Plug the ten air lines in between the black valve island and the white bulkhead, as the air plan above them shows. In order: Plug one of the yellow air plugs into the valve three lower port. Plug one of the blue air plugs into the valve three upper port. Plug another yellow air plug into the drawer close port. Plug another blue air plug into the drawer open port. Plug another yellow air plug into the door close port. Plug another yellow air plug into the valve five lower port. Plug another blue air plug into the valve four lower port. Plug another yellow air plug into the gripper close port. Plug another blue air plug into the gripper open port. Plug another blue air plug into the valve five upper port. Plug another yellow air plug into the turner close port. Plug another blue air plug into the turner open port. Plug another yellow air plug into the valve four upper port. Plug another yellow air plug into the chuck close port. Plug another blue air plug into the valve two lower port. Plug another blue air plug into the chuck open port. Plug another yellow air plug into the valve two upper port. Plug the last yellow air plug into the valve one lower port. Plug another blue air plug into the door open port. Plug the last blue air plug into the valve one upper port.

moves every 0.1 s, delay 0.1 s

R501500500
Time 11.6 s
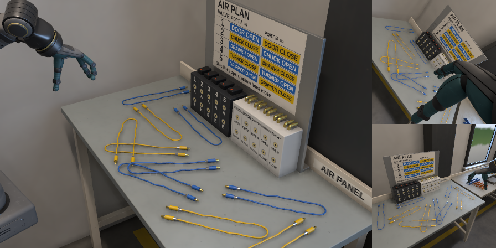C532 R428624496500600500573500568080t513490603i518589604m503589605e352624494

R501497500e500497500
R501490500e500490500
R501480501e501481500
R501473501e502475502
R501470501e503473502
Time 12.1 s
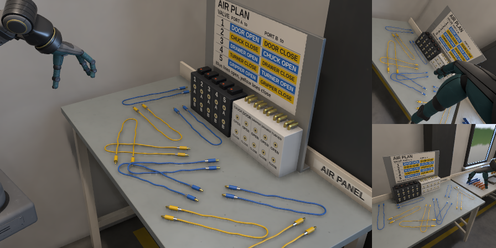C532 R428620496500600500573500568080t513490603i518589604m503589605e352619494

R501472500e502473501
R501478500e497475498
hold
hold
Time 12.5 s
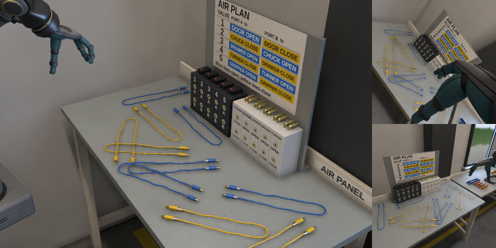C532 R428610496500600500573500568080t513490603i518589604m503589605e352610494

hold
hold
hold
hold
B504500498
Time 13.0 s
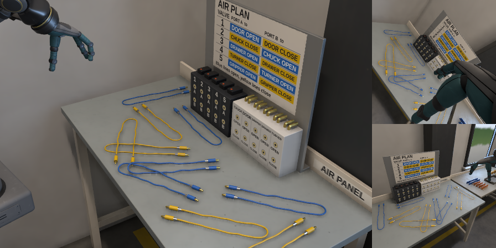C532 R428610496500600500573500568080t513490603i518589604m503589605e352610494

B513499494
B526497488
B539496482
B551495477
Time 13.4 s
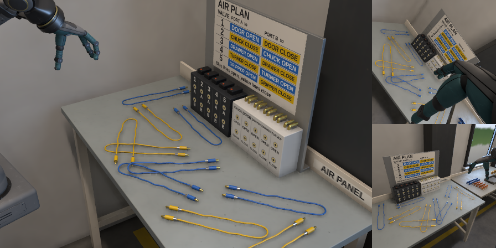C532 R435610499500600500575500566080t513490603i518589604m503589605e359610499

B560494473
B566492470
B569492469
B569492469
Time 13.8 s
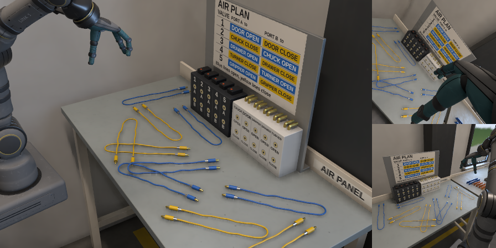C532 R457610506500600500580500560080t513490603i518589604m503589605e380610512

B565493470
B559493473
B551495477
B540496482
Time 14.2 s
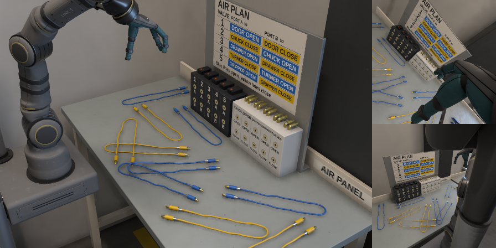C532 R479611511499600500585501553080t513490603i518589604m503589605e401610522

R499499500 B526497488
B512498494
hold
hold
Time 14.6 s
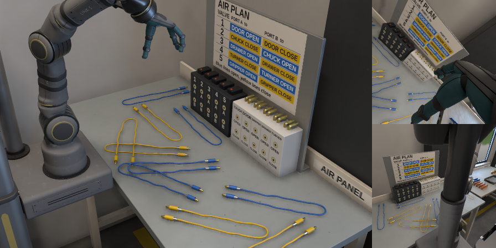C532 R483610512499600500585500552080t513490603i518589604m503589605e407610525

hold
hold
hold
Ri499500500m500496500
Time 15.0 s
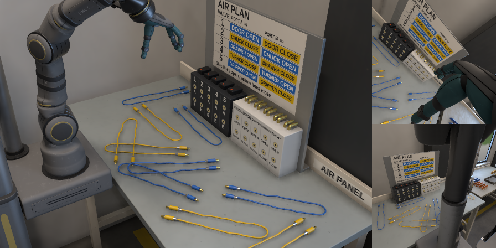C532 R483610512500600500585500552080t513490603i518589604m503589605e407610525

Ri498500500m500476497
Ri496500500m501455480
Ri496500500m501456466
Rm501474463
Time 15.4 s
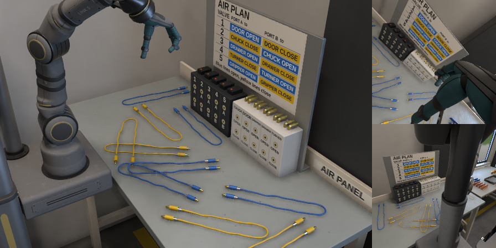C532 R483610512500600500585500552065t513490603i514589604m504546587e407610525

Rm501491480
hold
Rm500499496
R501501500t500502501i500498501
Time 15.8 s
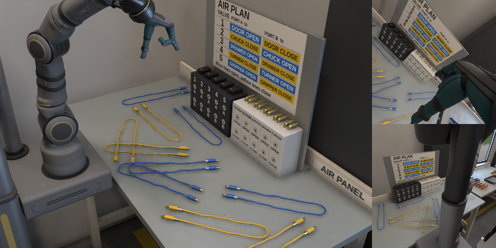C532 R483610512500600500585500552060t513490603i513588604m505537566e407610525

R506507501500503500500t500507501i500493499
R513516502500507501500t500510498i500488494
R528526507499516502500t500512494i500487488m500500499
R543533512497524503500i500489488
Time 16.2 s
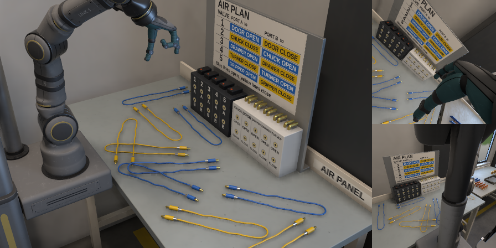C532 R486615512499600500589501546043t512499602i513574599m505536563e406610524

R550536518494529504500i500490492
R551537522493529505500t497498492i501490497
R546536524493528506500t499496489i501490499
R542535523494528506500t499499488i501495500
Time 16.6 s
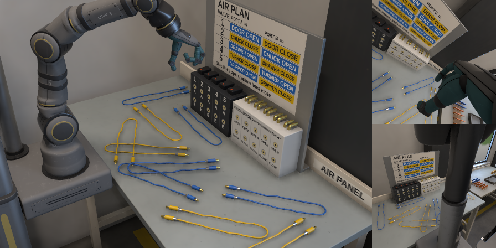C532 R502627518491599495599509514028t514507598i514561591m505536562e411610529

R537536524495528506500t500506492i501495500
R532538525496528505500t500511495
R528540527498527504500t501511498
R524541528500527504500t501510499i500499500
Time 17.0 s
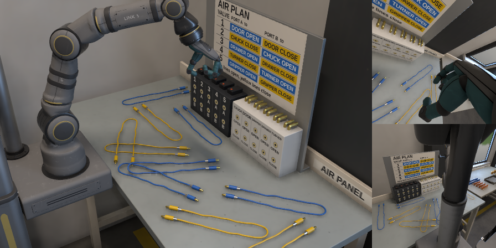C532 R514640526482598495597516481017t514516591i515556591m505536562e421613536

R519543528501527502500t500501499i500496499
R515544528503528501500t500497500i500499500
R510545528504527499500t500501500
R507545526504527498500
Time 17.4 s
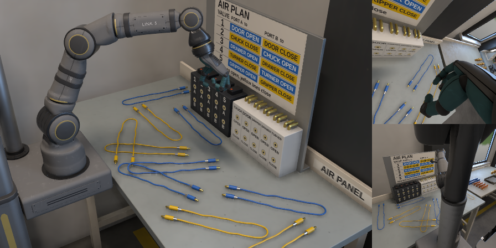C532 R520655536480598504585519452015t514518591i515555591m505536562e427616543

R504544525504526496500t500504500
R501542524505525494500t500504499i500496499
R499540523505524493500t501510496i502490495m500500498
R497538522505523492500t500501500i499501500m500500501e494503517
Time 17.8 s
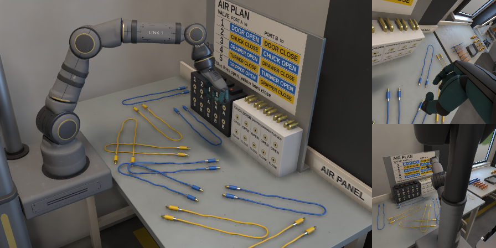C532 R521671545490598515566518427003t515527589i516549589m505536561e427618548

R495537520504522491500i499505502m500500501
R494536520503521490500
R492535518502520490500
R490535518502520490500
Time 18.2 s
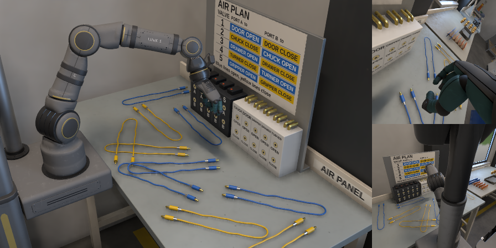C532 R519682551503598519550515415010t514523590i514556592m505536562e425619554

R489534518501520489500
R488533518501520488500
R486533518500519488500
R485534518499519488500
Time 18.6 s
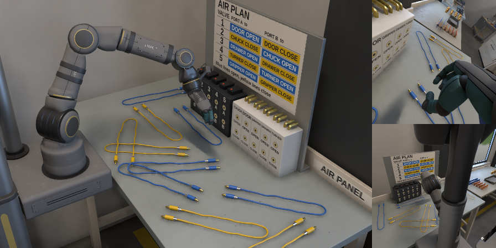C532 R516693557520596517531510405010t514523590i514556592m505536562e422621561

R482536519498519488500
R480538520497520488500
R477542520497521487500
R475545520497522488500
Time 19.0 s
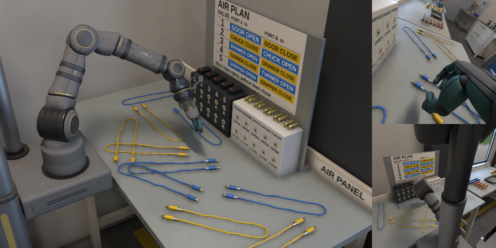C532 R510706564537593507509504401010t514523590i514556592m505536562e418628573

R473548518497520490500
R473547516498517493500
R477541511499511496500
R483533507
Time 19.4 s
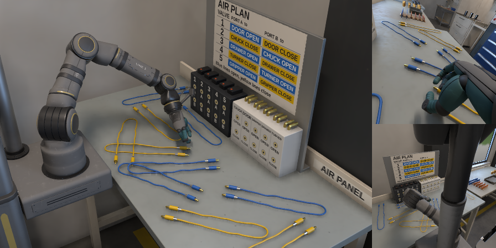C532 R500723569547588495488501401010t514523590i514556592m505536562e414640584

R490520503
R496509501500500500500
R499502500
hold
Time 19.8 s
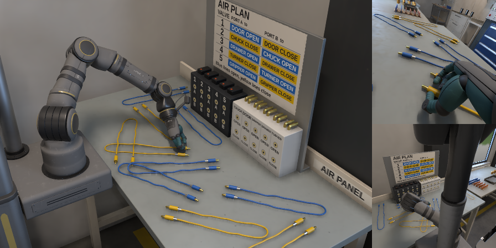C532 R498727570547588495487501401010t514523590i514556592m505536562e414643586

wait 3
R501499499
hold
hold
R501501499
R500503499
R500505498500499501500
R499506498
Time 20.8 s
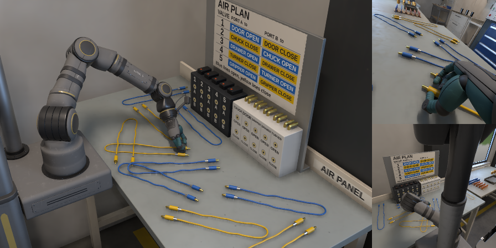C532 R498727570547588495488501401010t514523590i514556592m505536562e414643586

R499507498
R499508499
R500508499
R501508500
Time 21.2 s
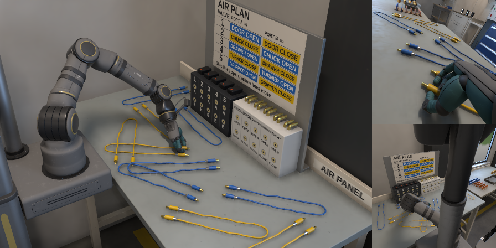C532 R498729569547588495488501401010t514523590i514556592m505536561e414644586

R501499500
hold
Rm500501503
Rm500501502
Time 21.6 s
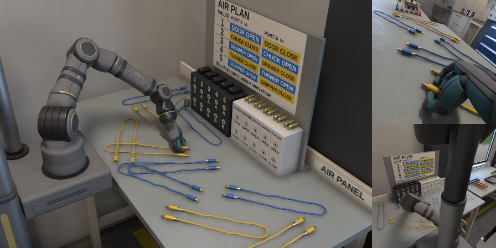C532 R498729569546589495488501401010t514523590i514556592m505536562e414644586

hold
hold
R501501500t501505500i501495500
R501503500m500499500
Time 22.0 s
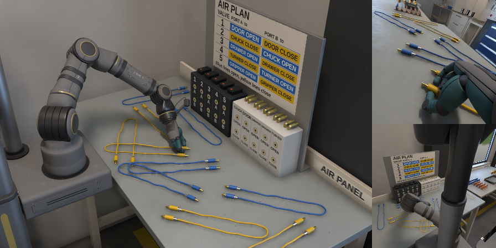C532 R498729569546588495488501401009t514524590i515555592m505537563e414644586

Ri500495500
Rt500502500i500495500
Rt500496500i501495500m500500501
hold
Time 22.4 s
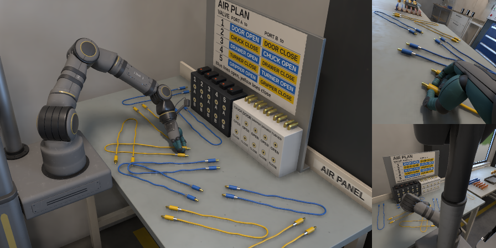C532 R498729569546588495488501401003t515526591i515549592m505536561e414644586

Rt500505497i501494496m500501500
Rt501514493i502488491m500501498
R501498500t502519490i503485488m500500497
R501491500
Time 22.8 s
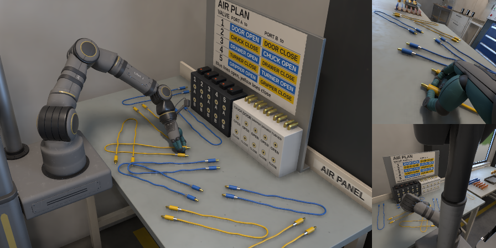C532 R498730570546588495488501401002t515527590i516547591m505537559e414644586

R502480504501497500500t502517491i503484490m500500497
R504469510504492500500t501513494i502488493
R508464521508485501500t500508496i501492495m500500497
R513466533512479502500
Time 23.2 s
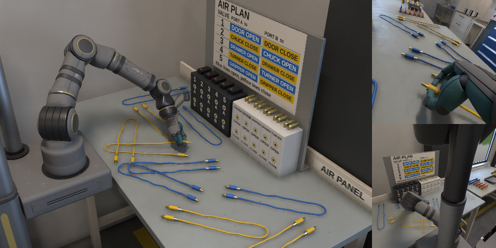C532 R499721573546589502496505400002t515527590i515547592m505537556e412638583

R517473544513476504500m500500498
R520480552512474505500m500501498
R522487557508473505500
R524492561504473505500t501510495i502490494
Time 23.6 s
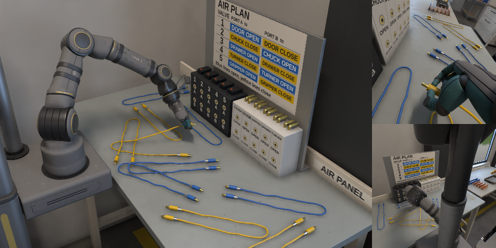C532 R505714590537589527524519405002t515527590i515547592m505537553e414631577

R524500559501475504500t501512494i502488493
R523508553500479503500t502514493i503486491
R519514540500485502500t502516491i502485489
R516516527501491501500t502518490i502484488
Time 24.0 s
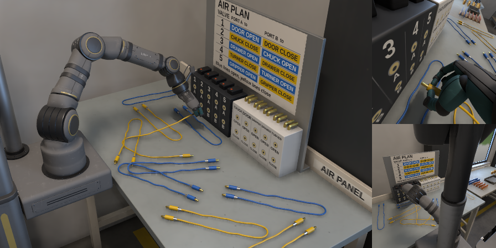C532 R513715609526590535547520414002t515527590i516547592m505538553e423637579

R511514514t503519489i504483487
R506509506
Rt502515492i503486491m500500499
Rt501510495i502490494m500501499
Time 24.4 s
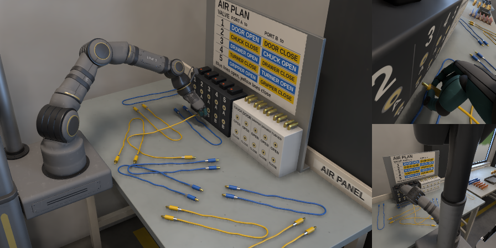C532 R516719613524590537550521416002t514527590i515547592m505538553e426641581

Rt501508496i502492495
hold
hold
hold
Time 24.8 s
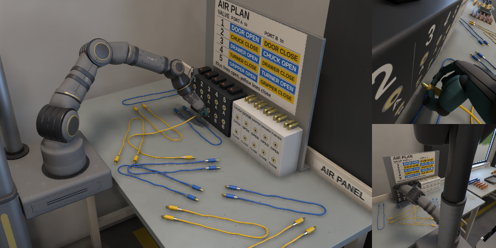C532 R516719613524590537550521416003t514527590i517547592m505539552e426641581

R503498500501502499500
R505497500502504498500
R507497501
R507498502
R507499502
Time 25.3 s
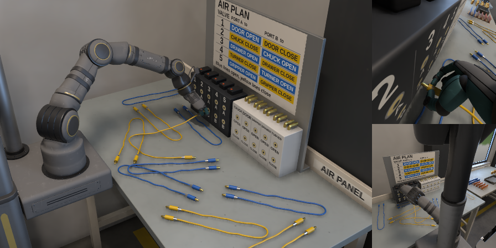C532 R518718614527589537547522414003t514527590i517547592m505539552e426642581

R506499502
hold
Rt503511495i501490494m500499501
Rt504513494i501488492
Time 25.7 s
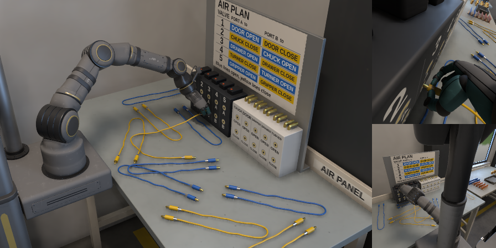C532 R519718614527589537547522414003t513527590i517547592m505539552e428643581

Rt504515492i503487491
Rt504516491i504485490
Rt504519489i504483488
R502499501
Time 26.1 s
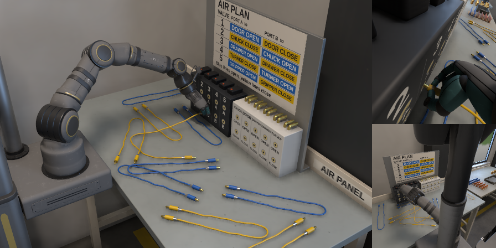C532 R519718614527589537547522415002t514527590i515547592m505538553e427643581

R502498502
R501498503
R501498504
R502498504
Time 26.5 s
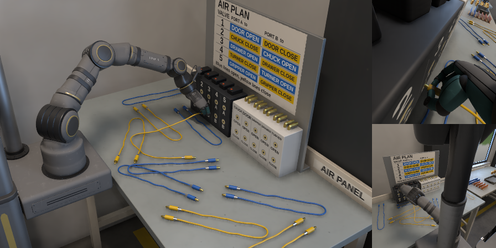C532 R519718615527589537547522414002t514528590i515547592m505538553e428644581

R504498505
R506499505
R508499506
R509499506
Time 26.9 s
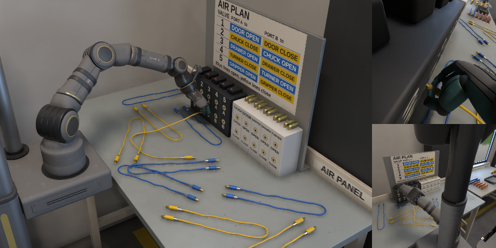C532 R519717615527589537547521414001t514528590i515548592m505538553e429645582

R510499507
R508499506
hold
hold
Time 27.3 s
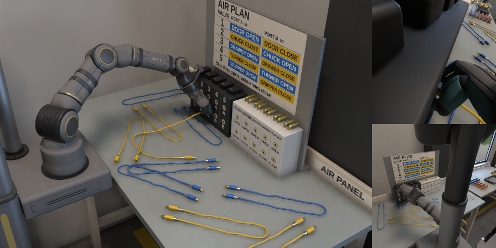C532 R521718616527589537547522414001t513529590i515548593m505538553e430647582

hold
R501499500t503512494i503487492
R497498495500500500500t501503499i501496499
R497491493t500499500i500501500
R498482491t500499500i500502500
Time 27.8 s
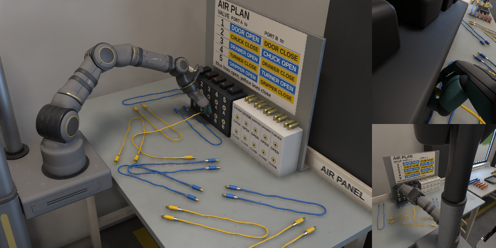C532 R520717616527589537547522414003t513527590i515548593m505538553e429645581

R500470482499502499500t499498499i499502499
R502462471499504497500t500499500i499503500m500499502
R505463454498508492500t500495500i499507499m500500505
R507470440497511487500t501497500m500500505
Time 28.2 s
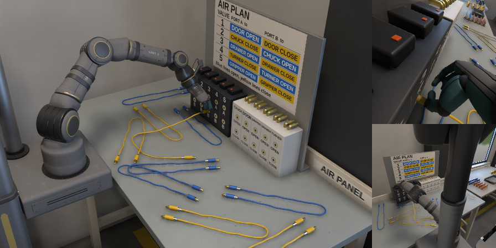C532 R521706607532588535544519412006t513525590i515552592m505537555e425637578

R508484431496513485500t502498500i500504499m500500505
R508494428495513486500i500501500m500500504
R507504428495513490500t501500501m500500504
R505510428494512494500
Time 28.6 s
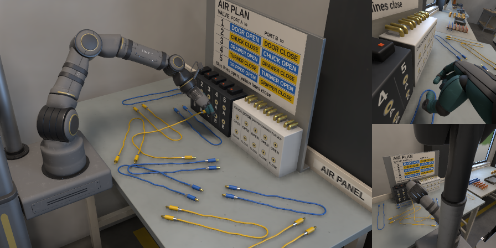C532 R523702583550583525533509406010t514523590i514556592m505537561e419632577

R502517429495511499500
R500523430495511502500
R499528432496511505500
R498531436496510507500
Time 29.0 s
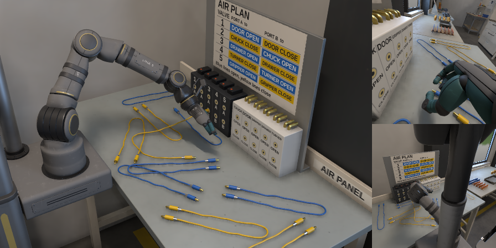C532 R523710556551585512519503402010t514523591i514556592m505537562e421633576

R497534445496509507500
R497535456497507506500
R496533470498505503500
R497527482
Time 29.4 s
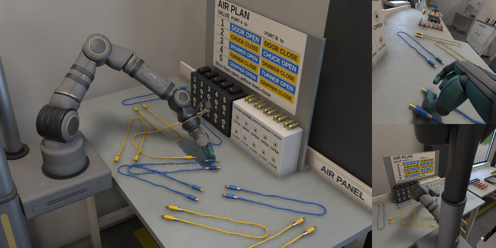C532 R522721542547588506511501401010t514523591i514556592m505537562e429638576

R498517491
hold
hold
hold
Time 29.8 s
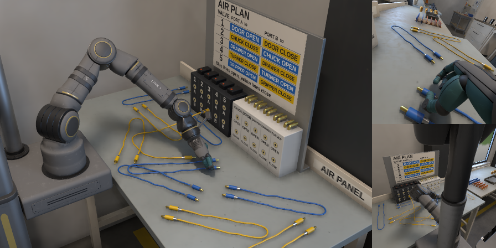C532 R521725540547588506510501401010t514523591i514556592m505537562e431640577

R500494500t500497500i500503500
R500490498499500500500t499491500i499508500
R502490489493502500500t498487501i498513500
R504495481488503499500t499486505i499516506e502515509
R505505482488503499500t499484510i499515510e505521511
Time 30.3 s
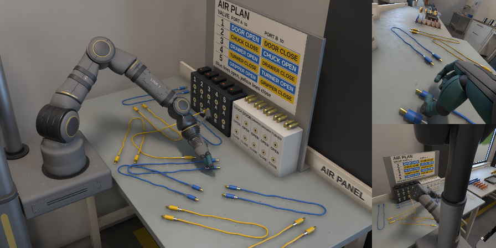C532 R521722538547588502509497400025t513513592i513566592m505537562e430641578

R503512490
R501513496
R500510499
R500505501
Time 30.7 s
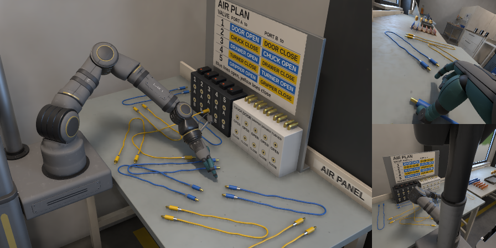C532 R522726534547588493507489401045t513500601i512579602m505537562e432646580

R500502504t499500500
R500502507t499500500
R500502508
R499501510
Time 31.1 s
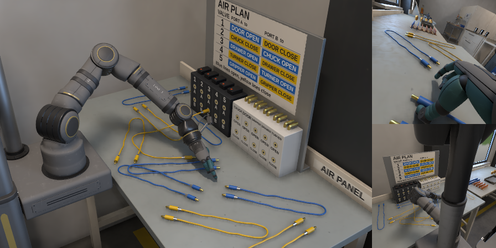C532 R522726535548588494507489401043t514502601i512579602m505537562e431646581

R499501511t498497500
R500501512
R500500511
R500496506t497497500
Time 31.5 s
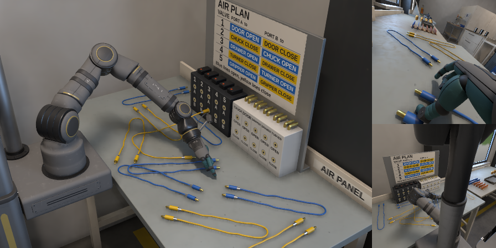C532 R522726539548588494507489401043t514502601i512579602m505537562e430646582

R500491502500500500500t498500498i500497497
R501492499503500500500t499505494i500495494
R500496501506500501500t501507492i500493492
R499502502509500501500t501511492i501490493
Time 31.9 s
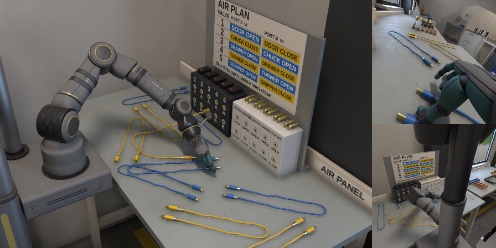C532 R522724540548588495507490401039t512504597i513574597m505537562e430644580

R499503503510500501500t501511494i501489495
R499504501t501510497i501490498
R500504501t501510499
R500504500501500500500t501508500i501495500
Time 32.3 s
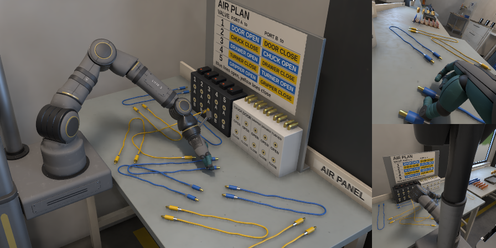C532 R521725541547588504507500400020t513516591i514561592m505537562e431641578

Rt500503500i500499500
Rt500499499i501495498m500500499
Rt500496500i500498500m500499500
Rt500502500i500498500
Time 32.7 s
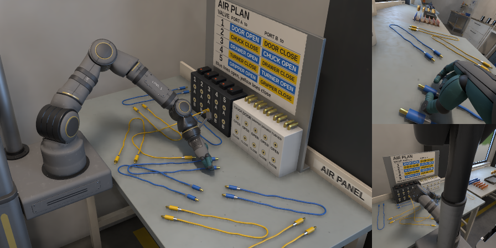C532 R521726541547588504507501400013t514521590i515557591m505537562e431641578

Rt500505499i500496499
Rt500501500i500499501
R501501499t500501500i500499500
R502503499500499500500i500501501
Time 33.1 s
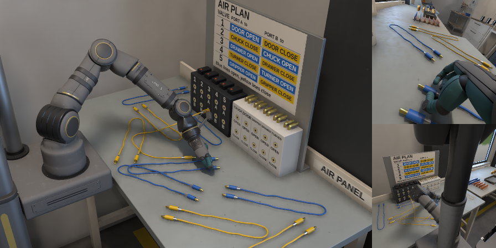C532 R521726541547588504507501400010t514523590i515555591m505536562e431641578

R503506500i500501500
R503507500
R503507500500499500500
R502507499
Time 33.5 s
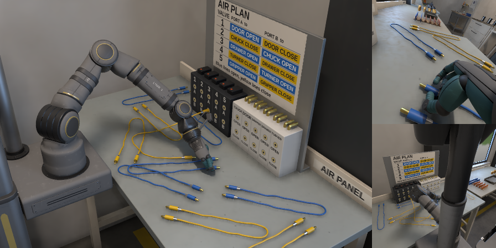C532 R522728541547588504508500400010t514523590i515555591m505536562e432643578

R501507500
R500507500
R500500500m500501501
hold
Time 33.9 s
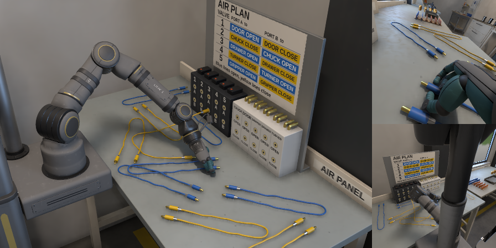C532 R522730541547588504509500400010t514523590i515556591m505536560e433644579

hold
hold
hold
hold
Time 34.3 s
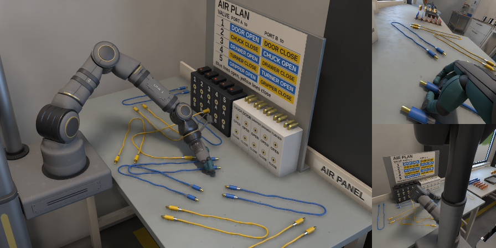C532 R522729541547588505509500400010t514523590i515556591m505537562e433644578

hold
R500501500t501505500i501495500
R501502500
Ri500495500
Ri500495500
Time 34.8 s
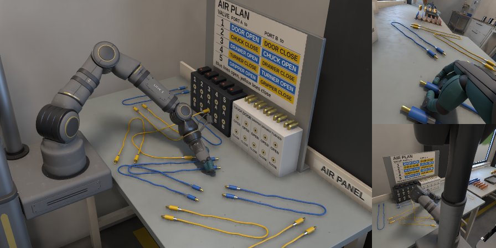C532 R522730541547588505509500400004t515527590i515552592m505537562e433644579

Rt500498500i500499500
Rt500504497i501494496m500500499
R500501500t501511493i502488492m500500497
Rt501512494
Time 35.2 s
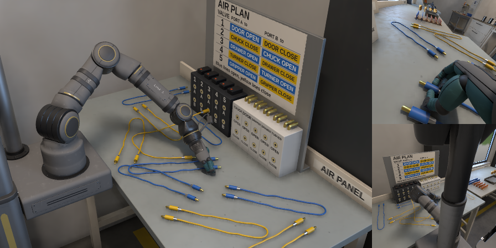C532 R522730541547588505509500400002t515528590i516549590m505537562e433644579

Rt501511495i499490495m500500497
Rt502508497i494494498m500500497
Rt504508496
R500501500m500500497
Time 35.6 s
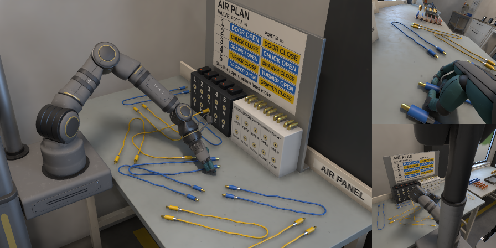C532 R522730541547588505509500400002t514528590i515548591m505537557e433644579

R500501500t503510495i502491495
Rt501507497i501493496m500500498
Rt501509496i502491495m500500498
Rt501511495i502489494m500500498
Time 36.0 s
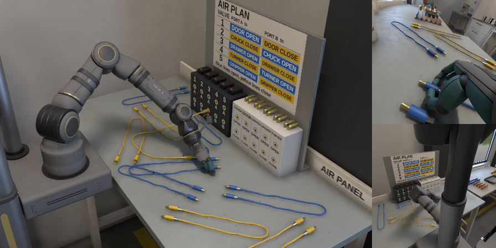C532 R522730541547588505509500400002t515528589i516548591m506537555e433644579

R501497500t502514493i503487492m500501498
R501490500t502516491i502485490
R503479505501499501500t502515492i503486491
R504468512501497502500t501511495i502490494m500500499
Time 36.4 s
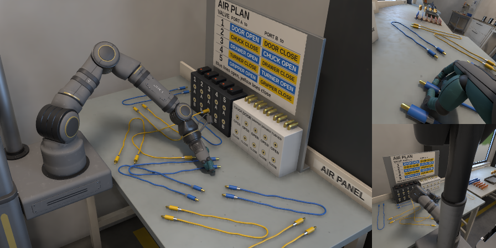C532 R522728541547588505509500400002t515528589i516548591m506538553e432642578

R505461525501494506500t501507497i502493496
R505459538501491510500i501493496
R502461550502490512500
R498466557502489513500t501509496i501491495
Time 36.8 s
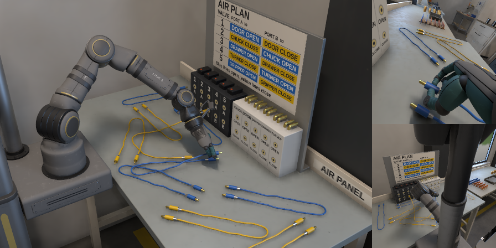C532 R524716550540591509516503401002t515528590i515548591m506538552e429634573

R493471561501489511500t501511494i502489494
R489475563500488509500t502513493i503488492
R486477565499488506500t502515492i503486491m500500501
R485478566499488503500t502517490i502484489
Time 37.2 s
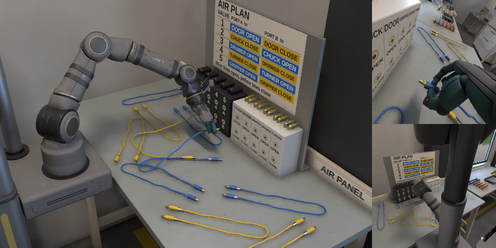C532 R521706572527595514528506404002t515528590i516548591m506538552e427632572

R484481566499489499500t502513493i503488492
R483484567498489496500t501508496i502492495m500500499
R483490564498489494500t501507497i502493496
R486498559498489495500i501493496
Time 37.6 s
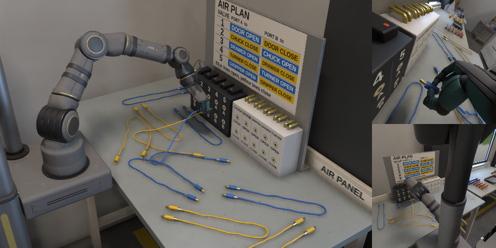C532 R516700595526595516541504409002t515528590i516548591m506538552e422634577

R492505547499492496500
R499511533500495498500
R503512518
hold
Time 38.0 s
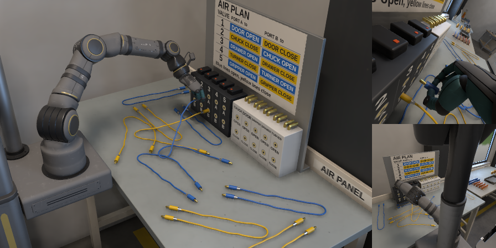C532 R513702610528595516549500413002t515528590i515548591m506538552e422640581

hold
hold
hold
hold
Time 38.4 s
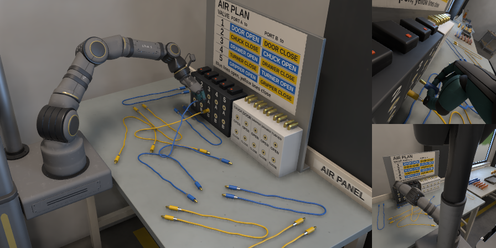C532 R514703611528594517549501413002t515528590i515548591m506538552e423640581

hold
R501499499
hold
hold
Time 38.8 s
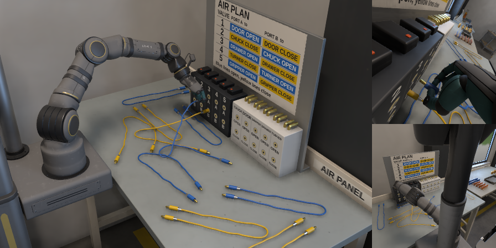C532 R514703611528594517549501413002t515528590i515548591m506538552e423640581

R504500501499501502500
R506501503497502504500
R508501503
R507501503
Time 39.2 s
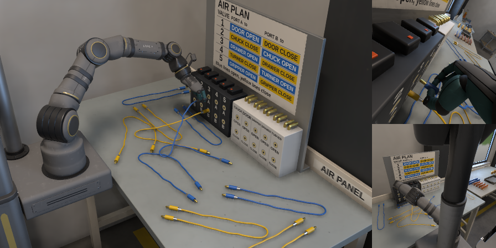C532 R515703612526595515548501412002t515528590i515548591m506538552e426643582

R506499502
R506499503
hold
Rt502509496i502492495m500500501
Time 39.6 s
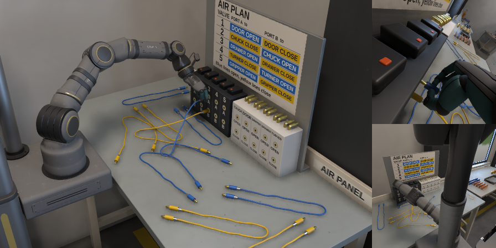C532 R517703613525596514548500412002t514528590i515548591m506538552e428646582

R502500500t502510495i502490494
Rt502512494i502488493
Rt503514493i503487491
Rt503517491i503484489
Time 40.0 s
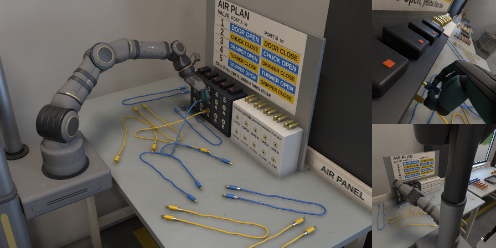C532 R517703613525596514548500412002t514528590i517548591m506538553e428646582

R501499501501500499500t504518490i503484488
R501499501
R501499502502500498500
R502499502502500498500
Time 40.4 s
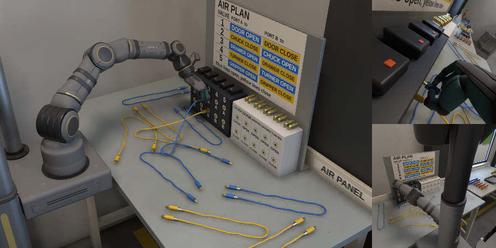C532 R517703614526595515548500412002t514529590i515548591m506538553e428645582

R504499503
R505499503
R507499503
R508500504
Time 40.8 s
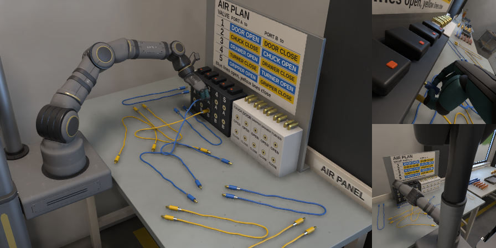C532 R518703614528595516548501412001t515529590i515548591m506538553e428646582

R509500504
R510500505
hold
hold
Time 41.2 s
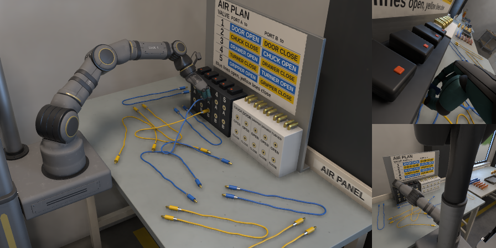C532 R519703615528595516548501412001t513529590i515548591m506538553e430648582

Rt504516490
hold
hold
R502500500t502509496i502491495
R500498498500500500500t501500500i500499500
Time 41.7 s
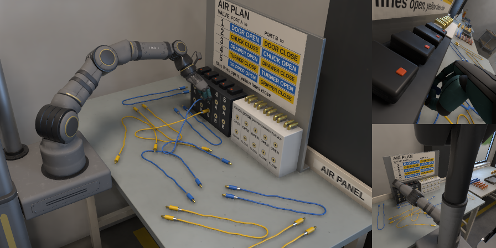C532 R520703615528595516548501412001t513529589i515548591m506538553e430648582

R499491497t501499500i500501500
R500482496t500498500i499502500
R501468488500502500500t500498500i500502500
R503460477500505498500t500499500i500502500m500500501
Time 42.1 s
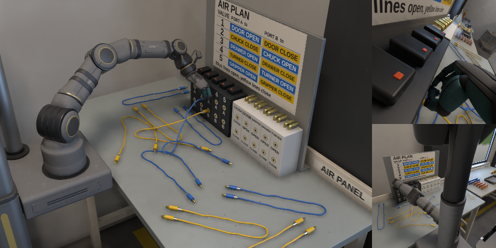C532 R519699615528595516548501412004t513527589i515550591m506538553e429645581

R507464460501511495500t500494502i499507500m500499505
R512476446501517491500t501495501m500498506
R517494435501521490500m500499506
R519508431500523489500m500500505
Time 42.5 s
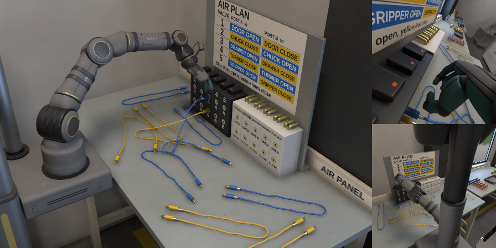C532 R522688601536592513535499406011t513522591i514556592m506536558e426638578

R519521431500523491500
R517529433500523493500
R516536437500523497500
R515540439501523500500m500500501
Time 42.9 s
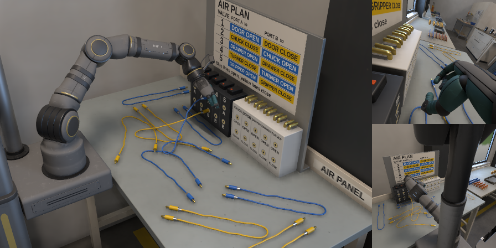C532 R528695577547588502509497400012t514522591i514557592m506536562e429640577

R515545443502523502500
R514548447503522503500
R512549456503519503500
R508547465502515502500
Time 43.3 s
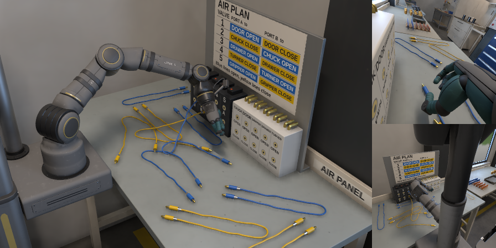C532 R532710558545589491482499402012t514522591i514557592m506536562e441649575

R505540477501509501500
R503531486
R502519494
hold
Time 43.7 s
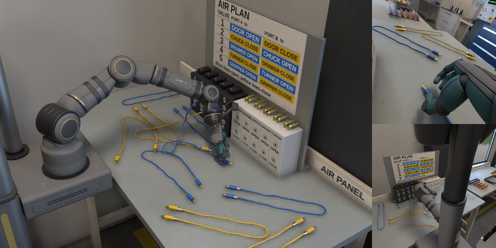C532 R534724549542590487471500404012t514522591i514557592m506536562e446656574

hold
hold
R500500499
R500502499
R500504499
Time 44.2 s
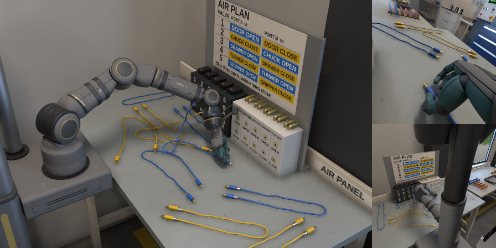C532 R534725549542590488472500404012t514522591i514557592m506536562e446656574

R500506500
R500507500501500499500
R499507500
R499507499
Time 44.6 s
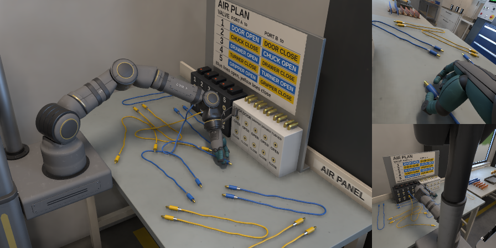C532 R534728549543590488472501404012t514522591i514557592m506536562e447657574

R499507499
R500507499
R501507499
R501507499
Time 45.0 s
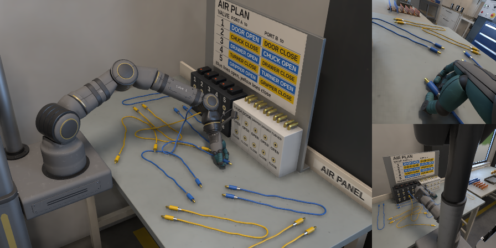C532 R534730549543589488472501404012t514522590i514557591m506536562e447658575

R500500500t501504500i501496500
R500499500
Rt500504500i500496500
Rt500503500i500495500
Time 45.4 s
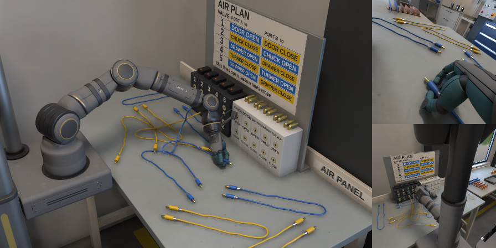C532 R534730549543590488472501404007t515525590i515553591m506536562e447658575

hold
hold
Rt500501498i501498498m500500499
R500499498500501500500t501509495i502491494m500500498
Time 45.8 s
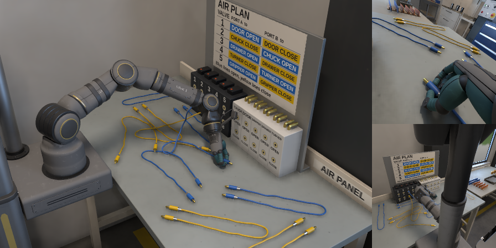C532 R534730549543590488472501404005t515526590i515551592m506536562e447658575

R497498494500502501500t502516491i503485490m500500497
R493496487500503501500t502516492i503485491m500500497
R488495479500505501500t502517492i503484491m500500497
R484495472500506500500m500500497
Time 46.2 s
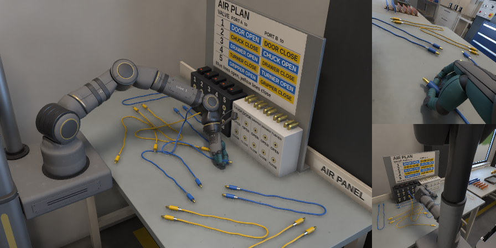C532 R531729545542590487468501405001t515529589i516548590m506537558e446656574

R480496466500508500500
R479498464500508500500m500500497
R479500464499509500500
R481501469499508500500
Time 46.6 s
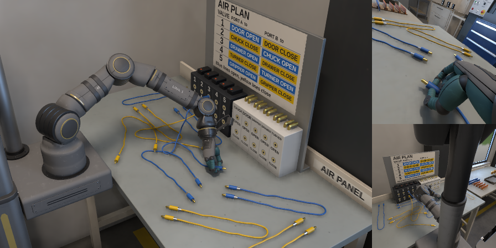C532 R525728534541590483460501408001t515529589i516548591m506537555e444651574

R485503476t502517491m500501498
R490502484500504501500t501510495i502490494m500500499
Rt500502499i500498499m500500501
Rt500499500i500501500
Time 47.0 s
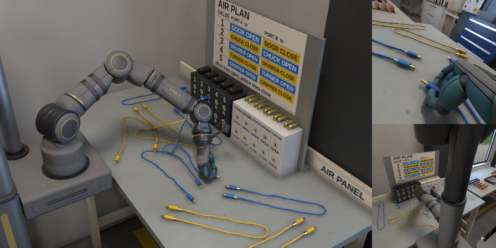C532 R520729528539590481455501411001t514528589i515548591m506537554e444650573

R500500499500500500500t500499500i500501500
Rt500498500i500501500
Rt500498500i500502499
Rt499493500i499508499m500500502
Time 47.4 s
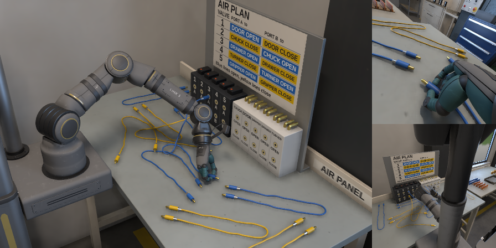C532 R520729527539590481455501411006t515525590i515552591m506537555e444650573

Rt499491501i499509500m500499504
Rt499494501m500500505
Rt500499501i499502501m500500504
R501498500m500500503
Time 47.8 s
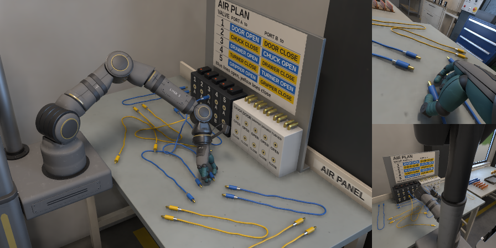C532 R520729527539590481455501411017t514518591i514559591m506536560e444650573

R501494500t500502500i500499500
R501488500
R500481500
R500480500
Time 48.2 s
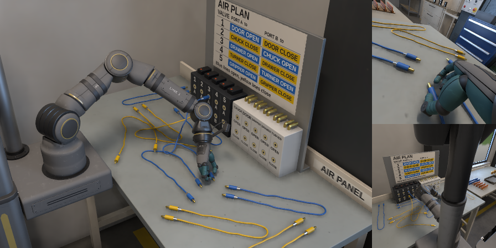C532 R520725528539590481455501411014t514520591i514559591m506536562e443648573

R500486501
R501493500
R501498500
hold
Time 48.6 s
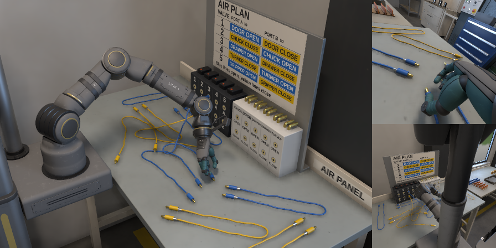C532 R521722528539590481455501411014t514520591i514559591m506536562e442646573

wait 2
R500487504i500499500
R501474510t500501499i500498499
R501463527500501497500t501508497i501492497m500500499
R501462543501501495500t500502500i500499500m500500501
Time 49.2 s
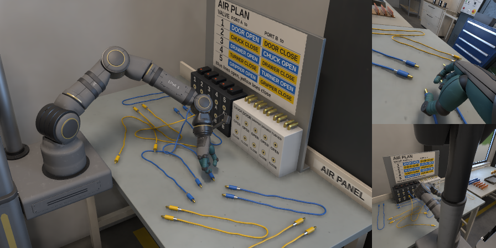C532 R521717530539590481455501411013t514521590i514557591m506536562e440644573

R499472559501502494500t501507498i501494498m500500499
R497485566501502497500t500498501i499502502m500500501
R495504569501502503500t500501500i500497500m500501500
R493518566502502508500t500497502i499503502m500500501
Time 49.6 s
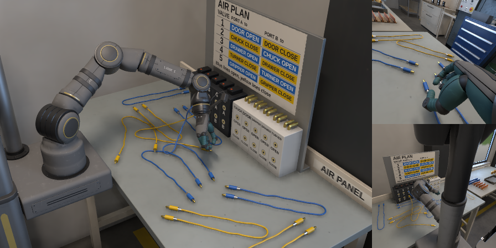C532 R521708549544588481453504412006t514525589i515553591m506536562e436645577

R492532552503501511500t500498501
R491541537503501510500
R493541520502501507500i500501500
R496534509
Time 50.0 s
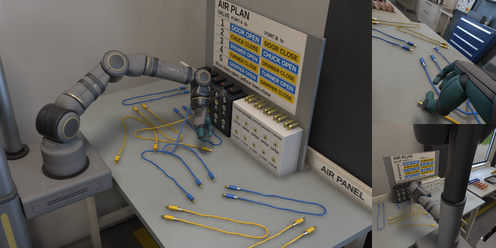C532 R518719567534592482452501413009t514523591i514555592m506536562e441655579

R498521502
R500510499
R500503499
hold
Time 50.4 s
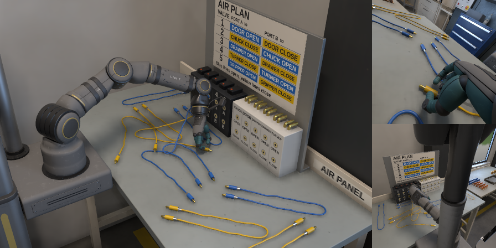C532 R517726568532593482451500413010t514523591i515555592m506536562e442658579

hold
hold
R500502499500499501500
R500504499
R500506498
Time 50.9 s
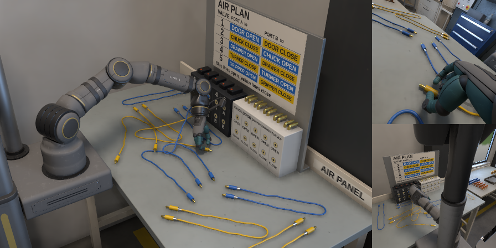C532 R517727568532593483452500412010t514523591i515556592m506536562e442658579

R500506498
R501506498501499500500
R501506499
R501507500
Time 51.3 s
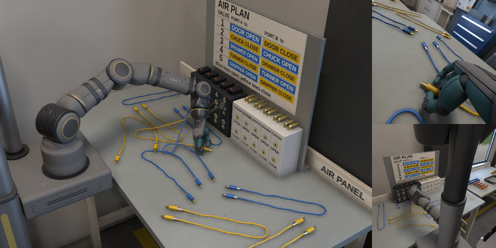C532 R517729567532593484452501412010t514523591i515556592m506536562e442659579

R500507500500500500500
R500508499
R500499499t500505500i500495500
Rt500505500
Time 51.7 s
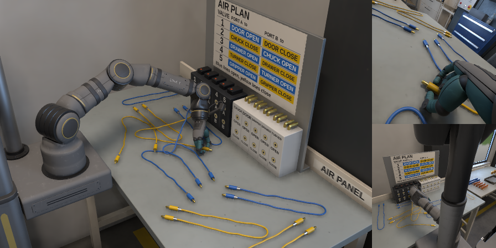C532 R517730567532593484453501412008t515524590i515554591m506536560e442659579

Ri501495500
Ri500495500
Rt500497500i500497500
Rt500499499i500498499m500501500
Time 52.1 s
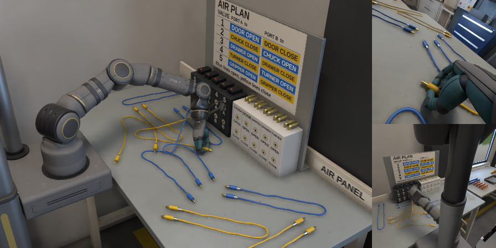C532 R517730567532593484452501412004t514526591i515550592m506536562e442659579

R500497499t501507496i501493495m500501498
R499491499t502514492i503487491m500500497
R498481496500499500500t502517490i503485489
R497470492500496500500t502516491i503486490m500500497
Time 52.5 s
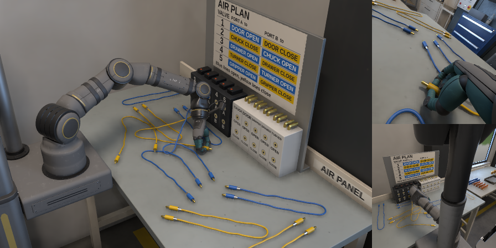C532 R516726567532593484453501412001t515528589i516548590m506536559e442657579

R498461485500490501500t502518491i503484490
R501453477499482502500t502517492m500500497
R507451469498475502500t501512494i502488493
R515457463498470502500t501508497i501491496m500500497
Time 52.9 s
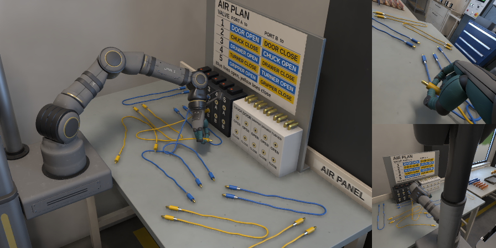C532 R517713561533594489469500405001t515529590i516548591m506537556e435644577

R523466461499469501500t501508496
R531478462501469500500t501510495i502490494m500500498
R536488466504470500500t501512493i503488492m500501498
R540498470508472499500t501514493i503486491
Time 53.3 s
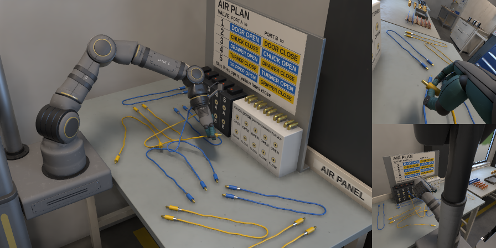C532 R526704549534594502505500400001t515528590i515547591m506537553e433634570

R541504475510474500500t501516491i503485489
R541509480511477500500t502517490i504483488
R540513484511479500500
R541517489511481500500
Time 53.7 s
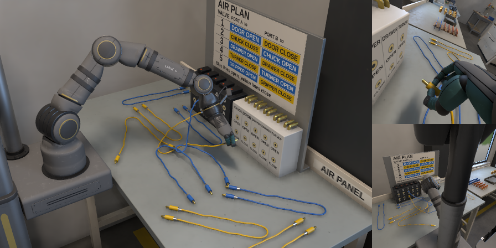C532 R539706542529593522533512406001t515528590i516547591m506538552e441631559

R541521493510483501500
R539525499508486501500
R535526502506490501500
R527524505
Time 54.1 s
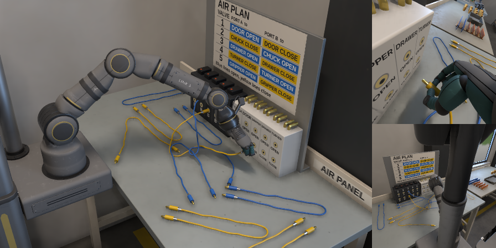C532 R552714541523591535548520415001t516529590i515547591m506538552e452638549

R518519505
R510511505
R504505502
Rt501516491i504484489
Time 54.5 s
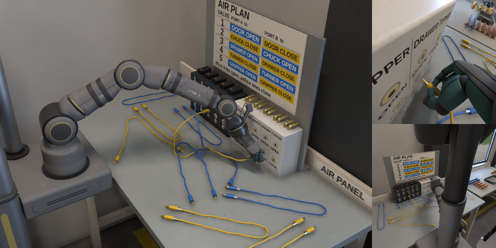C532 R557719543523590537550522416001t516529590i515547591m506538552e457644548

Rt500512494i503488492
Rt500508496i502492495m500501499
R500500500500499500500t499507497
hold
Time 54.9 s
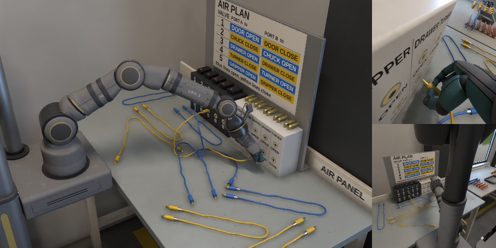C532 R557719543523590537550522416002t515528590i517547591m506538552e457644548

R501499500499499500500m500499501
R504498501498497502500
R506498502497496503500
R508498502t501508496
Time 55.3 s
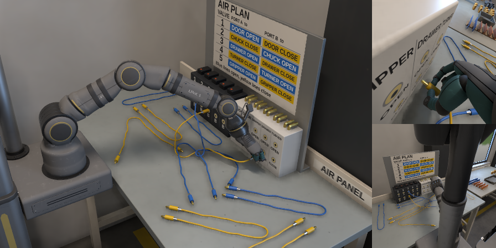C532 R558719543520591536552521417002t515528590i517547591m506538553e458646548

R507499503t501511495i500490494
R507499503t501513493i501488492
R505499503t501514492i500486491
R504499503t503516491i500485490
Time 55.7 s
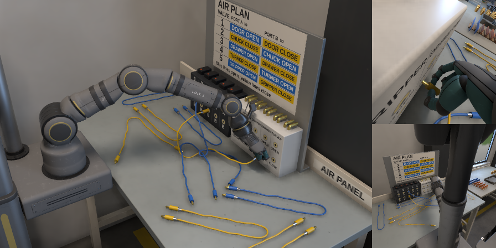C532 R560718543518592535553521418001t512528590i517547591m506538553e459648547

Rt505517490i503483488
hold
hold
R500499499
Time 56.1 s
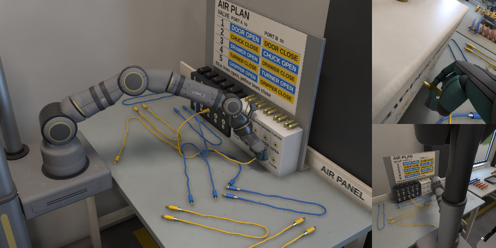C532 R560718544519592535553521418001t512529589i515547592m506538553e459649547

R497499497
R495500496
R493501496
Rt503514493i503487491
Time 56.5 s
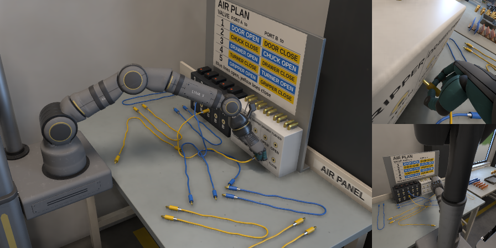C532 R559719543519592535553521418001t515528590i515547592m506538553e458647547

Rt502509496i502490494m500501499
Rt501507497i501492495
Ri501492495
hold
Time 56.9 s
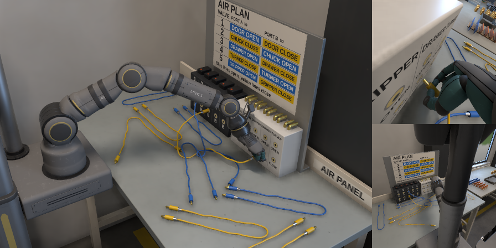C532 R558719543519592535553521418002t515528590i515547592m506538552e458646547

hold
R501500500499499502500
R502501500497498505500
R504502500496497507500
R504503500495497509500
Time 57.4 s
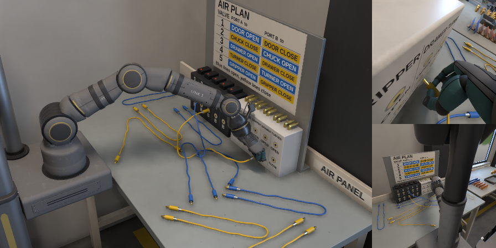C532 R558719543515593534553521418003t515527590i515547592m506538552e459649547

R504502501496497507500
R504500502t501510495i502491494m500499501
R505499503t501509496i502492495
R506498503t500508496
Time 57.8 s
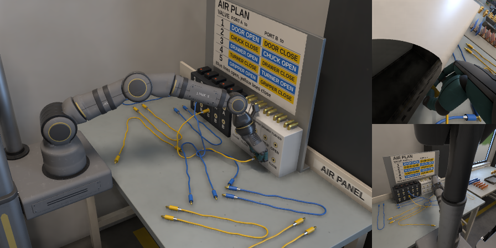C532 R560720543507595530554522419002t515527590i515547592m506538552e462654546

Rt501510495i502491494
Rt502512494i502489492
R503499502t503514493i501487491
Rt503515492i501486490
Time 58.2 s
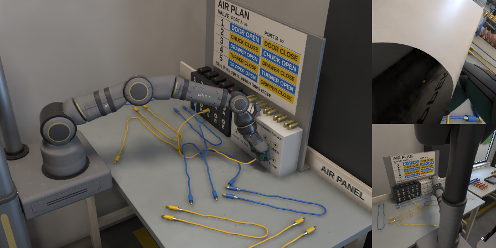C532 R561719543507595530554522419002t513528590i516547591m506538553e463656545

Rt504517491i504485489
Rt505518490i504484488
R500500500
R499500498
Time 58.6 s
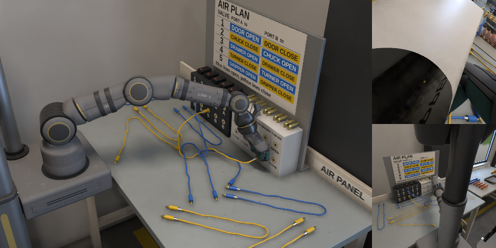C532 R561719543507595530554522419002t513528590i515547591m506538553e463656545

R497500497
R495501497
R495502497
hold
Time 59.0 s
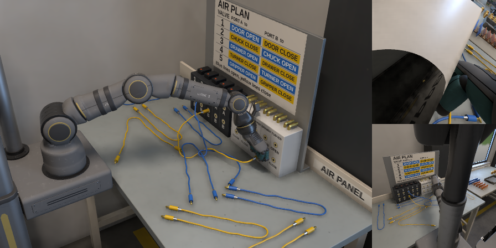C532 R560720543508595530554522419001t515528589i516547591m506538553e462653546

Rt501513494i503487492
R499499500t500509496i502491494m500501499
Rt500507497i502493495
hold
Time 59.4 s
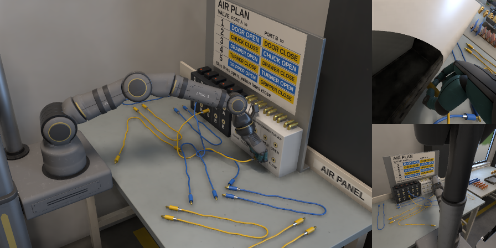C532 R559720543507595530554522419002t516528590i516547591m506538552e461653546

hold
hold
hold
R500499499500496500500
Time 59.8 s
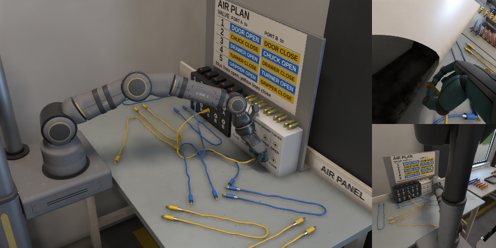C532 R559720543507595530554522419002t516528590i517547591m506538552e461653546

R500499499500492500500
R499499499500489500500
R499500499500489500500
R499499499500492500500
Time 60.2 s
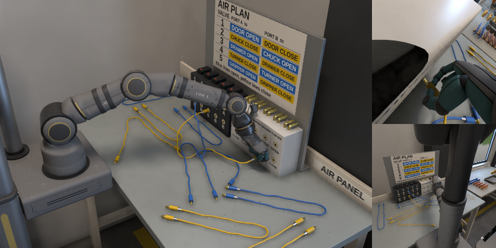C532 R559720542505595531561522424003t516528590i517547591m506538552e461651545

hold
hold
hold
R500500500
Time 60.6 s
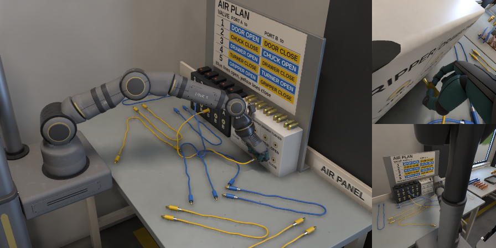C532 R558720542503595531565522427003t516527590i517547591m506538552e461650544

hold
hold
hold
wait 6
R491504495498505496500
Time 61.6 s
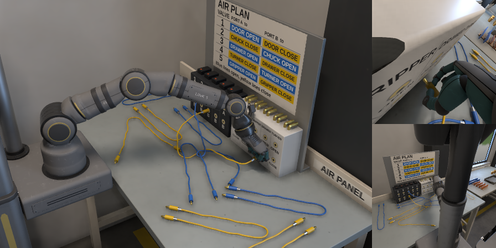C532 R558720542503595531565522427003t516527590i517547591m506538552e461650544

R482509490497509493500
R475517489495514488500
R477521490494516487500
R485522495494517486500t500510495i500491495m500499501
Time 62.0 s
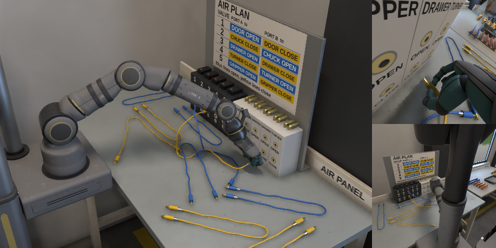C532 R552724539517595525556511418003t516527590i517547591m506538552e455644552

R494518499495515486500t501512494i501489494
R500513501499510486500t501514492i501487492
R501509501503505486500t501516491i503486491
R501505500506501486500t502517490i504484489
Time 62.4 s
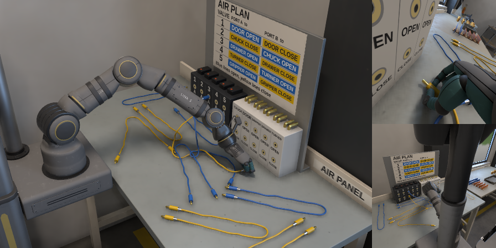C532 R552729539538590520545501411002t516528590i516547591m506537553e452649562

R500503500507500486500t501513493i502487492
R500502500505500490500
Rt501515492i503486491
Rt501517491i503484489
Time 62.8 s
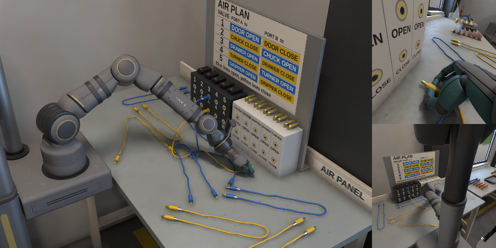C532 R552729539547585525545501411001t516528590i516548591m506537553e451649565

R500501500t502518490i504483488
hold
hold
R501496500502499504500t501515491i504484489
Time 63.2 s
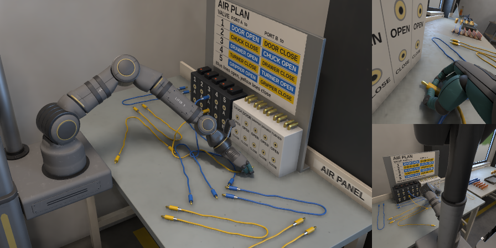C532 R552729539547585524545501411001t516529589i515548592m506537553e450649565

R503490500503498507500t500511494i502488492m500501499
R507481501505496512500t500509496i502489494
R511475503506495515500i502489493
R515474505507494515500t501512494i501487491m500500501
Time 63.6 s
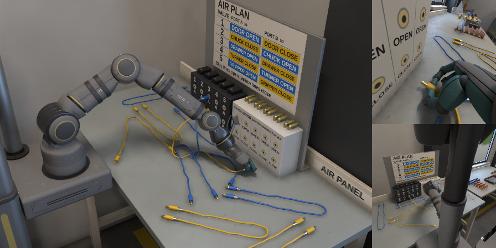C532 R553725540536588530547510412002t515528590i517548592m506538552e453643556

R515477506506495513500t501514493i501486490
R511484504505496509500t502516492i504485489
R506490503t502517490i504483487
hold
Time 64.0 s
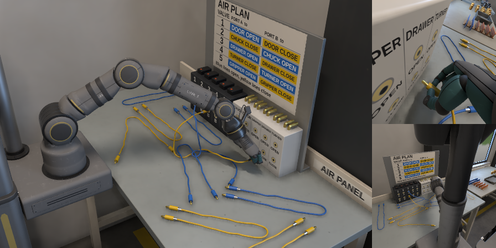C532 R557719541524590537549521416002t516529590i515548592m506538553e456643547

Rt501516491i503484489
Rt500511494i502488492m500500499
Rt500507497i502492495
hold
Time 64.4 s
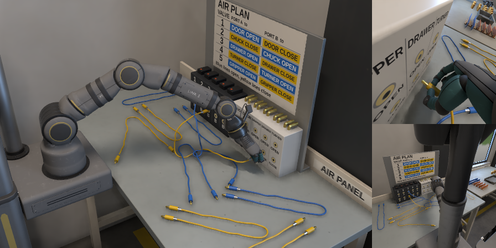C532 R557719542524590537550522416002t515528590i518548592m506538552e456643547

hold
R503500501
R505501503
R506501503
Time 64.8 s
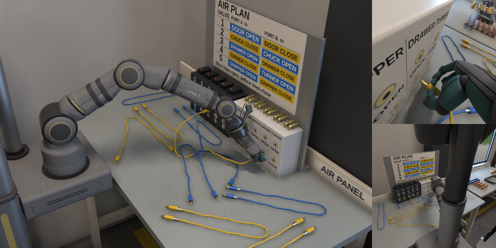C532 R558719542524590537550522416002t515528590i518547592m506538552e457644547

R505501503
Rt501509496i499491494m500500501
hold
Rt501508497i500492495
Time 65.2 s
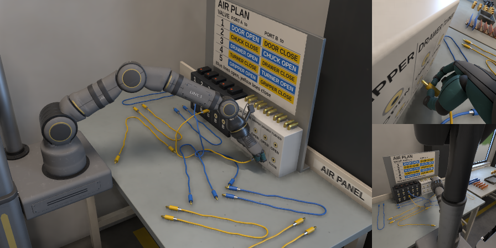C532 R559719543524590537549522416002t516528590i515547592m506538552e458646547

Rt501508496
hold
hold
R499499502
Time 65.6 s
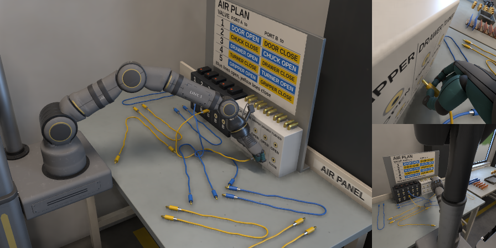C532 R559719543524590537550522416002t516528590i515547592m506538553e458646547

R499498503
R501498504
R503498503
R505499503
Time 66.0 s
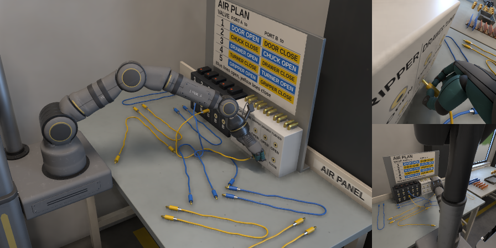C532 R559719544524590537550522416002t516528590i515547592m506538553e458646548

R505499502
R504499502t500509496i502491495
Rt500509496
Rt500511495i502489493
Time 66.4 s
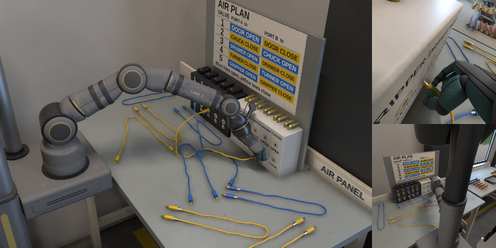C532 R560719544524590537549522416002t515528590i516548592m506538553e458647547

R502500502t501513493i502487491
Rt502514492i502486490
Rt503517490i503483487
R501498502500500499500t503518490
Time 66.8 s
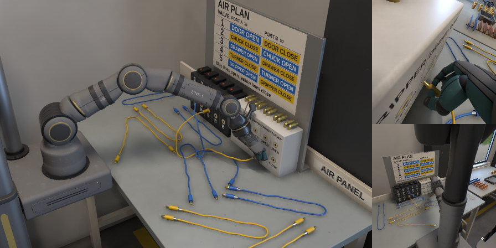C532 R560719544524590537549522416002t514528590i515547592m506538553e459647547

R501496503501500498500
R501494503
R502493504502499497500
R503494505
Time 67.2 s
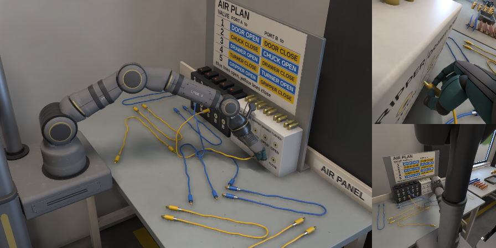C532 R560718544525589538549522416001t514529590i515548592m506538553e458646548

R505495506
R507496507
R508498507
R508498508
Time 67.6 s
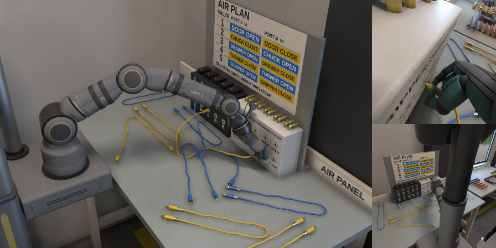C532 R561717545526589538550522416001t514529590i515549592m506538553e459647547

R509499509
R509499509
hold
hold
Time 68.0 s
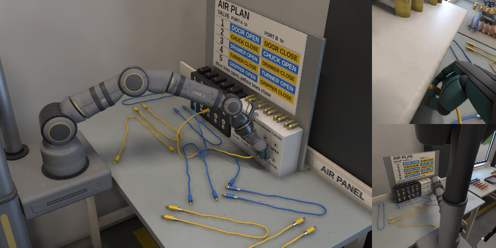C532 R563718546526589538550522416001t513529590i515549592m506538553e460649547

hold
R501499503500500500500t504512493i504485490
R498497499t501504498i501494497
R495491496t500499500i500501500
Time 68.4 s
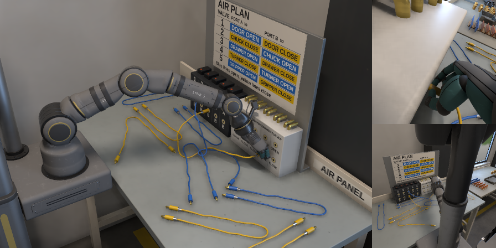C532 R563717546526589538550522416002t513529590i515549592m506538553e459649547

R492481493i500501500
R485467488t500499500
R477456484t500497500i500503499m500500501
R466447478t500494500i499506499m500499504
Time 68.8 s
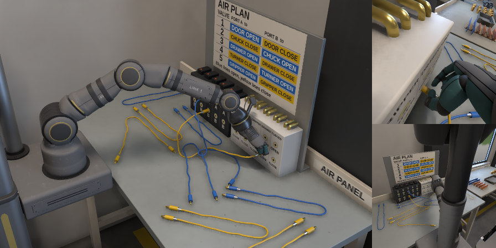C532 R559708542526588539550522416004t513528590i515550592m506538553e455640546

R459443475t501495500m500498506
R455445473m500499506
R459452476i500501500m500500505
R472468483
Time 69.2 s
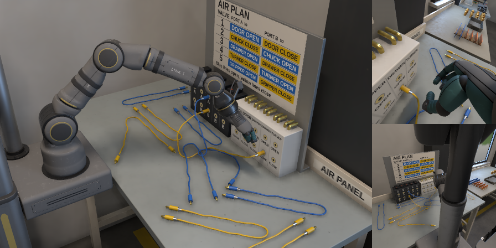C532 R545690534527588539550521416010t514523590i514556592m506537560e440624542

R486484491m499500502
hold
Rm500500501
R500500500
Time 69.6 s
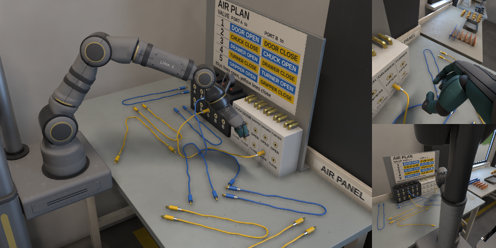C532 R541686532526589538550522416010t514523590i515556592m505537562e436621541

B500499500
B500493500
B500482500
B499468499
B499455499
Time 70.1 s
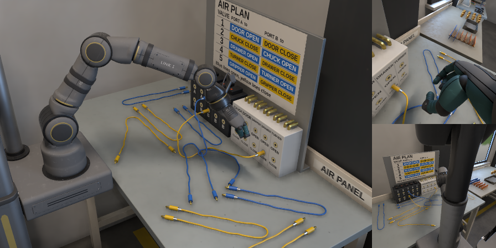C532 R544686527526589538550521416010t514523590i515556592m505537562e440621535

B499444498
B499437498
B498432498
B498430499
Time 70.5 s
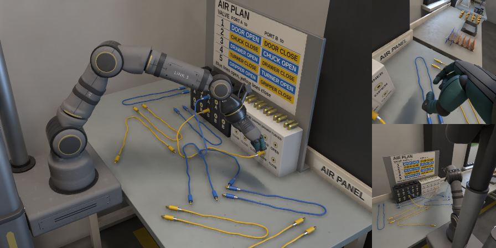C532 R554686508526589538549522416010t514523590i515556592m505537562e452621515

B498432499
B499437499
B499445498
B499455499
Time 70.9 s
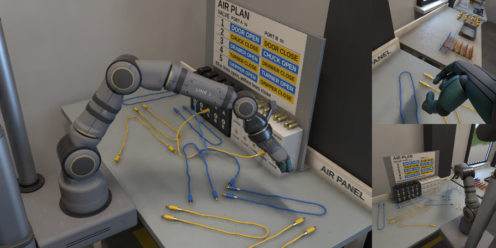C532 R567686485526589538549522416010t514523590i515556592m505537562e464621493

B499468499
B500482500
hold
hold
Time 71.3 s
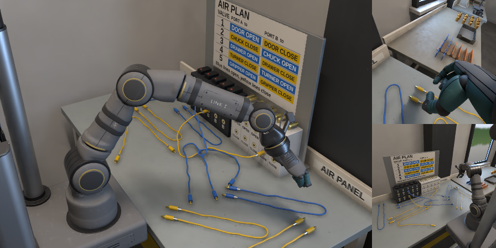C532 R573686474526589538549522416010t514523590i515556592m505537562e469621485

hold
hold
hold
R495501504496497504500
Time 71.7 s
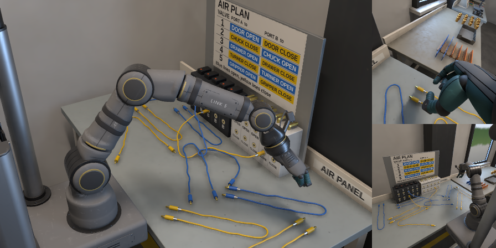C532 R573686475526589538549522416010t514523590i515556592m505537562e469621485

R488502511492493508500
R475509524487487514500
R464515536483484517500
R456522545480482519500
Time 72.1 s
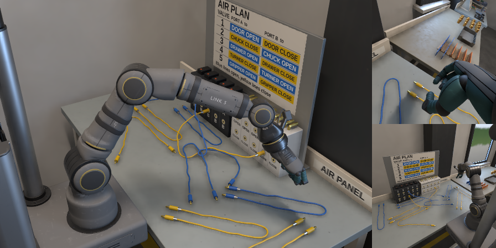C532 R566689481510595529556518419010t514523590i515556592m505537562e467620488

R453525550478483519500
R454528551477483519500
R457531551476484518500
R460534550474484518500
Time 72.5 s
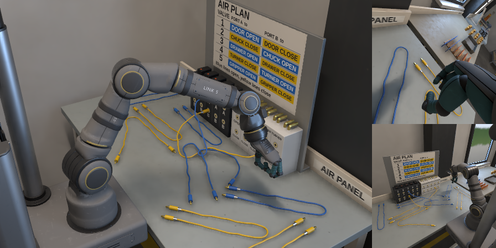C532 R551697496488599507567513427010t514523590i515556592m505537562e464621496

R463536548473485517500
R467539546472486516500
R473540542472487514500
R482541535473488513500
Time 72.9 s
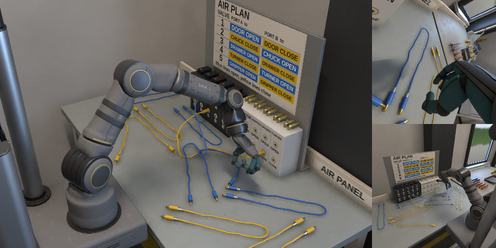C532 R539709511471592472577506437010t514523590i515556592m505537562e466631511

R490540526477490511500
R496536515485494507500
R500530507492497503500
R501519501
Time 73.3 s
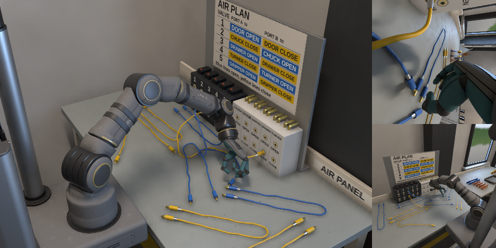C532 R535722519465577448583500444010t514523590i515556592m505537562e470645520

hold
hold
hold
hold
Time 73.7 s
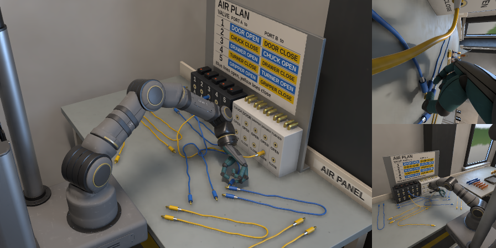C532 R535726519465577446583500445010t514523590i515556592m505537562e470647521

R500494500t500494501i499506500
R499489501501500500500t499489502i498511500
R496489506506499501500t499485503i498516503
R492493513512498501500t499485508i499517510
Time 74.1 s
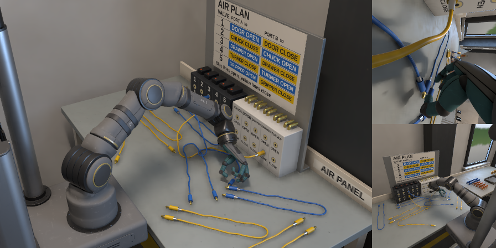C532 R535723520465578448584501445026t513513592i513566593m505537562e470645520

R489496518517497501500t500488509i500510509
R488498520517497501500i501506505
R492504514513497501500
R496510507t500498501
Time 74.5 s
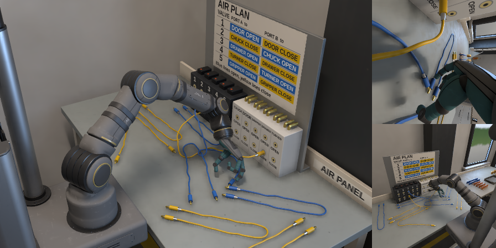C532 R531723526466586461585511449044t513501601i513578602m505537562e467638517

R499512502
R500509499
R501504498
R503501497
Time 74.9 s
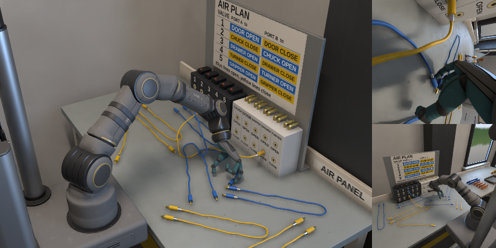C532 R531726527466586463586512450045t513500601i513579602m505537562e467639518

R505500497
R506500496
R506500496
R506500496
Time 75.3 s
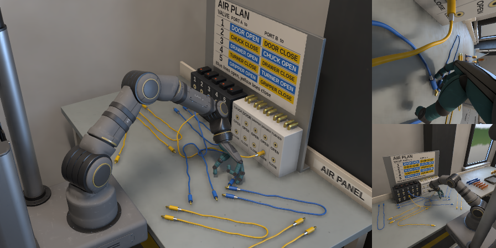C532 R532726526466586463586512450045t513500601i513579602m505537562e468639517

R506499497
R505499497
R502494499
R500490499499500500500t500502498i500497497
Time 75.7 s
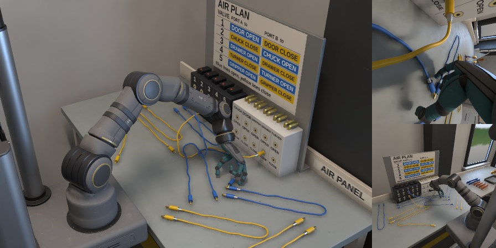C532 R534726525466586463586513450045t513500601i513579602m505537562e469640517

R500490497494500499500t500505494i500495494
R501495493488500499500t500507491i500493491
R502500490484500499500t500511492i500490493
R502503489483499499500t501511495i501489496
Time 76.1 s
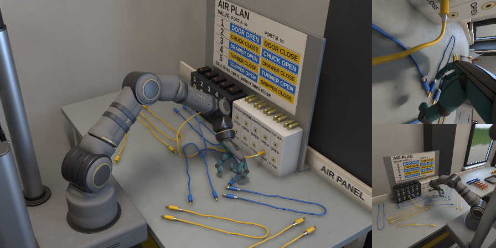C532 R534724523466582454586506449032t513508593i513570593m505537562e468642519

R501504492488499499500t501511497i501489498
R500504496t501510499i501492500
R500503498t501508499i500495500
Rt500502500i499500500
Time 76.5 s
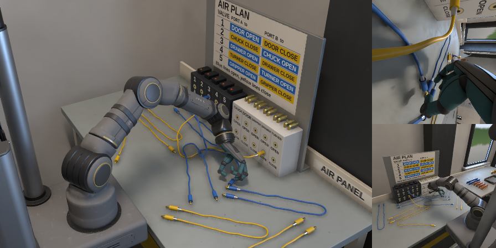C532 R534725521467577445586500449014t514520591i514558592m505537562e469645521

Rt500499499i501495498m500500499
Rt499497500i500498500m499500500
Rt500502500
Rt501506498i501495498m500500499
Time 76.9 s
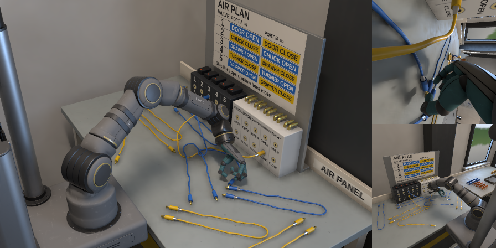C532 R534725521467577445586500449014t514520590i514556591m505537562e469645521

Rt500501500i500499500m500500501
R500502500t500501500i500498500
R501504500i499502501m500500501
R501506501499499500500
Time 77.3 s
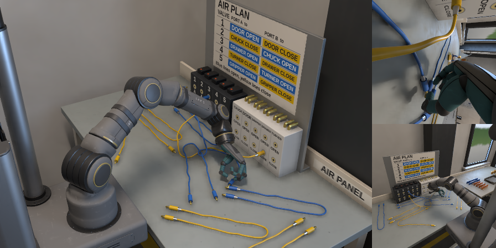C532 R534726521467577445586500449010t514523590i515554591m505537562e469646522

R502507501
R501507501
R502507501
R501507500500499500500
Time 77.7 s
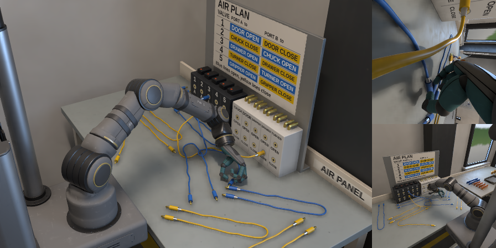C532 R535728521468577444587500450010t514523590i514555591m505537562e469648522

R501507500
R500507499
R501507499
R501507499t500501500i500499500
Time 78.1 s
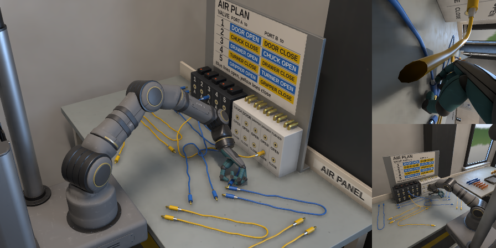C532 R535730521469576444587500451010t514523590i515555591m505537562e470649523

R500499499t501504501i501496501
R500499500
Rt501504501
Ri500495500
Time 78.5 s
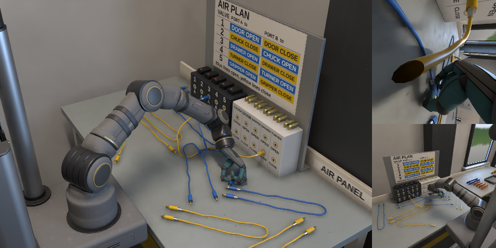C532 R535730521469577444587500451005t514527591i515552592m505537562e470649523

Ri500495500
Rt501500500i499500500
Rt501505496i501494496m500500499
Rt502512493i503487492m500500497
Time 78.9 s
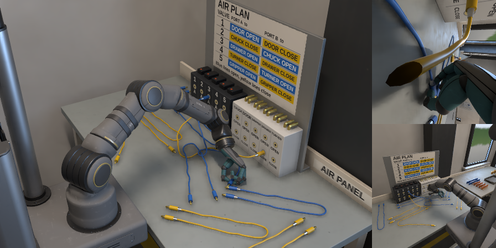C532 R535730521468577444587500451002t515528590i515550591m505537562e470649523

Rt502514492i503485491
Rt501510495i502489494m500500497
Rt501506497i502493496m500500497
hold
Rm500500497
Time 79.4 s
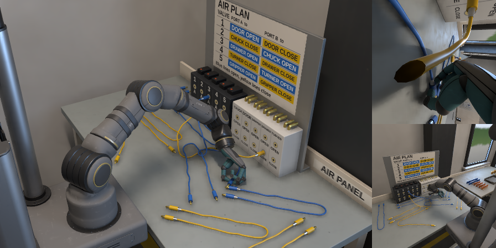C532 R535730521468577444587500451002t515528590i516550591m505537558e470649523

Rt501508496i501491495
Rt501510495i501490494m500500498
R501499499t501513493i502487492m500500498
R502493498t501509495i502491495m500500498
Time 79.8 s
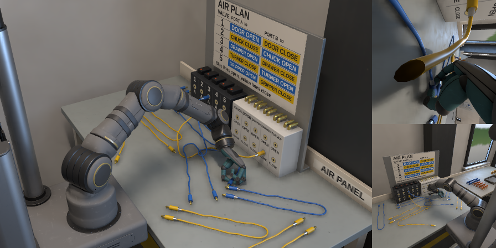C532 R535730521468577444587500451002t515528590i516549591m505537555e470649523

R505486498500499500500t501506497i501493497m500500498
R513475497500494500500m500501498
R520469497500488501500
R525467498499479502500t501508497i501491496
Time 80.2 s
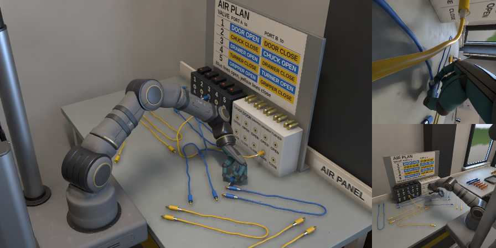C532 R537725521470576443589500454003t515528590i516549591m505537553e469645521

R526471499498473504500
R523476501497469505500t501510496i502490495
R520480503496468505500t501512494i502489494
R516483505495467505500t501514493i503487492
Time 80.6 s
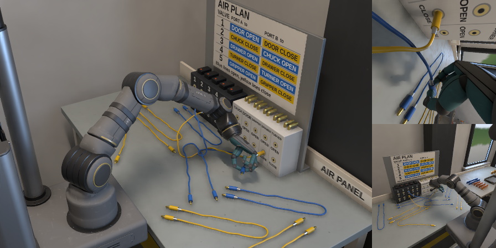C532 R546715520486574434598504483003t515528590i515549592m505538552e467638517

R514485506494467504500t501516492i503486491
R512486506494467503500t502517490i504484489
R511487506495467503500t502519489i504482488
R509488506496467502500
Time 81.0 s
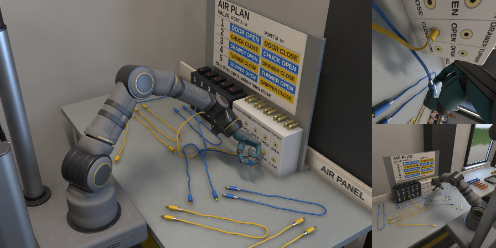C532 R552710522509569428597509521003t515528590i515549592m505538552e463631513

R508488507497467502500
R506489507498467501500i504482487
R506490507499467501500
R504491506501468502500
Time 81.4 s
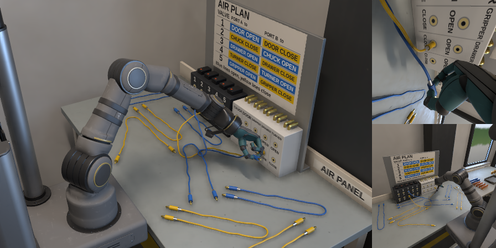C532 R555706525535567434582512556002t514528591i515549592m505538552e459625508

R504491506502468503500t502517489i503484488
R503491506503469503500t503519488i504482487
R502493506504470504500e505489473
R501495505504475504500e513491465
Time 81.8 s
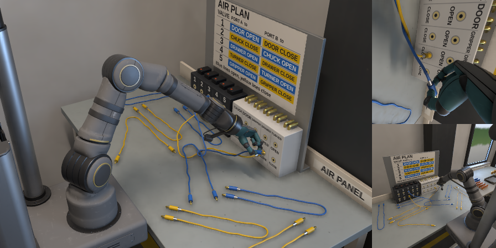C532 R557703529555569453555513582002t515528590i516549592m505538552e458621501

R502497503503480504500t502517490i503484488e521493456
R502497503503484503500t502519488i504482487e525497451
R502497503503485504500e527502447
R501496503503485504500
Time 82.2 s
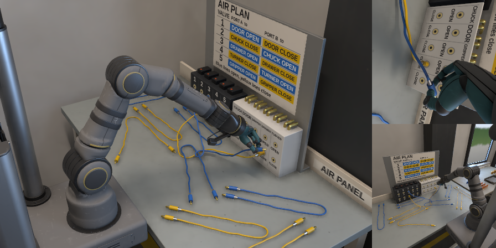C532 R557702531561573469533512594002t515528591i516549592m505538552e466619485

R501496503503485505500
R500497505504483506500
R501496505505480507500
R501494505505477508500
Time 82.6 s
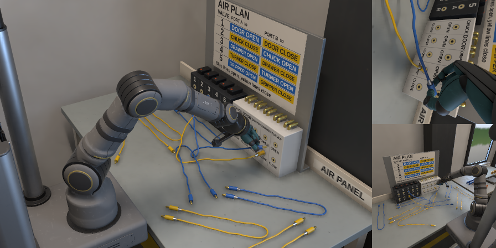C532 R557701533562577482515511598002t515528591i515549592m505538552e476626466

R502493505505476509500
R501495506504476510500
R501498506503476510500
R500500507502475510500
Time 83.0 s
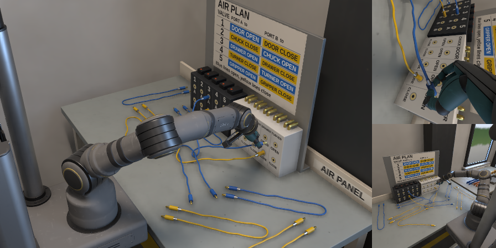C532 R557699535555583503487506599002t515528591i515548592m505538552e486644450

R500501508501474510500
R500502510500474510500
R500502511499476508500t502517489i504485488
R501506511499481505500t501516491i503486490
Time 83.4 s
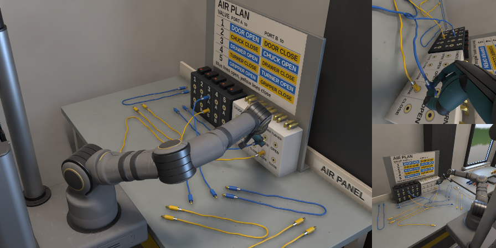C532 R556700538542589518458501591002t515528591i515548592m505538552e494657455

R502510512499488503500t500511494i502490494
R503511509t500509495i502492495
R502507506
hold
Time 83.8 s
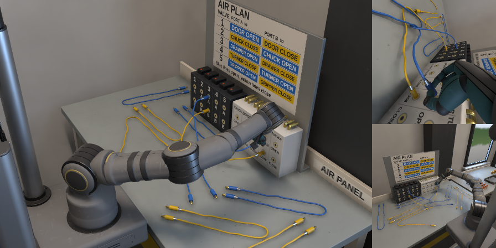C532 R557703542536590523445500584002t515528591i516548592m505538552e497661461

hold
hold
hold
hold
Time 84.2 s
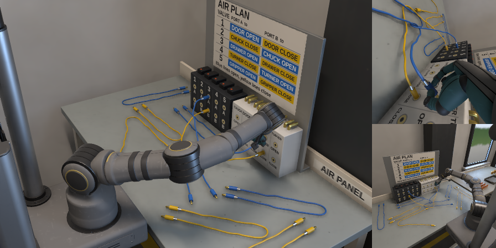C532 R557703542536590523445500584002t514528590i517548592m505538552e497661461

hold
hold
hold
hold
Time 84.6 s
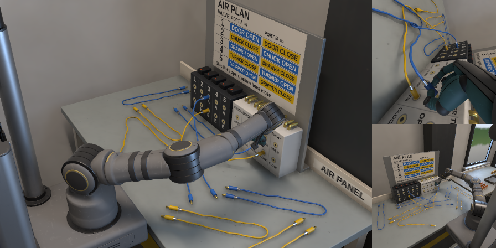C532 R557703542536590523445500584002t514528590i517548592m505538552e497661461

hold
hold
hold
hold
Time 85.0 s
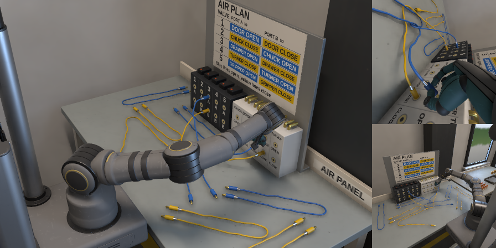C532 R557703542536590523445500584002t514528590i517548592m505538552e497661461

hold
hold
hold
hold
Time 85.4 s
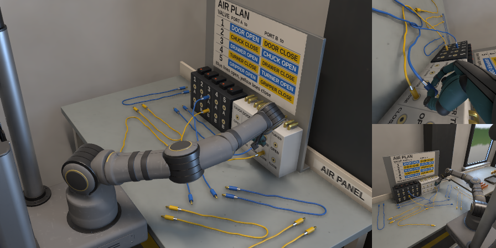C532 R557703542536590523445500584002t514528590i517548592m505538552e497661461

hold
hold
hold
hold
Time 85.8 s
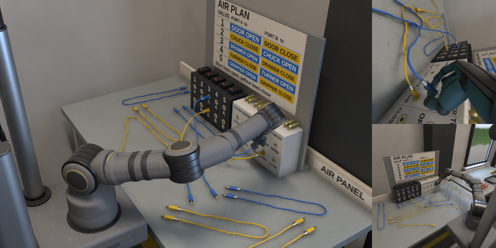C532 R557703542536590523445500584002t514528590i517548592m505538552e497661461

Rt502508497
hold
hold
hold
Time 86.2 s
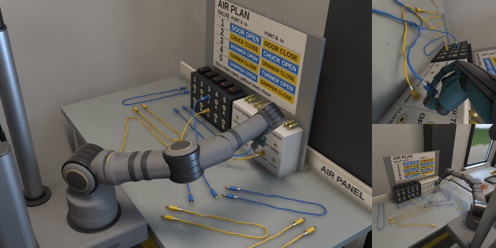C532 R557703542536590523445500584002t515528590i517548592m505538552e497661461

hold
hold
R501501502
R503501503
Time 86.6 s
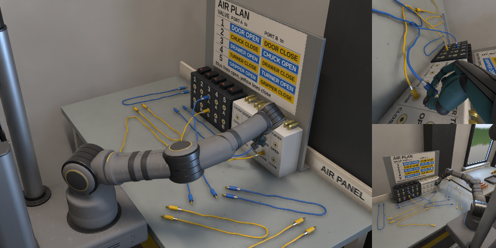C532 R557703542536590523445500584002t515528590i517548592m505538552e497661461

R504501504
R505500504
R505499503
R505499503
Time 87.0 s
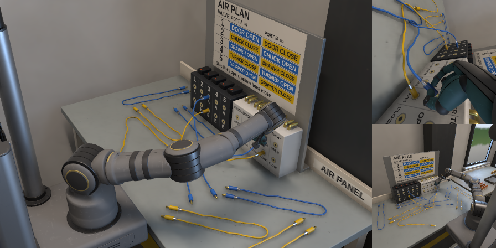C532 R558703544536590523445500584002t515528590i517548592m505538552e497661464

hold
R502500501
Rt501509496i501491495
hold
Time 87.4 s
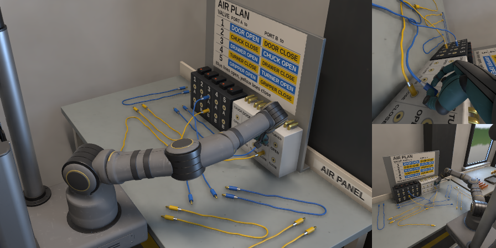C532 R559703544536590523445500584000t516531589i517544589m505538552e498662465

Rt500508496i500493497
Rt500508496i500493497
Rt499501502i498500502m500499510
Rt499502502
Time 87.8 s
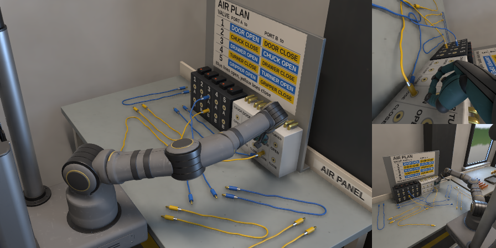C532 R559703544536590523445500584000t515534589i517542589m505538553e498662465

Rt500503501
Rt501504498i501496499m500500502
Rt502509494i502491495m500500498
R499497499i502491494m500500498
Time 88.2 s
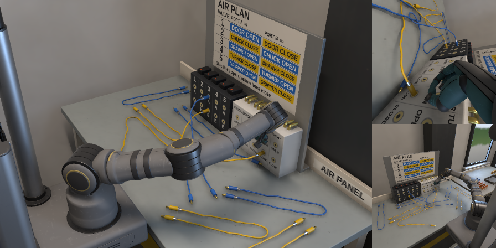C532 R559703544536590523445500584000t515535590i516542591m505536560e498662465

R496491497t500503497i500498497m500500499
R491483495t500494500i499508500m500500502
R484476490t500489502i499513501
R476472486t500490501
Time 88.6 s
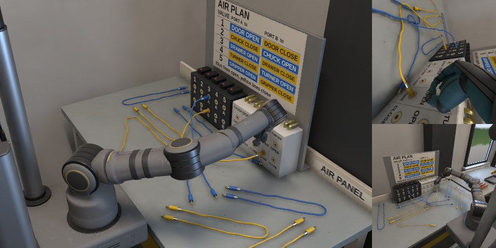C532 R557699543536590523445500584000t515530590i515549591m505536561e496659462

R467471480t500493500i499507501m500500501
R462473476
R460476475
R465481478
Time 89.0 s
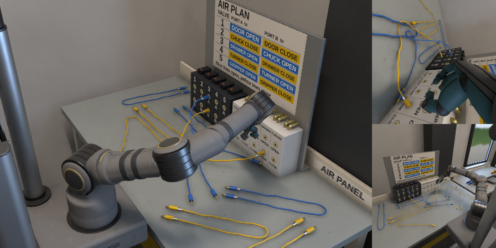C532 R545690536537590523446501584010t515523590i515556592m505536562e489651449

R477489486
hold
hold
hold
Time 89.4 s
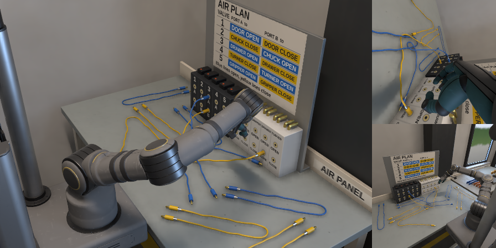C532 R539687532536590523446500584010t515523590i514556592m505536562e485648444

hold
hold
B500502500
B500511500
B500525500
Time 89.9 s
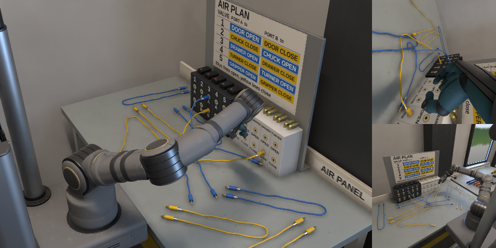C532 R538687534536590523445500584010t515523590i514556592m505536562e485648445

B499541500
B499553500
B499561500
B500562499
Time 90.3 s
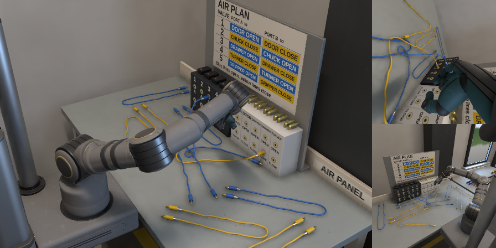C532 R528687550536590523445500584010t515523590i514556592m505536562e475648462

B500558499
B499548500
B499534500
B500518500
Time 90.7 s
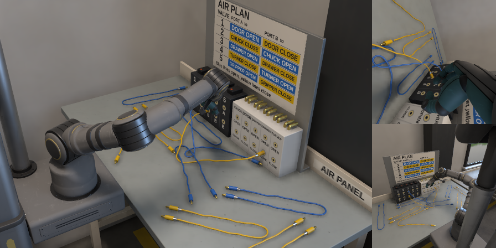C532 R517687568536590523446501584010t515523590i514556592m505536562e465648478

hold
hold
hold
hold
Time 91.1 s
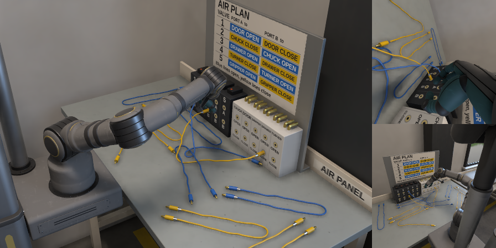C532 R518687567536590523446500584010t515523590i514556592m505536562e464648479

hold
hold
R502498502500506500500
R506497505500513499500
R512501508500523497500
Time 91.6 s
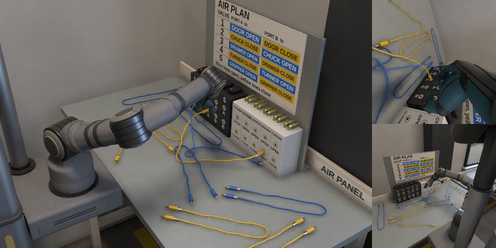C532 R518687568537590522448500586010t515523590i514556592m505536562e463647480

R517508509501529496500
R521517508501532497500
R524524505500533498500
R524530502500532500500
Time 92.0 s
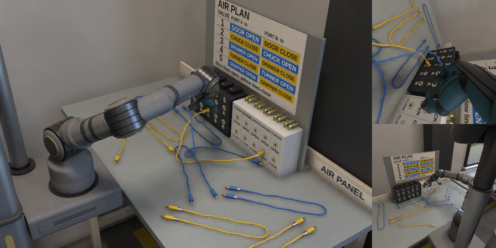C532 R525691570545589506483501599010t515523590i514556592m505536562e460638483

R524533499500531502500
R522536495501529504500
R523538493501528505500
R522542491502528506500
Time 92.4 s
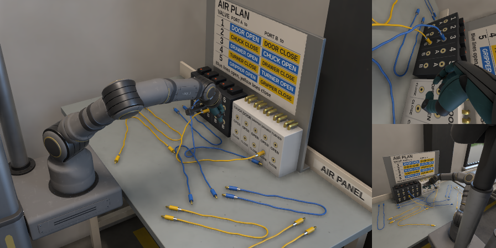C532 R532701569542590493514501599010t515523590i514556592m505536562e459632494

R521544490503527507500
R517544490503523505500
R513540491502518504500
R508535493501511502500
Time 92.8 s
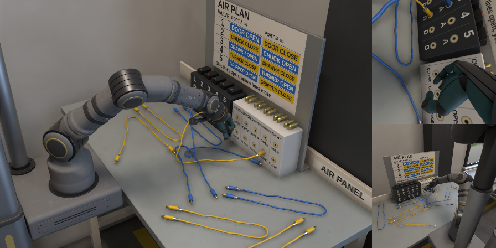C532 R539716566532594485543500591010t515523590i514556592m505536562e462633505

R505529496
R502519498
hold
hold
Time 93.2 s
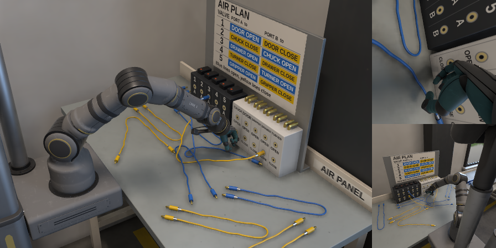C532 R540726564529594483549500587010t515523590i514556592m505536562e464635509

R500500500
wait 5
R500500501
hold
hold
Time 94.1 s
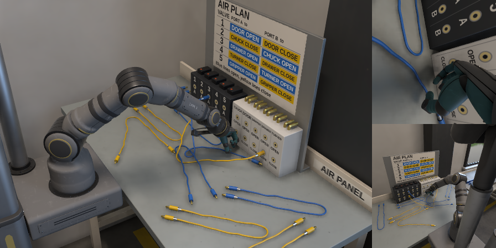C532 R540726564529594483549500587010t515523590i514556592m505536562e464635509

hold
R500500499
R500502499
R500504499
R500506499
R500507499
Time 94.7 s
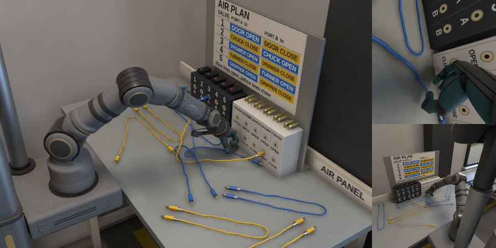C532 R540727564529594483549500587010t515523590i514556592m505536562e464635510

R500507498
R500507498
R500507498
R500506499
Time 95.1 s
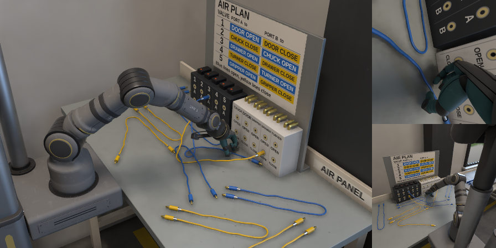C532 R540730564529594483549500587010t515523590i514556592m505536562e465636510

R500506500
R500506500t500503500i500497500
R500500500t500505500i501495500
hold
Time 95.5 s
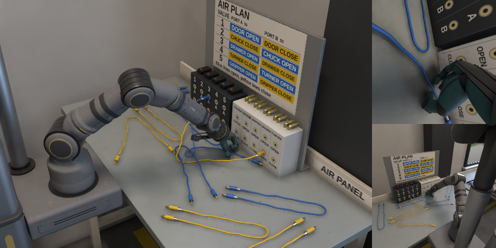C532 R540730564530594484549500587007t514525590i515554591m505536562e465637511

Ri500496501
Ri500496501
Rt500501500i500496501
Rt500502500i501495500
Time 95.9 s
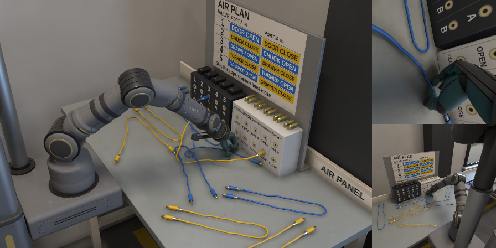C532 R540730564529594483549500587001t515528590i515549592m505536562e465636511

Rt500503500i501495500
Rt500504500i501495500
R500500500t500504500i500496500
Rt500504500i500496499
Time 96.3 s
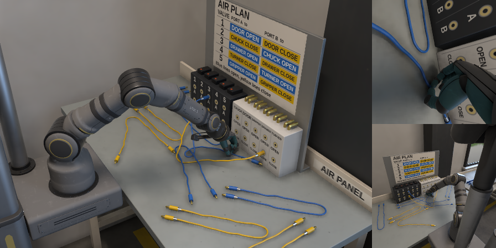C532 R540730564529594483549500587000t515531591i516544592m505536562e465636511

Rt500505500i501495499
Rt500502499i500498499
Rt501506496i501494496m500500499
Rt501510494i502491494m500500497
Rt501511493i502490493
Rt501511494m500500497
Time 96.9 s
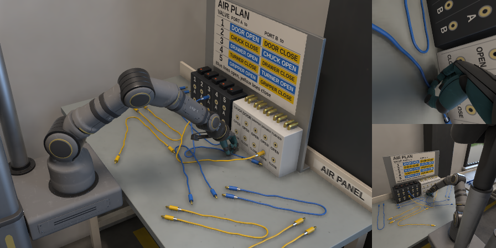C532 R540730564529594483549500587000t515531591i516543592m505536559e465636511

R501501500m500500497
hold
Rm500500497
hold
R499500501m500500497
R496499502500499499500
R487498503500495499500
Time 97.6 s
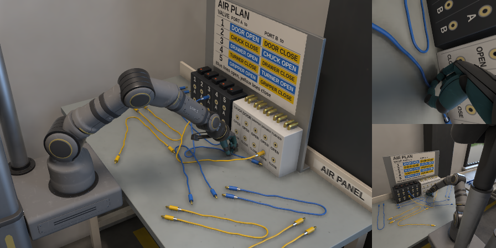C532 R540730564530594483549500587000t515531591i516543592m505537554e465636511

R476498505500490499500m500501499
R465498502500485500500t501510495i501491495m500501499
R457498500500480501500t501507496i501494496m500501499
R454499495500477501500t500506497i500494497
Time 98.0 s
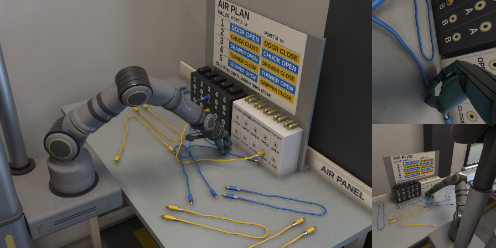C532 R532729565532594487538500592000t515532591i517543592m505537553e463633505

R456498492500476501500t500507496i500493496
R463498490500478500500t501508496
R472498491500482500500t501509495i502492495
R482499493501488500500i502491494
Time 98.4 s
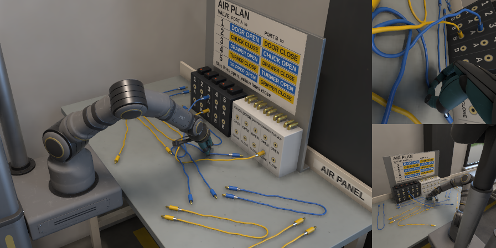C532 R517729563534594495512501599000t515532591i516543592m505538553e461637487

Rt501511494i502490494
Rt501508496i502493496
Rt501506497i501495497
hold
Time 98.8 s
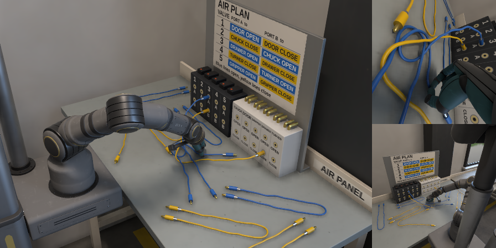C532 R514729562534594499505500600000t515531592i516543592m505538553e461640483

hold
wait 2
Rm500500501
R500497500500501500500t501505497
R500490501500504501500t500501498i500501498m500499504
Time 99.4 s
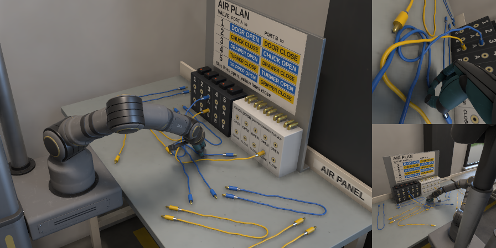C532 R514728562534594498505500600000t515531591i516543592m505538554e461640483

R500484501502509503500t500494499i499509499
R501482501505518506500t500491501i499512500m500499505
R502483501509526508500t500492501
R503484501512531508500t500496500i499505500m500500505
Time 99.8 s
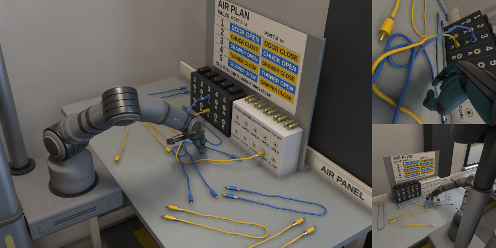C532 R514723562529596498522496597008t515524591i515554592m506536559e457633487

R503484501515532506500
R503485500517532504500
R503486499517531503500
R503487499516530501500
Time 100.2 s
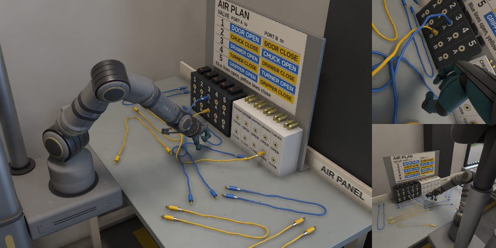C532 R515718563523597506557481580010t515523591i514556592m506536562e449622500

R504487500515527500500
R504488500513525498500
R504490499512524498500
R503492498511523498500
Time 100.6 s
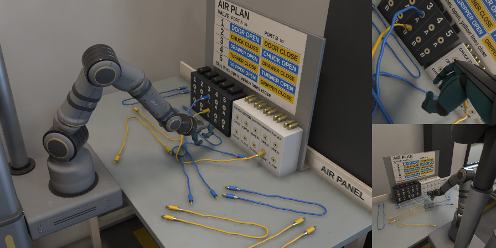C532 R516714563527595515578469555010t515523591i514556592m506536562e443618509

R503492499510523498500
R503492499509522498500
R504493500508522498500
R504494500508523498500
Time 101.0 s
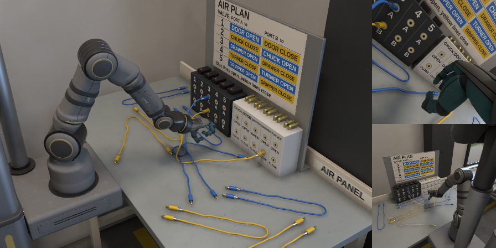C532 R518711563534592518588462529010t515523591i514556592m506536562e441617514

R505494501508523498500
R506494501508524498500
R507495501508525498500
R508496500508526499500
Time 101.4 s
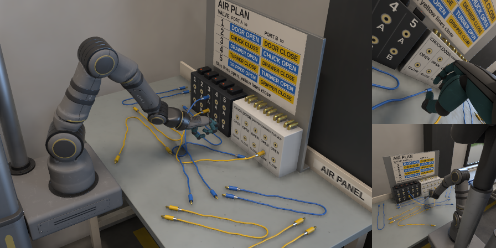C532 R520709563541590516591459500010t515523591i514556592m506536562e441617518

R508496500509528500500
R509497500510530501500
R510498500511532502500e516512511
R512500500511533502500
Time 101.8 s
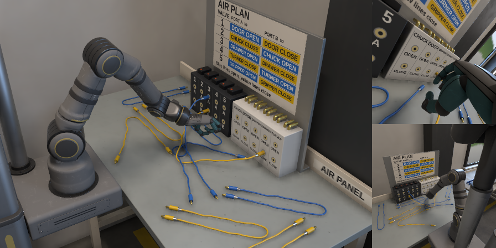C532 R523708563545588512585461464010t515523591i514556592m506536562e445620522

R512501499512534503500
R512502499514534502500
R513504498515534502500
R514506498516533501500
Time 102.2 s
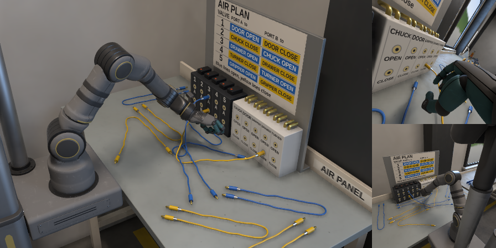C532 R527708562547588507564472429010t515523591i514556592m506536562e451626526

R514508498516533500500
R514511498517533498500
R513514498516533497500
R513517497515533495500
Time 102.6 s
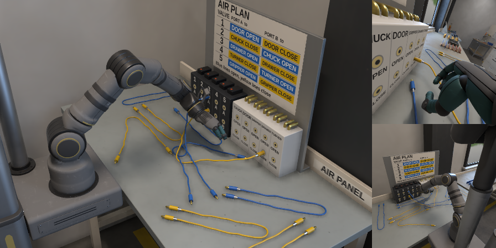C532 R532713561551586505526490404010t515523591i514556592m506536562e458633530

R512521497513532494500
R511524497510530492500
R509526497506525493500
R507527498503516495500
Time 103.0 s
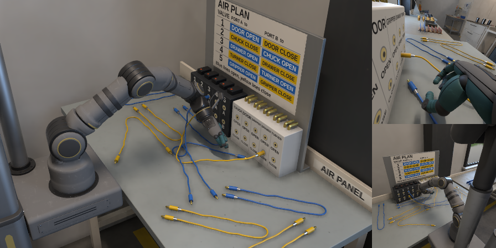C532 R536721559558581495492500400010t515523591i514556592m506536562e464645535

R505523498
R502515498
hold
R500501499
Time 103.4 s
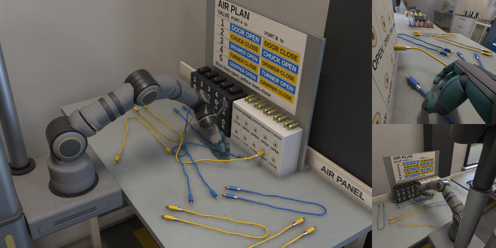C532 R537726559559581493488501401010t515523591i514556592m506536562e466650537

hold
hold
R508500498501497498500t500498500i500502500
R515501496501493497500
R521501495502491495500i500501500
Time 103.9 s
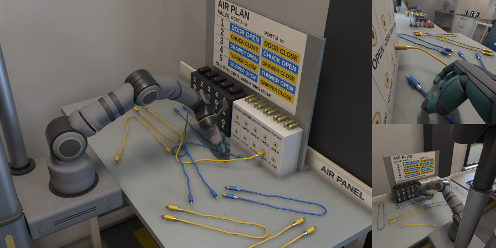C532 R539726558560580496491501400012t514522591i514557592m506536562e466650537

R522500495502490495500
R523499495502490495500
R522499494502490495500
R515500496
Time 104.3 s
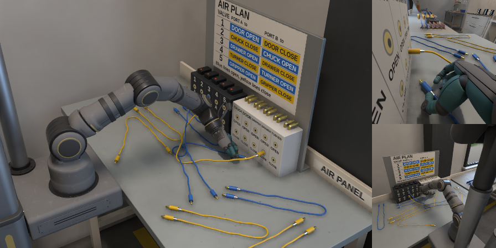C532 R547726557565576504503503400013t514521591i514557592m506536562e467649534

R507500498501496498500
R502500499
hold
hold
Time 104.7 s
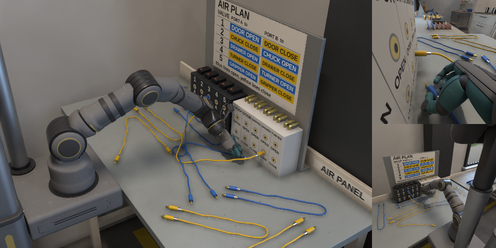C532 R549726556566575507506504400013t514521591i514557592m506536562e467649534

hold
R500500500
R500502500
R500505500
R500507499
R499507499
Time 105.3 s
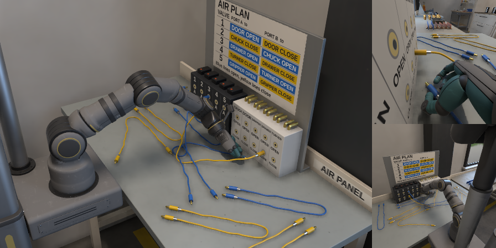C532 R549727556566575507506504400013t514521591i514557592m506536562e468649534

R499507499
R499507499
R500507500500500501500
R501507500
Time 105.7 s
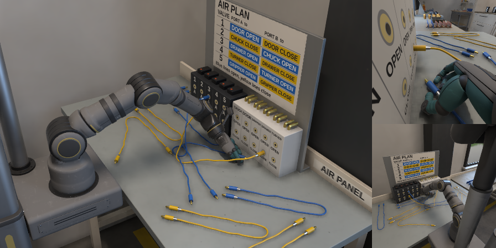C532 R548730556566575507506504400013t514521591i515557591m506536562e468651534

R500500500500500500500
hold
Ri499501501
hold
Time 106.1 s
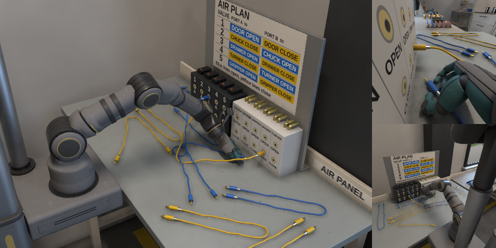C532 R548730556566575507506504400013t515521591i514557591m506536562e468651534

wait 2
Rt500501500
R500501500t500505500i500495501
hold
R501502501i501495500
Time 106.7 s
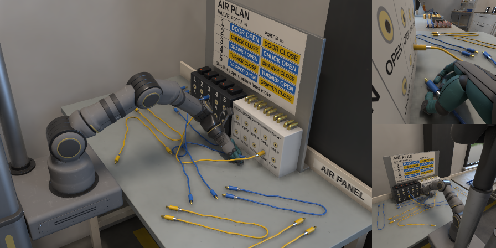C532 R548729556566575507506504400009t515524591i514555592m506536562e468651534

R501502501i501495500
Ri501495500
Rt500504497i501494497m500500499
Rt501511493i502489493m500500497
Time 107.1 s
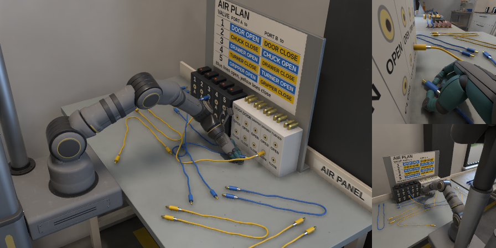C532 R548730556566575507506504400005t515526591i516550592m506536562e468651535

Rt502517490i503485489
R498500500500501501500t502515492i502487492m500500497
R494500499499504501500t502513494i502488494
R489500498499510501500t501514494i502487493m500500498
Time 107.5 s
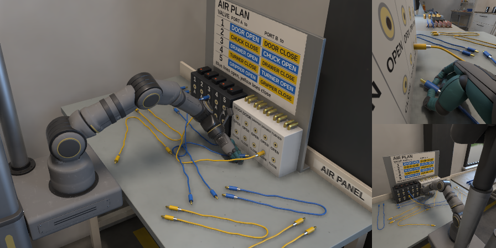C532 R548730557565575507506504400002t515528588i516548590m505537559e468651535

R484500498499517500500t501511496i502489494m500500498
R481501498500522500500t501513494i502488492m500500497
R480501498500524500500t502514493i503486490
R482500499500521500500t502516492i503484489m500500498
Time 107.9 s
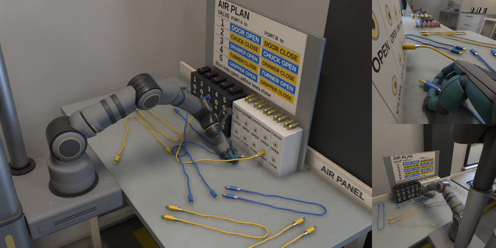C532 R543730555565576494487503401001t515529589i517548591m506537556e468655538

R488500499500514500500m500500498
Rm500500498
Rt503514494i503486491m500501498
Rt503515492i504485489
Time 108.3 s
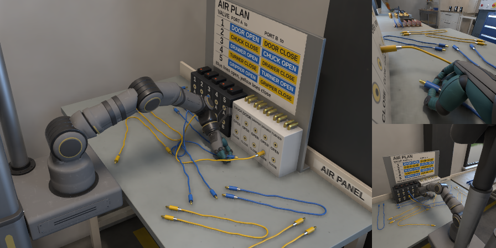C532 R538730555563576483471503404001t514529589i515548591m506537553e468657540

hold
R501498499
R501492499
R503481497499498501500t502515493i503485490
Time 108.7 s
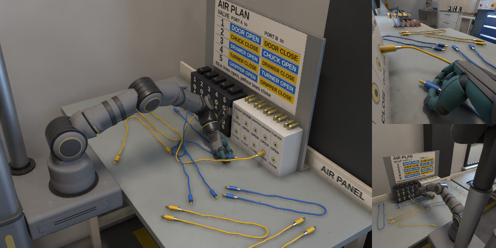C532 R538730555563576483471503404001t515529589i515548591m506538552e468657539

R506467493498494503500t502510496i503489493
R511457487496488505500t501506498i501493496m500500499
R516453483493482508500t501505498
R519453480491477510500
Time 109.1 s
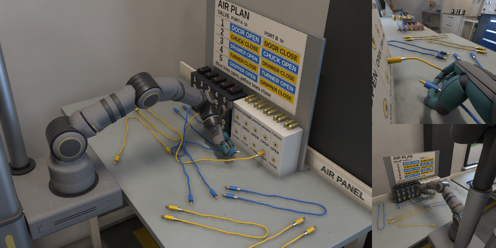C532 R541719552562578486479500402002t515528589i515548591m506538552e466647535

R520457478490474511500m500500501
R520461477493472511500
R519468477497472511500
R518474479501474511500
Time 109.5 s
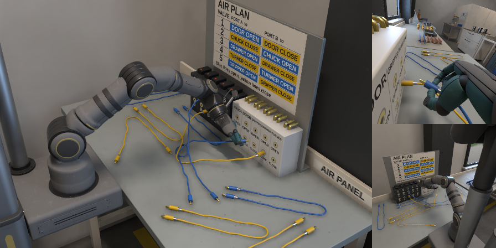C532 R547705546554584496510489401003t515528589i515548591m506538553e462636526

R516481482503476512500
R514489486504478512500t502508497i502492495
R513496491504481511500
R513503495503485509500t501508497
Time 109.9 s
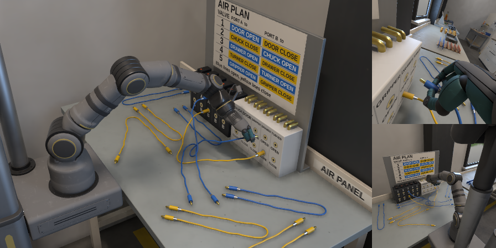C532 R552699541540591512539496408003t516528589i516548591m506538553e460631516

R513510501502490505500
R512514503t500506498i500493497
R508510503500498501500
hold
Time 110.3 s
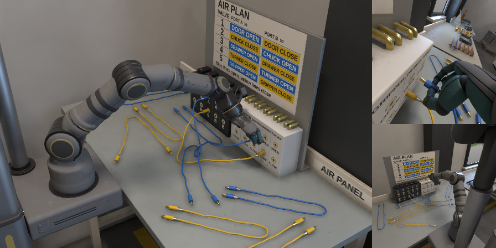C532 R556703541533593519549500413003t516528590i515548591m506538553e463634515

Rt501509497i502492496
hold
hold
R500500500
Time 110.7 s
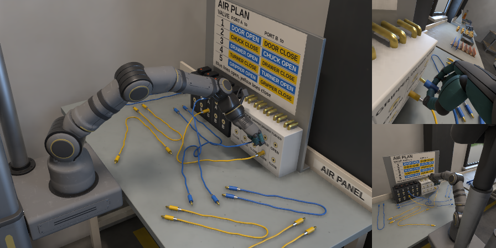C532 R557703541532593518549500413002t516528590i517548591m506538553e463634515

R501501502
R501501504
R503501505
R505500505
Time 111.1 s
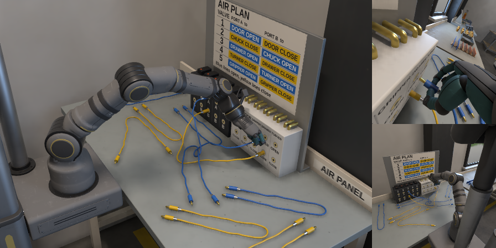C532 R557704542532593518549500413002t516528590i517548591m506538553e464635516

R506500504
R506500503
hold
hold
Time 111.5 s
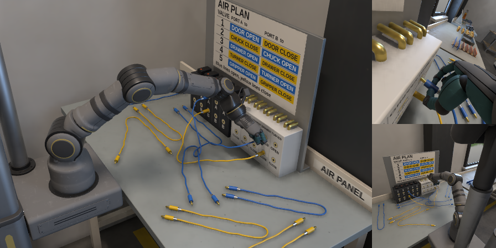C532 R559704543532593518549500413002t515528590i517548591m506538553e465637517

Rt502511495i501489494
Rt502512494i501488493
Rt502514493i502487492
Rt502516491i503486491
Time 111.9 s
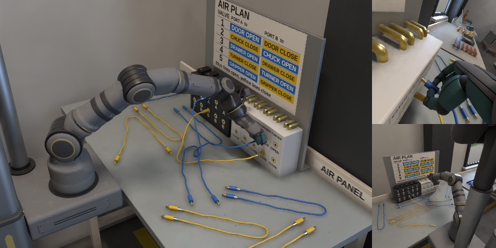C532 R559704543532593518549500413002t515528590i516548591m506538553e465637517

R501499500t503518490i504484490
R502498501499500502500i503483489
R502497501497500504500t503518490
R502496501497500505500
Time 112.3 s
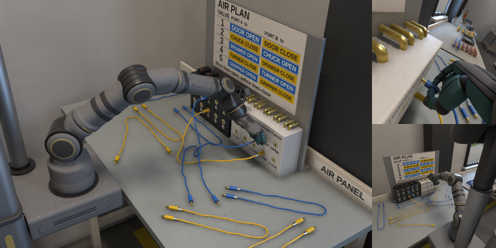C532 R559704543531593518549500413001t515529590i516547591m506538553e465637517

R503497501497499505500
R505498503
R506499504
R508500505500500500500
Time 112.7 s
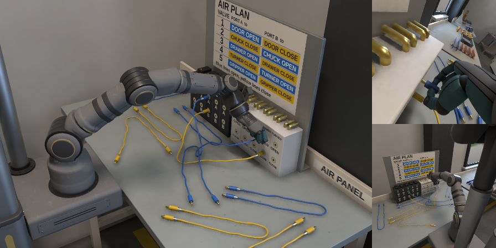C532 R560703543527595515549500413001t515529590i516547591m506538553e467640518

R508500506
R509500507
R509501507
R508500507
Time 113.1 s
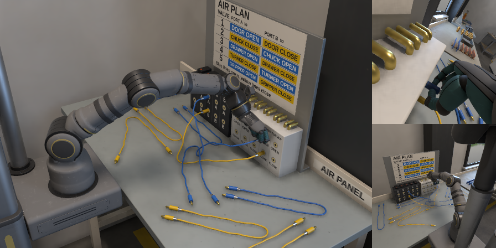C532 R561703544527595515549500413001t513529590i516548591m506538553e468642519

hold
R504500505t505518489
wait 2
R501500502t503513493i502487492
R498500499500500500500t501504498i501496498
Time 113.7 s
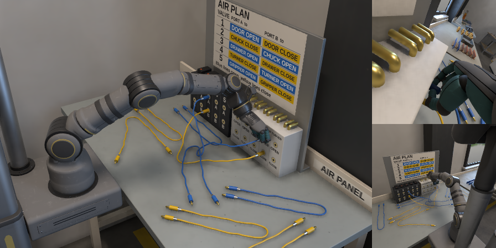C532 R562703544527595515549500413001t512529590i516548591m506538553e468642520

R497492499t500499500i499500500
R494482501500500500500t500499500i499501500
R487469507500497500500t500498500i500501500
R476460514501493501500t500501500i501498499
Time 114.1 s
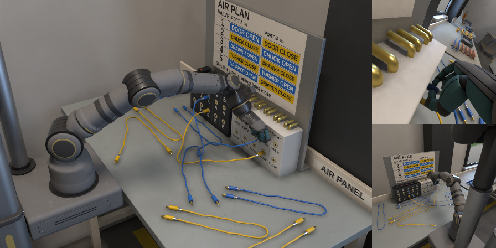C532 R561700544527595515549500413003t513528590i515550592m506538553e466639519

R464460524503484504500t500496500i499504499m500499503
R454464532505476508500t501496501i499506500m500500505
R448473540506470511500m500500505
R445480546506469512500m500500505
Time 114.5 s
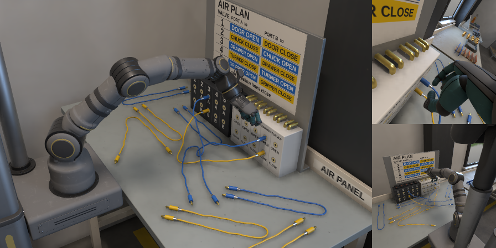C532 R548687553519595523564505424009t513524590i515554591m506538556e456627514

R445487550504470512500t501499500m500499504
R445493553503471510500m500499504
R445499554502473508500
R445504555503474506500
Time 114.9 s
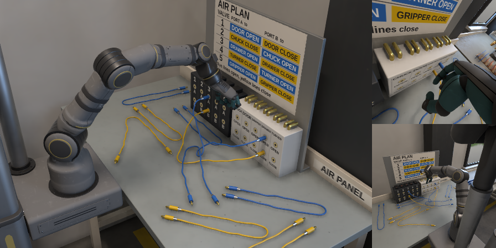C532 R529683571498595531585517451010t514523590i515555592m506537562e450622513

R444508555503475504500
R445511555503476502500
R445513554503477500500
R446516553503478499500
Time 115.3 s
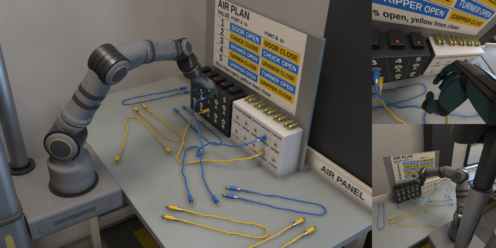C532 R508686593485594531596522481010t514523590i515555592m506537562e447620515

R447518552504479497500
R448521551505479496500
R449524551507480494500
R450526551508480494500
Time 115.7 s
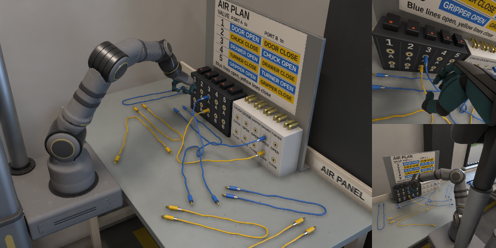C532 R492692608482593530598518503010t514523590i515555592m506537562e447621521

R451530551509480494500
R453534550510480494500
R457535546510481495500
R460534542510482495500
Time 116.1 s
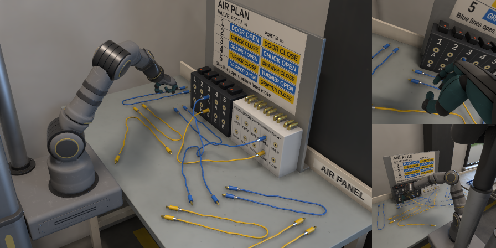C532 R475702627481592535596510527010t514523590i515555592m506537562e448625531

R465533537509484497500
R469534534508485497500
R473536529506487499500
R478536524504489499500
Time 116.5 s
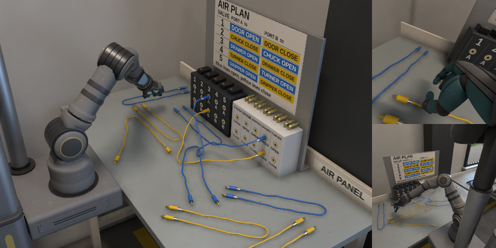C532 R463714640477589540589502546010t514523590i515555592m506537562e450632541

R484532517
R490525511
R496515505
R500507501501500500500
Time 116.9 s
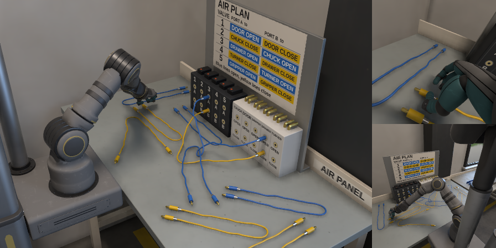C532 R457725646475588540585501553010t514523590i515555592m506537562e452639547

hold
hold
hold
hold
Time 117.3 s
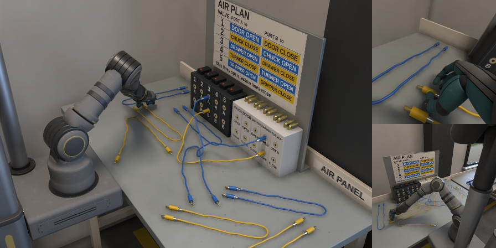C532 R457726646475588540585500553010t514523590i515555592m506537562e452639547

hold
hold
R501498499
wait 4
R500502500
R499504500500499500500
R498506501499499500500
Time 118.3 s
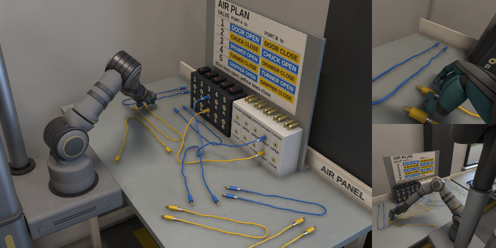C532 R457726646475588540585500553010t514523590i515555592m506537562e452639547

R498506501
R498507501
R498507501500499500500
R499507500
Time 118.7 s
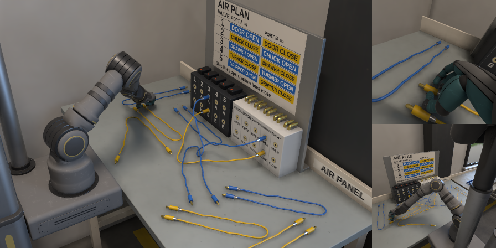C532 R456728647474588539584501554010t515523590i515555592m506537562e452641549

R500499499500500500500
hold
hold
hold
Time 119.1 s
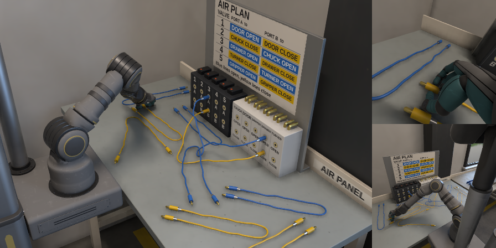C532 R456728647474588539584501554010t514523590i515555592m506537562e452641549

R500499500
hold
Rt500503500i500497500
R500501499500499500500t500505500i500495500
R500502499i500495500
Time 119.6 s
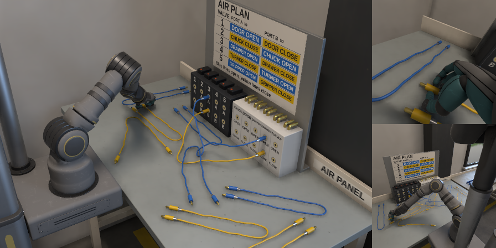C532 R456728647474588539584501554008t514524591i515554592m506537562e452641549

R500502499i500495500
Ri500495500
Rt500501500i501495500
Rt501500499i501497498
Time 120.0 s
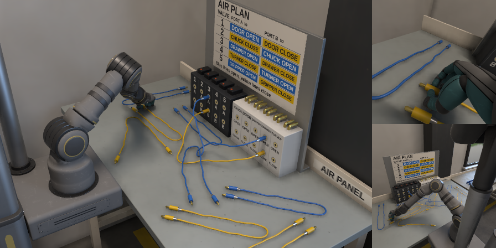C532 R456729647474588539584501554003t514527591i515549592m506537562e452641549

Rt501509495i502491494m500500498
Rt502516490i503485489m500500497
Rt502519489i503484488
Rt501510495i502491495m500499500
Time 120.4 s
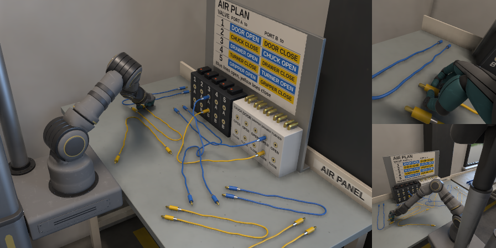C532 R456729647474588539584501554003t515527591i516548592m506537560e452641549

Rt500499500i499500500m500500502
R500497499i499501500
R500492499t500497500i499502500
R501490499t500499500i499500500
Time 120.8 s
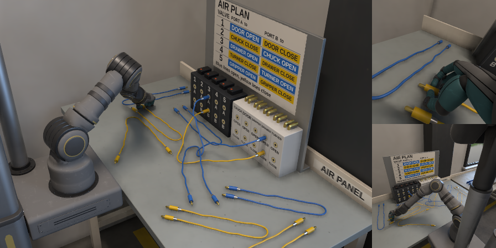C532 R456728647474588539584501554003t515526591i516548592m506537561e452641549

R503491498t500497500i499505500
R504495498500501500500t500496500i499507500
Rt500498500i499506500m500500501
R502499499
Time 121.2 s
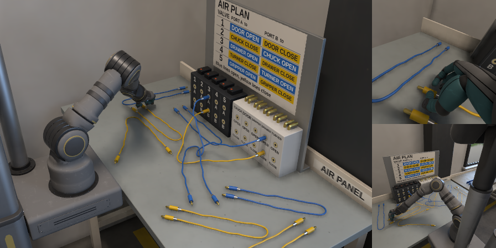C532 R456726646474588539584501554010t515523590i515554592m506537562e451639548

hold
hold
R500494499t499495501i499506500
R502489501501499499500t499490501i499511500
R509487508504497495500t498487502i498515502
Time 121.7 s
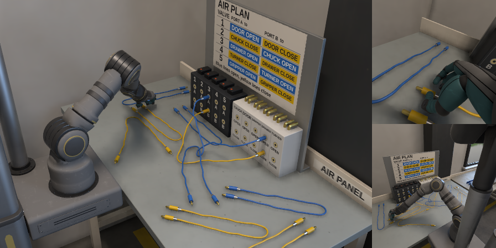C532 R456725646474588539584501554015t514520591i514559592m506537563e451638547

R515491514507496491500t499485508i499517509
R515501513507496491500t499487508i499513509
R508509508i500507506
R503512502t500496503
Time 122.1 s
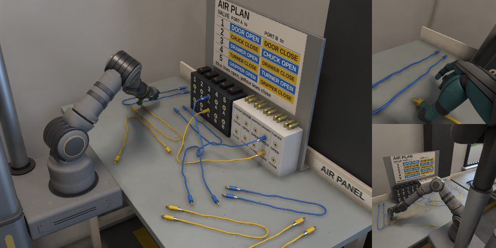C532 R461723650480588544582490557041t513503599i512578601m506537563e453641548

R500510499t500498502
R498505497
R497501496
R494501496t498499500
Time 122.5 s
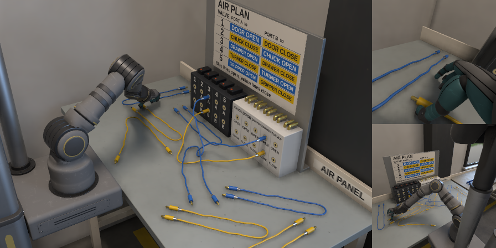C532 R461726650481588544581489557043t514502601i512579602m506537563e454643549

R493501495t498498500
R492500494t497497500
R492500493
R492500493t497496499
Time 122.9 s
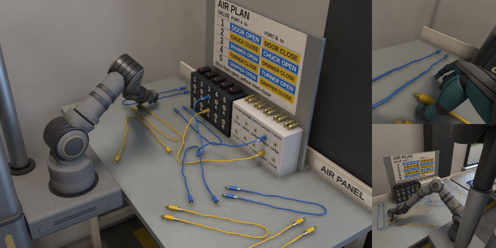C532 R458726649481587544581489557043t514502601i512579602m506537563e454642548

R493500493
R495495495
R498491498t499501498i500497497
R500492499498500503500t500506494i500495494
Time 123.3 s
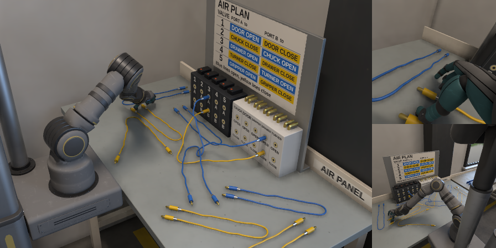C532 R456725647481588544581489557046t511499601i512579602m506537563e453640547

R500497498496500505500t501508492i500493491
R500502497494500508500t502512492i501490492
R499503497495500508500t501511495i501489495
R499503498496500506500t501511497i501490498
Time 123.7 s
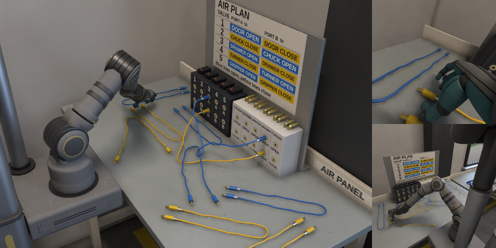C532 R456725646476588540582496557029t513510592i513568592m506537563e451638547

R500503498t501510499i501492500
Rt501508500
R501501499i501496500
Rt500498499i501496498m500500499
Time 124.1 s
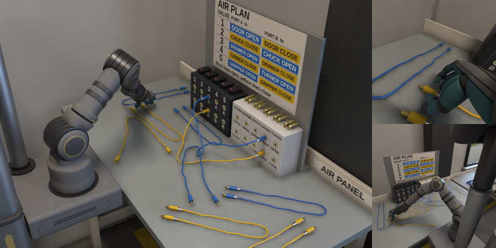C532 R455726646472588538582501557012t514522591i514558591m506537563e451638548

Rt500496500i500498500m499500500
Rt500501500
Rt500505499i500495499m500500499
R500500500t500501500i500500501m501500500
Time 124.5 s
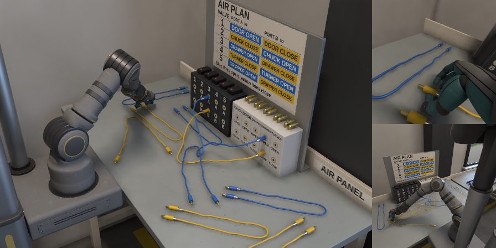C532 R455726646472588538582501557012t514521591i515556591m505537562e451638548

R500501500t501501500
R500504501501501500500m500500501
R500505501i500501500
R500506501500502500500
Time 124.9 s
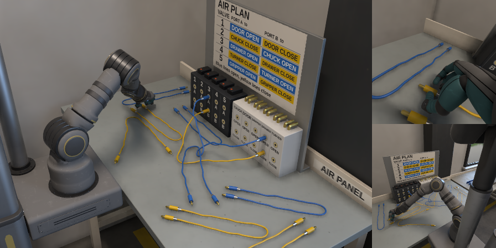C532 R455727646472588539582501557010t515523590i515555592m506537562e451639548

R500506501500502500500
R500506501
R500507501
R500507500
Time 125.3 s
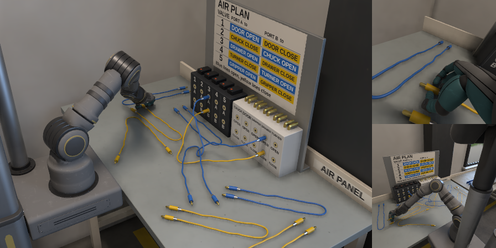C532 R455729647473588539583501555010t515523590i515556592m505537562e451641549

R500507500
R500499500
R500497500
Rt499500500
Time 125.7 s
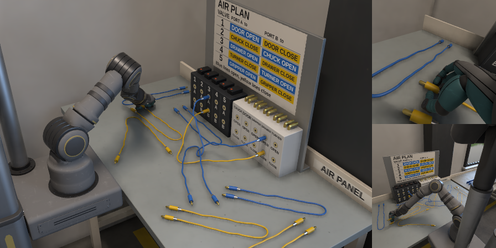C532 R455730647473588539583501555010t515524590i515556592m505537562e451641550

hold
hold
hold
R500501499t500504500i500496500
R500502499t500505500i500495500
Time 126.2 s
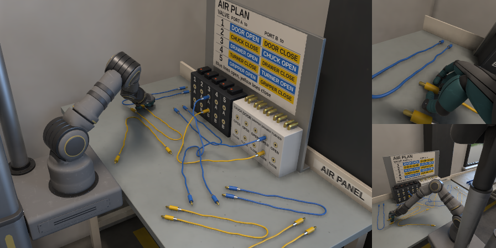C532 R455729647473588539583501555010t514524590i515556592m505537562e451641550

Ri500495500
R500501499i501495500
Rt500496500i501495500
Rt501500499i501497498
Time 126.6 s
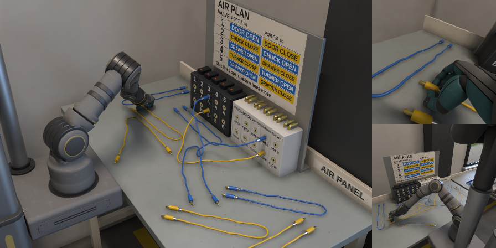C532 R455730647473588539583501555004t514527591i515550592m505537562e452641550

Rt502509495i502491494m500500498
Rt502517491i503487490m500500497
R501496499t502518490i503486490
R503489498t502518490i503485491m500500497
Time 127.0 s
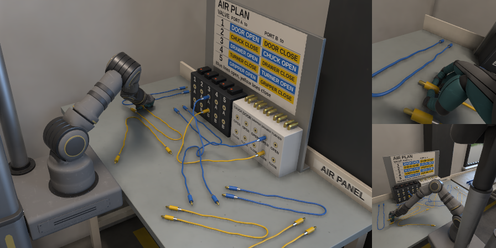C532 R455730647473588539583501555001t515528589i516547590m505537560e452641550

R507479495500502500500t502515493i503487493
R511469491500504500500t501511495i502490495m500500497
R519461484500510501500t501507497i501493497
R527456476500517503500m500500497
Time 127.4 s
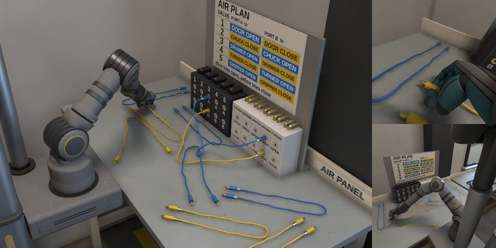C532 R457723645474588540585501553001t515528590i515548591m505537557e449635546

R535455468500523505500t501508496
R540456462501526505500t501510495i502490495m500500498
R544460458501527505500t502512494i503489493m500501498
R546464456501527505500t502514493i503487492
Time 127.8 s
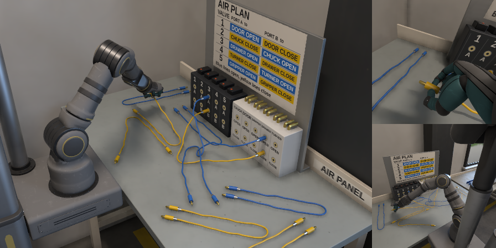C532 R469708635481586547595505530001t515528590i515548591m506537554e444624535

R548468455501527505500t502516491i503486490
R549471455501526504500t503518490i504484489
R550476453501526503500
R550480452500525503500
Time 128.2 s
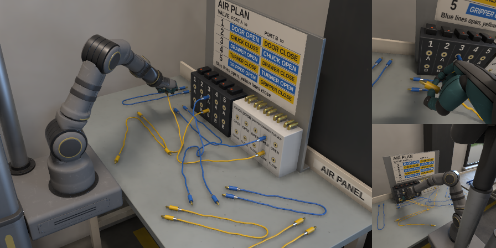C532 R486697620492585552600510499001t515529590i515548591m506538553e439618526

R551485450499525503500t502517490
R551488450499524504500t502513493i503488493
R551493449498524504500t501510495i502490495
R551497448498524504500t501507497i501493497m500500499
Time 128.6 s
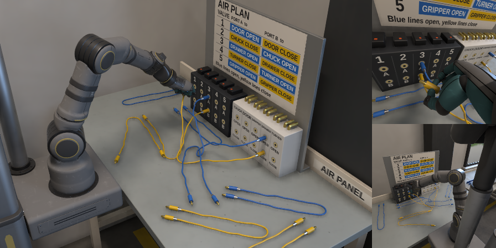C532 R503692602504585553595514471001t515529590i515548591m506538553e438617521

R551502448497524504500
R551506449497524504500
R550514449497525505500
R550521450497525505500
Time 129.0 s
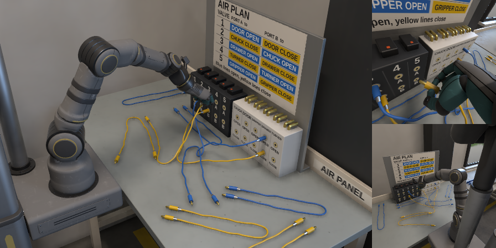C532 R520693584514587548582517445002t515528590i515548592m506538552e444619520

R546530453497525506500t501508496i502492495m500500501
R543537457498525506500
R536543465498522505500t501510495i502490494
R529546474499519503500t502512494i502489493
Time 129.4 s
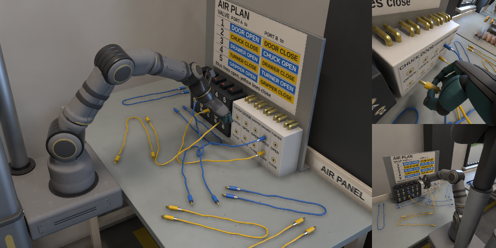C532 R537705566521590539558521421002t515528590i516548591m506538553e455627520

R521542485499512502500t502514493i502487492
R514534494t502516491i503485490
R509522499500502500500t503517490i504484489
R504511501t502515492i503486491
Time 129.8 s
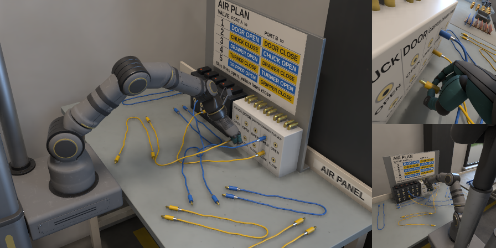C532 R543717562523590536549521415001t515529590i516548591m506538553e462635523

Rt502511495i502490494m500500499
Rt501507497i502493496
hold
hold
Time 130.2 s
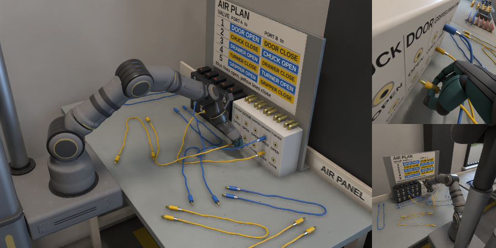C532 R544719563524590536549521415002t515528590i516548591m506538552e463636523

Ri500492496m500500501
hold
R500500500
hold
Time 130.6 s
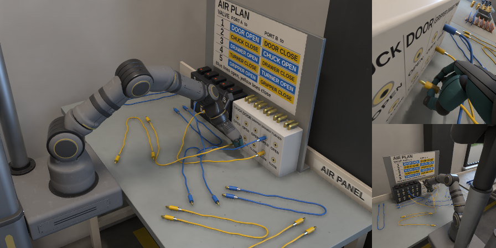C532 R544719563524590536549521415002t515528590i515548592m506538553e463636523

hold
R502498501
R504497502
R506496503
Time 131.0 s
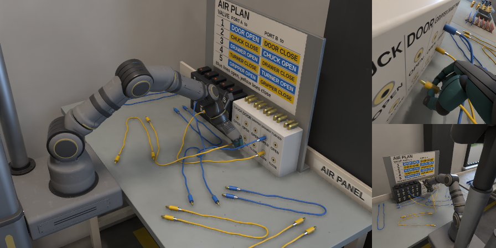C532 R544719563524590536549521415002t515528590i515548592m506538553e463636524

R507498504
R506499504
R506499504
hold
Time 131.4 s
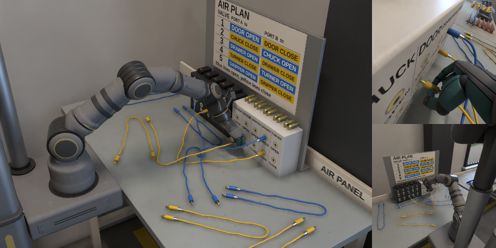C532 R546718565524590536549521415002t515528590i515548592m506538553e464638524

hold
Rt501509496i502491495
Rt501510495i502489494
Rt502512494i503488492
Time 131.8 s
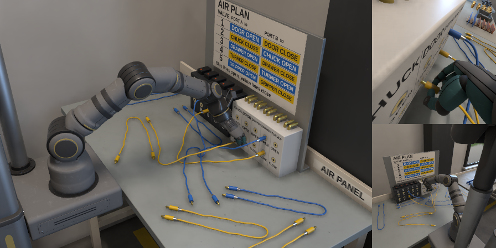C532 R546718565524590536549521415002t515528590i517548592m506538553e464638524

Rt502514493i502486491
R501499501501500499500t502516491i502485489
R501500502502500498500t502513493i503488492
R502499503502500497500t502512494i503488493
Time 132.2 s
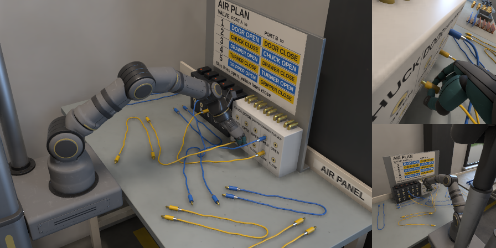C532 R547718565525589537549522415001t515529589i515548591m506538553e464638524

R504500504t502514493i503487492
R506499505t502515492i503485491
R508500505t503517490i504483488
R508499506
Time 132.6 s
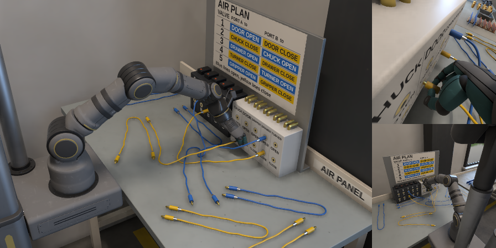C532 R548718565526589538549521415001t514529589i515548591m506538553e464638525

R509499506
R509499507i504483489
hold
hold
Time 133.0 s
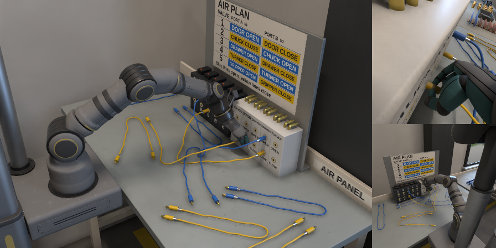C532 R549718566526589538549521415001t513529589i515548591m506538553e465640526

hold
R501499501t503512494i503487493
R498497498500500500500t501504498i501496498
R497489497t500499500i500501500
R495479496t500499500
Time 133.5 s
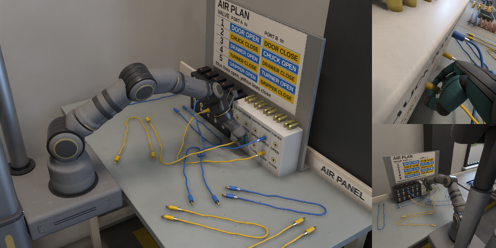C532 R549718566527589538549521415003t514528590i515549592m506538553e465639525

R490462491t500498499i500501499
R483450486t500499500i500500499
R475441480500501500500t500495501i499506500m500499504
R467437477500502500500m500498506
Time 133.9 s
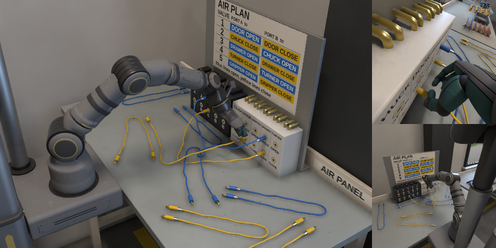C532 R544703562527589538549521415005t513526589i515551591m506537554e458629520

R457437474500504500500t501497501m500499506
R450440472501507500500m500500505
R442447473503511498500m500501504
R438456474506516497500
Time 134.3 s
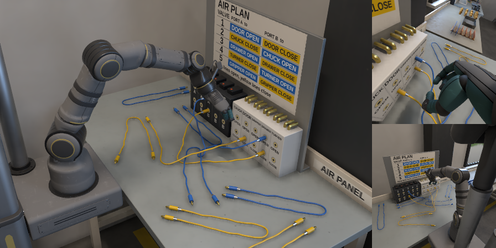C532 R528682554531587537543522413010t514523590i514555591m506536561e438615515

R435468477509521494500
R435478480511525492500
R441490486512527490500
R448498490512527489500
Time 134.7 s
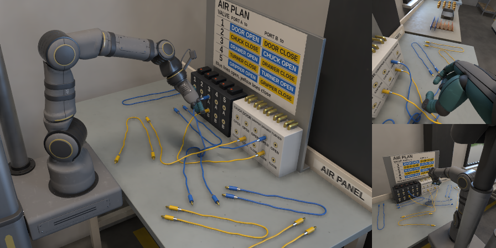C532 R507673547549579537522529407010t514523590i514555591m506537562e410610515

R458505495510526489500
R465508497508526489500
R470510500507525490500e480505506
R474512501506524491500e488504508
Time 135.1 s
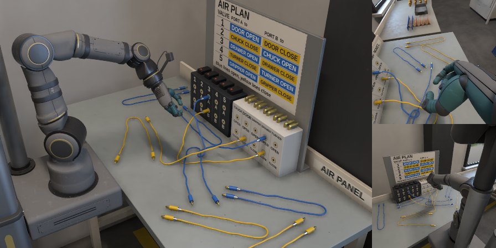C532 R493675545571566525496539408010t514523590i514556591m506537562e398612516

R476513503504523492500
R477514504503522493500
R479514506501522495500
R481515506500521496500
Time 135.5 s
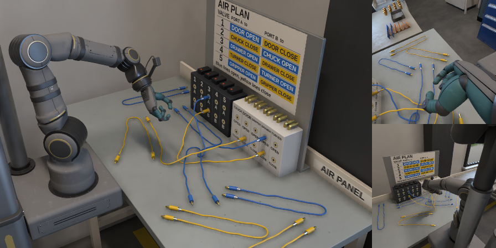C532 R485678546580559509478543412010t514523590i514556591m506537562e398612518

R483516506499521498500
R485517505499519499500
R487516505499518500500
R488516505499518502500
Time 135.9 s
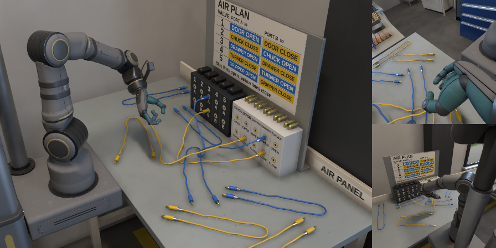C532 R479684547581558490460542419010t514523590i514556591m506537562e415611517

R488520508498520505500
R487526510497523509500
R487533512496527515500
R488536513498529520500e564539520
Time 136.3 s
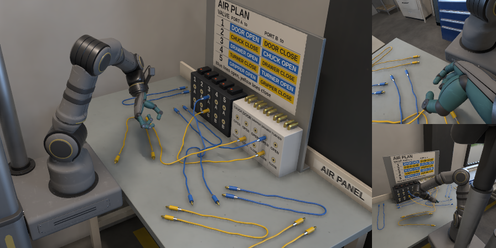C532 R473694550567566465433534434010t514523590i514556591m506537562e442618518

R490537513501529523500e554540515
R492537513504528525500
R495538513507527525500
R497540513509527524500
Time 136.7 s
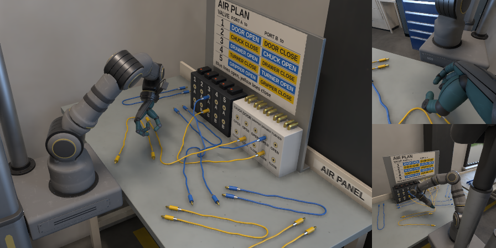C532 R470705554536580452410515458010t514523590i514556591m506537562e459632522

R500543513508525518500
R501545513506521512500
R501541511503513506500
R501533508
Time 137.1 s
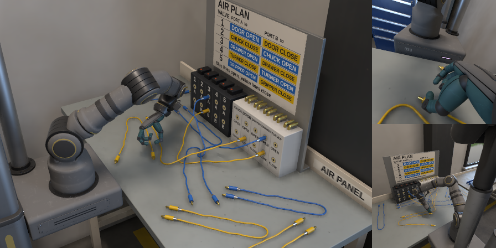C532 R468720559509587452401501484010t514523590i514556591m506537562e468644524

R500520505
hold
hold
hold
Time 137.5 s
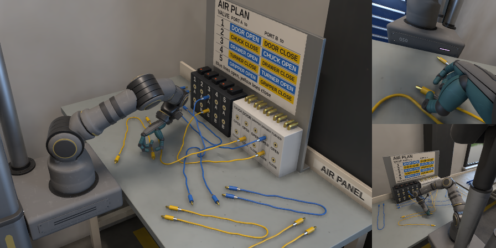C532 R468725560508588453401501485010t514523590i514556591m506537562e470647525

hold
R501501499501501500500
R502503498501502500500
R502505497501503500500
R502505496500504500500
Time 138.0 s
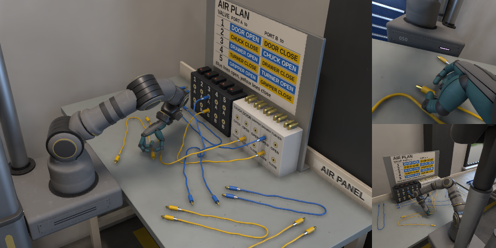C532 R469727560507588454401501487010t514523590i514556591m506537562e470647524

R502505496500504500500
R503506496500504500500
R503506497501503500500
R502507497
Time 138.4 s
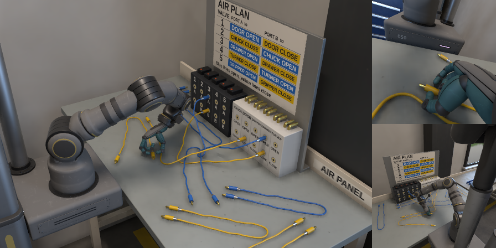C532 R469728559505588453400501491010t514523590i514556591m506537562e471648523

R501506498
R500507499500501500500
R500499500500500500500
hold
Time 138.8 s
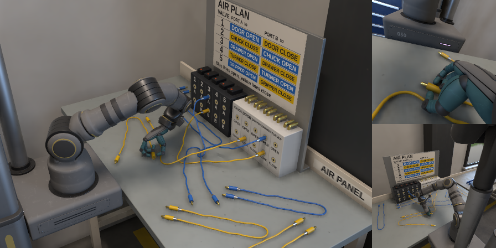C532 R469730558504589454400501492010t515523590i514556591m506537561e471649523

R501498499m499500502
hold
hold
hold
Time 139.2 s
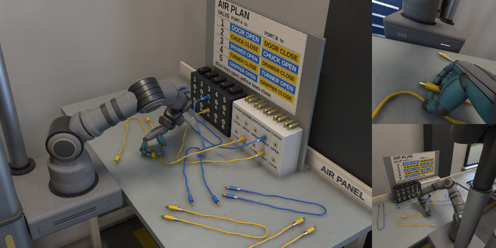C532 R470729558505589454400501492010t515523590i514556591m505537562e471648523

R500501499t500502500i500498500
R500502499t500505500i501495500
hold
Ri501495500
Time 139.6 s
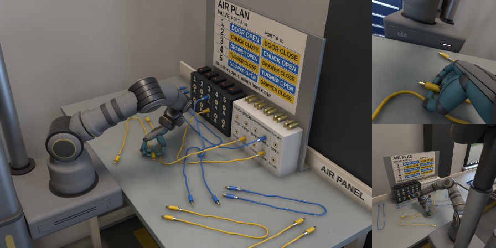C532 R470730558505589454400501492005t515526591i515552592m505537562e471648523

Ri499500500
hold
Rt500501498i501496498
R500500500t501509495i503488494m501500498
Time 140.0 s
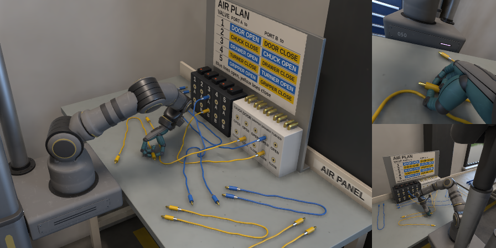C532 R470730558505589454400501492004t515528590i515551592m505537562e471648523

R501494500t502515491i504482490m501500497
R501485501t501516491i502484490
R502471504500496499500t501512494i501488494m500500497
R502460507501491498500t500507497i501493497
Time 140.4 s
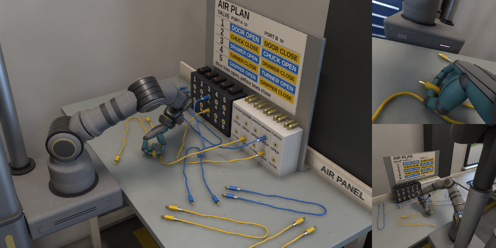C532 R470726559505589454400501491001t515528590i515548591m506537559e470646523

R504453511502482494500m500500497
R505450512503474491500t501509495i502491495
R507451514504470489500t501512494i502489494m500500497
R508453515505468488500t501514493i502487492
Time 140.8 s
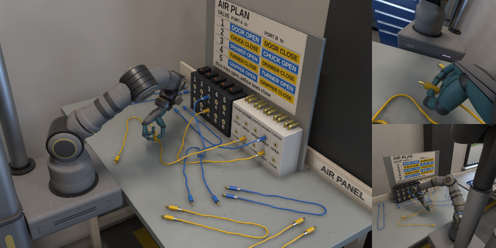C532 R472710563524589461407511466002t515528590i517548591m506537556e463637525

R512455516506468489500t502515491i502486490m500500498
R515458517507467490500t502517490i502484489m500501498
R519460517508467492500t502518489
R522464517508467493500i504484489e487486493
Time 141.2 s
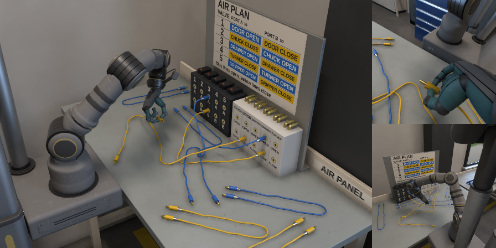C532 R478695569546587482428525435001t515528590i515548591m506538553e456629525

R525468518507467495500t501514493i503487492
R528473518506467497500t501514492
R531479518504467499500t502516491i504485490
R532485517502468500500t502517489i504484488
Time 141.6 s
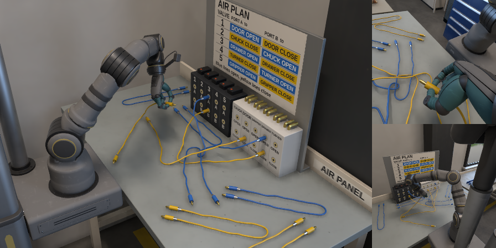C532 R488685576552585508459533415001t515529590i515548591m506538553e454626522

R533492517500468501500
R535499517498468501500
R538508517497468502500t502517490
R541516516495468501500
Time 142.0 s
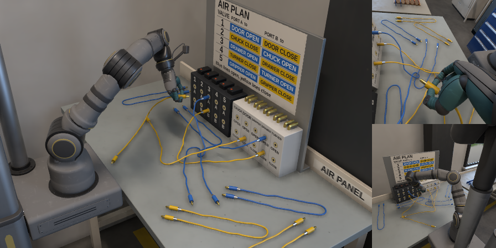C532 R499684583544586525492531405001t516529590i515548591m506538553e456629523

R543528515494468501500
R545539514493467500500
R544551512494469500500
R541558510495471499500
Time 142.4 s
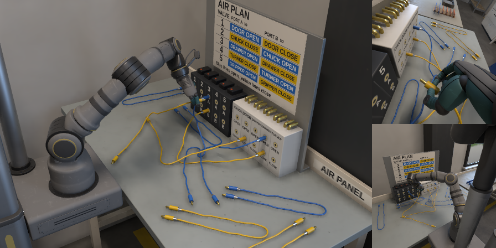C532 R514695588532589532528524407001t516529590i515548591m506538553e463636525

R535558507497477499500e521530502
R529554505498483500500
R521544503500491500500
R515533502
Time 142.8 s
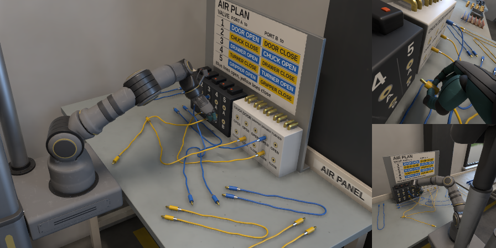C532 R525714590524590535548521415001t516529590i515548591m506538553e469646526

R508519502
Rt501515491i504485489
R501502500t500511494i502488493m500500499
Rt500506497i502492496
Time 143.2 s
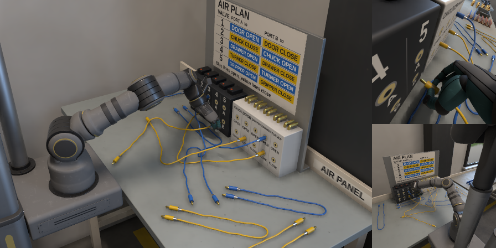C532 R527719591524590536549521415001t516529590i516548591m506538553e470649527

hold
hold
R503501500t500508496
R506503501
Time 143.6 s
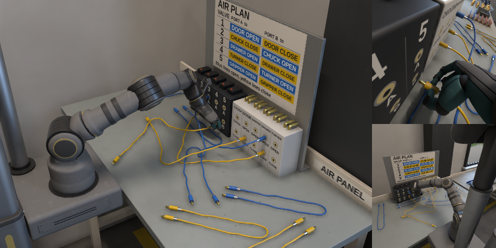C532 R527719591524590536549521415002t515528590i517548591m506538552e470649527

R507503502
R507501502
R506499502
R506499502
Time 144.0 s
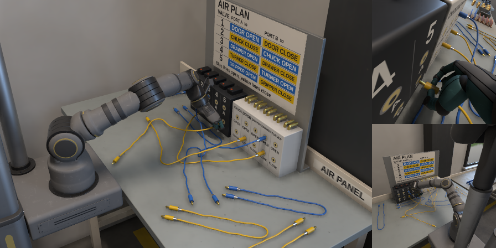C532 R529719592524590536549521415002t515528590i517548591m506538552e470650528

R505499502
Rt502509496i500490494m500500501
Rt504511495i501489493
Rt504513493i502487491
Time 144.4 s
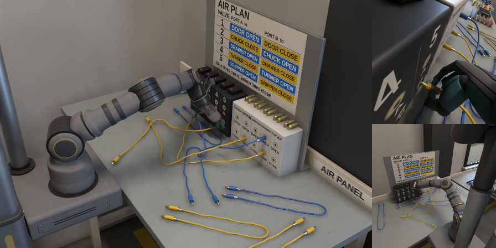C532 R530719592524590536549521415002t513528590i515548591m506538553e470651529

Rt504515492i503486490
R502500500t505518490i504484488
R500499498
R499498497
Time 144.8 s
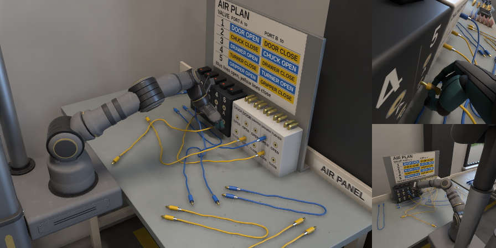C532 R530719592524590536549521415002t514528590i515548591m506538553e470651528

R498497496
R498496498t503516492i504485490
Rt502511495i503489493m500500499
R500498500t501507497i501492495
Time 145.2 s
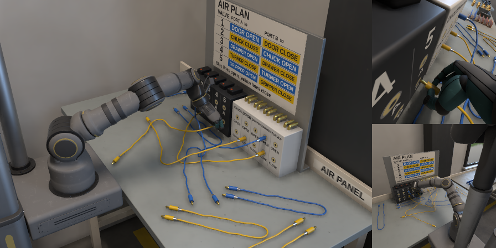C532 R529718591524590536549521415002t515528590i515548591m506538553e470649528

hold
hold
R499500500
R498501501
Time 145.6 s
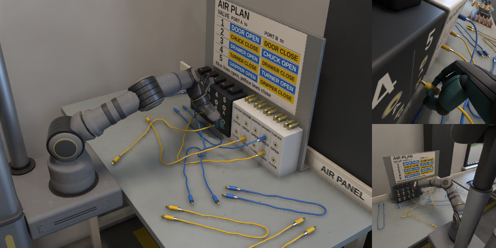C532 R529718591524590536549521415002t515528590i515548591m506538552e470649528

R499501502
R502500503
R505499503
R506499502
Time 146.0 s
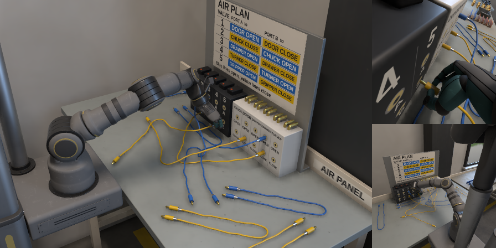C532 R529718592524590536549521415002t515528590i515548591m506538552e470650529

hold
hold
R502500500t502510495i502491494m500500501
Rt502512494i502489493
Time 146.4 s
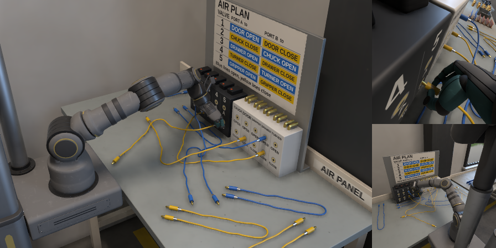C532 R530718593524590536549521415002t515528590i515548591m506538552e470651529

Rt503513494i503487492
Rt503515492i503486490
R501499501t503517491i502484488
R502499501501500498500t503518490
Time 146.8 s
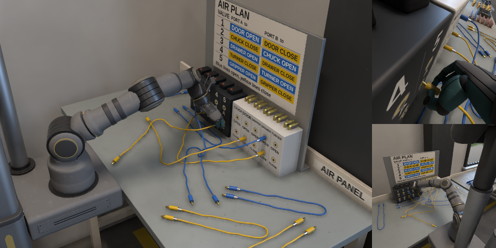C532 R530718593524590536549521415002t515528590i515548591m506538553e470651529

R503498502502500497500
R504498504
R506498504
R507499505
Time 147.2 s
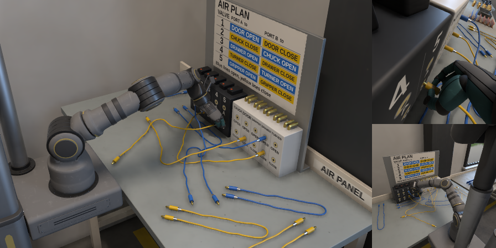C532 R531718593526589538549521416002t515529590i516548591m506538553e470651529

R508499505
R508500506
R508500506
R506500505
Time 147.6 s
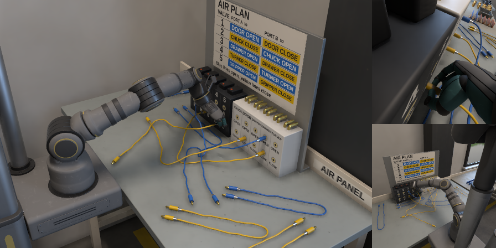C532 R532718594526589538549521415001t513529590i516548591m506538553e470652531

hold
hold
R502500501t503515491i503484489
R499497498500500500500t502507497i502492496
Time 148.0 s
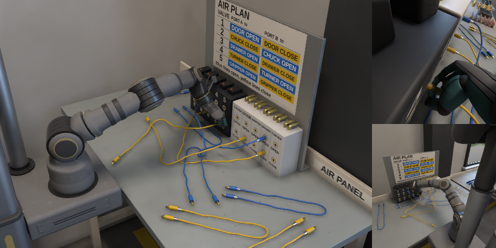C532 R533718594527589538549521415001t513529590i516548591m506538553e470652531

R498489497t500499500i500499500
R498478496i500501500
R494462493t500498499i499502499
R488449486500503501500t500499500m500500501
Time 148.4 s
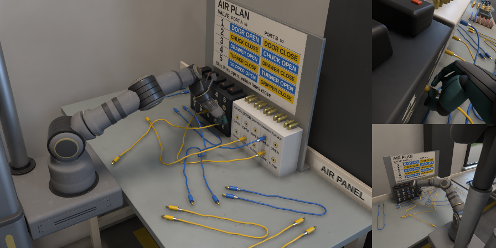C532 R531710593527589538549521415004t513527589i516550591m506538553e469648529

R480443474499512501500t501495501i499506500m500499505
R474444462498523502500t501496501m500498506
R471456452497532504500i499504500m500499506e487474484
R473471445496537506500m500500505
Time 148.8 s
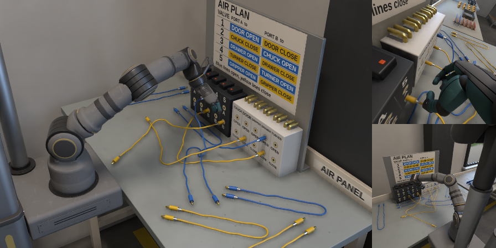C532 R524694582532589531530521407009t514524590i515555591m506536559e464637523

R475487441497538507500
R477497439497539507500
R477505438497539506500
R479510438497540505500
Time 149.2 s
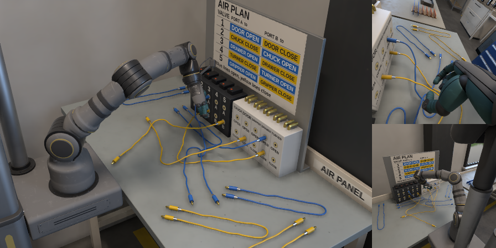C532 R515691562536593513486519403010t514523590i514556591m506536562e461632515

R481515439496539503500
R484519439495540502500
R485523440494539501500
R487527440493539500500
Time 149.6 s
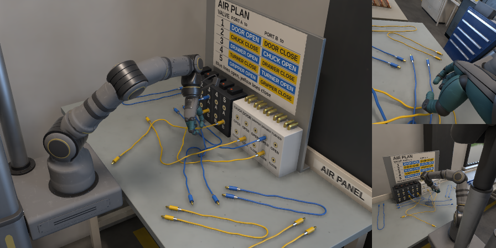C532 R509697541535593492444514419010t514523590i514556591m506537562e460630508

R488530441491538500500
R490532441490538501500e510513482
R492536443489538502500e515520482
R495540446489537502500
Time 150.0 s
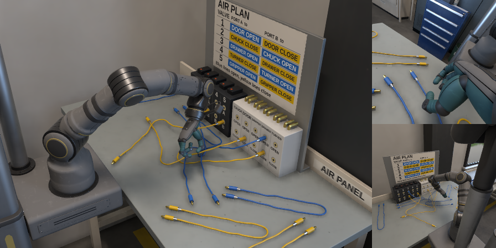C532 R504707520525591469414507450010t514523590i514556591m506537562e462633502

R497542452491533502500
R497541460493527503500
R497536470496518502500
R498530480
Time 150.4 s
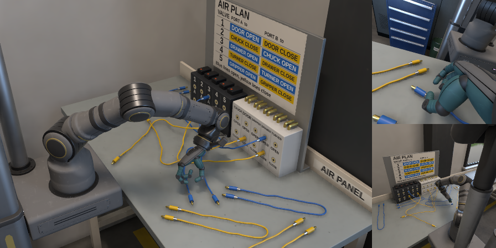C532 R502721505509588454402501482010t514523590i514556591m506537562e467642497

R499519489
hold
R500502499
hold
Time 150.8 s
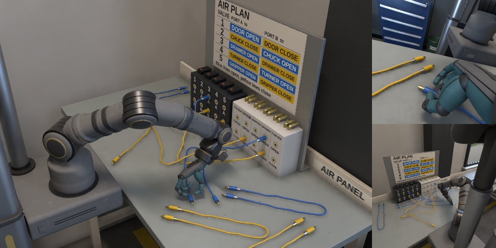C532 R501726502508588453401501484010t514523590i514556591m506537562e469644496

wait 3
R500502500
R500504499500501500500
R500506499
R501506498
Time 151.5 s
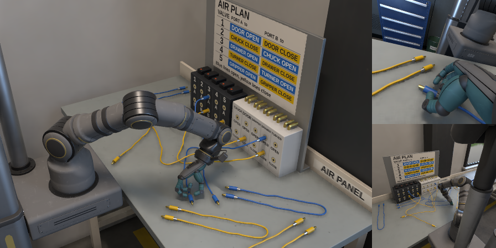C532 R501727502508588453401501485010t514523590i514556591m506537562e469645496

R500507499500501500500
R500507499
R500507499500501500500
R500507499
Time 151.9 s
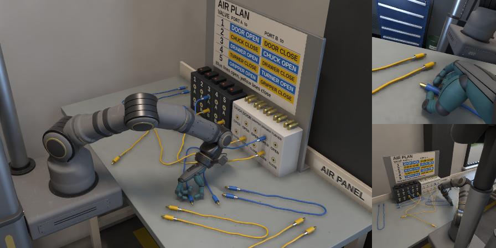C532 R501729502507588453401501486010t514523590i514556591m506537562e470646496

R500507499
R500499500
Rm500500501
hold
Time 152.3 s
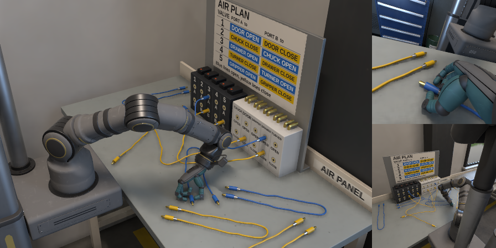C532 R501730502507588453401501486010t514523590i514556591m506536562e470646496

hold
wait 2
R501501499t500501500i500499500
R501502499t500505500i500495500
hold
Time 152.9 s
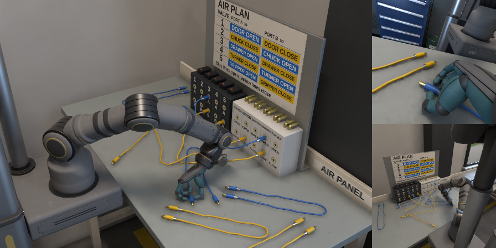C532 R501730501507588453401501486008t514525590i515554591m506536562e470647496

R500501500i500495500
Rt500497500i501495500
Ri501495500
Rt500505498i501495497m500500499
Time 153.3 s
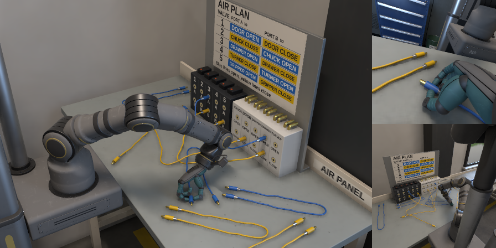C532 R501730501507588453401501486005t515525590i516548592m506536562e470647496

Rt501514494i502490493m500500497
R500496501t502520489i503486489
R501489502t502516491i502488492m500500497
R502477507500498500500t502512495i502490495m500500497
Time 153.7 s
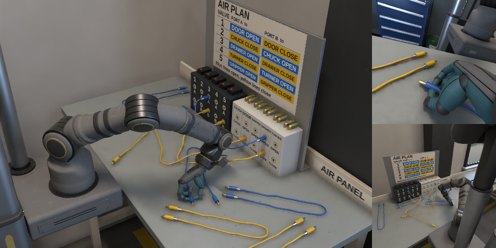C532 R501729502507588453401501486001t514528589i516547590m506537559e469646496

R504465513501494499500t502507497i501493497
R505455524502487497500m500500497
R506450533504478495500
R507449542506472493500t501508497m500500497
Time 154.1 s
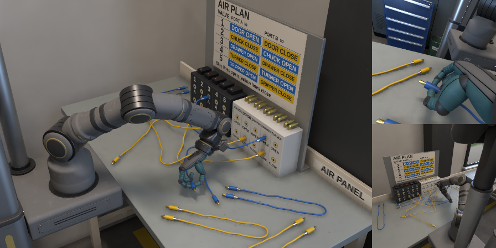C532 R503716508515589457404504474002t515528590i516548591m506537556e465638499

R509451547508468492500
R509454551509468493500t501509496i501492495
R509459554510467494500t501508497i501492496m500501499e483481511
R509464557509467495500m500501499e488488511
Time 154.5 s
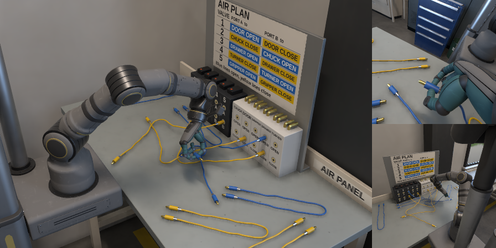C532 R507700525536590476421516441002t515528590i516548591m506537554e458629504

R509469559509466496500
R509474562508466497500
R510479564507466499500
R510486565505466500500t502509496i501492495
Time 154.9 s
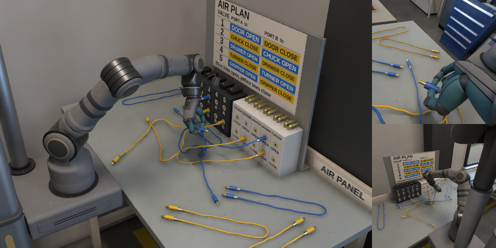C532 R511690547544590501450525417002t514528590i517548591m506538553e457627509

R510492566503466500500t502511495i501490494
R508499565501465500500t502513493i501488492
R507506565500465499500t503515492i501486491
R506514563498465499500t503516491i501485490
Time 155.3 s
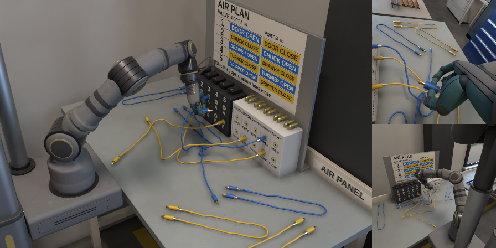C532 R515689570539590520487527405001t514529590i516548591m506538553e460632519

R505522560497465498500t504518490i503484489
R505533556497466498500
R506544551497466497500
R507551543498469497500
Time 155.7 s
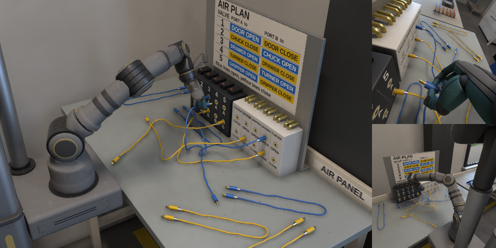C532 R517698590531590531526523406001t515529590i516547591m506538553e464639529

R507553533499474498500
R507547522500483499500
R508539513
R507526507501497500500
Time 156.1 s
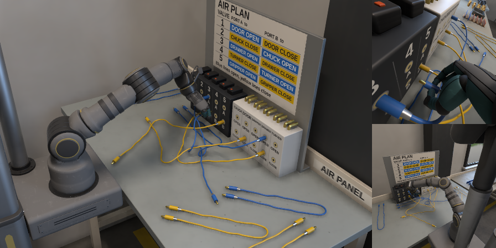C532 R519715601524590536548521415001t515529590i516547591m506538553e467648534

R504514503
Rt503514492i503488492m500500499
Rt503510495i502491495m500501499
Rt502507497i501493497
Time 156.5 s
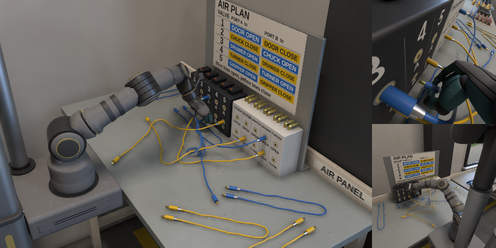C532 R520718602523590537549522416002t515528590i516548591m506538552e467650535

R501500499
hold
hold
R501500499
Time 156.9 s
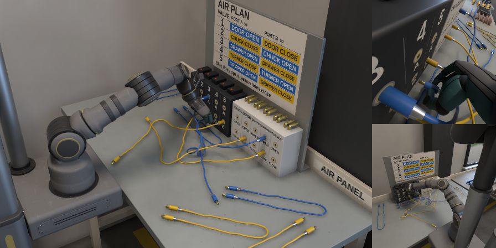C532 R520718601523590537549522416002t516528590i515548592m506539552e467650535

hold
hold
R503498500
R506497501
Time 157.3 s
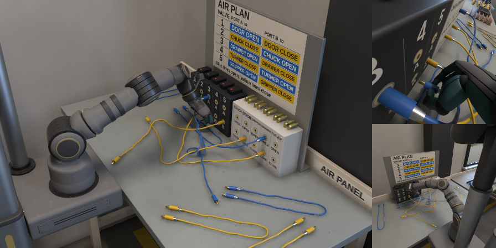C532 R520718601523590537549522416002t516528590i515548592m506539552e467650535

R507497502
R507498503
R506499504
R506499503
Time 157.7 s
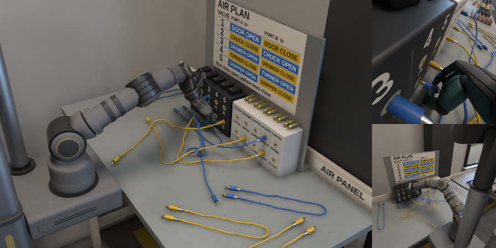C532 R523718602523590537549522416002t516528590i515548592m506539552e467651536

hold
hold
R501500501t501510495i502490494m500499501
Rt502512495i503489493
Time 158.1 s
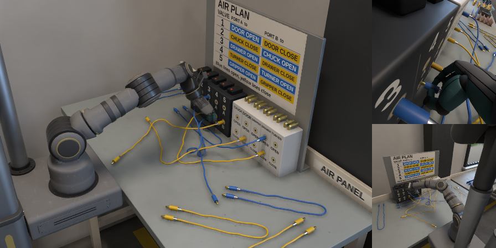C532 R523718603523590537549522416002t515528590i515548592m506538552e467652537

Rt502513493i503487491
Rt503516491i504485489
R501501501501500498500t503518490i504484489
R502502502502500497500
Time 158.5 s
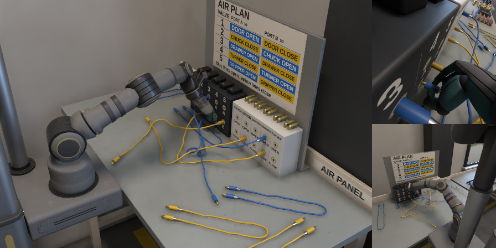C532 R523718603524590537549522416001t515529590i515548591m506538553e467652537

R504502503502500497500
R506502504t503517490
R507501504
R508500504
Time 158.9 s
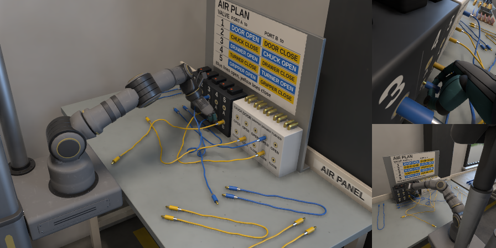C532 R524718604526589538550522416001t514529589i515548591m506538553e467652538

R509499505
R509499505
hold
hold
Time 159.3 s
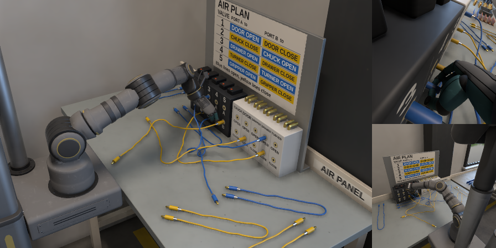C532 R526718605526589538549522416001t514529589i515548591m506538553e467654539

hold
R501500500t504513493i503487492
R498499497500500500500t501504498i501495498
R498492497t500499500i500500501
R499482498t499499500i500501500
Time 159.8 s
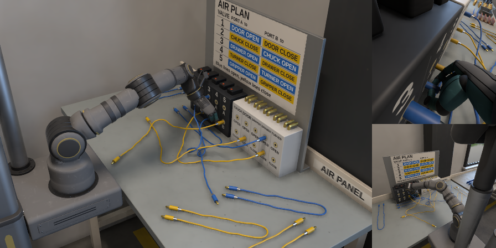C532 R525718604526589538549522416003t514528590i515549592m506538553e467652538

R498469499500503501500t499499499i500502499
R495463500502507501500t500501500i500499499
R495469501505516502500t500496500i499505500m500499504
R495481500508525502500t500496501i499506501m500500505
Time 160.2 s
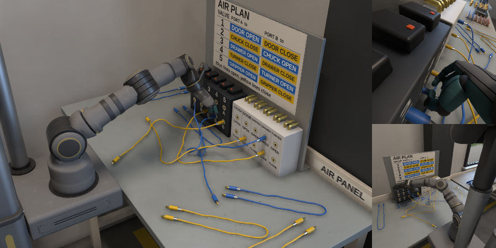C532 R524707604528588538543524413004t514527589i515550591m506537554e465649538

R495490500512531503500m500500505
R494494500514533503500t501498501m500500505
R493494500516533502500i500501500m500500504
R493494499516533500500m500500503e502503501
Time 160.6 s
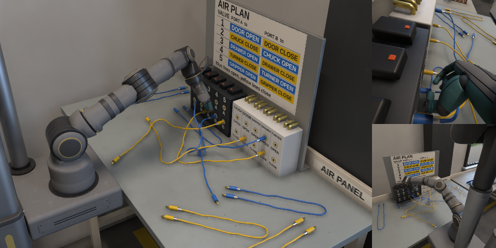C532 R522704604540583538508539408010t514523590i514556592m506537560e464650541

R491494498515533499500
R489494498513532498500
R487495497511532497500
R484496497509533496500
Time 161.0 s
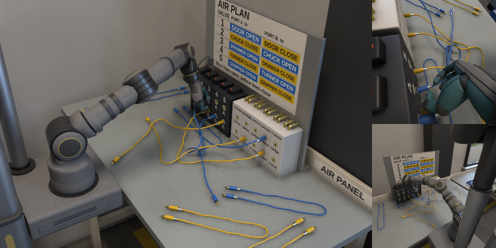C532 R519702604556576533476553419010t514523590i514556592m506537562e464650541

R482498496506534496500
R479498494504535497500
R475499493501535499500
R471500490498536502500
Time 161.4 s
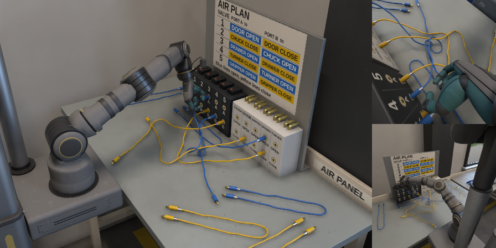C532 R512702601569572512449559438010t514523590i514556592m506537562e462649543

R466502487495536505500
R463504484494535507500
R459506481493534510500
R456508477493533513500
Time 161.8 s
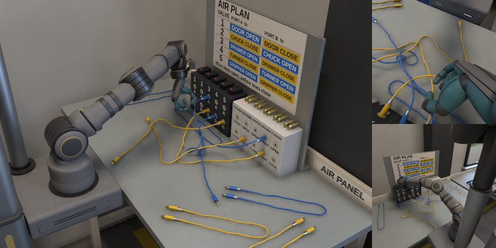C532 R499703596562576480424552462010t514523590i514556592m506537562e461651546

R453510473494532516500
R451512469495531518500
R450513467497529519500
R449514465498527519500
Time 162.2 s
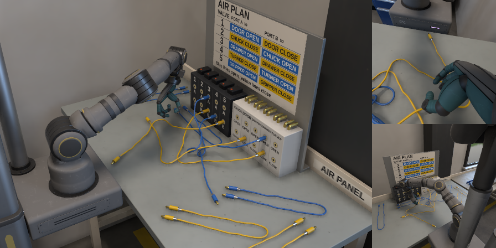C532 R482707586535583457407534490010t514523590i514556592m506537562e466650539

R450515464499524518500
R451516462500522517500e515494449
R452518460501521515500e515500444
R451519460502520514500e517513438
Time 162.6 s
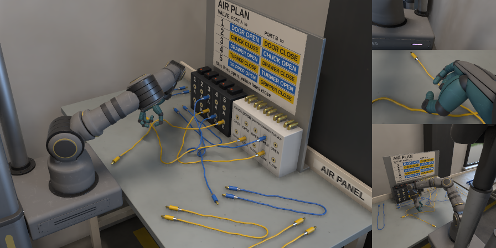C532 R464712574507587451403516516010t514523590i514556592m506537562e471648522

R451519459503520513500e516524433
R452519459504519511500e510526432
R455519461503517508500e502519438
R460519465503514506500e496511449
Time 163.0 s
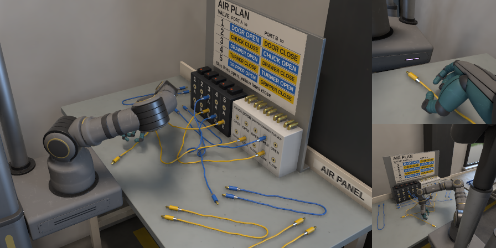C532 R446719561485588455407504537010t514523590i514556592m506537562e474655501

R469520473502509504500
R480519481501505502500
R490514489
R496507495
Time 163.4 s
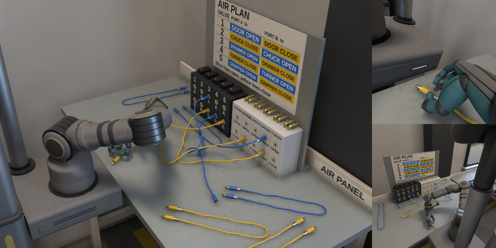C532 R437725554479588457411501545010t514523590i514556592m506537562e473656492

hold
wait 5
R500500501
hold
hold
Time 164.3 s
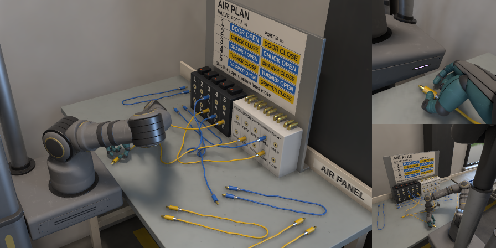C532 R437726553479588457411501545010t514523590i514556592m506537562e473657492

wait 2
R501502499500503500500
R501504498500505500500
R501506497500508500500
R501507497500508500500
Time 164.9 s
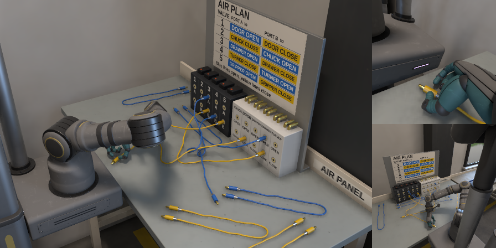C532 R437727553477588459414501550010t514523590i514556592m506537562e472657490

R501507497500508500500
R501507498
R501507499
R501507500501501500500
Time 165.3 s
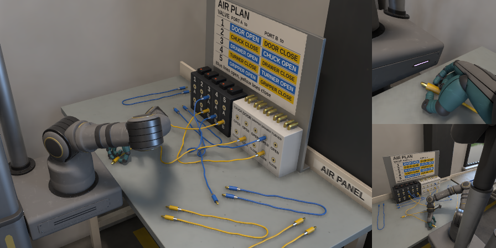C532 R437730553474588460417501555010t514523590i514556592m506537561e472657488

R502508499m499500501
R501498499500500500500
hold
Rm500500502
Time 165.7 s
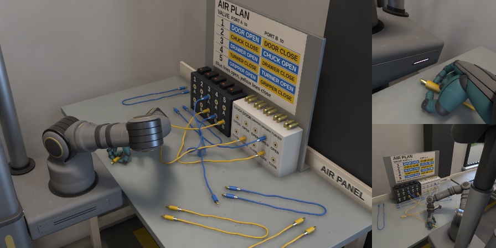C532 R437730552474588461417500555010t515523590i515556592m505537562e472657488

R500499500
hold
hold
R500501500t500505500i500495500
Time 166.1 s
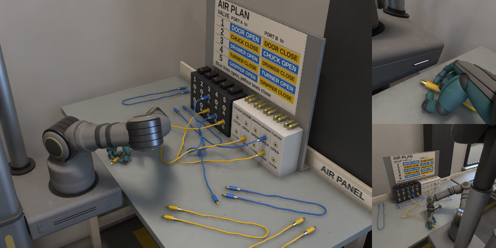C532 R437730552474588460417500555010t515523590i515556592m505537563e472657488

R500502500
R500503500i501495500
Ri500500499
Rt500501500i500501500
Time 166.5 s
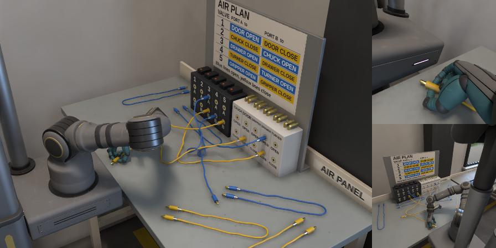C532 R437730553474588460417500555004t515528590i515552592m505537562e472657488

Rt500501500m500500501
Rt500502500
R501500499t500503500
R502494499t500502498i500496498
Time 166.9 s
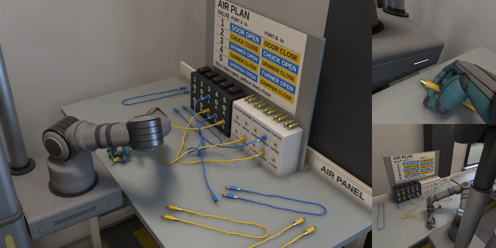C532 R437730553474588461417500555003t515529591i515553592m505537562e472657488

R504485498t501509495i502489495m500500498
R511472497500497499500t502515490i504483490
R519461496499492498500t501512493i502488493m500500497
R530456494498484494500t501513493i502488493m500500497
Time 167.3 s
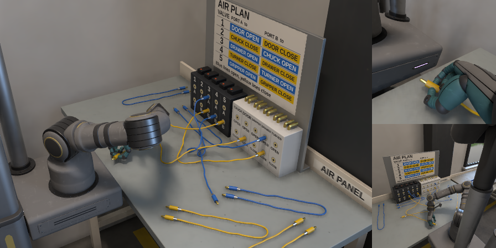C532 R440723552477588460415501553000t515531589i515550591m505537559e470653487

R538456494497477490500t502514492i503487492e497481515
R543461493496473486500t502516491i502485491m500500497
R544466494496471483500
R544472494497470481500t503517490i502483490m500500497
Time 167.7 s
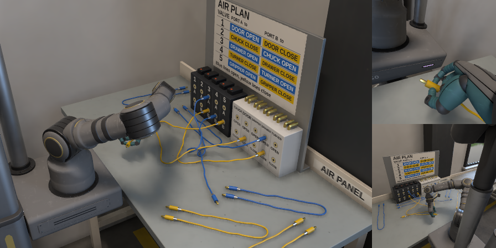C532 R455709549501588453405515527000t514531589i516550591m505537556e469647491

R543476494499470481500
R543481494501470481500
R544484495502470482500m500501498
R544487496503469482500
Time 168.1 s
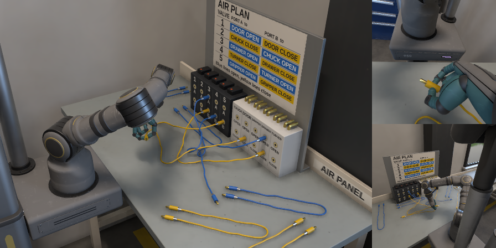C532 R472702546539584462408539490000t514531589i516550591m505537553e466641494

R545489496505468484500e488485494
R545492496506468486500e487488488
R545493495506468488500e489493483
R543496496505469491500
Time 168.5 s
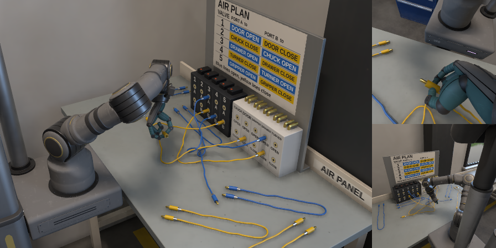C532 R487699546560578483422552465000t514531589i516550591m505538553e462637491

R541497496505469493500
R539499496504471496500
R538500497503472497500
R538501498501473499500
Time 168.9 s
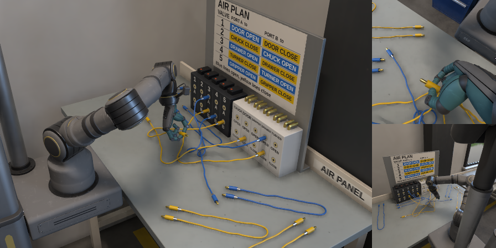C532 R501698545566575509441558444000t514531589i516550591m505538553e461639485

R537502499500473500500
R536503500498474501500
R535503500497474502500
R534504501495475502500t505517490e509513501
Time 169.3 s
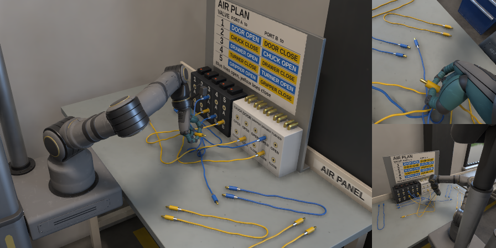C532 R513699545559576527460557428000t514531589i516550591m505538553e463643483

R533505502494475502500
R532506503493475502500
R532508503491474502500
R532509503489474501500
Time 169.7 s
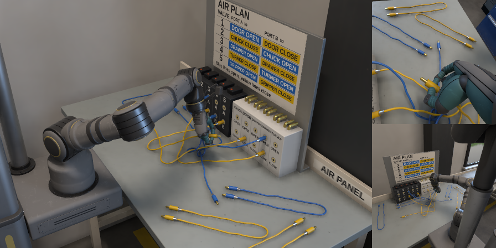C532 R524701546547580537482550415000t516531589i516550591m505538553e466646485

R531510504487473500500
R531512505486472499500
R531514505486470498500
R532517506486469497500
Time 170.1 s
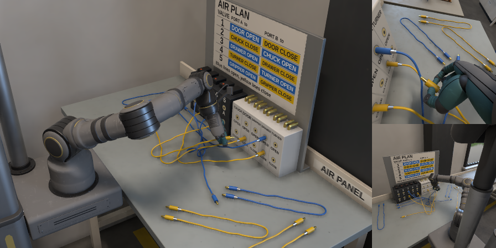C532 R534705548534586537511535407000t516531589i516550591m505538553e469649490

R532520506487469496500
R530523508490472496500e509516508
R527525510494476497500t501517490i503483489
R523524510497485498500
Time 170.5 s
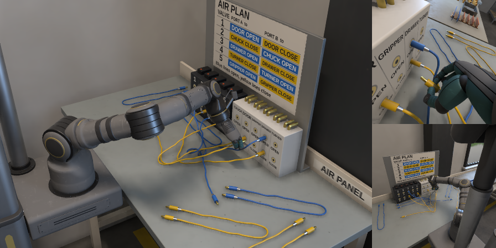C532 R545713550525590536543523413000t516531589i516550591m505538553e472653494

R518521508
R511514505500498499500
hold
hold
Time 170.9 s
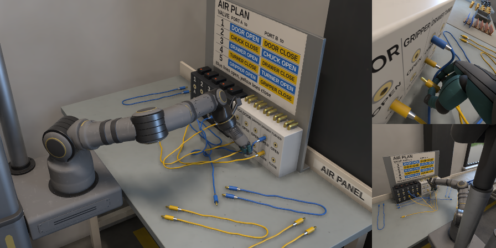C532 R549718552523590536549521415000t515531589i515550591m505538553e474657496

Rt501514493i503486492
hold
R500501501t502517490i504483489
R502502502t503518489i504482488
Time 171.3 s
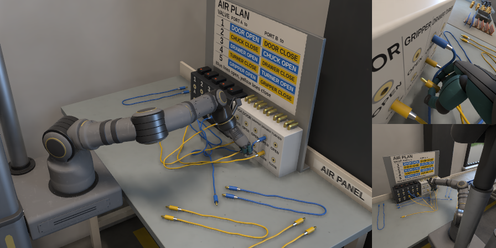C532 R549718552524590536549521415000t515531589i515550591m505538553e474657496

R503503504
R505504505t502516491i503484490
R505504505t502513493i503486492
R506503504t502515491i503485490
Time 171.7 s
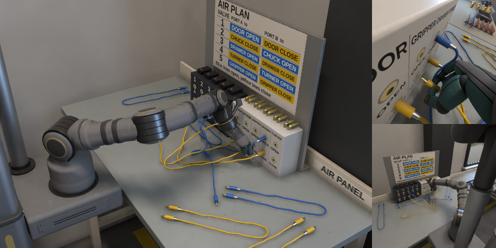C532 R550719553524590536549521415000t515531589i516550591m505538553e475658498

R506502504t502517490i503483489
R506501504t502518489i504482488
R506501504
R505501503
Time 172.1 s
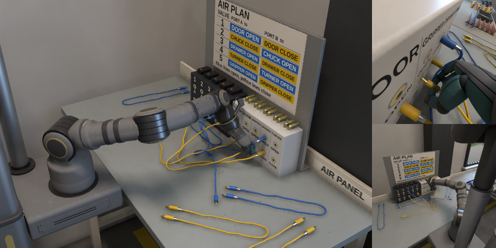C532 R552720554524590536549521415000t514531589i515550591m505538553e475659500

hold
hold
hold
R502500502501499500500
R503498502501499499500
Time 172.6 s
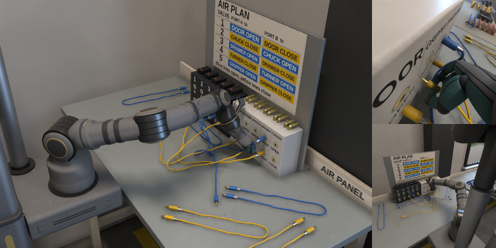C532 R553720555524590536549521415000t514531589i515550591m505538553e476659500

R503497502
R503495502502499498500
R504495503
R506496504
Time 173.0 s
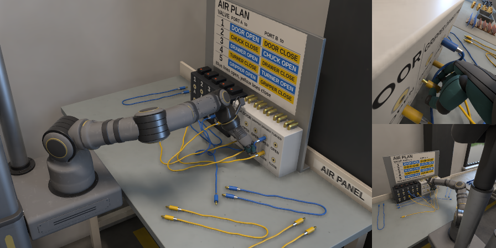C532 R553719555526589538549521416000t513531589i515550591m505538553e475659499

R507498505
R508500505
R508500506
R509501507
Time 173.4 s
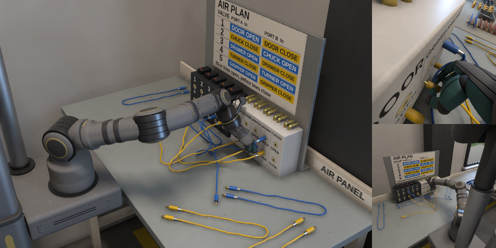C532 R554718555526589538549522416000t512532589i515550591m505538553e476659501

R509501507
hold
hold
hold
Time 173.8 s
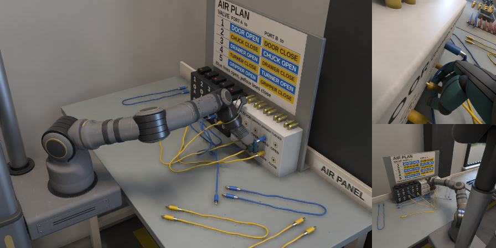C532 R555718556527589538549522415000t510532589i515550591m505538553e476660502

hold
R504501504
R502500503
R500500502
R500499502499498500500
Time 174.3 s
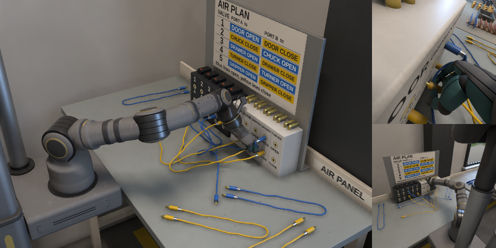C532 R555718555527588538549522416000t511532589i515550591m505538553e476659501

R501498502
R503497503
R505498504
R506498505
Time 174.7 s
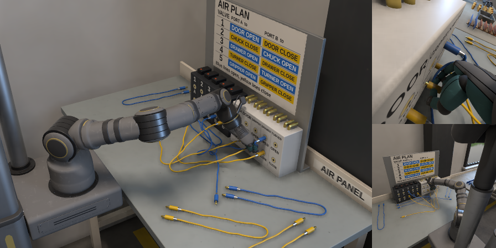C532 R555718555527589538550521416000t511532589i515550591m505538553e476659501

R508499505
R509499506
R510499507
R510500507
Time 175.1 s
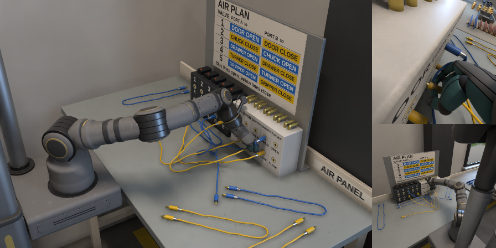C532 R555718556527589538549521416000t509532589i515550591m505538553e476660502

hold
hold
hold
hold
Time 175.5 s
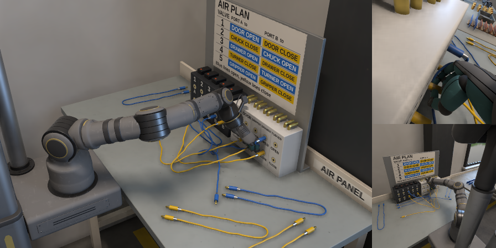C532 R556718556527589538549521415000t509532589i515550591m505538553e476660503

R502501502t508516491i504483489
R499500500500499500500t507510495i502489493m500499503
R499493500t504499500i500499498m500500506
R498482501t503493501i499505500m500499508e498494496
R492464503t504492502i500505500m500499506e495486496
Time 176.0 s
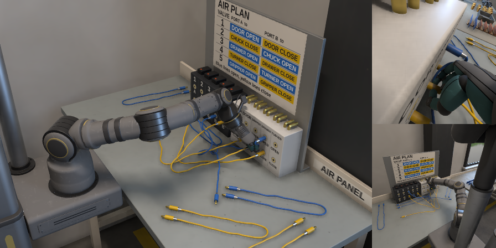C532 R556716556528588538549521415002t512529589i515552591m505537558e476658502

R485451504500498500500t503495502m500500504e492479492
R482451503499490495500t501493501i499508500
R483460501498481490500t499489500i498514500
R485471500498473484500t498487501i498515501
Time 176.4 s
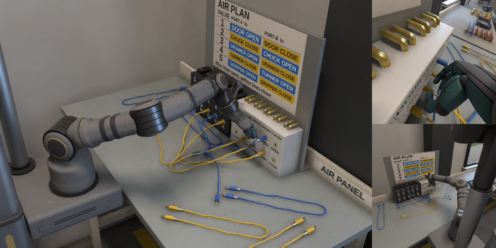C532 R551701558528587540558518420017t514519591i514561591m505537562e472651497

R486476500499471480500t499485506i499515508
R485479500501470477500t499486510i500511510e476488455
R485481499504471477500e475494454
R485482498506470478500i500503503e475503453
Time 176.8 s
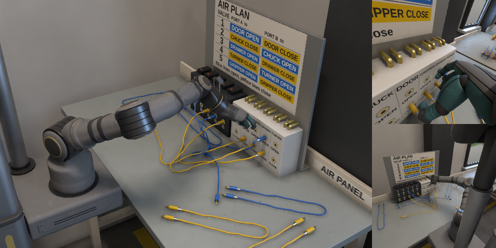C532 R546693558534580550583499445042t513502600i513578601m505537562e464646482

R485482497507469480500t500498501i500501501e475508454
R486484497507469483500e476514457
R487485496508470486500
R488487495507472489500
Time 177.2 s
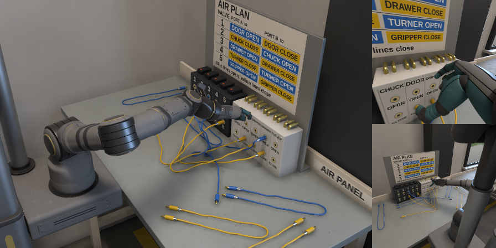C532 R541687558529568567596482477045t513500601i513579602m505537562e456649468

R490490494506474491500
R491493494504476494500
R493494494503479496500
R494495493502481497500
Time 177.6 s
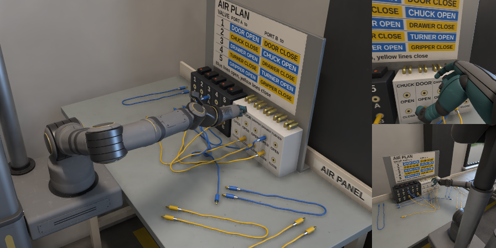C532 R536684557514563577597474504045t513500601i513579602m505537562e450646465

R494495492501482498500
R494497491499481499500
R494498490497480500500
R493501488495478500500
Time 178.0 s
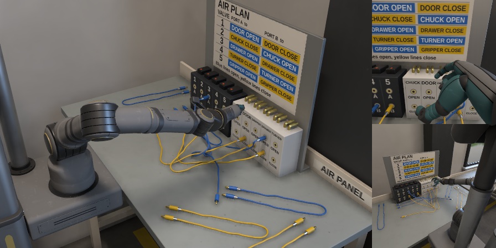C532 R534683554498563578593472525045t513500601i513579602m505537562e448635472

R493503485492476501500
R493508480488473500500
R495514475484471500500
R497523470480471498500
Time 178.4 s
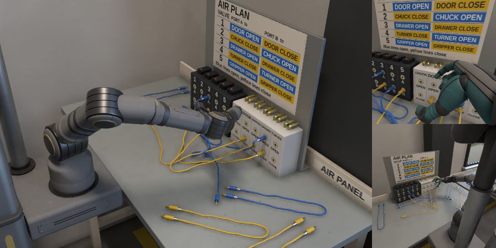C532 R530686546474573563578479558045t513500601i513579602m505537562e451633479

R500530466478471497500
R504537462477471494500
R507542458478470493500
R511548456481471491500
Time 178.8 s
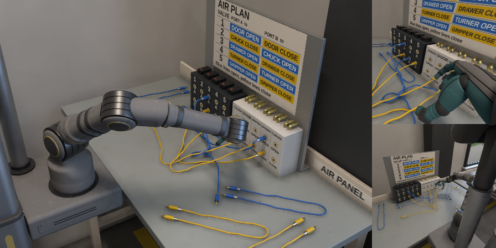C532 R530697534463586535556491582045t513500601i513579602m505537562e460639483

R514552456484473491500
R515552462489478493500
R514547469494484495500
R511539479498491498500
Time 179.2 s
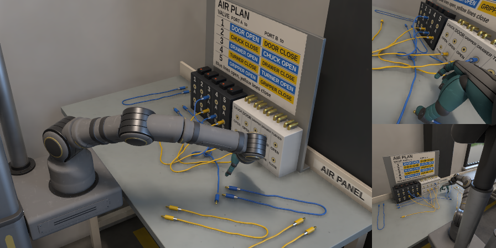C532 R534715519464593511531501595045t513500601i513579602m505537562e470654486

R507531486
R504520493
hold
hold
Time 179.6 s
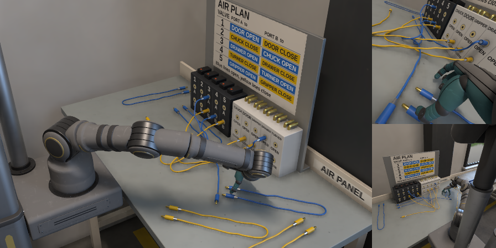C532 R536723516464593510528501596045t513500601i513579602m505537562e473662487

hold
R501496512506500497500
R502495521512501495500
R502501521512501495500
R501509512
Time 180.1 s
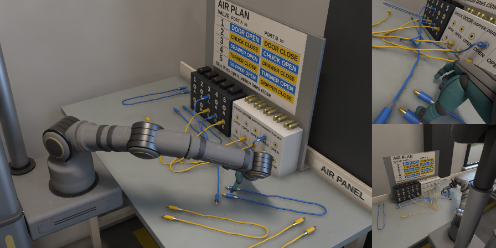C532 R537722520468593517528492596045t513500601i513579602m505537562e472662485

R501513504
R500510501
R500506499
R499502496
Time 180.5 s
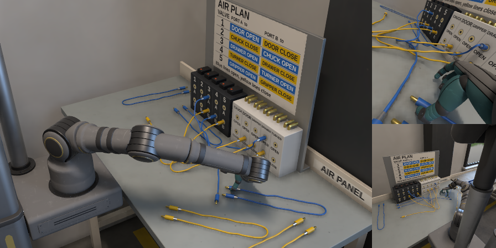C532 R537726522469593521529488595045t513500601i513579602m505537562e472664485

R498501494t499500500
R497501492
R497500491t498498500
R497500490
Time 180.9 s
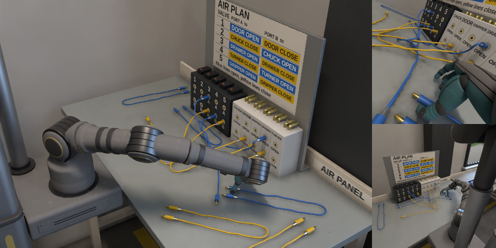C532 R536726520469593520529489595043t513502601i513579602m505537562e472663484

R497500490
R497499490t498498500
R499495494
R500490498t500500498i500497497
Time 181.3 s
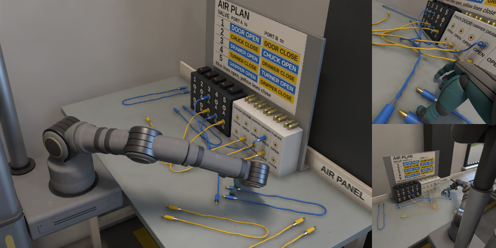C532 R535726517469593520529489595044t512501601i513579602m505537562e471663482

R501491500497500501500t501505494i500495494
R501496500493500502500t502507492i500493492
R501501499491500503500t501511492i500490493
R501504499491500503500t501511494i501489495
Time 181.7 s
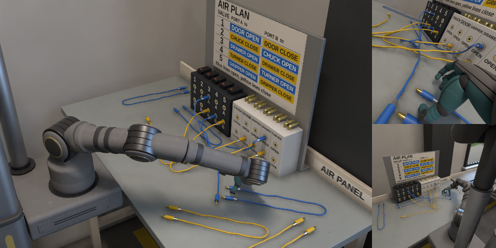C532 R536724516468593516529493596035t513506595i513571595m505537562e471661484

R501505499493500502500t501510497i501490498
R500505499t501510499
Rt501508500i500495500
Ri500497500
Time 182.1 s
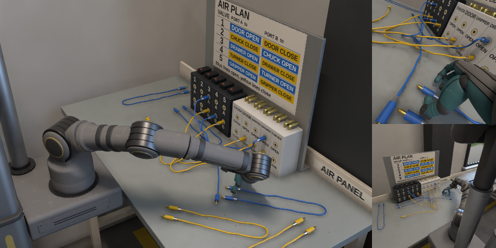C532 R536725516466594509529501596017t514519591i514560592m505537562e472661485

Rt500499499i501495498
Rt499496500i500498500
Rt500501500
Rt500503499i500497499
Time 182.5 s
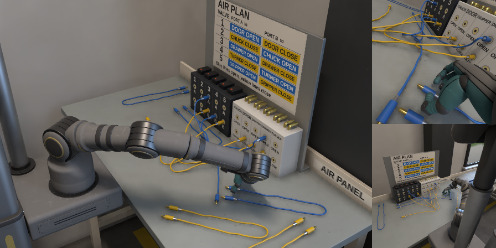C532 R535726516466594509529501596014t514520591i514556591m505537562e472661485

Rt501500500i500499500
R500502500t500501500i500498500
R500504500500501500500t501507498i501493498m500500498
R499507500t500501500i500499500m500500501
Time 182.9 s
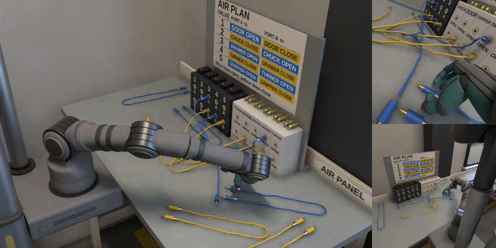C532 R535726516466594509529501596011t514522590i515554591m505537562e472661485

R498507500501502501500i500503501m500500501
R498507500501502501500
R498507501
R499507501500502500500
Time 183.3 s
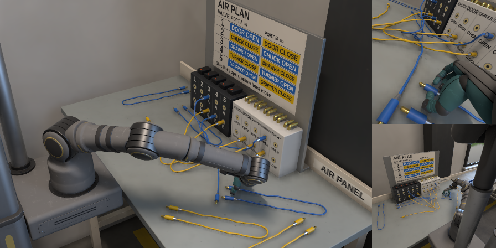C532 R535728516465593511531500595010t514523590i515555592m505537562e472662485

R499507500
R500507500
R500507500
R500499500
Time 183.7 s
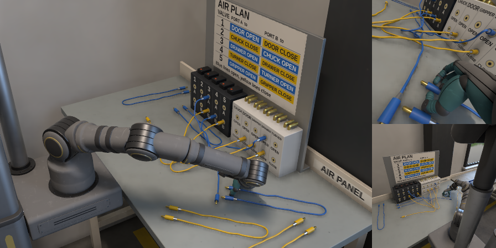C532 R535730516466593512532500595011t514523590i515556592m505537561e472662484

hold
Ri499500500
Rm500500502
hold
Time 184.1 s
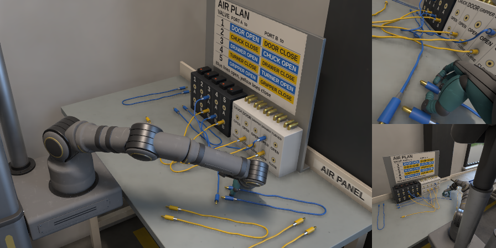C532 R535730516466593511532500595011t514523590i514556592m505537562e471662484

hold
R500502500t500504500i500496500m500500501
R500503500t500505500i500495500m500500499
hold
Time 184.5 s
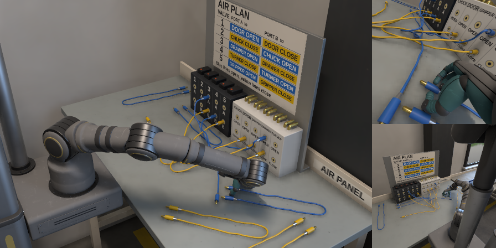C532 R535730516466593511532500595008t514524590i515554592m505536563e472662484

Ri501495500
R500502501i501495500m500500501
Rt500500501i500501500
Rt501504498i501495497m500500499
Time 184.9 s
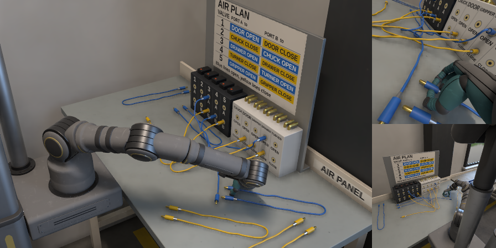C532 R535730516466593511532500595003t515527590i515549592m505536562e472662484

R500501500t501512494i502488493m500500497
R500495501t502517490i504483489
R500486502m500500497
R499471507500503500500t502516492i502485491m500500497
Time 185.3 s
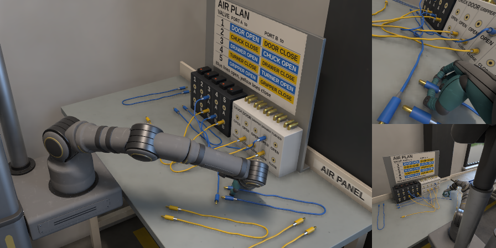C532 R535730516466593511532501595001t515529589i516548590m505536560e471661484

R499459512499508500500t501512495i502489495
R499449518496516500500t501507497i502493497m500500497
R499446521493523500500t501508496i501491495
R499451523490528501500t502510495i501489494m500500497
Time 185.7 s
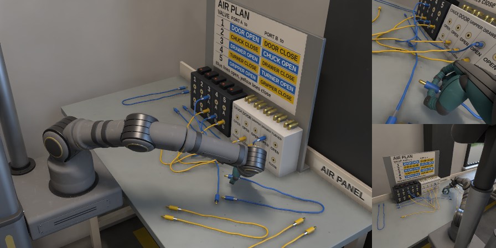C532 R535716520467594513543503590001t515529590i517548592m505536556e466647485

R500458522489529501500t502512493i502487492
R501466521490528502500t502514492i503486491m500501498
R503471519490527503500t502516491i503485490
R503476518492525504500t503518490i504483488
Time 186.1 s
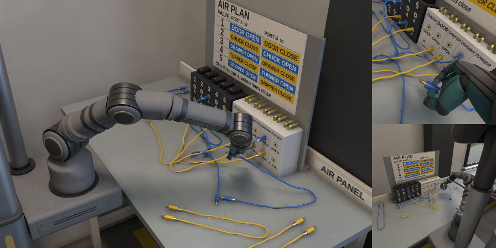C532 R535702527469594512570514570001t515529589i516548591m505537553e458632492

R503479517492525504500t502514493i503486491m500501499
R503482516493524504500t501509496i501490495
R503483515494524504500t501507497i502493496
R503486514495524503500
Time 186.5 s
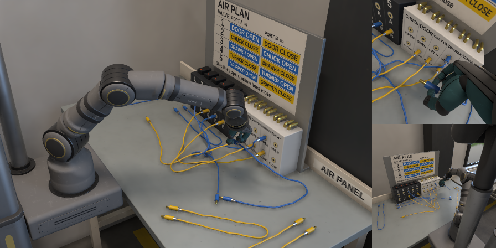C532 R537695533468594512586523545002t515528590i515548592m505538552e455626500

R503488514496525502500
R503490514497525502500
R503491513498525501500
R503493512499524500500
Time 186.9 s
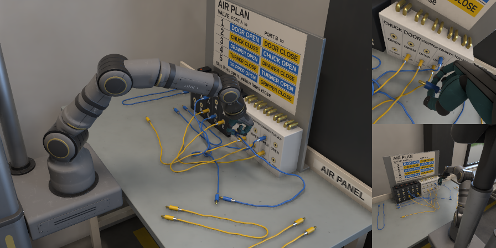C532 R538692538469594517594528518002t515528590i517548592m505538552e452623507

R503494512499524499500
R503495511500524498500
R504496510500524497500
R503498509500523496500
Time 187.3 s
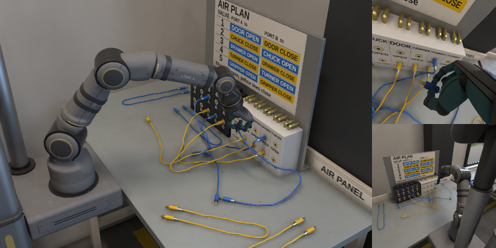C532 R539690542476594525596527490002t515528590i517548592m505538552e449621512

R503500509499522495500
R502501509499521495500
R503502509499520494500
R503503508499519494500
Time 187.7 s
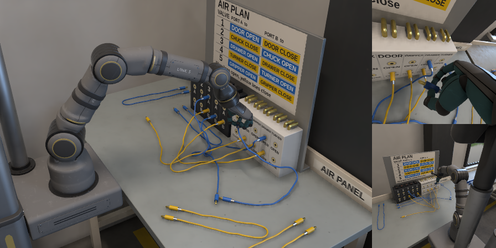C532 R541690544488595529591522466002t514528590i517548592m505538552e447620517

R503504507499519494500
R503504507498519494500
R503505506497519494500t503508497i500492495
R504506507497519494500
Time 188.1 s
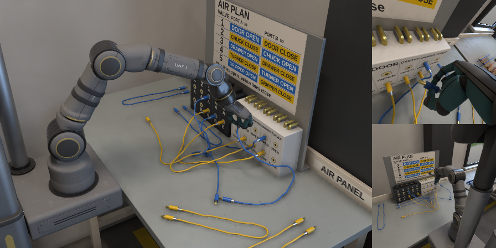C532 R542691547501596528583515446002t514528590i517548592m505538552e446621522

R504508507497520493500
R505510507496521493500
R506513507495523493500
R509518508496523495500
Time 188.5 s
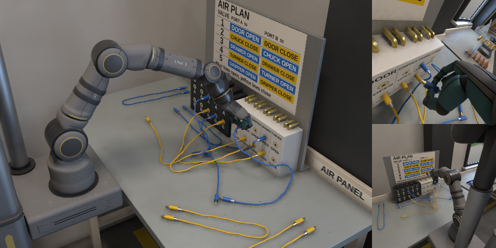C532 R544694549515596522569506427002t516528590i517548591m505538552e447624530

R510522508496522496500
R511524507498515498500e519524517
R511522506t502510495i501490494
R508515503t502512494i501489493
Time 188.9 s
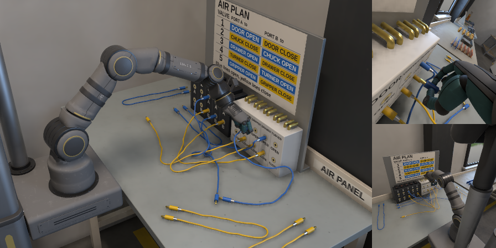C532 R548701551523596514550501414002t516528590i517548591m505538552e453632537

R504508501t502511495
Rt502508497i500492495
Rt501508497
Ri500492496
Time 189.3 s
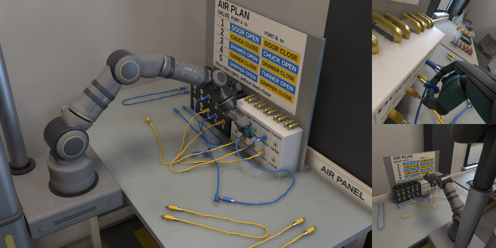C532 R549704551523596514550501413002t516528590i516548591m505538552e454633537

hold
R501499500
R504499501
R506499502
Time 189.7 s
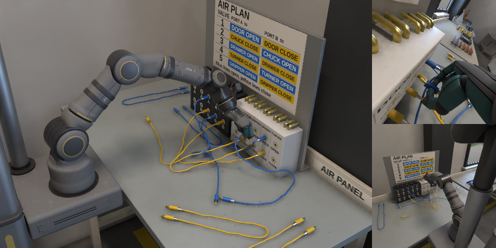C532 R550704551523596514550501413002t516528590i515548592m505538552e455633537

R508500503
R507499503
R507499503
R505499503
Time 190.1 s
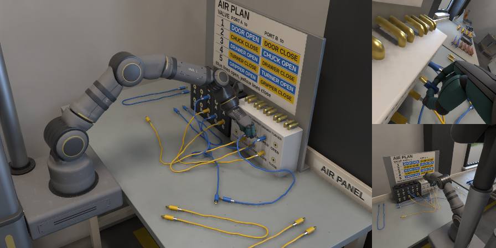C532 R552704552523596514550501413002t516528590i515548592m505538552e456636538

hold
hold
Rt502509496i502491495
Rt502512494i503489493
Rt502513493i503487492
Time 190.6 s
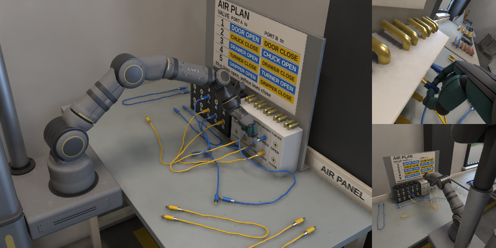C532 R553704553523596514550501413002t516528590i515548592m505538552e457636538

Rt502516491i503485490
R502499502501501498500t503518490i504484488
R503498503502501497500
R504498504i504483488
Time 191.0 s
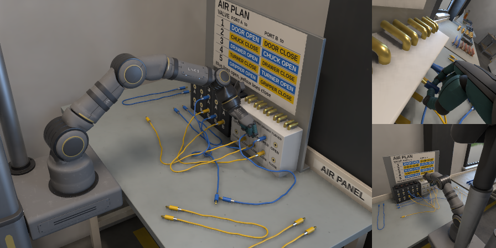C532 R553703553525596515549501413001t516529590i515548591m505538552e457636538

R506498505501500498500
R507499505
R508499505
R509500506
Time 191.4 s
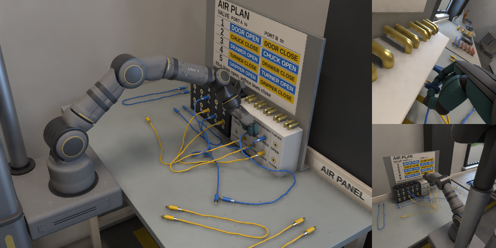C532 R554703554526595515549500413001t515529590i515548591m505538552e457637539

R509500507
hold
hold
R505500504
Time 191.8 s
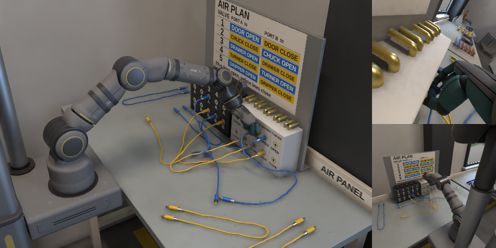C532 R555703555526595515549500413001t514529589i515548591m505538552e458639539

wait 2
R501500501t503512494i502488493
R499498498500500500500t501504498i501496498
R498491497t500499500i499500500
R499482496i499501500
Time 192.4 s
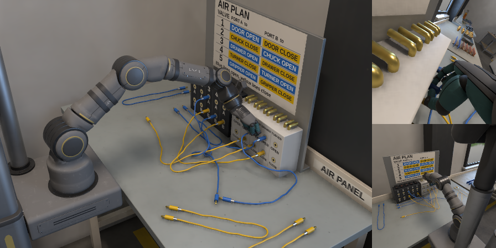C532 R555703555527595515549500413002t514528590i516548592m505538552e458637539

R498470489500497500500t500499499i500501499
R496464481500492499500t500501500i500499500
R495469476501486496500t500495501i499506500m500499504
R494477475501481493500t500496501m500499505
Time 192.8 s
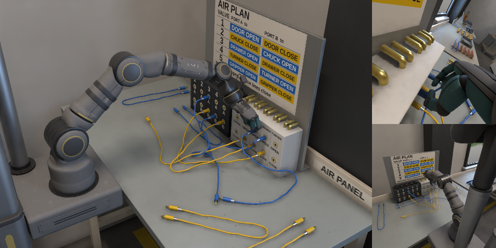C532 R554692550527595517555500417005t514527590i515550591m505538553e453630534

R494487475501479491500i499506500m500500505
R494493477502479490500m500500505
R494497478503479490500m500500504
R493500479503480490500m500499504
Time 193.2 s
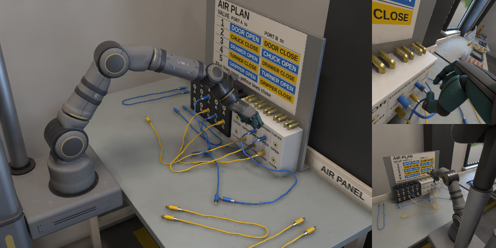C532 R552689543532592525571494430010t514524590i514556592m505537559e445621526

R493501480504479490500
R493503480504480491500
R493504480505479491500
R494505480505479492500
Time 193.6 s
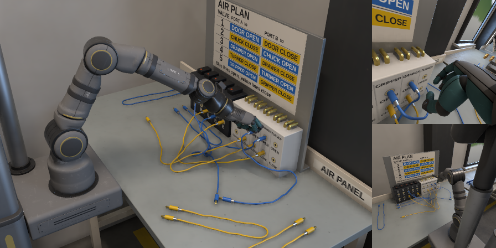C532 R550689537534586537585488449010t514523590i514556592m505536562e440617520

R494506480506477492500
R495507479506477493500
R494508479506476494500
R493510479506476496500
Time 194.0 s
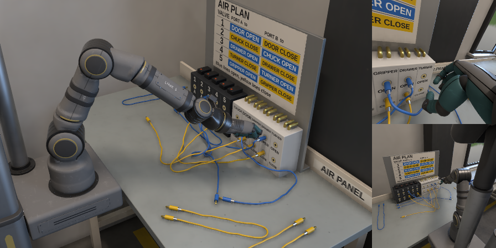C532 R548691531531581550594481472010t514523590i514556592m505536562e442617511

R492511479506475497500
R493512479505474499500
R492514478504472500500
R492516477502470501500
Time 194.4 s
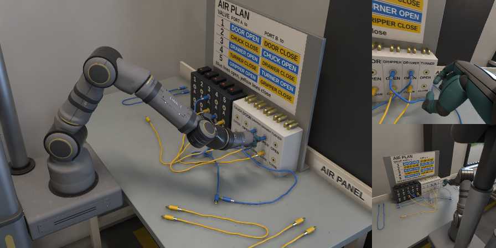C532 R544694525517577562598479499010t514523590i514556592m505536562e449621504

R492518476500468502500
R491520475497466503500
R491523476494466504500
R490524477491465504500
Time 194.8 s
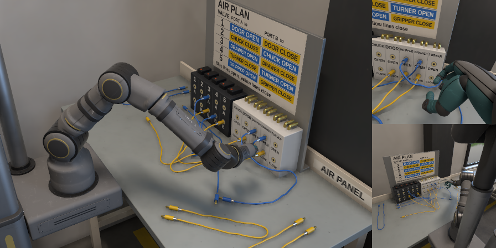C532 R540700517491577563592481536010t514523590i514556592m505536562e460632498

R490525480489466503500
R489525482487466502500
R488527484487467500500
R488528485487467499500
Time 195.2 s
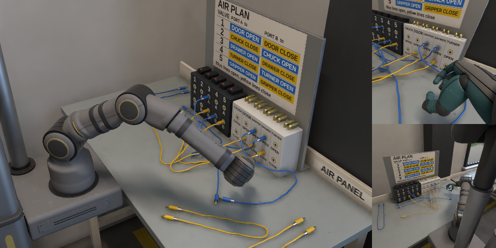C532 R535709509466584544570491571010t514523590i514556592m505536562e469645495

R488530486490469498500
R489531488492473499500
R491530491496482499500
R494526494
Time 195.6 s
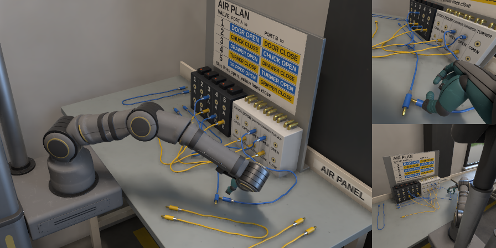C532 R530721503456588518539501592010t514523590i514556592m505536562e474657495

R496517497
hold
hold
hold
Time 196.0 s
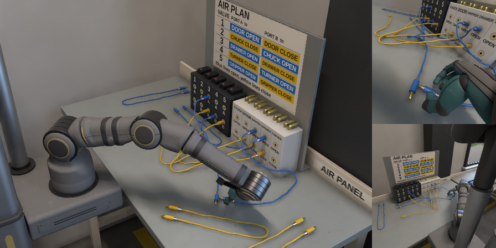C532 R529726502456588517537501593010t514523590i514556592m505536562e474659495

R501500500
R500502501
R499505501500501500500
R498506502500502500500
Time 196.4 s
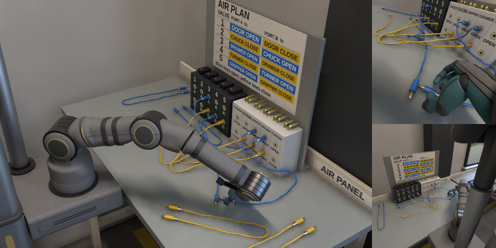C532 R529726502456588517537501593010t514523590i514556592m505536562e474659495

R499506502
R499506502500502500500
R499507501
R499507501
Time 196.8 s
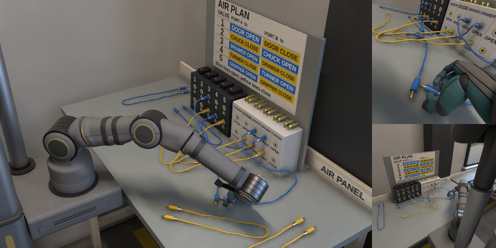C532 R529729503457588518540501592010t514523590i514556592m505536562e474659495

R500507501
R500507501
R500507500
R500499500
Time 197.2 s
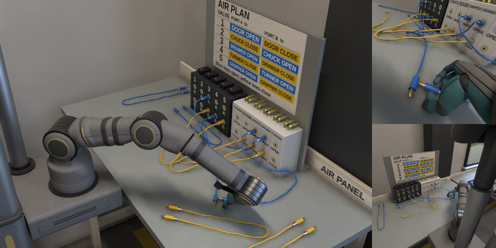C532 R529730503457588518540500592010t515523590i514556591m505536562e475660495

R500499500
hold
hold
Rm499500501
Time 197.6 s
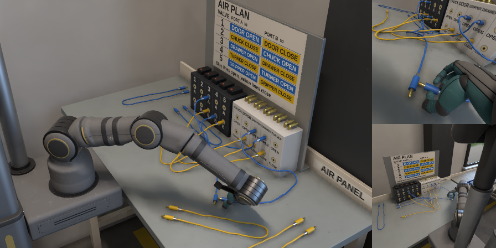C532 R529730503457588518540501592010t514523590i514556591m505536562e475659495

hold
R500500500t500504500i500496500
R500502500t501505500i501495500
Ri501495500m501500500
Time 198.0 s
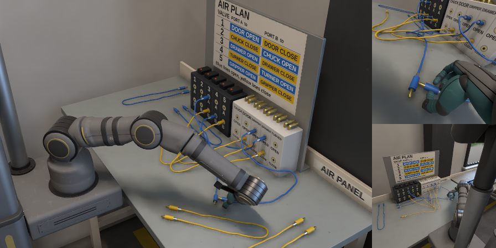C532 R529730503457588518540501592005t515526590i515553592m505536562e475659495

Rt500498500i501495500
R500502501i500495500
Ri500495500
Rt499500500i500499500
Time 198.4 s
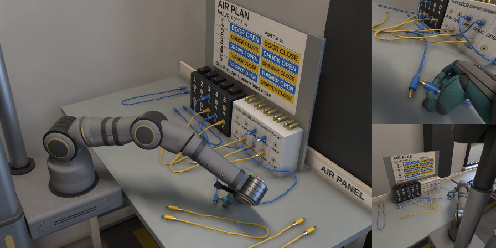C532 R529730503457588518540500592005t515524590i515548592m506536562e475660495

Rt500509497i501494496m500500499
R499501499t502516493i503488492m500500497
R500494500t502519490i504485489
R501485502500501500500t502517491m500500497
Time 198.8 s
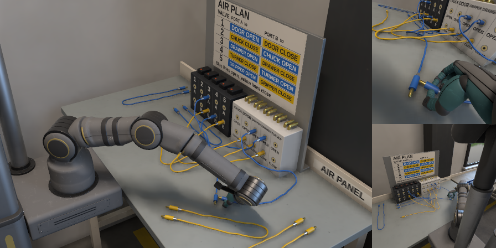C532 R529730503457588518540501592001t515528589i516547590m506536560e475659495

R502472506500504499500i503485491m500500497
R503463511500509499500t501512495i502488494
R503459515502515497500t500507497i501492496m500500497
R504459517503520495500
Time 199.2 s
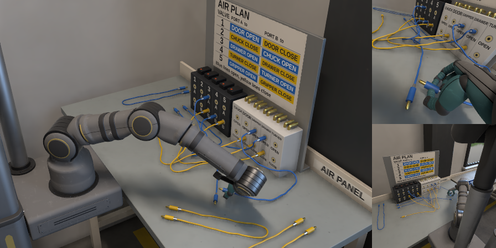C532 R530718507461589524550499587001t515528590i515547591m506537556e472650497

R503461519504523492500m500500497
R503462523504525491500
R502463527504526490500
R501463529504527489500t501508497m500501499
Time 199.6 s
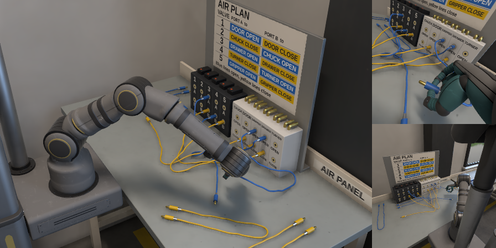C532 R532707514477591535570490571002t514527590i515547591m506536554e462633502

R500465531503527489500t501510496i502490494
R499468533502527489500t502512495i503488493
R498472533500526491500t502514493i503487491
R497474533499526492500t503515492i502485490
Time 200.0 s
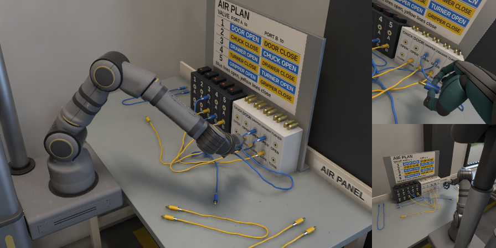C532 R533695525501591541587478545002t514528590i515547591m506537553e446619508

R497477531499524494500t503517491i504484489
R497479531499523495500t503518490i504483488
R498483530499522497500
R498485530498521498500
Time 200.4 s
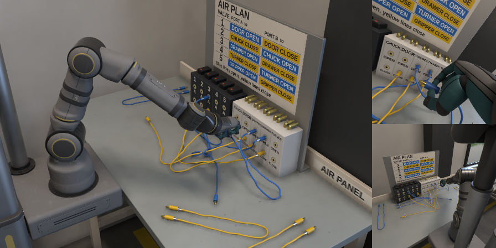C532 R533688535518591537594473520001t515528589i516547591m506537553e433613511

R498486531498521499500
R498487532498521500500t502516492i503485490
R497489532499521501500t502514493i503486491m500501499
R496491532499520501500t502512494i503488492
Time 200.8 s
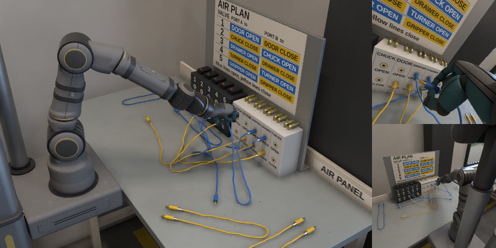C532 R533684546527592530596473497001t515528590i516547591m506538553e427612513

R496493533499520502500t502509496i502490495
R496494534500521503500t502511494i503489493e504503516
R496496535501522504500t501510495i502490494
R495498535502522505500t501512495i502489493
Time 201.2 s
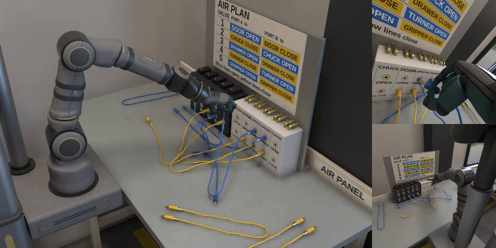C532 R531682557530592523593476473002t515528590i516547592m506538552e428612518

R494501536503523506500t501511495
R493505538504525507500i501488492
R493510541505527508500t502513494i501487491
R492516543507529509500t503515492i502485489
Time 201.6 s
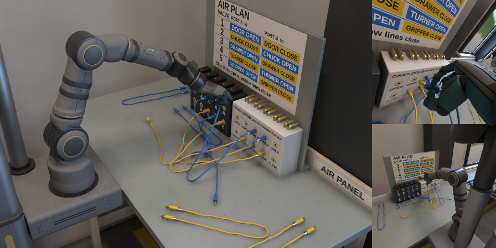C532 R529683571529594519581486443002t514528590i516547591m506538552e434616526

R491524543508531508500t503517491i503484488
R490531542509531507500t503518490i504483488
R491537537507528505500
R494540531505523503500
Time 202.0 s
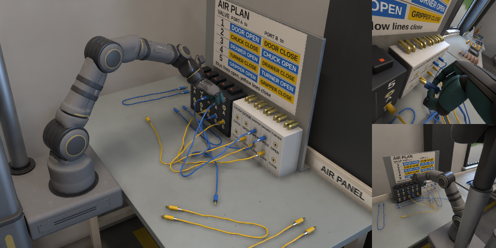C532 R526692583528594518560498420002t515528589i516547591m506538552e443626540

R499536522503515502500
R504528514
R505516507
Rt503516492i504485489
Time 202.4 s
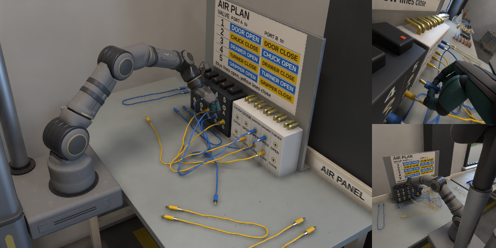C532 R527703589528594517548501413002t515528589i516547591m506538552e448635548

Rt502511495i503488493
Rt501507497i501492495
R500500499i502492495
hold
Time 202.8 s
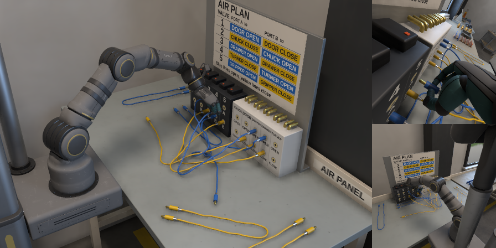C532 R527704590528594517549501413003t515527590i515547592m506538552e448636548

R502499500
R504498502
R506498504
R507499504
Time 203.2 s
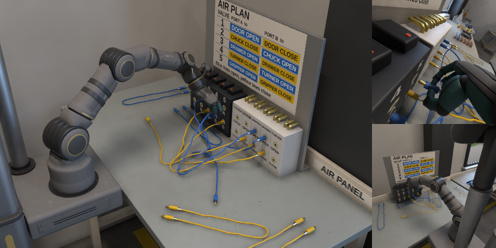C532 R528703591528594517549501413003t515527590i517547592m506538552e448637549

R507500504
R507499503
R505500502
Rt503509496i500491494
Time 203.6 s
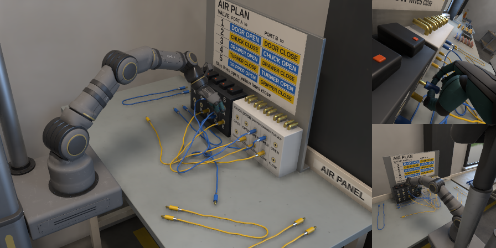C532 R529703591528595517549501413002t514528589i517547591m506538552e450639550

Rt504511496i501489493
Rt504513495i501487492
Rt504515493i503486491
Rt505516492i504485490
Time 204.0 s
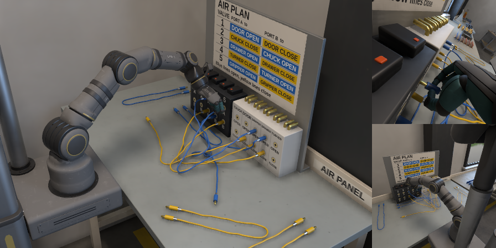C532 R530703591528594517549501413002t513528590i516547591m506538552e450639550

R501499500t505518490i504483488
R499500498
R498500496
hold
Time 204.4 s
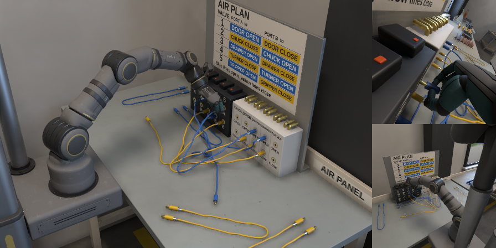C532 R529703591528594517549501413002t515528589i516546591m506538552e449638549

R500500497t503514493i503487491
Rt502510496i502491494
Rt502507497i502493496
hold
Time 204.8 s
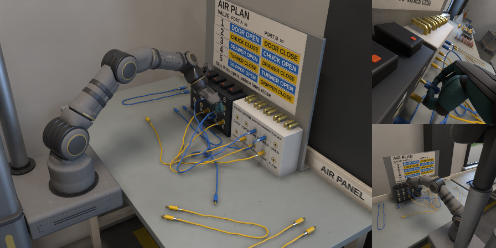C532 R529704591528594517549501413002t516528590i516547591m506538552e449638549

Ri501492495
hold
hold
hold
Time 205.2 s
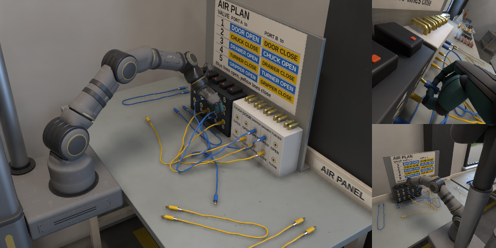C532 R529704591528594517549501413003t517527590i515547591m506538552e449638549

R500499499
hold
hold
R500500499
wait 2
R500499499
R499499500
R497500501t500508497
R496500503
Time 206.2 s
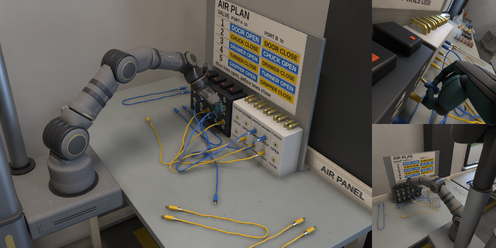C532 R529704590528594517549501413003t517527590i516547591m506538552e449638549

R499500504
R503499504
R506500503
R506500502
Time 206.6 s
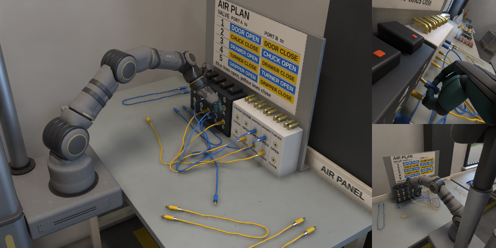C532 R529704592528594517549501413003t517527590i516547591m506538552e449639550

R504500501
hold
Rt500510496i502490494
Rt500512495i502488493
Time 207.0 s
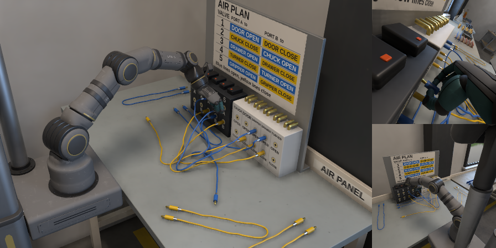C532 R530704592528594517549501413003t516527590i516547591m506538552e450640550

Rt501514493i503486491
Rt501515492i502485489
R502499501t502517491i503483488
R503498501t502517490
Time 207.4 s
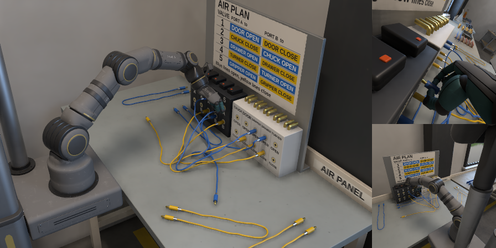C532 R530704592528594517549501413002t515528590i516547591m506538552e450640550

R505497502i504483488
R506498503
R507499504
R507499504
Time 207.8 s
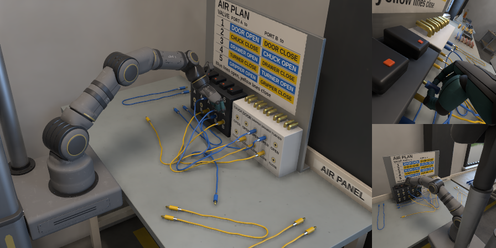C532 R531703593528594517549501413001t515529589i516547591m506538552e451641551

R508499505
R508499506
R508499505
hold
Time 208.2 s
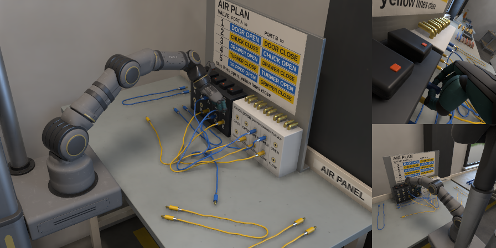C532 R532703593528594517548501413001t514529589i515547591m506538552e452644551

hold
hold
R501499500t503510495i503488493
R499497497t500502499i500498499
R498490497t500499500i500501500
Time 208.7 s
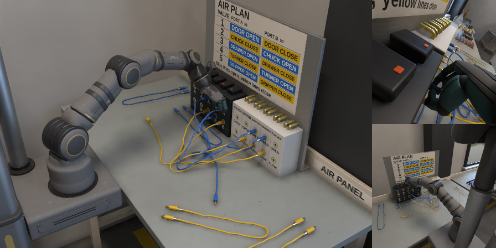C532 R532703593528594517549501413002t513528589i515547591m506538552e451643551

R499480496t500499500i500501500
R501470492500496500500t500499499i500501499
R502467488500492499500t500497500i499504500m500500501
R502471483499485498500i499506500m500499504
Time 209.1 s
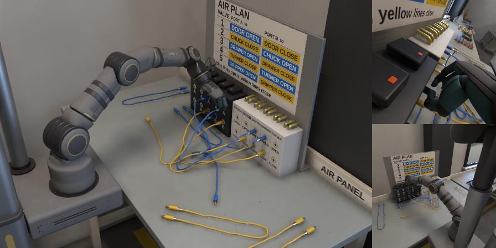C532 R532695592528594518552501415006t513526589i515550591m506538552e449637548

R500477479498479497500t501498501m500499505
R499484476497475496500m500498506
R497488473498473495500m500499506
R495493470498473494500
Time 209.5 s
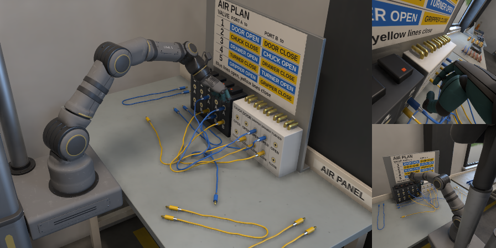C532 R532688585527594523573496431009t514524590i515555591m506536559e443625538

R493496467499472494500m499500503
R491499465499473494500
R491501464500473494500
R489503464500474495500
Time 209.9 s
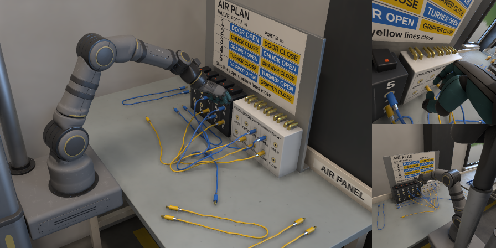C532 R530687575526592529588490455009t514524590i514555592m505536562e434616526

R489504464501475496500
R488505465501476497500
R489506465502477498500
R490506466502477498500e492495477
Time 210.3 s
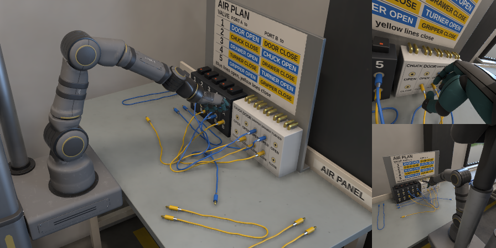C532 R525689564521591537597485482009t514524590i514555592m505536562e427612517

R490507467502478499500
R489509466501478500500
R487511464501477501500
R487513462501477502500
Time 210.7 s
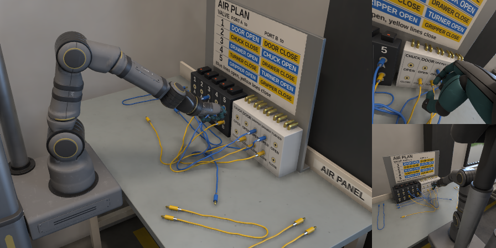C532 R521691553512590542598483508009t514524590i514555592m505536562e426611512

R487513460502476502500
R485515459501475503500
R483517457501474503500
R482520454500472504500
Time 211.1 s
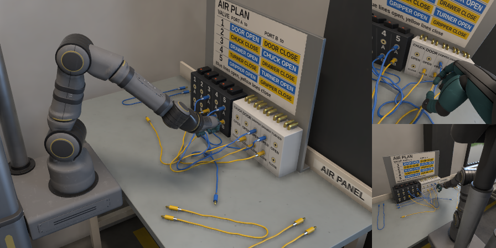C532 R515695540498589545593485535009t514524590i514555592m505536562e431612509

R481522450499470505500
R479525446497468506500
R475528442496466507500
R472532440495465507500
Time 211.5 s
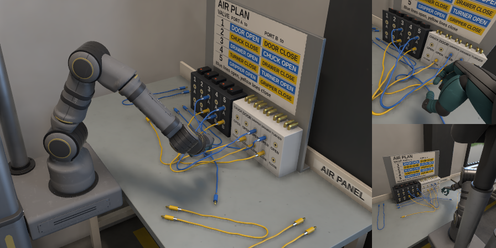C532 R505704520475589538572491569009t514524590i514555592m505536562e442617503

R470536439495464507500
R472538443495466505500
R474539449496470504500
R479536461497479502500
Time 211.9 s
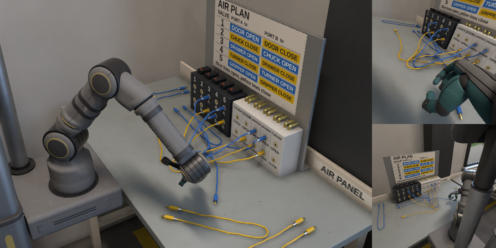C532 R494716500458588520540498592009t514524590i514555592m505536562e455627496

R484532474498488501500
R491523486
R496513495
hold
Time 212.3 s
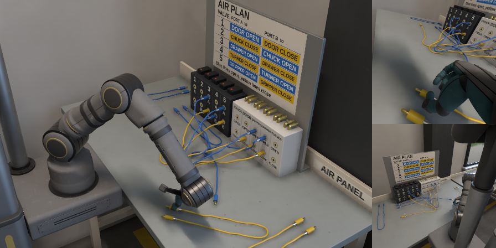C532 R489725493455588514531500595009t514524590i514555592m505536562e459632493

hold
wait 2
R500500500
R500501500
R499503501500501501500
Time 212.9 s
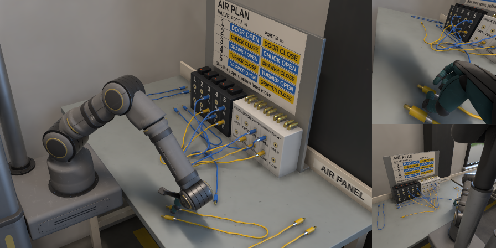C532 R489726493455588514530500595009t514524590i514555592m505536562e459632493

R498505501500502501500
R498506502
R497507501499502500500
R498507501499502500500
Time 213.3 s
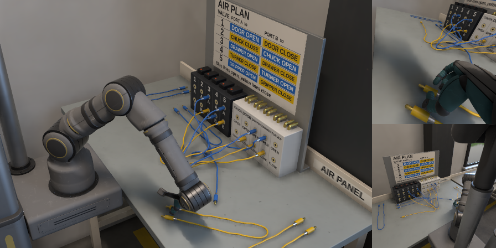C532 R488727494455588515532501595009t514524590i514555592m505536562e460633493

R498507501e499501496
R499507501
R500499500
hold
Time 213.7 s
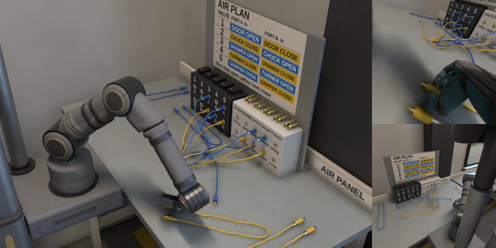C532 R488730494455588515534501594008t515524590i514555592m505536561e459633492

hold
hold
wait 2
R500501501t500504500i500496500e502501503
R500502501i500495500e503501503
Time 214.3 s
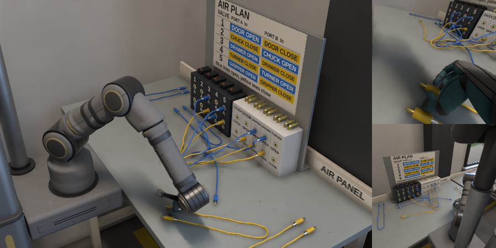C532 R488728494455588515534501594009t514524590i514555592m505536562e459633493

Rt500504500
Ri501495500
Ri501495500
Rt500497500i500499500
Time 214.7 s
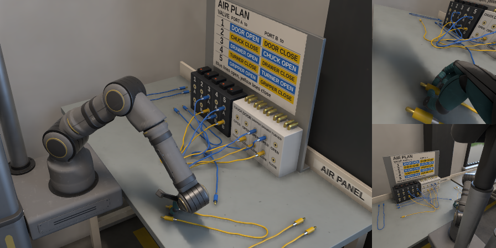C532 R488729494455588515534501594002t515528590i515550592m505536562e460633493

Rt501504497i501494496m500500499
Rt502513493i503488492m501500498
R500500500t502518490i503484488m501500497
Rt501516491i503485490m500500497
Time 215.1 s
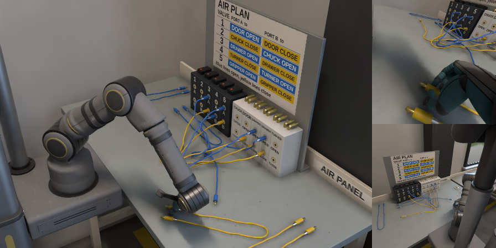C532 R488729494455588515534501594002t515527590i515548591m505536561e460633493

R500500501t501513493i503487493m500500497
Rt500509496i501492496m500500497
hold
Rm500500497
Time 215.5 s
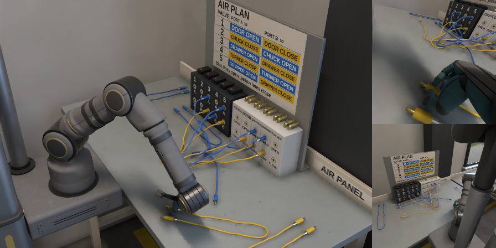C532 R488729494455588515534501594002t515527591i515548592m506536557e460633493

hold
hold
Rt500505498i501496498
R500499500t500501500i500499500m500500501
R500495500t500499500i500501500
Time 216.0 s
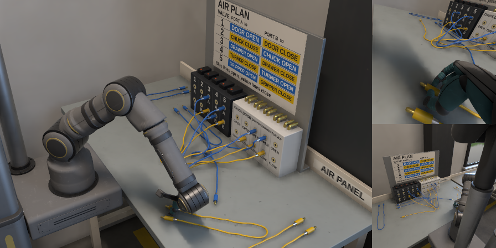C532 R488729494455588515534501594002t515527591i515548592m506536554e460633493

R500491500
R502490499t500499500i500501500
R504492497501501500500t500496500i499506500m500500502
Rt500497500i499506500m500500505
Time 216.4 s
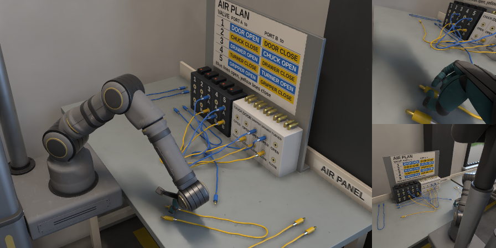C532 R488726494455588515534501594005t515526591i515550592m506536556e459631494

Rm500500505
Rm500500504
Rm500501503
hold
R501498500t500498500i500503500
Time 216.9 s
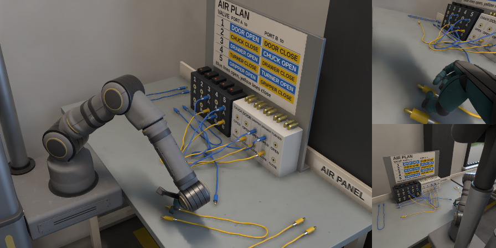C532 R489726493455588516534500594009t515524591i514555592m506537562e459632493

R501493500t499492500i499508499
R501488502501500499500t498487501i498513499
R502488512506501497500t498487504i498516505
R504492521511502495500t499485509i499516510
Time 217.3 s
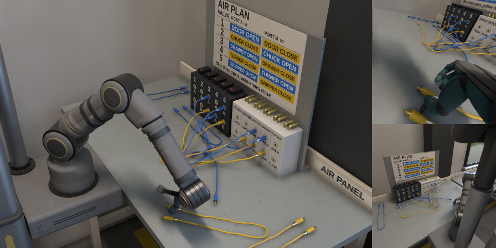C532 R489723494456588517535499594027t513512592i513568593m506537562e458630494

R505502520511502496500t499488509i500510509
R504511512i501505505
R502514504t500497502
R501511501
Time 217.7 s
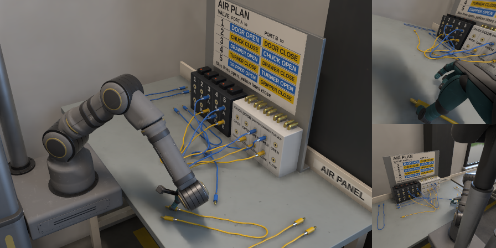C532 R491725499460588527536488593045t513500601i513579602m506537562e459632492

R500505499
R499501498t499500500
R498501496
R497500495t498498500
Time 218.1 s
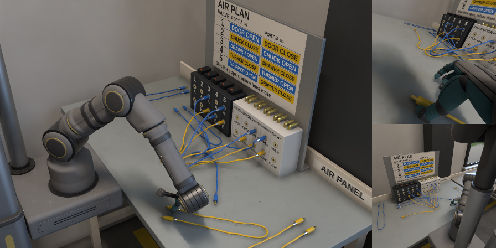C532 R490726499460588526536489593043t513502601i513579602m506537562e459633492

R497501494t498497500
R497501494
R497501494t498497500
R498500494t497497500
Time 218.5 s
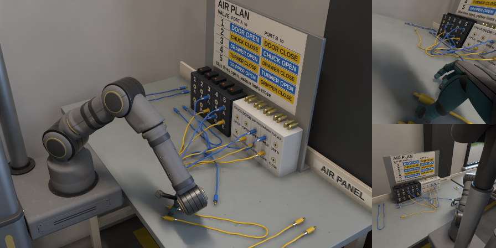C532 R490726497460588527536488593044t513501601i513579602m506537562e459633491

R499495496
R500491498t499500498i500497497
R500491498497500501500t501505494i500495494
R500496496494500502500t502508491i500493491
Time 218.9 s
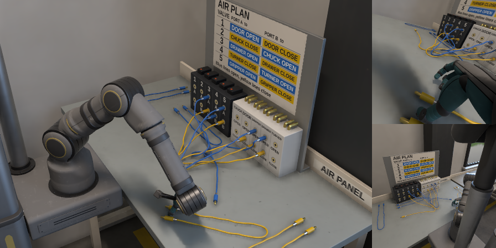C532 R489724496460588526536489593041t512502599i513575599m506537562e458632492

R499501494491500503500t501511491i500490492
R499504493491501503500t501511494i501489495
R499505495493500503500t501511497i501490498
R499505497t501511499i501489500
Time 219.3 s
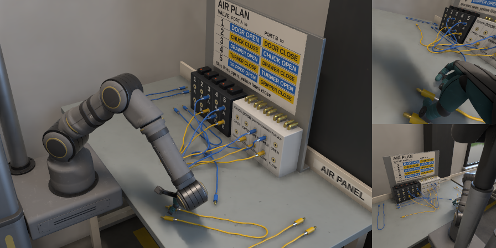C532 R489725493456588517537500593020t514517590i514561591m506537562e458631494

Rt501509500i500495500
R500502500i500496500
Rt500498499i501496498m500500499
Rt499495500i500498500m500499500
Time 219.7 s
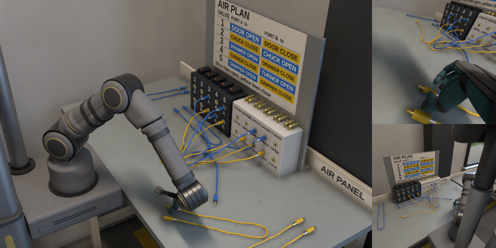C532 R488726493456588517537501593010t514523590i514556591m506537562e458631494

Rt500500501
Rt501503500m500500501
Rt500502499i500498499
R500501501t500499500i500500501
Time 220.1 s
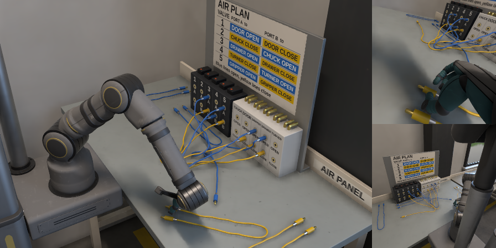C532 R488726493456588517536501593010t514523590i515554591m506537563e458631494

R499503501t500501500i500501500
R499506502i500501500
R499507502500501500500
R499507502
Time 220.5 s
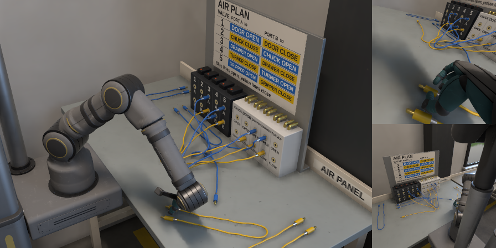C532 R488727494456588517537501593009t514524590i515555591m506537563e459632494

R499506502
R499506502
R500506501
R500507501
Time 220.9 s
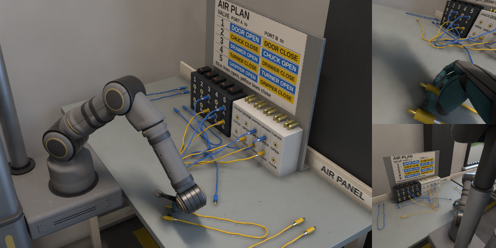C532 R488729494456588517537501593009t514524590i515555591m506537562e460633493

R500507500
R500498500
Rm499500500
hold
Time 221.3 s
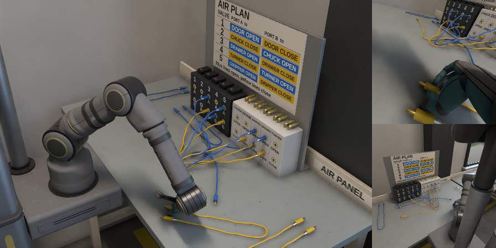C532 R488730494456588517537501593009t515524590i515555591m505537562e460633493

hold
hold
hold
R500502501t500505500i500496500
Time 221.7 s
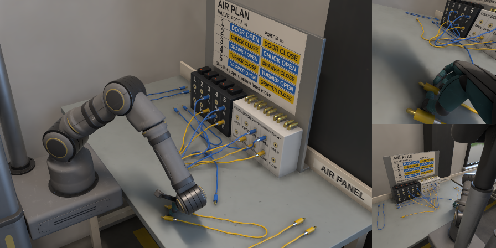C532 R488729494456588517537501593009t515524590i515555591m505537562e460633493

R500504501
Ri500495500
Rt500497500i501495500
Ri501495500
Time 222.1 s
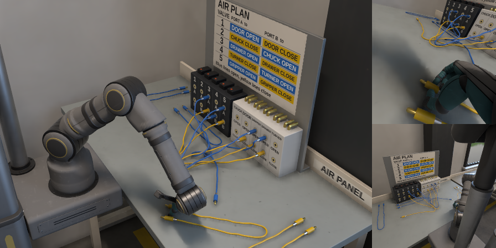C532 R488730494456588517537501593004t515527590i515551592m505536561e460633493

Rt500501499i501497499
Rt500510495i501492495m501500499
R500500500t502518491i503487491m501500497
R501494501t502518490i503486490
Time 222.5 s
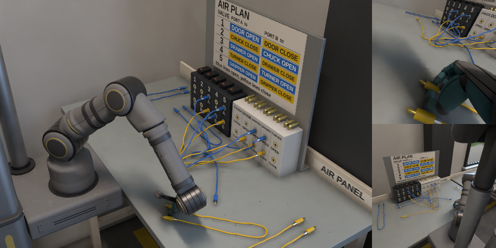C532 R488730494456588517537501593001t515528589i516548590m505537560e460633493

R503486502500501500500t502517492i503486492m500500497
R507478505501507499500t501512495i502490495
R511474507502515498500t500507497i501493497m500500497
R515474509505524497500t501507497
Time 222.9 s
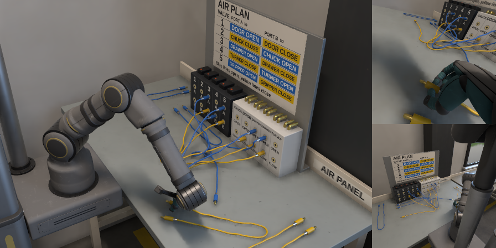C532 R490724496458589521543500590001t515529590i515548591m506537557e457630495

R517476510507529495500m500500498
R520477511509532493500m500500498
R522478512509533491500
R524478514508534491500
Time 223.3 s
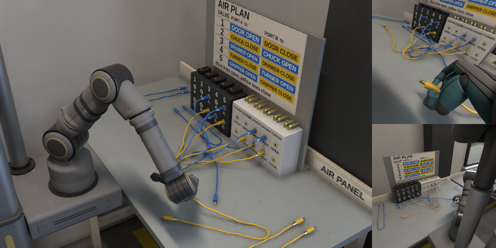C532 R497716500476588540572488569001t515528590i515548591m506537554e450623495

R527478516506534491500t501510495i502491495m500501499
R529477519504533492500t501509496i502492496
R532477520503533493500t501511495i502490495m500501499
R534479521501533495500t502513493i502488493
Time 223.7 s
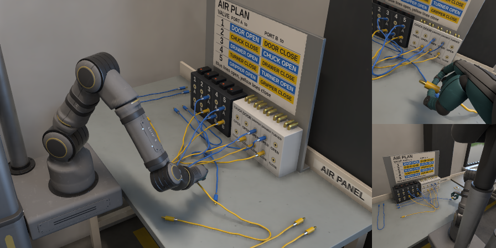C532 R508709506502587550591477535002t515529590i517548591m506538553e441617499

R535482520500532498500t502514492i501487491
R535484520499530500500t503516491i503485490
R534485519498529502500t503517490i504484489
R534487518498527504500
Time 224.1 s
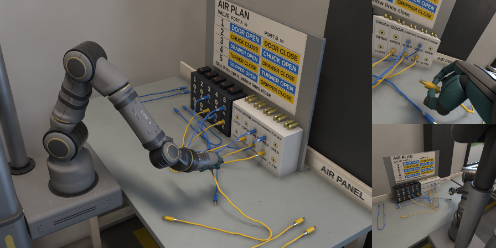C532 R521703512521587545597476501001t515529589i515548591m506538553e434614505

R534488517499526506500
R534490517500525508500
R534490517501524509500
R532492517501524510500
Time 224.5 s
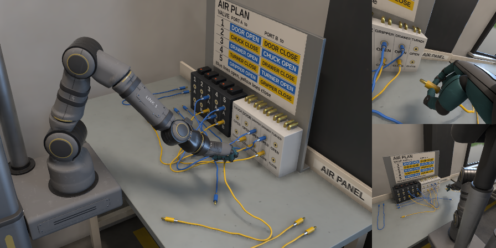C532 R532700517525589538595485472001t515529589i515548591m506538553e434613509

R532494516502523510500
R533496515503523511500
R534498514505524512500
R536502514506525513500
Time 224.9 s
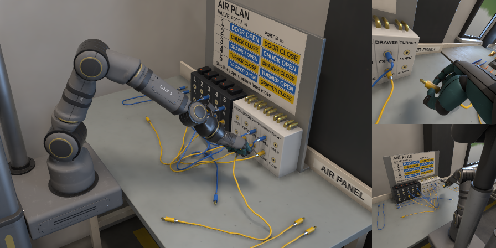C532 R543698522523591535585499447001t515529589i515548591m506538553e442616509

R536507514508526513500
R536517514508527512500
R534526514509528510500
R529537514507523507500
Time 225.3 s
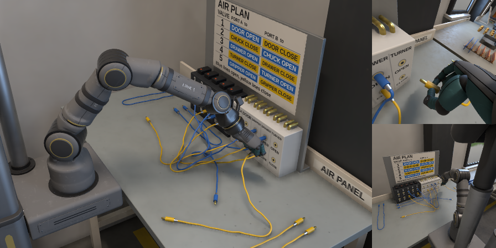C532 R557705527521590537559518422001t515529589i515548591m506538553e456626512

R523544513504517504500
R515542510502510502500
R509533507
R504519504
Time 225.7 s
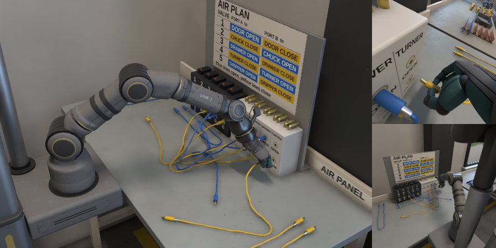C532 R562717530523590537549522416001t515529589i515548591m506538553e465637517

Rt502513493i503487492
Rt501509496i502491495m500500499
R500500500t501507498i501493497
Rt501507497
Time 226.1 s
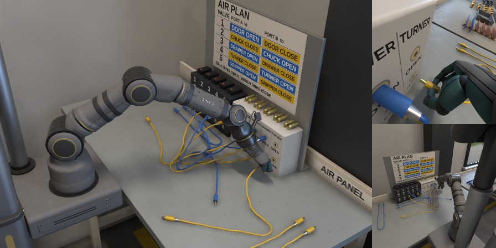C532 R562719530524590537549522416002t515529590i516548591m506538552e466638518

Ri501493496
R502499501
R504498503
R505498504
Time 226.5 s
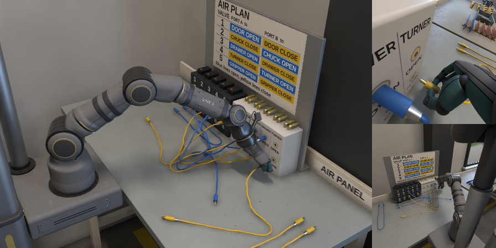C532 R563719530524590537549522416002t515528590i515548591m506538552e467639518

R506497505
R506498505
R506498505
R506499504
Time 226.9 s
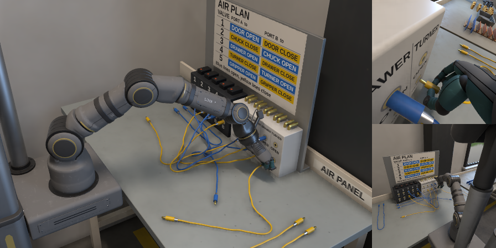C532 R565719532523590537549522416002t515528590i515548591m506538552e468641518

R506499503
hold
Rt501508497i501492496m500500501
Rt502510495i502490494
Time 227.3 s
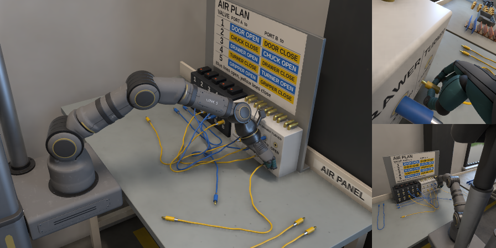C532 R566718533523590537549522416002t515528590i515548591m506538552e468642519

Rt502513494i502488493
Rt503514493i503487492
Rt503516492i503485490
R501499502500500499500t503517490i502483488
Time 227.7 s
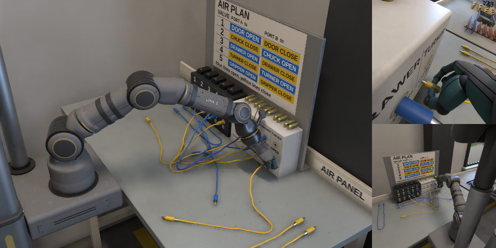C532 R566719533524590537549522416001t515529589i516548591m506538553e468642519

R502499503501500497500i504484489
R503499504
R505499505502499497500
R506499505
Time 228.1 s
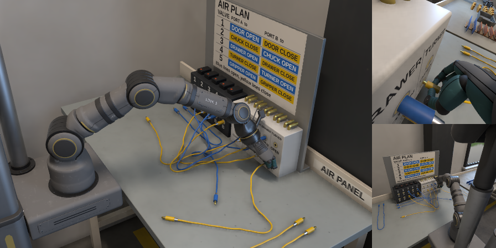C532 R567718533526589538549522416001t515530589i515548591m506538553e468642519

R506499506
R507499506500500500500
R508499507
R508499507
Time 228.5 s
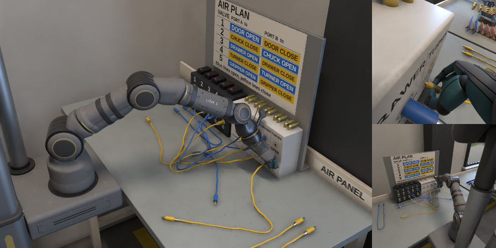C532 R568718534526589538549522416001t514530589i515548591m506538553e469643519

R507500506
hold
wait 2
R502499502t503510495i502489494
R500498500t501502499i501498499
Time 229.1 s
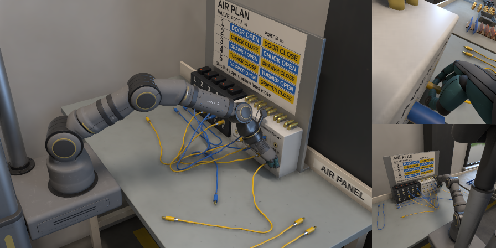C532 R568718534526589538549522416001t513530589i515548591m506538553e469644520

R499490499t500499500i499500500
R498479499t500499500i498501500
R491462496t500498500i499501499
R481450494500501500500t500501500i500499499
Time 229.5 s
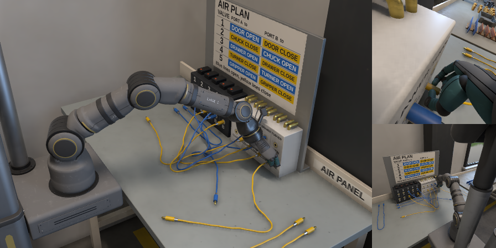C532 R568715534526588539550522416003t513528589i515550591m506538553e467640519

R470442489505507500500t500495501i499505500m500499504
R462443486511514500500t501496501m500500505
R460454484519520500500m500500505e459459480
R463467486525522500500m500500505
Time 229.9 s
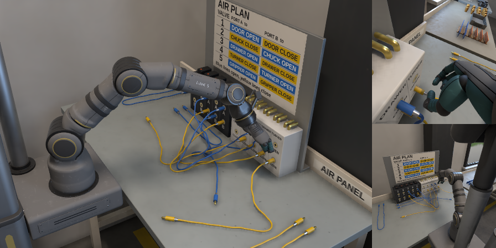C532 R558696531531585542542527414009t514524590i515554591m506537557e455625515

R469480488529523499500i500501500m500499504
R474487490531523497500m500499503
R477493491531524496500m500500502
R478496491531525495500
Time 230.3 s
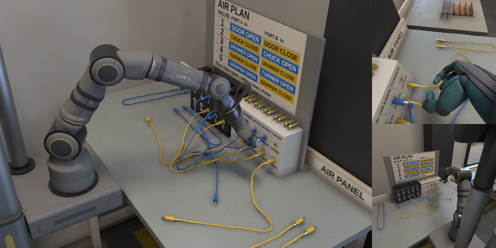C532 R548688527547567557521555419009t514524590i515555591m506536561e443617509

R480498492530525495500
R481499492529526494500
R482501492527526494500
R482502493527527494500
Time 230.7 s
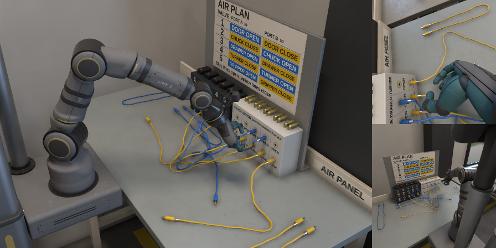C532 R542687525569542559504579439010t514524590i515556591m506537562e434613508

R483503494525527494500
R484503495524528493500
R484505495523528493500
R485506495522529493500
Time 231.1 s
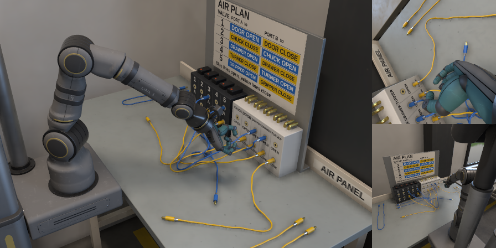C532 R536687522588519543496594466010t514524590i515556591m506537562e428611509

R485508494520530493500
R485508494518531493500
R486510494515530494500
R487511493511529495500
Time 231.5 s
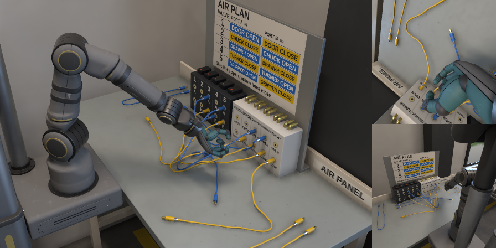C532 R531689519600503507498600492010t514524590i515556591m506537562e425611510

R487512493506527497500
R487513492501526500500
R487514492496523504500
R489515491492521508500
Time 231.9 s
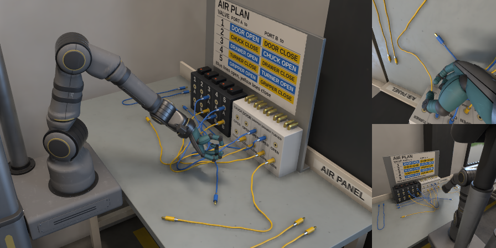C532 R526693516598501480499600498010t514524590i515556591m506537562e428612511

R491516492489517513500
R493516492487514518500
R495515492487511522500
R496514493488509525500
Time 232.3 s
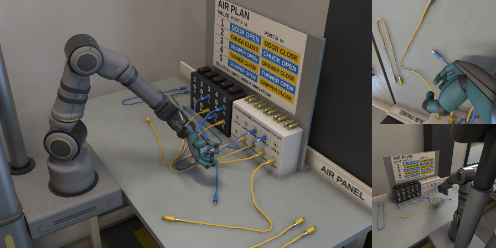C532 R523698512591511461482597487010t514524590i515556591m506537562e436614512

R497513493491507527500
R498512494493505529500
R499512493496505532500
R500512494498505534500e534521490
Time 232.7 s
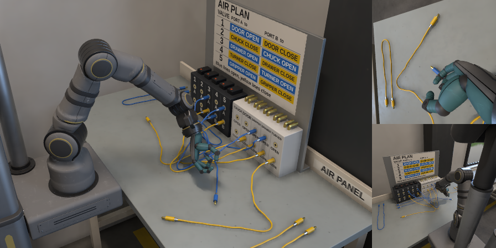C532 R521704509578538451447582479010t514524590i515556591m506537562e445618511

R501513493501506536500
R502514493504506537500
R504515492507508537500
R504516493510509535500
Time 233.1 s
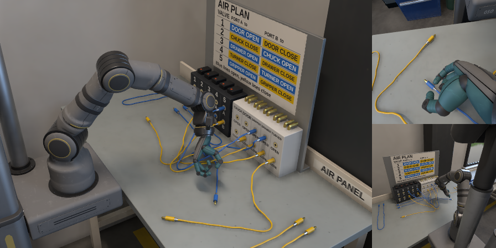C532 R520709507555565448419557485010t514524590i515556591m506537562e458628507

R505517493511511532500
R505518493512513528500
R506522492511514523500
R506526492509514516500
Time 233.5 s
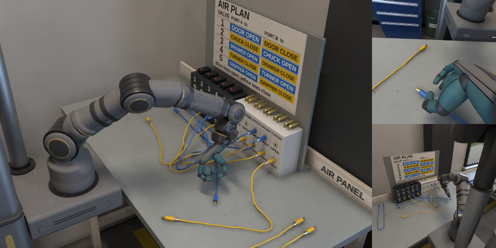C532 R520715505520586453403524503010t514524590i515556591m506537562e470644505

R505528493505510509500
R504527495
R502519498
hold
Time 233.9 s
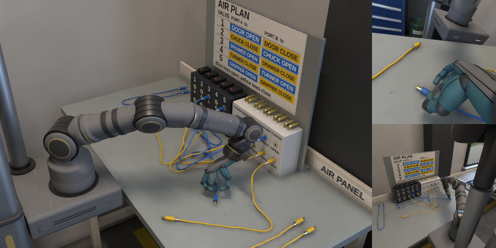C532 R521724503505591458402512515010t514524590i515556591m506537562e475655504

hold
hold
hold
R500501499
R500503498500501500500
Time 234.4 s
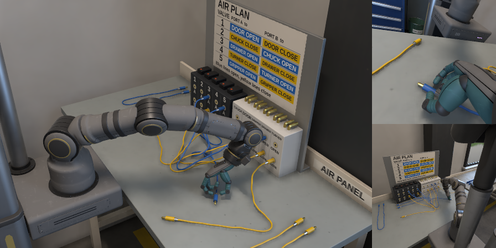C532 R521726503505590458402513515010t514524590i515556591m506537562e475655504

R499505497500502500500
R499505497
R499506497500502500500
R499506497500502500500
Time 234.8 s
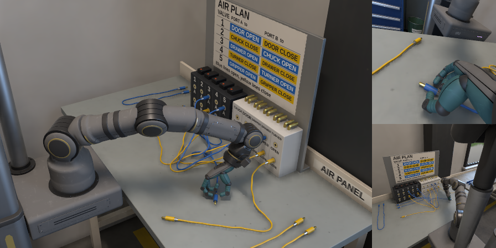C532 R521727502504590458402513517010t514524590i515556591m506537562e475656504

R499507497
R499506498
R500506499
R500507500
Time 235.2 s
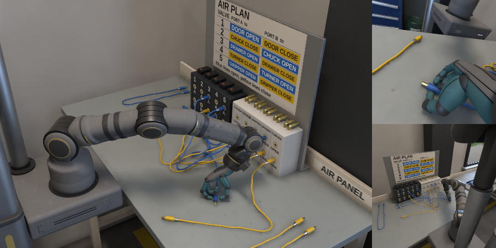C532 R520730502504590457402513518010t514524590i515556591m506537561e475657503

R500499500
Rm499500502
Ri499501501
Rm499500502
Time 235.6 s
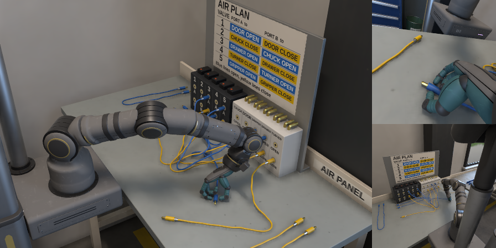C532 R520730502504591458402512518010t514524590i515555591m505537561e475657503

Rm500500502
hold
R501501500t500503500i500497500m500500501
R501502500t501505500i501495500
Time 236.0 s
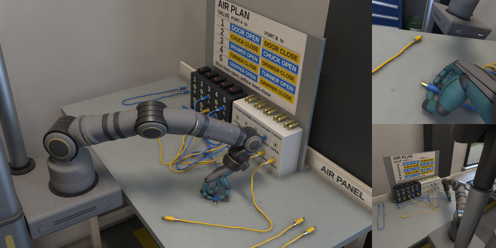C532 R520729502504590458402513518010t514524590i514556591m505536562e475657503

R500503500m500501500
R500503500i500495500m500501500
Rt500501500i500495500m500500501
Rt500497500i500499500
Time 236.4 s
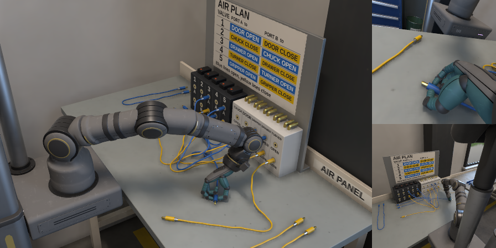C532 R520730502504590458403513518003t515528590i515551592m505537561e475657503

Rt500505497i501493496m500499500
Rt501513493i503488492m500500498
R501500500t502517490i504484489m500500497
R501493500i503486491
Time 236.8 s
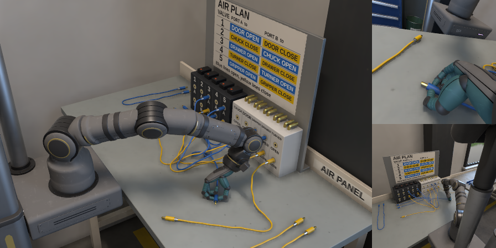C532 R520730502504590458402513518001t515528590i515548590m505536559e475657503

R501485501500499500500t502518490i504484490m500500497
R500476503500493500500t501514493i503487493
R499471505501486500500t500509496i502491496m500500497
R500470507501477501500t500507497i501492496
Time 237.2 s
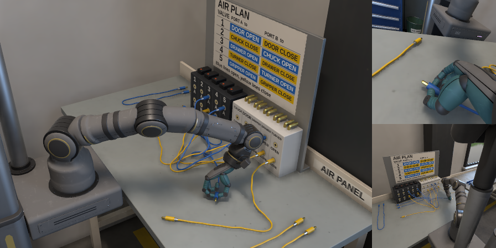C532 R521725502505591458402513514001t515529590i515548591m505536556e474653504

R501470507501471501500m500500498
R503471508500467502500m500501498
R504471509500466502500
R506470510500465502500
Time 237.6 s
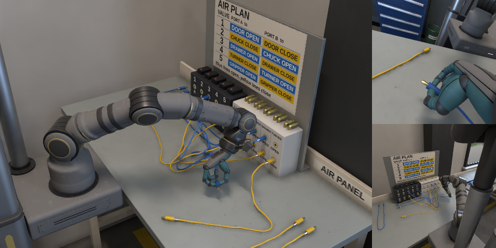C532 R522715504518591463402511481001t515529590i515548591m505537553e470643506

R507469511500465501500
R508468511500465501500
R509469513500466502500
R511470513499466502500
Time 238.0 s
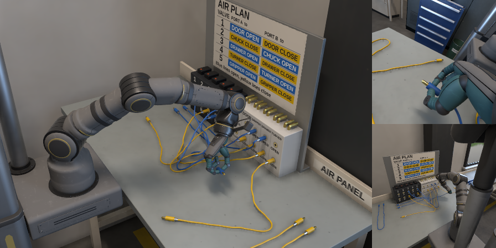C532 R525705508530592473418510444001t515529590i515548591m505537553e464635507

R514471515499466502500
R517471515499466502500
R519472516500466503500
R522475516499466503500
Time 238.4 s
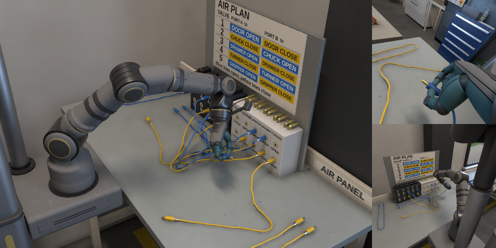C532 R530695514536592485446508416001t515529590i515548591m505537553e459629508

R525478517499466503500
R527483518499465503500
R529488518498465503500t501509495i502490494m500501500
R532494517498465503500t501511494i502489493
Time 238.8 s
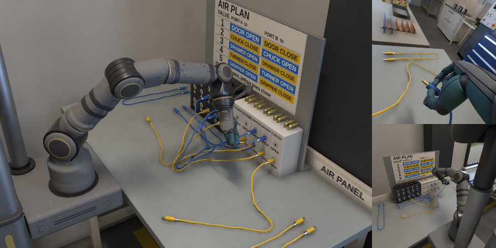C532 R539688520535594499484505401001t515529590i515548591m505537553e458628509

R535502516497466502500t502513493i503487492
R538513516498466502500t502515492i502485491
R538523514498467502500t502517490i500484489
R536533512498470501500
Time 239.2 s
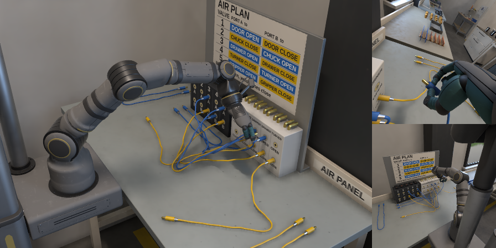C532 R551689526530595509524502403001t515529590i516548591m505538553e462632508

R531537510498476501500
R524535508499485500500i503484488
R517528507
R510517504
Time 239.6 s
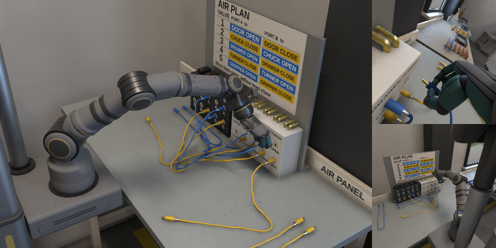C532 R561700530525596514548501412001t515529590i516548591m505538553e467639508

hold
hold
Rt501513493i502487492m500500499
Rt501509496i502491495
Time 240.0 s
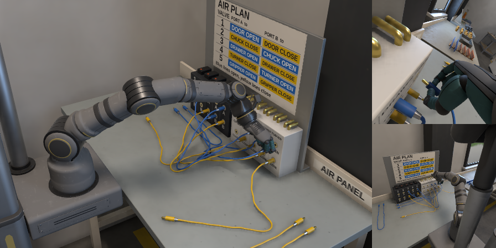C532 R563703531525596515549501413001t515529590i516548591m505538553e468641509

R501500500t501507497i501493496
R505500502
R508500504t501508496i499492495
R510500505
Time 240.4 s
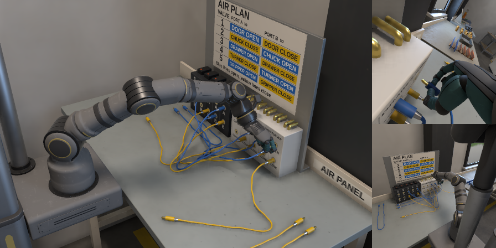C532 R564703531526596515549501413002t516529590i516548592m505538552e469642510

R509499504
R507499503
R505499502
R504499501m500500501
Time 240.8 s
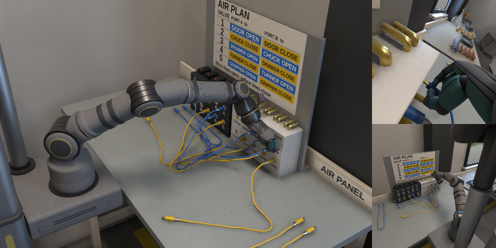C532 R566703532525596515549501413002t515528590i515548591m505538552e471645511

Rt501511495i502490494
Rt502513493i502488492
Rt503515492i503487491
Rt503516491i503485490
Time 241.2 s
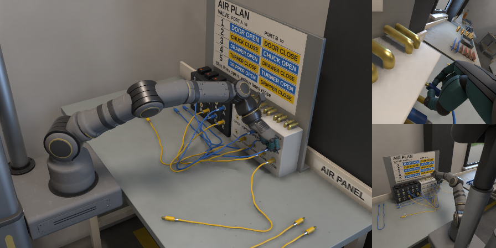C532 R567703532525596515549501413002t514528590i517548591m505538553e471645512

Rt503518489i502484488
R501500501500500499500t504518489
R501499501501500499500
R501498502501500498500
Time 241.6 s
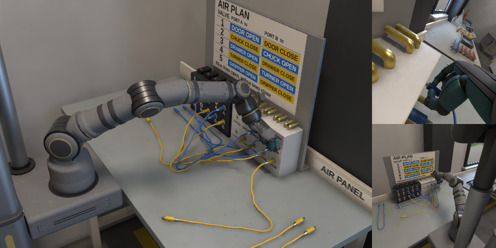C532 R567703533526595515549500413002t514529590i516548591m505538553e471645512

R501498503502500498500
R503498503
R505498504
R507498505
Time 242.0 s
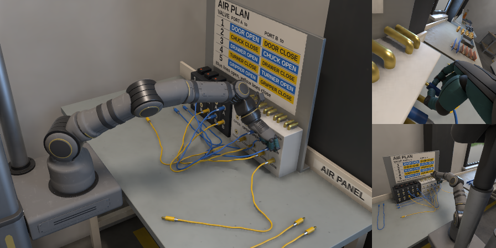C532 R567703533528595516549501413001t515529590i516548591m505538553e471645511

R507498505500500499500
R508499506
R509499506
R508500506
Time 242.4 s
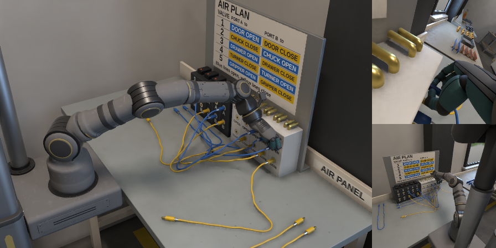C532 R569703534528595516548500412001t514529590i516548591m505538553e472647513

R506500504
hold
hold
R504500503t504516491
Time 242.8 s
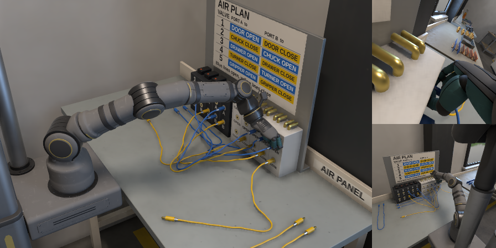C532 R569703534528595516548500412001t513529589i516548591m505538553e472648514

R502499500t502508496i502491495
R501497497t500499500i500499500
R502490495i499501500
R503483492500499500500t500499500i499502500
R504477483499494499500t500499500i499503500
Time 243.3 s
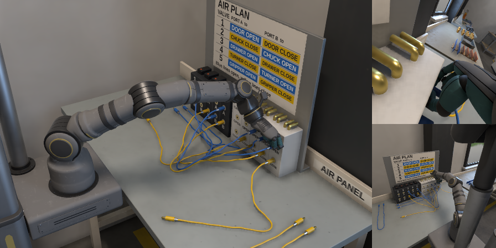C532 R570701534528594516549500413004t512526590i516549592m505538553e471646513

R504478472498487499500t501501499i500501500
R499485467494477499500t501496500i499506500m500499503
R493493466491471498500t501497500m500499506
R486500467488467497500m500499506
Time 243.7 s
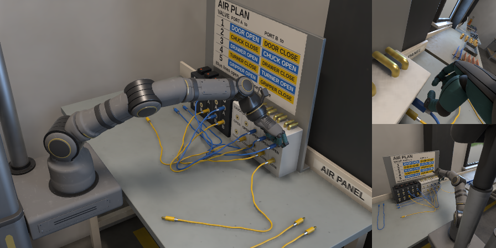C532 R570695524526595517566495425009t513524590i515554592m505537556e467639503

R482504467488466496500t501499501m500500505
R478507468489467495500m500500504
R475510469491469494500
R473511471493471494500e470482474
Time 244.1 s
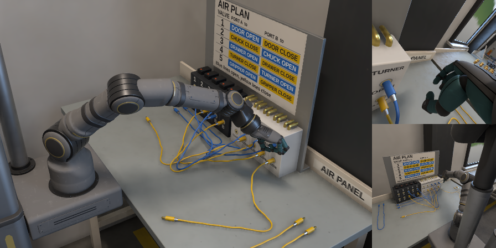C532 R564696514526596514587483453010t514523591i515556592m505537561e456629492

R471512473494471495500
R469512474496471496500
R467512475498471496500e477488491
R468511477500472497500
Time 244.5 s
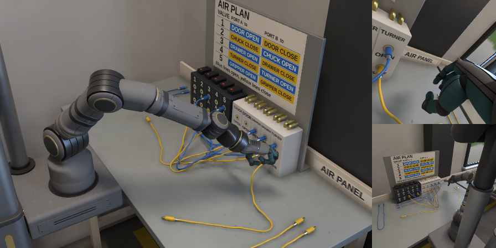C532 R554700505527595516596475487010t514523591i515556592m505537562e447625485

R469511479501474498500
R469512481502474500500
R469513480502474502500
R468513480503473504500
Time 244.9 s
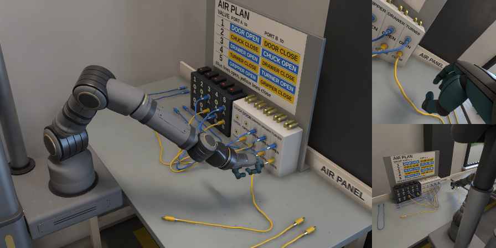C532 R543704499523594524595473517010t514523591i515556592m505537562e443623484

R467513481503473505500
R465514482503471507500
R463515483503470509500
R460515482502469511500
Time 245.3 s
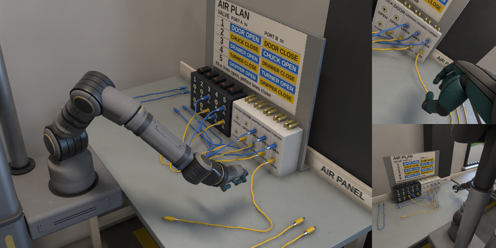C532 R530708493508594532586477546010t514523591i515556592m505537562e444626479

R458515481502468513500
R456515482500467515500
R455515484499466516500
R452516487497466516500
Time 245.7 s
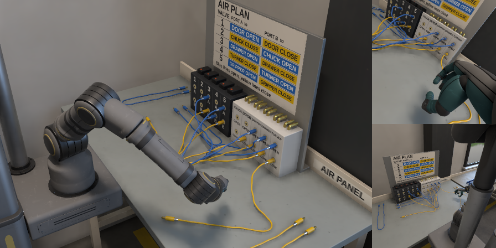C532 R514713487482593532566487574010t514523591i515556592m505537562e448632475

R451517489496467515500
R452519491496469512500
R456521494496474508500
R465522496498482505500
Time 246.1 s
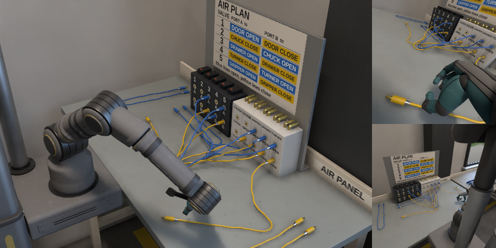C532 R495719483458589518535498594010t514523591i515556592m505537562e451635475

R476521498
R487515500499497501500
hold
hold
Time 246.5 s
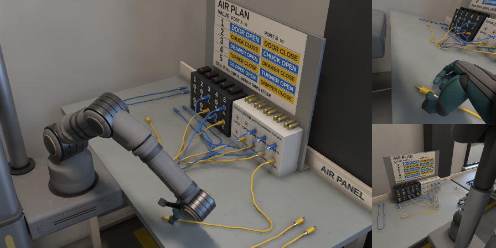C532 R487726482453588511524500597010t514523591i515556592m505537562e451636474

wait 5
R501500500
hold
hold
hold
hold
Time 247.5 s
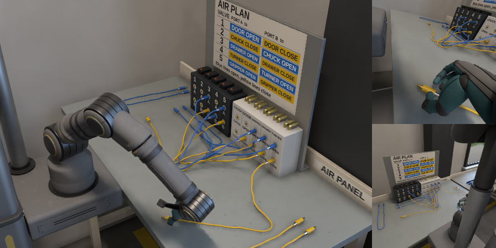C532 R487726482454588511524501597010t514523591i515556592m505537562e451636474

R500502501500501500500
R499504501500503500500
R498505501500504500500
R497506501500504500500
R497506501500504500500
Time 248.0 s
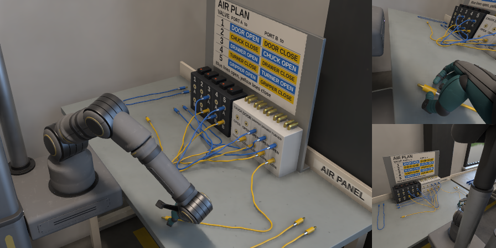C532 R486727482454588512527501596010t514523591i515556592m505537562e450636474

R498506501500503500500
R499506501
R500506501
R500507501
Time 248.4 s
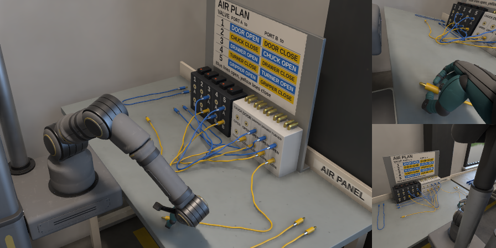C532 R486730483454588514530500595010t514523591i515556592m505537562e450636473

R500507501
R500500501m500500501
R500499501m500500502
hold
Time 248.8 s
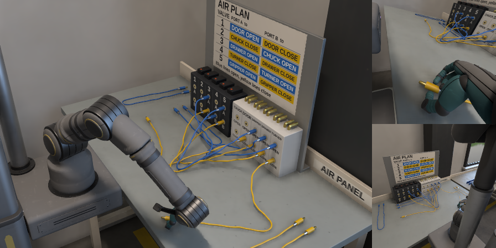C532 R486730483455588514530501595010t515523591i515556592m505537561e451636473

Rm500500502
R500500500
hold
Rt500502500i500498500
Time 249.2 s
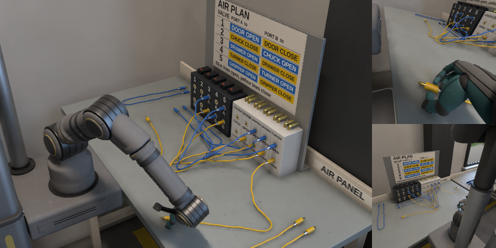C532 R486730483455588514530500595010t514523591i515556592m505536562e451636473

R500501500t500505500i500495500m500501500
R500502500
R500503500i500495500
R500502501i501495500m500500501
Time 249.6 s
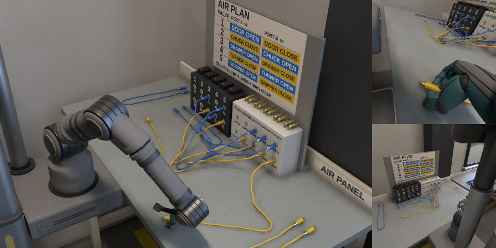C532 R486730482455588514530500595004t515527591i515551592m505537561e451636473

Ri500499500
R500502501t500503498i501494497m500499500
Rt501511493i502488492m500500498
R500501501t502517489i504483488m500500497
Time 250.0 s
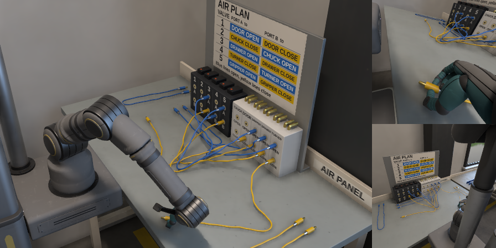C532 R486730483455588514530501595001t515528589i519547590m505537560e451637473

R501495502t502516491i502485490
R503486504t503518491i500484491m500500497
R508474511500501500500t503514493i502487493
R513465520500502500500t502511495i502490496m500500497
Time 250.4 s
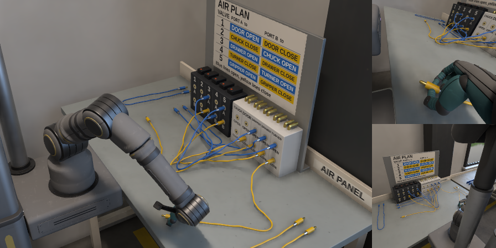C532 R487727484455588514530500595001t515528590i516547591m505537557e450635474

R520457531499506500500t501508497i501493497
R526452541498510500500m500500498
R528452549496514500500t501508496m500500498
R528455555495516500500t501510495i502491494
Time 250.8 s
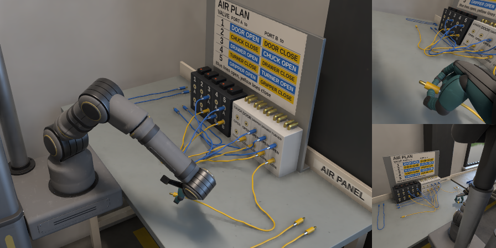C532 R495711496456588516539503592001t515528590i515548592m505537554e447626483

R526460557493518501500t502512494i503489493m500501498
R525463558492519501500t502514493i503487492
R522467556492520502500t502516492i503486491
R520471553492520502500t502517490i503484489
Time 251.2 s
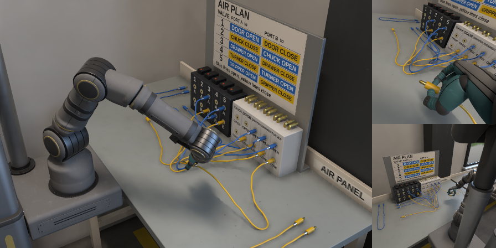C532 R504698515458589517558512581001t515529590i515548591m505538553e442619494

R517476548492519503500t503518489i504484488
R515480545493518503500t502516491i503485490
R513483541493517504500t502515491
R511485540494517504500t501512494i502488493
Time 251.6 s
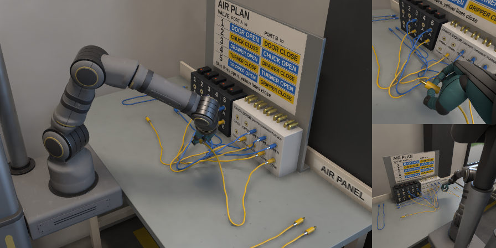C532 R510691532458589518574522563001t515529590i516548591m505538552e439616502

R511487538494517503500t501508496i502491495
R510489537495517503500t501507497i501493496
R509490535495516503500t501509495i500491494
R509491533496516503500t501509496i500491495
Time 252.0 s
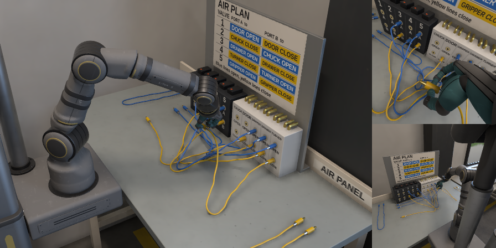C532 R513687543458589520583528548002t515528590i515548591m505538552e438615506

R508492532496517503500t502511495i502490494
R508493531497517503500t502509496i502492495
R507494531497518503500t502511495i502490494
R507495531498518502500t502513494i503488493
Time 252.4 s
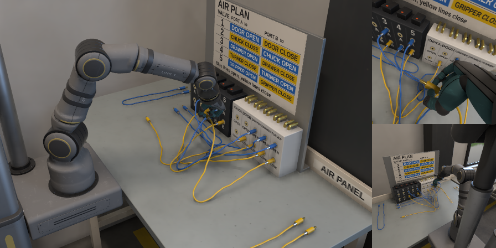C532 R516685554459588524589534530002t516528590i516548591m505538552e439615510

R506496531498518501500t502514492i503486491
R506497530499518500500t502516491i504485490
R506498528499518500500t502518490i504484489
R505499527499518500500t502517490
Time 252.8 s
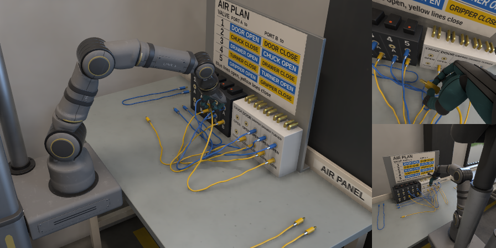C532 R519684565464588531593535510001t516529589i515548591m505538552e440616514

R504499526499518499500
R502501525499518498500
R501501524499518497500
R501502523499518496500t501513493i503486491
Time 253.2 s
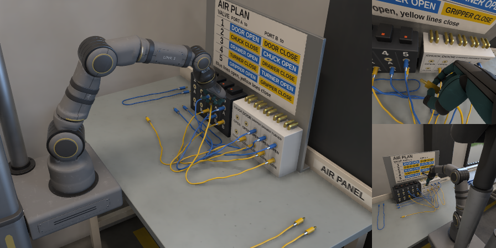C532 R520684573472589537594534489001t516529589i515548591m505538552e440617519

R501502522499517496500t501509496i502490495m500501499
R500503522499517495500t500506497i501492496
R500503521499517495500
R500503521498517494500t501507497m500499501
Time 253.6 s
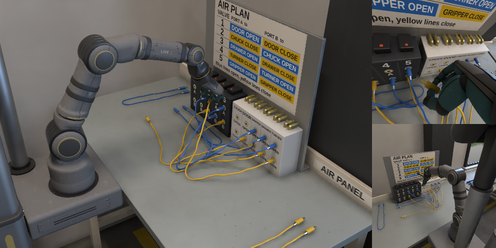C532 R521685581485590540591529470002t515528590i515548591m505539552e439617524

R500504520498517494500
R499505519497517494500
R498507518497517494500
R498509518496518494500
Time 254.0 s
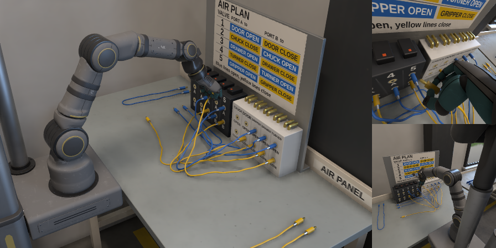C532 R521687587498592538585522452002t516528590i515548591m505538553e439619530

R497510519495520492500
R497512520494522492500
R496516521493524491500
R496520522492527492500
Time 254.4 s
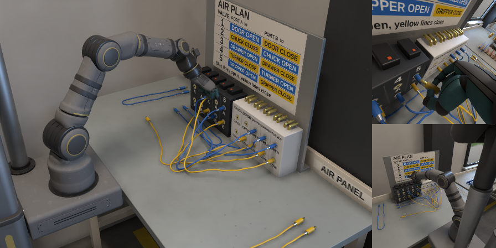C532 R521690594515594531572511431002t516528590i515548591m505538553e440624540

R495524521493526493500t501509496i502491495
R496527520494523495500t501511495i503490493
R498527514497515497500t501513494i503488492
R501526509498508499500t501515493i503487491
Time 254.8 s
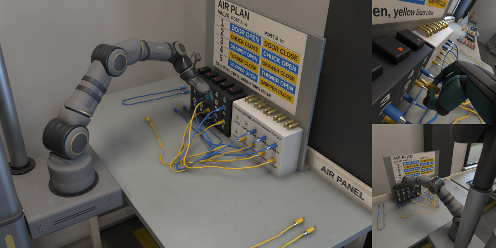C532 R520699600528594517551501414002t515528590i515547591m505538553e443637554

R502518504t501514493i503487492
Rt501509496i502491495m500501499
Rt501507497i501493496
hold
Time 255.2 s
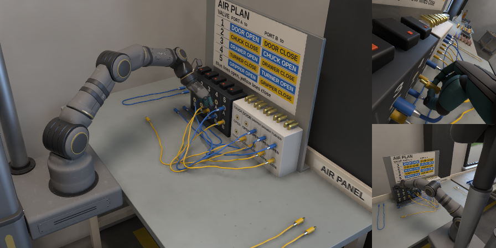C532 R520704601529594516549500413002t515528590i515548591m505538552e444641556

Ri501492495
hold
hold
hold
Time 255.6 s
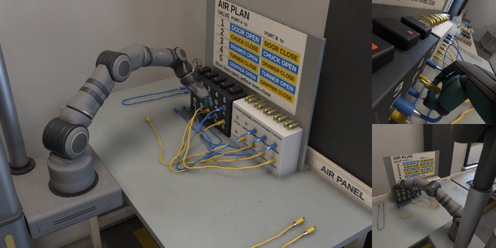C532 R520704601529594516549500413002t515528590i515548591m505539552e444641556

R500499498
hold
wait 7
R504499501
R507498502
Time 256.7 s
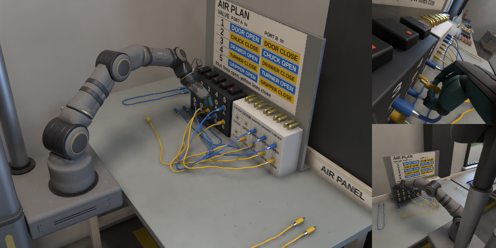C532 R520704601529594516549500413002t515528590i515548591m505539552e444641556

R509497503
R508498503
R507498503
R506499503
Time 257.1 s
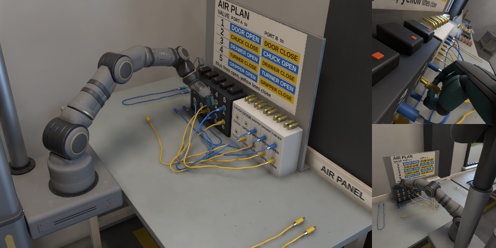C532 R523703602528595516549500413002t515528590i515548591m505539552e445644557

hold
hold
R501500500t502508497i502491495m500499501
Rt502510496i502489494
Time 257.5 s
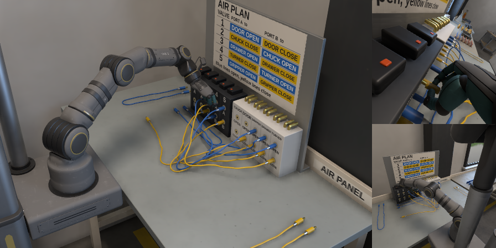C532 R524703603528595516549500413002t515528590i515548591m505538552e446645557

Rt502512494i503488492
Rt502514493i502486491
R501500501501500499500t502515492i502484489
R501500501502500498500t503517490i504483488
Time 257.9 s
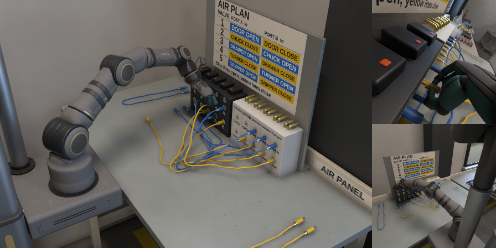C532 R524703603529594516549500413001t515529590i515548591m505538553e446645557

R503500502502499497500
R505500503i504484489
R507500504t503517491
R507500504500500499500
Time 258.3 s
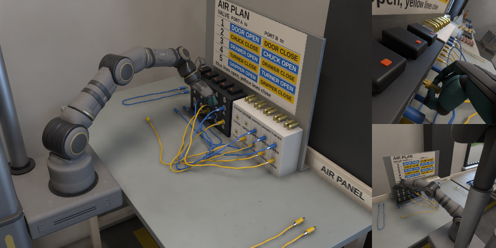C532 R524703603531593518549500413001t515529589i515548591m505538553e446645557

R508499505
R509500505
R509500505
hold
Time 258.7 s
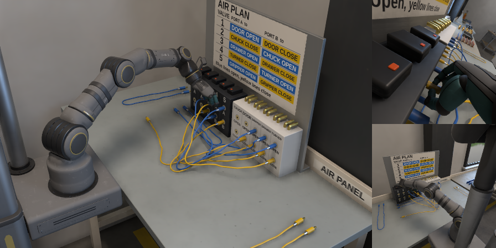C532 R526703604532593518549500413001t514529589i515548591m505538553e447648558

hold
R505500503
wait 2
R501499500t502510495i502489494
R498498498t500502499i500498499
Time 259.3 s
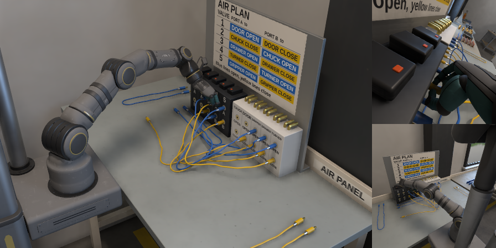C532 R526703604532593518549500413001t513529589i515548591m505538553e447648558

R497490496500500500500t500499500i499500500
R500481493t500499500i499501500
R506467485t500498499i500501499
R514460474t500501500i500500499e504478481
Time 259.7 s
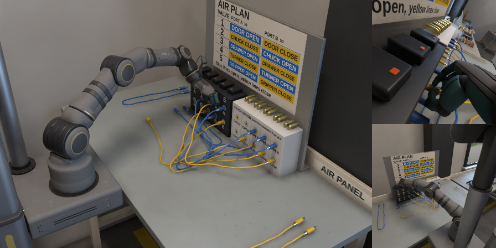C532 R526699603532593518549500413003t513527590i515549591m505538553e446643557

R523459460499500501500t501495501i499506500m500499504
R529463448497499502500t501497501m500500505
R535472440496499503500t501497501m500500506
R538480437495499504500t501499500m500500505
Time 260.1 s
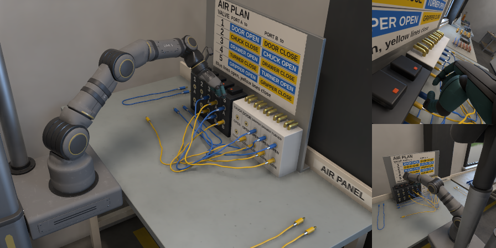C532 R533686590531594516549499413009t513524590i515554591m505537557e448635548

R539490436494499504500t501499500m500500504
R538497434494499504500m500500503
R537502432494499503500
R535505430495499503500
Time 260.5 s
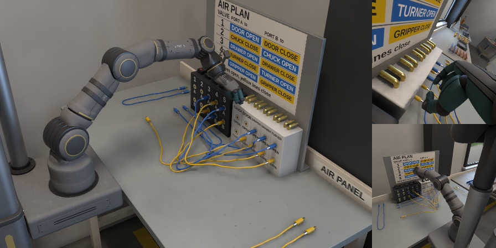C532 R546683568526596511550496414010t514523590i514555591m505537562e453633540

R534508430496499502500
R531510429
R530514429499499500500
R529517429500498499500
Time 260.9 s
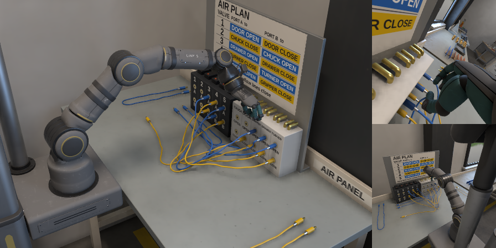C532 R556686544523597507552494415010t514523590i514555591m505537562e457632532

R529520429502498498500
R529522430503498497500
R528525432505498496500
R527528433506498494500e517511467
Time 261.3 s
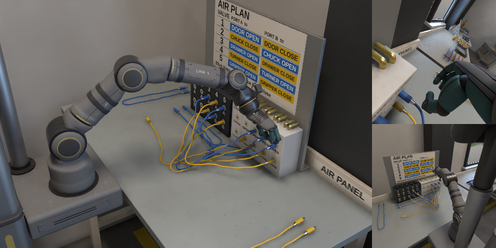C532 R566693520525596509553494416010t514523590i514555591m505537562e462634523

R524531434508498493500
R522535435509498492500
R521540437510498492500
R520544440510498492500
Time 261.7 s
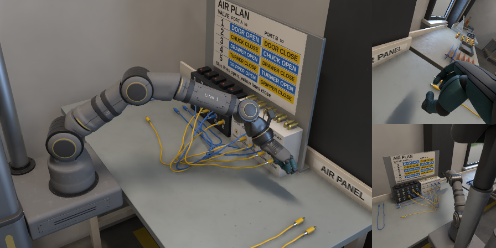C532 R574704498532593518555498417010t514523590i514555591m505537562e468640511

R516545448508499493500
R512544458505499495500
R506538472503499497500
R503531483
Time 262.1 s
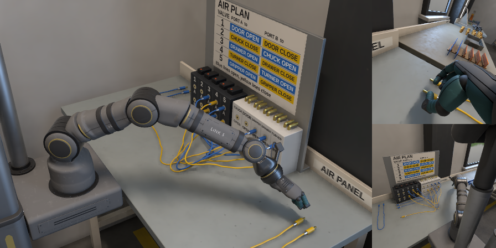C532 R579719480538589527556501417010t514523590i514555591m505537562e472650500

R500518493
hold
R500502500
hold
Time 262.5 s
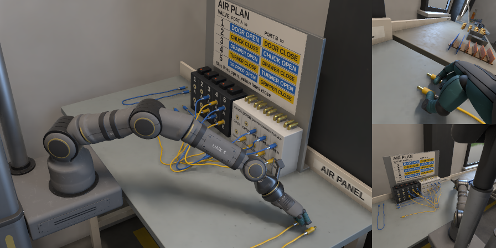C532 R580725477538588528557501418010t514523590i514555591m505537562e473653499

hold
R500500500500501500500
R500502501500503500500
R500505501500505500500
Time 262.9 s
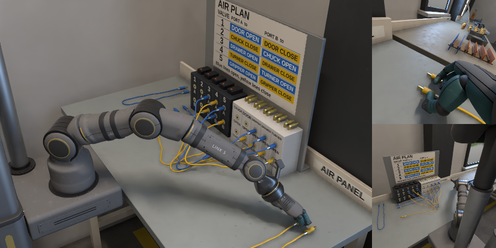C532 R580725477538588527556501417010t514523590i514555591m505537562e473653499

R501506502500507500500
R501507502500507500500
R501507502499507500500
R501507502499507500500
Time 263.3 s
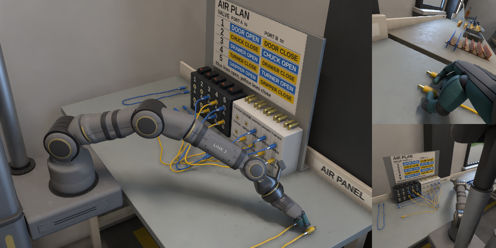C532 R580727478540588525550501413010t514523590i514555591m505537562e475656503

R501506502499506499500
R501507501
R501507501
R500507500
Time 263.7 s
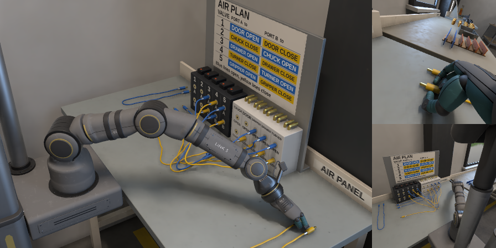C532 R580730478542588521545500410010t514523590i514555591m505537562e476658506

R500508501
R500499501
Rm499500502
Rt499500501
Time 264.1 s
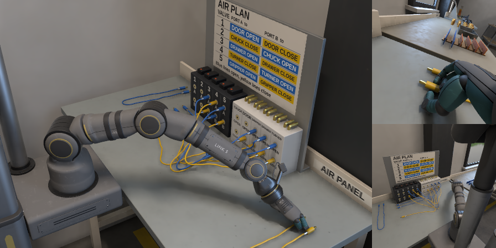C532 R580730478543588521545500410010t515523590i514555591m505537561e476658506

R500500500m500500502
hold
hold
R500502500t501505500i501495501
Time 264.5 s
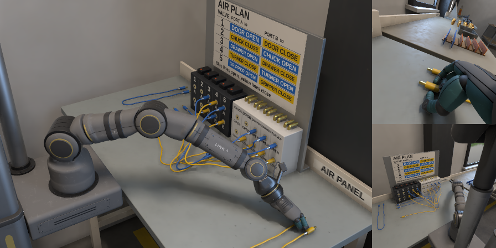C532 R580730478542588521545500410010t514523591i514555591m505537562e476658506

R500503500m499500500
Ri500495500m499500500
R500503501t500502500i500499500m500500501
Rm501500501
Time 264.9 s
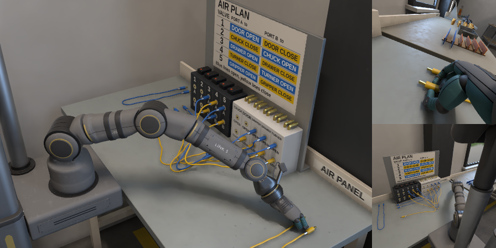C532 R580730478543588521545500410003t515528591i515551592m505536562e476658506

Rt500503497i501493496m501500499
Rt501510494i503486492m500500498
Rt502516490i504482488m500500497
R498497501i504484490m500500497
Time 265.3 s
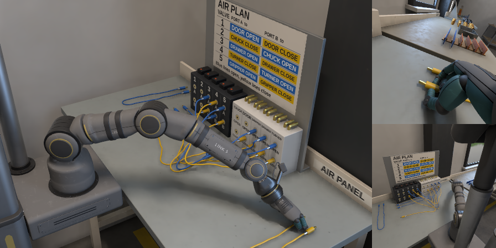C532 R580730478543588521545500410001t515529589i515548590m505536560e476658506

R494492501t502517491i504484491
R488484501t501515492i503485492m500500497
R480479500t501511495i502489495
R471476501500500501500t500507497i501493497m500500497
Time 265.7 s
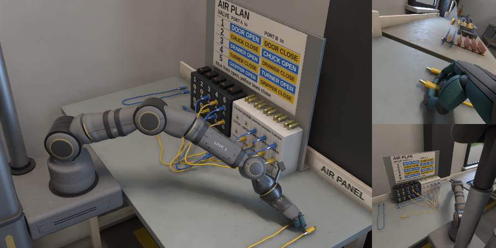C532 R578727478543588521545500410001t515529590i515548591m506536557e474652507

R463475502t501509496i502490495
R457474505501500502500t501511494i502488493m500500498
R453474507t501513493i501486491m500501498
R449475509502499502500t502515492i500485490
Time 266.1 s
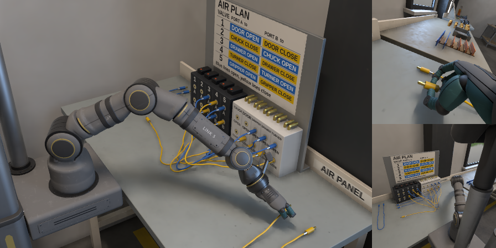C532 R566719479542588522545501411001t515529590i517548592m506537554e465636512

R446475512t502516490i503484488m500501499
R442474516502499503500t503517490i504483488
R440473520
R442474522501499503500i504484489
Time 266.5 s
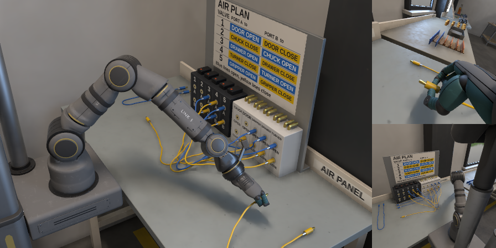C532 R547710484540588524545503411001t515529589i515548591m506538553e450622517

R446477523501499503500
R454481523
R460484522502500503500e455482490
R464486523e458485481
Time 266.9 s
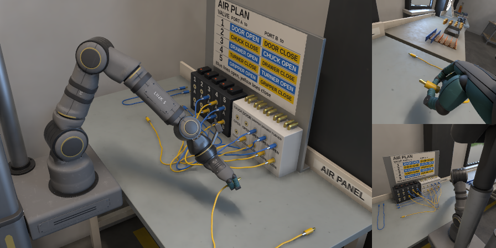C532 R529702492538589525546505411001t515529589i515548591m506538553e433614519

R466487523502500503500
R465487528501499502500
R464487533501499503500
R463486541501499503500
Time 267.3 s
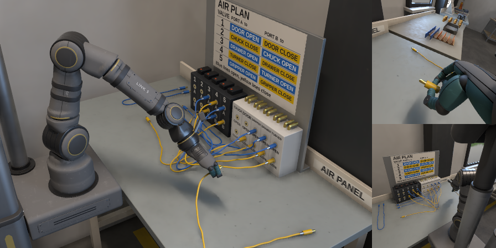C532 R517698500536589527546508412001t515529589i515548591m506538553e419610507

R463484548502499503500
R466485556502499503500
R471487562502499503500
R481492567502498504500
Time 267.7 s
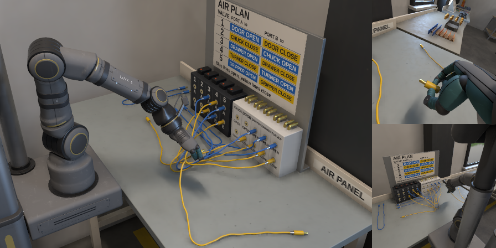C532 R505693517533589530547511412001t515529589i515548591m506538553e411611498

R492497569503498504500
R506504569503498504500
R516510566503499504500
R526515562502499504500
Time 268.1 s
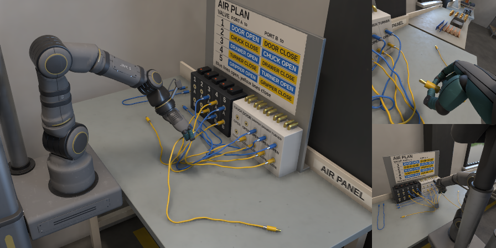C532 R503693540529590533548516414001t515529589i515548591m506538553e418610511

R532519558502499503500
R537522553502498502500
R541526548502498502500
R547530541
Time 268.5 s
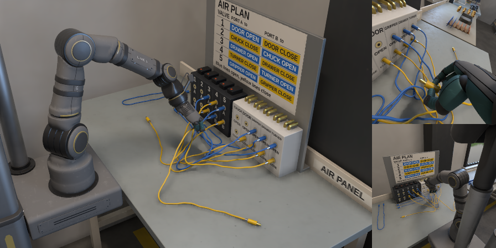C532 R513700560525590535548519415001t515529589i515548591m506538553e429616532

R550534536502499501500
R548536529
R542535521
R532530513501500500500
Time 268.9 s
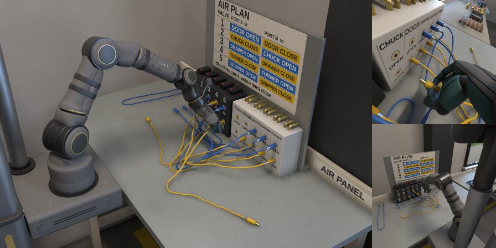C532 R529711572523590536549521415001t515529589i515548591m506538553e442629545

R523524507
R513515502
hold
Rt502513493i503487491
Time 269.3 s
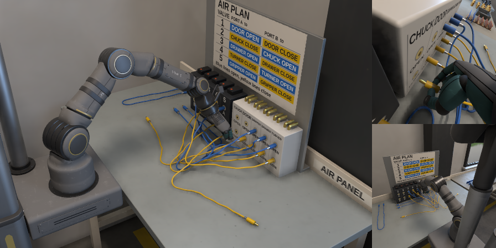C532 R536719574523590536549522415001t515529589i515548591m506538553e448635548

Rt501508496i502490494m500501499
Rt501506498i502492496
Rt501507497
R502499499m500499500
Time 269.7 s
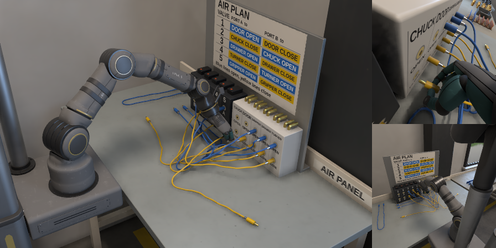C532 R537719574523590536549522415003t515528590i517548592m506539552e448635548

R505497499
R508497499
R508497501
R507499502
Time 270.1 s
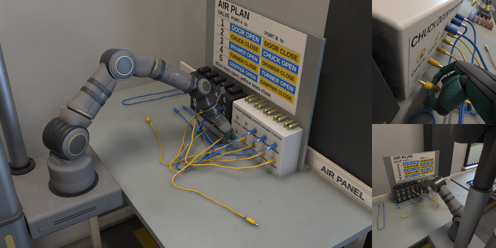C532 R538719574523590537549522415002t515528590i517548592m506538552e449636547

R506499503
R505499503
Rt502509496i500491494m500500501
R503499502t503511495i501489493
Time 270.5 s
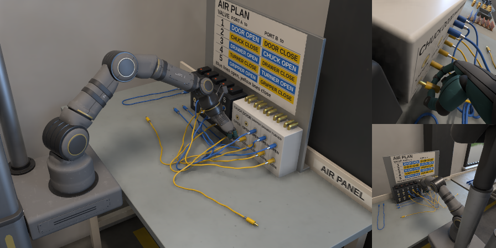C532 R540718575523590536548522415002t514528590i517548592m506538552e450637548

Rt504513494i502487492
Rt504515493i503486491
Rt505517491i504485489
R501500501i504484489
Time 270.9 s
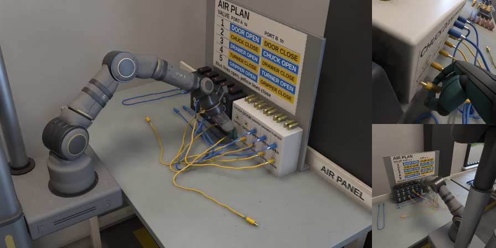C532 R540718575523590536549522415001t513529589i516547591m506538553e450637548

R499499498
R497499497t505517491
hold
R498500498t503514493i503487492
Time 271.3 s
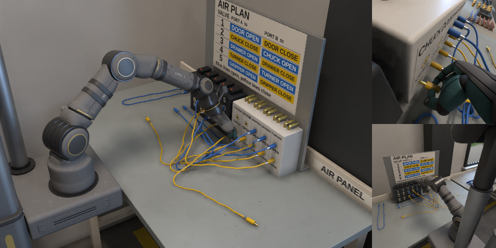C532 R539718574523590537549522415001t515529589i516547591m506538553e449636547

Rt502510496i502490495m500501499
Rt501507497i501493496
hold
hold
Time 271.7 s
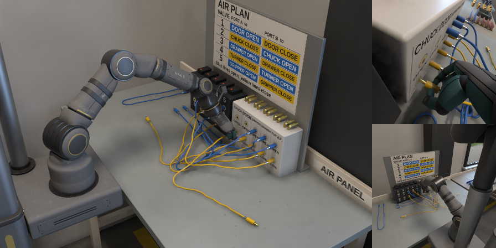C532 R539718574523590537549522415002t516528590i515548591m505539552e449636547

R499500499
R499501499
R500501501
R503500502
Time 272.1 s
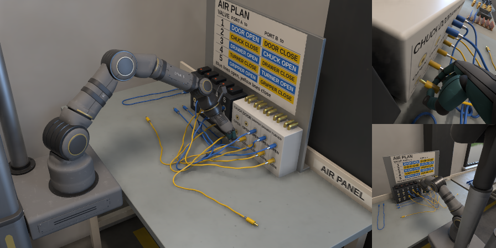C532 R539719574523590537549522415002t516528590i515548591m505539552e449636547

R505500503
R506500503
R505500502
hold
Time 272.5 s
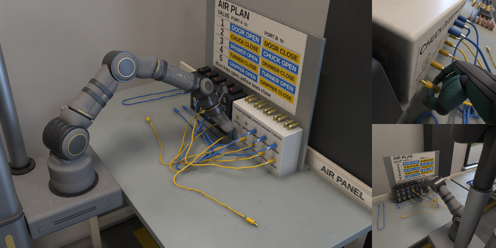C532 R540719575523590536549522415002t515528590i515548591m505539552e450638548

Rt502509496i502491495m500499501
Rt502511495i502489493
Rt502513494i503487492
Rt502515492i502485490
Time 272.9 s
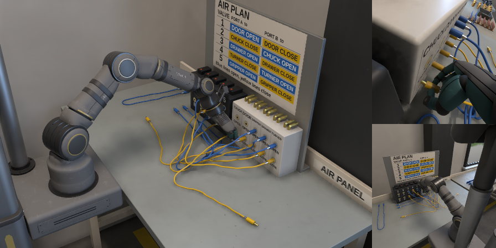C532 R540719575523590536549522415001t515528590i518548591m506538553e450638548

R501499501501500499500t503516491i502484489
R500498502501500498500t503517490
R500497503502500498500
R501497503502500498500
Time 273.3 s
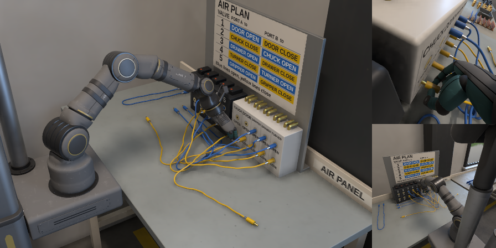C532 R540719575525590537549522415001t515529589i515548591m506538553e450637548

R502497504502500498500
R504497504
R506498505
R507499505
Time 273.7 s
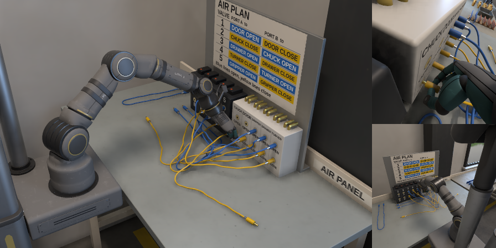C532 R541718576526589538549522416001t516529589i515548591m506538553e450637548

R508499506
R509499506
R509498506
hold
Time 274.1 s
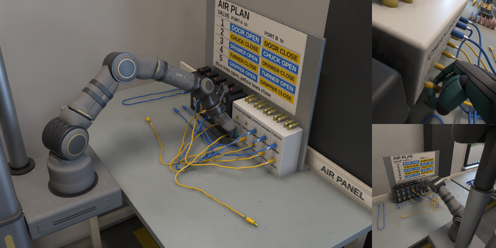C532 R542718577526589538549522416001t515529589i515548591m506538553e451639549

R506498504
R505498504
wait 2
R502499501t503511495i503488493
R500498498500500500500t501503499i501497499
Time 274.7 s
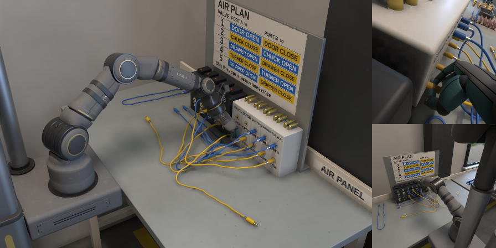C532 R542718577526588538549522416001t514529589i515548591m506538553e451639549

R500491498t500499500i500501500
R499480499t500499500
R494464501t500498499i500501499
R486452504500498500500t500500499i500499499
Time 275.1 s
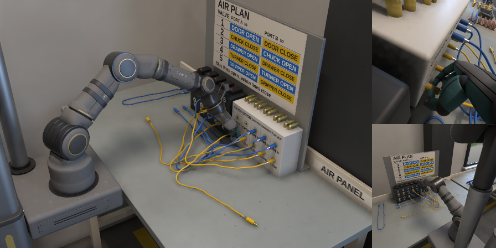C532 R542715577527588538549522415003t514528590i515550591m506538553e449636547

R478444510499490499500t500495501i499506500m500499504
R472443518499480498500t500496501m500498506
R466449529499471498500m500499507
R461458538499466498500m500500505
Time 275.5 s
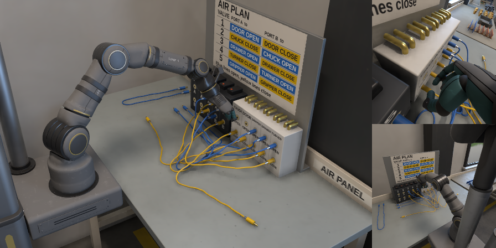C532 R535696581523588541560521423009t514524590i515555591m506536557e440625541

R457471545499465498500m500501504
R456483550499464497500
R454495554500464497500
R454505555500464496500
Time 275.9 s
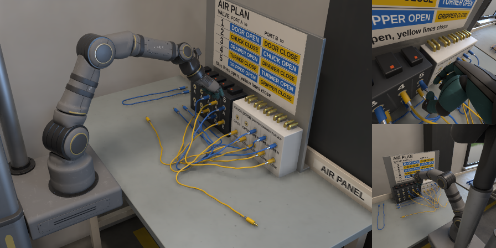C532 R520687597507589546587517453010t514523590i514556591m506537562e434620537

R455517556501465495500
R457527556501465494500
R461536554501466494500
R464543551502467494500
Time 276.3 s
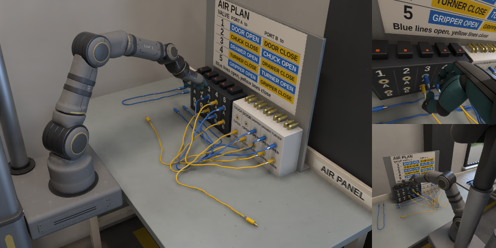C532 R504693617493589546599511493010t514523590i514556591m506537562e433621540

R468550546503469494500
R473556540504471494500
R480557530504475495500
R486555520503480497500
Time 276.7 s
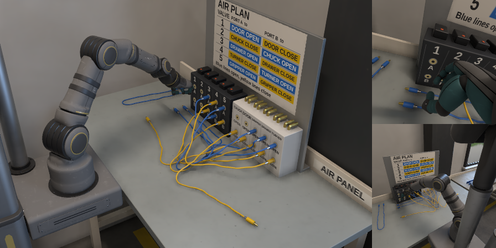C532 R493709633484589543596504529010t514523590i514556591m506537562e439629547

R493546510502488498500
R497535504
R500520500
R501509499
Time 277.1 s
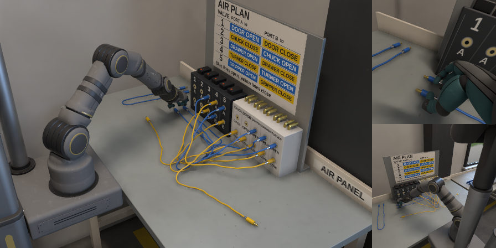C532 R490724637480588542590500543010t514523590i514556591m506537562e443636552

hold
hold
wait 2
R500502500
R499504501500499500500
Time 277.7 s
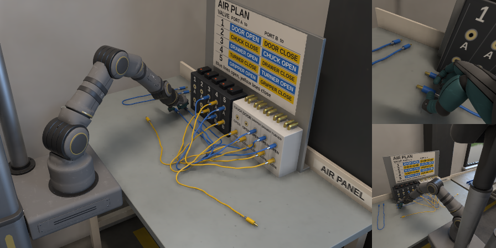C532 R490726637480588543591500542010t514523590i514556591m506537562e443636553

R499505502
R499506502500498500500
R499506502
R500506501500498501500
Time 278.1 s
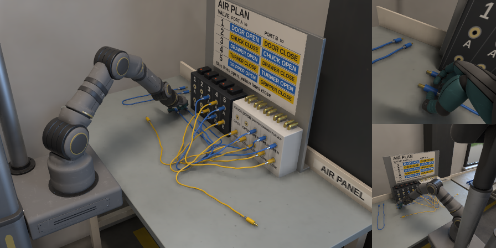C532 R490728638479588542590500544010t514523590i514556591m506537562e444638553

R500506501
R501506500
R500506500
R500507500
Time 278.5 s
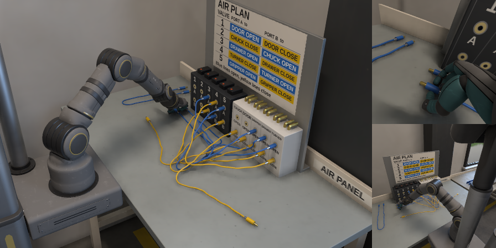C532 R489730639478588542589501545010t514523590i514556591m506537561e445639554

R500499499
R500499499
Rt500500501i500500501m499500502
hold
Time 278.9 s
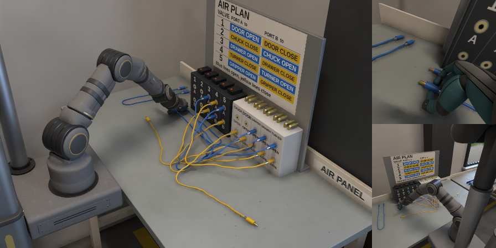C532 R489730639478588542589501545010t514523590i514556591m505537562e445639553

hold
hold
R500501500t500501500i500498500
R500502500t501505500i501495500
Ri501495500
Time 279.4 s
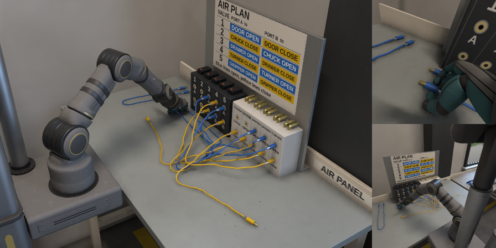C532 R489730639478588542589501545009t514524591i515555592m505537562e445639554

Ri500495500
Rt500498500i500495500
Rt500497500
Rt500505497i501493496m501500499
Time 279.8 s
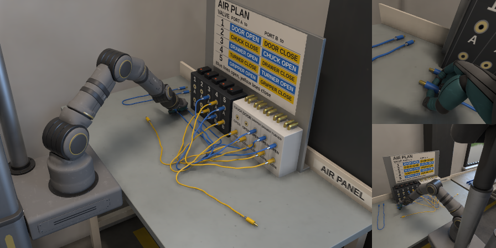C532 R489730639478588542589501545004t515526591i515550592m505537562e445639554

Rt501513493i502488491m501500497
R498499502t502519489i504484488
R495496505t502517491i502486490m500500497
R490494511i501486492m500500497
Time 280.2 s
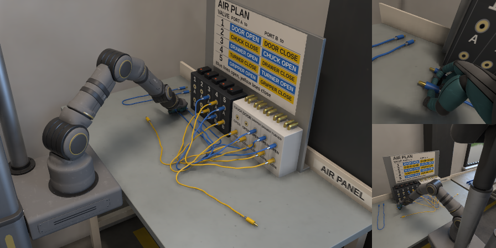C532 R489730639478588542589501545001t514528589i517547590m506537559e444639554

R484493516t502512495i501489495
R478490520501502499500t502508497i501493497m500500497
R475486522500504499500t502507497i501493497
R474481520500508500500m500500498
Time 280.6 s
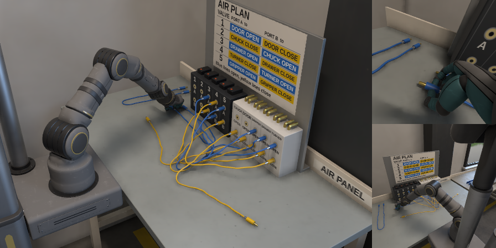C532 R484728644478588542590501544001t514528590i516547591m506537556e437639558

R476476516500510500500m500500498
R481474510500513500500
R486475505500513500500
R492482502500510500500m500501499
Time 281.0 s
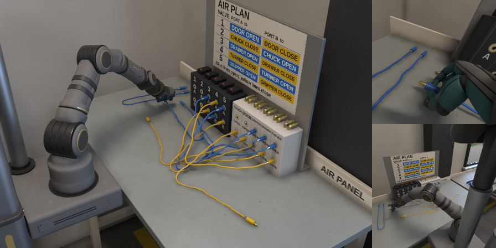C532 R476720650484588544594501533002t514527590i516547591m506537553e424637561

R497490500t502510495i502491495
Rt502508496i502493496
Ri501493496
hold
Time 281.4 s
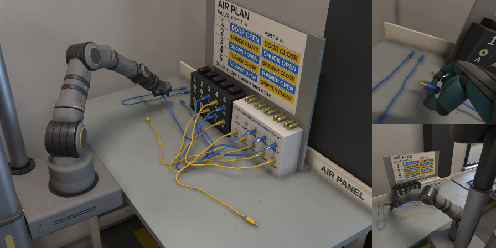C532 R475717650486588545596501527002t515528590i518547591m506538553e420636562

hold
hold
R499497501500504500500
R496494504499509501500
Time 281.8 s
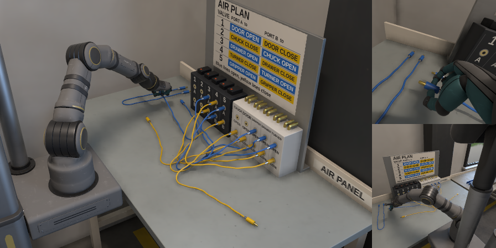C532 R475717650487588545596501527002t515527590i517547591m506538553e420636562

R492490509499515502500
R489487511498519503500
R488486510498521503500t502509496i500492495
R488486508498522503500t502508497i500493496
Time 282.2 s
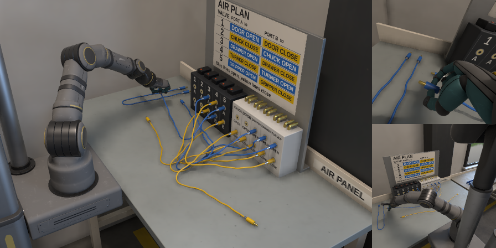C532 R472714653492589546599504510002t515528590i517547591m506538553e413640565

R490487505499522503500t502510496i501491495
R491487503499522503500t502512494i502489494
R495487498499523504500t501511495i500490494
R498488493499525504500t501508497i499493496
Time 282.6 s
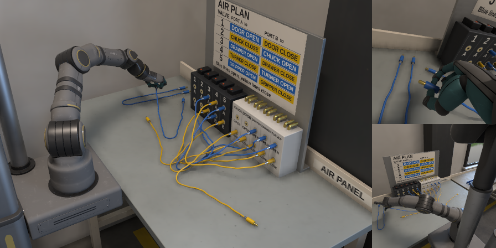C532 R469709655501589545598507484002t516528590i516547591m506538553e409644567

R504490486499526505500
R508491480500527504500i498492495
R516494472500527505500t502509496
R522498466500527505500t502511494i502490494
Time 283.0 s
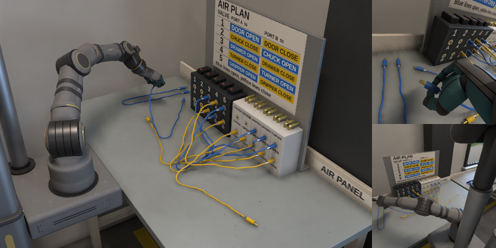C532 R470706650510590544588512455002t515528590i515547591m506538553e410646568

R531502461500526505500t502513493i502489493
R536505460501524504500t502512494i502489494
R541509460501521503500t501507497i500492496
R544513462501519503500
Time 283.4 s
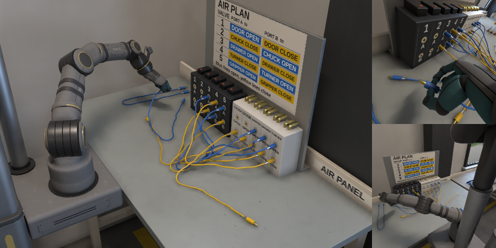C532 R481707637517590540570517431002t516528590i516547591m506538553e414645568

R546516466501517503500
R547518471501516503500
R545518478501512502500
R541518485500509501500
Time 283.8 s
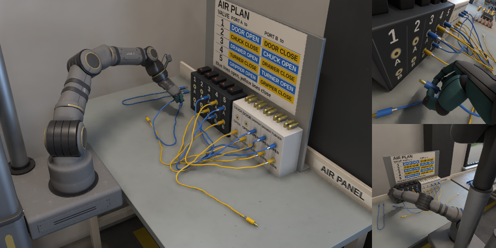C532 R498713625523590537553521418002t516528590i516548592m506538553e422648568

R532515492t501509496
R523512497t501511495i501490494
Rt502513494i502488493
R505503499501500500500t501508496i501492495
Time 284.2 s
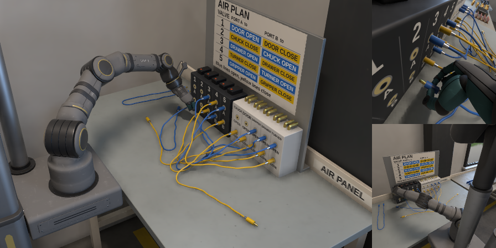C532 R506718623524590536549521415002t516528590i516548591m506538553e429654569

Rt501507497i502493496
hold
Ri501492496
hold
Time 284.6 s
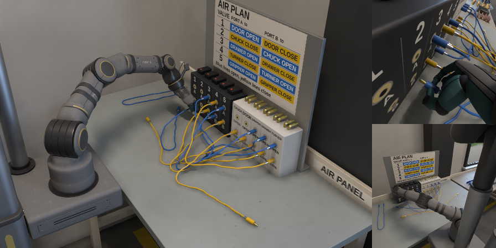C532 R507718622524590536549521416002t516528590i517548592m506538553e429654569

hold
R501499499
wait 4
R504501501
R507503503
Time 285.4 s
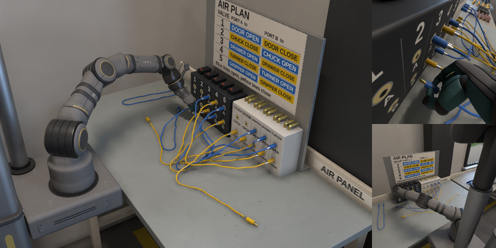C532 R507718623524590537549521416002t516528590i515548592m506538553e430654569

R509503504
R508502504
R507500504
R506500503
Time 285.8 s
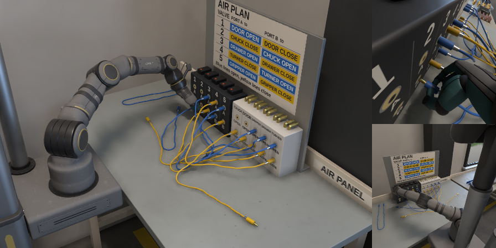C532 R510719624524590536549521416002t516528590i515548592m506538553e433658569

hold
Rt500508497i502491495
Rt500510495i502489493
Rt501512494i503488492
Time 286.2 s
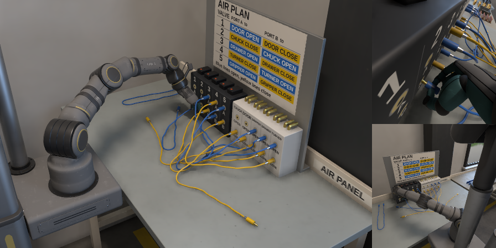C532 R510719625524590536549521416002t515528590i516548592m506538553e434659569

Rt502514493i502486490
Rt502515492i502485489
R502499500501500500500t503517491i504484489
R502498500503500500500
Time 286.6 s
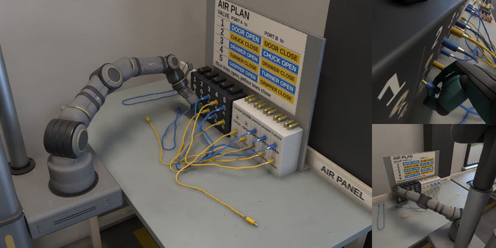C532 R511719625524590537549521416001t515528589i516547591m506538553e434659569

R503497500505500500500
R503496500507499501500
R504496501506499501500
R505497502
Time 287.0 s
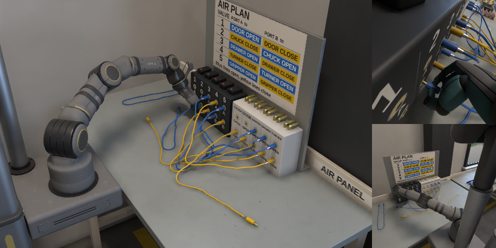C532 R511719625523588542549526417001t515529589i516547591m506538553e433655569

R506498503
R508499504
R509500505
R510500505
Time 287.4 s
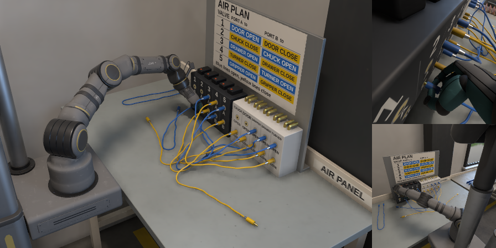C532 R512718626523587543549528417001t514529589i515548591m506538553e435657569

R509500505
hold
hold
hold
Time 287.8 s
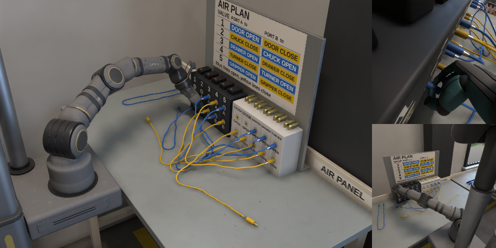C532 R513718627523587543549528417001t514529589i515548591m506538553e437659568

R502499501t503513493i503487492
R499498500t501504498i501495498
R496492501500500500500t500499500i500500501
R493483502500499500500t500498500i500501500
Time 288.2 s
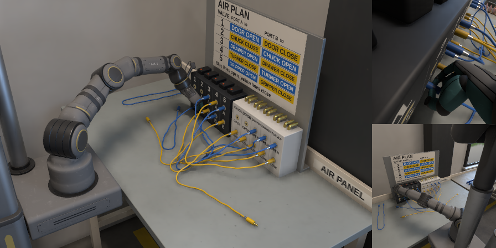C532 R513718626523587543549528417003t514528589i515549592m506538553e435657569

R488469502499496498500t500498500i500501499
R484458501498492496500t501500500i501497498
R482455501495484492500t500497500i500499498
R485461500493478488500t500496501i499505500m500499504
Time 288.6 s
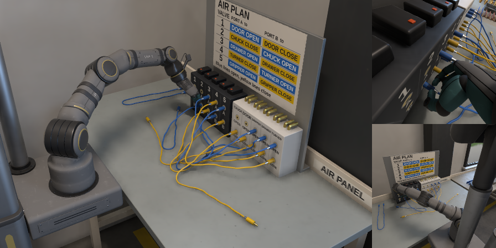C532 R507705628523587543560522423005t514526589i515551591m506538553e429649567

R486474503493473485500m500498506
R486487506494470485500m500499507
R484503511496468488500t501499501m500500505
R483516515496467491500m500501504
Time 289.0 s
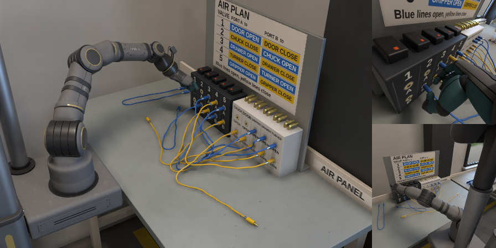C532 R503700630523586545583507444010t514523590i514555592m506536560e418640564

R481532519497467495500
R480544522497468498500
R481550521497474500500
R484550518498480500500
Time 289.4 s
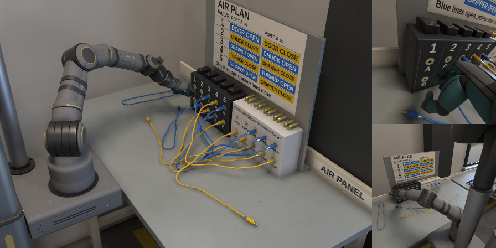C532 R495715638508588547598501481010t515523591i514556592m506537562e417640565

R489542513499489499500
R494532508
R497519504
hold
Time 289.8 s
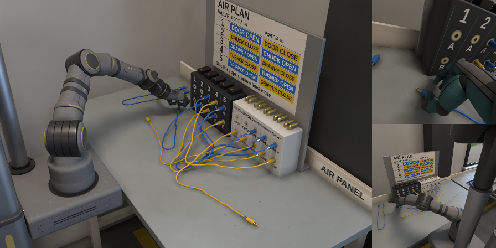C532 R493725642506588547599500488010t515523591i514556592m506537562e417647569

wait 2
R501500499
R501502499
R501504500
R500506500500501501500
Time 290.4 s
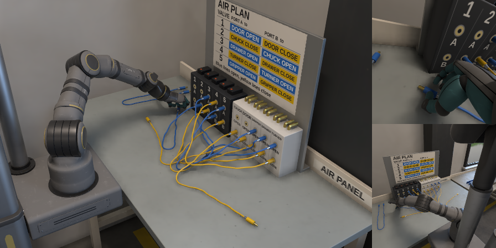C532 R493726642506588547599500487010t515523591i514556592m506537562e417648569

R500506501
R500506501
R500507501500501500500
R499507500
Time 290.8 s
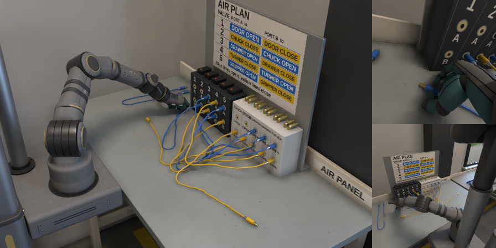C532 R492729642505588547599501487010t515523591i514556592m506537562e417650570

R499507499
R501499499
R501498500
Rm499500502
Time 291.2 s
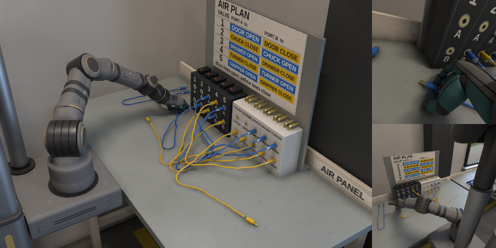C532 R492730642506588547599501486010t515523591i514555592m506537562e417650570

hold
hold
Rm500500499
Rt500502500i500498500m500500499
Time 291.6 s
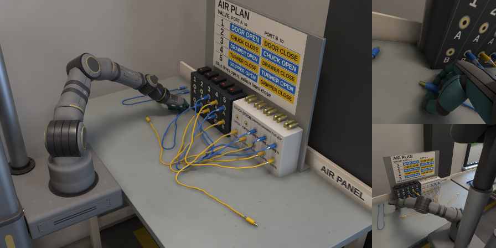C532 R492729642506588547599501486011t515523591i514556592m505537563e417650570

R501501499t500505500i501495500
R501502499
Ri501495500
Ri500495500
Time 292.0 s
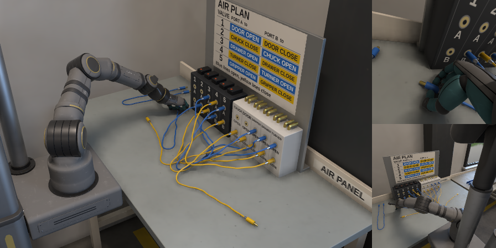C532 R492730642506588547599501486004t515527591i515552592m505537562e417650570

Rt500498500i500499500
Rt500503497i501495497
Rt501511493i502488492m500500498
R500500499t502518489i503483488m500500497
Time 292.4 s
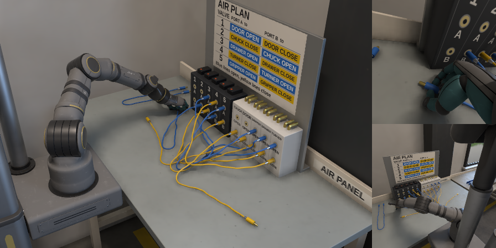C532 R492730642506588547599501486003t515527590i516549591m505537561e417650570

R499495498t502517491i501485490
R498487497t503516492i499486492m501500497
R495474492500501501500t503511495i500491496
R491463486500503501500t503508497i500493498m500500497
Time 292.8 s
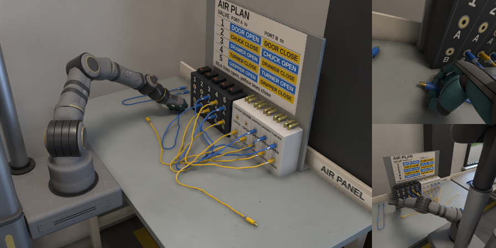C532 R492728642506588547599501486001t513528590i516547590m505537558e416648569

R488453475500506503500i501493497
R486448465499510505500t502509496i501492496m500500497
R489446456499513508500t502511494i502490493
R492447450499515510500t502513493i502488492
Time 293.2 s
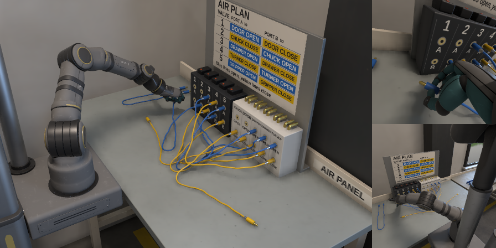C532 R488712633506588546598504478001t515528590i515548592m505537555e411633560

R498451445500516511500t503515492i503486491m500501499
R504454442500517512500t503517491i502485490m500501499
R512459440500518510500t503518489i502484489
R519464438499519509500
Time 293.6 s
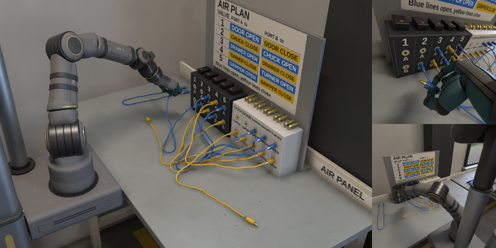C532 R487696615504589546591516461001t515528590i515547591m506538553e411620545

R527471437498520506500
R534477438497520503500
R541486442495520500500
R547495446493520498500
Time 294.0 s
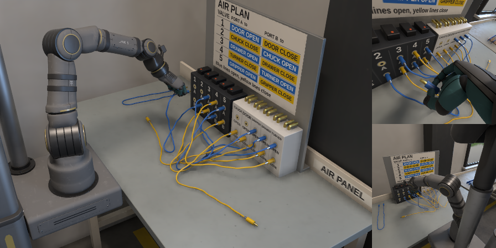C532 R495686594508590544578521441001t515529590i515547591m506538553e414615536

R552504453491520496500t502516491i503485490
R556511459489519495500t502513493i503488492m500500499
R559519469489518494500t501512494i502488493
R560526477489517495500t502514493i503487492
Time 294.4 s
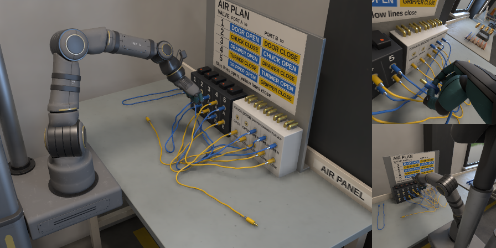C532 R513688577521593531563511423001t516529590i515548591m506538552e420621546

R556531487492514496500t501516491i503485490
R550533495494511498500t502518489i503483488
R538530501
R528525503
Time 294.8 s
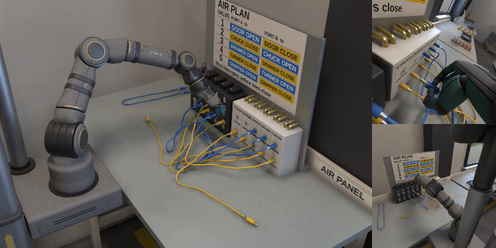C532 R531698572528594517550501413001t516529590i516547591m506538552e433635557

R516515503
R508507502
Rt502517490i504484489
Rt501512493i502488492
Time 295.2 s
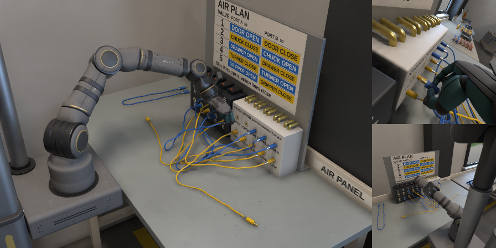C532 R537703573528594517549501413001t516529590i516547591m506538552e437639559

Rt501508496i502492495
Rt500507497i501492496
R502501501
R505502503
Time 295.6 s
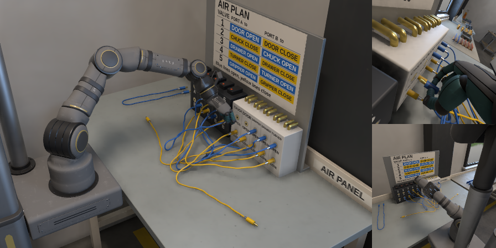C532 R537703573528594517549501413002t516528590i515548591m506538552e437639559

R507503505
R508501505
R507500504
R506499504
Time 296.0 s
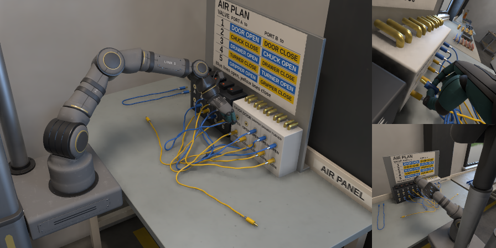C532 R539704574528594517549501413002t516528590i515548592m506538552e440642559

hold
R503500501
Rt501510495i502490494
Rt501512494i502489492m500500501
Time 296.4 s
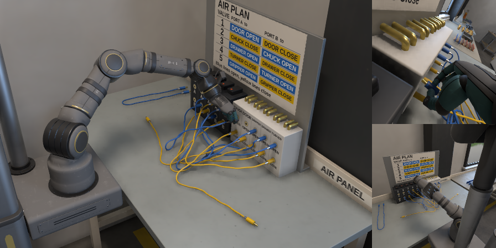C532 R540704575528594517549501413002t515528590i515548592m506538552e441643559

Rt502514493i503487491
Rt502515492i503485490
R502499501t502516491i502484488
R502498501t502517490i503483488
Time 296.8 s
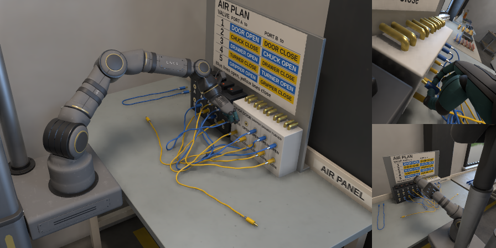C532 R540704575528594517549501413001t515529590i515547591m506538553e441643559

hold
R503497501
R503497502
R505497503
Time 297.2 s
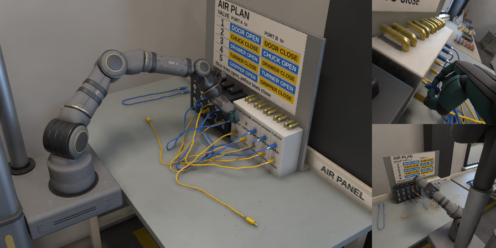C532 R540703575528594517549501413001t514529590i516548591m506538553e441643559

R505498503
R506498504
R507498505
R509499506
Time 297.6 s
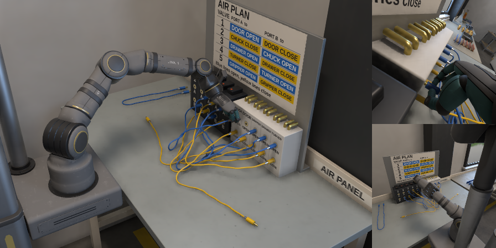C532 R541703576528595516549501413001t513529590i516548591m506538553e442644559

R509499506
hold
hold
hold
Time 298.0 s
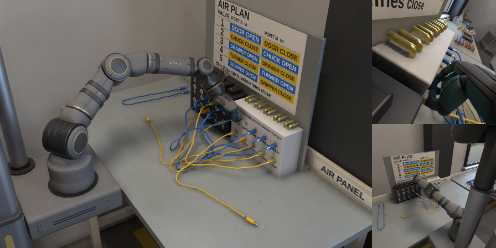C532 R543703576528594516549501413001t512529590i516548591m506538553e444645559

R501499501t504511494i502488492
R499498500501500500500t501503499i501497499
R498491498t500499500i500501500
R499482495t499498500
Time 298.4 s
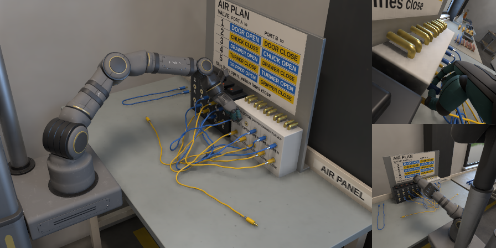C532 R542702576529594517549501413002t513528590i516549592m506538553e443644559

R500469485500503500500i499501499
R501461471500507498500t500499500i499502500m500500502
R503462453501516494500t501495501i499506500m500499505
R504469439502524490500t501496501m500499506
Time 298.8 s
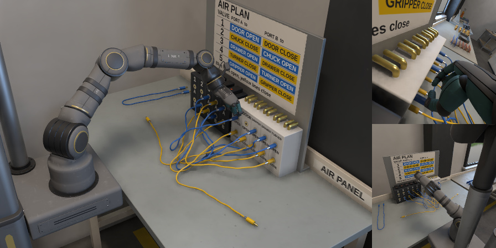C532 R543691569532593516542501409005t513526590i515552592m506537555e441638556

R506482429502529487500t501497500m500499506
R507493426501530485500t501499500m500500504
R506504425500530487500m500500503
R506511425499529489500
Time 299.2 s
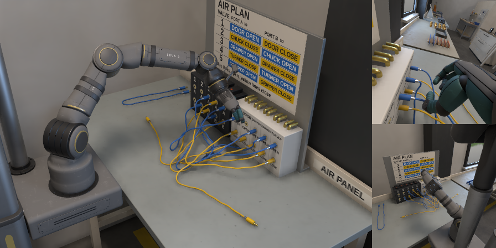C532 R545686544550587503509498400010t514523590i515555592m506536561e440636555

R504517425499529492500
R503520427498528495500
R504525428499529498500
R505529430500528500500
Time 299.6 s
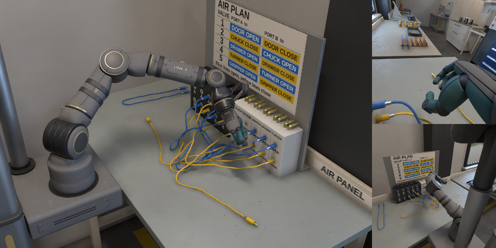C532 R545693518554583484476497403010t514523590i515555592m506536562e447642554

R505534432502528502500
R503537433504527504500
R501543436505528505500
R501548440506527505500
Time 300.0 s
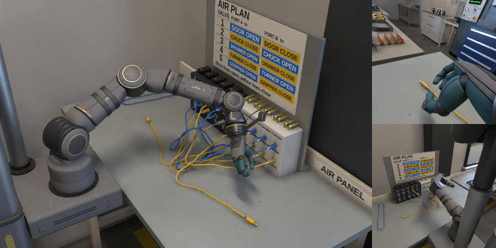C532 R546705494543585471445499416010t514523590i515555592m506536562e462651545

R500551451505524503500
R499548462504519502500
R497540476502512500500
R497530486
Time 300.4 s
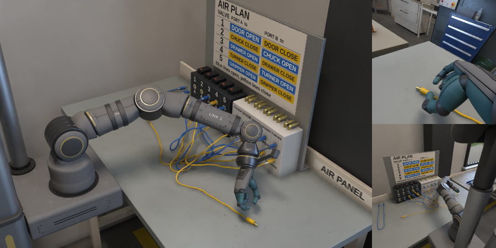C532 R545722480533588466426501432010t514523590i515555592m506536562e473664533

R498518494
R499508498500500500500
hold
hold
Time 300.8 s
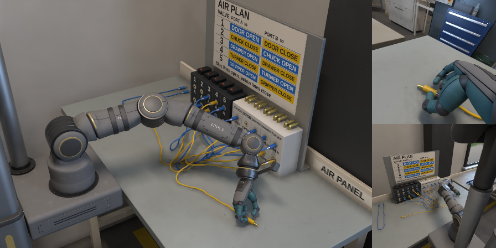C532 R544726478532588465425501433010t514523590i515555592m506536562e474666532

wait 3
R500499501
hold
hold
R501501500
R502503499500501500500
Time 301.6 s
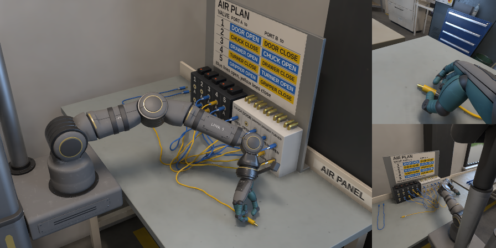C532 R544726478532588465425501433010t514523590i515555592m506536562e474666532

R502505498500502500500
R503506498500503501500
R502506498
R501506499
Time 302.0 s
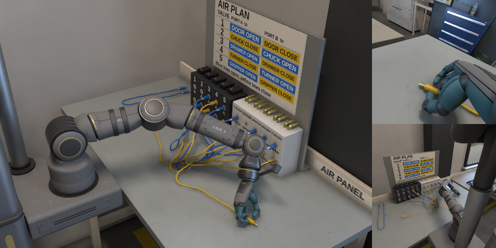C532 R545728478531588464424500435010t514523590i515555592m506536562e475669529

R500506499
R500507500
R501507500
R501507500
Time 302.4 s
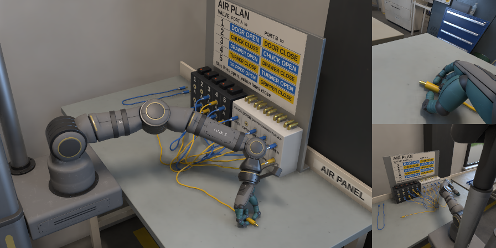C532 R545730478531588464424500435010t514523590i515555592m506536561e475670529

R500500500
Rm499500502
Ri500501501
hold
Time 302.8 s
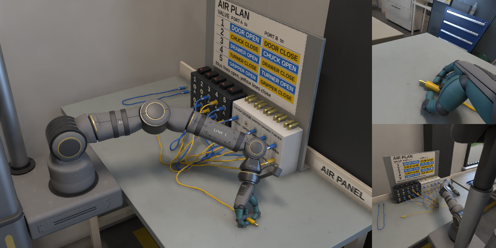C532 R545730478531588464424500435010t514523590i515555592m505536562e475670529

Rm500501502
hold
Rt500504500i500496500
R501502499t500505500i500495499m500500501
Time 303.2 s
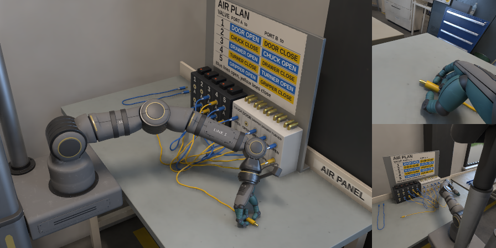C532 R545730478531588464424500435009t514524590i515555592m505537562e475670529

Ri500494499
R501503499i500495500
Ri500501500m500500501
Rt500498500i500499499
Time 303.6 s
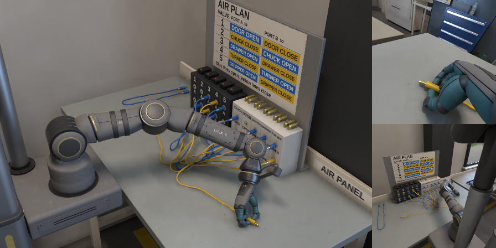C532 R545730478531588464424500435003t514528590i515551592m505536562e475670529

Rt501506496i502492495m500500499
Rt502513493i503485491m500500498
R501499499t502516491i503484490m500500497
R501490499
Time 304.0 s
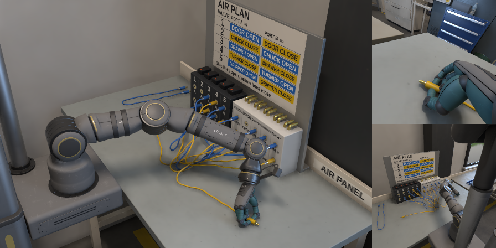C532 R545730478531588464424500435001t515529589i516548590m505536559e475670529

R501475499t502517491i503485491m500500497
R500450499t502512494i502488494
R500432500t501508497i501492497m500500497
R500424500t501507497i501493497
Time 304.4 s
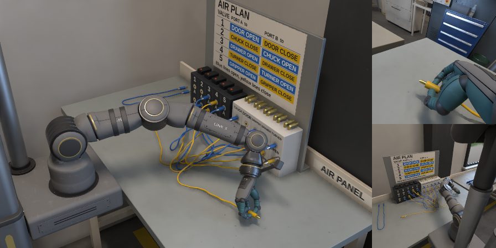C532 R545717478531588465424501435001t515529589i515548591m505536556e474663529

R500427499m500500498
R500435499t501509496i502490495m500501498
R500444499t501511494i502488493
R500459500t502513493i503487492
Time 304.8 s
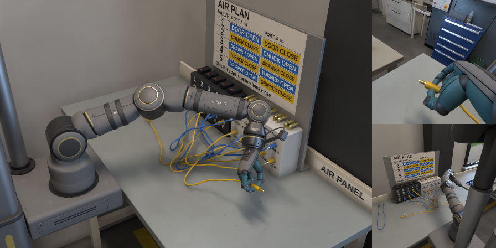C532 R545694477531588465424501435001t515529589i516548591m505537553e472655527

R500473500t501511494i501489493m500501499
R500487500t502507497i500493496
Rt501507497
hold
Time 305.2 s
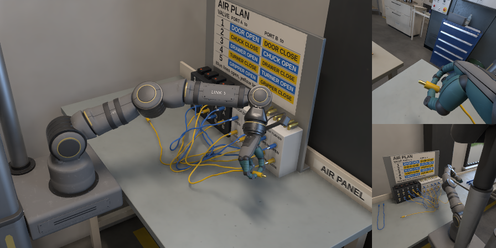C532 R545687477531588464424501435002t515528590i517548591m505538552e472653525

Rt501507497
hold
hold
hold
B500502500
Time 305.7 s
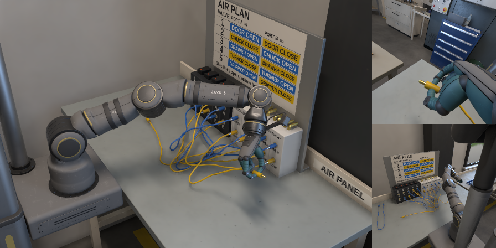C532 R545687477531588464424500435002t515528590i516548591m505538552e472653525

B500510500
B500523500
B500538500
B500551500
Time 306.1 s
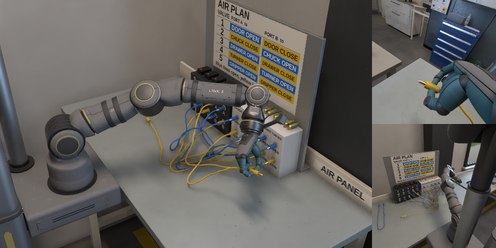C532 R541687484530588465424500435002t515528590i516548591m505538552e468653532

B500560500
B500566500
B500567500
B500563500
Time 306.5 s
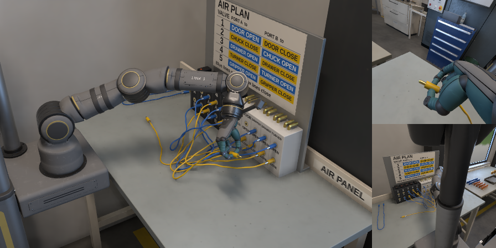C532 R528687506531588464424500435002t515528590i516548591m505538552e456653553

B500556500
B500545500
B500532500
B500516500
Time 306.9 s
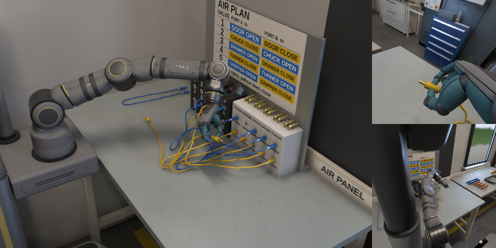C532 R518687522531588464424500435002t515528590i516548591m505538552e446653569

hold
hold
Rt502507497
hold
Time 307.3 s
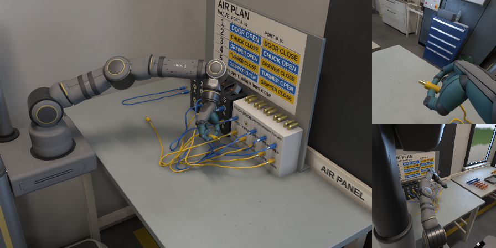C532 R518687523531588464424500435002t515528590i516548591m505538552e445653570

hold
hold
R499491508500496500500
R499483519500492500500
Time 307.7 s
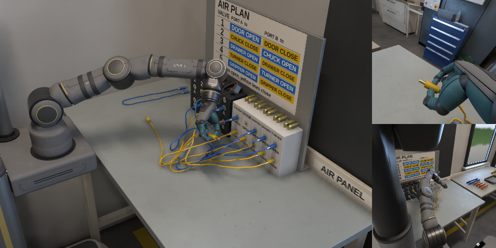C532 R518687523531588465424500435002t516528590i516548591m505538552e445653570

R498476536501486499500
R497476549501482499500
R495480560501479498500
R493485566501478498500t502509496i501492495
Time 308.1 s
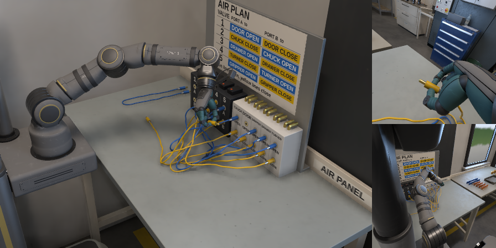C532 R518679538538588472438502422002t516528590i516548591m505538552e437644581

R491490568501477498500t502511495i501490494
R490494568502477499500t502512494i501488493
R489497567502477500500t502514493i502487492
R489500566502477500500t502516492i503485491
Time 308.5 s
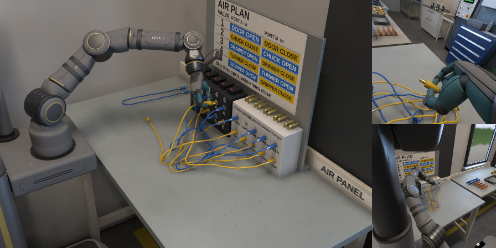C532 R515677564546588487464505407001t516529589i516548591m505538552e424637591

R489504566501476501500t502517490i502484489
R488508566501476502500
R488512565500475504500
R488515563500474505500t502515492i503485491
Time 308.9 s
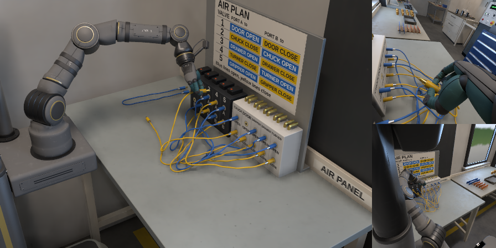C532 R512679585547588499489505401001t516529589i516548591m505538552e414633596

R489519562499473506500t501513493i502487492
R489523561498472506500t501509496i502491495m500500499
R489528559497471507500t501506497i502493496
R490533555496470507500i500492496
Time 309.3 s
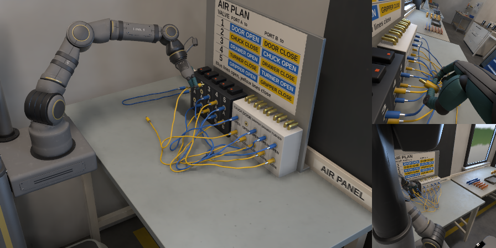C532 R509686606538592511521503402002t516529590i518548592m505538552e409634600

R492537546496473506500t501508496i499491494m500500501
R496538536497477504500t501510495i500489493
R500533524498485502500t501512494i502488493
R503526515t502514493i501486491
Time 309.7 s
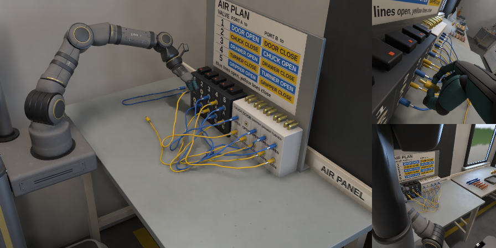C532 R506699621529594516547500412001t515529589i520548591m505538553e408637603

R504515507t503516492i499485490
Rt503512494i501489493
Rt502507497i501493496m500500499
Ri501493497
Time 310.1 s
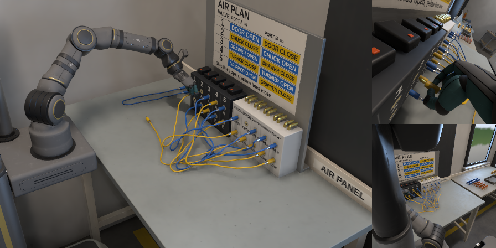C532 R507703623529594517549500413002t516528589i515548591m505538552e410639604

hold
hold
hold
hold
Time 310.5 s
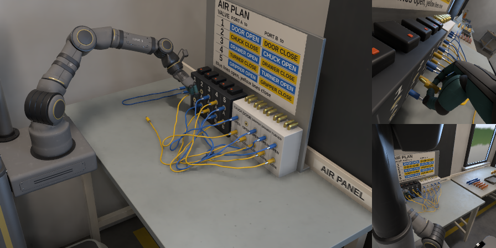C532 R507703623529594517549500413002t516528590i515548592m505538552e410639604

hold
hold
hold
hold
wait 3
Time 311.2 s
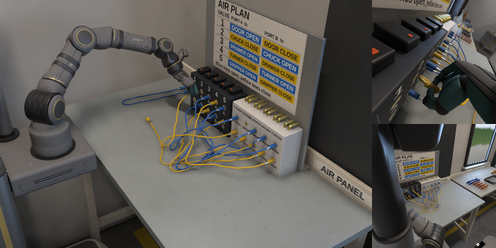C532 R507703623529594517549500413002t516528590i515548592m505538552e410639604

hold
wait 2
Rt500507497i502492495m500500501
hold
hold
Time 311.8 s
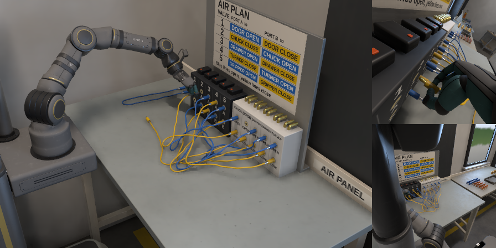C532 R507703623529594517549500413002t516528590i516548592m505538552e410639604

hold
hold
hold
hold
hold
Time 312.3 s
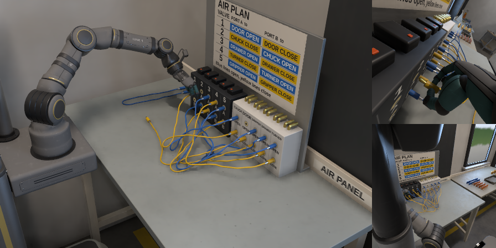C532 R507703623529594517549500413002t516528590i516548591m505538553e410639604

hold
hold
hold
hold
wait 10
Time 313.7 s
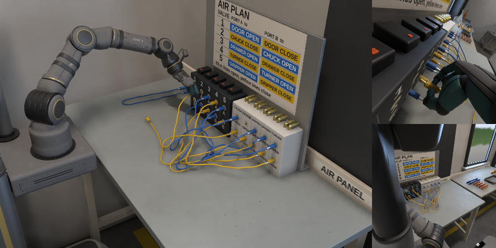C532 R507703623529594517549500413002t516528590i516548591m505538553e410639604

R501500499
R503502499
R505504499
R506503501
R506501502
R506499503
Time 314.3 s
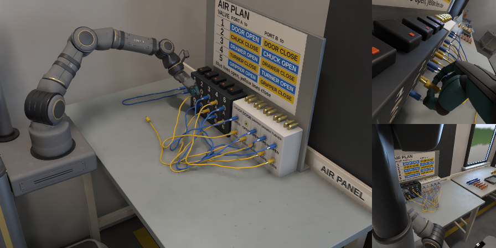C532 R509704623529594516549500413002t516528590i516548591m505538553e411641604

R505500502
R504500502
Ri501491494
hold
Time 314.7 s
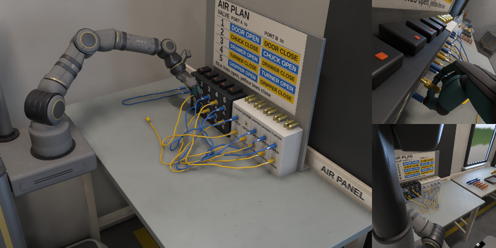C532 R510704624529594516549500413002t515528590i516548591m505538553e413642604

Rt502510496i502489493
Rt502512495i502488492
Rt502515493i503486491
R501498501t503516491i504485489
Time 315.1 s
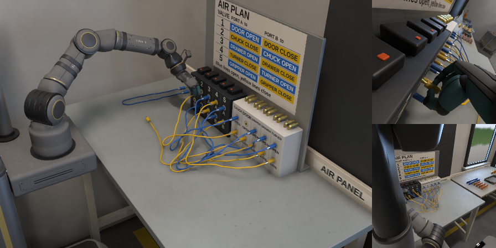C532 R510704624529594517549500413002t515528590i515548591m505538553e413642604

R501496501t503517491i504484488
R501495502
R502495502i504484489
R503497503
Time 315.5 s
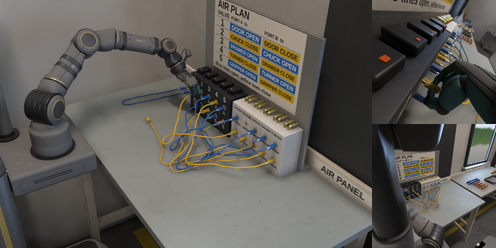C532 R510703624529594517549500413001t515529590i516548590m505538553e413642604

R505499503
R507500504
R508501505
R508500506
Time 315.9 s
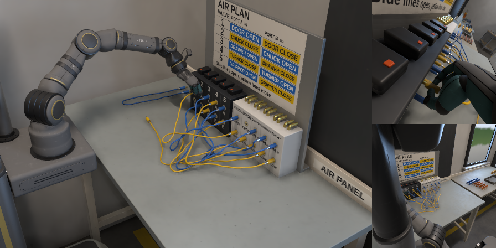C532 R511703625529594516549501413001t515529589i515548591m505538553e414643604

R509500506
R509500506
hold
hold
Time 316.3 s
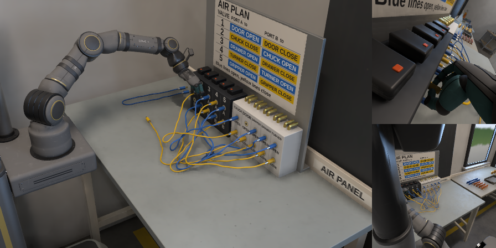C532 R513703626529594516548500413001t514529589i515548591m505538553e416645605

hold
R501500501t504512495i503488493
R498499498500500500500t501503498i501496498
R495492499t500499500i500501500
R493483500t500499500
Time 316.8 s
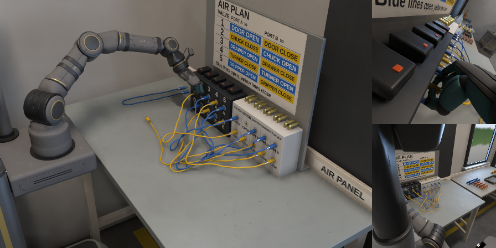C532 R513703625529594517549501413002t514528590i515549591m505538553e415644605

R487475503501496499500t500498500i500501500
R480473506502491498500t500500499i500498499
R476479507504484496500t500495500i499505500m500499504
R474486506506480495500t500496500m500498506
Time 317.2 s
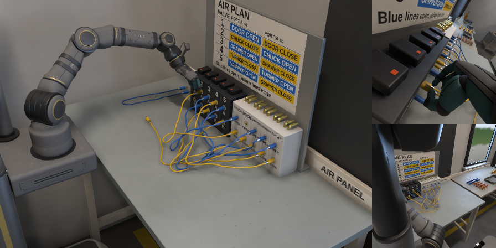C532 R508695627529594520554501416004t514527589i515550591m505538553e407636602

R473494504508476494500t500497501m500499506
R471498504510474495500t501499501i500502500m500500505
R468503502511473495500m500500504
R465507501510471497500
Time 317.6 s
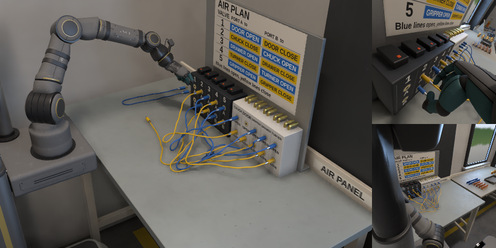C532 R499693630528589537575504434009t514524590i515555591m505536560e396623593

R461513498509469498500
R459519497507466499500
R460523494504466499500
R462524493501468499500
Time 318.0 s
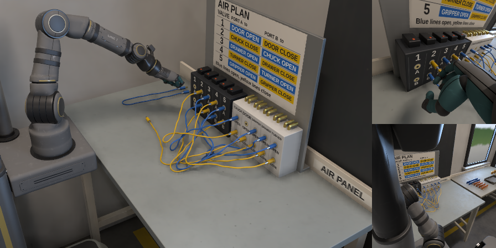C532 R485697631514584553594506466009t515524590i515555591m505536562e394615580

R466524491498471499500
R469525490497473499500
R471530485495472497500
R470536481494470497500
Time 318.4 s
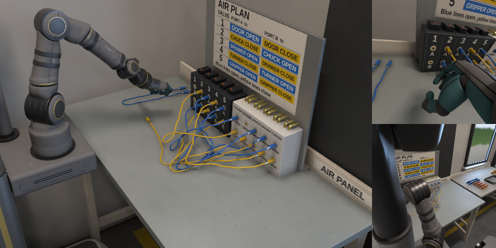C532 R471707628495585552600503504009t515524590i515555591m505536562e399613571

R472540478494471497500
R477541478496474498500
R486537482498483499500e520512520
R494531487e517513522
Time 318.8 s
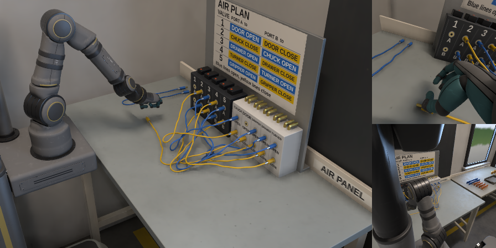C532 R463719621484588545595501532009t515524590i515555591m505536562e405616573

R498519493
R500510497
R501502498500500500500
R501500499
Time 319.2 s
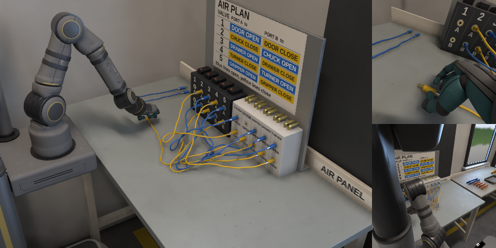C532 R461726619482588544593501536009t515524590i515555591m505536562e407618578

hold
R501500500
R501502501
R501504503
R500506503500501500500
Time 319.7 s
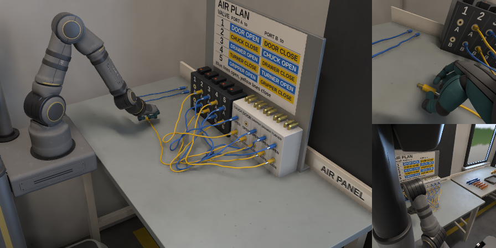C532 R462726619482588544593501536009t515524590i515555591m505536562e408618578

R500506504
R501506503
R501506503501501500500
R501507502
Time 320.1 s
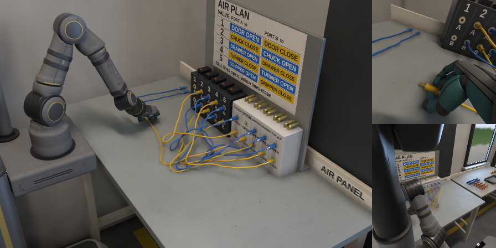C532 R462728620483588544594501535009t515524590i515555591m505536562e409620580

R500507501
R500507500
R500500500
R500498500m500501503
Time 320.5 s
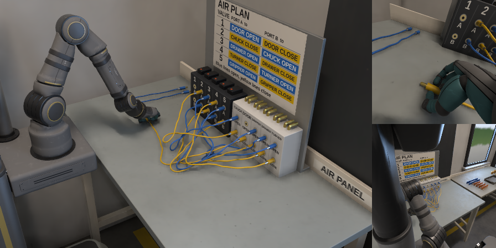C532 R462730621483588545594500535009t515524590i515555591m505536560e410621582

hold
hold
hold
hold
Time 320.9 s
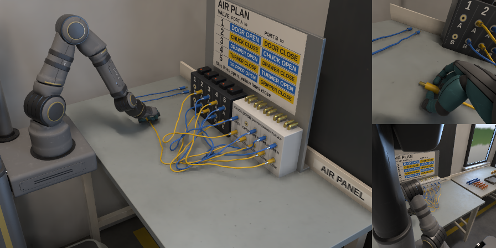C532 R462729621483588544594500535010t515524590i515555591m505537563e409620581

R500501500t500501500i500499500
R500502500t500505500i500496500
hold
Ri500496500
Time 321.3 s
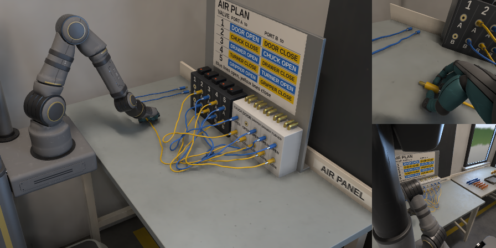C532 R462730621483588544594500535005t515527590i515553591m505537562e409621582

R501501500i501496500
Rt500496500i501496500
Rt500500499i500497499m500500499
R500500500t501509495i501491495m500500498
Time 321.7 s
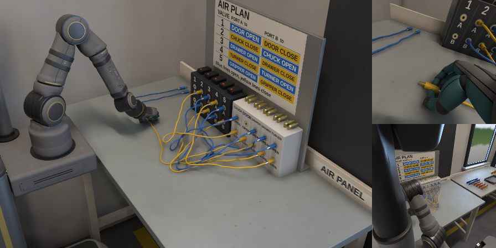C532 R462730621483588544594500535004t515526590i516549591m505537562e410621582

R500494501t502517491i503487491m500500497
R500486502t502515492i503489492
R501476504499503501500t502516492i503486492m500500497
R502469507499507501500
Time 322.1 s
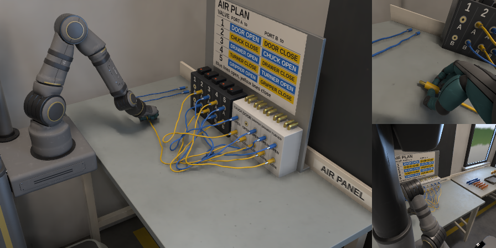C532 R462726621483588544594501534001t515529589i515548590m505537559e407618579

R504467510499513501500m500500497
R505468512498517502500
R506473512498518503500
R506478511498517503500m500500498
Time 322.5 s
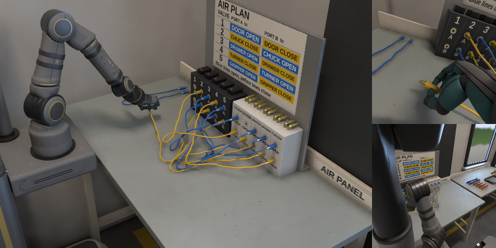C532 R463716625489589545598503518001t515529590i515548591m505537556e400614572

R506483508499514502500t502516490i504485490m500500498
R506486507499512502500t502517490m500500498
R507488506499511502500m500501498
R508488506499512502500i504484490
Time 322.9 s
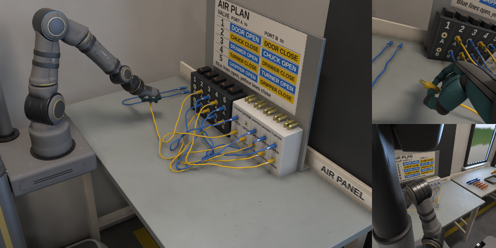C532 R466710628494589545600506502001t515529590i515548591m505537554e395613572

R509487507499514502500
R512485509499517502500
R518483512499522503500
R523482513499528504500t502518489i504484488
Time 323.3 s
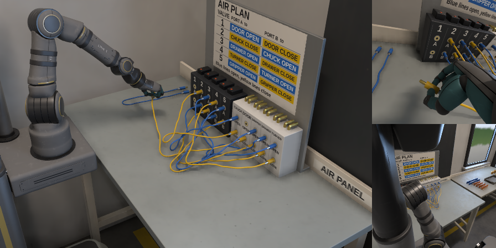C532 R471705631501589545597510479001t515529590i515548591m505538553e390615579

R528485513499531505500
R530490512500532505500
R533499509500532505500
R536507506501532505500
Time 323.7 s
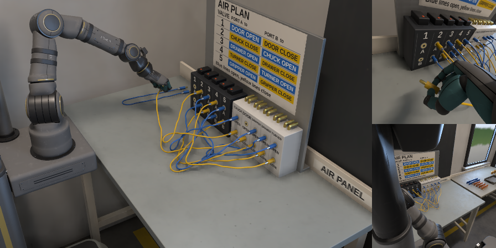C532 R480702634510590543585515449001t515529590i515548591m505538553e388622592

R539516503501532505500
R542524501502532504500
R540531499502528504500
R537535498502522503500
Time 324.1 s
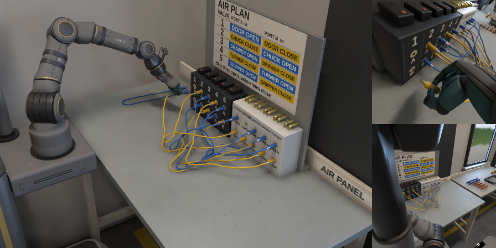C532 R493709634520590538559520422001t515529590i515548591m505538553e398636605

R528532498501513502500
R520525499
R510515500
hold
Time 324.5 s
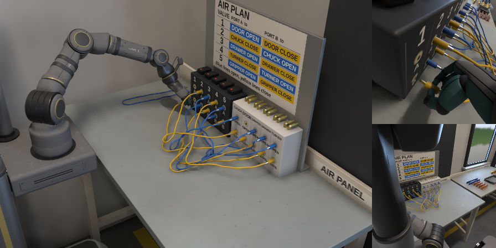C532 R501719634523590536549521416001t515529590i515548591m505538553e406645609

R501501500
hold
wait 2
R502500500
R504500501
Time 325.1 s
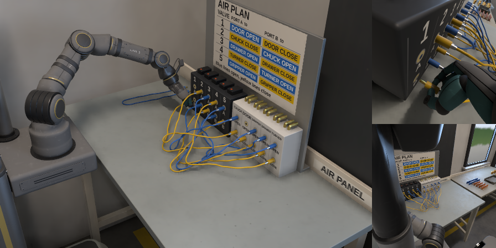C532 R502719634523590537549521416001t515529590i515548591m505538553e407645609

R505500502
R506499502
R506499502
R505499503
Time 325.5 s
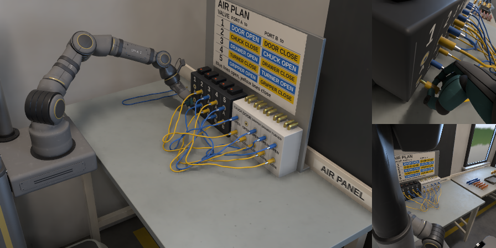C532 R503719635523590537549521416001t515529590i515548591m505538553e408646609

hold
R503500501
R502500500
hold
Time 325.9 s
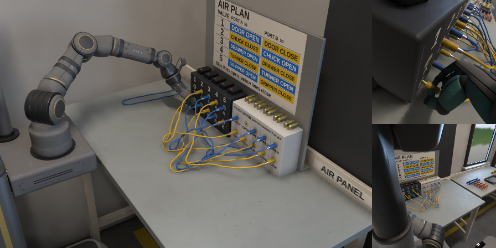C532 R504719635523590537550521416001t515529590i515548591m505538553e409647609

hold
R502500500501501501500
R502499500502501504500
R502498501502501507500
R503497501502500509500
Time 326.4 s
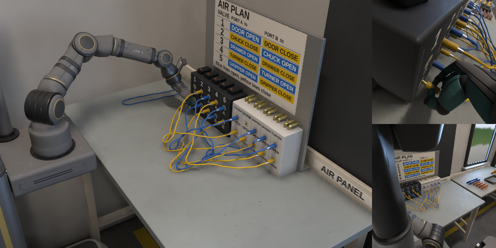C532 R504719635521590538548524416001t515529590i515548591m505538553e410647608

R503497502501500507500
R505498503501500505500
R506499504
R507500504
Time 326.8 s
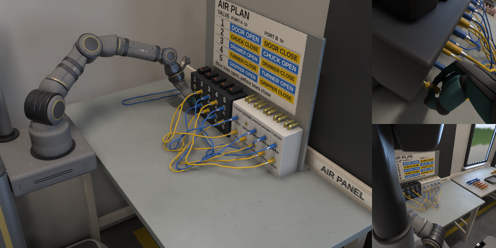C532 R504718636515591539546528416001t514529590i515548591m505538553e414648607

R508499504
R509500505
R509500505
Rt505517490i504483488
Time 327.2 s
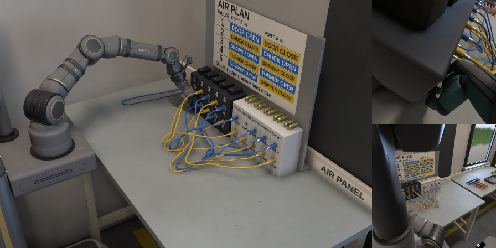C532 R506718637514591539546529416001t513530589i515549591m505538553e416649607

hold
hold
R501501501t503511495i502488493
R497500500t501503499i501497499
R492495501500500500500t500499500i499500500
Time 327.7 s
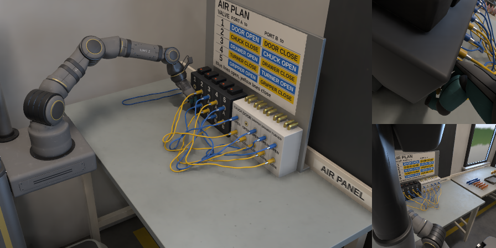C532 R506718637515591539546529416001t514530590i517549592m505538553e416649607

R487486503t499498500i498501500
R481472506500500499500t499498499i499501499
R476458510499499496500t499500500i500498499
R475452521494497489500t499496500i500498497
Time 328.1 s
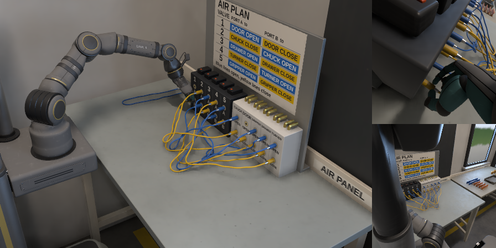C532 R501711639516591539546528416005t513528589i515552592m505538553e410643607

R480457528489495481500t500496501i499503499m500499504
R487472537486493474500t501496501m500498506
R493488543487491472500t502498501m500499506
R497509550494487474500m500500505
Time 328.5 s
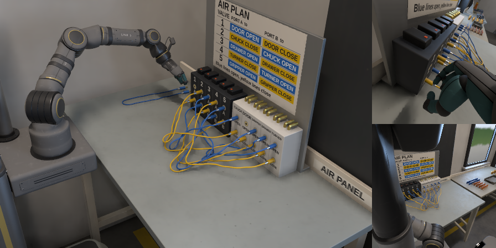C532 R496699649536589528556504417009t513524590i515555591m505536558e398646612

R501525555503485480500m500500504
R504540555514484491500
R507549551520486501500
R509552541520488506500
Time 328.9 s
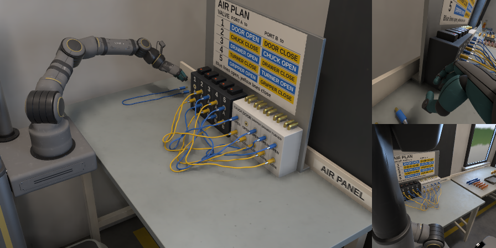C532 R497710669544579543570501428009t514524590i514555591m505536562e398657617

R509550533515492505500
R507540522509495503500
R506529513
R505516505
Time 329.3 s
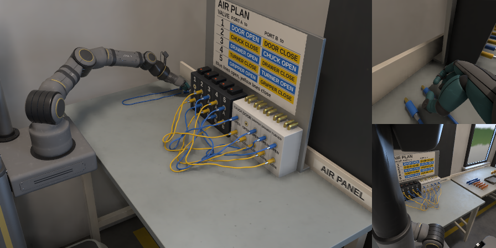C532 R500725679536575556574513434009t514524590i514555591m505536562e405666617

hold
R501502499
hold
hold
hold
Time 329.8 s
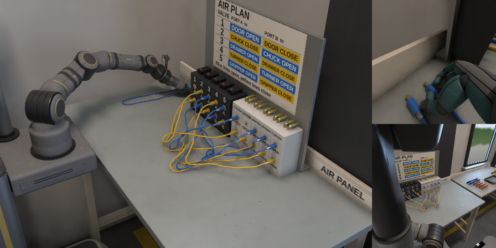C532 R500726679536574556574513435009t514524590i514555591m505536562e406668617

R501502499500499500500
R502504499
R503506499500498500500
R503506499500498500500
R503506499500498500500
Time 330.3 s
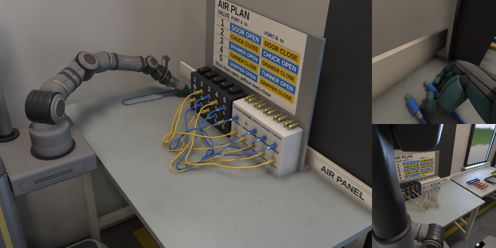C532 R501728679535574557576513436009t514524590i514555591m505536562e407669617

R502506499
R501506499
R500506499
R500507499i500501501
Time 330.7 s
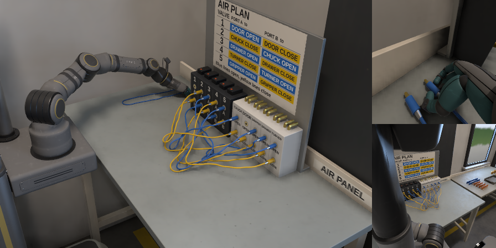C532 R501729679535574557576513437009t514524590i515555591m505536562e407670617

R500499499
hold
Ri499502502
hold
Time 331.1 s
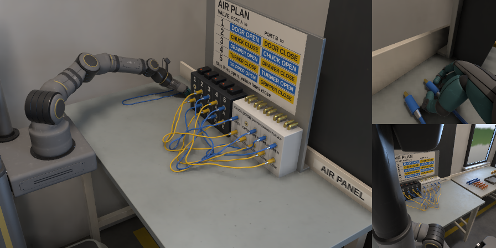C532 R501729679535574557576513437009t514523591i515555591m505536562e407669617

hold
Ri499501501
R501501499t500504500i500496500
R501502499t500505500i500495500
R500503499i500495500
Rt500498500i500499500
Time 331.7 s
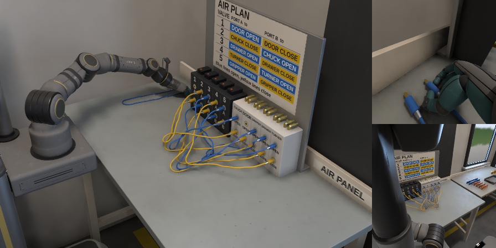C532 R501729679535574557576513437005t514527591i515552592m505536562e407670617

Rt501504497i501495497m500500499
Rt501512493i502489493m500500498
Rt502518489i503484490m500500497
Rt502516491i503486491
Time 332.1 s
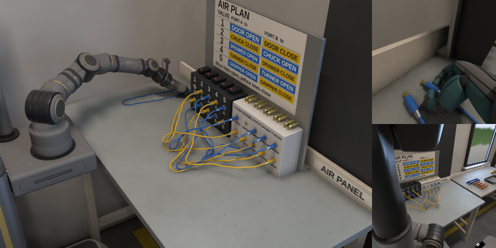C532 R501730679535574557576513437002t515528589i515549590m505537561e407670617

Rt502517491i503485491m500500497
R499501498
R496501495499500500500i503484490m500500497
R492500491497503501500
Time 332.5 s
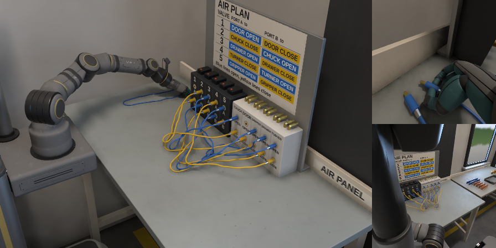C532 R500730679535574557576513437001t515529589i516550591m505537557e406669617

R487500486494506501500
R483500483491510502500m500500498
R479500481489512503500
R478499480488514504500
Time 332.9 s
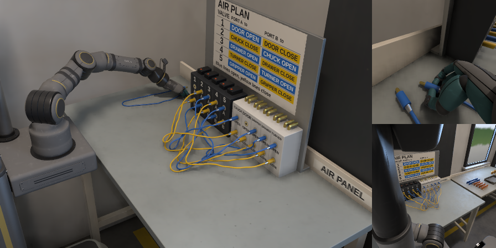C532 R496730674537579549571509431001t514529589i516549591m505537555e401667618

R478499480488515505500m500501498
R482499483489514505500
R486500487491512504500
R492500492494508503500
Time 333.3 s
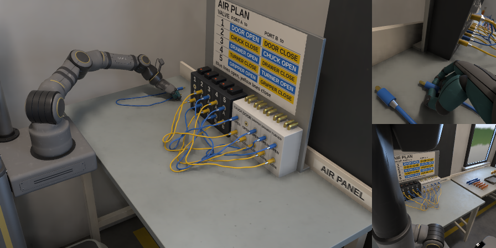C532 R489730667539586532559503419001t515530589i516549591m505538553e400668618

hold
R499500498
Rt502511494i502488492
Rt502508496i502491494
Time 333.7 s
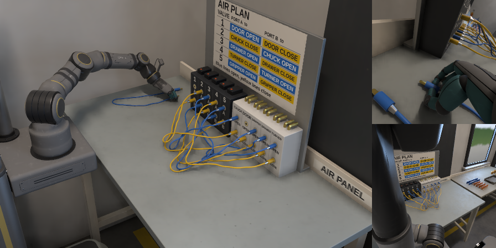C532 R487730666539588526554501416001t515529589i516549591m505538552e401669618

Rt501507497i501492495
Rt501505498i500493496
R501500499
R501500498t501506498i500493496
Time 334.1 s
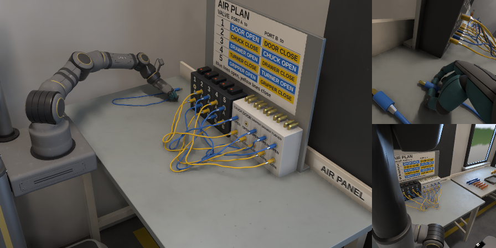C532 R487730666539588526554501416002t515529589i516549591m505538552e401669618

Rt501508498i500491496
hold
Rt502510496i502490495
Rt502512494i503489493
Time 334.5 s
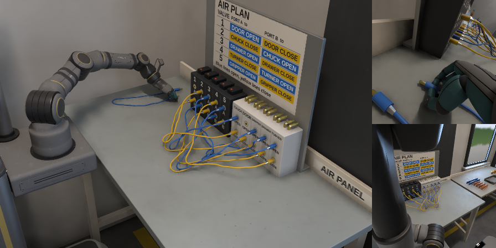C532 R487730665539588526554501416002t515529590i515548591m505538552e401669618

Rt502514493i503487492
R501499499t502517491i503485490
R501493498t503518490i504483488
R501484495
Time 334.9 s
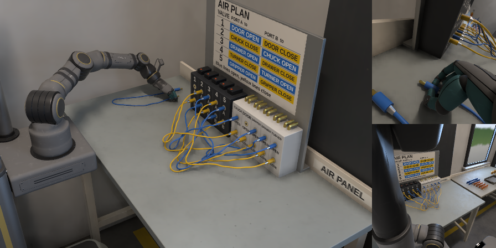C532 R487730665539588526554501416001t515529590i516549591m505538552e401669618

R500471489500500500500t502514493i503486491
R500460481t502509496i502490494m500500499
R500450470499501501500t501508497i501492495
R502446460i502491495
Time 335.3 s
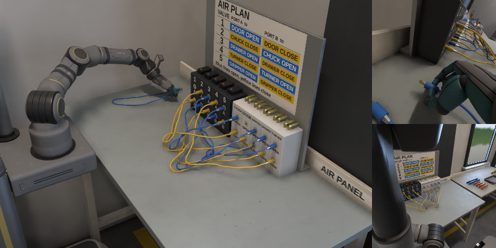C532 R487720661539588526554501416002t515529590i515549591m505538552e396658617

R505446451498501502500t501509496m500500501
R509449445498501502500t501511495i502489494
R512454443498501502500t502513494i502487492
R515458441498501502500t502515492i502486490
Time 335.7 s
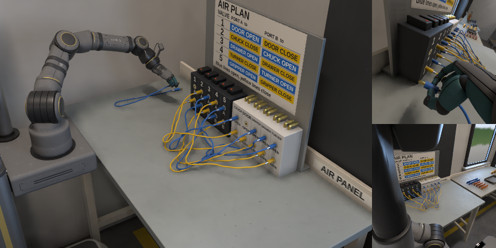C532 R489702645538589525554501416002t515529590i517549592m505538553e391642611

R517462440498501502500t503516491i502484489
R519464438498502502500t503518489i503483487
R522468436498502502500
R525473435499502502500
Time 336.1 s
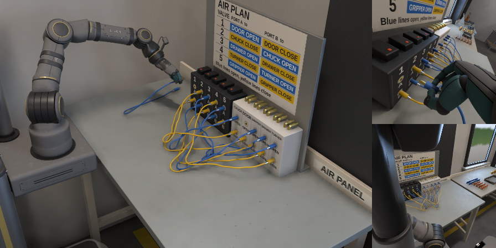C532 R494689625536591523553500415001t514529590i515548591m505538553e391630602

R529479434499501503500t503516491i503485489
R533483435499501503500t503512494i503488492m500500499
R535489435498501502500t502507497i501492495
R538494436498501502500
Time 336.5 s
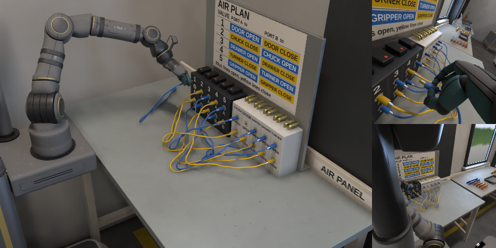C532 R503682603533592521551501414001t515529590i515548591m505538552e398625594

R540500437498501502500
R542505439498501502500t501509496i502491494m500500501
R544510443498501502500t501511495i502489493
R546516448499501502500t502513494i503488492
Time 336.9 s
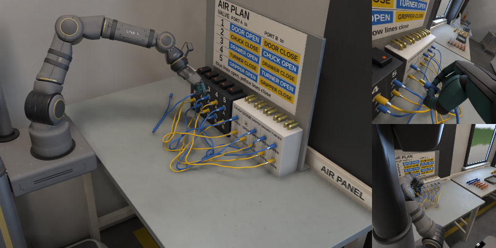C532 R516682581531593518550500414001t515529590i516548591m505538552e410626590

R549524454499501502500t502515492i502486490
R549532461499501501500t503517490i500484488
R546537472499501501500t503518489i504483487
R540538483i504483488
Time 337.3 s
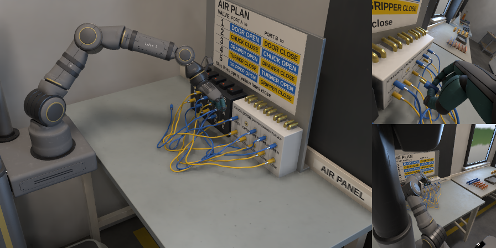C532 R532691565529594516549500413001t515529590i515548591m505538553e428635585

R530534494
R520527500
R511516503
hold
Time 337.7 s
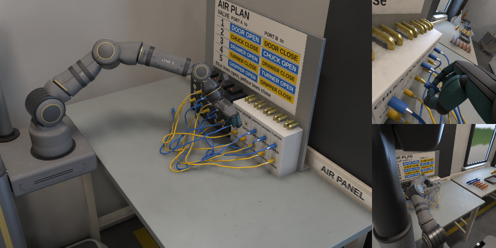C532 R542701562528595516549500413001t515529590i515548591m505538553e436644583

R501502501t502513493i503486491m500500499
Rt502509496i502490494
Rt502507497i502492495
hold
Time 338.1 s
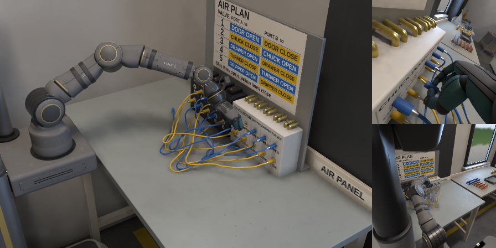C532 R543703563529594516549500413001t516529590i515548591m505538552e436645583

Rt501508497
hold
hold
R503500500
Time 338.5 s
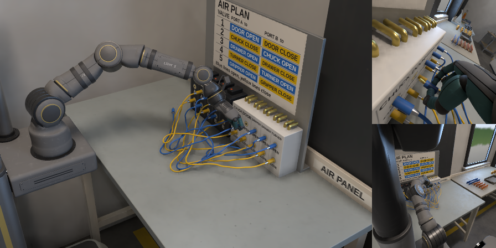C532 R543703563529594516549500413002t516529590i517548591m505538552e436645583

R507502500
R510503501
R509503502
R508501503
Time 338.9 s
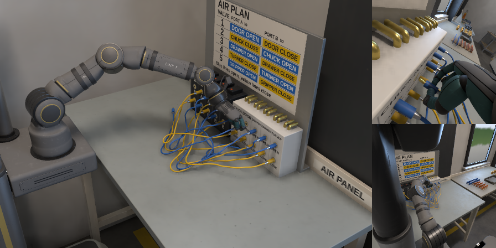C532 R545703563529594516549500413002t516529590i517548591m505538552e438647582

R506500503
R505499503
R504501502t502510495i501490494m500500501
Rt503512494i501488493
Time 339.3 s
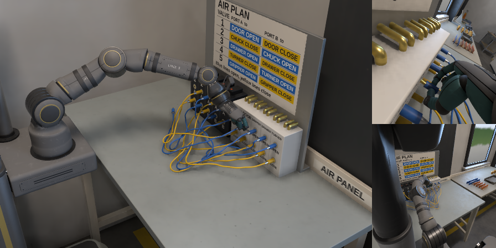C532 R547704564529595516549500413001t514529590i517548591m505538552e440649581

Rt503514493i501487491
Rt504516491i501485489
Rt504518490i502483488
R501499501
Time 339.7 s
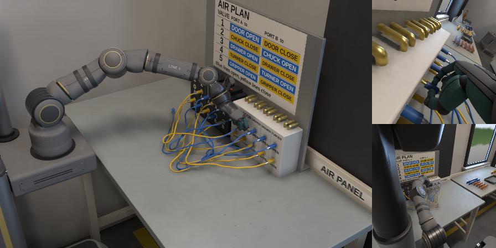C532 R547704564529594516549500413001t514529590i516548591m505538553e440649581

R501499502
R501498503
R501497504
R501497504
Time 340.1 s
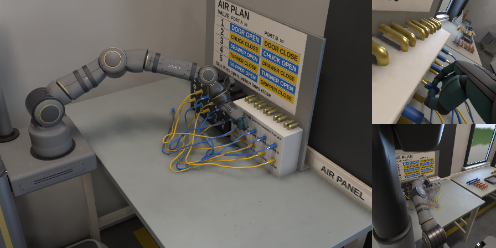C532 R547703564529594516549500413001t514529590i516548591m505538553e440649581

R504497505
R506499505
R507499505
R508500506
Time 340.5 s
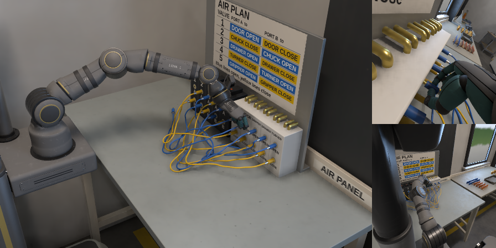C532 R548703565528595516549500413001t514530590i516548592m505538553e441651580

R509501506
R509501507
hold
R506501504
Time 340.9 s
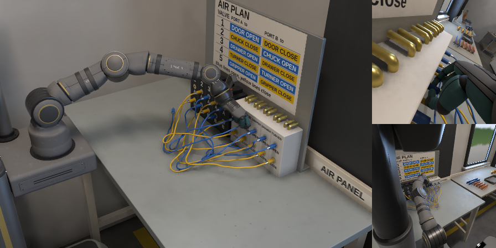C532 R549703566529595516548500412001t513530590i516548592m505538553e442653579

Rt504517489
hold
hold
R502502500t504514493i503487492
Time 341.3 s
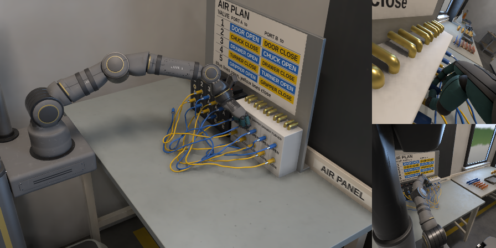C532 R549703566529594516548500412001t512529589i516548591m505538553e442653579

R499501497500500500500t502505498i501495498
R498493498t500499500i500501500
R497483503t500499500
R491469513500498500500t500498500i500502500
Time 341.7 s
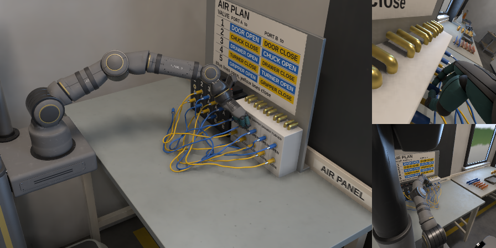C532 R549701566529594516548500412003t512528590i515549592m505538553e441651580

R482460525502495500500t500501500i500499500
R472461540506489499500t500495501i499505500m500499504
R465467551510484498500t501496501i499506500m500498506
R458477559514480498500t502497501m500499506
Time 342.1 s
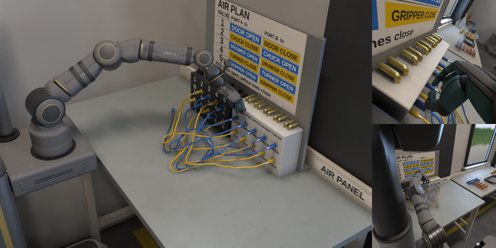C532 R541689577528593524557504418007t512525590i515553592m505537556e432639584

R454485562515479498500t502499500m500500505
R452495562514478499500t501499500m500500504
R450503562511479500500
R449511561507479500500m500500501
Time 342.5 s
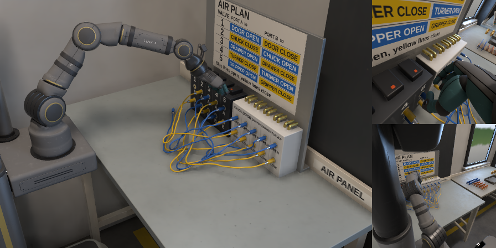C532 R525685600522587545576514436010t514523591i514556592m505536562e417625582

R448516560504479500500
R448522557500478499500
R449527554497478497500
R449533550493478495500
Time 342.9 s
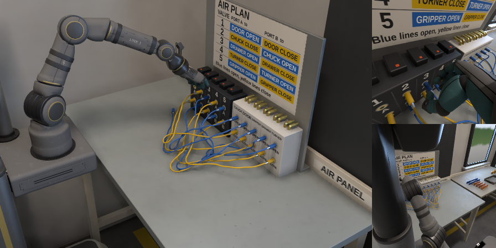C532 R508692620511586550590513457010t514523591i514556592m505536562e408620582

R450540547491478493500
R453548540489478492500
R458555532489478491500
R468558520492481492500
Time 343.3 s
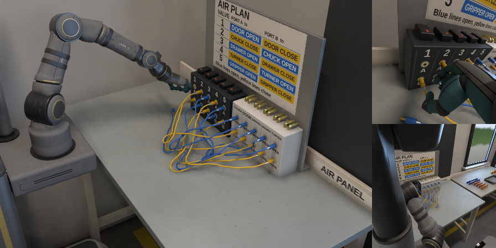C532 R491707635507590542598501481010t514523591i514556592m505536562e402622589

R479556508495485494500
R492547498
R501535494
R504520495
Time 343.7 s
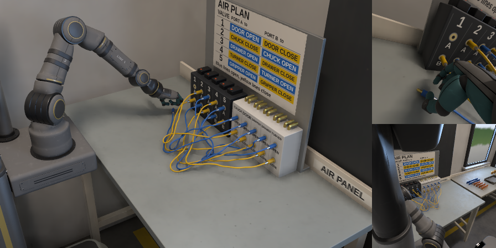C532 R486724637507592538600495494010t514523591i514556592m505536562e405628596

R503509497
hold
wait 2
R500502500500499500500
R500504502
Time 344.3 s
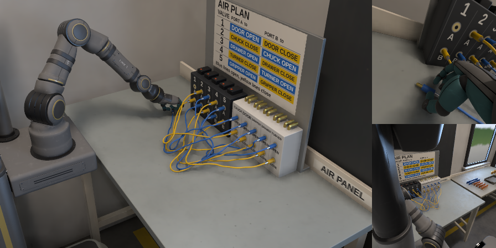C532 R487727636507592539600495494010t514523591i514556592m505536562e406629596

R500505503
R500505504
R500506503501499500500
R500506502
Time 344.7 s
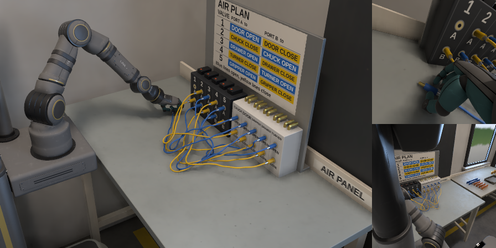C532 R487728637506592539600495495010t514523591i514556592m505536562e407631598

R501506500
R501506500
R500507500
R500499500m500501502
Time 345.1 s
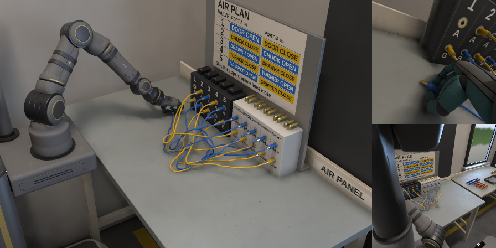C532 R487730638506592540600495496010t515523590i514556592m505536561e408631598

hold
hold
hold
hold
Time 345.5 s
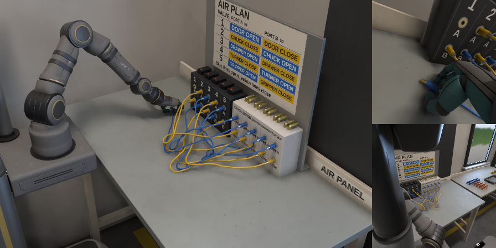C532 R487730638506592539600495496011t514523590i514556592m505537563e408631598

hold
R501501499t501505500i501495500m500499500
R501502499
Rt500504500i500495500
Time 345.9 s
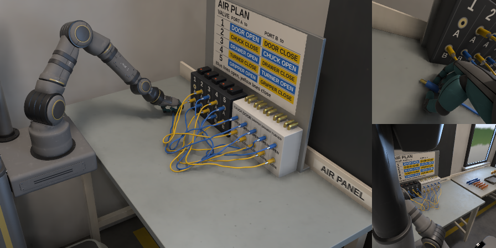C532 R487730638506592539600495496005t515526590i515553592m506536563e408631598

R500502500i501495500
Ri500500499
Rt500500499i501497498m500500499
Rt501507496i502490494m500500498
R500500500t501514492i503484490m500500497
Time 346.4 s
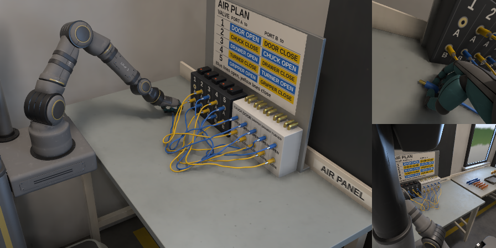C532 R487730638506592540600495496002t515528590i516550591m506536562e408631598

R498494501t502516491i503484490m500500497
R497486503500501500500t502517491i503484490m500500497
R495475505499503500500t501514493i502487493m500500497
R494468505499507501500t501509496i502491496
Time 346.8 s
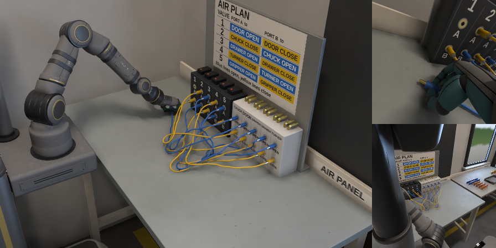C532 R486728639506592539600495496001t515529589i516548590m506536558e405630597

R495464504498512501500t501507497i501493497m500500497
R497464502498518502500t501509495i501491495
R500464501498522502500t502511494i501489493m500500497
R503464499498525502500t502513493i502487492
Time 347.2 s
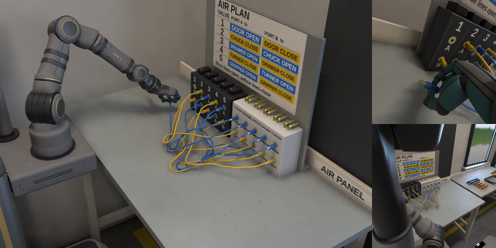C532 R485716639510593536598497481001t515528590i517548591m506536555e393629600

R506466496497528502500t502515492i502486491m500501498
R508470494497529502500t502517491i503484490
R511475493497530502500t502517490m500501499
R515479492497531503500
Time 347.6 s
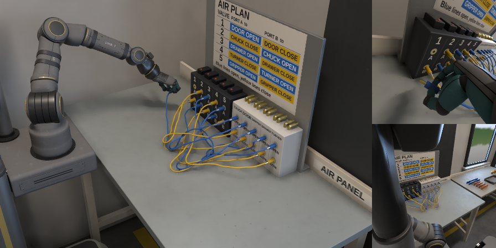C532 R487704637519594528585499448001t515529590i516548591m506537553e385635606

R519485491498531503500
R521490491498531504500
R522497492499528503500
R522502494499524503500
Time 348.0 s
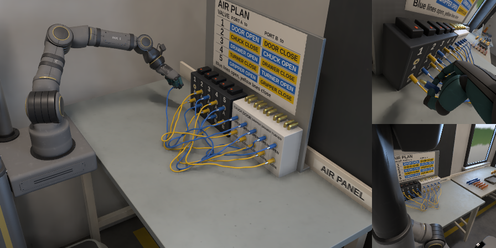C532 R493700634523595520564500423001t515529589i516548591m506538552e393644612

R521508497499516502500
R519510499500509501500
R513508500
R507504500t502515491i503485490
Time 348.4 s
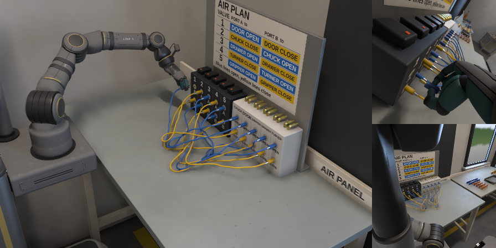C532 R499703633524596514549501413001t515529589i516548591m506538552e403651613

Rt502511494i502489493
Rt501507497i501493497m500501499
Ri501493496
hold
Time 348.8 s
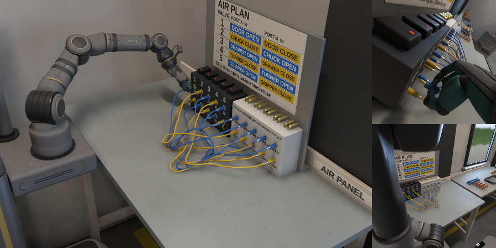C532 R500703633525596515549501413002t515528590i516548592m506538552e403651613

Rm500500501
hold
hold
R505500499
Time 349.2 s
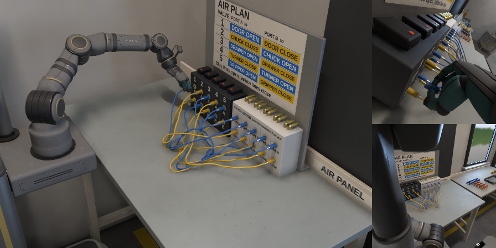C532 R500703633525596515549501413002t515528590i516548591m506538553e403651613

R508500499
R510500500
R508500502
R507500503
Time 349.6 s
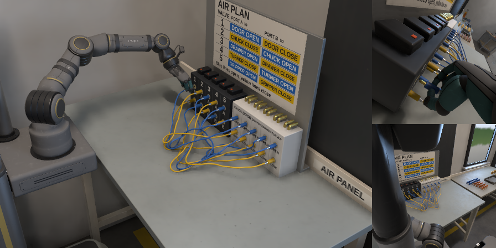C532 R503703633525596515549501413002t515528590i516548591m506538553e406652613

R506500503
R504499502
hold
Rt503509496i501492495
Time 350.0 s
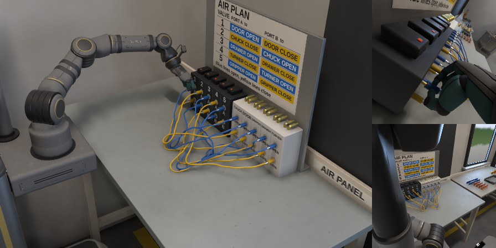C532 R504703634525596515549501413002t514528590i516548591m506538553e408653612

Rt504511495i502490494
Rt504513494i503488493
Rt504515492i503486491
R501499501t503517491i503484490
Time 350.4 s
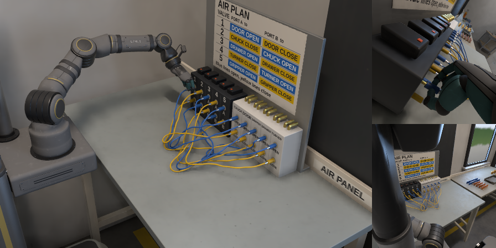C532 R504703634525596515549501413002t515528590i515548591m506538553e408653612

R501499501501500499500t504518490
R501498502501500498500
R501498503502500497500i504484489
R503498504
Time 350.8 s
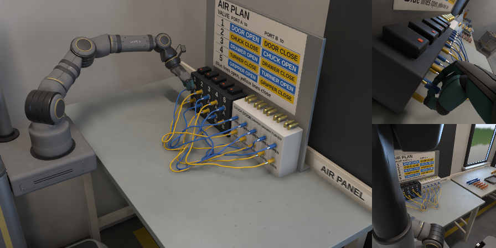C532 R504703635526595516549501413001t515529590i515548591m506538553e407653613

R505499504
R507500504
R508500504
R509500505
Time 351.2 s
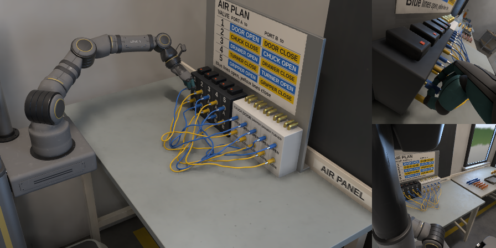C532 R505703636527595516548501413001t515529590i515548591m506538553e408654612

R510500506
R509501505
R507500503
Rt503516490i504483488
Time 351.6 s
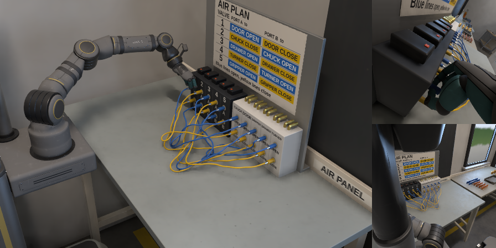C532 R506703636527595516548501412001t514529589i515548591m506538553e411655612

hold
hold
R502500500t504515492i504484490
R499499498t502507497i502492496
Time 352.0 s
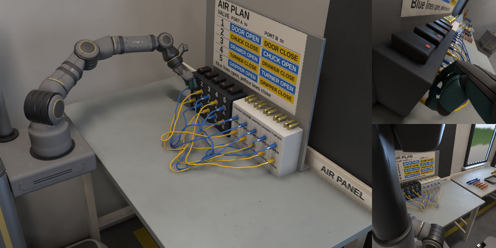C532 R507703637527595516548501412001t512529589i515548591m506538553e411655612

R497493498t501500500i500500501
R494483497499500500500t500499500i500501500
R486470495t499499499i499501499
R476460491499500499500t500501500i500499499
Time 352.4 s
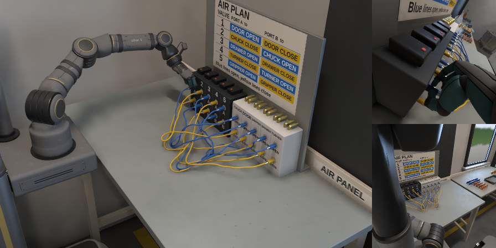C532 R505699636528595516548500413003t513528589i515549592m506538553e408652612

R466456487498500497500t500496501i499505500m500499504
R460457482496500495500t500490502i498511500m500498506
R456462476495500494500t500486501i498515500m500498506
R453466470495500495500t498487501i498514500m500500505
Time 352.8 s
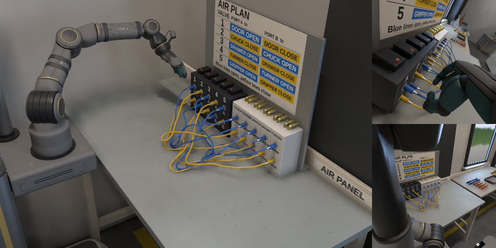C532 R490683630533594513549494413019t513517591i514561592m506536559e392641610

R451467464498500498500t499492500m500500504
R451468460500501501500
R457472458503501505500e459470465
R464478459504501508500t501499500e469475465
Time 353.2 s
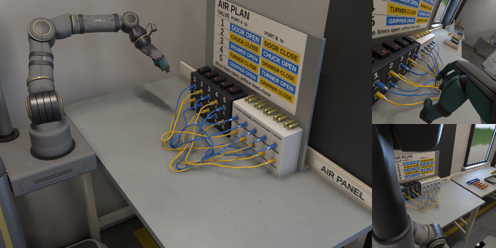C532 R476673619533593513549495413028t512512591i513568592m506536562e374630601

R474486466e478482471
R482492476502501505500e485489480
R490496487
R496498494
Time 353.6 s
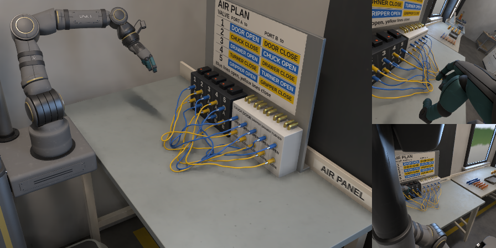C532 R468670610528595516549501413028t513511591i513568592m506536562e367625593

hold
hold
hold
hold
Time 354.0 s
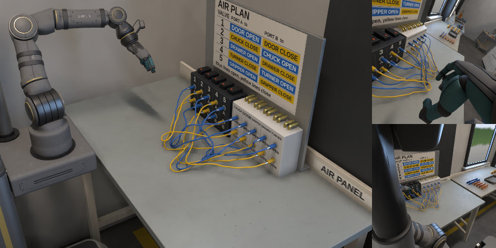C532 R467669609527595516548501412028t513511591i513568592m506536562e367625593

hold
hold
hold
hold
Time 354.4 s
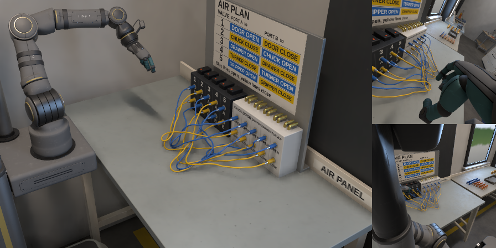C532 R467669609527595516548501412028t513511591i513568592m506536562e367625593

done
